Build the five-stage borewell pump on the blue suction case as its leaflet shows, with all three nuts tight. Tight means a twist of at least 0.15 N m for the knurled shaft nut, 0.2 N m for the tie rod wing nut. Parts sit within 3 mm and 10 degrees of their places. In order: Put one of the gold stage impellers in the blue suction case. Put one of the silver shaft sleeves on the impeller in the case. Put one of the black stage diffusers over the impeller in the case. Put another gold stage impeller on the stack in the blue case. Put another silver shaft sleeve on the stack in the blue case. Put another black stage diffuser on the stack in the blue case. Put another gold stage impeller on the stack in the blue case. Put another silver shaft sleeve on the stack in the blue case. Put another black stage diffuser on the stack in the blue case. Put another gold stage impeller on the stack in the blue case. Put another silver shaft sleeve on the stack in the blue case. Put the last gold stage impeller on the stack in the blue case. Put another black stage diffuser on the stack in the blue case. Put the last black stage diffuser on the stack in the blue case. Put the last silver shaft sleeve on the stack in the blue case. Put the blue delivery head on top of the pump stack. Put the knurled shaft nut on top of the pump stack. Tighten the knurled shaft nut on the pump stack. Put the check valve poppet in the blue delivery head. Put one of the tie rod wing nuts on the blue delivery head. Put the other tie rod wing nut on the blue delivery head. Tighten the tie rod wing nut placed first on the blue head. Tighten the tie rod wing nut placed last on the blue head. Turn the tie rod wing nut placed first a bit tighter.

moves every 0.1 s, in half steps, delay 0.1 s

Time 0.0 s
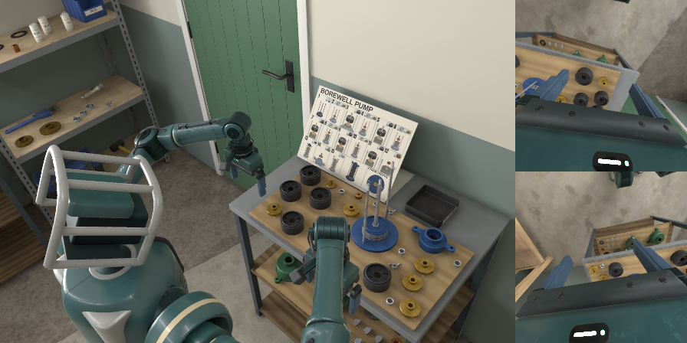C541 R518715382501600500428500569110e503661309 L468716477501600500428500569110e399684498

hold
R500494500 L500494500
R500482500e500482500 L500482500e500482500
R500464500e500464500 L500466500e500464500
R500452500e500454500 L500452500e500454500
R500448500e499454501 L500448500e501454499
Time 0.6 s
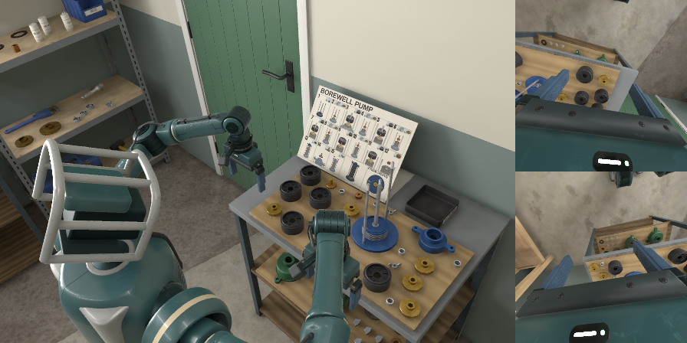C541 R518708382501600500428500569110e503655309 L468709478500600500428500569110e399677498

R500454500e499456501 L500454500e501456499
R500460500e500460500 L500460500e500460500
R500466500e501462499 L500464500e499462501
R500476500e503468500 L500476500e499468501
Re501484499 L500492500
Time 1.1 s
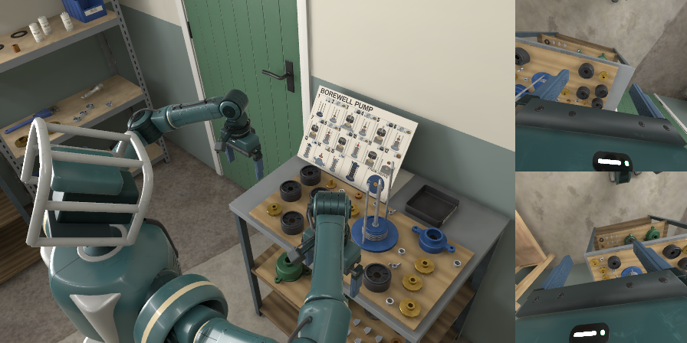C541 R518697382501600500428500569110e503644309 L468698477501600500428501569110e399666498

hold
hold
hold
hold
hold
L503502500
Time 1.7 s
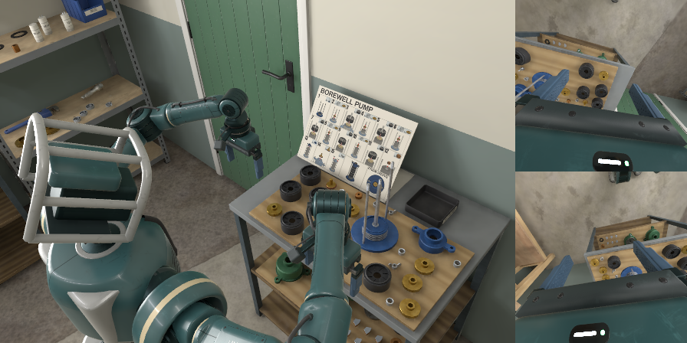C541 R518697382501600500428500569110e503644309 L468698478501600500428500569110e399666498

L507506504500502494500
L513510510500504492500
L519514515500506489500
L524518518501506484500
L529522522501508479500e482510510
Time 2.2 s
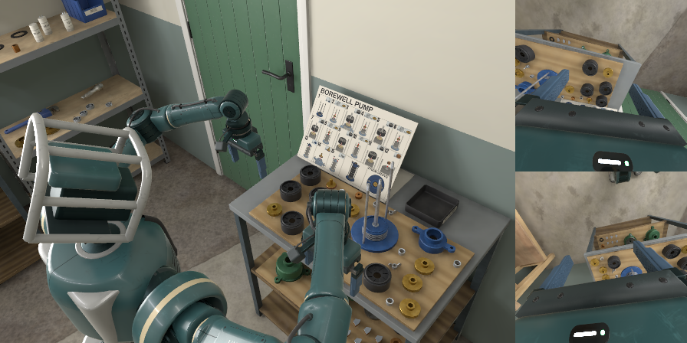C541 R518697382501600500428500569110e503644309 L472701480509600500431506572110e397668499

L533524527504510476500e478514512
L537524534505512474500e482516510
L541526538507516470500e478522512
L541526541510518467500e473526513
L542526546515518464500e470526513
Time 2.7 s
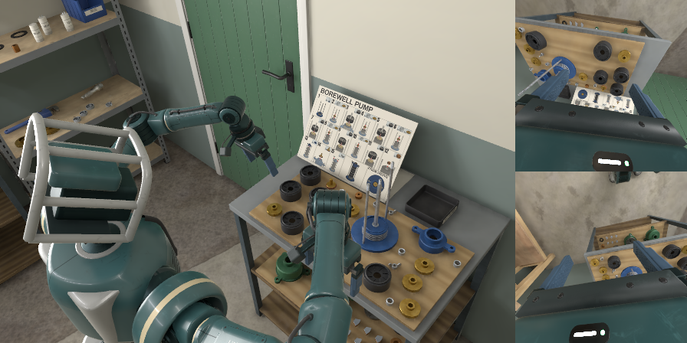C541 R518697382501600500428500569110e503644309 L482708489534594502445519581110e391674502

L542522549519520463500e469524512
L539520552524524462500e466530512
L535516553528526460500e463532512
Re501498501 L530512555533528460500e458532509
L525508552539530460500e459530508
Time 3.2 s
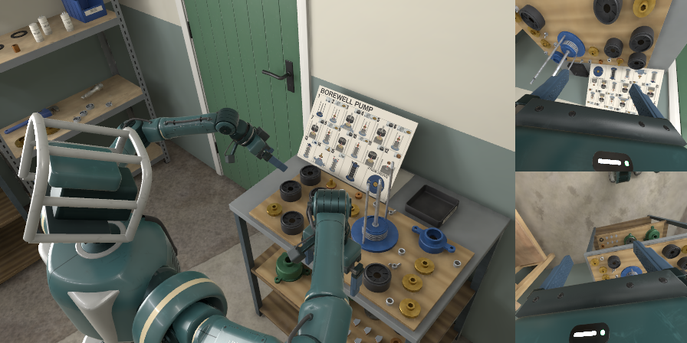C541 R518697382501600500428500569110e503644309 L492713504566574510471513595110e382681505

L516500549546530461500e452532506
L506492548552530461500e451528505
L495486548562532463500e445522505
L485474547572534464500e442520502
L474466541582534465500e442518499
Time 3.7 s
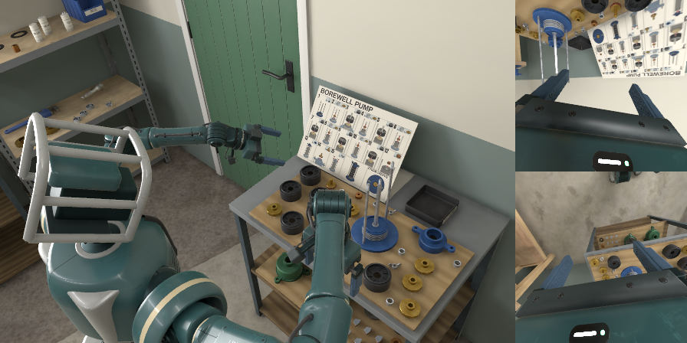C541 R518697382501600500428500569110e503644309 L493711517591538516498465594110e368688507

L461462534593534468500e439514496
L448464525602534473500
L438464515610532476500
L428474502616532482500
L419488491620534486500
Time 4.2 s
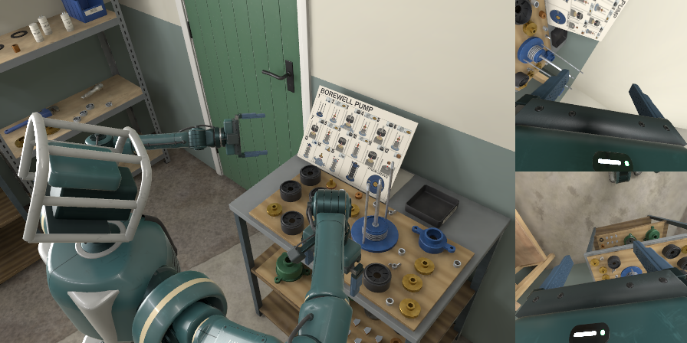C541 R518697382501600500428500569110e503644309 L478702524600503503503402521110e350690505

L412504481619536490500
L405524474616538493500
L399544469612542497500
L396558469602544502500
L389568470593548505500
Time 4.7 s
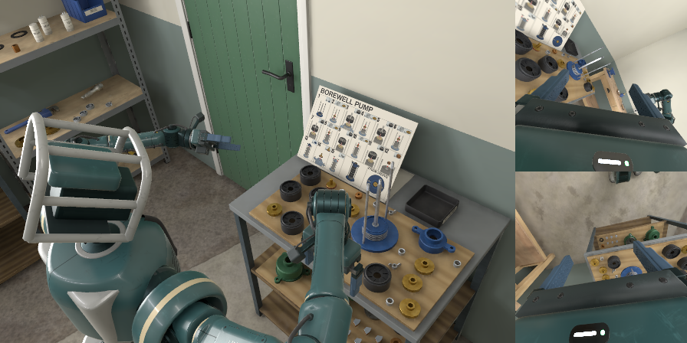C541 R518697382501600500428500569110e503644309 L452710517595512470485435425110e333689499

L384574473582550508500
L382576477572548509500
L378574482564548512500
L378568484554548514500
L385560489543546514500
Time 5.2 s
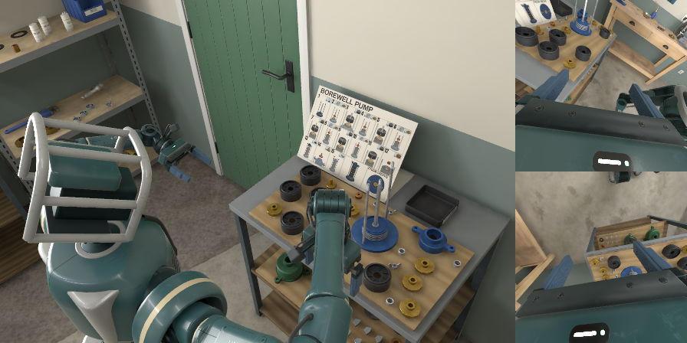C541 R518697382501600500428500569110e503644309 L419729511573547450449489415110e321685493

L391552491534542514500
L401540493526536514500
L411532494520532514500
L426524495516528513500
L439518496511522508500
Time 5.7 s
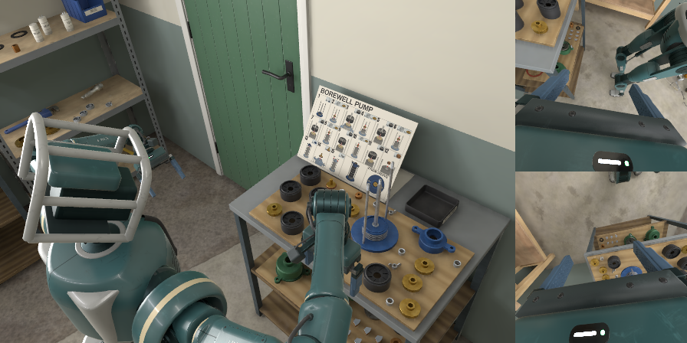C541 R518697382501600500428500569110e503644309 L392740509548567444424500435110e315683488

L456512496507516507500
L470508499504510504500
L489504500501506501500
hold
hold
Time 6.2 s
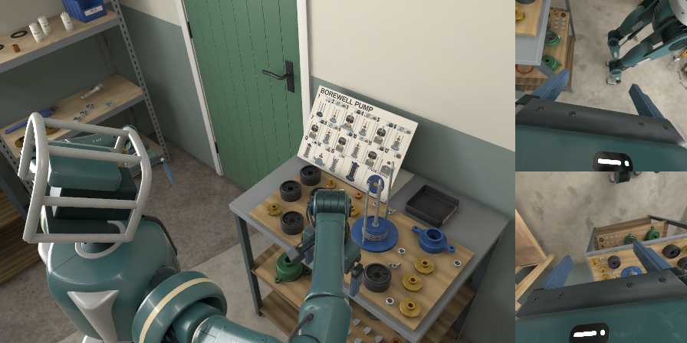C541 R518697382501600500428500569110e503644309 L386742508541571442418500442110e314682487

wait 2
R501500499500502500500
R504502499503506500500
R510504498506512503500
R514508497510520504500e497514486
R520510497513526504500e494516480
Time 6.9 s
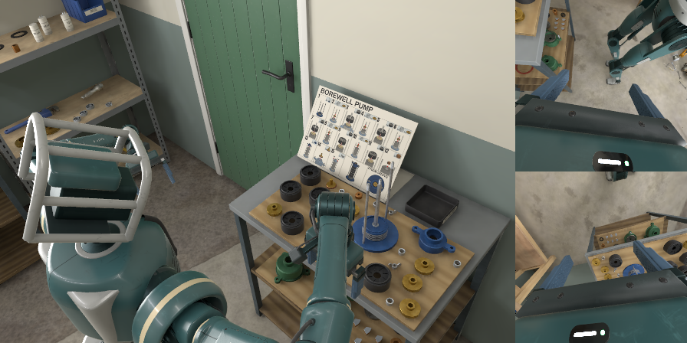C541 R520698382499600505435496576110e503646307 L386742508541571442418500442110e314682487

R523512497514532505500e497524477
R528516497517538508500e500532477
R531522497520542511500e498538473
R533526501521546515500e500546472
R533530504521550518500e503552477
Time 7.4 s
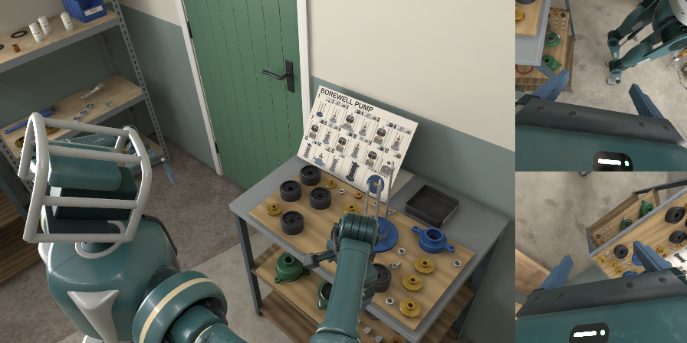C541 R527703382495597523467477592110e502655300 L386742508541571442418500442110e314682487

R533536510523550520500e504556482
R531542517523552522500e505562483
R530546524522552527500e508564489
R527550532522550529500e511566497
R522552544520548531500e517564508
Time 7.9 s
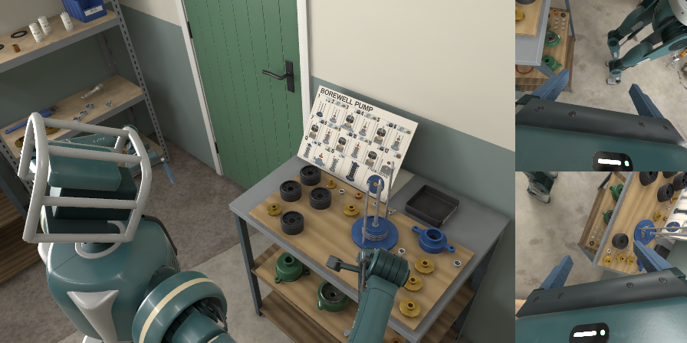C541 R536715387490588546521456588110e504672297 L386742508541571442418500442110e314682487

R516554555517546534500
R511554564516544535500e523564525
R502554572515540537500e524556532
R495550582512536537500e527550544
R490544588507532535500e530542552
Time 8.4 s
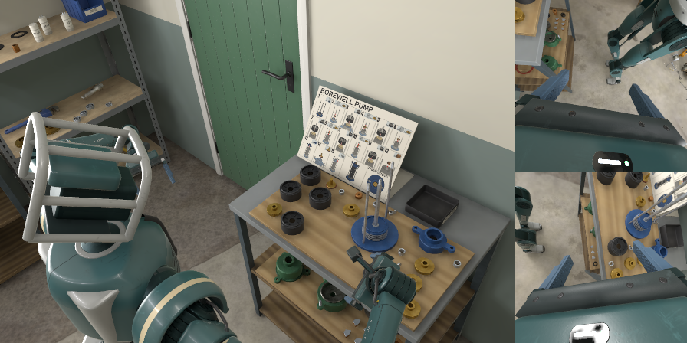C541 R538729406483575564567461564110e511689305 L386742508541571442418500442110e314682487

R484542591505530532500e529536556
R478538591502526530500e528526558
R474534589500522528500e528518563
R473526585499520524500e525508561
R471522581497518520500e523500562
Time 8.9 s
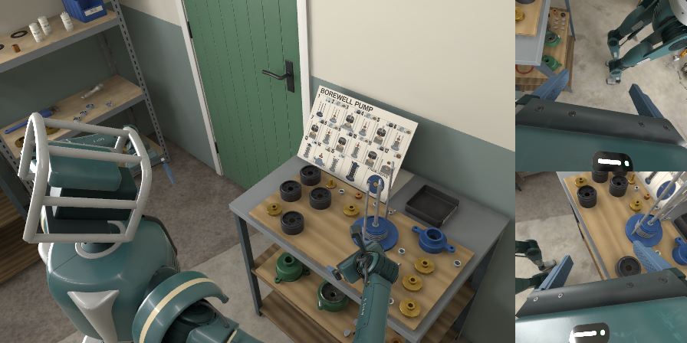C541 R532739431478569569588483545110e519696322 L386742508541571442418500442110e314682487

R473520574497516517500e520496559
R475518565495514514500e518492556
R479514558494512511500e515488554
R482510550496510507500e512484548
R485508541496510504500e509484542
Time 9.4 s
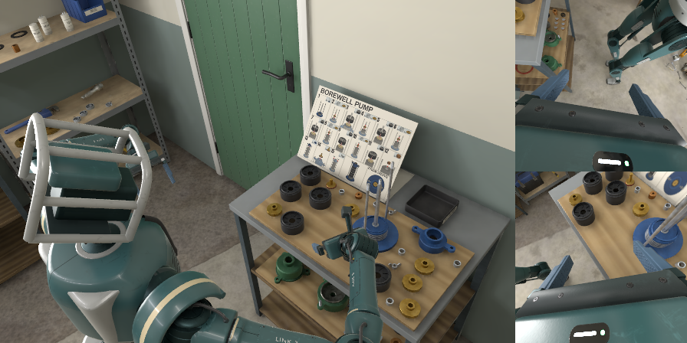C541 R525744449478569569594496534110e523694337 L386742508541571442418500442110e314682487

R488506535496508504500e508482538
R492506528494508503500e505486530
R495504520e503488523
R495502514499504501500e503488520
R497502509
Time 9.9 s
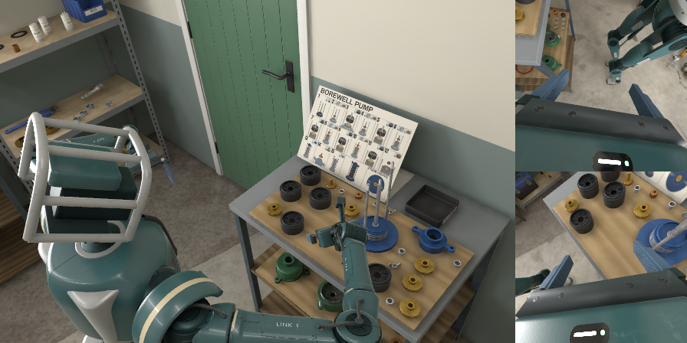C541 R523745456481571568596500528110e525690345 L386742508541571442418500442110e314682487

R499500504
hold
R500500500
hold
R500500500500500500460 L500500500500500500460
R500500500500500500460 L500500500500500500460
R500500500500500500460 L500500500500500500460
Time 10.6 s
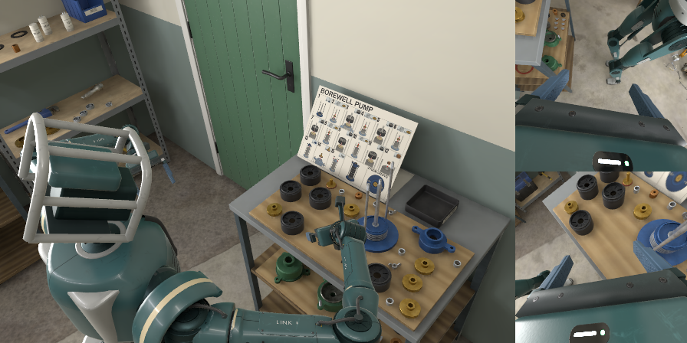C541 R523745456481571568596500527103e525690346 L386742508541571442418500442103e314682487

R500500500500500500460 L500500500500500500460
R500500500500500500460 L500500500500500500460
R500500500500500500460 L499500499500500500462
R500500500500500500467
L500500500
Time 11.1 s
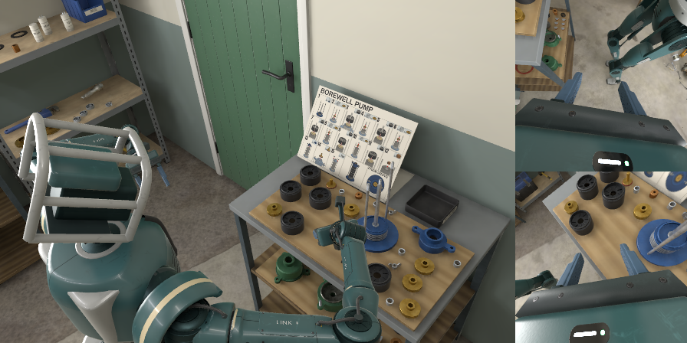C541 R523745456481571568596500527058e525690346 L386742508541571442418500442058e314682487

hold
hold
hold
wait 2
B504497498
B511491494
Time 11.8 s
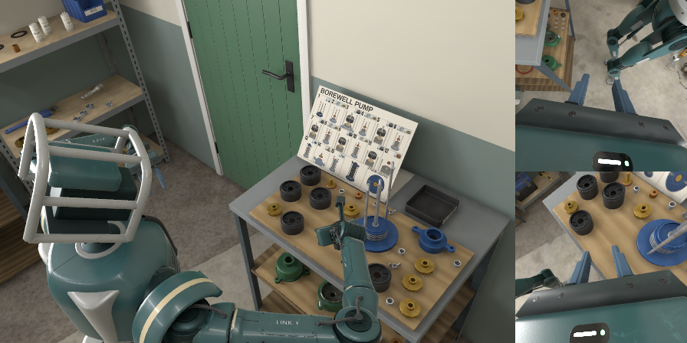C541 R523745456481571568596500527038e525690345 L386742508541571442418500442042e315682487

B519484490
B526479487
B531475484
B535471481
B539467480
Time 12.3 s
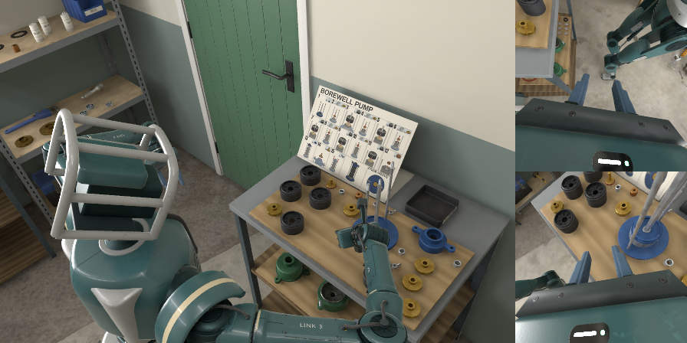C541 R543745452484571568597500523038e542690340 L408742510538571440416500446042e339682493

B542465478
B543464477
B543464477
B541465479
B539467479
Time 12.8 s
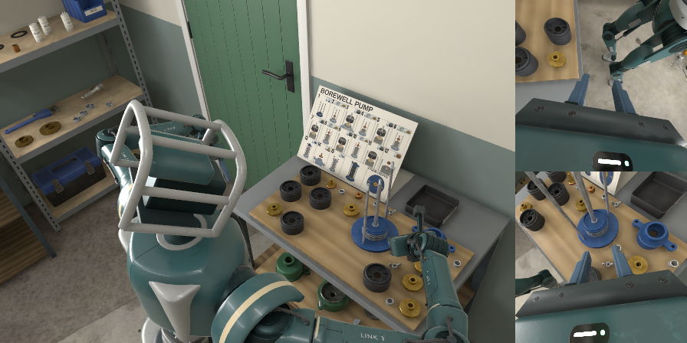C541 R579745442490571570599500515038e568690331 L449742511533571437412500453042e379682500

B536470481
B531474484
B525479487
B519485490
B512491494
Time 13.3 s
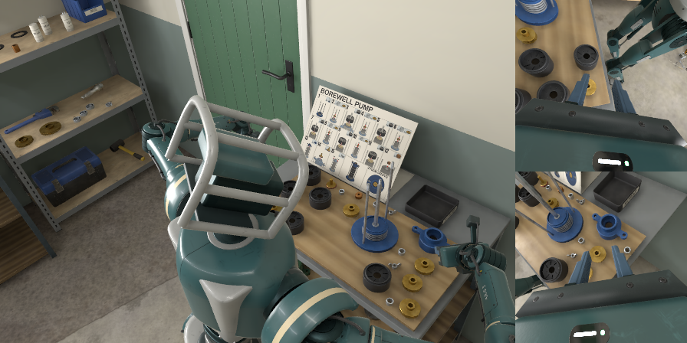C541 R605745432494571570600500508038e586690323 L480742510529571436409500459042e406682503

hold
hold
hold
hold
hold
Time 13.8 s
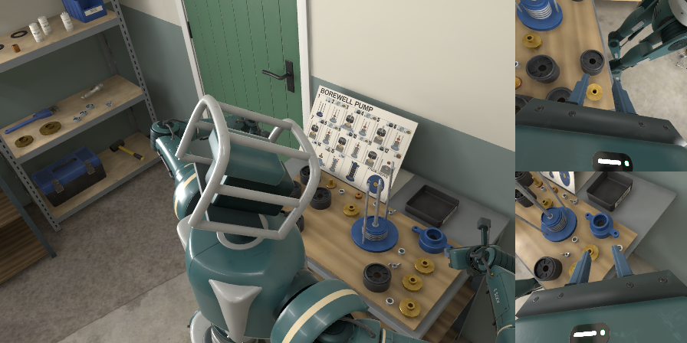C541 R607745431495571570600500508038e587690322 L483742510529571435409500460042e408682503

hold
hold
R511518511 L501522499500498500500
R524540524 L503548497500496500500
R536558535 L504574496500494500500
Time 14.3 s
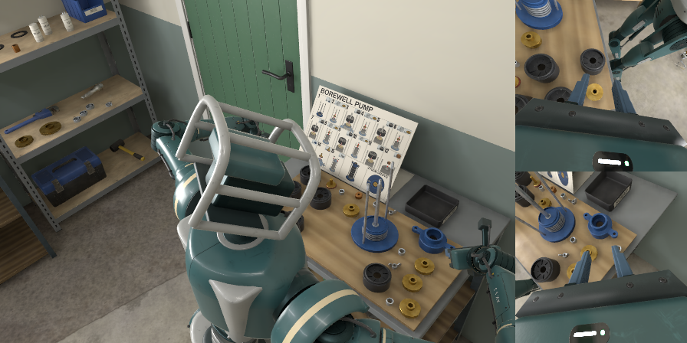C541 R610749434495571570600500508038e587692326 L483747509529571436409500458042e409683504

R540566539 L506590494500492500500
R536560532 L504594493500494500500
R529544525 L501584496
R517524514 L499562499
R507512507 L499544499
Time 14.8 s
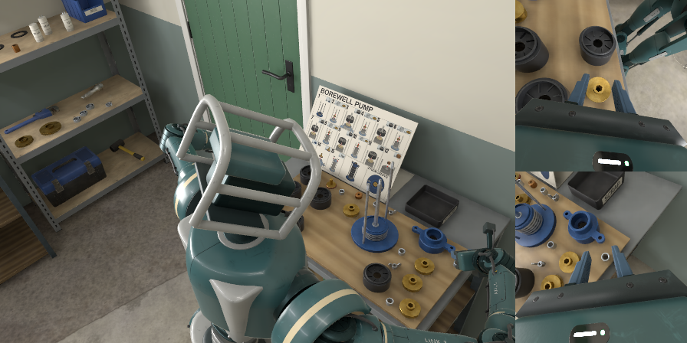C541 R618763442494571570600500508038e587702339 L484769508532570437411500455042e415689506

L500526500
R501502501 L501514501
hold
hold
L500500500500498500460
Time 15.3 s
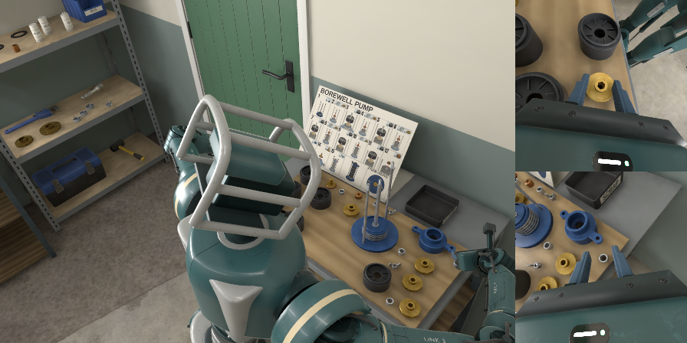C541 R618763442495571570600500508038e587702340 L484773508532571437411500455042e417691507

L499500501500498500460
L500500500500500500460
hold
hold
hold
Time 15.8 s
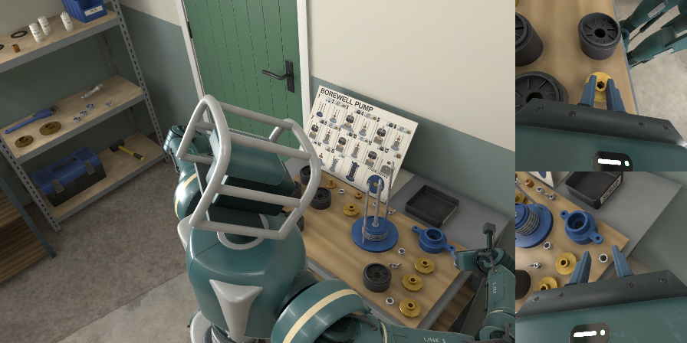C541 R618763442495571570600500508038e587702340 L484773508532571437411500454019e417691507

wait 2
R499512504 L500482500
R497526509 L504462499
R494542511 L525442491500498500500
R499548510 L549430481500494500500
R499544507 L569428475499492501500
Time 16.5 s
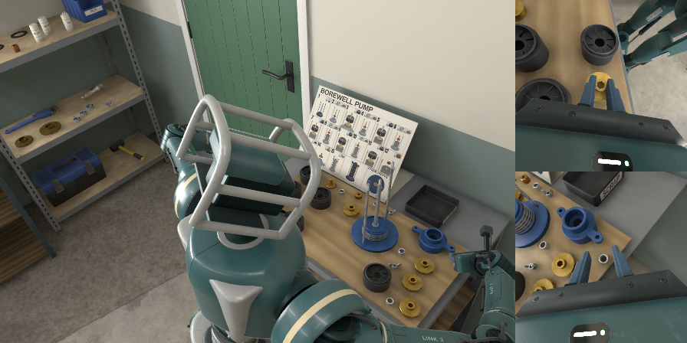C541 R618770444495571570600500508038e585707344 L488764507533571438412500453019e414687506

R499532501499500499500 L575434472499492501500
R499520499 L579436471500492500500
R501508499500500500462 L579438471500490497500
R500502500 L580438472499490499500
L583436475500490500500e540494517
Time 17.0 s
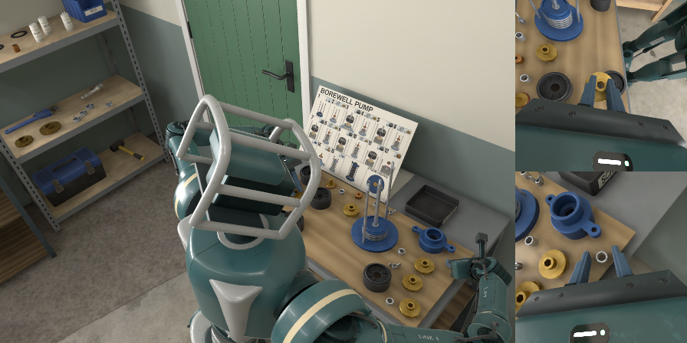C541 R618776444495571570600500508033e584710345 L509746499538571440416500446019e420687508

L585434476500490500500
R501500499 L586432475500492500500
L582436476500492500500
L580438475499490499500
L577438472499490499500
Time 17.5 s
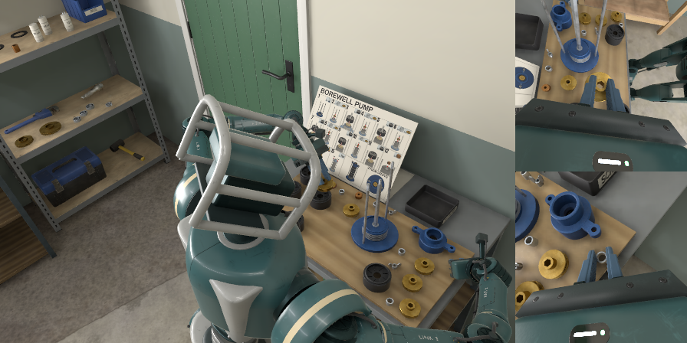C541 R618776444495571570600500508018e584710345 L532728492542571444421499439019e435686513

L579438471501490499500
L577440472501492499500
L572446475500492500500
L559454480500492500500
L548460482
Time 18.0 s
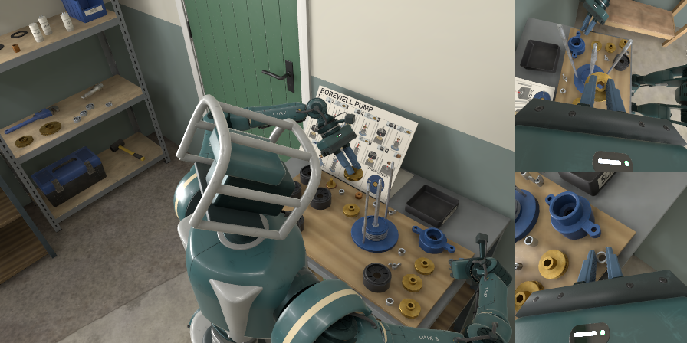C541 R618776444495571570600500508018e584710345 L552713485547571448426499433019e452682514

L534472488499496499500
L521484493
L511492497
L504494499
hold
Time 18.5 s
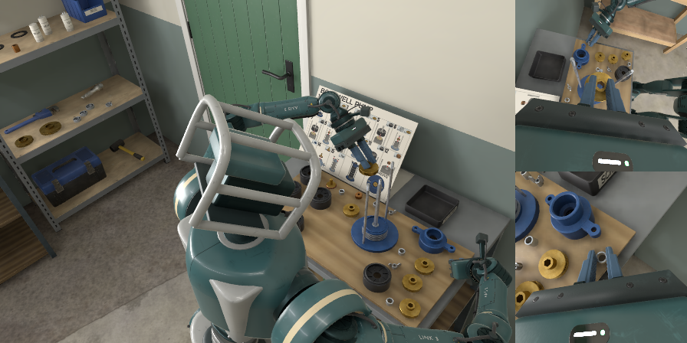C541 R618776444495571570600500508018e584710345 L559707482548571448427499431019e457681513

L500498500
hold
hold
L510500490501498499500
L520502480
L529508467500498500500e524492495
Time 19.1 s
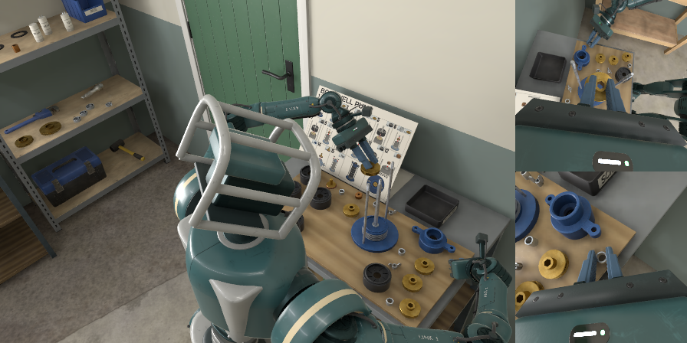C541 R617776444495571570600500508018e584710345 L561707480549571449428500431019e459681513

L535512461
L524522473500498500500
L508532489
L500534500
L500536503
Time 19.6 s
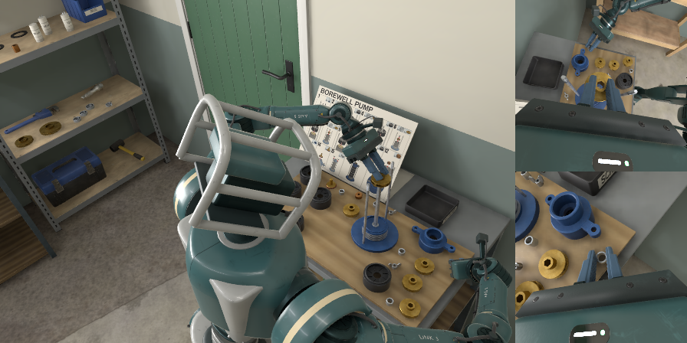C541 R617776444495571570600500508018e584710345 L566714474550571450429500430019e464682512

L500552503
L500570503
L499582501
L499582501
L500582500
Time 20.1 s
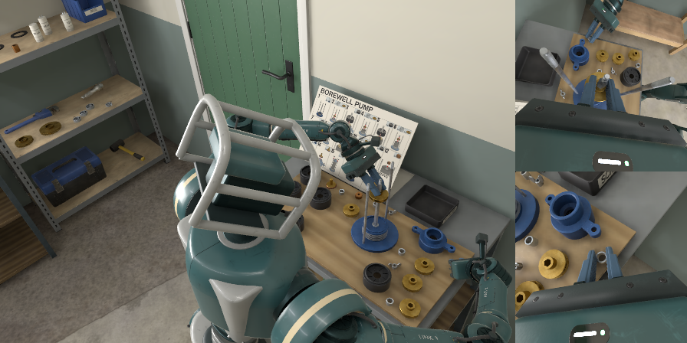C541 R617776444495571570600500508018e584710345 L566733475550571450429500430019e463690512

L499582499
L500580500
L500578500e507528493
L500572500
L499560499
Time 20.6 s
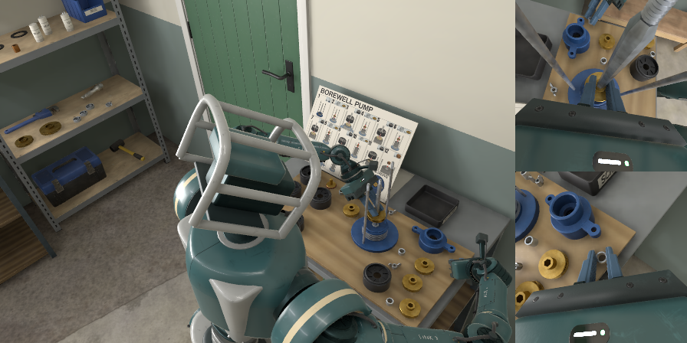C541 R618776444495571570600500508018e584710345 L566754475550571450429500430019e465699510

L499538499
L500520500500500500515
hold
hold
hold
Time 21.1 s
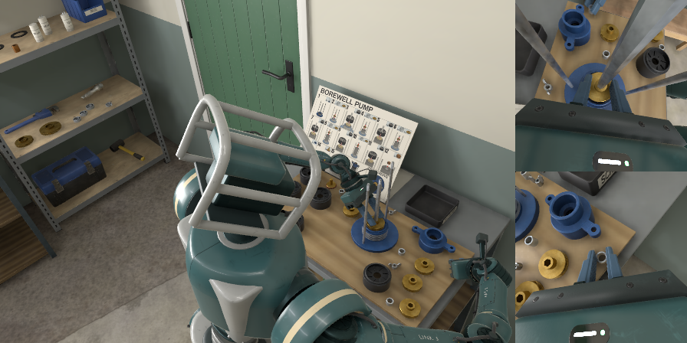C541 R618776444495571570600500508018e584710345 L566760475550571450429500430034e465702509

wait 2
R500486500 L487492510
R499468501500498500500 L473484524500498500507
R482442510500492500500 L451480547500494500500
R461424520500486500500 L431484562500492500516
R445420530500480500500 L419494569500488500500
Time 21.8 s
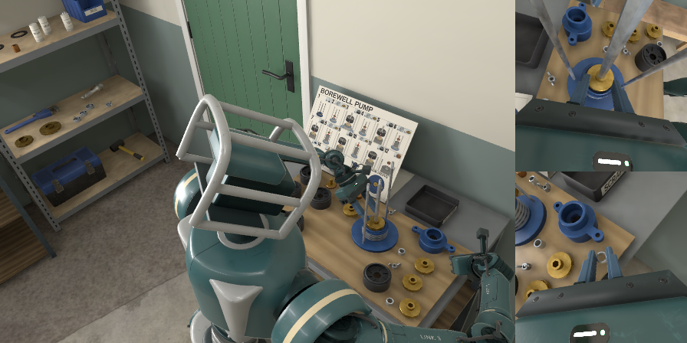C541 R615767446492571570599500512018e586703343 L558757482551571451431500427045e454699511

R437428536500476500500 L414502567500484500510
R434430539500474500500 L416506566500482500500
R435428538500474500500e507462527 L414508565500482500510
R437426539499476501500 L416508563500482500500
R438424537499476501500 L417508565499484501510
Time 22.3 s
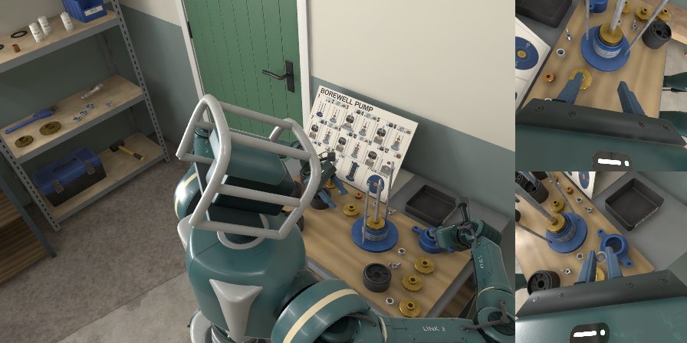C541 R598746456477571566594499534018e588694349 L535757501559571460444500417069e429694511

R435424535501474501500 L419508566499484501500
R437428533500474500500 L419508566500482500510
R438428535500476500500 L419508566501482501500
R438428537500476500500 L417508565501484501507
R442434533500478500500 L426506556500486500500
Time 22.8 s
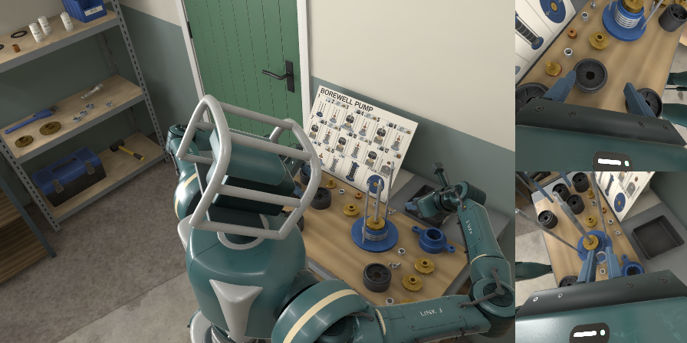C541 R580726465462572559584500555018e587685360 L512760519564571470458500409093e414688506

R448438527501480501500 L440504547500488500503
R458450523501482501500 L457502533500492500500
R465460522500486500500 L469502523500494500500
R473474516500490500500 L482504513
R483482509500494500500 L492502506
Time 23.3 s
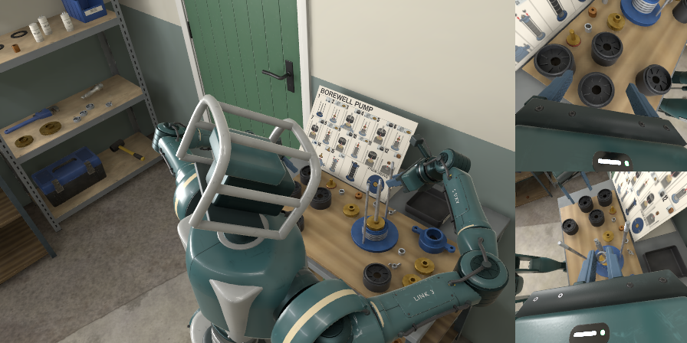C541 R568712472453572551574500568018e584680370 L499760529566571476466500406098e409684503

R493490504
R497494503500498500500
hold
hold
hold
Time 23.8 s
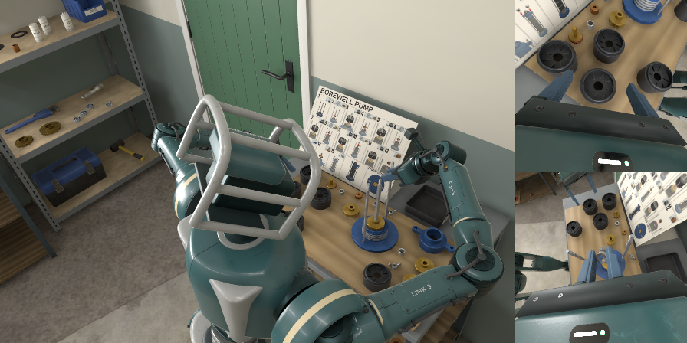C541 R566710473451572550572500570018e584679371 L498761530566571476466500406098e409684503

R492502509 L504514499
R480506517 L506530497
R478518520 L506544497
R480528517 L506550497
R489532511 L504544499
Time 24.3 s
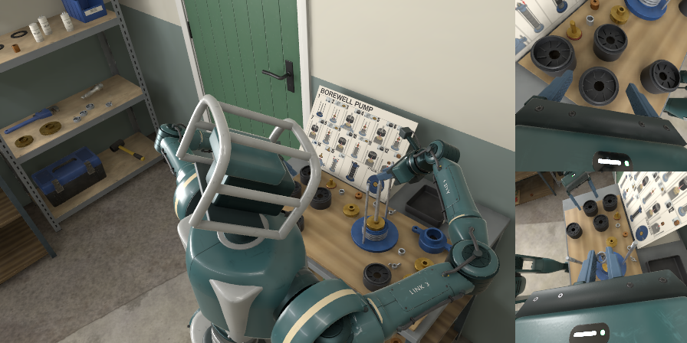C541 R563713477451572550572500570018e582681374 L500768529566571476466500406098e412688505

R496534504 L500532500
R499540499 L499518501500498500500
R497550497 L500508500500498500460
R500564497 L500502500500500500460
R499578499 L499502501500500500460
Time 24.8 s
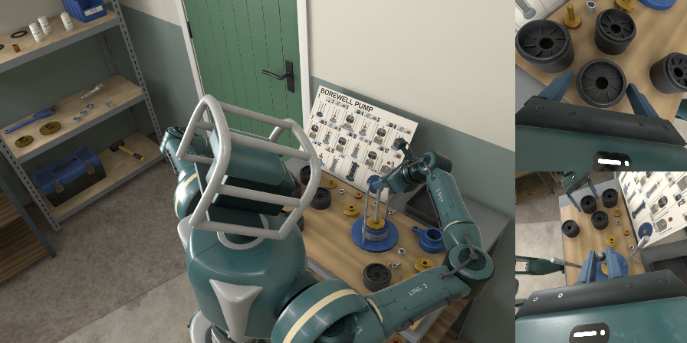C541 R562724477452571551572499569018e582688374 L500774529566571476466500406093e414691506

R499582499500500500500 L499500501500500500460
R499584499e493538501 L500500500500500500460
R500584497 L500500500500500500490
R499580496 L500500500500500500490
R499574496 L500500500500500500490
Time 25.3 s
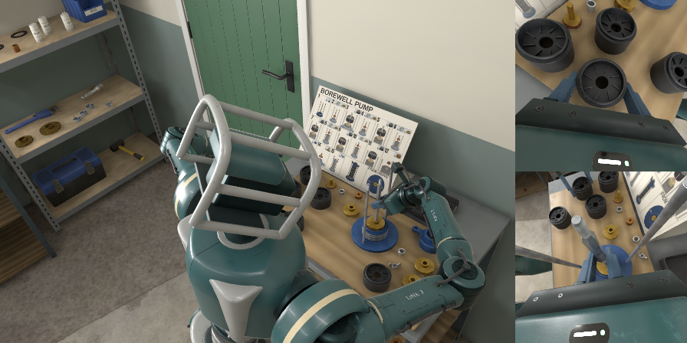C541 R562746477452571551572499569018e580699375 L500774529566571476466500406079e414691506

R497564497
R497542497
R497520497497498500514
hold
R499506499
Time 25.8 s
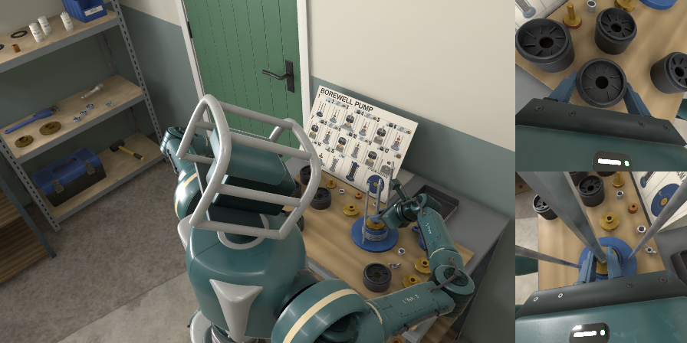C541 R561758477452571551572499570023e578704376 L500774529566571476466500406079e414691506

R501498501500500500500
hold
hold
hold
R510492490 L500484500
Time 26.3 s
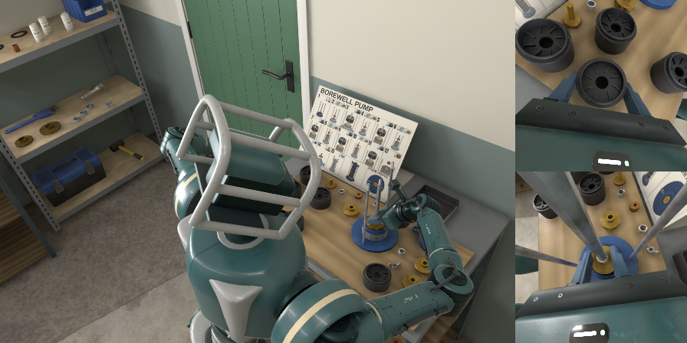C541 R561758477451571551572499570032e578704376 L500774529566571476466500406079e414691506

R521484476 L503464497
R529482445 L521442484500504500500
R530486418500502500506 L542428471500510500500
R524496401 L558426458500514500500
R516506392500500500504 L562430451500514500500
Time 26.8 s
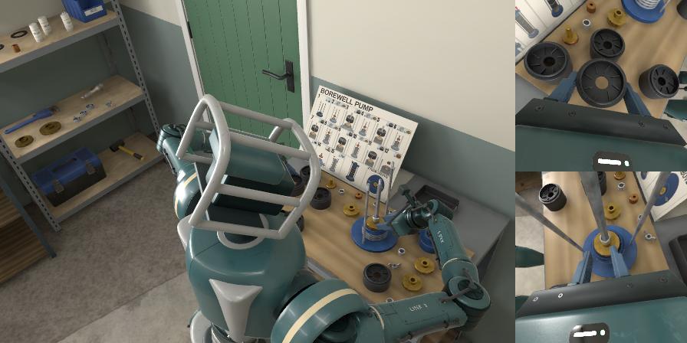C541 R568755463452571551573499569037e585702358 L506761525565571473462500408079e412687505

R513514392 L562434448500514500500
R516516395499502501500e509494399 L564434448499514499500e528498514
R516514395e502492401 L567434448499514499500
R514510397500502500504e495492405 L564434448500516500500
R513510401 L563436447500516500500
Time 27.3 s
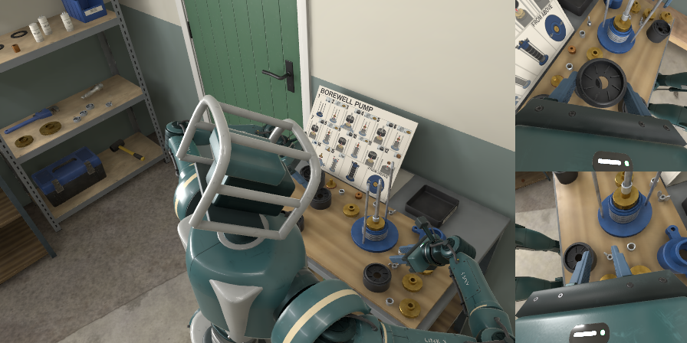C541 R572758434453571552574499568037e586701330 L523743510561571464450500414079e420687509

R510510404 L566434447499514499500
R510510415 L567434448500514500500
R509508428499500501500 L567432448500514500500
R506506448 L565434451500514500500
R505504463500500500504 L565436451499514499500
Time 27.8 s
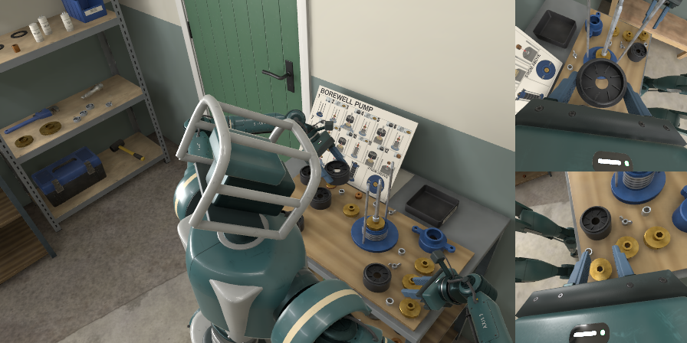C541 R574760411454572552574499567040e581699312 L541725496555571456438499421079e437687513

R503502480 L562438454499514499500
R500502492 L556442457500512500500
L546452464501510499500
L538462470501508499500
L527472478500506500500
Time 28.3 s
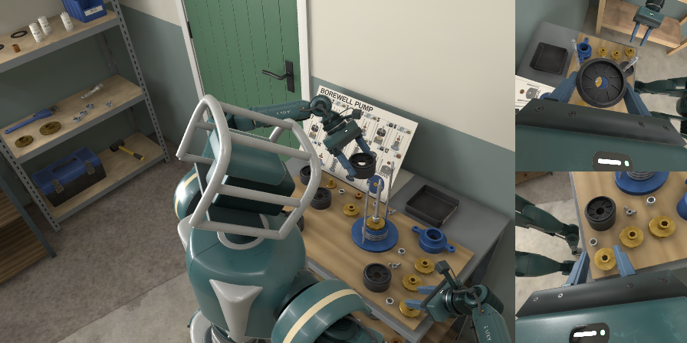C541 R575761407454571552574499567044e580698309 L556710484550571450430500429079e455684514

L517482486
R500500500500500500503 L510490493499502499500
hold
R500500500500500500494 L501498499
hold
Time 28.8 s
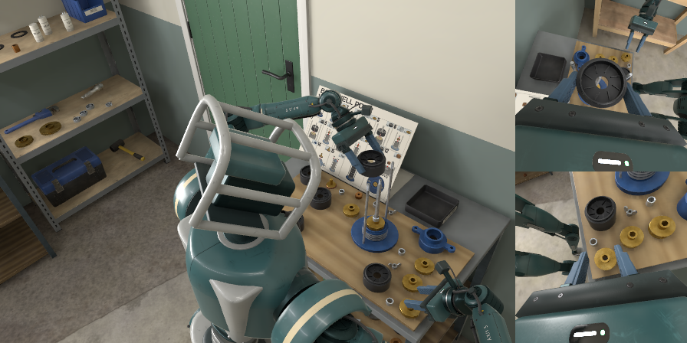C541 R575761407454571552574499567047e580698309 L560706481549571449428500431079e458683513

hold
hold
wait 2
R497512503 L511504489
R496526507 L521510476
R494542509500498503500 L527528470501500501500
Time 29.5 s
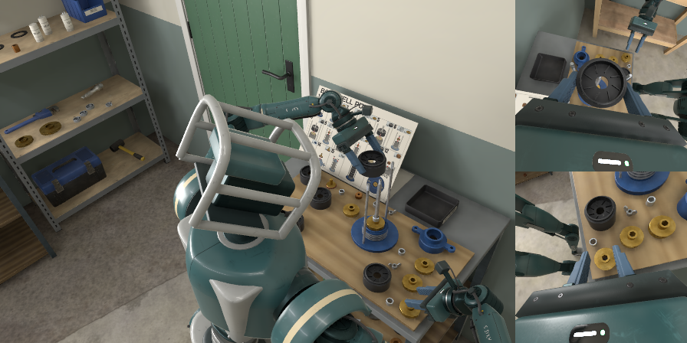C541 R574762408454571552574499567042e581700310 L561706480549571449428500431079e461683513

R494550509 L524546473
R496542504500498500500 L514560483
R497530503 L503570494e499524499
R500518500 L499576499e496524499
R500508500500500500460 L501584499
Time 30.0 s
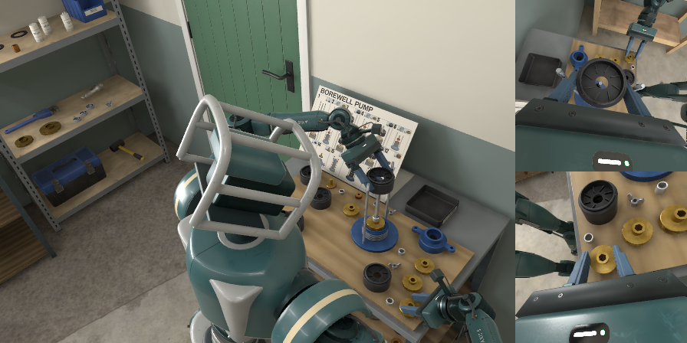C541 R573773409452571552573500568042e581705314 L565721475548571449428500431079e463689512

L503588500
L503586503
L500586503
L500584503
L500582500
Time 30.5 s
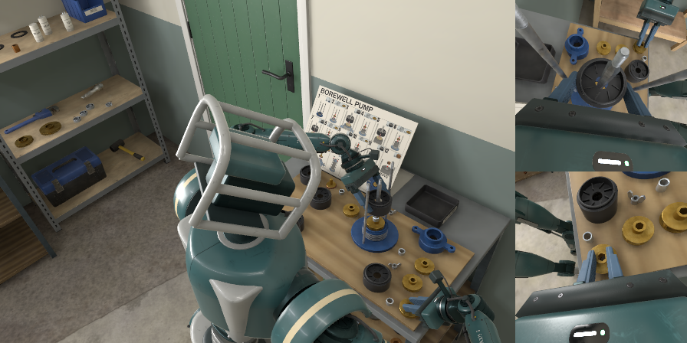C541 R573773409452571552573500568019e581705314 L566745475548571449428500431079e464699510

L500576500
L500554500
L500534500
L500518500
L500512500500500500514
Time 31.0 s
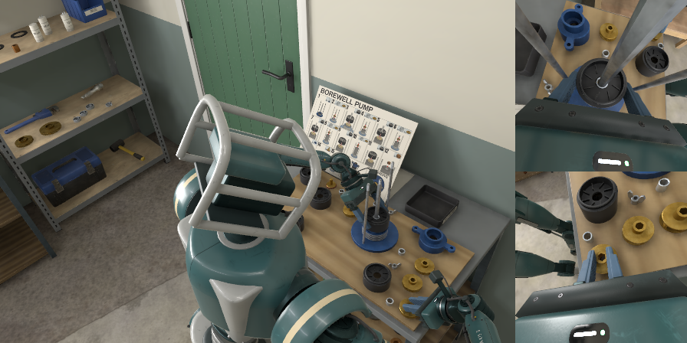C541 R573773409452571552573500568019e581705314 L566761475548571449428500431079e465706508

L500506500500500500506
hold
hold
hold
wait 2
R500486500 L493490507
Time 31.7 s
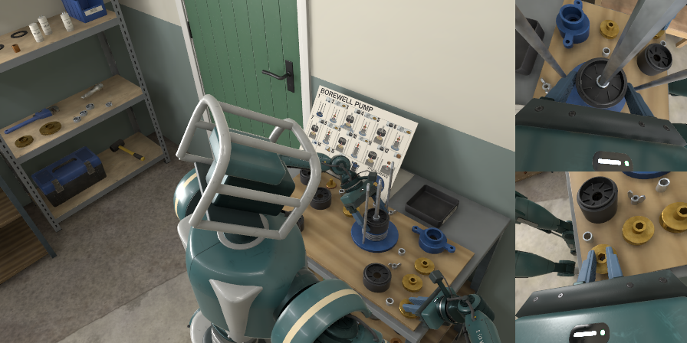C541 R573773409452571552573500568019e581705314 L566762475548571449428500431085e465706507

R501468504 L485476519500500500495
R500440525e513472510 L475456534500498500500
R496420547 L472446551500494500466
R492418562 L498458574500482500500e480472512
R492424571 L528478586500470500467e504482504
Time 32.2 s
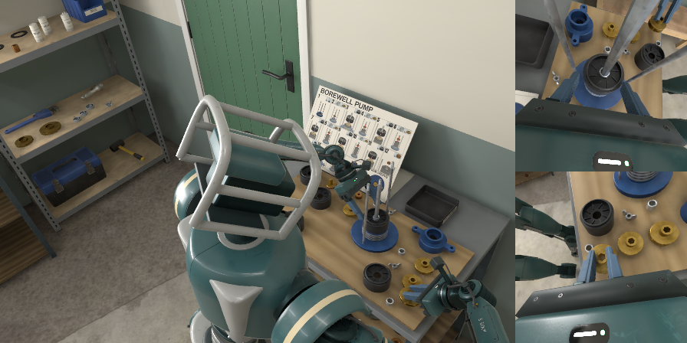C541 R573760416452571552573500568019e584699318 L561752484550571451431500428066e458700511

R495426576 L541512582500468500500e517500497
R495426576 L536538569500472500500
R494426578 L527548555500476500500
R495430576 L522546541500482500500
R495428576 L516536530500486500500
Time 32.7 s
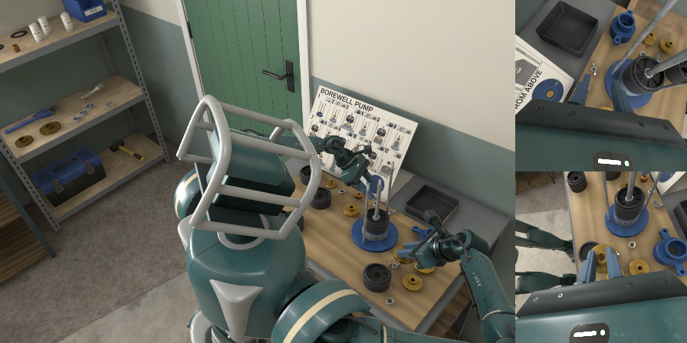C541 R571740437452571551573500568019e589692336 L570758503561571465451499413038e464703509

R495426576 L510526521500490500500
R495426576501498499500 L504514513
R495426574 L503506503501498499500
R494432569
R492440562
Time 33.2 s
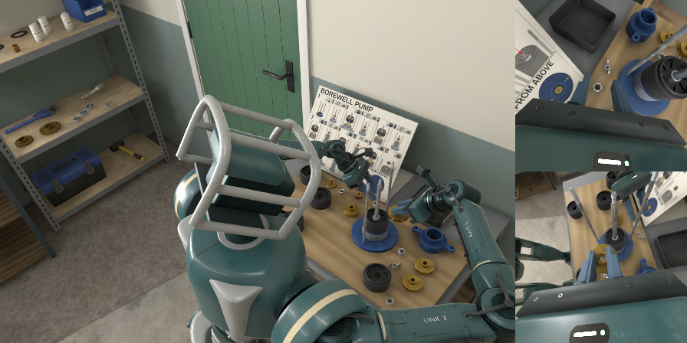C541 R570720457452571551572500569019e588684356 L572763507564571469457500410038e465705508

R492448551
R496458538
R500470528 L500500500
R502480518
R500490511
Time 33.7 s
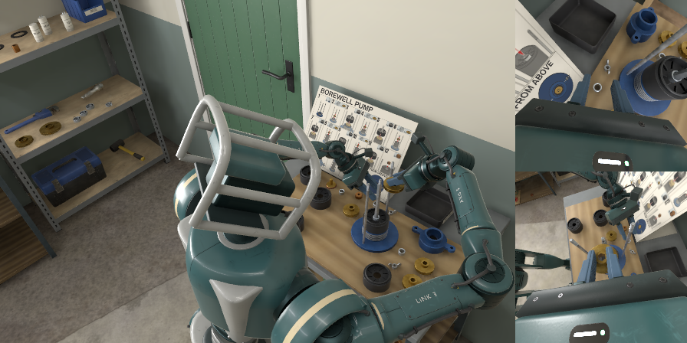C541 R569708469452571551572500569019e585679367 L572763507564571469457500410038e465705508

hold
R501498501
hold
hold
hold
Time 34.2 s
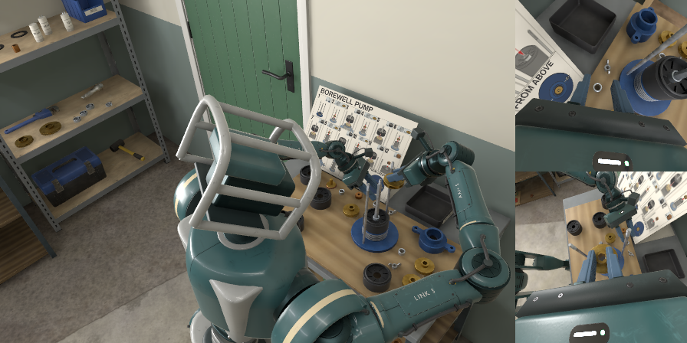C541 R569708470452571551572499569019e585679367 L572763507564571469457500410038e465705508

R489500509 L503512500
R480502520 L506526497
R469506534e488492530 L504542496
R464512540 L504548496
R473522524500498500500 L503544497
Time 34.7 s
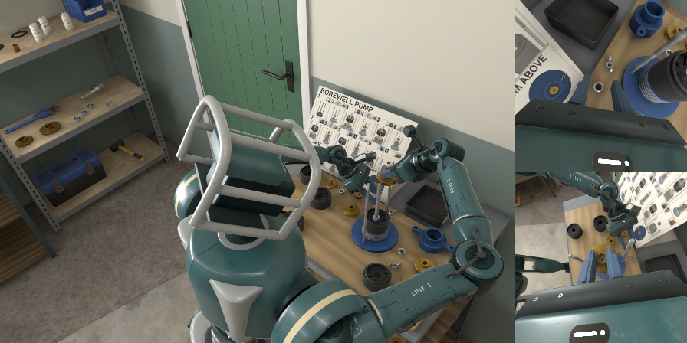C541 R563709476452571551572500569019e583678373 L573771507563571469456500410038e468710506

R493534507 L503532500
R501538499 L500520500
R501538499 L501508501500500500462
R501552499
R503568497
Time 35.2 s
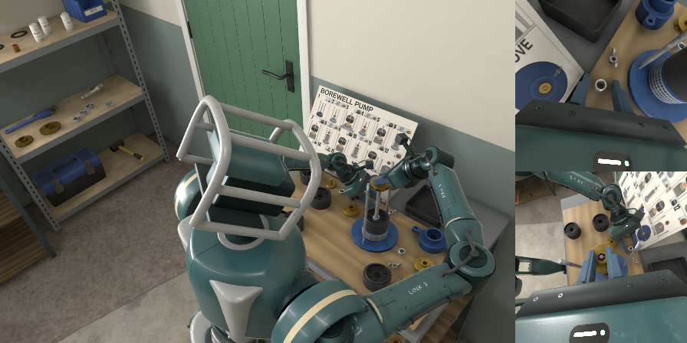C541 R562720477451571551572500570019e582684374 L573776507564571469456500410038e469712504

R503580497
R501582499
R503582497
R504580499
R504576499
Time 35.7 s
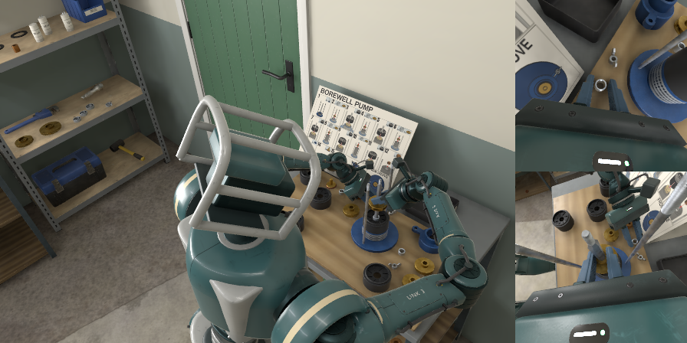C541 R562742477451571551572500570019e581696374 L573776507564571469456500410019e469712504

R504564499499502499500
R504540499
R504520499499500499515
hold
hold
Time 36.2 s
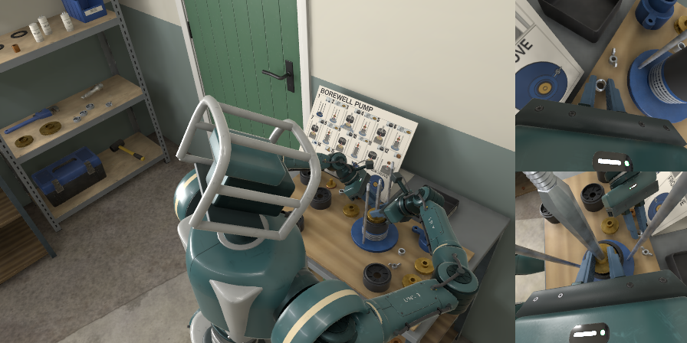C541 R562751477451571551572500570032e579701375 L573776507563571469456500410018e469712504

hold
hold
hold
R510492490 L500484500
R520484474500502500513 L500462500
R518488445500512500500 L497430494500502500500
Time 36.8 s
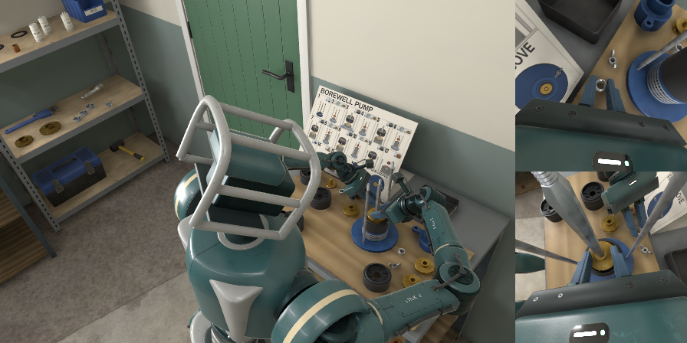C541 R565750475452572551572500569036e581700372 L573772507564571469456500410018e468710505

R505502418500522500529e540482396 L494404486500504500500
R490518401500528500500 L490394470500510500500
R480528400500530500527 L485400458499516501500
R475534403500532500500 L482404452499518501500
R475532408501532501520 L481404451500520500500
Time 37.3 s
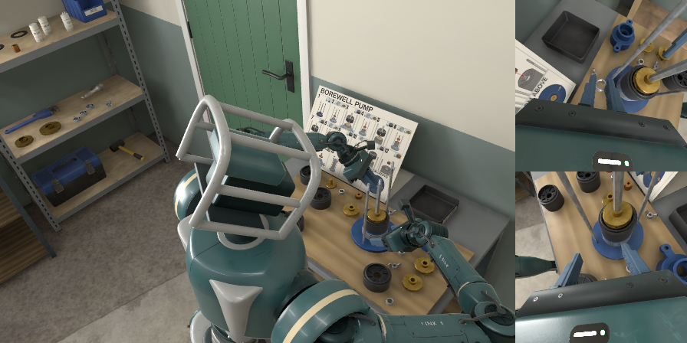C541 R562755450468572562588499548080e588694343 L570746498560571463448500415018e462698511

R476528415500528503500 L478404451500520500500e487458510
R479522427499522501508 L477404452499520501500e489456509
R485516449499516501500 L478412456499520501500
R490514465499512501500 L483418461499518499500
R494508480500508500500 L485428463499514499500
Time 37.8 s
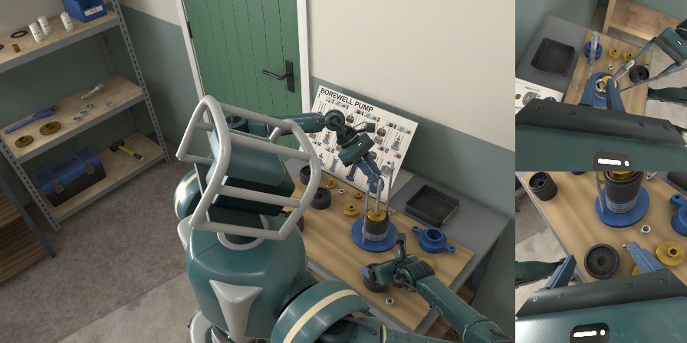C541 R557760432479571567596500530097e587695327 L564721486552571453433500426018e460688513

R497504492 L487442468500512500500
L490458476500510500500
L494474483
R500500500 L498486490499502501500
L500494494500502500500
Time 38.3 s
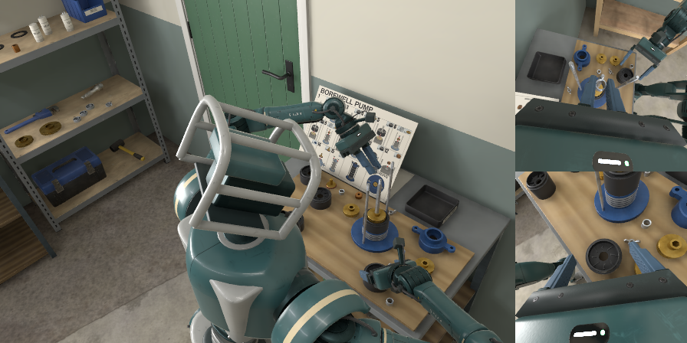C541 R557761431481571567596500528097e587696325 L562710480549571449428499430018e460684513

hold
hold
hold
R499512504 L507502490
R499526507 L515506481
R497542509 L518516479
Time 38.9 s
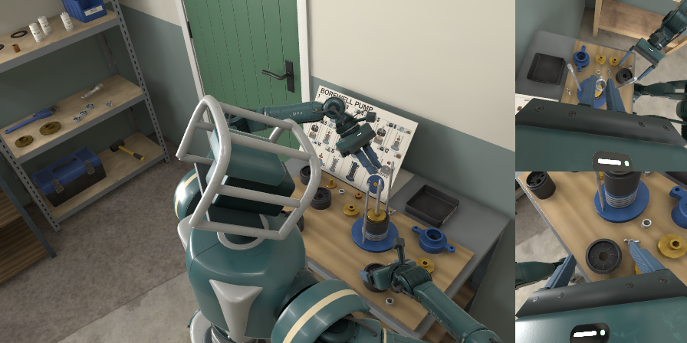C541 R557763432480571567596500528097e586698327 L563710478549571449428500431018e462684512

R497548509 L517526483
R499544507 L508532489
R500530503 L501536496
R500518500 L500542500
R499508499500500500460e500500506 L499550501
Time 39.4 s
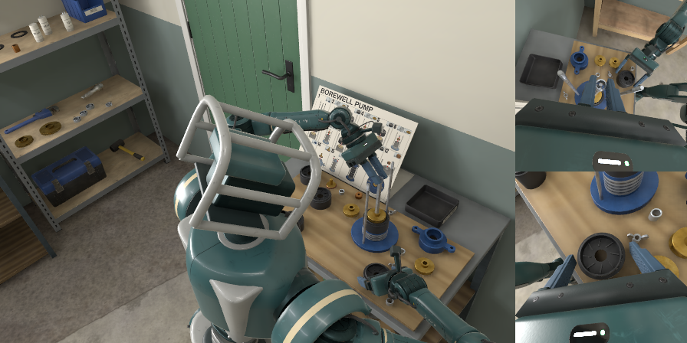C541 R557773433480571567596500528097e585704329 L566719475549571449428500431018e464688512

R500504500500500500460 L500566500
R500500500500500500460 L500578500
R500500500500500500460 L503582500e501526496
R500500500500500500490 L503578500
R500500500500500500490 L501570501
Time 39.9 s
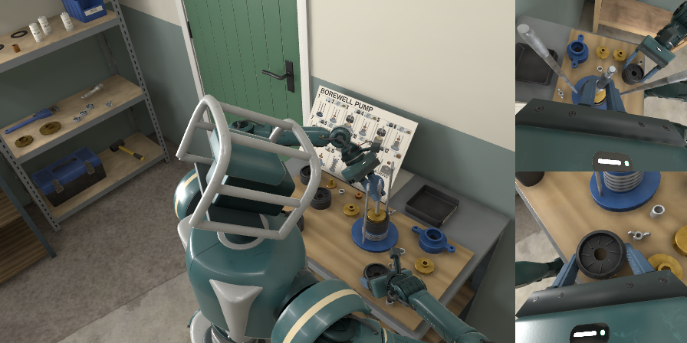C541 R556774433480571567596500528079e585703330 L566738475548571449428499431018e464696511

R501500501500500500490 L500558503
L500536503
R500500500 L499518501500500500514
hold
hold
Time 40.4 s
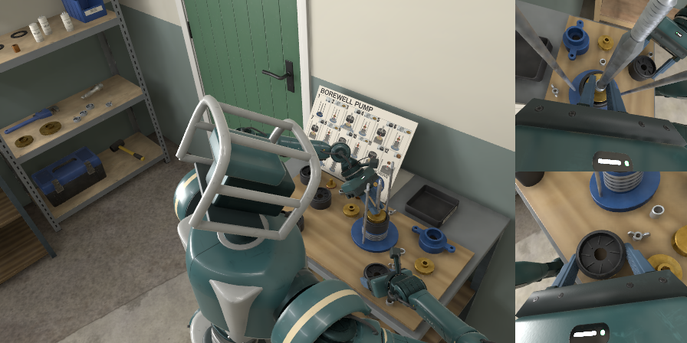C541 R556774433480571567596500528079e585703330 L566749475549571449428500431029e464700510

hold
hold
hold
R500484500 L492492509
R500464503 L480486520500498500505
R503434514500496500500 L464492546500486500500
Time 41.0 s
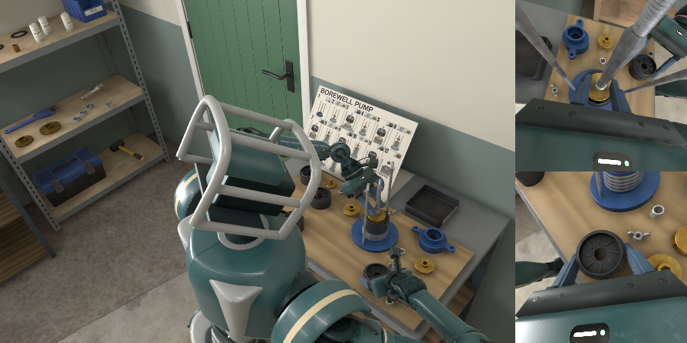C541 R557772433480571567596500528079e586702329 L565748476549571449428500431032e462699511

R506412525500490500500e517432522 L454508570500474500503
R508402538500486500500 L454530581500466500500
R512404542500484500500 L463544575500462500503
R515406542500484500500 L468546564500464500500
R515406542500484500500 L472538554500470500500
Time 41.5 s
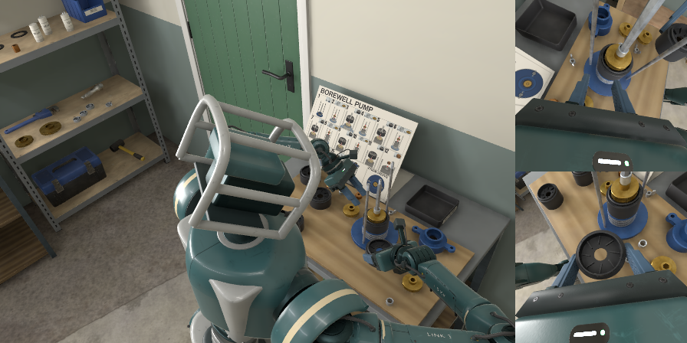C541 R559748442473571565592499538079e589685336 L554754495561571464450500414041e445698512

R513408544500484500500 L481528540500478500500
R515406545500484500500 L488520527500484500500
R516404544500484500500 L493510516500490500500
R515404542501484501500 L497504506
R516414549501482501500 L499502501
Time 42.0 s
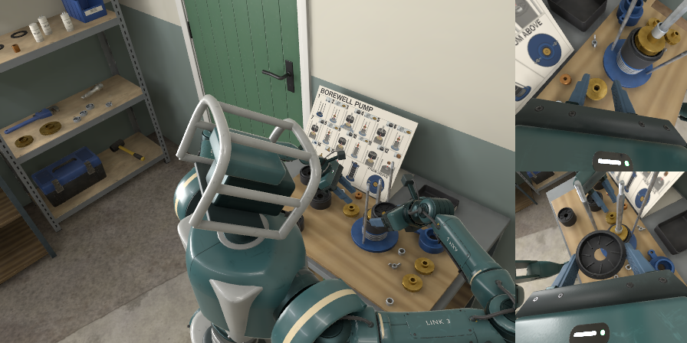C541 R563722454464572560585499552079e589678346 L550760503566571474464499407041e441699512

R518434554500480500500
R518454554500480500500
R516468549500482500500
R513482538500488500500
R509490528501492499500
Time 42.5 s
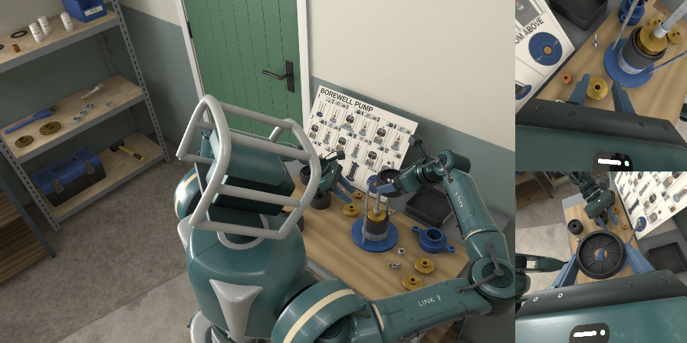C541 R567707467453571552574500567079e586676365 L550760503566571475464499407041e441699512

R504496516
R501498507500498500500
hold
hold
hold
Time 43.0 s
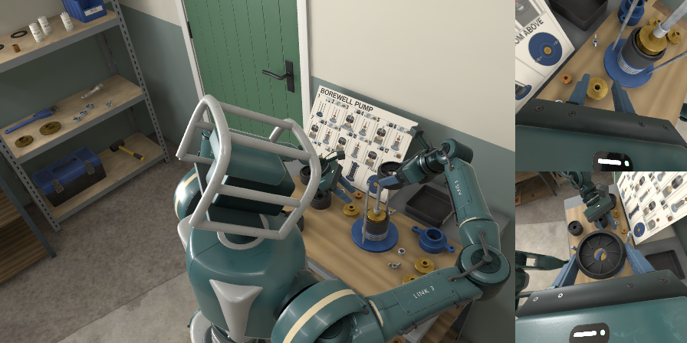C541 R568706470452571551572500569079e585676368 L550760503566571474464499407041e441699512

R489504514 L501506499500494500500
R476508527 L501512499500486500500
R472526531 L504520501501476499500
R476546527e490512524 L506526503501470499500
R486564517e496526513 L508534500500468500500
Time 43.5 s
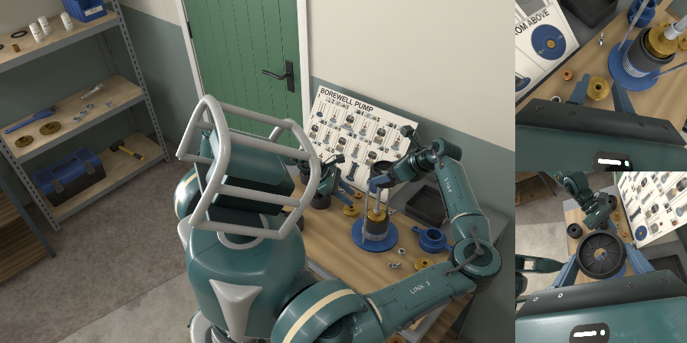C541 R563712476452571550572500569079e583678373 L551764504569571486480500402041e441699512

R494572506e499538504 L507538501500470500500
R500578500e500538497 L503538500500480500500
R501582499e499542499 L500532500500490500500e508514497
R501584499 L500520500500496500500e507506499
R500584497 L501508501500498500460
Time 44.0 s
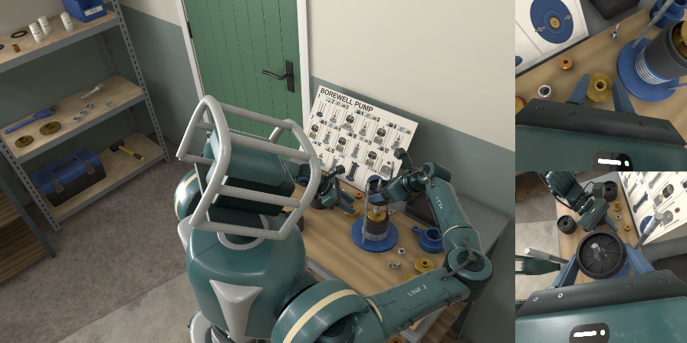C541 R562734477452571551572500569079e582689374 L552772504571571497495500400041e444702511

R499584496
R500576497
R500556500
R500532503
R500518500
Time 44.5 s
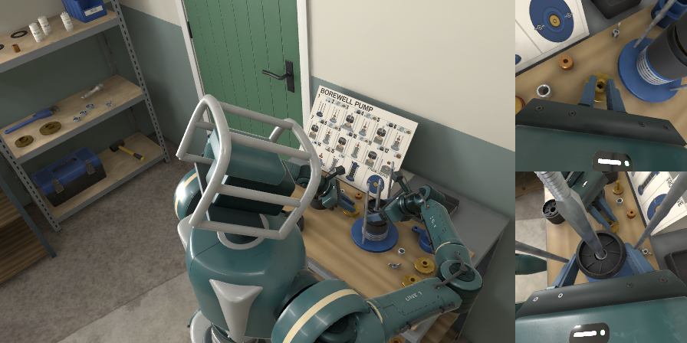C541 R562751477452571551572500569079e580699375 L551773504571571497496500400019e444703511

R501510499500500500514
R501506499500500500505 L500500500
R500502500
hold
hold
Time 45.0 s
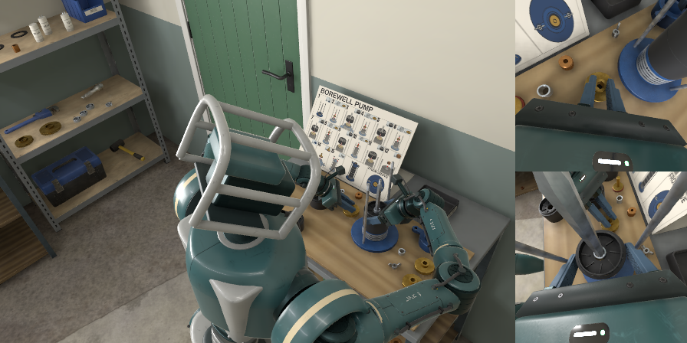C541 R562753477452571551572499569084e580700375 L551773504571571497496500400019e444703511

hold
R507488493 L500484500
R517474480 L500464497500502500500
R531458457500500500503 L507432487501512499500
R535454436500500500490 L511408477500522500500
R522482418500502500500 L514396472500530500500
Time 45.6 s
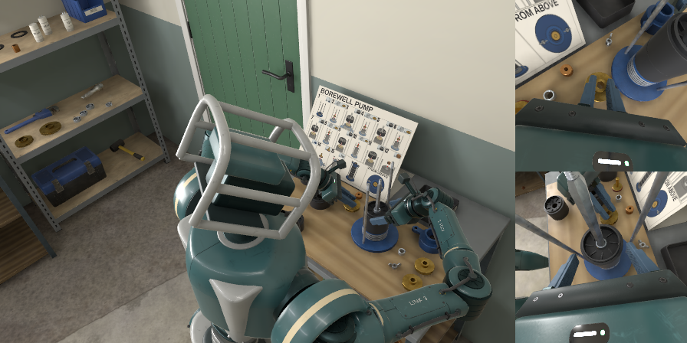C541 R568745468452571551573499569083e584696365 L553760501570571491488500401019e442696512

R499520407499502501482 L515398464500536500500
R488538401499502501500 L515398462500538500500
R483538400500502500490e509504402 L514400463500538500500
R483538400500502500500e503498402 L512400465499538499500
R485536401500502500491e495506405 L512404465499538499500
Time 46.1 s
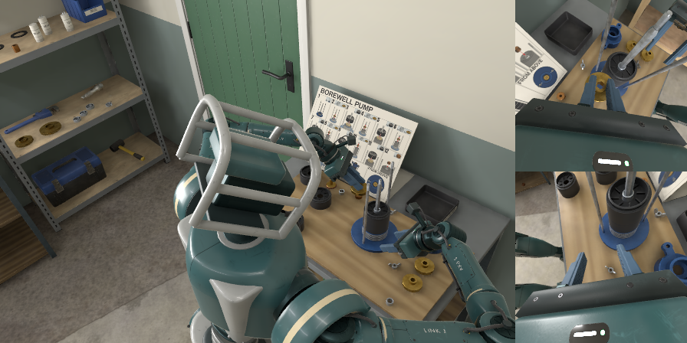C541 R566753441454571553574499567055e588696338 L556732491563571468454500411019e446689513

R486536405499502501500e489508411 L512410467500534500500
R488534410499502501494e485504418 L511414469500532500500
R488532421e484502431 L507428476500528500500
R491528432500502500500 L504440482500522500500
R494520452 L503460486500514500500
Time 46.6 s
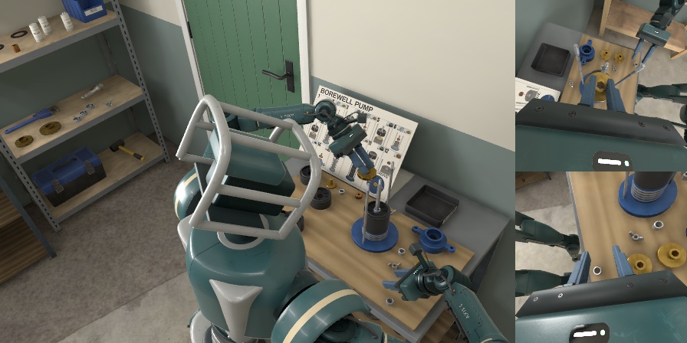C541 R562762418455571554576499565041e584698317 L558711483551571452431500427019e455683514

R495512468 L503472491500510500500
R498506482 L501486496
R500502492500500500503 L501494499500502500500
hold
R500500500499500501495
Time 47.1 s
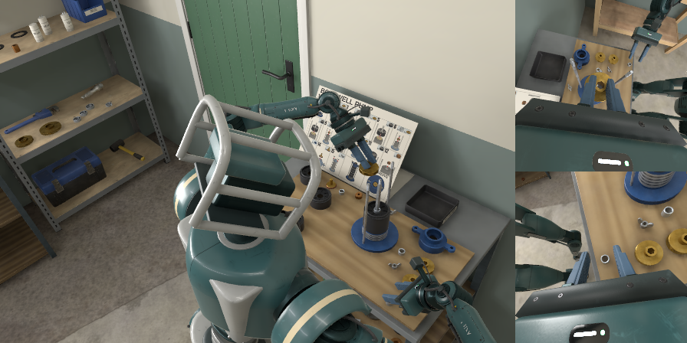C541 R562763413455571554576499565044e582698313 L559707482549571449428500431019e457682513

hold
hold
hold
hold
R500514503 L510500490
R497528506501500499500 L520502480
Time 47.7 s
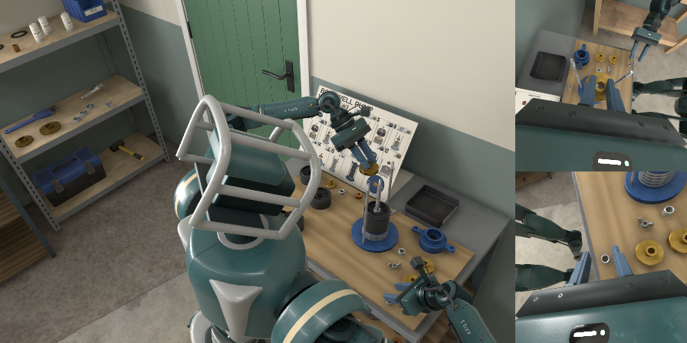C541 R562764414455571553576500565038e582698314 L560707481549571449428500431019e458682513

R496542507 L532504470e530494495
R499550507 L535508464499500499500e531496494
R499544504 L524520473
R499530501 L508532491
R500516500 L500536500
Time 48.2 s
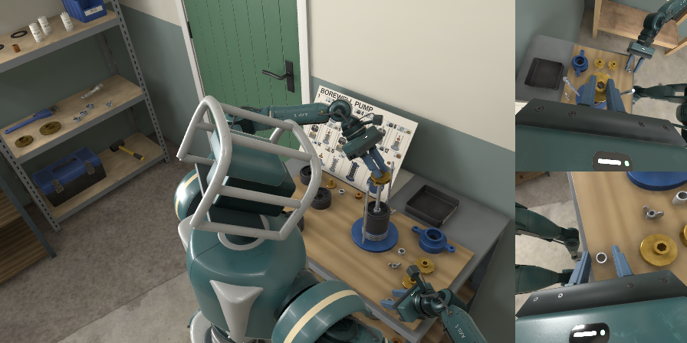C541 R561775415455571554576499565038e582704317 L566712475549571449428500431019e464683512

R501508501499500499462 L499538501
L497554500
L500570500
L499582501
L499580501
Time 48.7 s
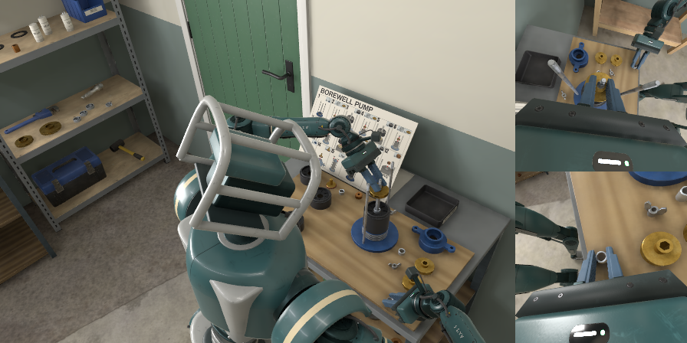C541 R561776415455572553576499565019e582704318 L566728475549570449428500431019e463690512

L501574501
R500500500 L501562501
L500540500
L500518500500500500515
L500506500
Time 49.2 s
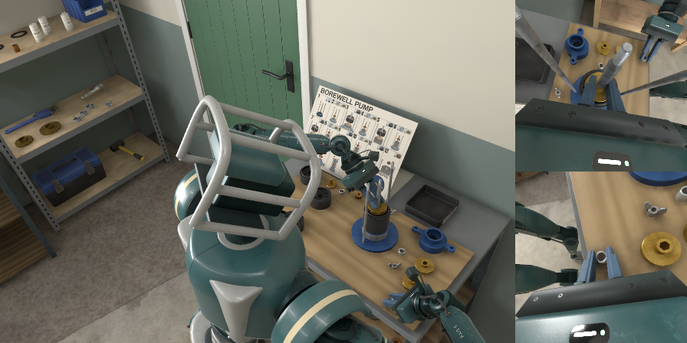C541 R561776415455572553576499565019e582704318 L566742475549570449428500431020e464697511

hold
hold
hold
hold
R501484499 L489492511
R501466501 L475486526500500500510
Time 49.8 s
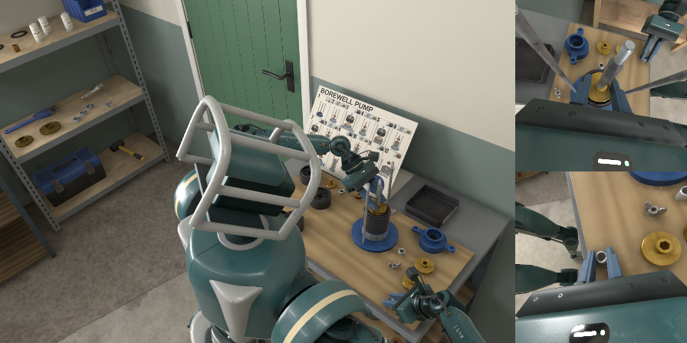C541 R561775415455572553576500565019e582704317 L565742476549571449428500431034e463696511

R502444521 L455490546e452486509
R503426542 L436506563500498500517
R505422561500498500500 L427524572
R505426569 L427538572500498500518
R506426573501498501500e519472561 L430546574
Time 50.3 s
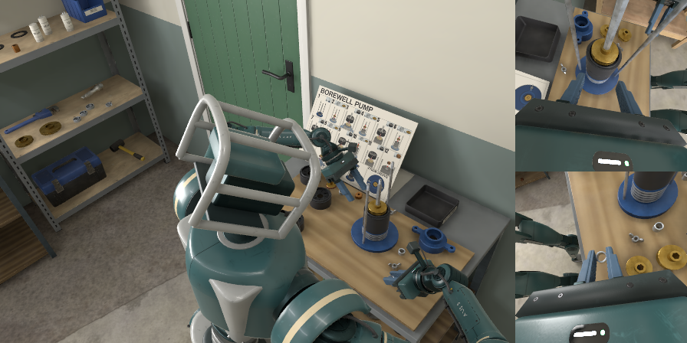C541 R562757427455572553576499565019e586697325 L549745492550570450429500430066e446695512

R505426575 L430548574500498500518
R505426575500498500500 L430548572
R506428573500498500500 L431544567500498503513
R508428572501498499500 L441536560
R508426575501498499500 L450530551500498500505
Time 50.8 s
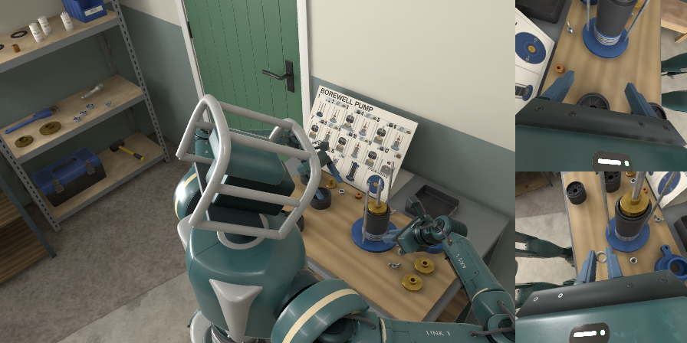C541 R564737447453572552574499567019e589689343 L531757511550571450430499429093e435697511

R504430574500498500500 L464522537
R502430572 L475514526
R504434565 L487508516
R503438557501498499500 L493504507
R503448548
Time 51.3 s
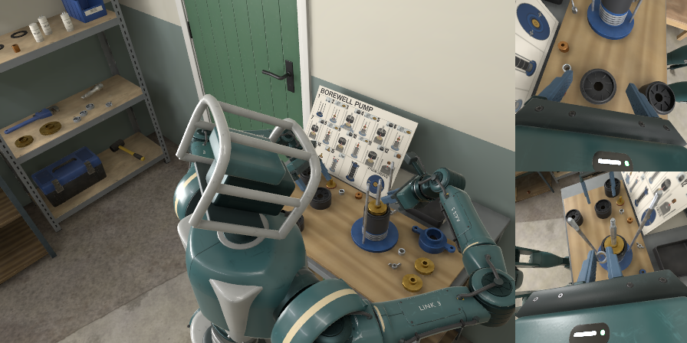C541 R565718465453572551573499569019e587682362 L524761518551571450430500428097e433698511

R505458541
R503470528501500501500 L500502500
R503480520
R503490511
R501496504
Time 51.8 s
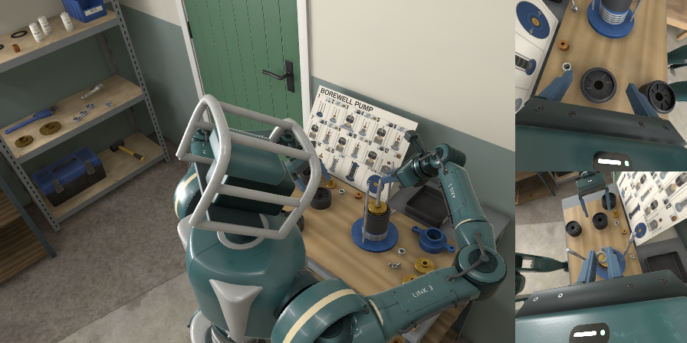C541 R566711473452571551572499569019e584679370 L524761518551571451430500428097e433698511

R501498501
hold
hold
hold
R490502510 L503512497500498500500
R482506519 L504526496
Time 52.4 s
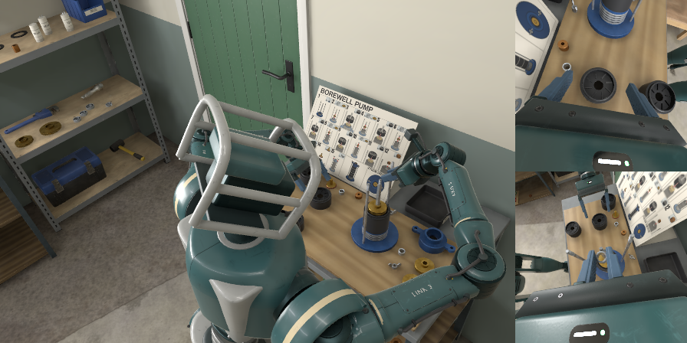C541 R566710474452571552573499569019e584678371 L524762517551571451431500428097e433698511

R478518520497500500500 L506540494
R483526517 L507546493
R489532511e494508511 L503542494501500501500e514510500
R497536506 L500532497
R501540501 L499516501
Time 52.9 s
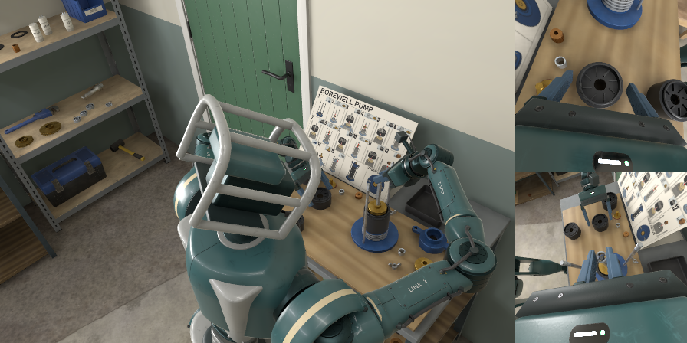C541 R562718478452572551572500569019e582681374 L525772516551571451431500428097e437702510

R501548499 L500508500500500500460
R501562499 L501502501500500500460
R500572500 L501502501500500500460
R499570499 L500500500500500500460
R497560497 L500500500500500500490
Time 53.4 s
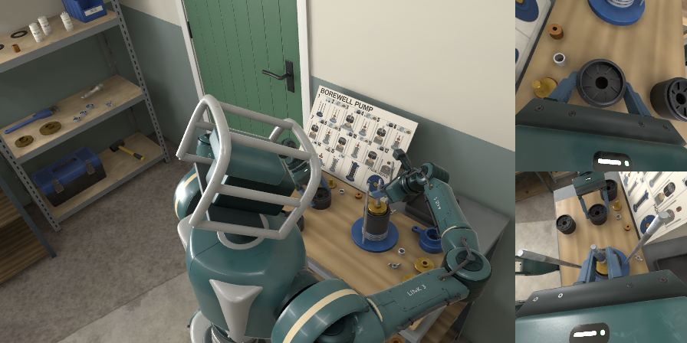C541 R562734477452572551573500569019e582690374 L525773516551571451431500428079e437703510

R497538500 L500500500500500500490
R497518500500498500515 L500500500500500500490
R499506499500498500513
R500502500
hold
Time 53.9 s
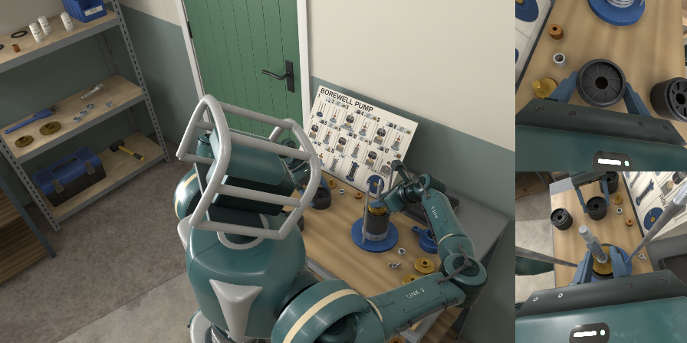C541 R562740477452571551572499569032e581693374 L525773516551571451431500428078e437703510

hold
hold
R510492490 L500482500
R520486477500502500500 L503460497
R532494450500510500505 L517430486
R539510426500518500504 L529412470
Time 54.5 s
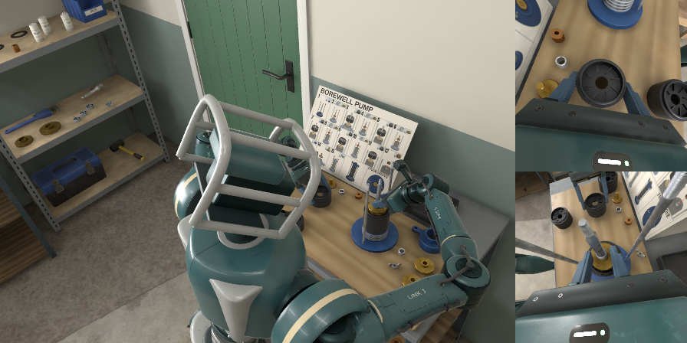C541 R564738474453571551573499568032e584692368 L526768516551571451431500428078e435699511

R537530413500524500500 L541404461500502500500
R532544413500526500500e520500399 L542408460
R529548416499528501500 L542410457
R532548416499530501504 L543408453499502499500
R530548415500528500500 L543408453
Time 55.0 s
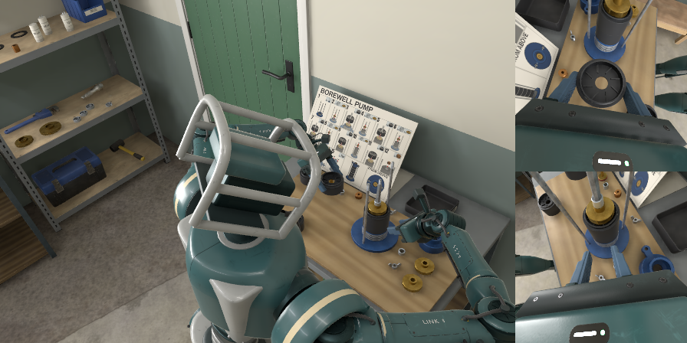C541 R574748451466572561588500548036e589692341 L537742505550571451430500428078e437692512

R530544418500528500500 L545410454500502500500
R525538429500524500500 L545412454500502500500e538474507
R519532440500520500500 L548414451e542474505
R514524455500514500500 L548424451499502499500e550476504
R511516469500510500505 L549434453
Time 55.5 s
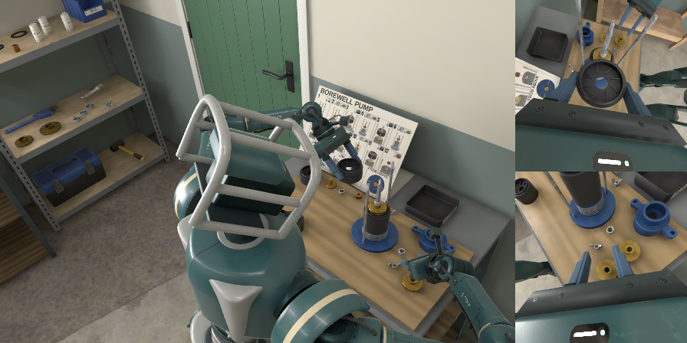C541 R581758431481571568596499527040e586692323 L549718492550571450429500429078e448686514

R507508484 L542448460500502500500
R501504493499502501500 L534460466
R500502497499500501497 L525472474
R501502499500500500500 L518480481
L511490489
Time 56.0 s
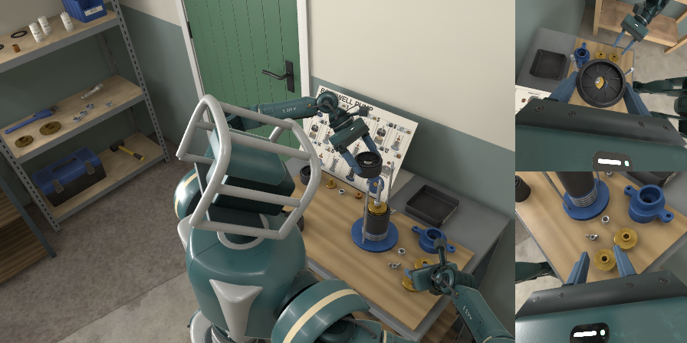C541 R582760428483571568597500524042e586693320 L559707482549571449428500430078e458682513

R500500500 L506496494
hold
hold
R497512503500498500500 L511502489
R496528504500496500500 L524510476
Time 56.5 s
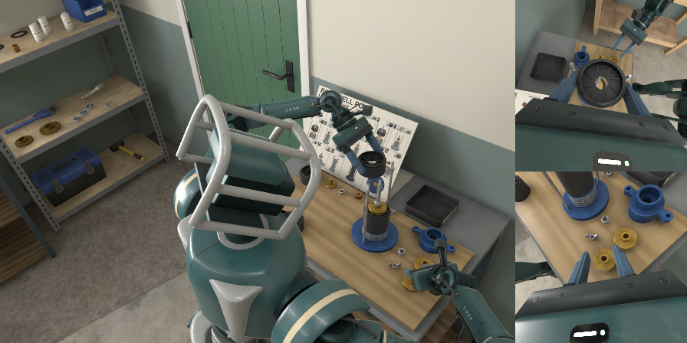C541 R582760428484571568597500524042e586693321 L560706481549571449428500430078e459682513

R496544507500494500500 L528530471
R497550509500494500500 L525548477
R499542507 L514564486
R500530503 L506572494
R499518499 L499578499
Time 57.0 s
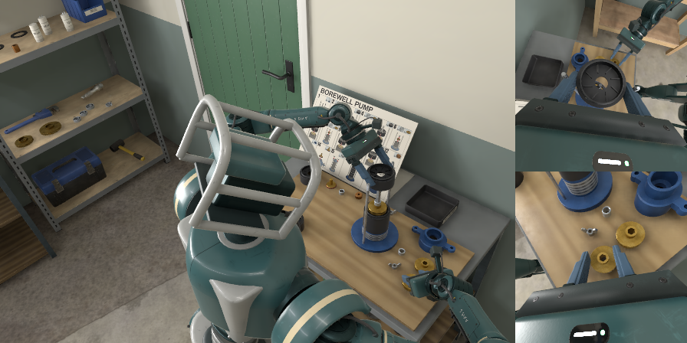C541 R581771430481571567596500528042e585700325 L566718475549571449428500430078e464688512

R499508499500500500460 L497580500e493526499
R500504500500500500460e503492503 L499582501
R500500500500500500460e503492503 L499574501
L500554500
L500536500
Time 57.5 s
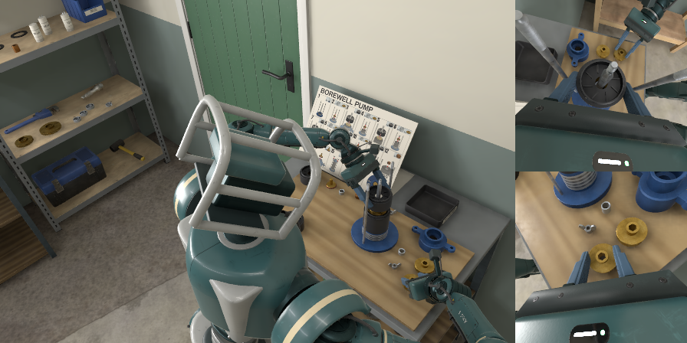C541 R581773430481571567596500528042e586700325 L565739475549571449428500430078e463695511

L500520500
R500500500500500500466 L500514500500502500514
L500506500500502500506
L500502500500500500500
hold
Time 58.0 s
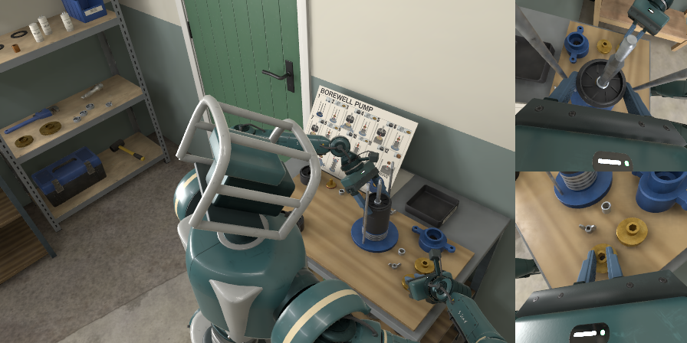C541 R581773430481571567596500528019e586700325 L566743475549571449428500431078e464697511

hold
hold
hold
hold
R500486500 L489492511
R500468503 L476482524500500500503
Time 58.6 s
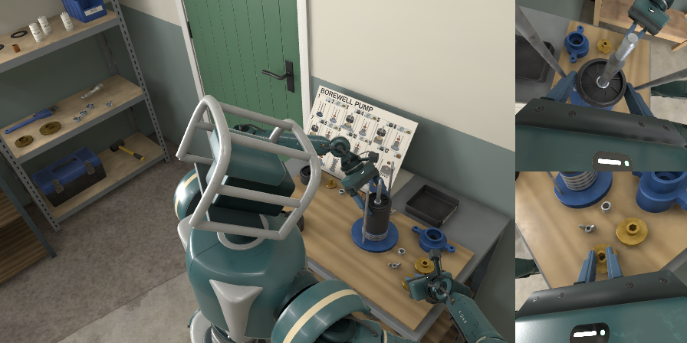C541 R581772430481571567596500528019e586699325 L565743476549571449428500431084e463697511

R497440520501494499500 L462472547501500501500
R492420537501488499500 L453474568503498503484
R485410547500484500500 L457506581509494508500
R482412553500480500500 L466542587511492514478
R484412560500480500500 L473560591514492517500
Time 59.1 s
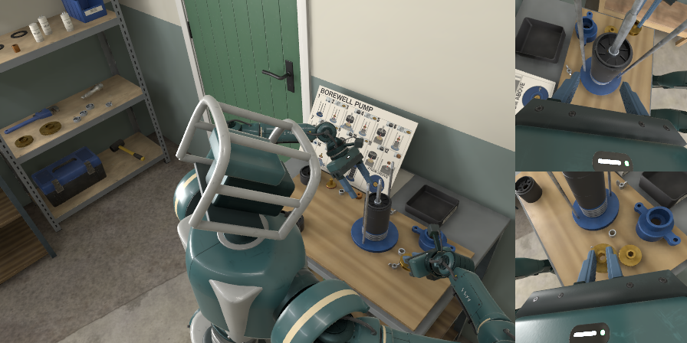C541 R578752439473571565592499539019e588692331 L554742494546576455431500428064e453694513

R484414562500480500500 L474562592514492517485
R484414560500480500500 L476560588516492515500
R484412557501480501500e502468564 L476558585516490515491
R484414554501480501500e499464564 L478550574513492515500
R482416555501480499500 L480542564511494511496
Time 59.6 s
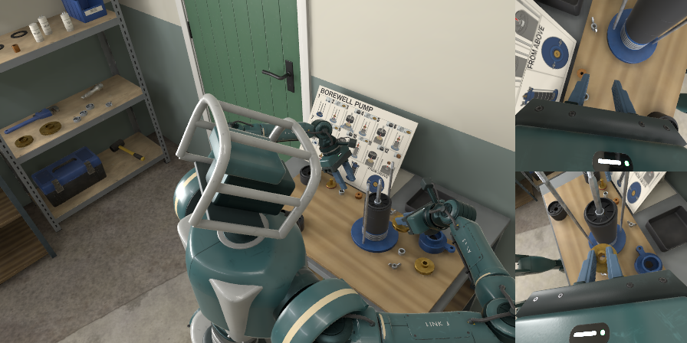C541 R574728455461571558583500556019e589684348 L548758518537588469436499423042e457695512

R485424552501482499500 L485532550509494508500
R488430550500484500500 L489520534506496506500
R489442540500488500500 L495514517
R489452531500490500500 L499508507501500501500
R492464523501492501500 L500502503
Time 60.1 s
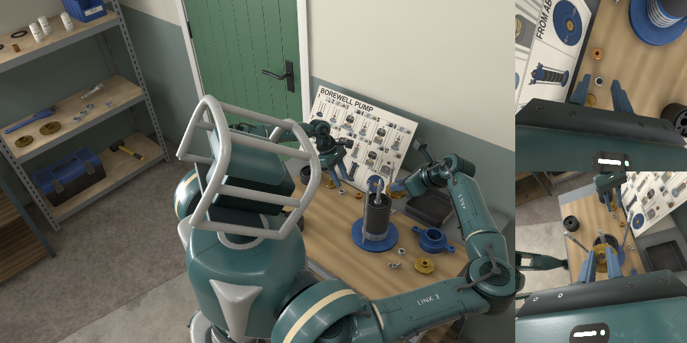C541 R570711467453572552574500567019e586677364 L545764526534590474438500421038e459697511

R495476517501494501500
R499488510
hold
R500498500
hold
hold
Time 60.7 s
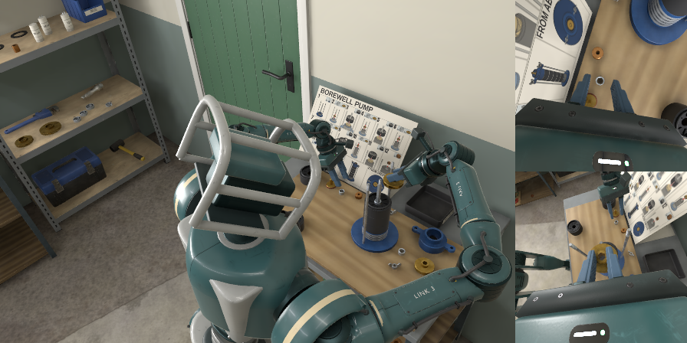C541 R569707470452571551572500569019e585676367 L545764526534590474438500421038e459697511

hold
R492500509 L500512497
R480502520 L500528497501498501500
R469508531499498499500 L501544499
R465514536 L503550497
R476524524 L503544497
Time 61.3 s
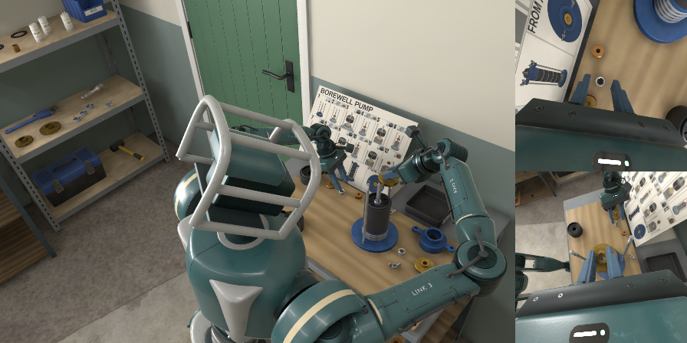C541 R564708475451572550572500570019e583676373 L546771526533591475439500421038e461701510

R492532509 L501532499
R500534500 L501518499
R500536500 L501508499500500500462
R499552501
R500570500
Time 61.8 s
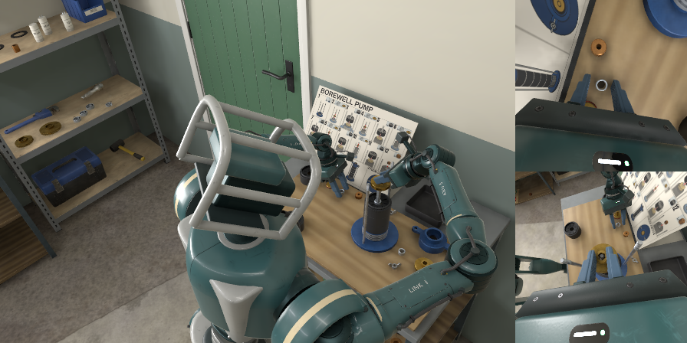C541 R562718477452571551572499570019e583682374 L546777525533591475439500421030e462703509

R501572499
R500562497
R501540499
R501518499500500500515
R501506499
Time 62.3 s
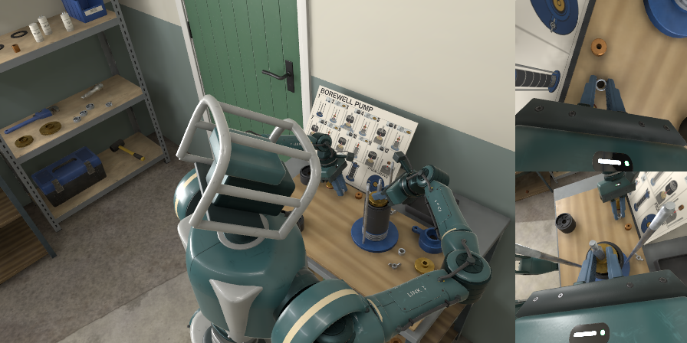C541 R562733477451571551572500570019e582690374 L546777525533591475439500421019e462703509

hold
R500502500499500499500
R499500499
hold
hold
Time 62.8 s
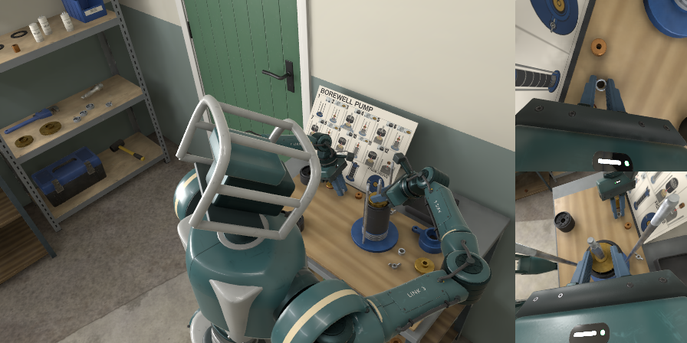C541 R562733477452572551572499569034e582689374 L546777525533591475439500421019e462703509

hold
R508494491 L500482500
R521490479500502500504 L500462497e489474509
R541498459500510500500e521488450 L507438482500502500500
R554516441500520500500 L517420460500504500500
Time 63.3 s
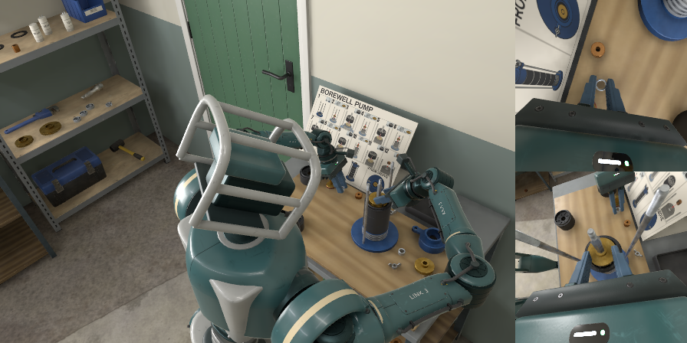C541 R567733472454572552574499567038e585688368 L547769524533591474439500421019e460698511

R559538437500530500500 L519414446500506500500
R557556439501536501500 L519414438500506500500
R553562440501538501500 L519418438500506500500
R553562440500536500506 L520420436497506500500
R553562440500536500500 L523416433497506500500
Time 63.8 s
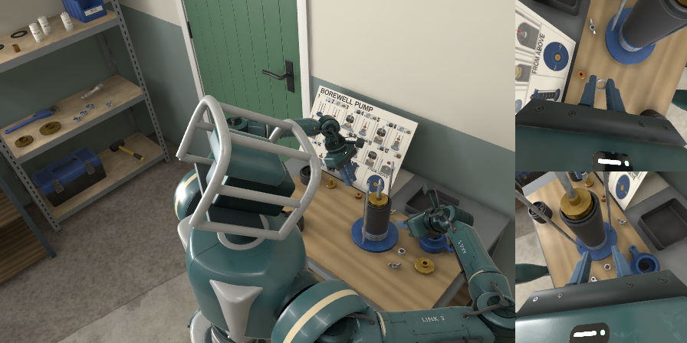C541 R582747455473571564592499540039e589691346 L552746507532591473435501424019e459689513

R547556446500534500500 L522418435500508500500
R539550451500530500500 L523416436500508500500
R533540460500524500500 L523418436500506500500
R525528471500518500500e500502486 L522424440499506501500e531462494
R517518480500512500500e500494489 L519430446499506501500
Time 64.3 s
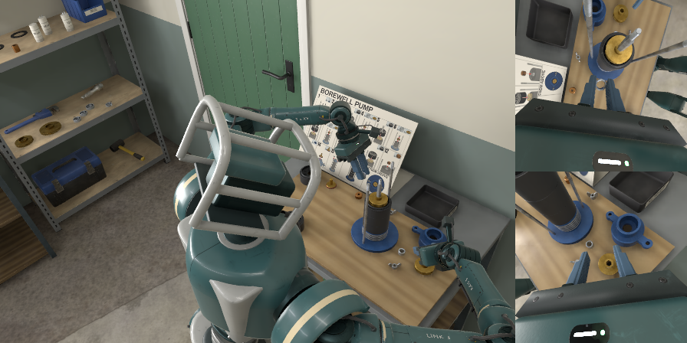C541 R593759443490571570599499515044e589693335 L558724490530591471430500428019e466680512

R511510489500506500503 L516442452
R507504496499502499500 L514452460499504499500
L510466473
R499500501500500500495 L507476482500502500500
L504486490
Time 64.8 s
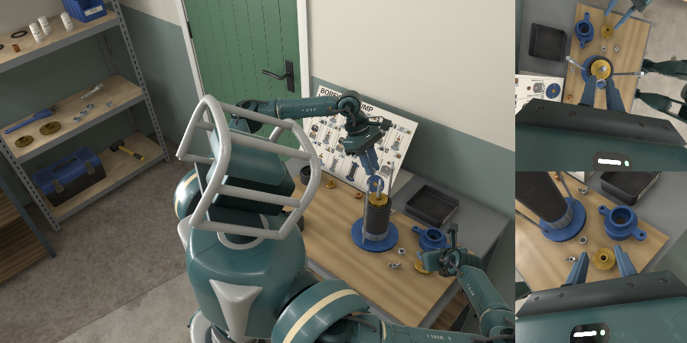C541 R594760442492571570599499512043e589692334 L561712480529591470428500431019e471675510

R500500500 L503492494
L501498499
hold
hold
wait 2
L508502491
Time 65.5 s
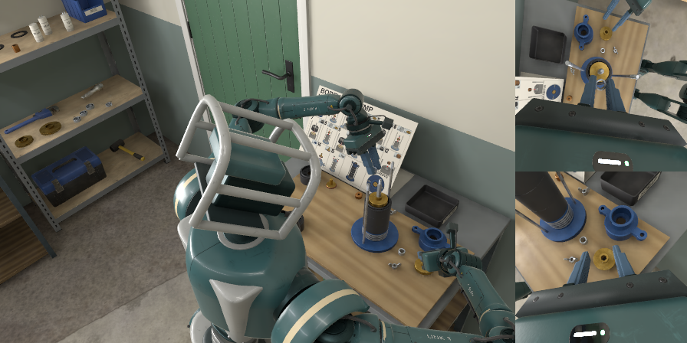C541 R594760442492571570599499512042e588692334 L561711480529591470428500431019e472674510

L518506481
L521516479
L518524481
L511530489
L504534496
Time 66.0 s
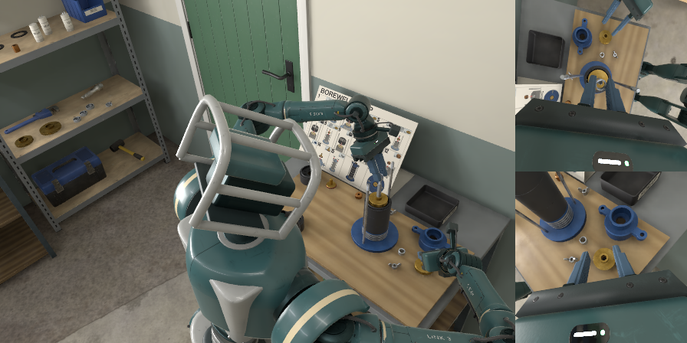C541 R594760442492571570599499512042e588692334 L566716475529591470428500431019e476676508

L500540500
L499548501
L500554503
L501554501
L501536501
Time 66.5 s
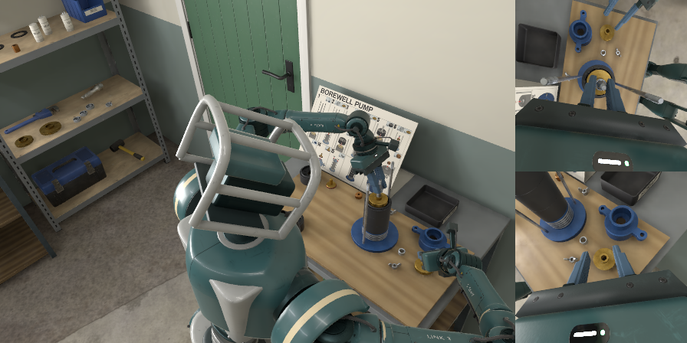C541 R594760442492571570599499512042e588692334 L566729475529591470428500431019e476682509

L501518501500500500514
L501506501
hold
hold
hold
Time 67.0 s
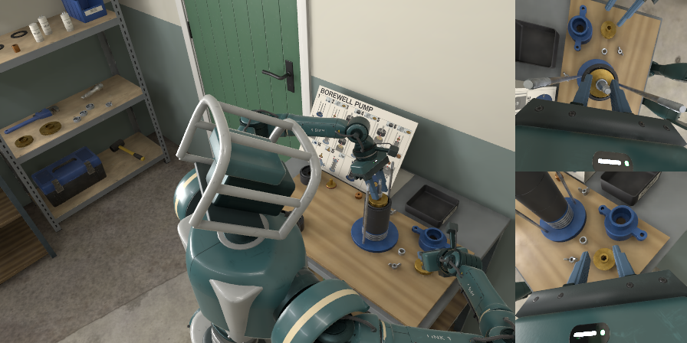C541 R594760442492571570599499512042e589692334 L566731475529591470428500431033e476683509

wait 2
R499512504500502500500 L490488507
R497526509 L479480516499500499506
R497542511499502501500 L452486526497500497500
R497548511500504500500 L428502531494498494516
R497544509 L414522528491498492500
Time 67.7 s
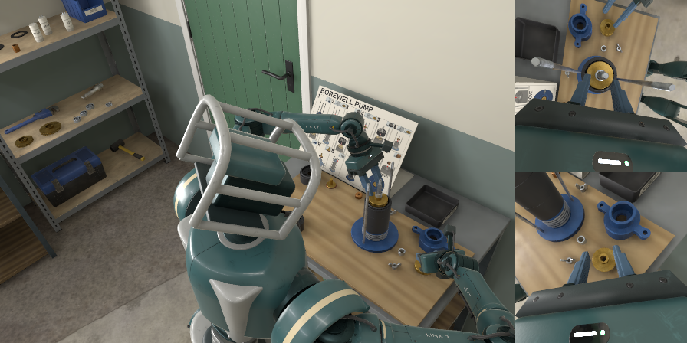C541 R594767444493571570599500511042e588696338 L558729479531590469428500431043e464684512

R499532501 L413538518490500490512
R501520499 L412546515490500490500
R501508499500500500460 L415546515490498490511
R500502500500500500460 L414550517489498492500
R500500500500500500460 L414550517489498492511
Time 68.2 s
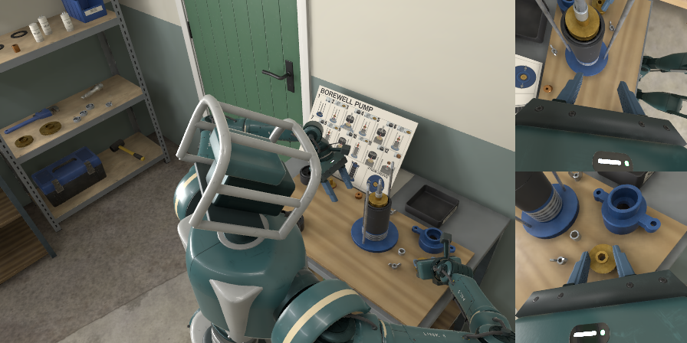C541 R594773444493571570600500510037e587699339 L535740485540583461429501429069e435689512

L411550517491498492500
L414550517491500492510
L415548515490500490500
L417546514490498490507
L431540511493498493500
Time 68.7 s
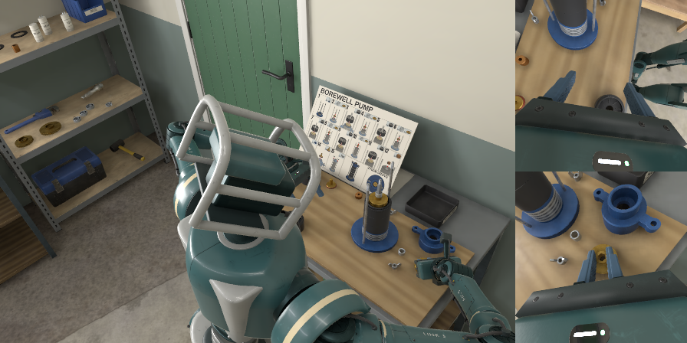C541 R594773444493571570600500510019e587699339 L511753489547575455430501428093e412686505

L444534509494500494500
R500500500 L460524506496500496500
L472516503496500499500
L483510500
L493504501499500499506
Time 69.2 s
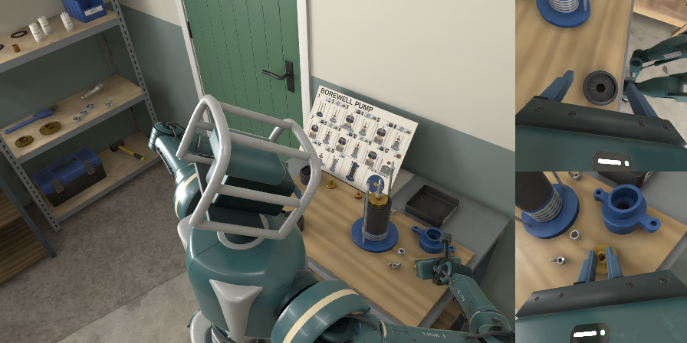C541 R594773444493571570600500510019e587699339 L499760491551571451431500428095e407683502

hold
L500500500500500500497
hold
L500500500
hold
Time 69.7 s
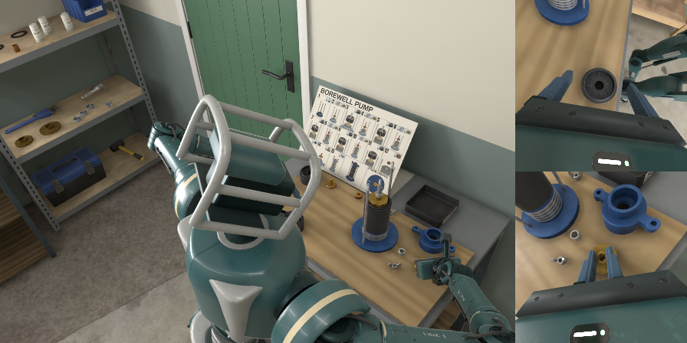C541 R594773444493571570600500510019e587699339 L498760491551571451431500428098e407683502

hold
L501512496
L504528493
L506542491
L504550493501500501500
L503544494
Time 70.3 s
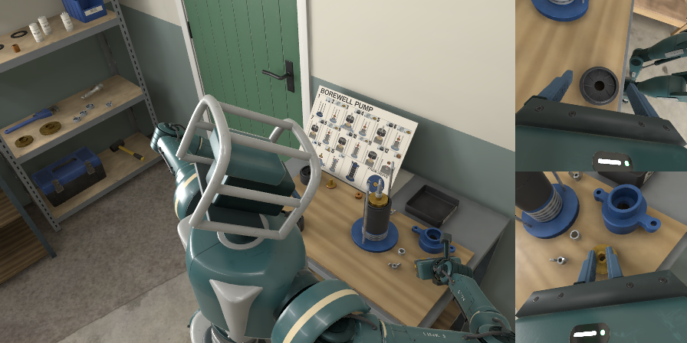C541 R594773444493571570600500510019e587699339 L499767490551571451431500428098e410686504

L501534496
L500520497
L500508500
L501502501
hold
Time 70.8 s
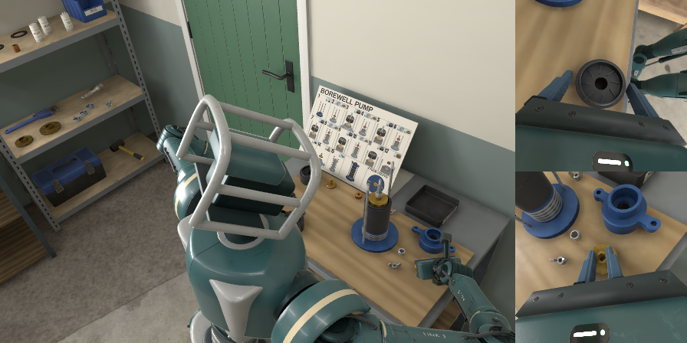C541 R594773444493571570600500510019e587699339 L500774489551571452431500428098e412689505

L500500500500500500460
L500500500500500500460
L500500500500500500460
L500500500500500500460
L500500500500500500460
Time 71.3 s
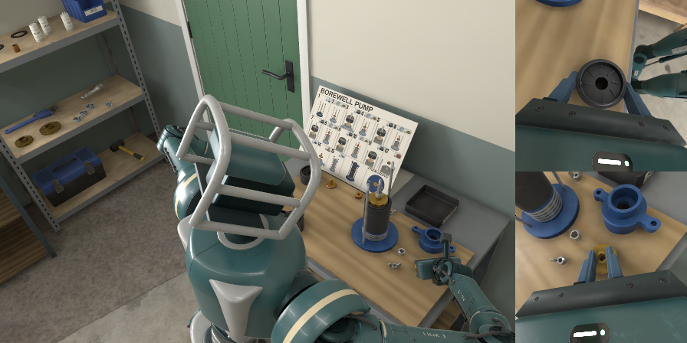C541 R594773444493571570600500510019e587699339 L500774489551571452431500428079e412689505

L500500500500500500490
L500500500500500500490
L500500500500500500490
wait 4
L501482499
L504462499
L520436500
L537414497499502499500
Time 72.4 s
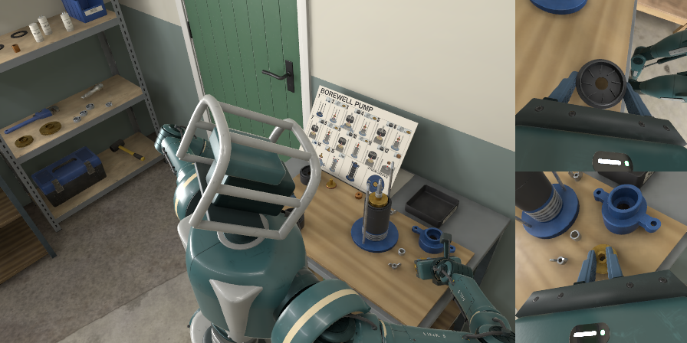C541 R594773444493571570600500510019e587699339 L501766489551571452431500427079e410686504

L551406494
L558408492
L559410491500502500500
L562406491e534496519
L562412494
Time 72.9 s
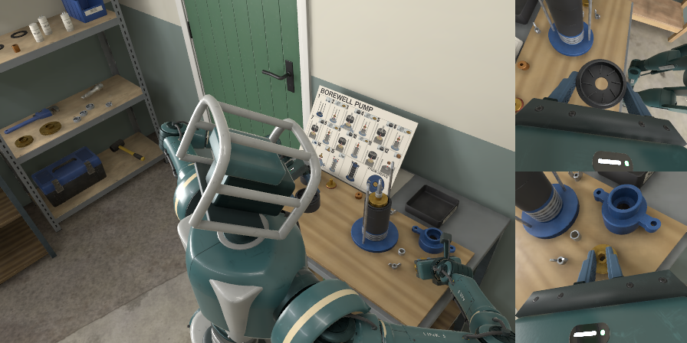C541 R594773444493571570600500510019e587699339 L517740487550571451430500429079e415685507

L566414495
L573418494500502500500
L578422492
L580432489
L582440491499502499500
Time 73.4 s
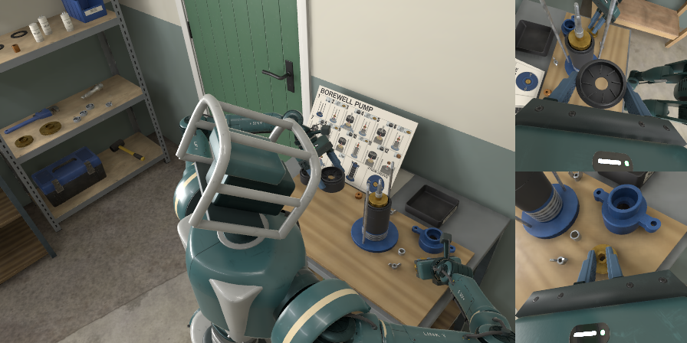C541 R594773444493571570600500510019e587699339 L537719485549571450429500430079e434685513

L583448492
L579458491e581482506
L569466489501500499500e572482501
L558472492
L541480495
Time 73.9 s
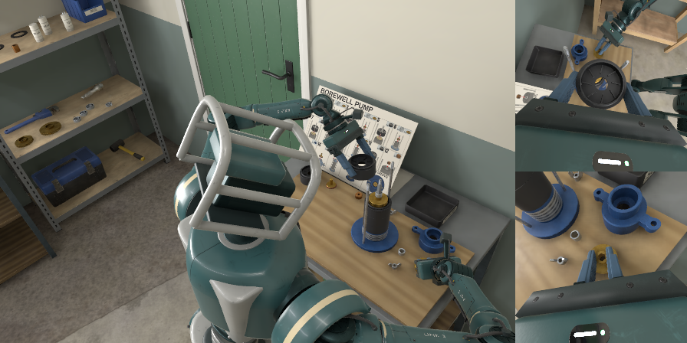C541 R594773444493571570600500510019e587699339 L556708482549571449428500431079e455681514

L525486497
L511494497500502500500
L504498499
L501498499
hold
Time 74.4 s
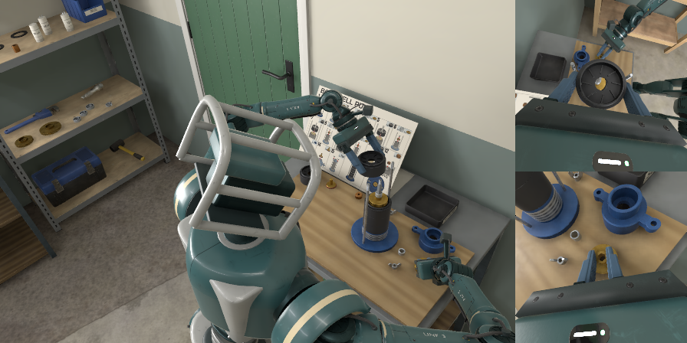C541 R594773444493571570600500510019e587699339 L560706481548571449427500431079e459681513

hold
hold
L510504487501500501500
L522510474503500503500
L528528469504500504500
L525546474
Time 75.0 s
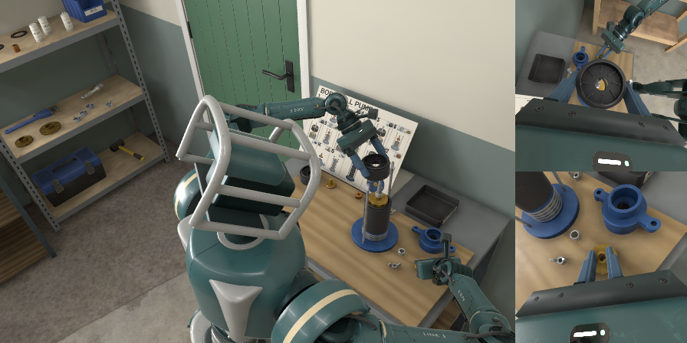C541 R594773444493571570600500510019e587699339 L564709477547573451427500431079e464681512

L515564484501500501500
L506574494
L501578499
L500574497
L499558499
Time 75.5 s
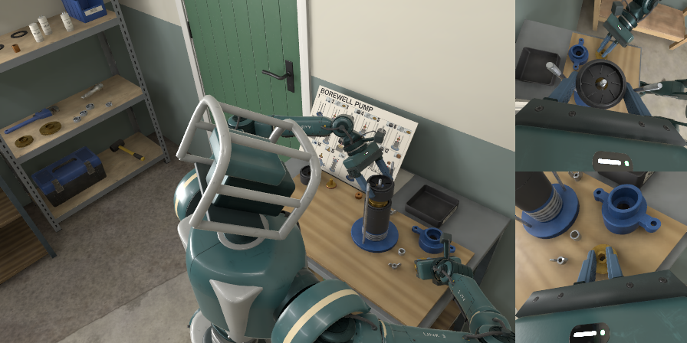C541 R594773444493571570600500510019e587699339 L566729474546574451427500431079e465689511

L499536501
L500520503e500500500
L500514500500500500514
L499504501500498500506
hold
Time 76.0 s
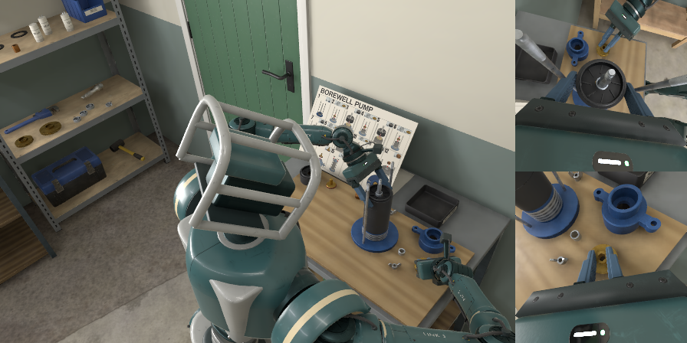C541 R594773444493571570600500510019e587699339 L566734474547574451428500431089e465690511

hold
hold
hold
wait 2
R500486500 L492492509
R501466501 L480484523500500500505
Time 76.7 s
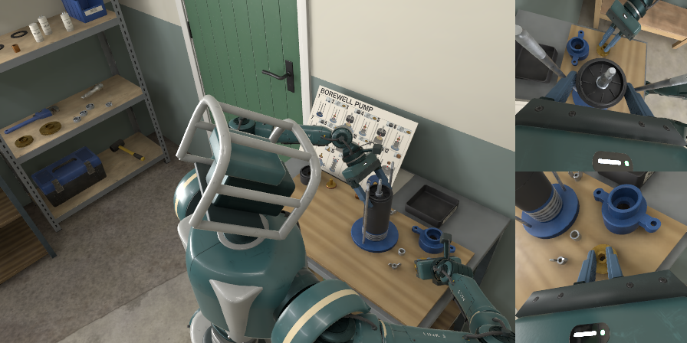C541 R594773444493571570600500510019e588698339 L566734475546574451428500431085e464690512

R497436503500498500500 L462488544
R489414509500494500500 L447500566500500500505
R479408521500484500500 L443516576500498500500
R469410531499476501500e504466516 L443532581500496500500
R465414539500472500500 L444538583500492500500
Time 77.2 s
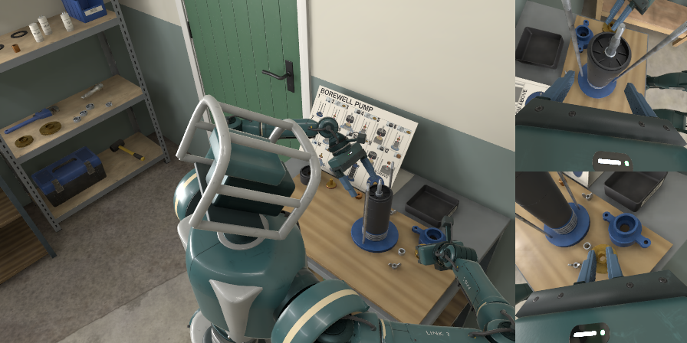C541 R591754447488571569598500518019e589689339 L554735490547574452429500430092e450691513

R462414541500470500500 L444538583499486499503
R459418541500468500500 L446538581499482499500
R459416544500468500500 L447538580500478500500
R461416546500470500500 L449538584500474500500
R462416544500470500500 L447538585499472499500
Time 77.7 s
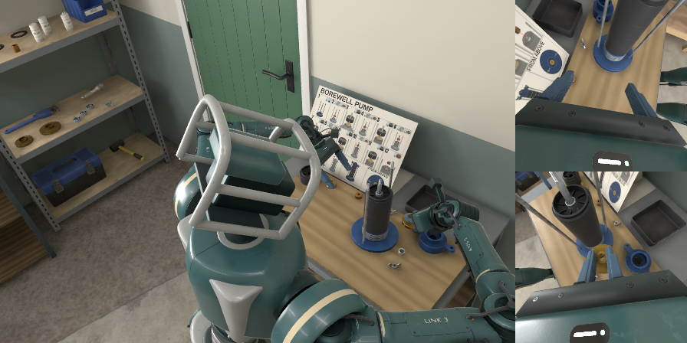C541 R580730458469572562589500545019e589683351 L539745513555573460441500419095e436693512

R466422537501472501500 L449536587500472497500
R469430531501474501500 L450536585500474497503
R475442526500478500500 L454536581499474499500
R480454523500484500500 L456538577499476499500e487502496
R483468517500488500500 L458532566500478497500
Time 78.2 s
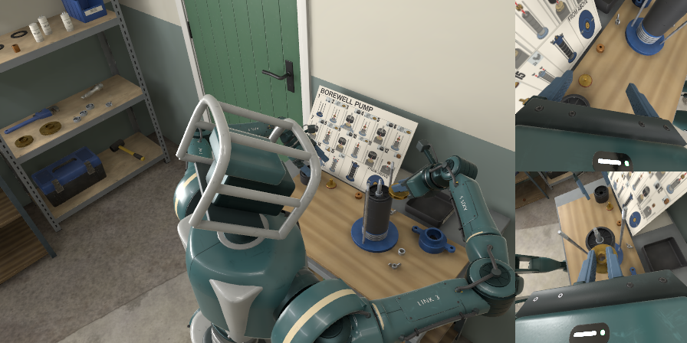C541 R572712467454572553576500565019e586677364 L526755536565571474463500407098e429694511

R489480511501492499500 L464522551501482499500
R494486506 L472516537500488500500
R497494503 L483510528500490500500
L493506516
R500500500 L497504509
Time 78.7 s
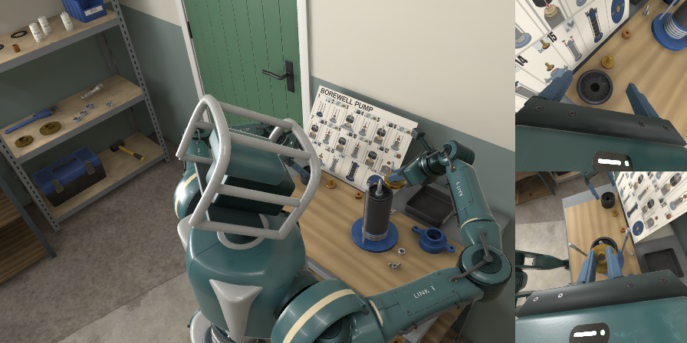C541 R569707470452572551573499569019e585676367 L518760548569571483476500403098e428695510

hold
L500500500
hold
hold
R490500510499498501500
R479502521
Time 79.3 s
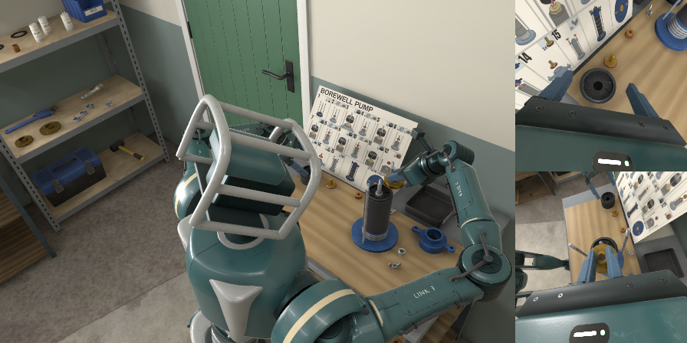C541 R569708470452572551573499569019e585676368 L518761549569571483476500403098e428695510

R465506533
R462510536
R475522526
R490532510
R499536501e500510500
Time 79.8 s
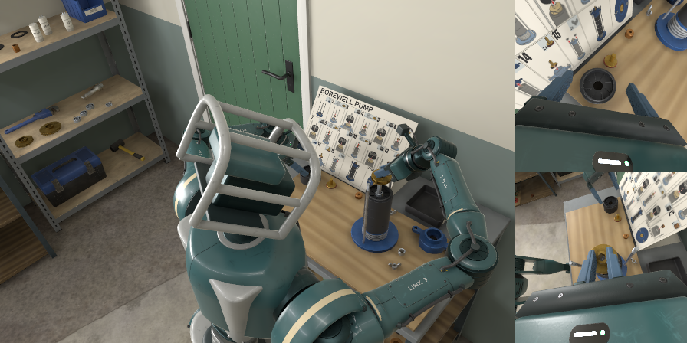C541 R562711477452572550572500569019e582678374 L518761549569571483476500403098e428695510

R500536500 Le500498500
R500542500
R499548499
R499540499
R499518499500500500515
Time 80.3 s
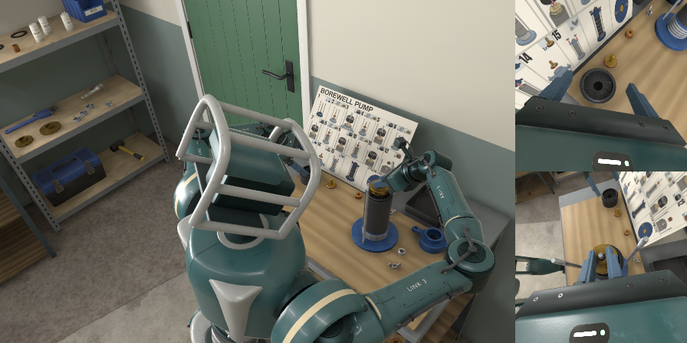C541 R562723477452572550572500569019e582682374 L518761549568571483476500403098e428695510

R499506499
hold
hold
hold
hold
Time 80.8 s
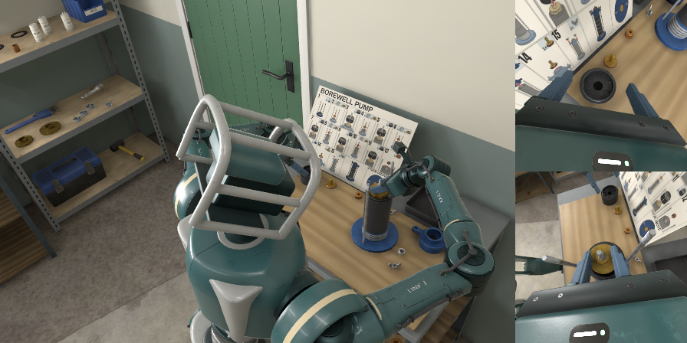C541 R562724477452572550572500569034e583683374 L518761549569571483476500403098e428695510

R510492490 L503512500
R521488479 L506526500500498500500
R539494457501512501505 L507540499
R552508441500522500503 L507546499
R553538440500528500500 L504542499
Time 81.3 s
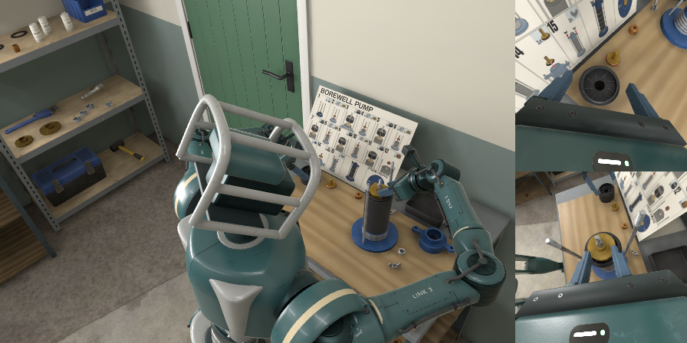C541 R569724469456571555578500563037e587682363 L519768549569571483476500403098e431699510

R540570453500528500500 L501532501
R528590466500522500500 L500520503
R522592477500516500500 L500510500500500500460
R518594479500514500500 L500504500500500500460
R517588477500514500500 L500500500500500500460
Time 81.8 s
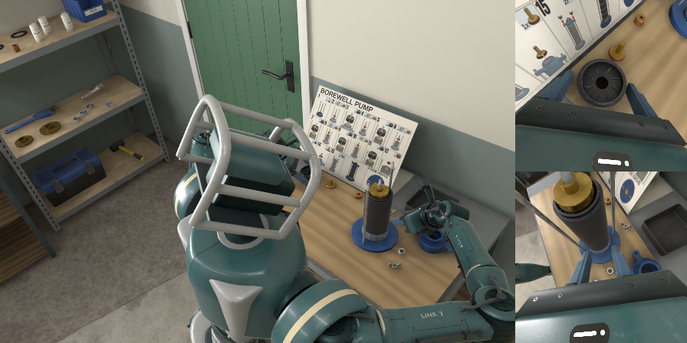C541 R578746459468571562589499546037e588691351 L519773549569571483477500403086e433701510

R514574480500512500500 L500498500500500500460
R513564481500510500500 L499498501500500500490
R510548487500506500500 L500500500500500500490
R507534490500504500500 L500500500500500500490
R503516497
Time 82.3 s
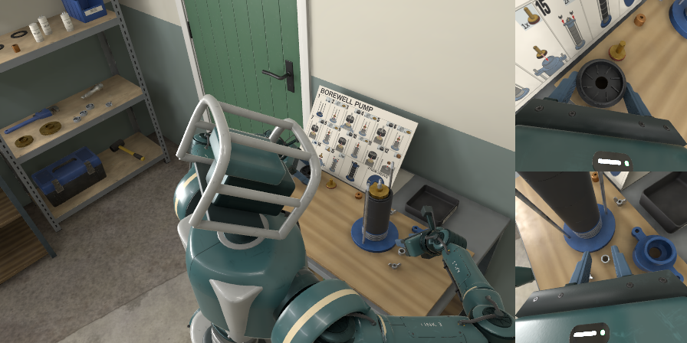C541 R580762455473571565592500539037e587699348 L519773549569571483476500403079e433701510

R501508499500502500500
hold
hold
R500500500
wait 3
R499512504
R497526509
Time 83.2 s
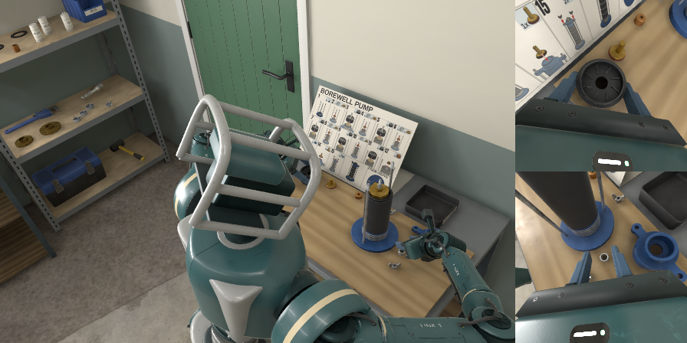C541 R581763455473571565592500538037e587700349 L519773549569571483476500403079e433701510

R496540510499500499500
R496548513
R496544510
R499534504
R500518500
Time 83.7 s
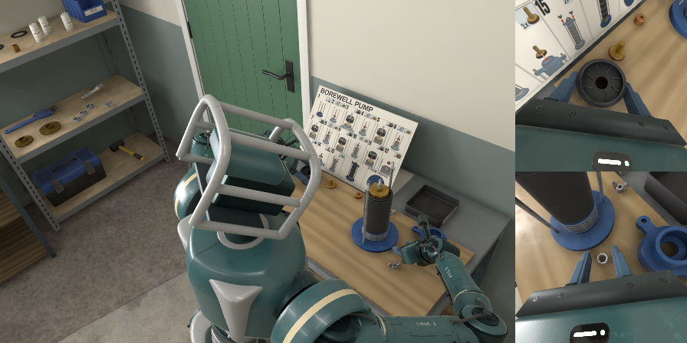C541 R580774458473572565592499539037e584707353 L519773549569571483476500403079e433701510

R500508500
hold
hold
R500500500500500500463
hold
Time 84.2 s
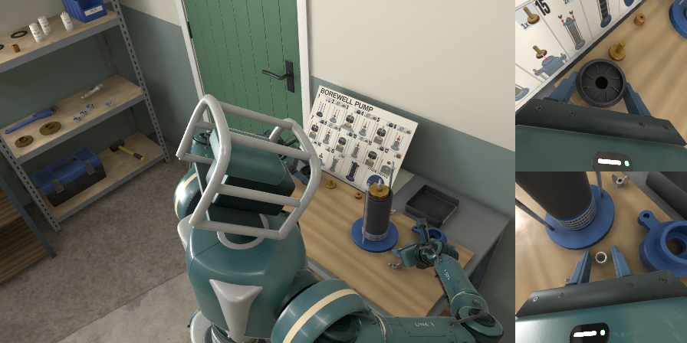C541 R580776458474572565592499538037e584708353 L519773549569571483476500403079e433701510

hold
hold
hold
hold
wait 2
R500484500
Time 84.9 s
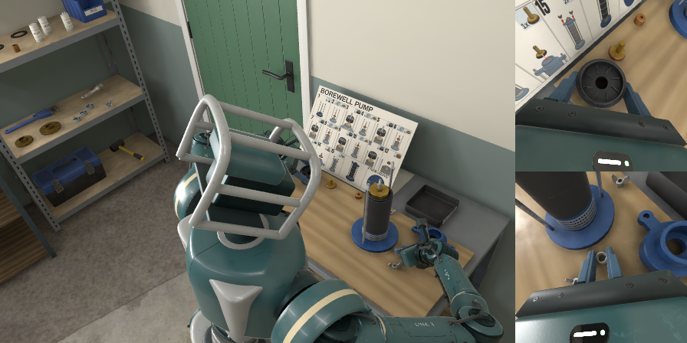C541 R580776458474571565592499538019e584708353 L519773549569571483476500403079e433701510

R500464500
R496432504500496500500
R492406511499492501500
R487396519500490500500e514438508
R483396520500488500500
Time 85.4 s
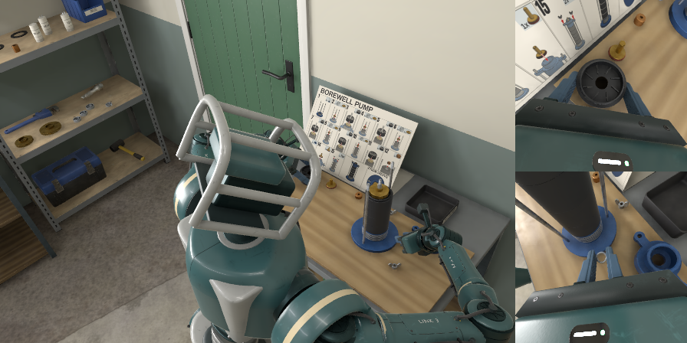C541 R578757460471572563590499543019e587696353 L519773549569571483476500403079e433702510

R482398519500488500500
R483400517500486500500
R483398517501484501500
R482400521501484501500
R476406527500482500500
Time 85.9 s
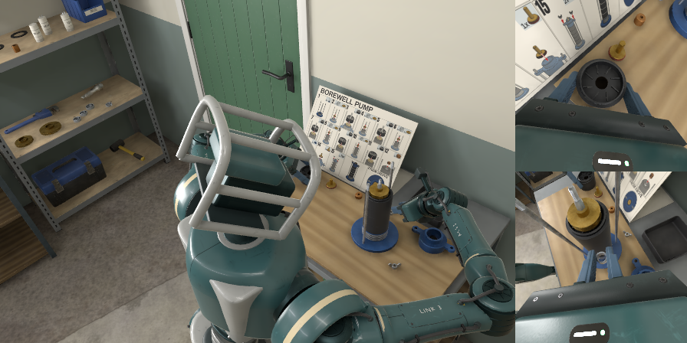C541 R573729465462571559584499554019e588684357 L519773549569571483476500403079e433702510

R472418531500480500500
R472436529500480500500
R478450523500482500500
R483462517500488500500
R489476511500492500500
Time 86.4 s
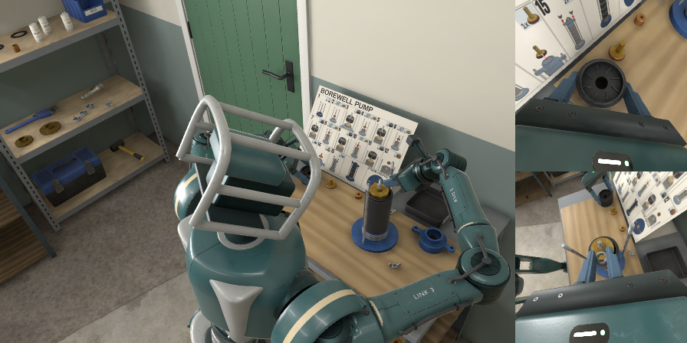C541 R567712472453572552574500567019e585678368 L519773549569571483476500403079e433702510

R494488506
R499494504500498500500
hold
R500500500
hold
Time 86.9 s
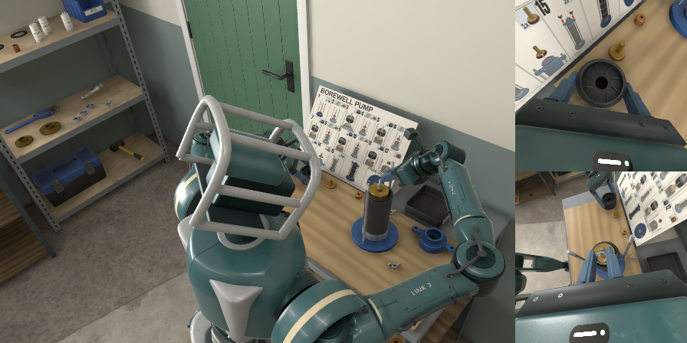C541 R566710473452572551572500569019e584677370 L519773549569571483476500403079e433702510

hold
R492502509
R483504517
R479516521
R480526520
R487532513501500501500
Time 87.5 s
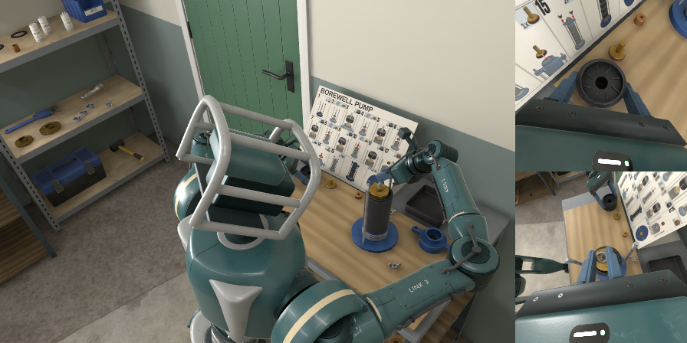C541 R562713477452572550572500569019e583678374 L519773549569571483476500403079e433702510

R499532504
R501532499
R501530499
R500522500
R500512500500500500514
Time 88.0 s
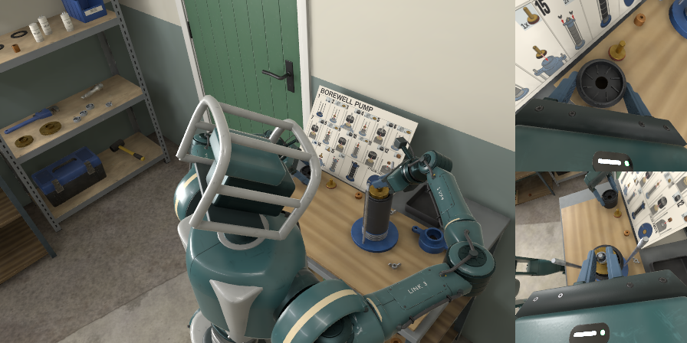C541 R562721478451571551572500569019e582683374 L519773549569571483476500403079e433702510

R500506500
hold
hold
hold
hold
R510492490e506486489 L500484500
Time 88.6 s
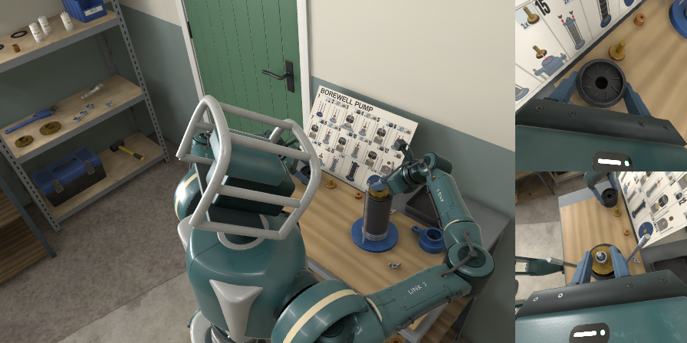C541 R562722478451571551572500569033e582683374 L519773549569571483476500403079e433702510

R524486479499504499506e511482477 L503466497500502500500
R548496471494518500500 L514442477500510500500
R563514470492534500514 L529430453500520500500
R572532475489544500500 L540428436500526500500
R569542484489550500507 L544432426500530500500
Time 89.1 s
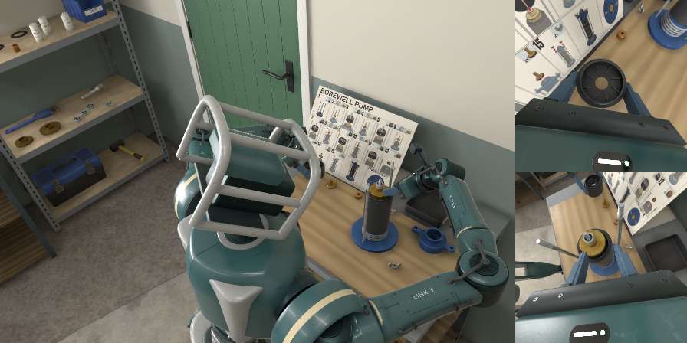C541 R575724471464574556586503551047e586680365 L525758540566571475464500407079e431695511

R564548489487552502500 L543436427500528500500
R562548491486552500506 L544436429499526499500
R556546491487550499500 L544434429499522499500e523478508
R552544490487552499504 L547432426500518500500e521478507
R545544488486552500500 L544434426500514500500e524482507
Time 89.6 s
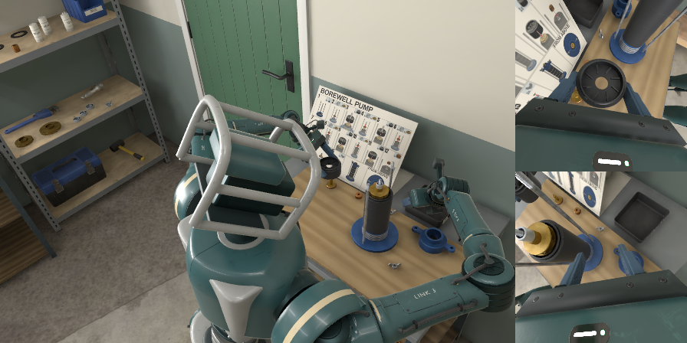C541 R592737468492581557600507504064e586676363 L537740520559571461444500417079e435690512

R541542490486552500504 L542436429499512501500
R538542490487554499500 L543434430500512500500
R534542488487552499503 L543432430499512499500
R530540490487550502500e481484543 L543432427499512499500
R527540490487550502500 L543432427500512500500
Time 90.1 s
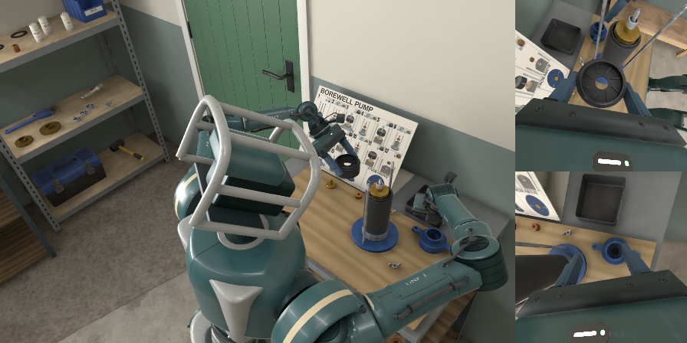C541 R602749465517588545590505456071e583670372 L549722500554571454435500424079e444686514

R523534491490544499500 L544438432500510500500
R517528491490536499500 L540446439500510500500
R511520494492528500500e489512520 L531454449499508499500
R507512496494520500506 L522464457499506499500
R504508499497510500500 L515474470499504499500
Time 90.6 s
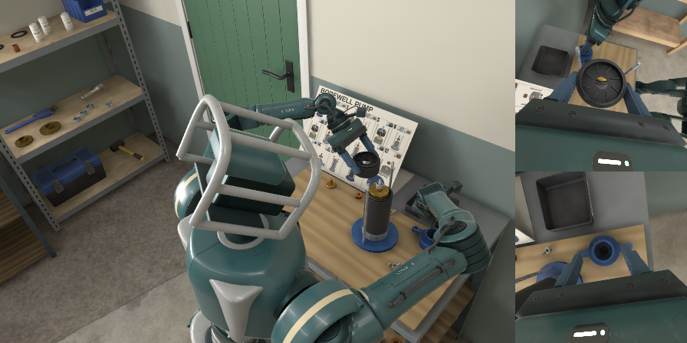C541 R606756463529591530572500430073e579672380 L558709484550571450429500430079e456682513

L511482483500504500500
R500502500500502500497 L507488490
hold
hold
hold
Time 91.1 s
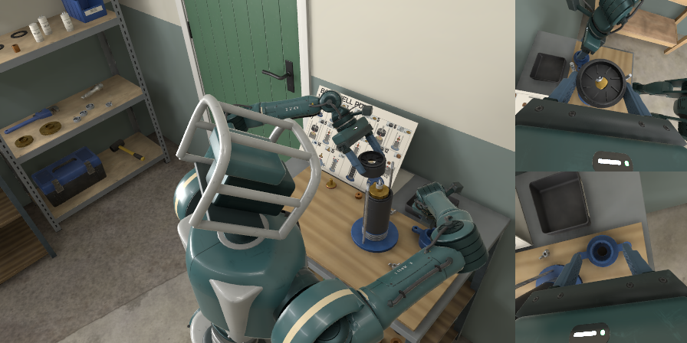C541 R607756463529591529570500429074e579672380 L560706481549571449428500431079e458681513

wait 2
L511502489
L525508477
L529528470
L525548474
L514564486
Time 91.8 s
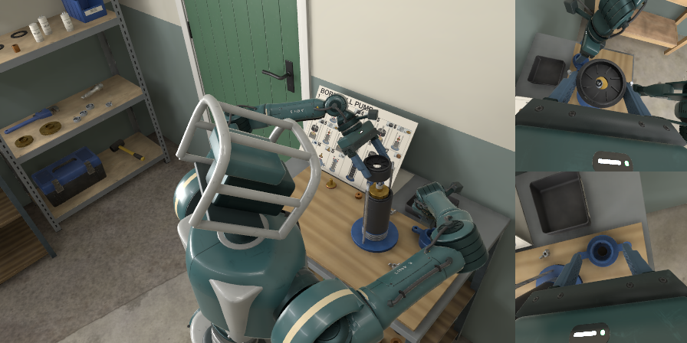C541 R607756463529591529570500429074e579672380 L565710476549571449428500431079e464683512

L504568499
L500554500
L499534499
L499518499
L500514500500500500514
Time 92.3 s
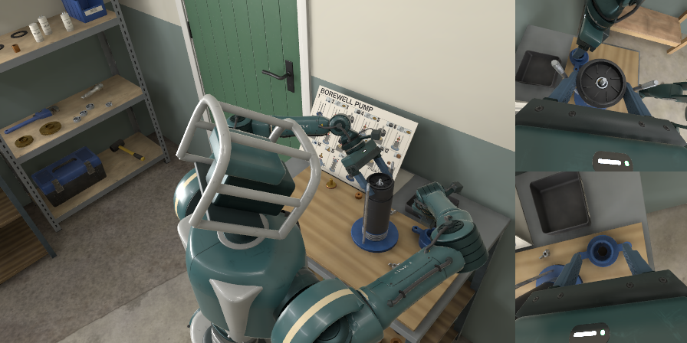C541 R607756463529591529570500429074e579672380 L566724475549571449428500431079e463689512

L499508501500500500506
hold
hold
hold
hold
R500514500 L493492510e492488503
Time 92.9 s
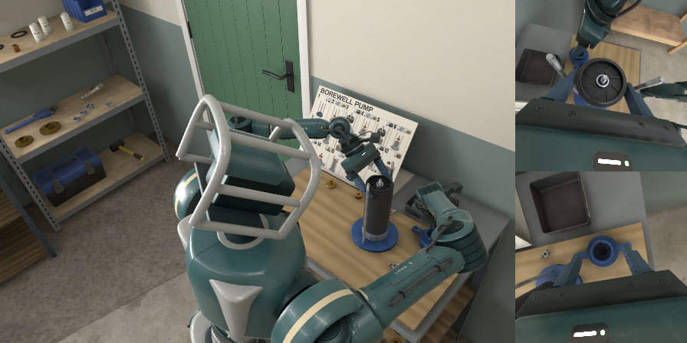C541 R607756463529591529570500429074e579672380 L566725475549571449428500431085e463689512

R500528503 L480482523501500501497
R500544506500502500500e497538509 L462474544501496504507
R501552507 L450476560501492507486
R501546504 L454512567506482517500
R500530503 L468552564510470527479
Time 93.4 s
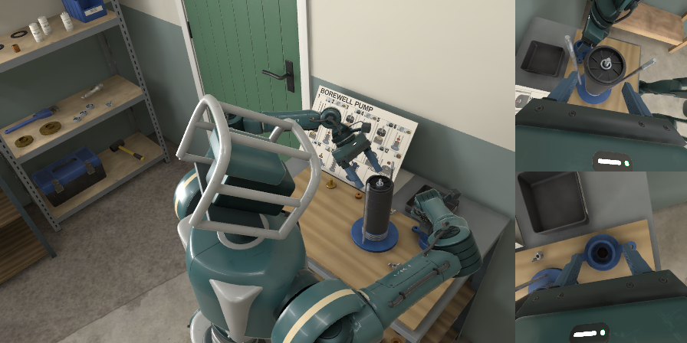C541 R607766464529591529570500428074e578681383 L557721486548573453431498427072e454685514

R500518500 L479570561513464532500
R501508499500500500460 L482572558515464534488
R501502499500500500460 L488574555515464534500
R500500500500500500460 L495572554513464532496
R500500500500500500460 L505570552513464532500
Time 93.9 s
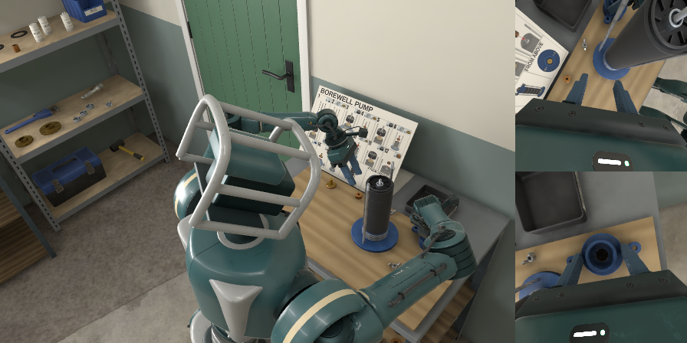C541 R607769464530591529570500428060e577683383 L552740503535591477461491408043e458685513

R500500500500500500460 L515568551513464532500
R500500500500500500490 L522566546513464532500
R500500500500500500490 L523562539513468530500
R500500500500500500490 L523552534510472527500
L520542528509476523500
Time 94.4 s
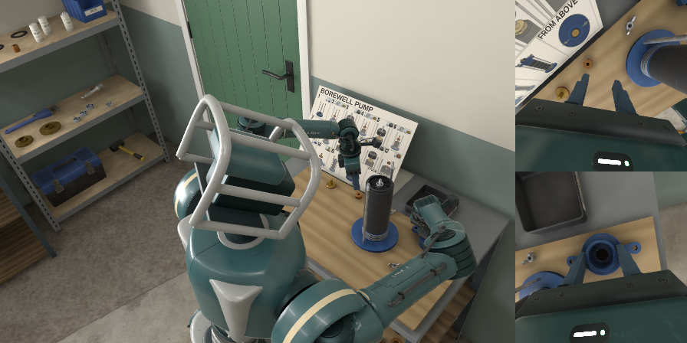C541 R607769464530591529570500428054e577683383 L556758516511599495494496400043e479688507

L514530522507482515500
L509520514506490508500
L506512508503494506500
L501506504
hold
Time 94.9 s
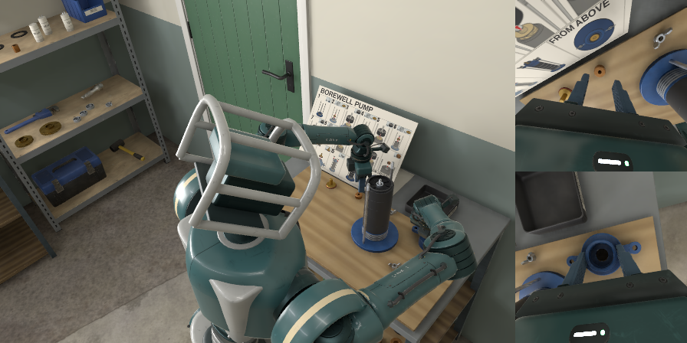C541 R607769464530591529570500428054e577683383 L559765520499600500507500400043e488691502

hold
hold
L501512501
L500526503
L500542503
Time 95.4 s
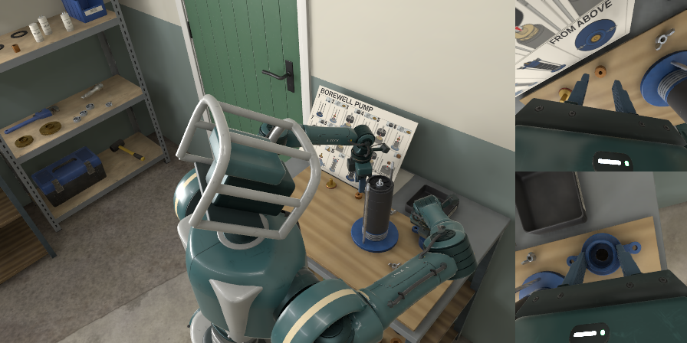C541 R607769464530591529570500428054e577683383 L559767521499600500507500400043e488692501

L499550501
L497544500
L497532500501500499500
L500518500
L501508501
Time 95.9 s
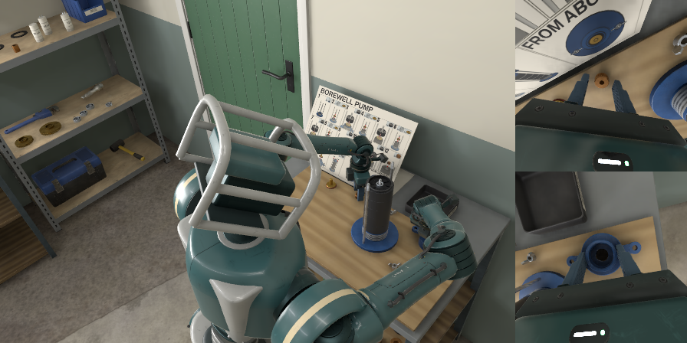C541 R607769464530591529570500428054e577683383 L558777521500600501507501400043e490698499

hold
L500500500
L500500500500500500460
L500500500500500500460
L500500500500500500460
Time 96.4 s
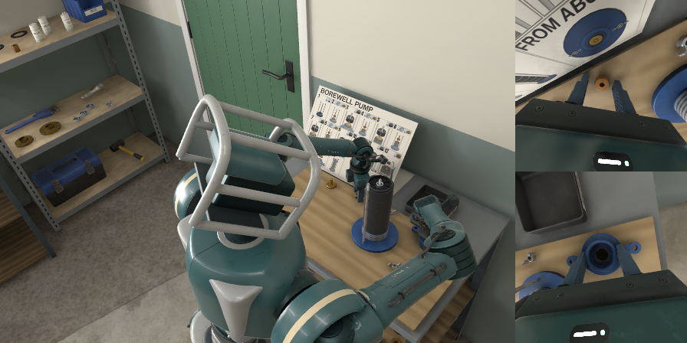C541 R607769464530591529570500428054e577683383 L559778521500600501507501400036e490698499

hold
hold
hold
hold
hold
L499484499
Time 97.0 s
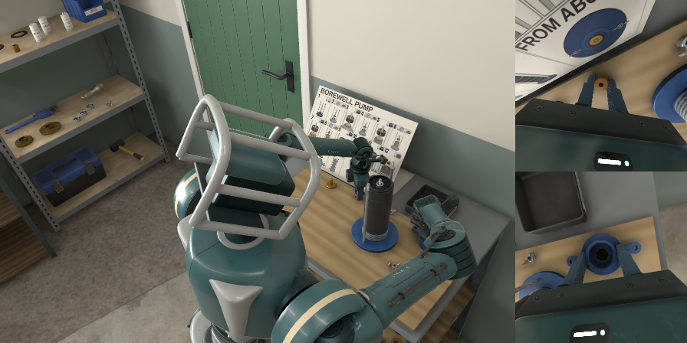C541 R607769464530591529570500428054e577683383 L559778521500600501507501400023e490698499

L499464499
L501434496500494500500
L504412490499484501500
L507402479499466501500e490442513
L508404469500450500500
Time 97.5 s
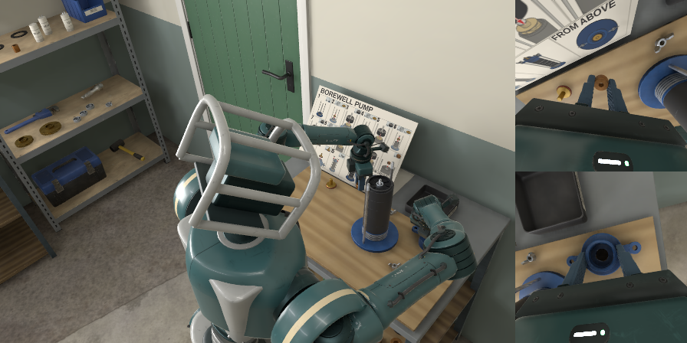C541 R607769464530591529570500428054e577683383 L559759519500600501521501402023e487687503

L509404462500438500500
L509406459499432501500
L507406456499430501500
L507408453500430500500
L508410452500428500500
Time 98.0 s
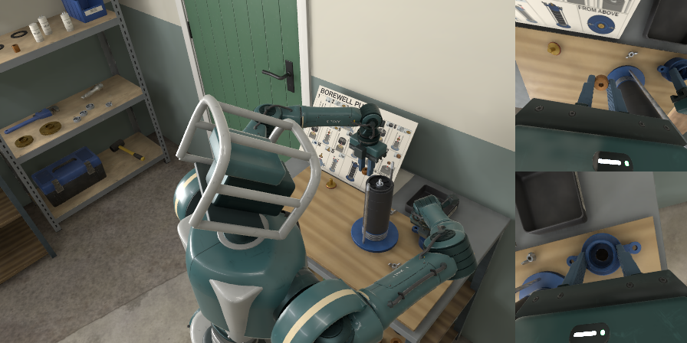C541 R607769464530591529570500428054e577683383 L560733507500600501574501433023e486674504

L509414445499426501500
L512426433499426501500
L515440425500430500500
L518456422500436500500
L518472422500444500500e528472474
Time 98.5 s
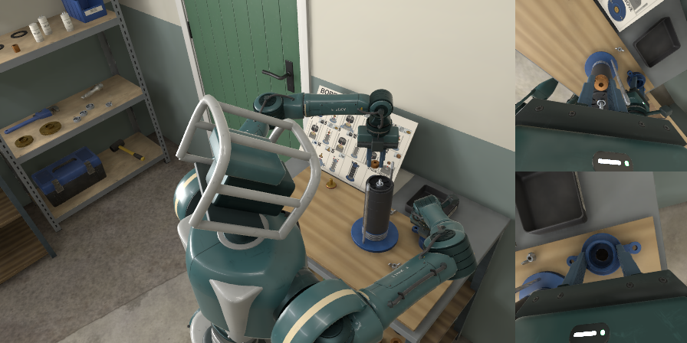C541 R607769464530591529570500428054e577683383 L563715489499600500600501493023e490664499

L515484431500456500500
L511492443499466499500
L507496462497476500500
L503498475499486501500
L501498487500492500500
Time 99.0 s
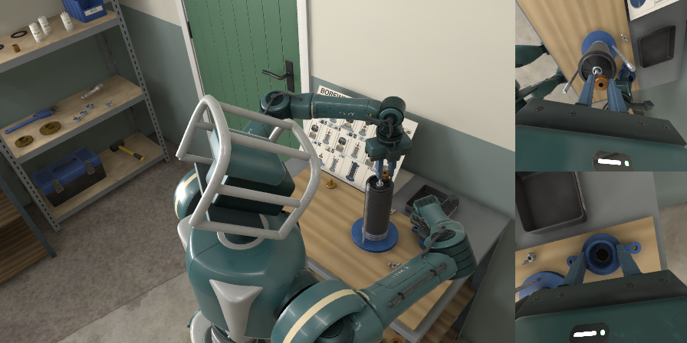C541 R607769464530591529570500428054e577683383 L566712475499600500598501522023e494660495

L501498493
hold
hold
hold
L493504507
L485510513
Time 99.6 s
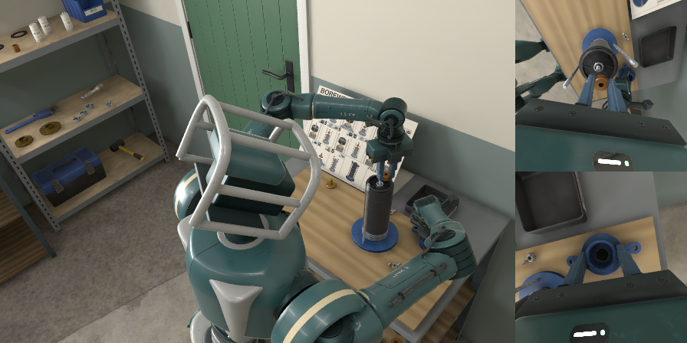C541 R607769464530591529570500428054e577683383 L566712474499600500597501523023e494660495

L485516513
L490520510
L496522504
L499518501
L500514500
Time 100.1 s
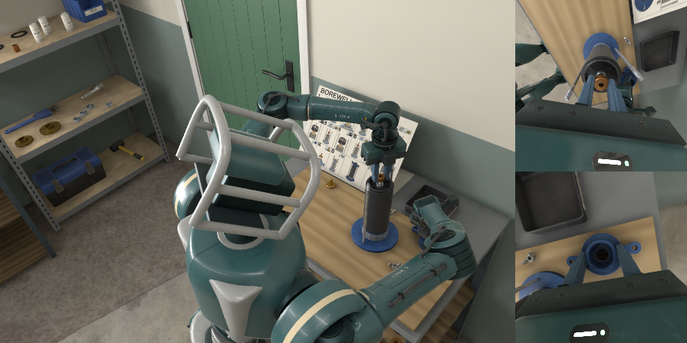C541 R607769464530591529570500428054e577683383 L563717476499600500597501523023e492663497

L501508501
L501504501
hold
hold
L500502503500544500500
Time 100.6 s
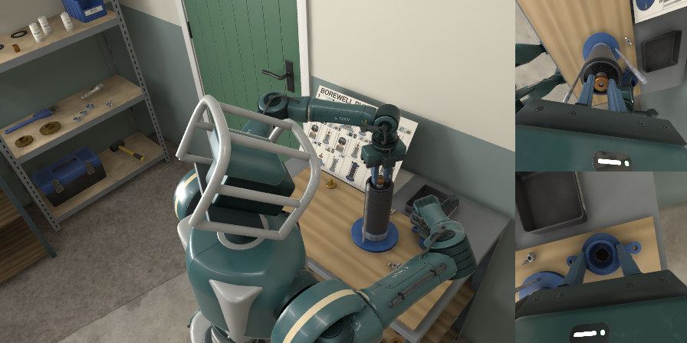C541 R607769464530591529570500428054e577683383 L563718476499600500597501523023e492663497

L499500501500590500500
L500500503500608500500
L501500501500608500500
L500500500500610500500
L500500500500610500500
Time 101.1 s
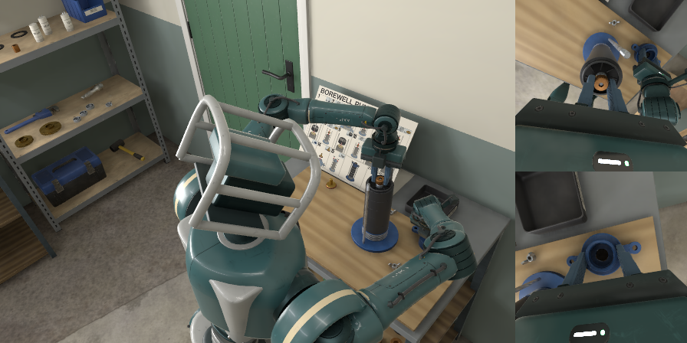C541 R607769464530591529570500428054e577683383 L564718477499600500575501434023e492666498

L499500501500608500500
L500500500500608500500e499502501
L500500500500610500500
L500500500500608500500
L500500500500608500500
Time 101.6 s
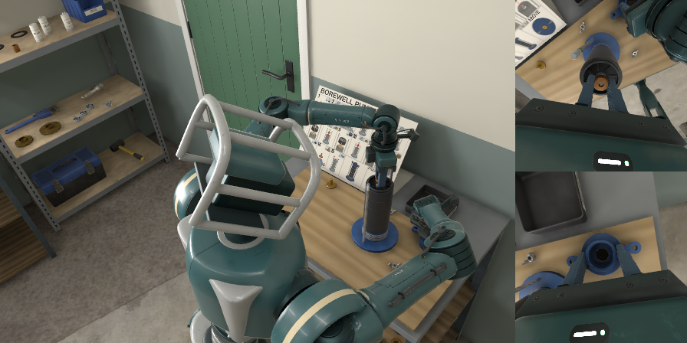C541 R607769464530591529570500428054e577683383 L564718476500600501483501401023e492668498

L500500500500610500500
L500500500500610500500
L499500501500608500500
L499500501500608500500
L499500501500610500500
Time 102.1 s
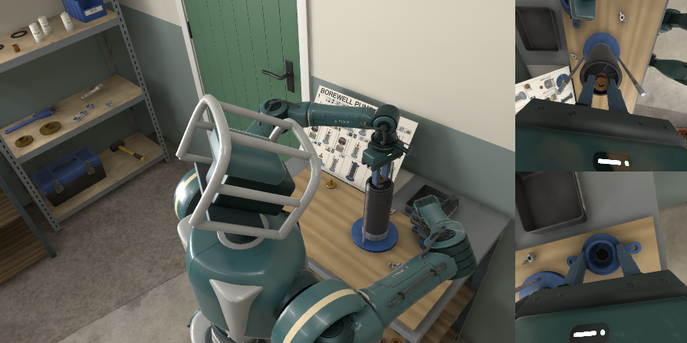C541 R607769464530591529570500428054e577683383 L565718476501600501407501464023e492670499

L499500501500610500500
L499500501500610500500
L499500501500610500500e500498500
L499500501500608500500
L499500501500608500500
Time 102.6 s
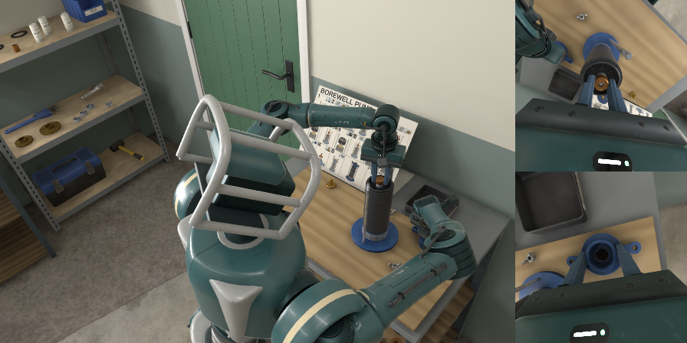C541 R607769464530591529570500428054e577683383 L564718475501600500421501561023e492671499

L497502500500610500500
L499502501500610500500
L499502501500592500515
L499500501500514500509
L499500501500430500500
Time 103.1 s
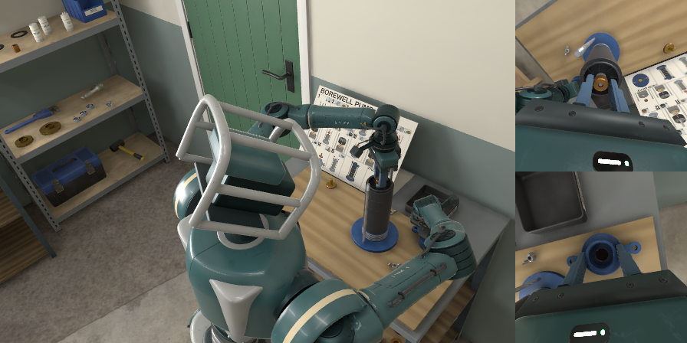C541 R607769464530591529570500428054e577683383 L563719475500600499482501598032e492672499

L500500500500388500500
L501500499500382500500
L501500499500382500500e499488499
L500500500500380500500
L500500500500382500500
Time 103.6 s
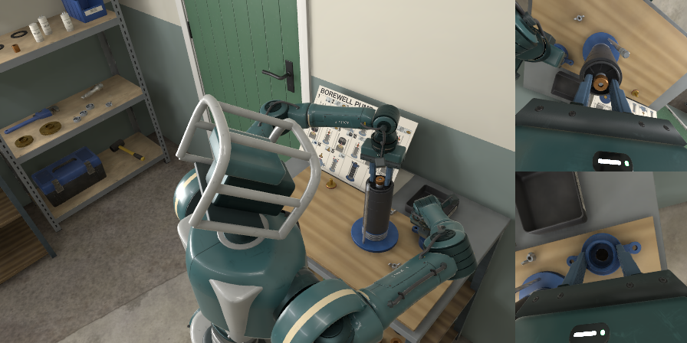C541 R607769464530591529570500428054e577683383 L564719475501600500404501529032e492670499

L500500500500382500500
L501500499500380500500
L500500500500380500500
L500500500500380500500
L500500500500382500500
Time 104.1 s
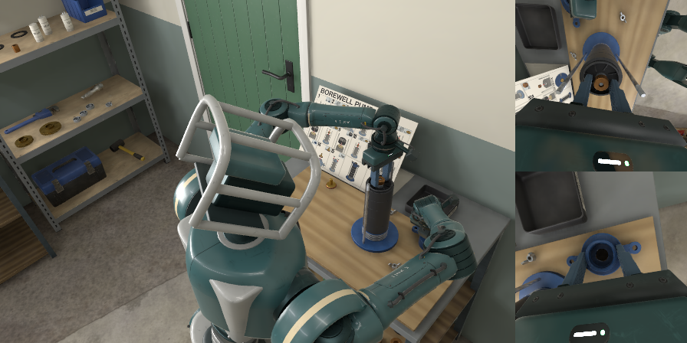C541 R607769464530591529570500428054e577683383 L565719476500600501432500427032e492669499

L500500500500380500500e499488499
L500500500500382500500
L500498500500380500500
L500500500500380500500
L500500500500382500500
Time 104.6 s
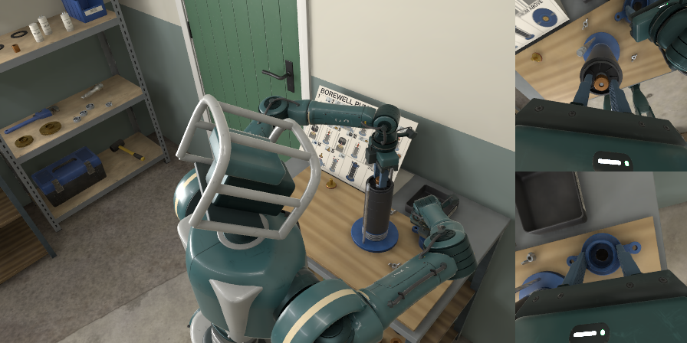C541 R607769464530591529570500428054e577683383 L564719477499600500537500407032e492667498

L500500500500382500500
L500500500500380500500
L500500500500382500500e500486497
L500500500500380500500
L500500500500380500500
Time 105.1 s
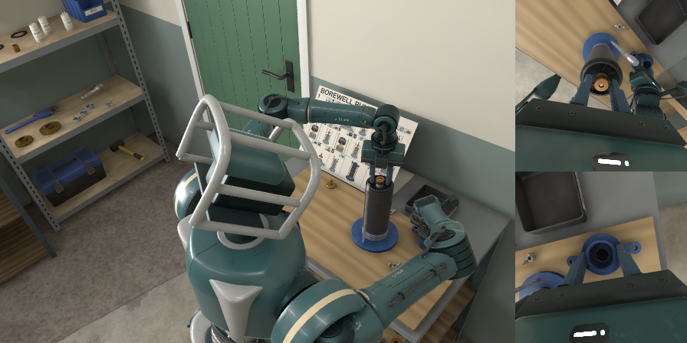C541 R607769464530591529570500428054e577683383 L563719477500600500600500493032e492664498

L500500500500382500500
L500500500500388500500
L499500499500432500500
L499500499500474500500
hold
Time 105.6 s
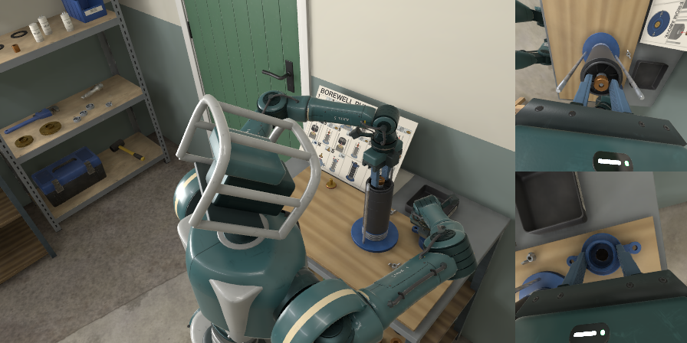C541 R607769464530591529570500428054e577683383 L563719476500600500577500564032e491662498

hold
L500500500499552501468
L500500500500600503500
L500500500500618500500
L500500497500620500500
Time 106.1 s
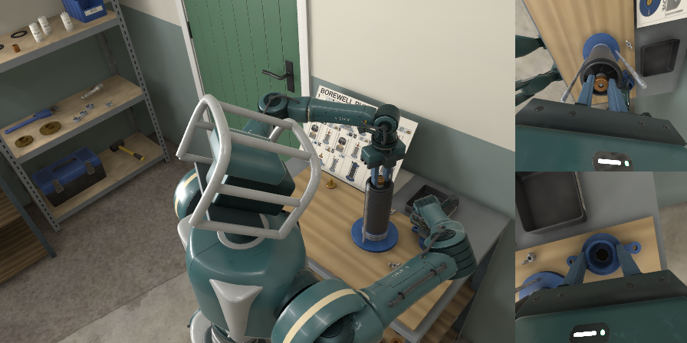C541 R607769464530591529570500428054e577683383 L563719477499600500599501510024e492664498

L500500497500620500500e500504500
L499500499500620500500
L499500499500620500500
L499500499500620500500
L499500499500618500500
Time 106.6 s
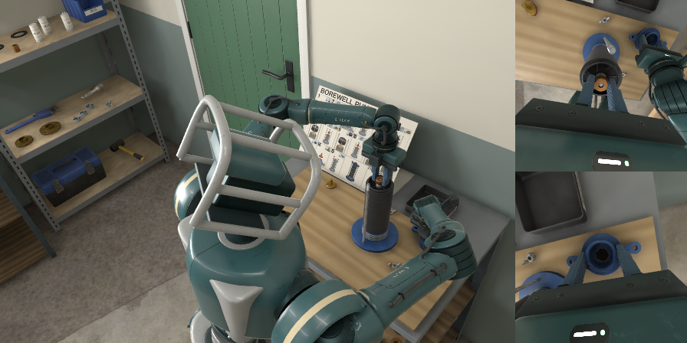C541 R607769464530591529570500428054e577683383 L564719477500600501552501415024e492666498

L497500500500620500500
L497500500500620500500
L497500500500618500500
L497502500500620500500
L496502501500620500500
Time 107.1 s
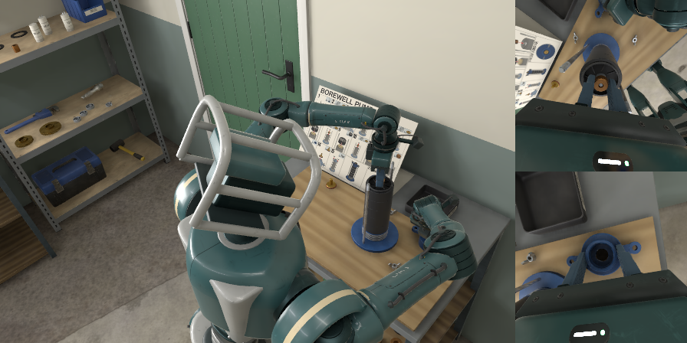C541 R607769464530591529570500428054e577683383 L565719476500600501445501417024e492669499

L497502503500618500500e499498501
L497502503500620500500
L497502503500618500500
L499502504500618500500
L499502504500618500500
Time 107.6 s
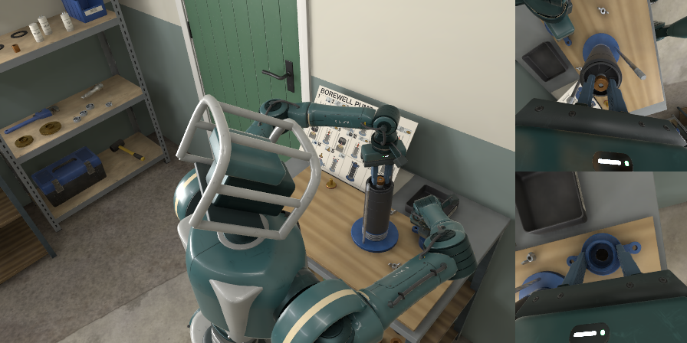C541 R607769464530591529570500428054e577683383 L564719475501600500401501513024e492670499

L499502504500620500500
L500502503500618500500
L500502503500618500500
L500502503500618500500
L500502503500602500515
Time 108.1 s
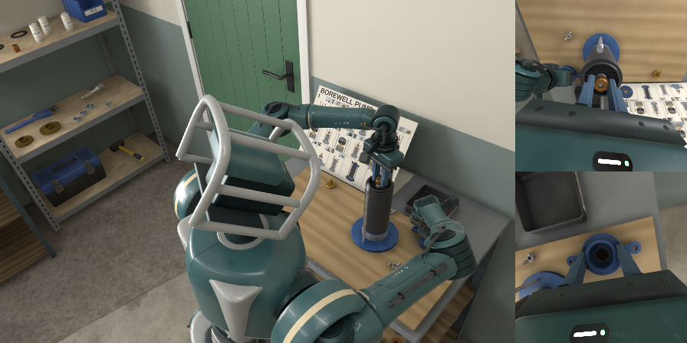C541 R607769464530591529570500428054e577683383 L563719475500600499469501595024e493672499

L501502501500520500508
L500500500500430500500
L501500499500390500500e497490500
L501500499500382500500
L500498500500380500500
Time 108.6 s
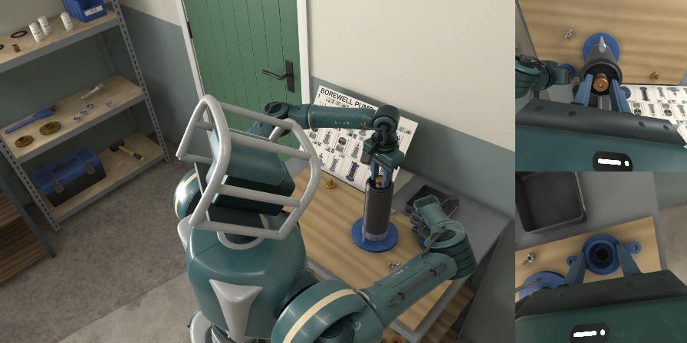C541 R607769464530591529570500428054e577683383 L564719475500600499427501568032e493671499

L500500500500382500500
L500500500500380500500
L500500500500380500500
L500500500500382500500
L500500500500382500500
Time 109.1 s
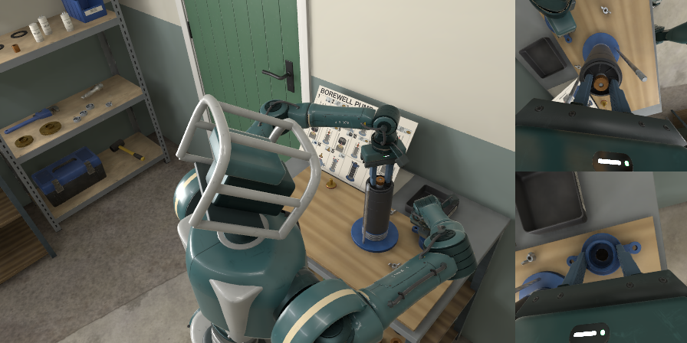C541 R607769464530591529570500428054e577683383 L565719476500600500407500464032e492670499

L500500500500380500500e499488499
L500500500500382500500
L500498500500382500500
L500500500500382500500
L500500500500382500500
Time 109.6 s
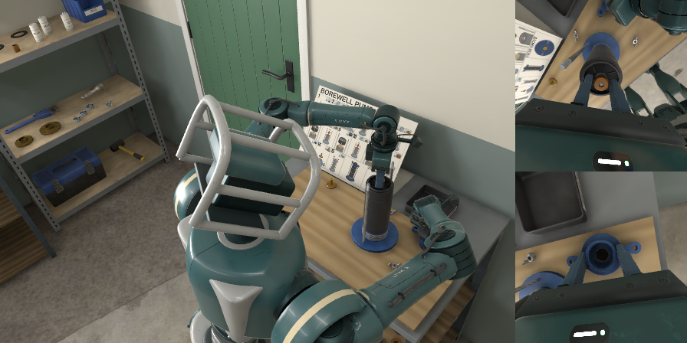C541 R607769464530591529570500428054e577683383 L564719477500600500493500400032e492668499

L500500500500382500500
L500500500500382500500
L500500500500380500500e500486497
L499500501500380500500
L499500501500380500500
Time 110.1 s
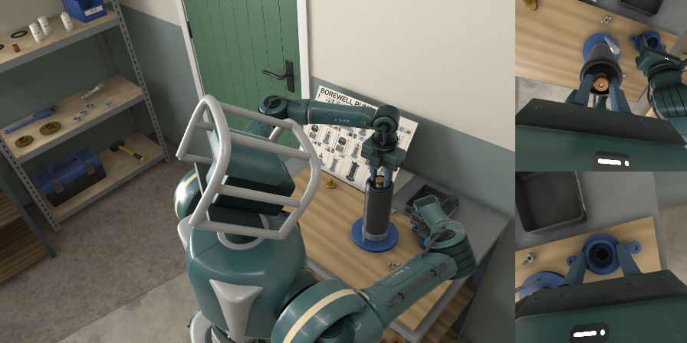C541 R607769464530591529570500428054e577683383 L563719477500600500586500450032e492665498

L500500500500380500500
L499500499500380500500
L499500499500380500500
L500500500499390501500
L501500499499432501500
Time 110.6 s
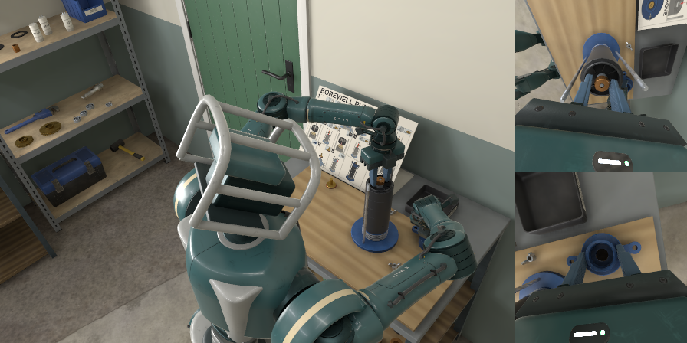C541 R607769464530591529570500428054e577683383 L562719476500600499584501555032e492663498

L500500500500476500500
hold
L500500500500500500500
hold
L500500500500508500468
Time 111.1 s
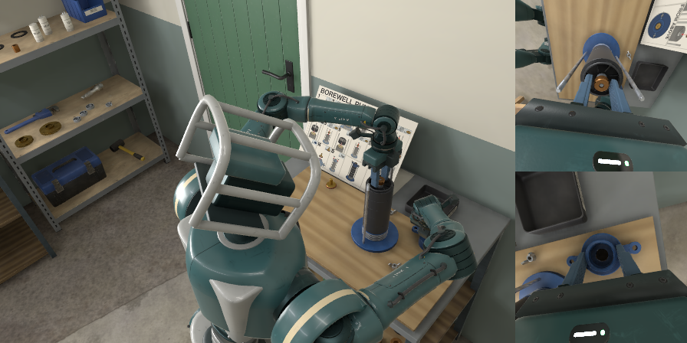C541 R607769464530591529570500428054e577683383 L563719476500600499577501564032e492663498

L501500501500550500500
L501500501500596500500
L499500499500616500500e499502501
L499502499500618500500
L499502499500620500500
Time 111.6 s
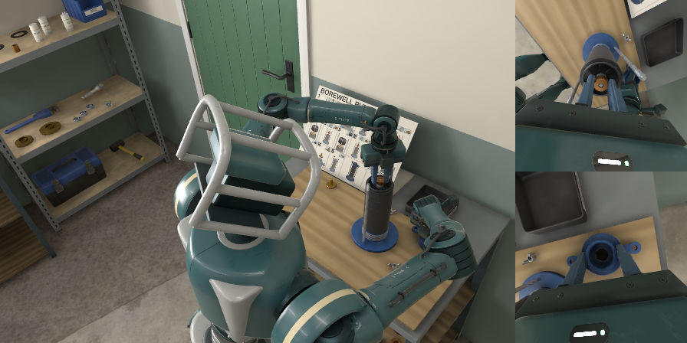C541 R607769464530591529570500428054e577683383 L563719477500600500599500488023e492664498

L499502499500620500500
L497502500500618500500
L497502500500618500500
L497502500500620500500
L497500500500620500500
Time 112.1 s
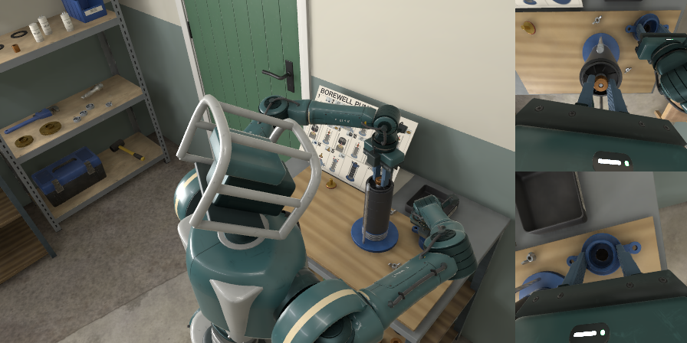C541 R607769464530591529570500428054e577683383 L564719477500600500532500405023e492667498

L497500500500620500500
L497500500500618500500
L496500501500620500500
L497500503500618500500
L497500503500618500500e499500501
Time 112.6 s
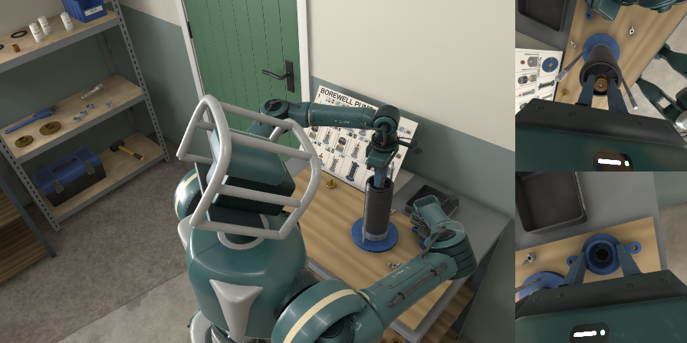C541 R607769464530591529570500428054e577683383 L565719476500600500428500430023e492670499

L497500503500620500500
L497500503500618500500
L500500503500618500500
L500500503500616500500
L500500503500620500500
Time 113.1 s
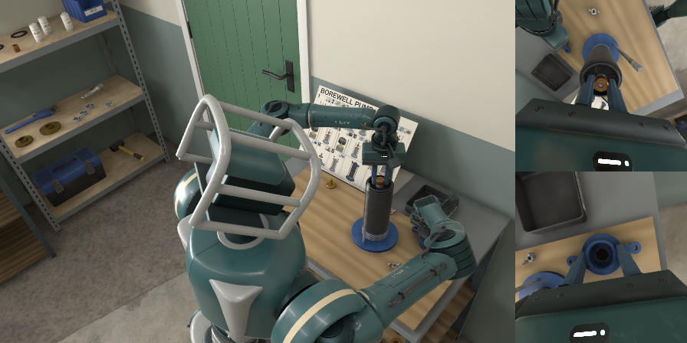C541 R607769464530591529570500428054e577683383 L564719475500600500406501535023e493671499

L500500503500620500500
L500500503500618500500
L501500501500618500500
L501500501500602500515
L501500501500520500509
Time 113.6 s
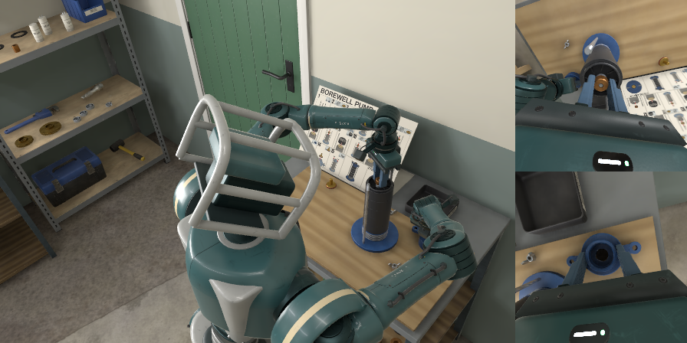C541 R607769464530591529570500428054e577683383 L563719475500600499487501599025e493673499

L501500501500430500500e497492500
L500500500500390500500
L500500500500382500500
L500500500500380500500
L500500500500382500500
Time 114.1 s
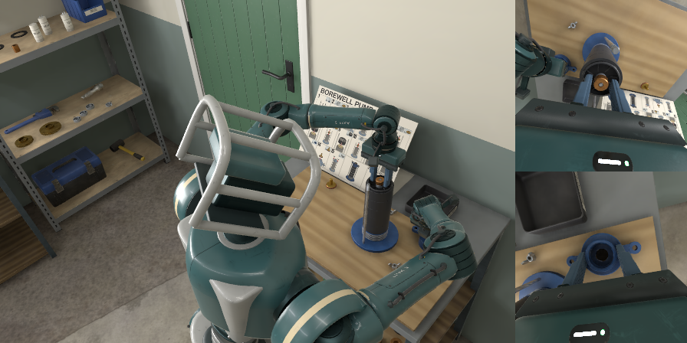C541 R607769464530591529570500428054e577683383 L564719475500600500414500550032e493671499

L500500500500380500500
L500500500500380500500
L500500500500382500500e497488500
L500500500500382500500
L500500500501380499500
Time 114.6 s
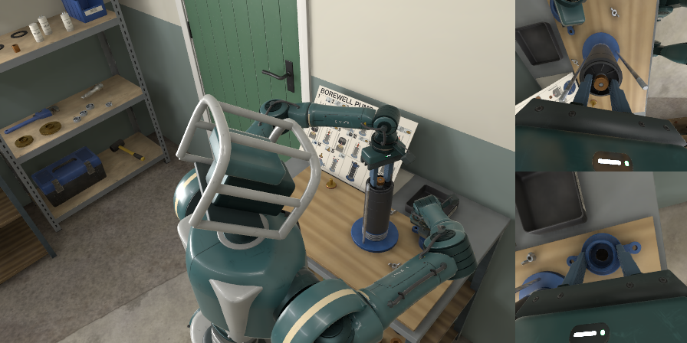C541 R607769464530591529570500428054e577683383 L565719476500600500417500444032e492669499

L500500500500380500500
L500500500500382500500
L500502500500382500500
L500502500500382500500
L500500500500380500500
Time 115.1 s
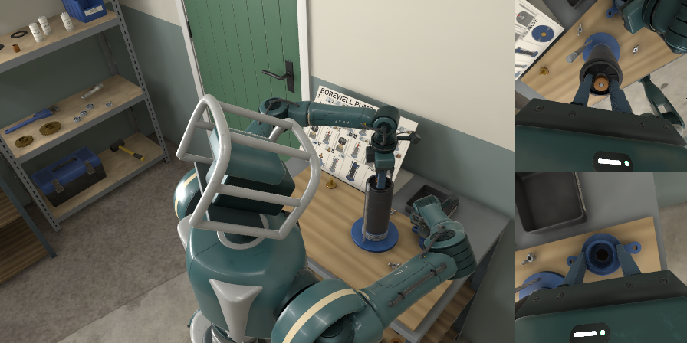C541 R607769464530591529570500428054e577683383 L564719477500600500515501401032e492668499

L500498500500382500500e500486497
L500498500500382500500
L500500500500382500500
L500502500500380500500
L500500500500380500500
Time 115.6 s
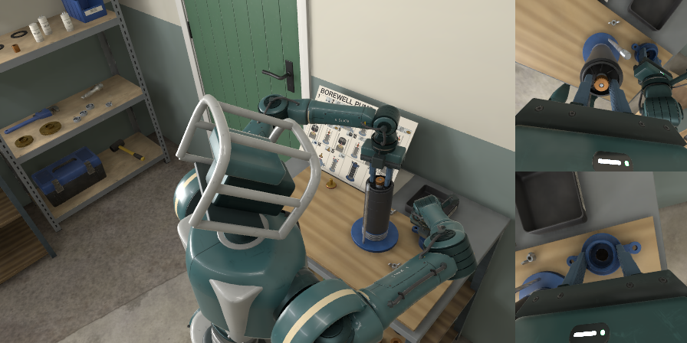C541 R607769464530591529570500428054e577683383 L563719477499600500596500471032e492665498

L500498500500380500500
L500500500500382500500
L500500500500390500500e499484496
L500500500500432500500
L500498500500476500500
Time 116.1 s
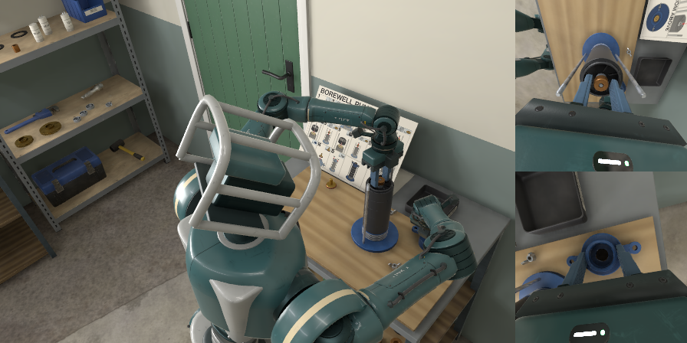C541 R607769464530591529570500428054e577683383 L563719476500600500578500562032e492662497

hold
hold
L500500500500550500468
L500502500500600500500
L500502500500620500500
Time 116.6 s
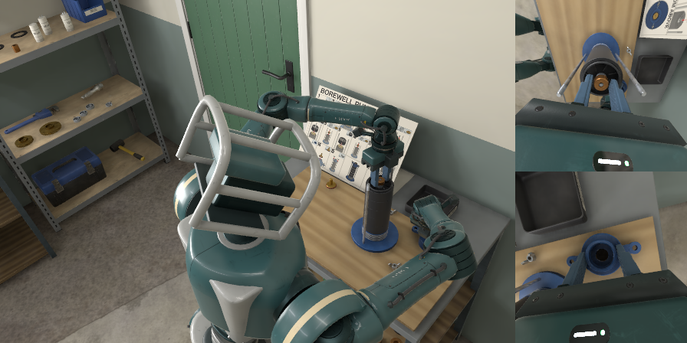C541 R607769464530591529570500428054e577683383 L563719476500600500595500532024e492663498

L500502500500620500500
L500502500500620500500
L500502500501620501500
L499502501501620501500
L499502501500620500500
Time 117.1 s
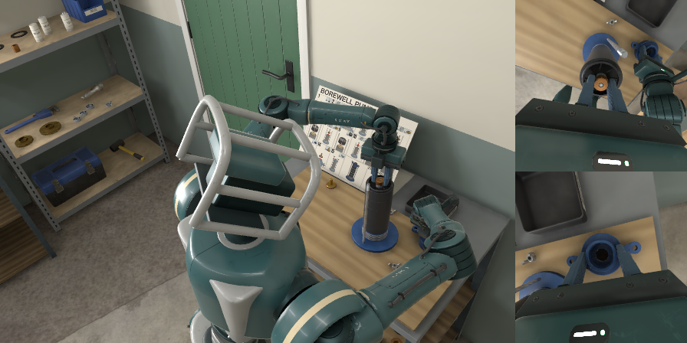C541 R607769464530591529570500428054e577683383 L564719477500600500569500428024e492667498

L497502500500618500500
L497502500500618500500
L497502500500618500500e499500501
L499502501501620501500
L499502501501620501500
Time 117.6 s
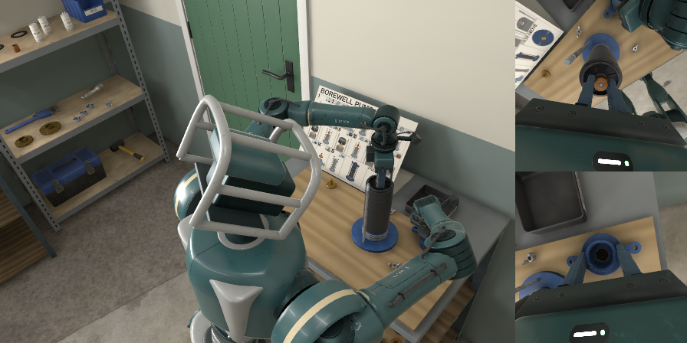C541 R607769464530591529570500428054e577683383 L565719476500600500465500406024e492668499

L499502501500618500500
L499502501500618500500
L499502501500620500500
L499500501500618500500
L499500501500618500500
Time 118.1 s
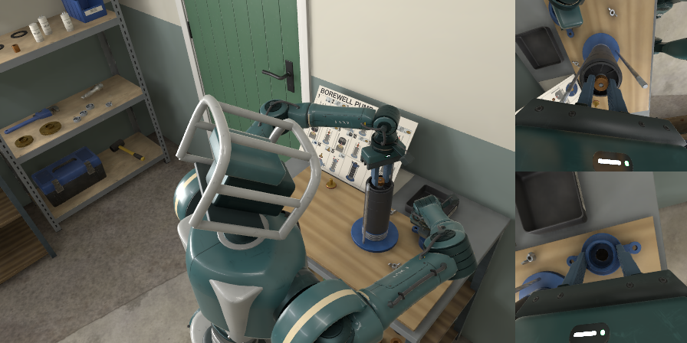C541 R607769464530591529570500428054e577683383 L565719475500600500400500491024e492671499

L499500501500618500500
L500502500500622500500
L499502501500618500500
L499502501500618500500
L499502501500620500500e500496500
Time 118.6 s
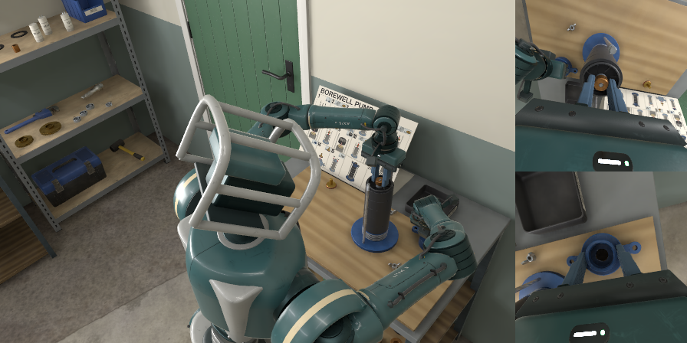C541 R607769464530591529570500428054e577683383 L564719475500600500449500586024e493672499

L499502501500602500514
L500502500500518500508
L501500501500430500500
L501498499500388500500
L501498499500382500500
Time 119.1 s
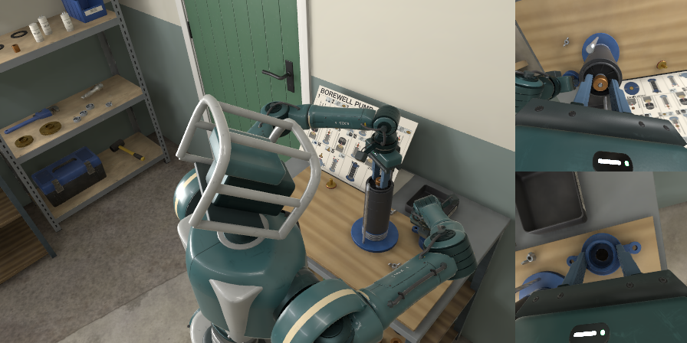C541 R607769464530591529570500428054e577683383 L564719475500600500444500583032e493672499

L500500500501382499500
L500500500501380499500
L500500500500380500500
L500500500499382499500
L500500500500380500500
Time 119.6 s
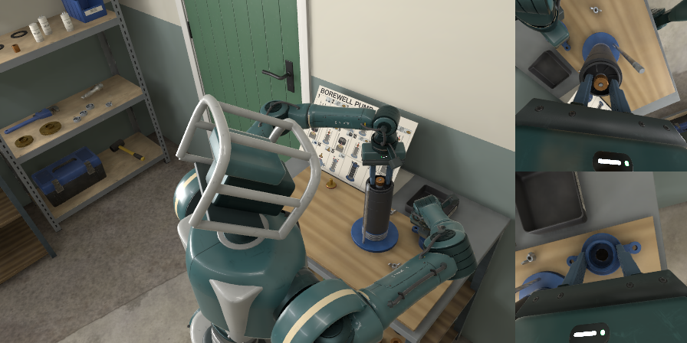C541 R607769464530591529570500428054e577683383 L565719475501600500401501486032e492671499

L500500500500380500500e499488499
L501500499500380500500
L501498501500380500500
L501500501500380500500
L500500500500382500500
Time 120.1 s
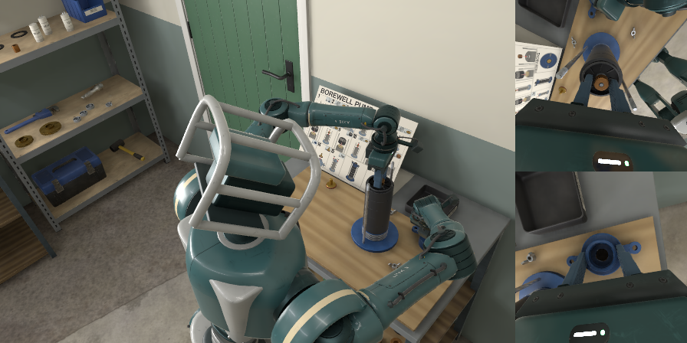C541 R607769464530591529570500428054e577683383 L565719477500600501471501404032e492669498

L499500499500382500500
L499500501500380500500
L499500501500382500500
L500500500500382500500e499488499
L500500500500380500500
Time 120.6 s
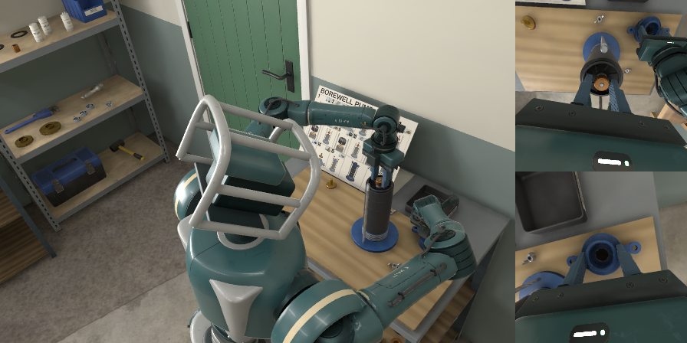C541 R607769464530591529570500428054e577683383 L563719477499600500573500432032e492667498

L500500500500380500500
L500500500500380500500
L500500500500380500500
L500500500500380500500
L500502500501388501500e503486494
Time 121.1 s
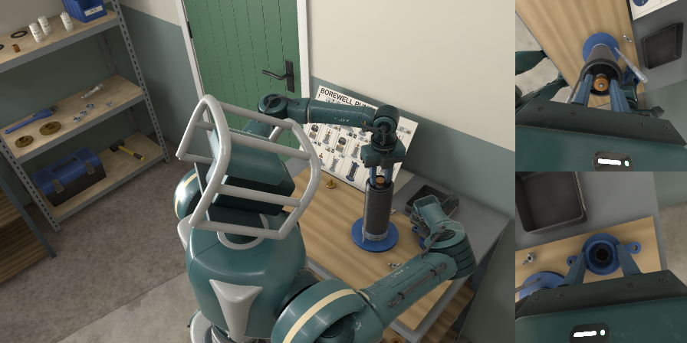C541 R607769464530591529570500428054e577683383 L563719476500600500593500538032e492664498

L500500500500432500500
hold
L500500500
hold
L500500500499508501468
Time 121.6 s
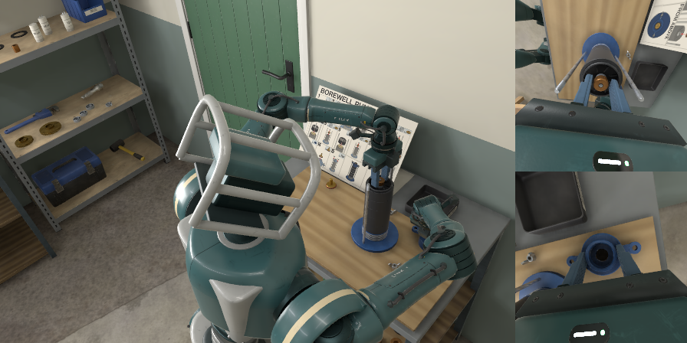C541 R607769464530591529570500428054e577683383 L563719476500600500577500563032e492663498

L500500500500550500500
L500502500500594500500
L501502499500614500500
L501502499500620500500
L500502500500620500500
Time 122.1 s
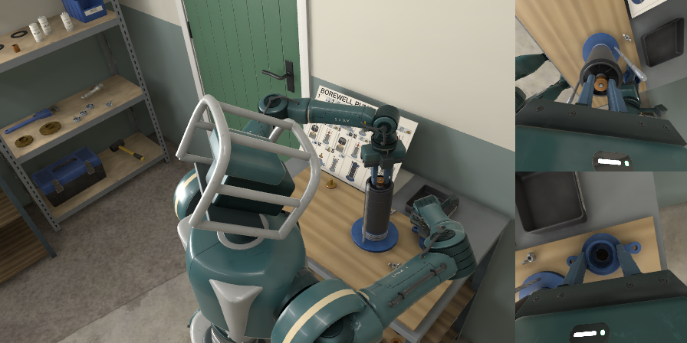C541 R607769464530591529570500428054e577683383 L563719477499600500599501488023e492665498

L499502499500620500500
L499502499500620500500
L499502499500620500500
L499502499500618500500e499504501
L499502499500618500500
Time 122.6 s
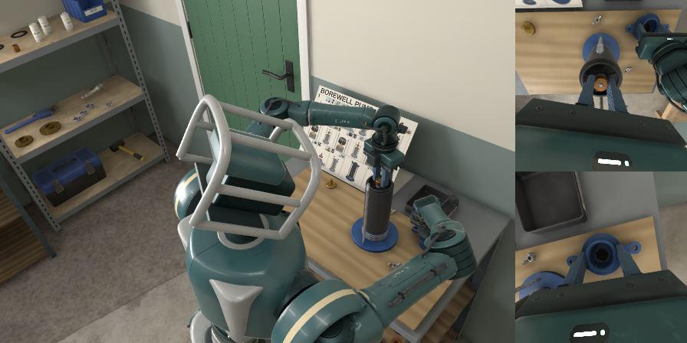C541 R607769464530591529570500428054e577683383 L564719477500600500531500405023e492668498

L497502500500618500500
L497502500500620500500
L497502500500618500500
L497502500500618500500
L497502500500618500500
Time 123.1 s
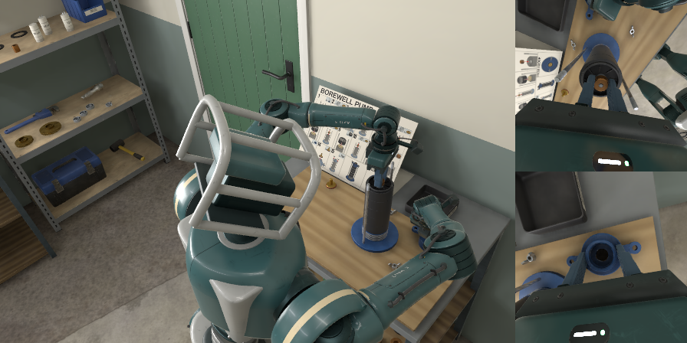C541 R607769464530591529570500428054e577683383 L565719476500600500428501430023e492670499

L497502503500620500500
L499502501500620500500e500498500
L499502501500620500500
L500502503500620500500
L500502503500618500500
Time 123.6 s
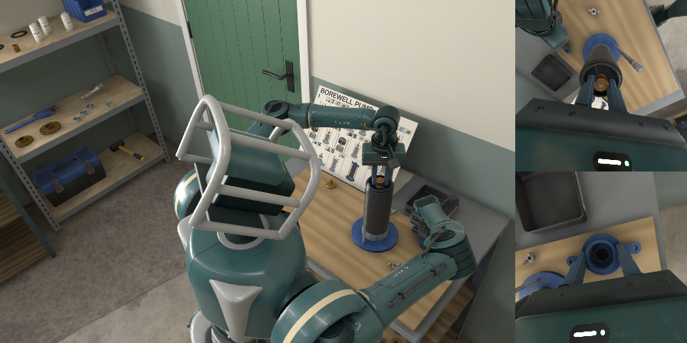C541 R607769464530591529570500428054e577683383 L564719475500600500406500535023e493671499

L500502503500618500500
L500502503500618500500
L500502503500620500500
L500502503500602500514
L501502501500522500509
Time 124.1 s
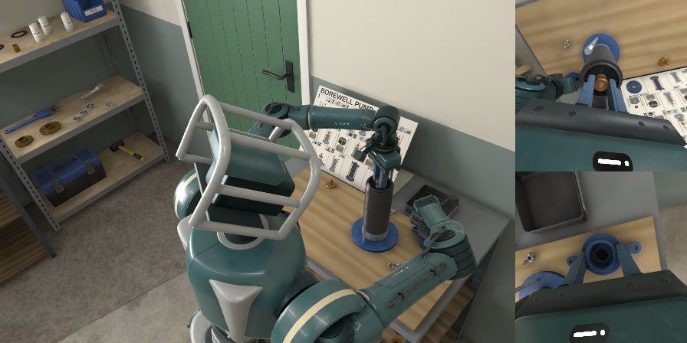C541 R607769464530591529570500428054e577683383 L563720475500600500486500599028e493673499

L500500500500432500500
L500500500500388500500
L500500500500380500500
L501500499500382500500e499486499
L501498499501382499500
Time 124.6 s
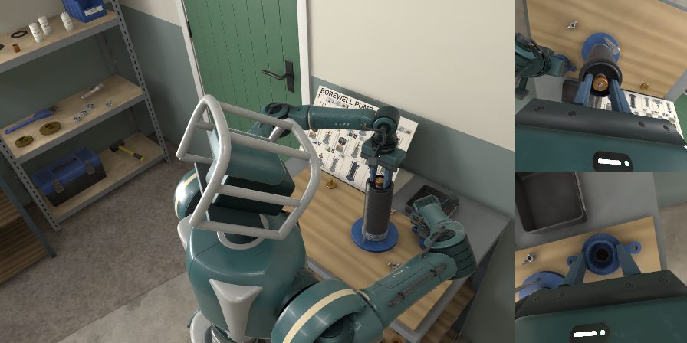C541 R607769464530591529570500428054e577683383 L564720475500600500414500551032e493671499

L500498500501380499500
L499500501500382500500
L500500500500380500500
L500500500500382500500
L500500500499382499500
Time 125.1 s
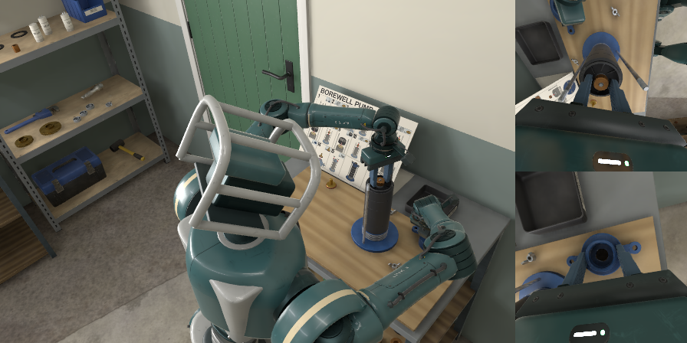C541 R607769464530591529570500428054e577683383 L565720476500600501417501444032e492670499

L500500500499382499500
L500500500500380500500
L500500500501380501500
L500500500500380500500
L500500500500382500500e499488499
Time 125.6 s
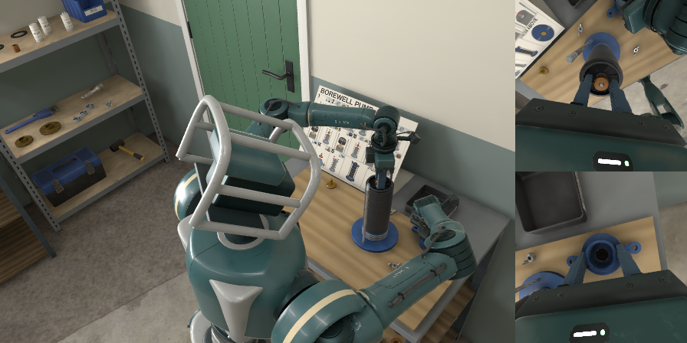C541 R607769464530591529570500428054e577683383 L564719477500600501516501401032e492669499

L500500500500382500500
L501500499500382500500
L500500500500382500500
L500500500500380500500
L500500500500380500500
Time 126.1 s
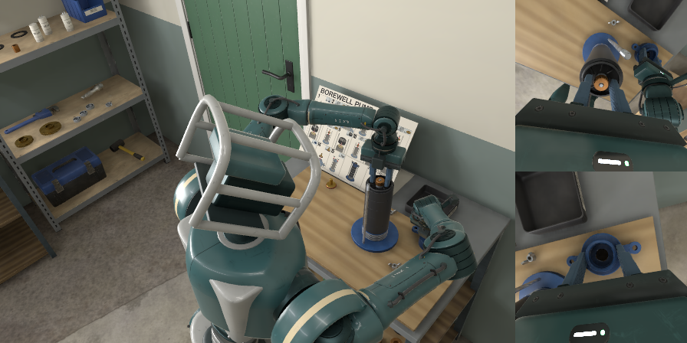C541 R607769464530591529570500428054e577683383 L563720477499600500596501471032e492666498

L500500500500382500500
L500500500500382500500e497484497
L500500500500390500500
L500500500500432500500
L500500500500474500500
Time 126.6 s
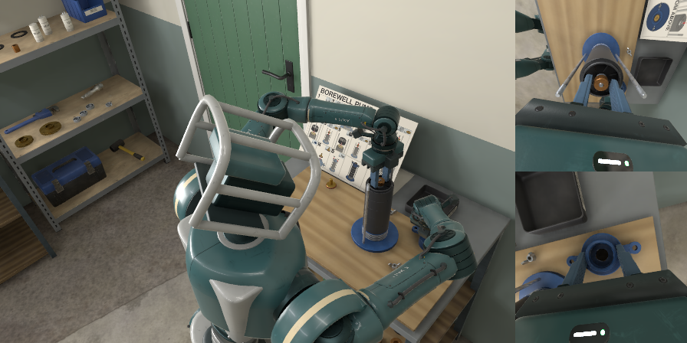C541 R607769464530591529570500428054e577683383 L563719476500600500579500562032e492663498

hold
hold
L500500500500552500468
L500500500500602500500
L500502500500618500500
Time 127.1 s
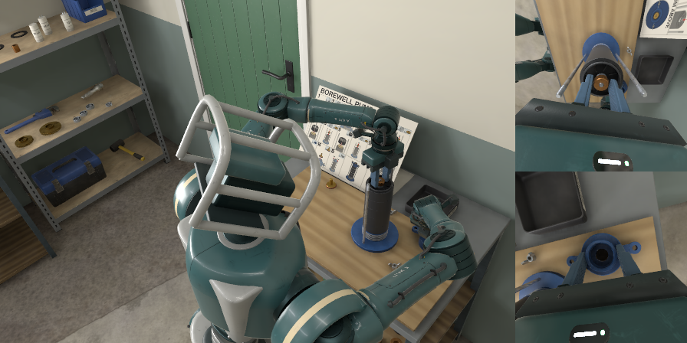C541 R607769464530591529570500428054e577683383 L563719476500600500595500531024e492664498

L500500500500618500500
L500500500500618500500
L500500500500618500500
L500500500500620500500
L500500500500620500500
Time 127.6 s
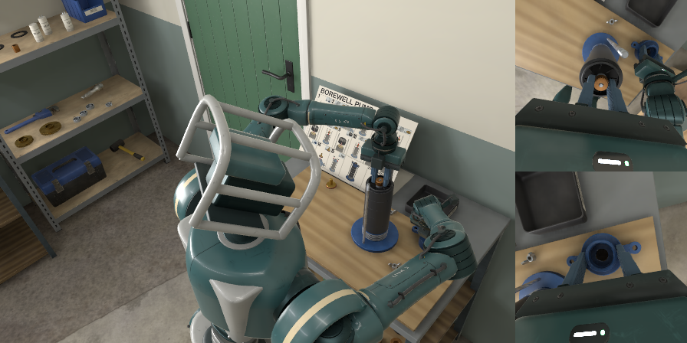C541 R607769464530591529570500428054e577683383 L564720477500600500570500428023e492667498

L500502500500620500500
L500502500500618500500e500502500
L500502500500618500500
L500502500500618500500
L500502500500620500500
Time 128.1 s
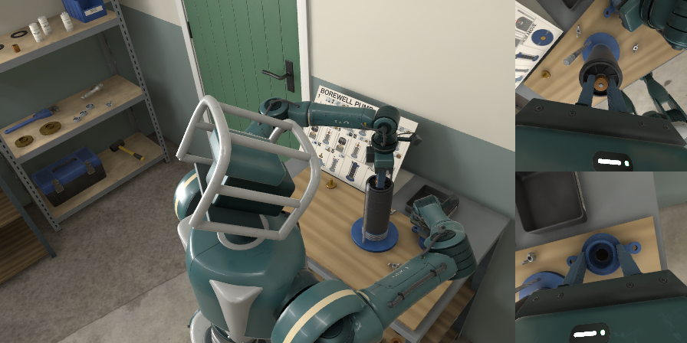C541 R607769464530591529570500428054e577683383 L565720476500600500465500406023e492669499

L499502501500620500500
L499502501500618500500
L499502501500620500500
L499502501500620500500
L500502500500620500500
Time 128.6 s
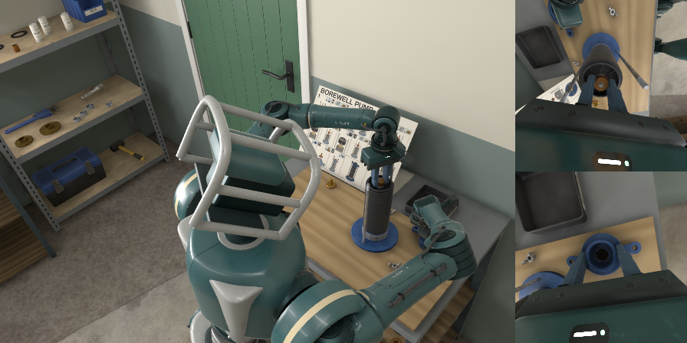C541 R607769464530591529570500428054e577683383 L565720475500600500400500490023e493671499

L499502499500620500500e500498500
L499500499500620500500
L500500500500618500500
L500500500500618500500
L499500501500618500500
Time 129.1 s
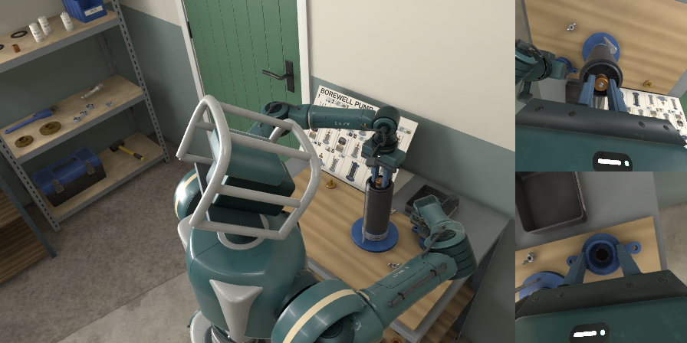C541 R607769464530591529570500428054e577683383 L564720475500600500449500586023e493672499

L499502501500602500514
L499502501500520500509
L500500500500430500500
L501498499500388500500
L501500499500382500500
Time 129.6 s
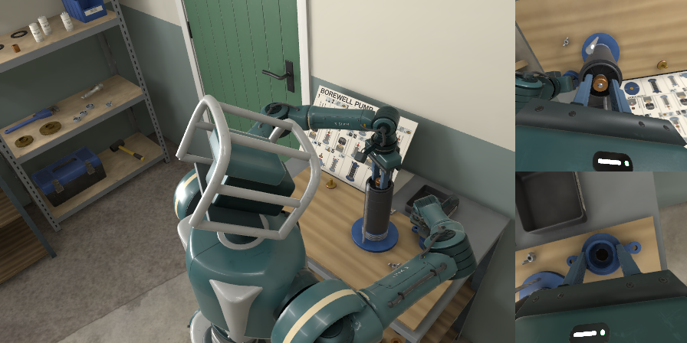C541 R607769464530591529570500428054e577683383 L563720475500600500444500583032e493672499

L500500500500380500500
L500500500500382500500e497488500
L500500500500382500500
L499500501500382500500
L500500503500382500500
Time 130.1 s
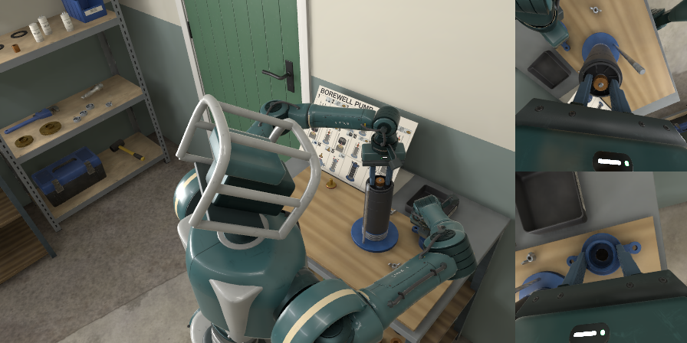C541 R607769464530591529570500428054e577683383 L564720475500600500401500485032e492671499

L501500501501380499500
L501500499501380499500
L500500497500380500500
L500500500499382499500
L500500500500382500500
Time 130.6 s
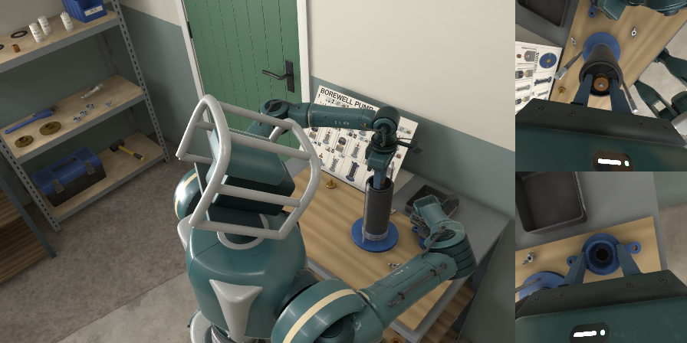C541 R607769464530591529570500428054e577683383 L565720477500600501471501404032e492670499

L500500500500382500500e500486497
L500500500500382500500
L500500500500382500500
L500500500500382500500
L500500500500382500500
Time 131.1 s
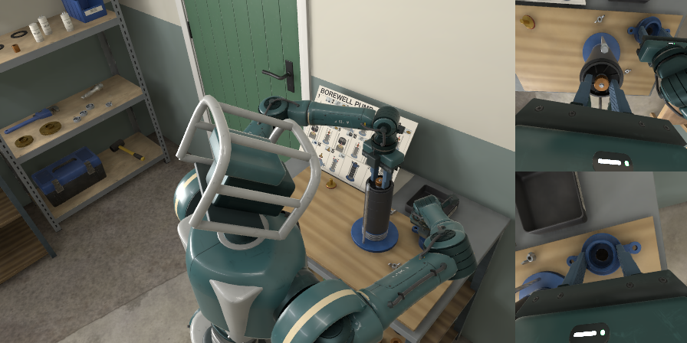C541 R607769464530591529570500428054e577683383 L564720477500600500573501432032e492667498

L500500500500380500500
L500500500500380500500
L501500499500382500500
L501500499500380500500
L500500500500390500500e500486497
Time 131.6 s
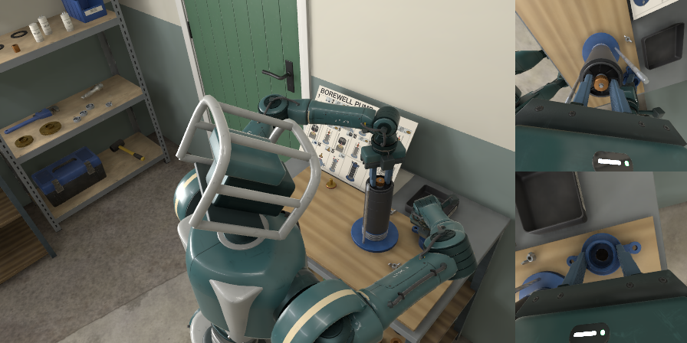C541 R607769464530591529570500428054e577683383 L563720476500600500593500537032e492665498

L499500501500432500500
L500498500500476500500
hold
hold
L500500500500548500486
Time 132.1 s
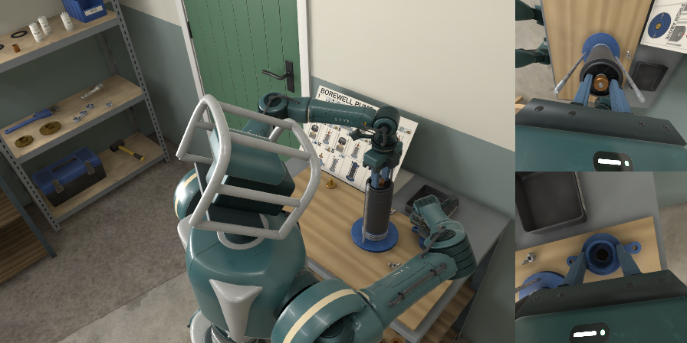C541 R607769464530591529570500428054e577683383 L563720476500600500577500564032e492664498

L500500500500594500500
L499502501500608500500
L499502501500610500500
L499502501500610500500
L499502501500608500493
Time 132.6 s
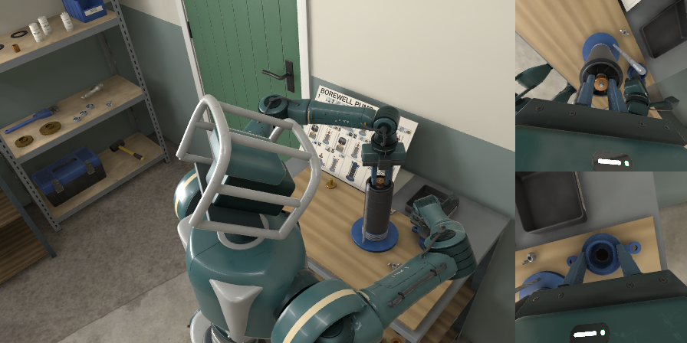C541 R607769464530591529570500428054e577683383 L563720477500600500596500472024e492666498

L499502501500608500500
L499502501500610500500
L499502501500612500500
L499502501500610500500
L499502501500608500500e500500500
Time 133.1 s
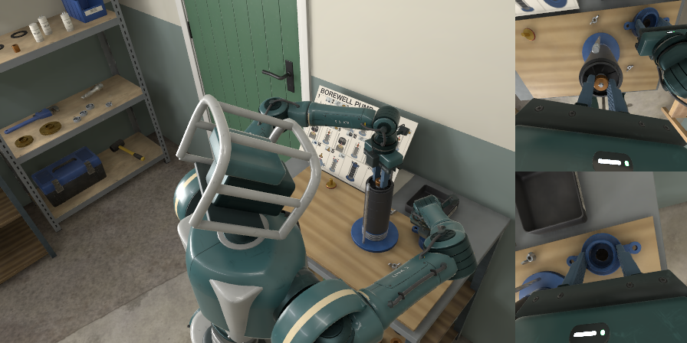C541 R607769464530591529570500428054e577683383 L564720477500600500526500403024e492669499

L500502500500610500500
L500500500500610500500
L500500500500610500500
L500500500500610500500
L500500500500606500500
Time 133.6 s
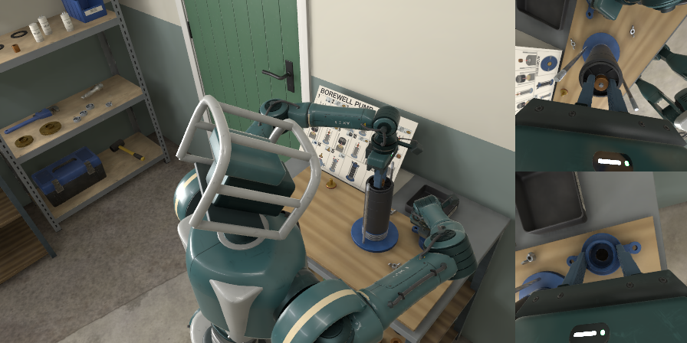C541 R607769464530591529570500428054e577683383 L565720476500600500430500429024e492670499

L500500500500578500500
L500500500500470500500
hold
hold
hold
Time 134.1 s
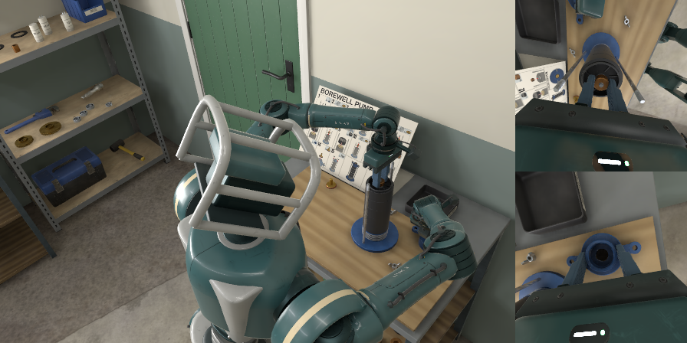C541 R607769464530591529570500428054e577683383 L565720476500600500425500433024e492670499

hold
L500500500500534500500
L500500500500564500500
L501500499500550500500
hold
L500500500
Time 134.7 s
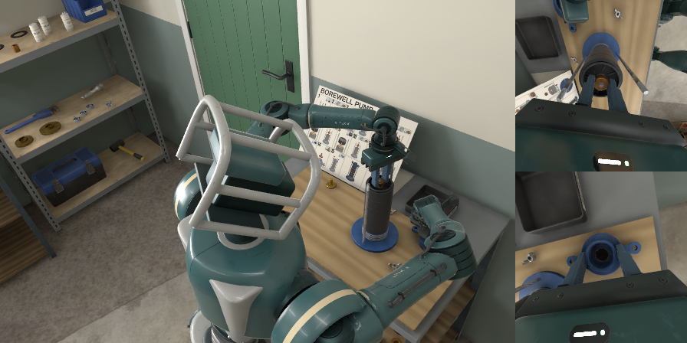C541 R607769464530591529570500428054e577683383 L565720476500600500409500459024e493671499

hold
R500498500 L500500500500502500515
R500486500 L500500500500500500512
R497468497500498500500 L500498500
R489434494500484500500 L499482501
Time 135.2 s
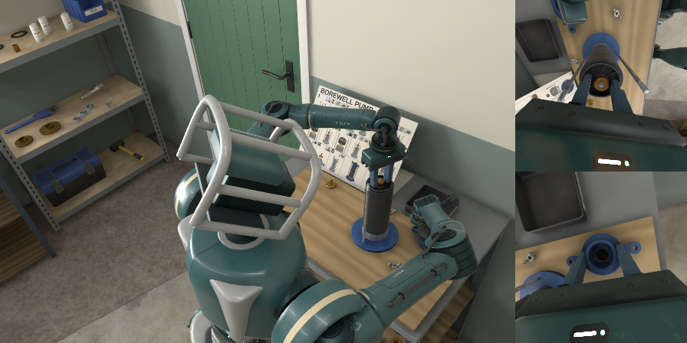C541 R607767464529591529570500429054e578681382 L565720476500600500409500459036e493671499

R474408489500470500500 L493468507500492500500
R466404486501460499500 L479474536500464500500
R462412485501452499500 L465492567500438500500
R462416485500450500500 L460520584500424500500
R463414483500448500500 L460542590500420500496
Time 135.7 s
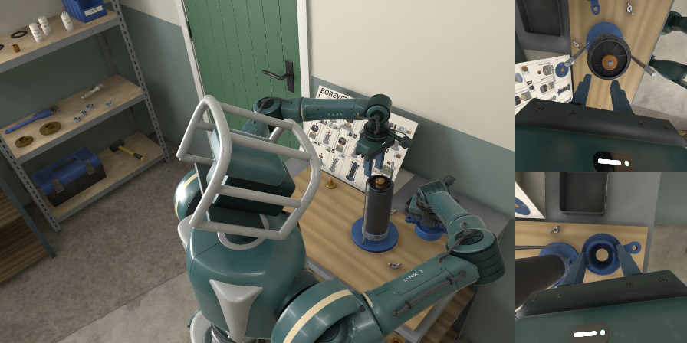C541 R598744460517591538592500460054e583667369 L559717489500600500432500426036e485670504

R463414481501448501500 L460558584500422500500
R463414481501450501500 L461564580500426500500
R462412485500450500500 L463570575500430500500e456524519
R459412488501448499500 L463576578501430499500
R456418496503448500500 L464574577501430499500
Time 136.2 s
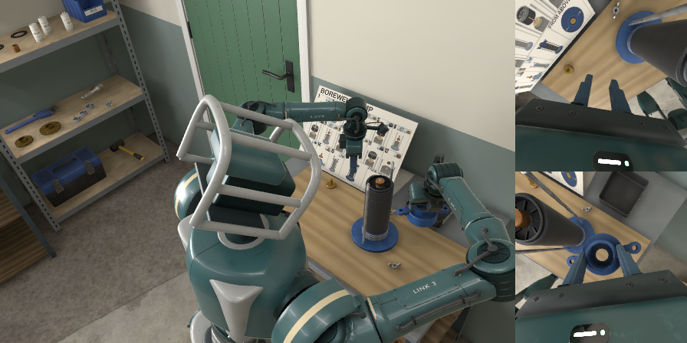C541 R587721456497591541600500507054e585661358 L548735512500600500496500400032e472677510

R458426506501448501500 L464572577501430501500
R458436523500450500500 L465568573501434501500
R457444539500452500500 L468566570500436500500
R455456551500456500500 L474560561501442499500
R461468560501460501500 L477554553501450499500
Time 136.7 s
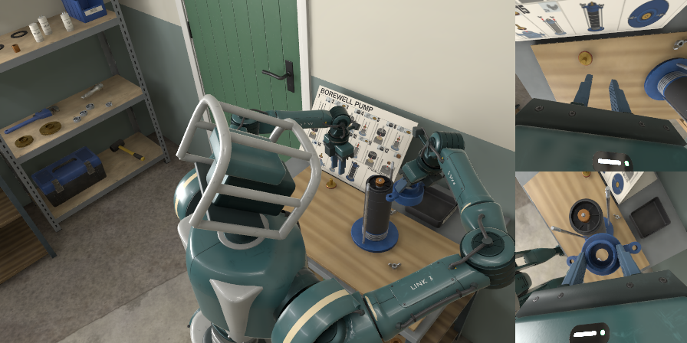C541 R575706463479591535586500551054e582660368 L539754531499600500556500417032e467686511

R468478558501468501500 L483540540500464500500
R475484551501474499500 L488528527500476500500
R482488536501482499500 L495514514501486499500
R488492521501490501500 L496506507
R493494510501494501500 L499500501500498500500
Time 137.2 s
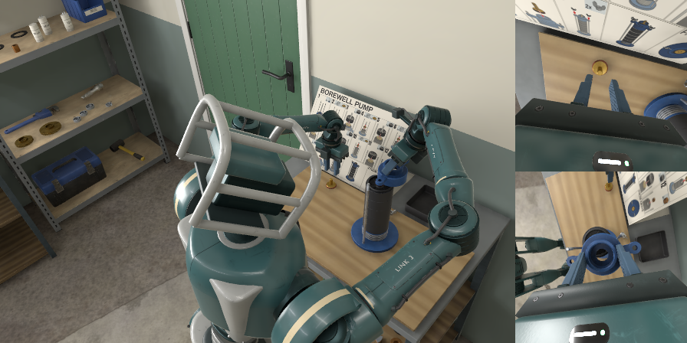C541 R569702475471591530572500569054e574662384 L536761538500600500572500430032e467689511

R497494506
hold
hold
hold
R492498500 L499510499
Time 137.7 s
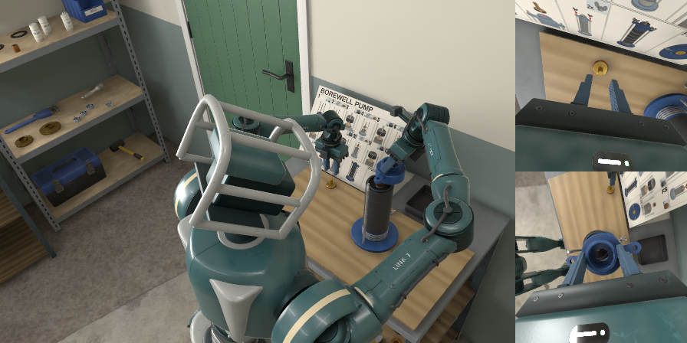C541 R569702475471591530572500570054e574662385 L536761538500600500572500431032e467689511

R479502502 L497526500
R470506505 L494540503501500501500
R472510506 L494548503
R483514503 L497542500
R494514500e501502496 L500532497
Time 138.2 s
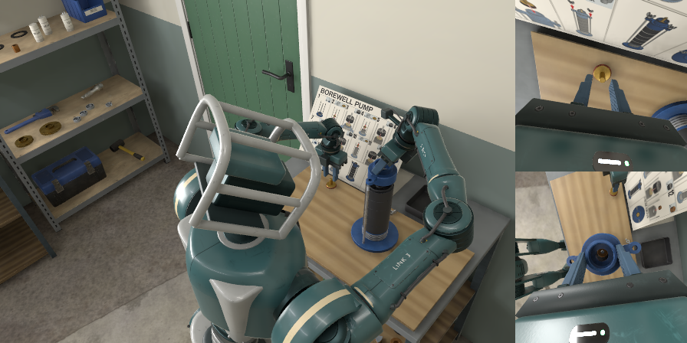C541 R563705477471591530572500570054e574663385 L535771538499600500572501431032e469693510

R500514497e501498496 L501518499
R500514497e503504497 L500508500500500500468
R499516499e504508499 L500502500
R500520500
R500514500
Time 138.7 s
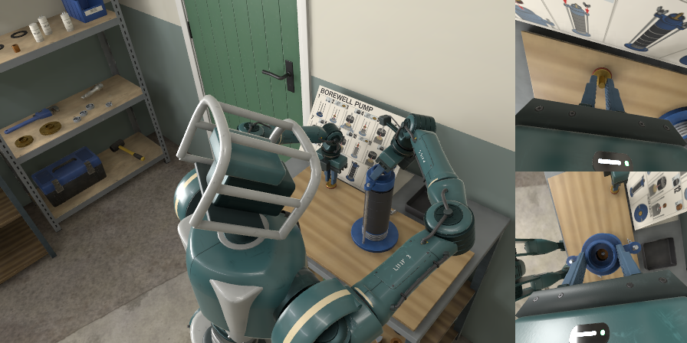C541 R563711477471591530572500570054e574664385 L535773538499600500572501431011e470695509

R500510500500500500514
R500504500501500499512
hold
hold
hold
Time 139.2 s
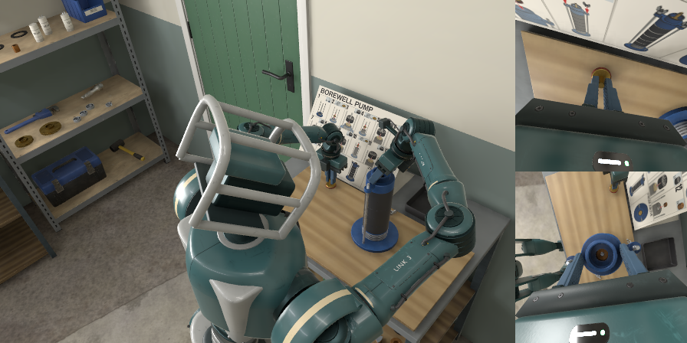C541 R563712477472591530572499570066e575665384 L535773538499600500572501431011e470695509

hold
R508488491 L500484500
R521480479499498499483 L501462501
R543492461496486493500 L503430500501502499500
R562518448491474486473 L504406493500506500500
R562552443491464480500 L510396482500514500500
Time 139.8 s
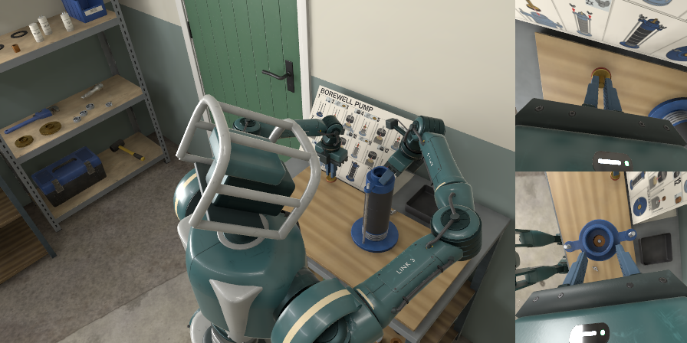C541 R571711469474593525564498577043e577664380 L536760538500600501571501429011e467689511

R547580446490460479500 L518398470499524501500e497450503
R521592450491464480500 L522406454499536501500
R497596455493468482500 L525414443500544500500
R487600453491468483500e513524481 L526418436500548500500
R487604453491468483500e510526487 L529418433499552501500
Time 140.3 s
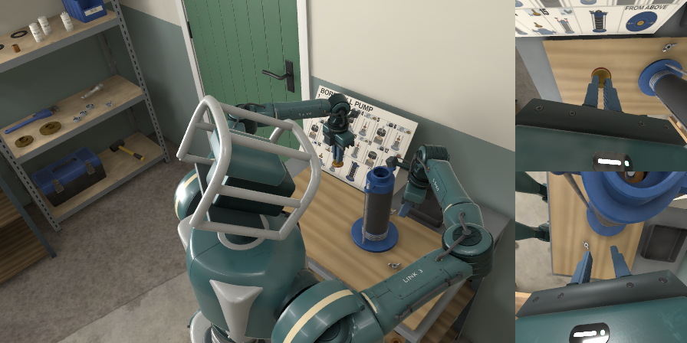C541 R576736455485598510534496594034e581672375 L542734525500600501542501409011e467677511

R490598456491470483500e507524487 L532422433499552501500
R490592459493472485500 L535420433500552500500
R491580463494476486500 L535418436500552500500
R491566469494480489500 L530422437499552501500
R494550477496484490500 L532428433497556500500
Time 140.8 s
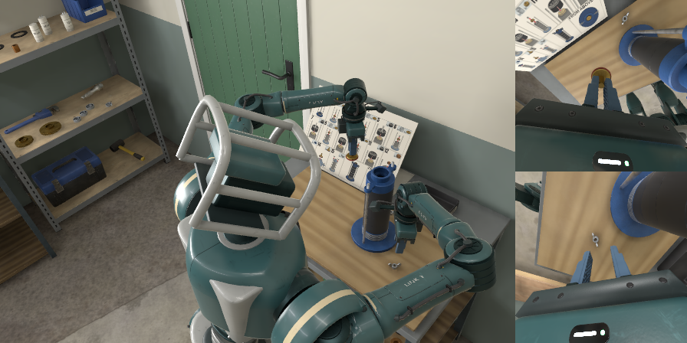C541 R573760444498600501510499600034e583679373 L551712507500600501493501400011e476668507

R496534487497490494500 L535436427499558499500
R497518492500494497500 L536452423500560500500
R499510496 L536468423500560500500
L533482435500552500500
L528490443500544500500
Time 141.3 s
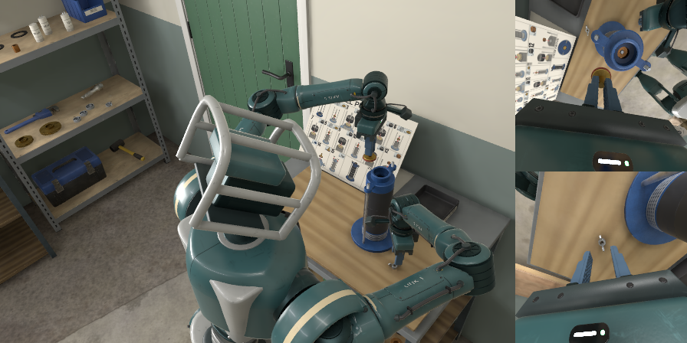C541 R573765442501600500504500600034e583681373 L560701486500600501442501418011e488662500

L521496459500534500500
L512498473499522499500
L507500487499512499500
hold
L501500499500502500500
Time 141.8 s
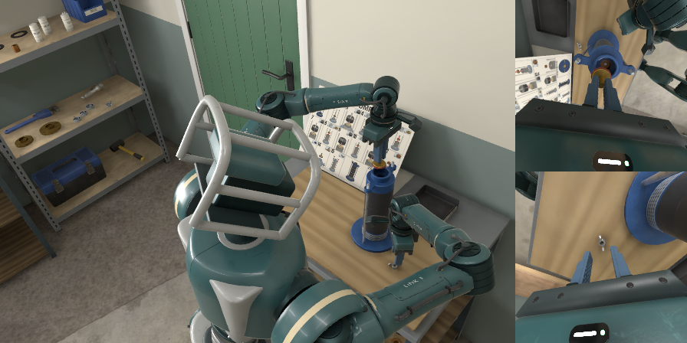C541 R573765442501600500504500600034e583681373 L564700479501600500428501431011e492662497

hold
hold
hold
R500512500497500500500 L503504491
R499528501 L505510483
R497542503 L505516483501500501500
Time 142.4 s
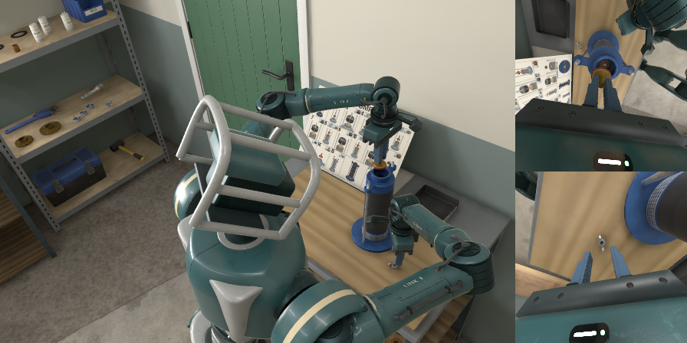C541 R572767442501600499504501600034e582683375 L564701478501600500427501431011e493663497

R499548504 L504518490
R500542503 L501518496
R501530501 L500516500
R501518501 L499516501
R499508501500500500466 L499518501
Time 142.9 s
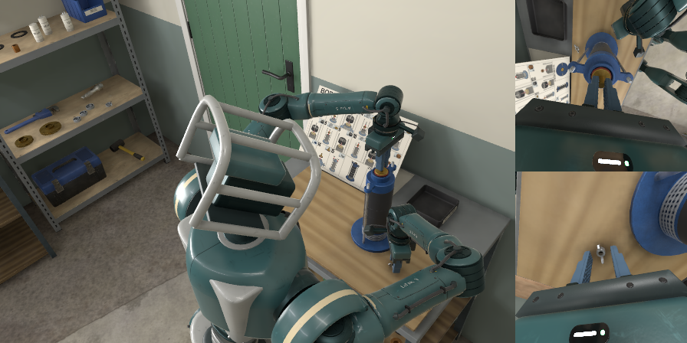C541 R573777443501600499504501600034e581689377 L565705476500600501427501431011e493665497

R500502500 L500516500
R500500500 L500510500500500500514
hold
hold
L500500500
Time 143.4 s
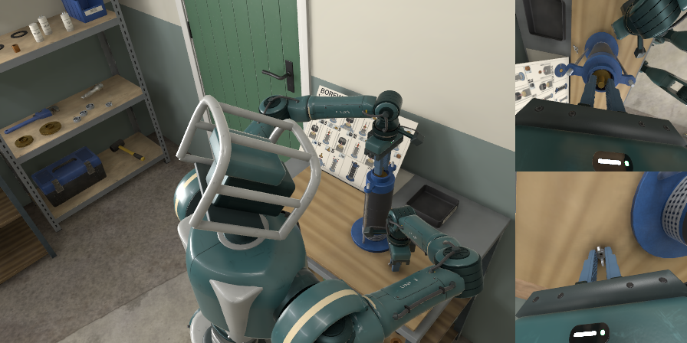C541 R572778443501600499504501600015e581689377 L565708476500600501427501431025e493666497

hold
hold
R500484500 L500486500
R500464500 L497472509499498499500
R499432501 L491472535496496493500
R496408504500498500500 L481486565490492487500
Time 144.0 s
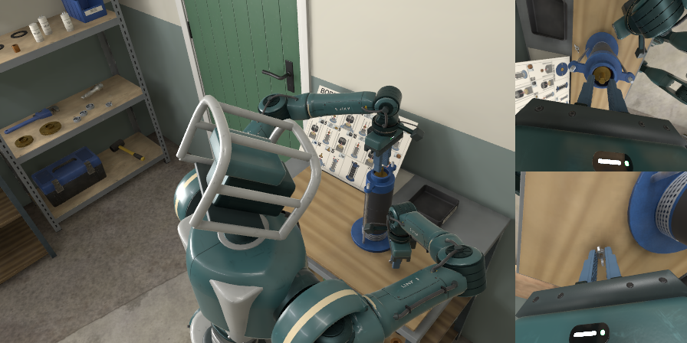C541 R572770443501600499504501600016e582684376 L564704479502600499428501430025e491665499

R493398510500496500500e503438494 L475514582488488483500e433516543
R489400514499494501500e497440497 L478536585487488482500
R486394517499492501500 L488552584486486480500
R483396517500492500500 L501562574486484478503
R482396519500492500500 L520574556484484476500
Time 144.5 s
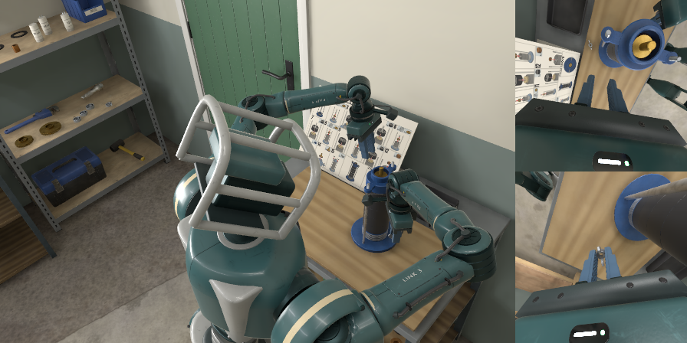C541 R569741447501600500498500600015e581669375 L560714502521597488438503421026e474673509

R483396520500492500500 L539582535484484476503
R485394521500492500500 L552588515484484476500
R482398524499490501500 L558588501484484476500
R475412531499488501500 L554588494486484478500
R469430540500486500500 L548588488487486482504
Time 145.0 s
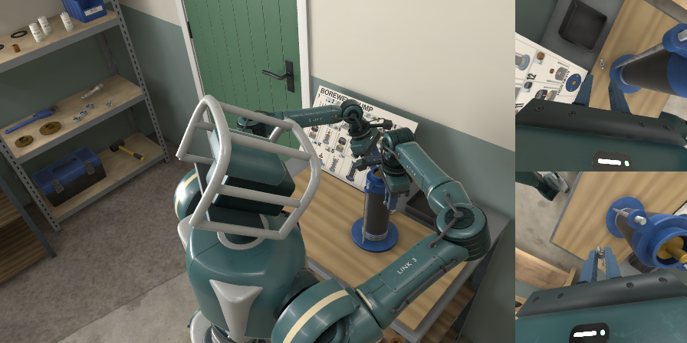C541 R564714453500600499489501599015e575657380 L573737506543588479451503413029e474689509

R469452543500484500500 L539586480488488483500
R471470541500484500500 L534582471490490485500
R476484533501488499500 L529572470491492486500
R483492523501492499500 L522562474494492489500
R492496514500496500500 L514546483496494493500
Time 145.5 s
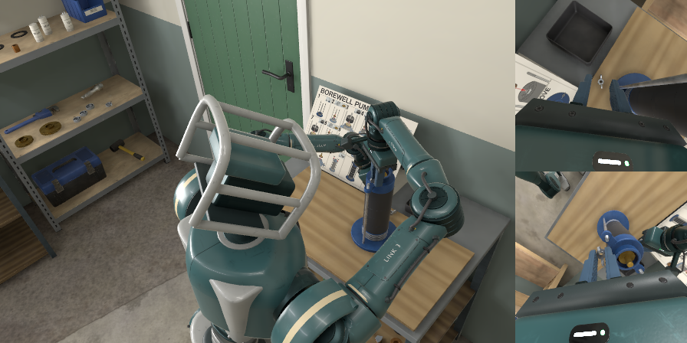C541 R557706463501600500477501597015e567655389 L582758500556579476460500408033e476702505

R496498507500498500500 L508532486497496494500
L506516491499498496500
R500500500 L503508494499500499500
hold
hold
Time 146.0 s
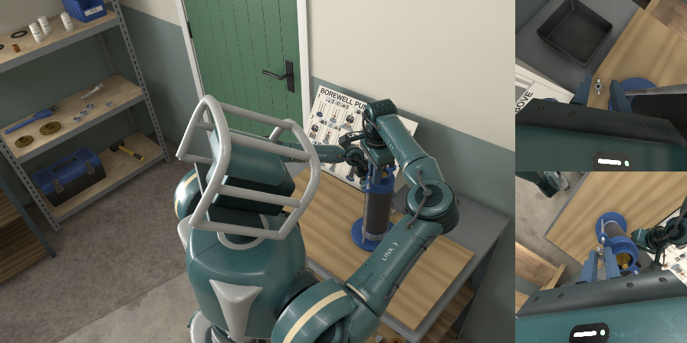C541 R556705464501600500476501597015e567655390 L583763498559577475461500408033e477705504

hold
R489506503e494494503 L500514497
R482510504 L504528496
R482514504 L506542497
R489520503 L506548497
R496522501 L503544497
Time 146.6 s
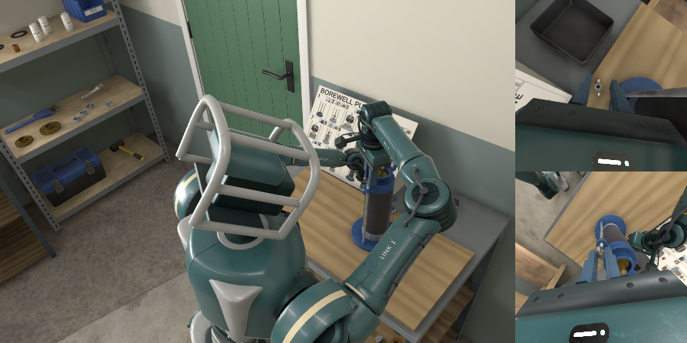C541 R553708465501600499476501597015e566655391 L584770497559577475461500408033e479709501

R500520500 L500534500
R501514499 L500518500
R500508500 L500508500
hold
R500502500
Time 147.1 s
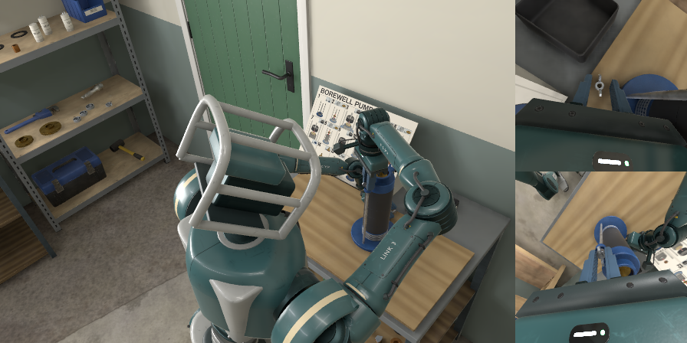C541 R553712465501600500476501597015e566656391 L584776497559577475461500408033e480712500

L500500500
L500500500500500500467
hold
hold
hold
hold
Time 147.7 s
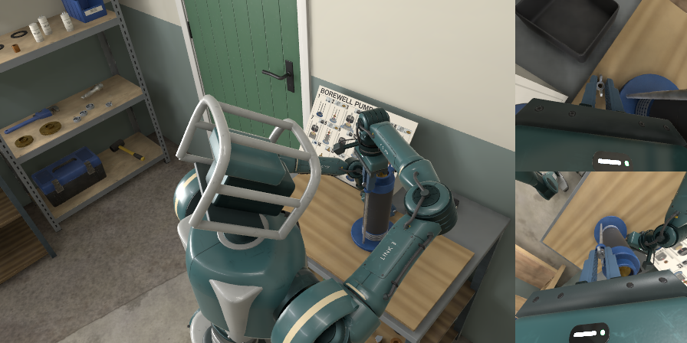C541 R553712465501600500476501597015e566656391 L584776497559577475461500408015e480712500

hold
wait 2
R500502500500540500500
R500502500500582500500
R500502500500598500500
R500502500500598500500
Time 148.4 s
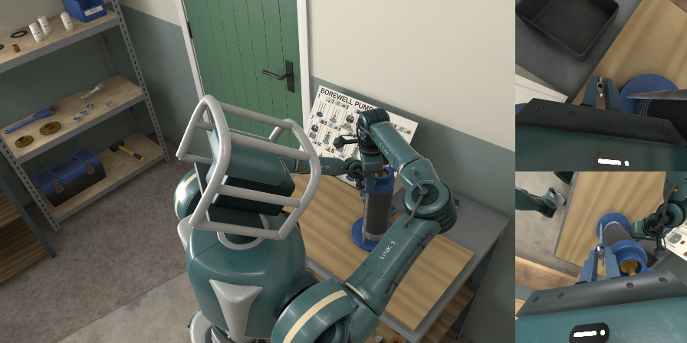C541 R553712465501600499524501597015e566655391 L584776497559577475461500408015e480712500

R499502501500598500500
R499502501500598500500e490482499
R499502501500598500500
R499502501500598500500
R500502500500600500500
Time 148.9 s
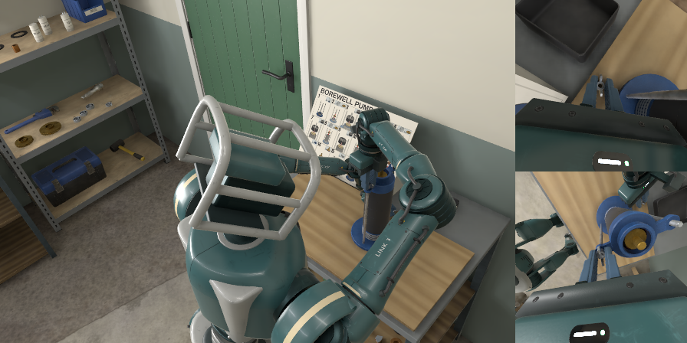C541 R553712465500600499592501539015e564651391 L584776497559577475461500408015e480712500

R500502500500598500500
R500502500500596500500
R500502500500598500500e486478500
R500502500500598500500
R500502500500592500521
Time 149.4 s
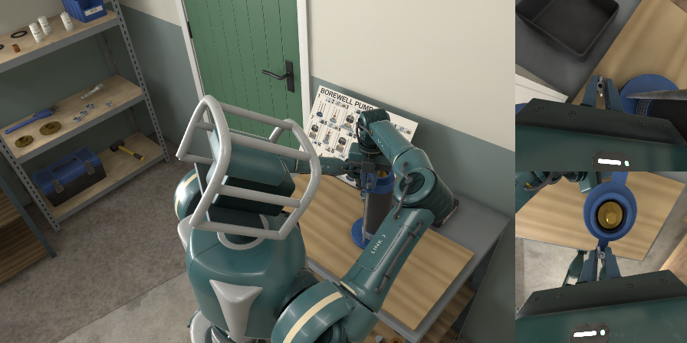C541 R553712466499600500587501450015e561646391 L584776497559577475461500408015e480712500

R500502500500558500500
hold
hold
R501498499
R504490496
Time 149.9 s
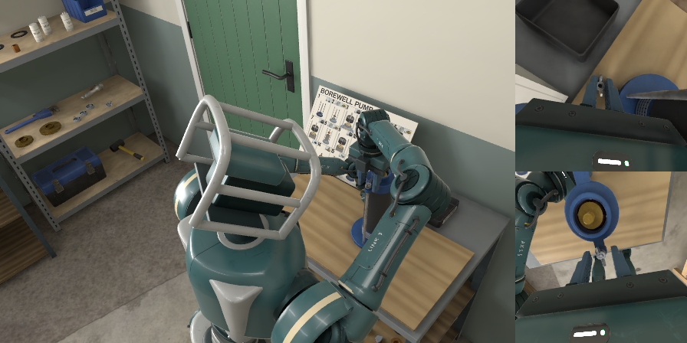C541 R553712466499600500571501430036e560645391 L584776497559577475461500408015e480712500

R511482494
R520486500
R526496508
R528500505
R528500497
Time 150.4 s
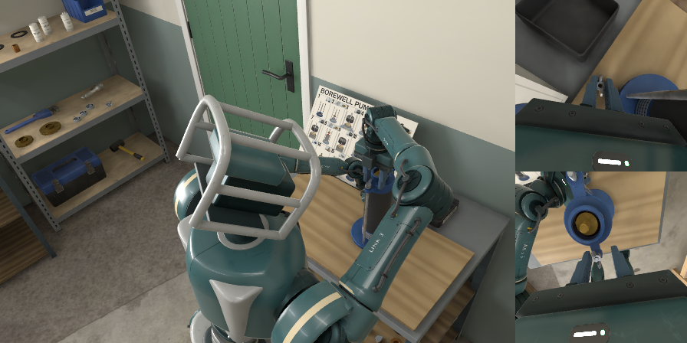C541 R558710466499600500571501430036e561646391 L584776497559577475461500408015e480712500

R522500486
R515502476
R505502469
R494500466
R481500473
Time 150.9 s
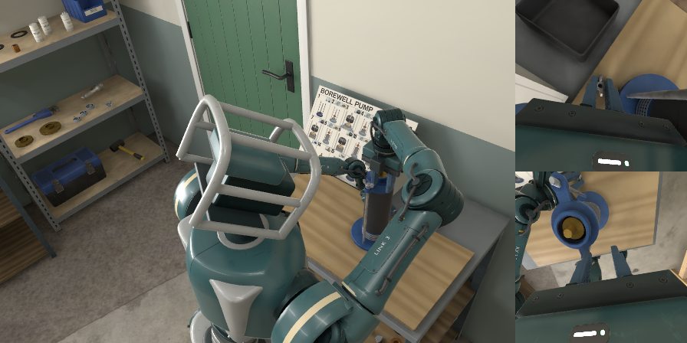C541 R561710460499600500571501430036e564643385 L584776497559577475461500408015e480712500

R470500479
R466500489500500500500
R469500500
R476500513
R483500523
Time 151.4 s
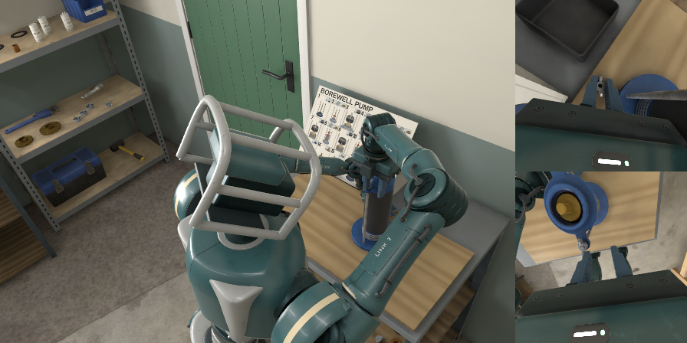C541 R554710458500600500571500429035e563641384 L584776497559577475461500408015e480712500

R490500530
R502500533
R516500530
R530500524
R533502512
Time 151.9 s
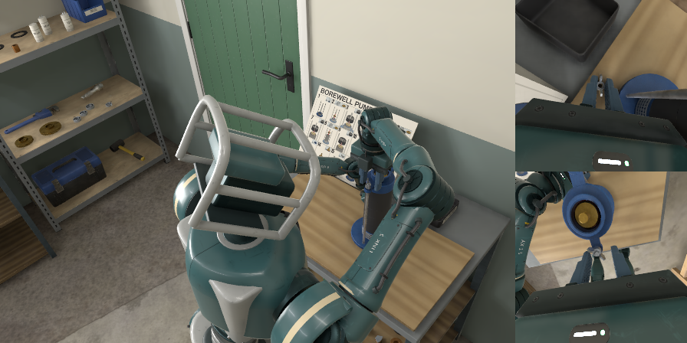C541 R556710465499600500571501430036e561645390 L584776497559577475461500408015e480712500

R530502501
R518502498
hold
hold
R503500497
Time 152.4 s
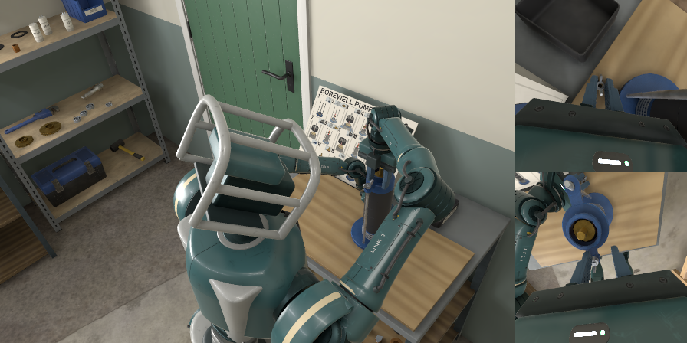C541 R560710466499600500571501430036e562646390 L584776497559577475461500408015e480712500

R504500496
R510500487
R514500477
R508500469497500500500
R497500466
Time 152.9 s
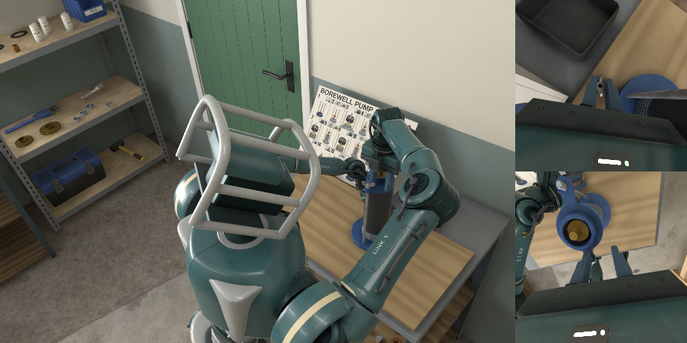C541 R561710462499600500571501429036e564645387 L584776497559577475461500408015e480712500

R483500472499500499500e501478479
R474500478
R467502488
R467500496
R472500509
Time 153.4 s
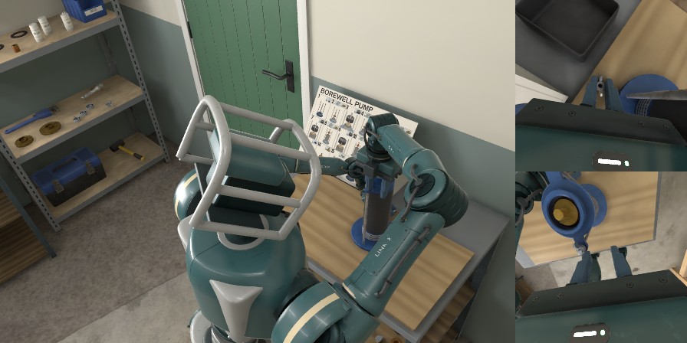C541 R555710457500600500571500429035e563641384 L584776497559577475461500408015e480712500

R480500520
R488500527
R498500531
R512500531
R524500527
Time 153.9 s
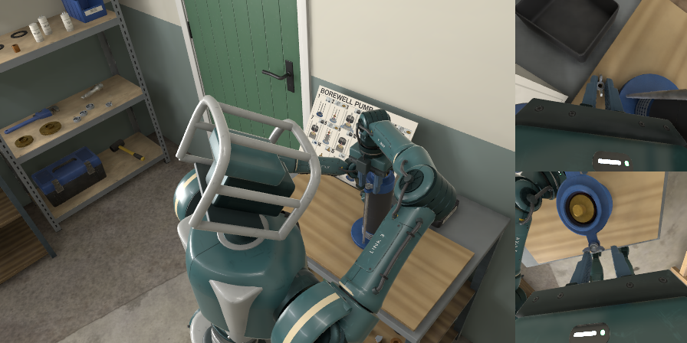C541 R554710463499600499571500430036e560644390 L584776497559577475461500408015e480712500

R533500518
R533500507
R528500494
R521502481
R515502470
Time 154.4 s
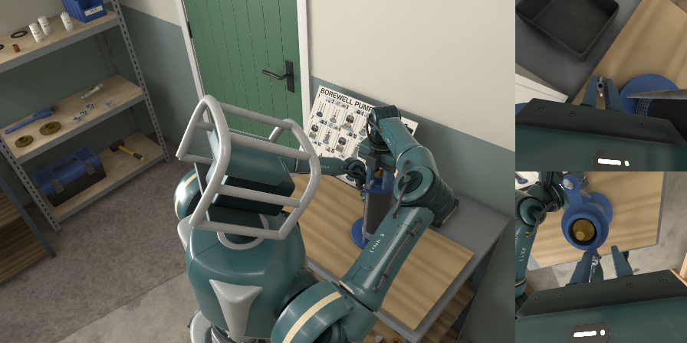C541 R560710465499600500571501430036e562646389 L584776497559577475461500408015e480712500

R505502466
R490502468
R478500473
R470500482
R467500493
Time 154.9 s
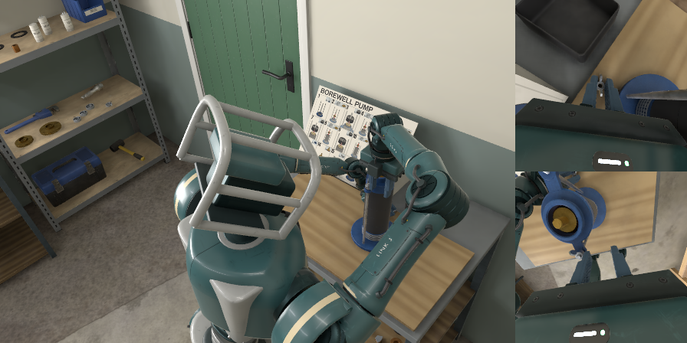C541 R558711457500600500571500429036e565642383 L584776497559577475461500408015e480712500

R470500507
R475500517
R485500527
R493498533
R510500532
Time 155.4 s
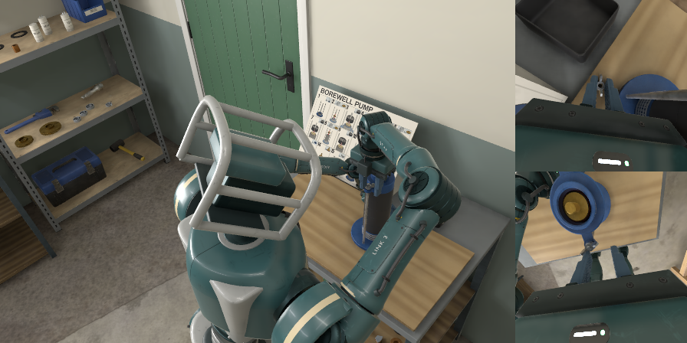C541 R553711462500600499571499429035e561643388 L584776497559577475461500408015e480712500

R522500529
R531502522
R533502510
R528502494
R524500484
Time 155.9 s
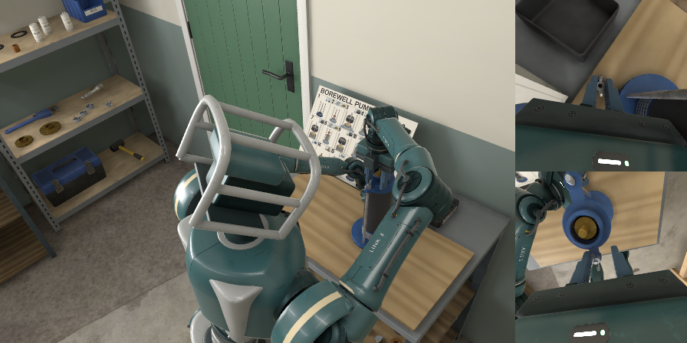C541 R559711466499600500571500430036e561647391 L584776497559577475461500408015e480712500

R517500474
R508500469
R494500469e507480476
R484502473e503480480
R486502483
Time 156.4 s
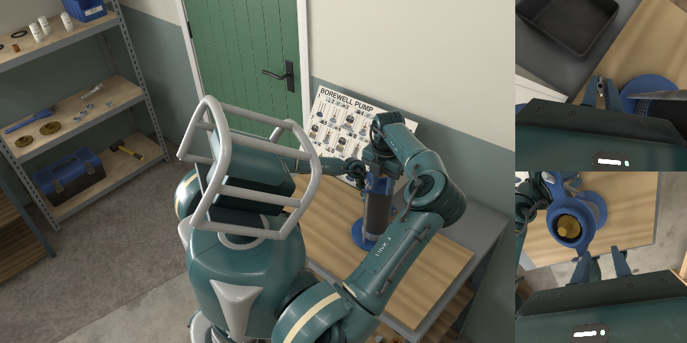C541 R560711459500600500571500429036e564643384 L584776497559577475461500408015e480712500

hold
R499500499
R499500499
R499496499 L500498500
R501482499 L499484501
R508466494 L494466503501498499500
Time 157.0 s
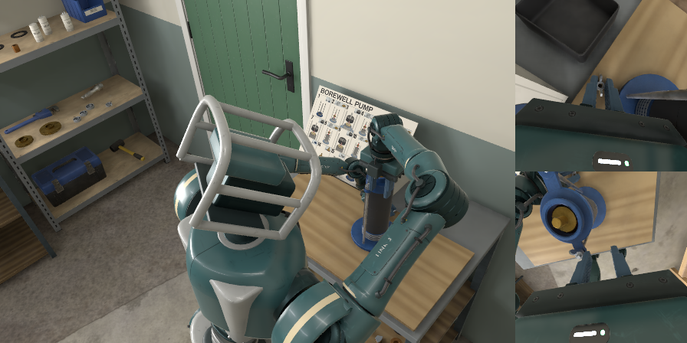C541 R559710458499600499571500429036e564642384 L584775497559577475461500408015e479711500

R535470473 L483440512500492500500
R562488451 L472420520500486500500
R580510438 L461410529500480500500e444440540
R584524434 L455412529499476499500
R584530434 L452408526497476500500
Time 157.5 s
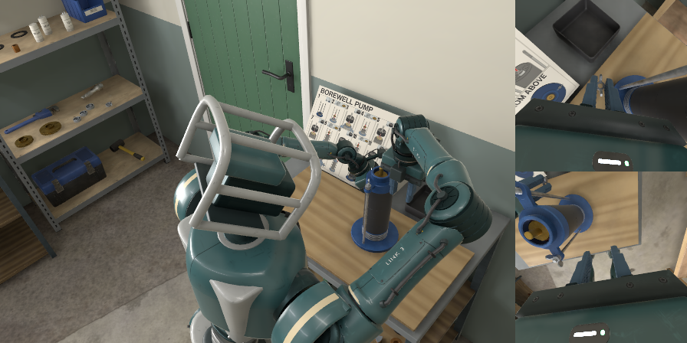C541 R576708445499600500571500429036e572641370 L576754503563576485476501403015e466699510

R578532437 L455406517499474501500
R567530445 L466400506500472500500
R556524457e517510466 L474396492500472500500
R535514473 L486400475499472501500
R517506486 L495408462499474501500
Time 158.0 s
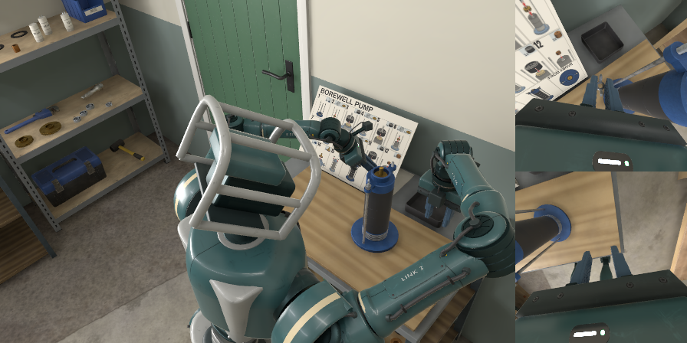C541 R592715432499600500571500429036e579645359 L567727503564577501501500400015e456686513

R506504494 L504414456500476500500
L507424456500478500500
L507436459500482500500
L507450467500486500500
L504464476500490500500
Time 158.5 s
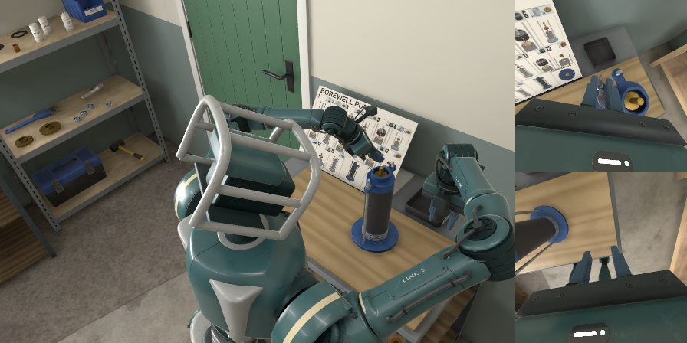C541 R593715431499600499571500429036e579645358 L568707492563576513520500402015e464678512

L503476483500494500500e516482496
L501486490500496500500e508484497
L501494496
hold
hold
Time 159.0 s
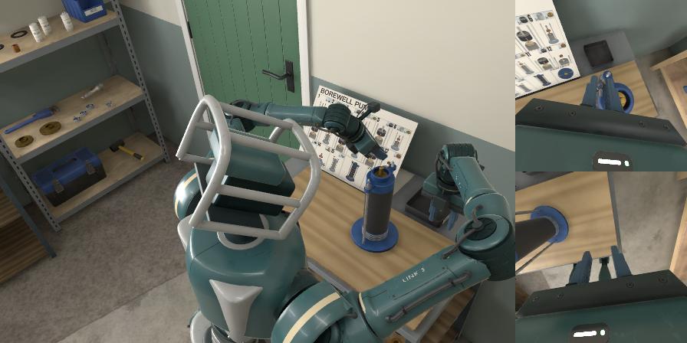C541 R593715431499600499571500429036e579645358 L568704490563576515524500403015e466675512

hold
L511500497
L523500494
L537502491
L544504490
L530510493
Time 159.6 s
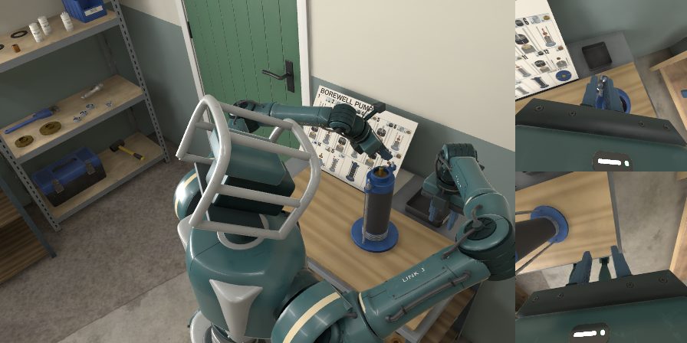C541 R593715431500600499571500429036e579645358 L574704488562577515524500403015e473675510

L513516498500500500500
L503518500
L500518500
L500514500
L500510500
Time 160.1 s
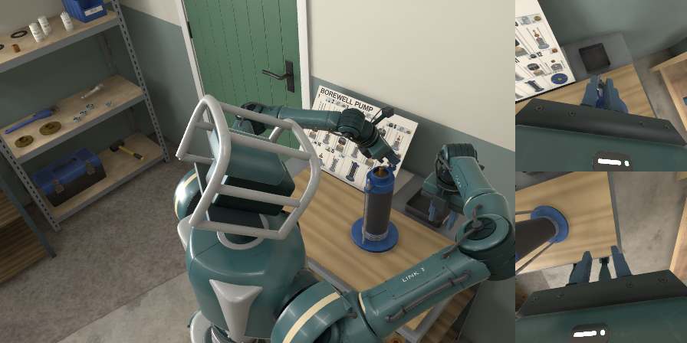C541 R593715431500600499571500429036e579645358 L577708488562577515524500403015e474677509

hold
hold
hold
L500500500500500500514
L500500500500500500511
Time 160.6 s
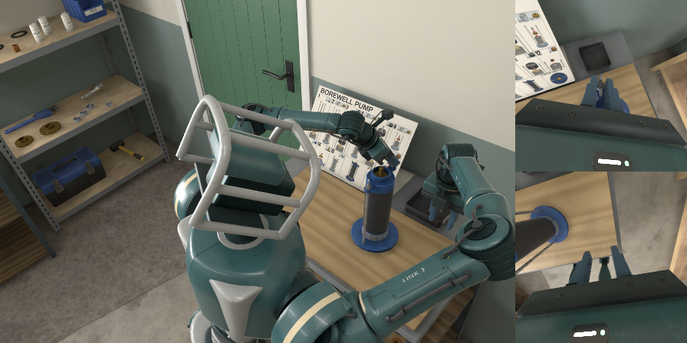C541 R593715431500600499571500429036e579645358 L577709488562577515524500403017e474678509

hold
hold
L499500501497500509500
L497502503495500523500
L497502500493500533500
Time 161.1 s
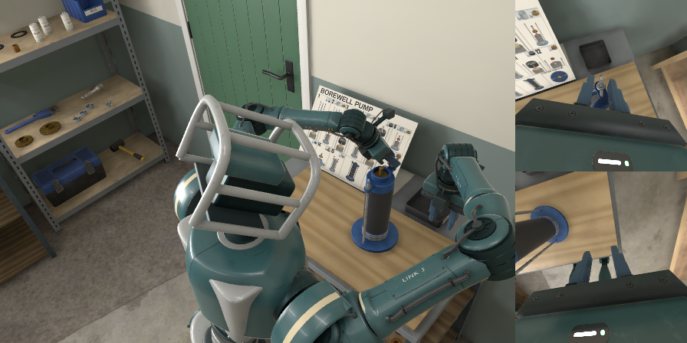C541 R593715431500600499571500429036e579645358 L576710488556582514524500403026e476676508

L497502497491500535500
L497504497491500535500
L497502500492500537500
L497502500492500537500
L499502499492500534500
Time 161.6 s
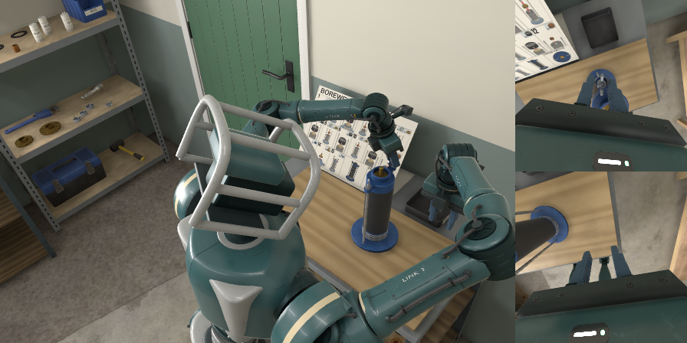C541 R593715431500600499571500429036e579645358 L576710488525597506524500403026e490671501

L499504499492500534500
L497504497492500537500
L497504497495500528500
hold
L499500501500500503500
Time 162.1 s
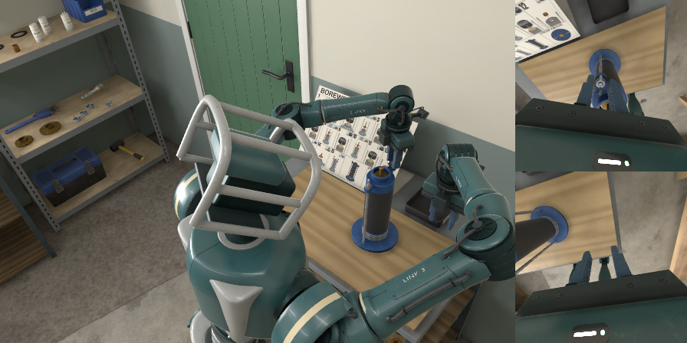C541 R593716431499600499571500429036e579645358 L575712487499600500523501403026e501670492

hold
L500500500500500500474
hold
hold
hold
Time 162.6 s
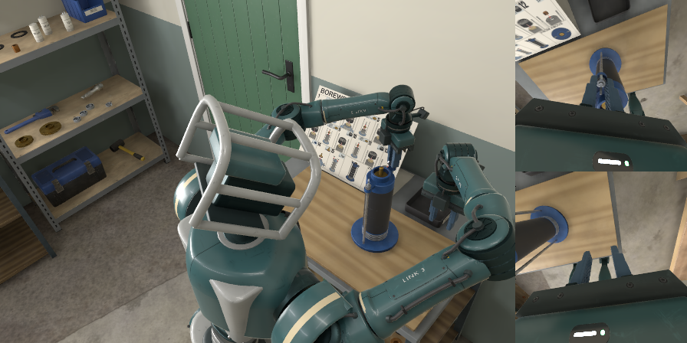C541 R593715431499600499571500429036e579645358 L575711487499600500523501403015e501670492

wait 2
L500500500500540500500
L501500501499580499500
L501500501499596499500
L501500501501598499500
L501498501500598500500
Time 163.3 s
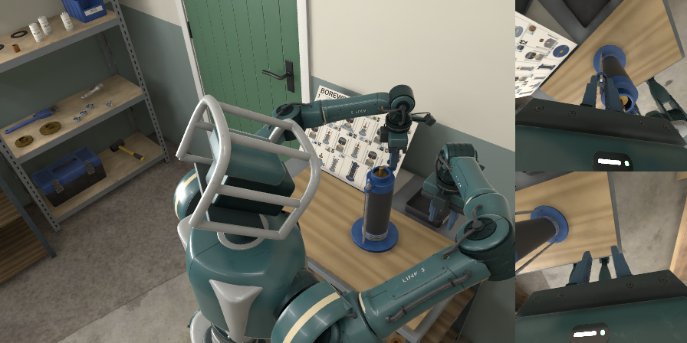C541 R593715431500600499571500429036e579645358 L575712487500600500467500406015e501670492

L501498501499598499500
L501500501499598499500
L501500501500596500500
L501500501500598500500
L501500501500598500500
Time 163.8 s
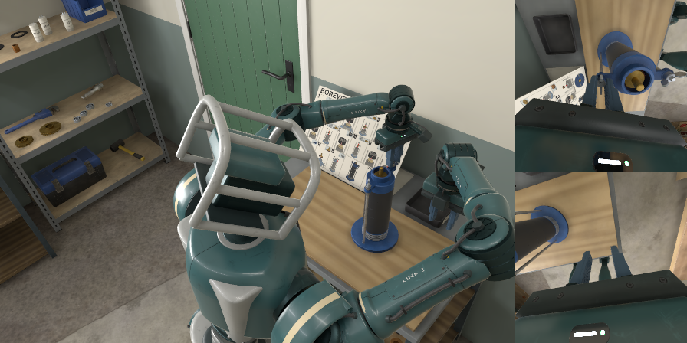C541 R593715431500600499571500429036e579645358 L575712486500600500405500469015e501670492

L501500501500600500500
L501500501500600500500
L501500501500598500500
L501500501500590500521
L501498501500556500500
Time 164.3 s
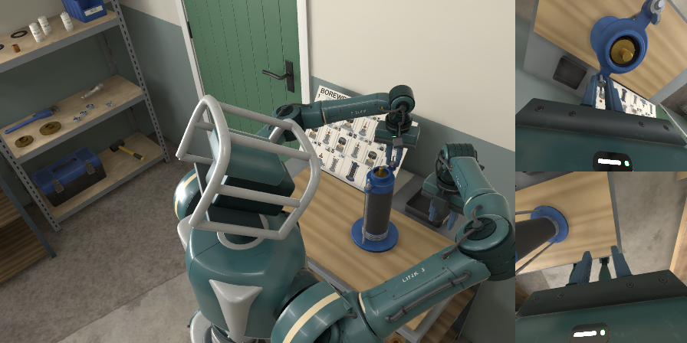C541 R593715431500600499571500429036e579645358 L575712485500600500419500558015e501670492

hold
L500500500500502500500
L501500499
L506492494
L510484493500498500500
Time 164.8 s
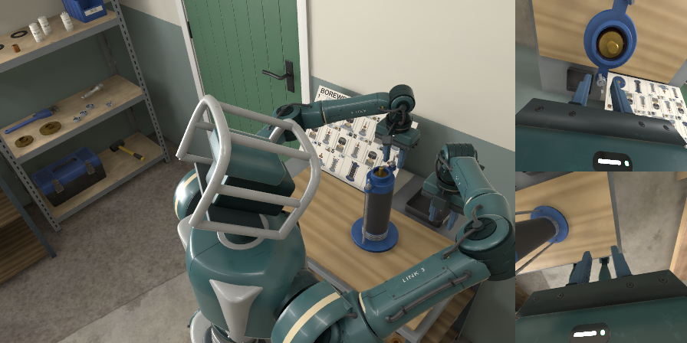C541 R593715431500600499571500429036e579645358 L575711485500600500429500571036e502670491

L518488501500488500500
L526496511500478500500
L530500512500472500500
L528500505501470499500
L523498494501472499500
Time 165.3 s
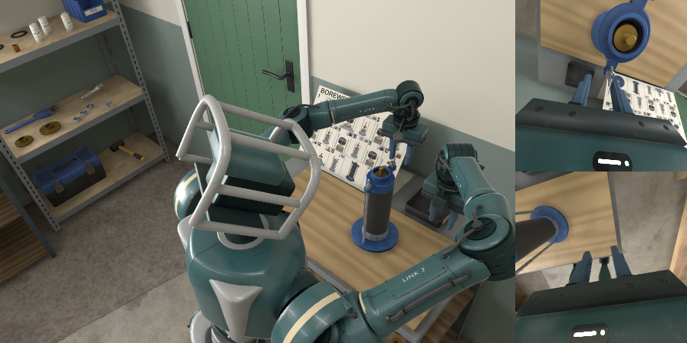C541 R593715431500600499571500429036e579645358 L581709487500600500418500557036e508668483

L520498486500472500500
L512498479500472500500
L505500474501472499500
L495500476500472497500
L487500476499472499500
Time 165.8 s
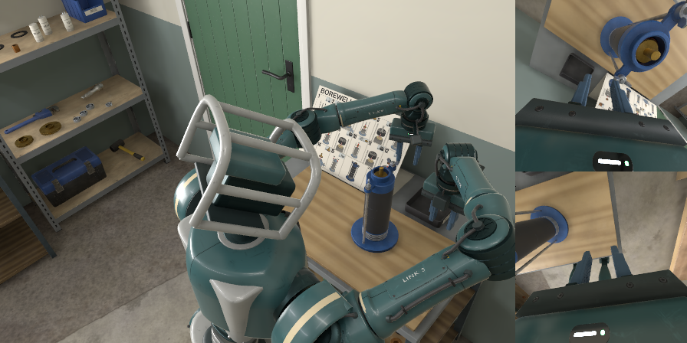C541 R593715431500600499571500429036e579645358 L584709483500600501406500534036e510668481

L480500486499470501500
L477500495499470501500
L477502506500472500500
L476502513499472501500
L479502524499470501500
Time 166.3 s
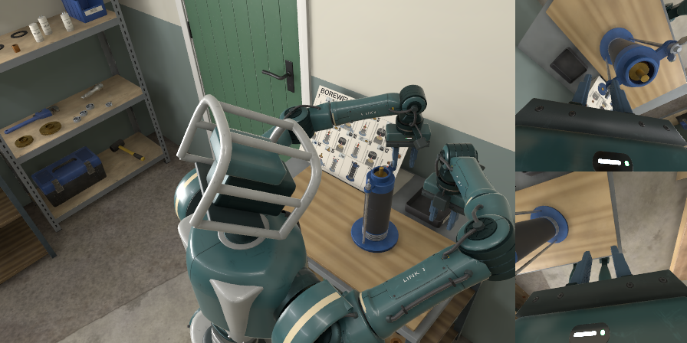C541 R593716431499600499571500429036e579645358 L580709481501600501400501507035e505669487

L485502536500470500500
L493502541500472500500
L500502542500472500500
L509502534500472500500
L516500524500472500500
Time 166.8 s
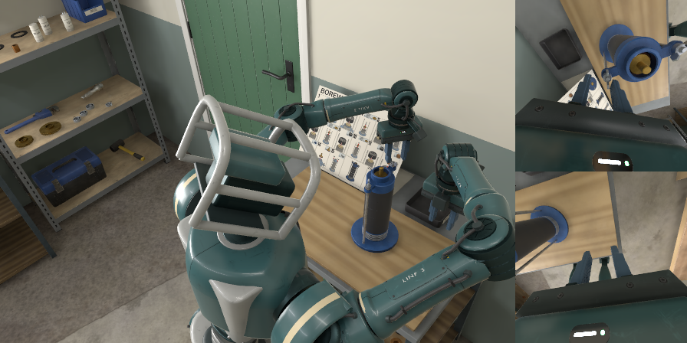C541 R593715431500600499571500429036e579645358 L578710490500600500402500480036e504669489

L520500514503472500500
L523500505503472500500
L524500495501470499500
L522500486501470499500
L515498479500472500500
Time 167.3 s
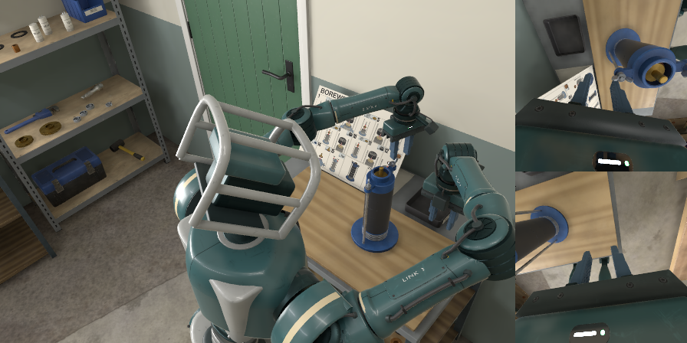C541 R593715431500600499571500429036e579645358 L583710492500600500412500453036e509668482

L510498473500474500500
L504500482500484500500
hold
hold
L500500500
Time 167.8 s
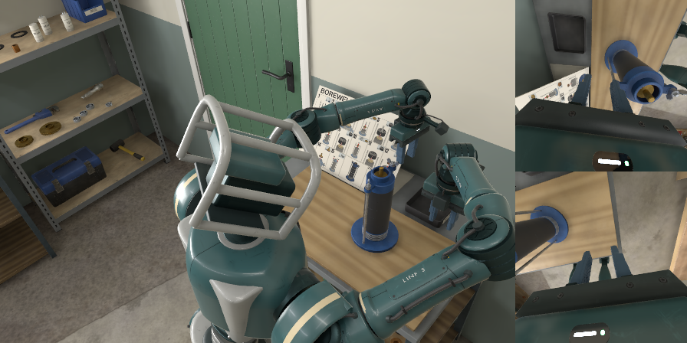C541 R593715431500600499571500429036e579645358 L585709488500600500419500441035e510668480

hold
L496500496500494500500
L491502489500482500500
L484502487499474499500
L477502489499472499500
L472504495500472500500
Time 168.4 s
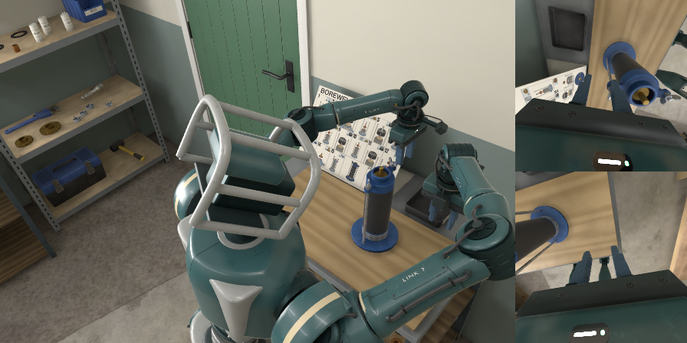C541 R593716431499600499571500429036e579645358 L582710487501600500429501430035e506669486

L466502506500472500500
L468500516499472501500
L471498524499470501500
L478498529500470500500
L486498531500472500500
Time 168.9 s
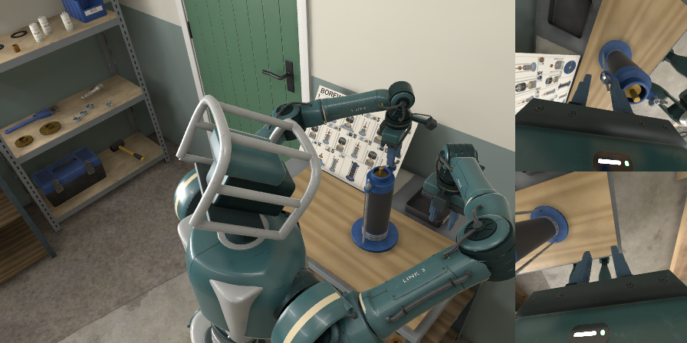C541 R593715431499600500571500429036e579645358 L575710490501600500450501413036e499670493

L497500528500472500500
L507500527501470501500
L516502518501472501500
L521502510501472499500
L524500501501472499500
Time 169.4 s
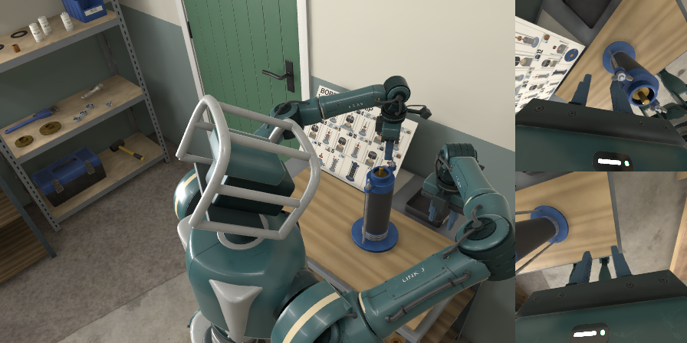C541 R593715431500600499571500429036e579645358 L575710497500600500475500403036e501669491

L527500495501470499500
L522500486500472500500
L515500479500472500500
L504500479500472500500
L493500476500472497500
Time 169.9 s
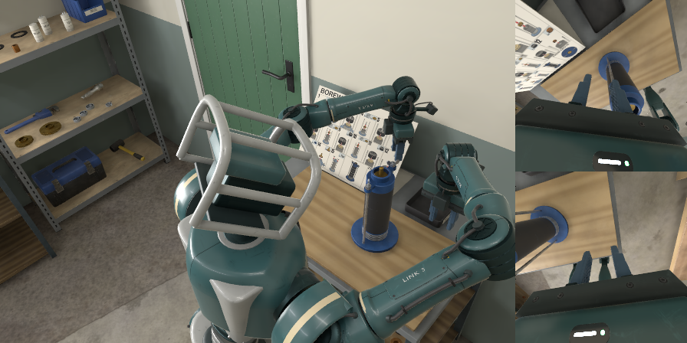C541 R593715431500600499571500429036e579645358 L580710494499600501502501400035e506669486

L483502475499472499500
L473502476500472500500
L467500482500472500500
L462500491499472501500
L462500499499472501500
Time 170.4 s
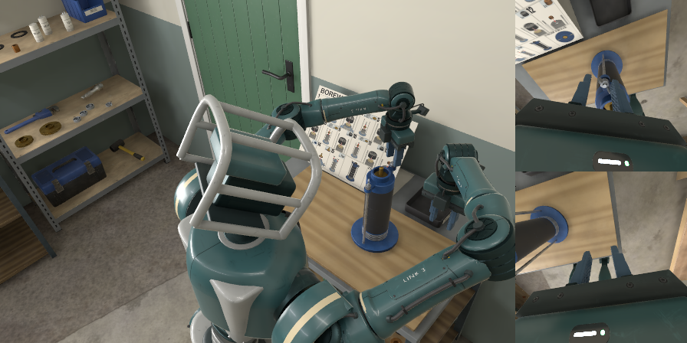C541 R593716431499600500571500429036e579645358 L574710489500600501529501404036e498670494

L468500507499472501500
L479500513500472500500
L486502520500470500500
L495502526500470500500
L506502528500472500500
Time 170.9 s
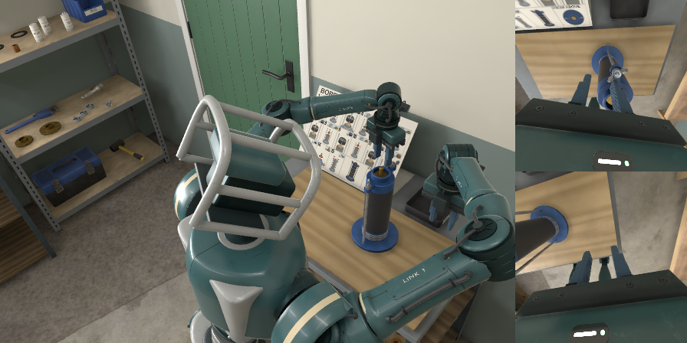C541 R593715431499600500571500429036e579645358 L567710491500600500554500416036e493670498

L516502524501472501500
L521500518501470501500
L524500510500470500500
L524500498500470500500
L521500487501472499500
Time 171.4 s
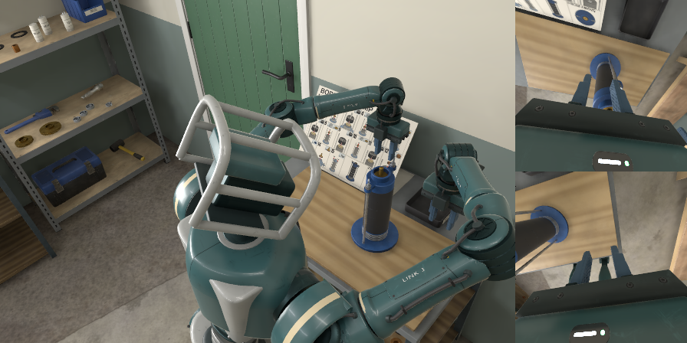C541 R593715431500600499571500429036e579645358 L571711496499600500575501434035e498670494

L515500479501472499500
L510500470501472499500
L501498465500472500500
L500498469499480499487
L505498477499492499500
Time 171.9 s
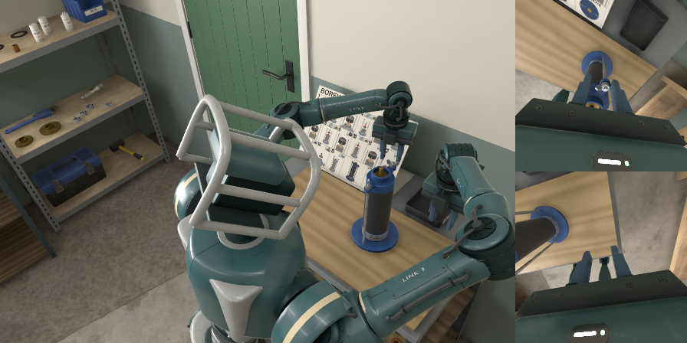C541 R593716431499600499571500429036e579645358 L573710490499600501590501456035e500669493

L507504487
L503512494
L500516500
hold
hold
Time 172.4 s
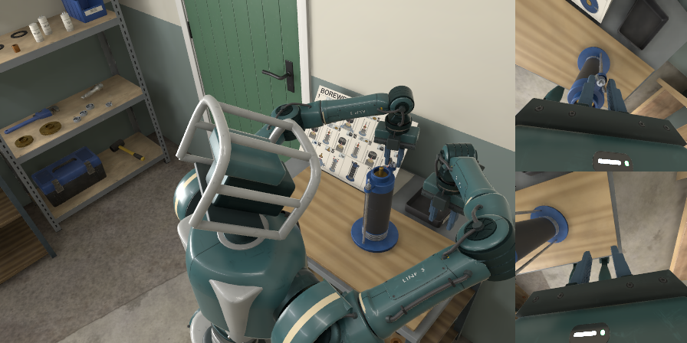C541 R593715431500600499571500429036e579645358 L574713487500600500590500457022e501671492

L500500500500500500478
L500500500
hold
hold
hold
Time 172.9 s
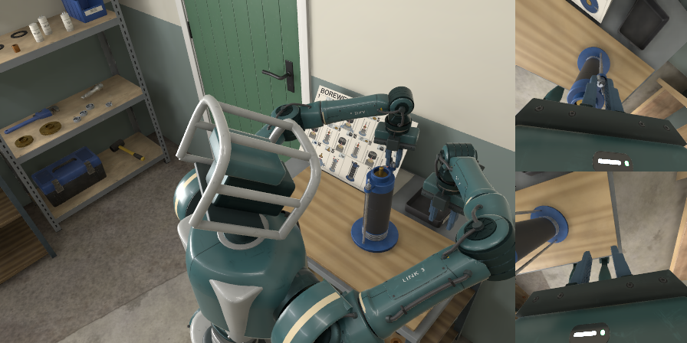C541 R593715431499600499571500429036e579645358 L574713487500600500591500458014e501671492

hold
L500500500500540500500
L500500500500578500500
L500500500501592501500
L500500500501594501500
L500500503500594500500
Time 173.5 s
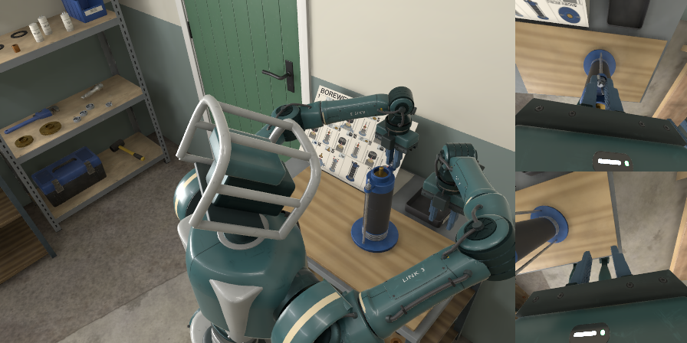C541 R593715431500600499571500429036e579645358 L575713487500600501546501411014e501671492

L500500503500590500500
L500500503501578501500
L500500503501564501500
L500500503500558500500
L500502503500556500500
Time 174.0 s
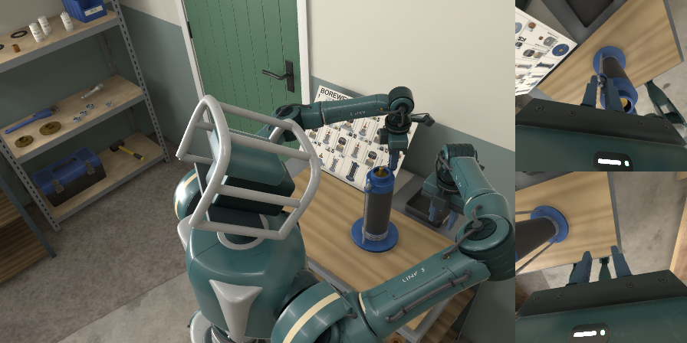C541 R593715431500600500571500429036e579645358 L575713487500600500478501402014e501671492

L500500503500556500500
L500500503500558500500
L500500503501556499500
L500500503501556499500
L500500503501558499500
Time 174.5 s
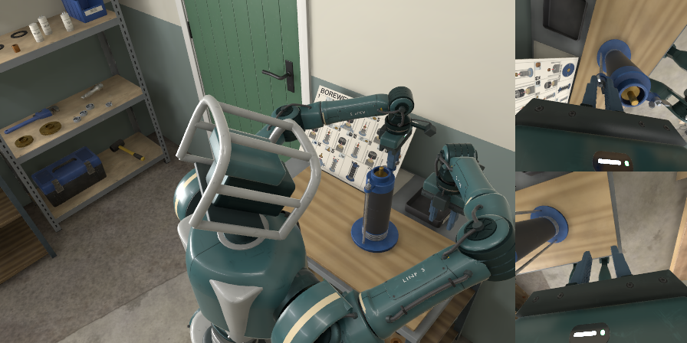C541 R593715431499600499571500429036e579645358 L575713486500600500432500427014e501671492

L500500503501554499500
L500500503501542499500
L500500503501528499500
L500500500500496500500
hold
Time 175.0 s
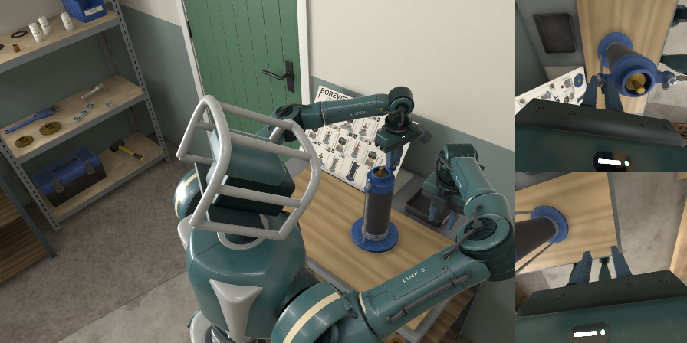C541 R593715431499600499571500429036e579645358 L575713486500600500414500448014e501671492

hold
hold
hold
L500500500500514500500
L500500500500526500500
L500500500500520500500
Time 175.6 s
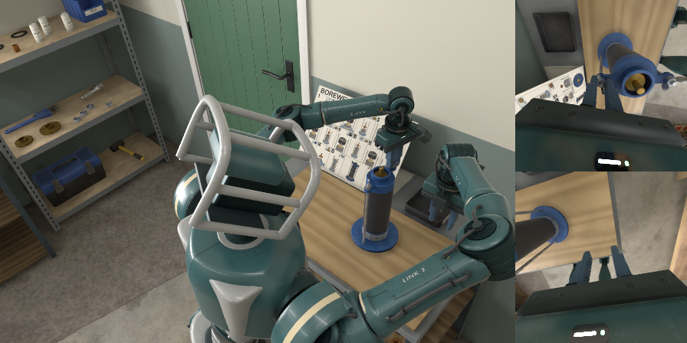C541 R593715431500600499571500429036e579645358 L575713486500600500411500454014e501671492

hold
hold
L500500500500504500515
L499498501503504500518
L499494501
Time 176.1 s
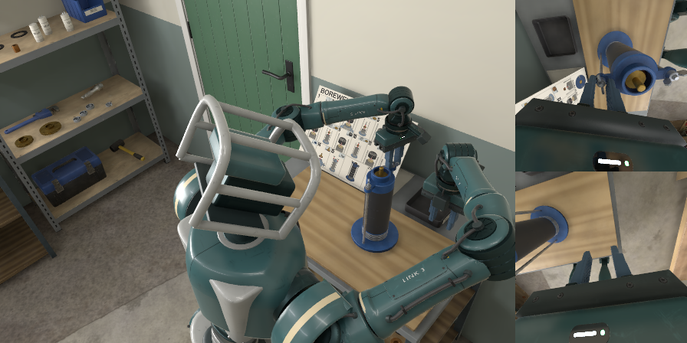C541 R593715431499600499571500429036e579645358 L575713486500600501410501457029e501671492

L499488501500500500500
L500472500
L499456496500492500500
L486456483500454500500
L470468468500414500500
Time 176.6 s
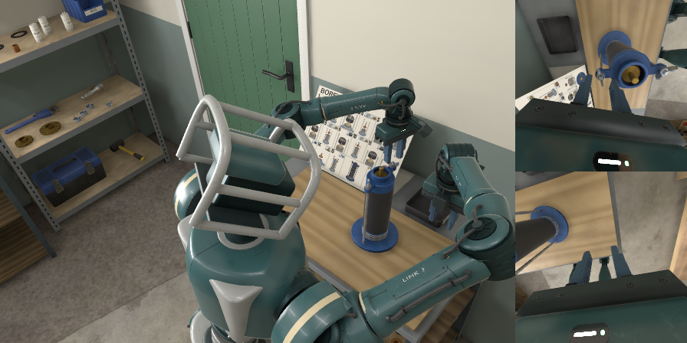C541 R593715431499600499571500429036e579645358 L574704485500600501417501444032e500667492

L460484461500396500500e466464520
L454494455500390500500e461456520
L451498452500388500500e465470519
L453500454499388501500e470482516
L457500458497388500500
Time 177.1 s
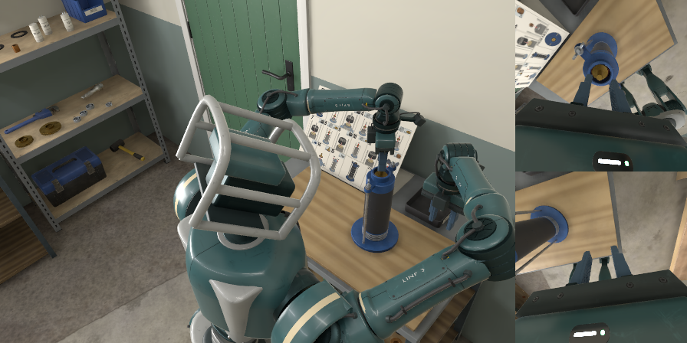C541 R593715431499600499571500429036e579645358 L562702474500600501503501400032e491659497

L463500464500390500500
L470500468500392500500
L477504475499388501500
L486508486499390501500
L493512493500396500500
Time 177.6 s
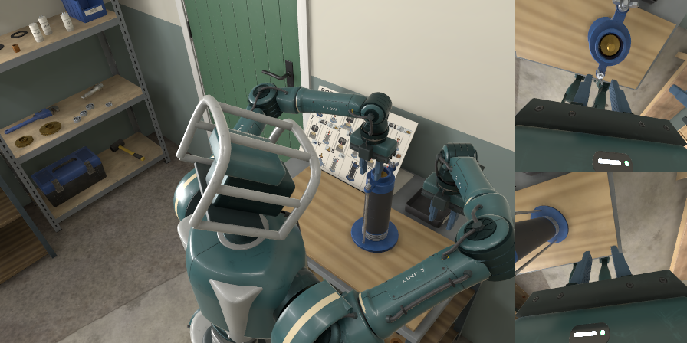C541 R593715431499600499571500429036e579645358 L553703466499600500588501452032e487656499

L496516499500436500500
L500516500500478500500
L501522501
L501526501
L499528501
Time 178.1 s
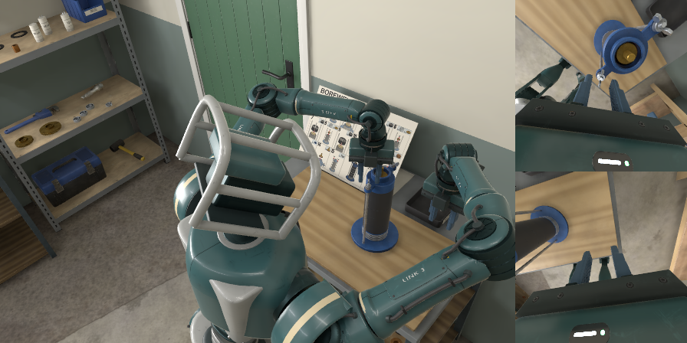C541 R593715431499600499571500429036e579645358 L553708466499600500598501479032e486657499

L500524500
L500518500
L499512499500500500468
L500506500
hold
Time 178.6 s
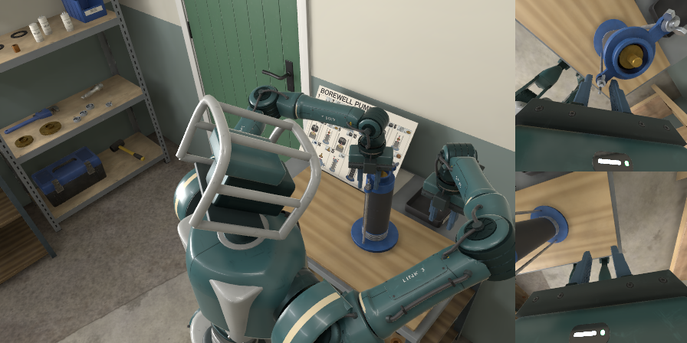C541 R593715431500600499571500429036e579645358 L552713466499600500598501479022e486659500

hold
hold
hold
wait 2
L499500499500524500500e497496500
L499500499500546500500
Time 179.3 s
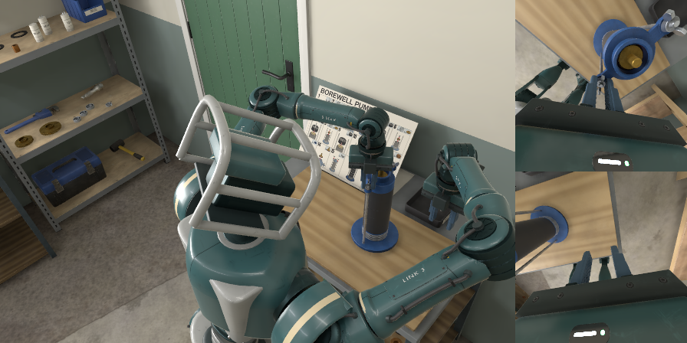C541 R593716431499600499571500429036e579645358 L553713466499600500596501472015e486659500

L499500499499556501500
L499500499499554501500
L499500499500542500500
L499500501500528500500
L499500501500520500500
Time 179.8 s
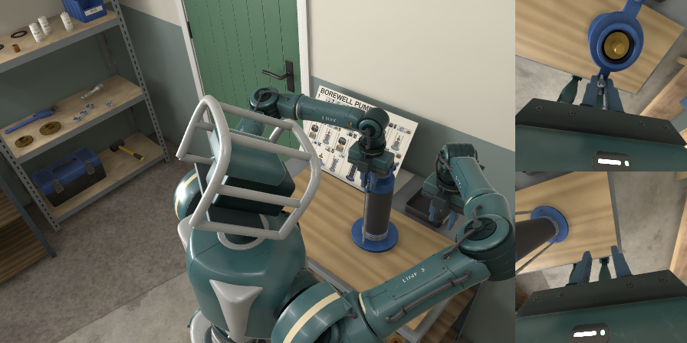C541 R593715431499600499571500429036e579645358 L553713466499600500577501436015e487661500

L499500501500520500500
L499500501500522500500
L500500500500522500500
L500500500500520500500
L500500500500520500500
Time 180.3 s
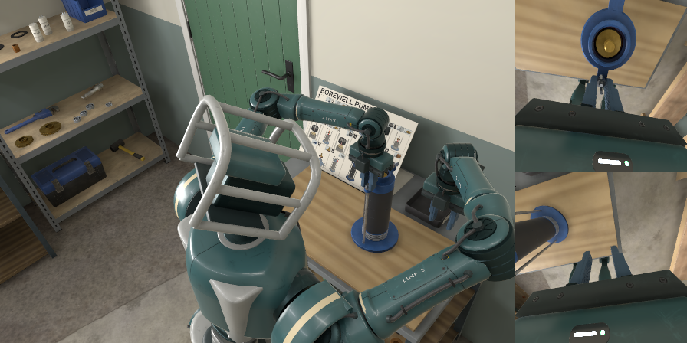C541 R593715431500600499571500429036e579645358 L553713466499600500564500423014e487661500

L500500500500520500500
L500500500500520500500
L500500500500522500500
L500500500500522500500
L500500500500520500500
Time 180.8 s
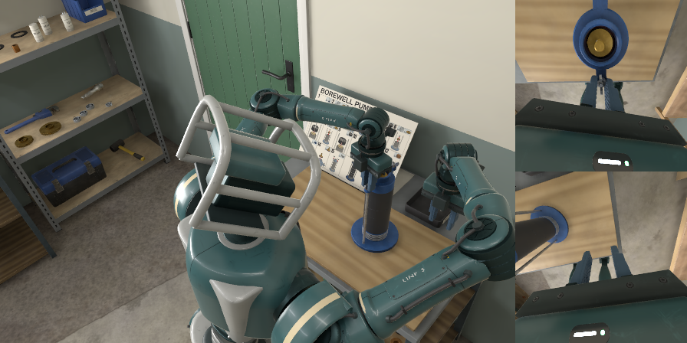C541 R593715431499600499571500429036e579645358 L553713466499600500548500412014e487662501

L500500500500520500500
L500500500500522500500
L500500500500522500500
L500500500500520500500
L500500500500522500500
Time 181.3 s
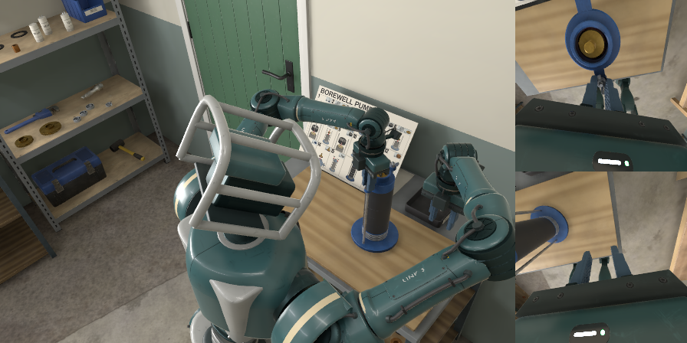C541 R593715431499600499571500429036e579645358 L553713466499600500531500405014e487663501

L500500500500538500500
L500500500500552500500
L500500500500560500500
L500500500500558500500
L500500500500498500500
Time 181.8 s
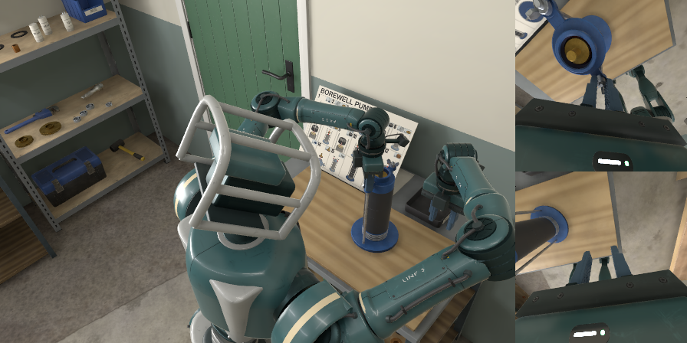C541 R593715431499600499571500429036e579645358 L554713466499600500488500401014e487665501

hold
hold
hold
hold
L500500500500530500500
L500500500500558500500
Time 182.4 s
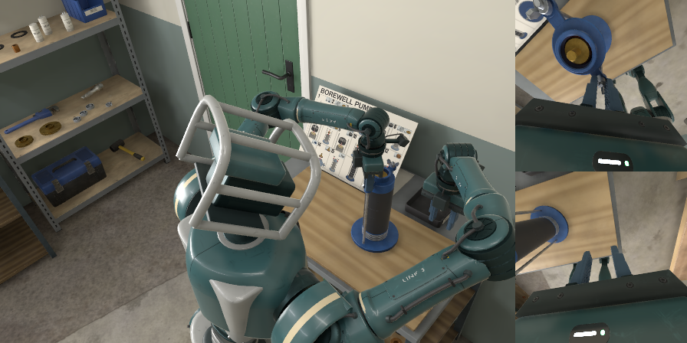C541 R593715431499600499571500429036e579645358 L554713466500600500489500401014e487665501

L500500500500546500500
hold
L500500500500506500500
hold
hold
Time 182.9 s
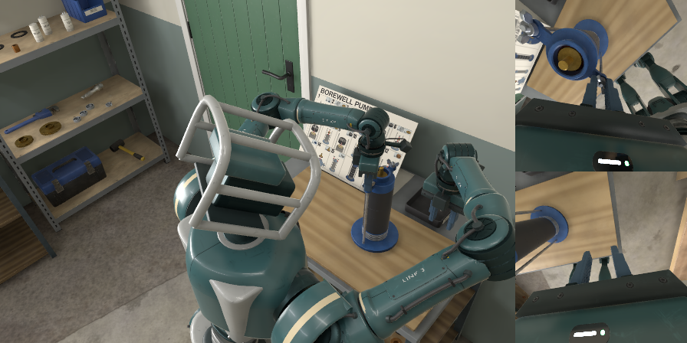C541 R593715431500600499571500429036e579645358 L554713466500600501470500405014e488665501

L500500500500502500516
hold
hold
hold
L500498500
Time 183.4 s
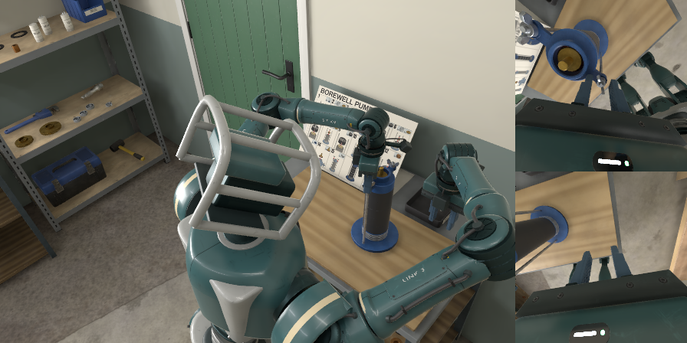C541 R593715431499600499571500429036e579645358 L554713466500600501469500405030e488665501

L500486500
L499468499500500500511
L490440493
L476420488500500500515
L447434479
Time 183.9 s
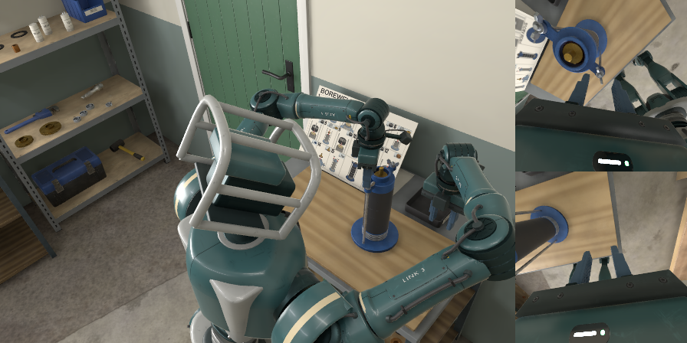C541 R593715431499600499571500429036e579645358 L551701465500600501469500405049e486660500

L422460471500500500507
L412476470e448480519
L416482471499500501504
L429488475
L446492481
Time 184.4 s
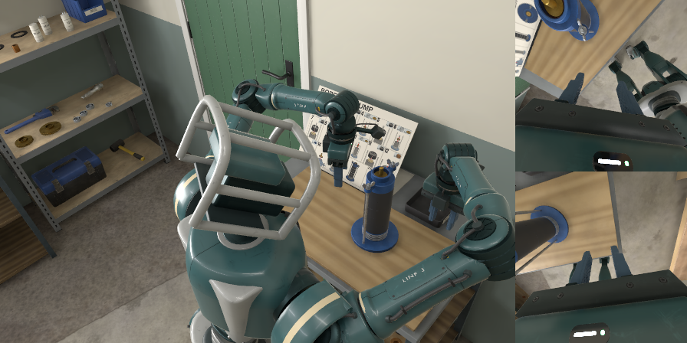C541 R593715431499600499571500429036e579645358 L530693457500600501469501405060e474655505

L469496489
L486498495
L496500499
hold
hold
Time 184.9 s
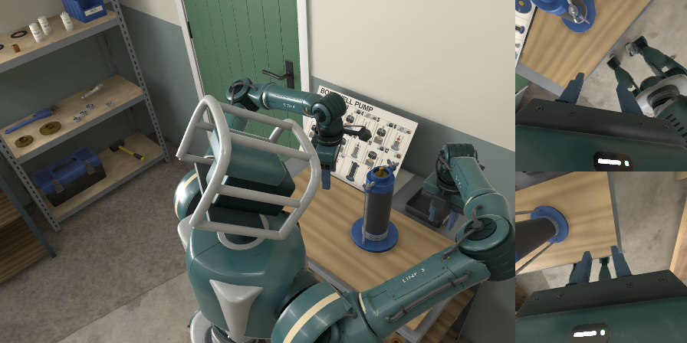C541 R593715431499600499571500429036e579645358 L526693456500600500469500405060e472655505

hold
hold
hold
hold
hold
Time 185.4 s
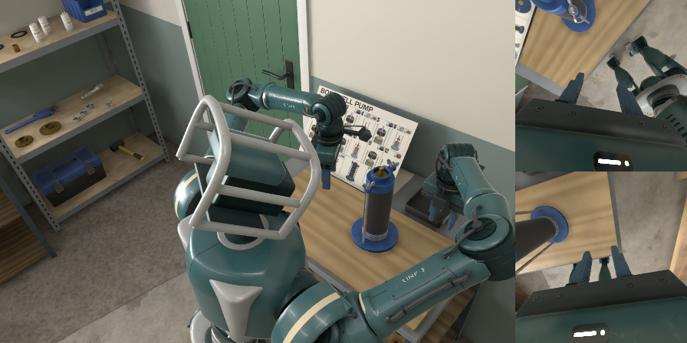C541 R593715431500600499571500429036e579645358 L526693456499600500469500405060e472655505

hold
hold
hold
hold
hold
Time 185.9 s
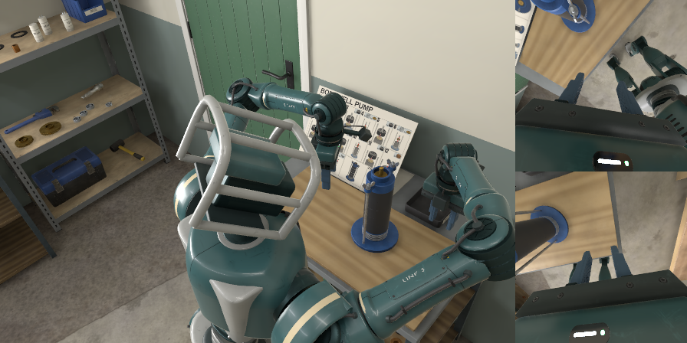C541 R593715431500600499571500429036e579645358 L526693456499600500469500405060e472655505

done
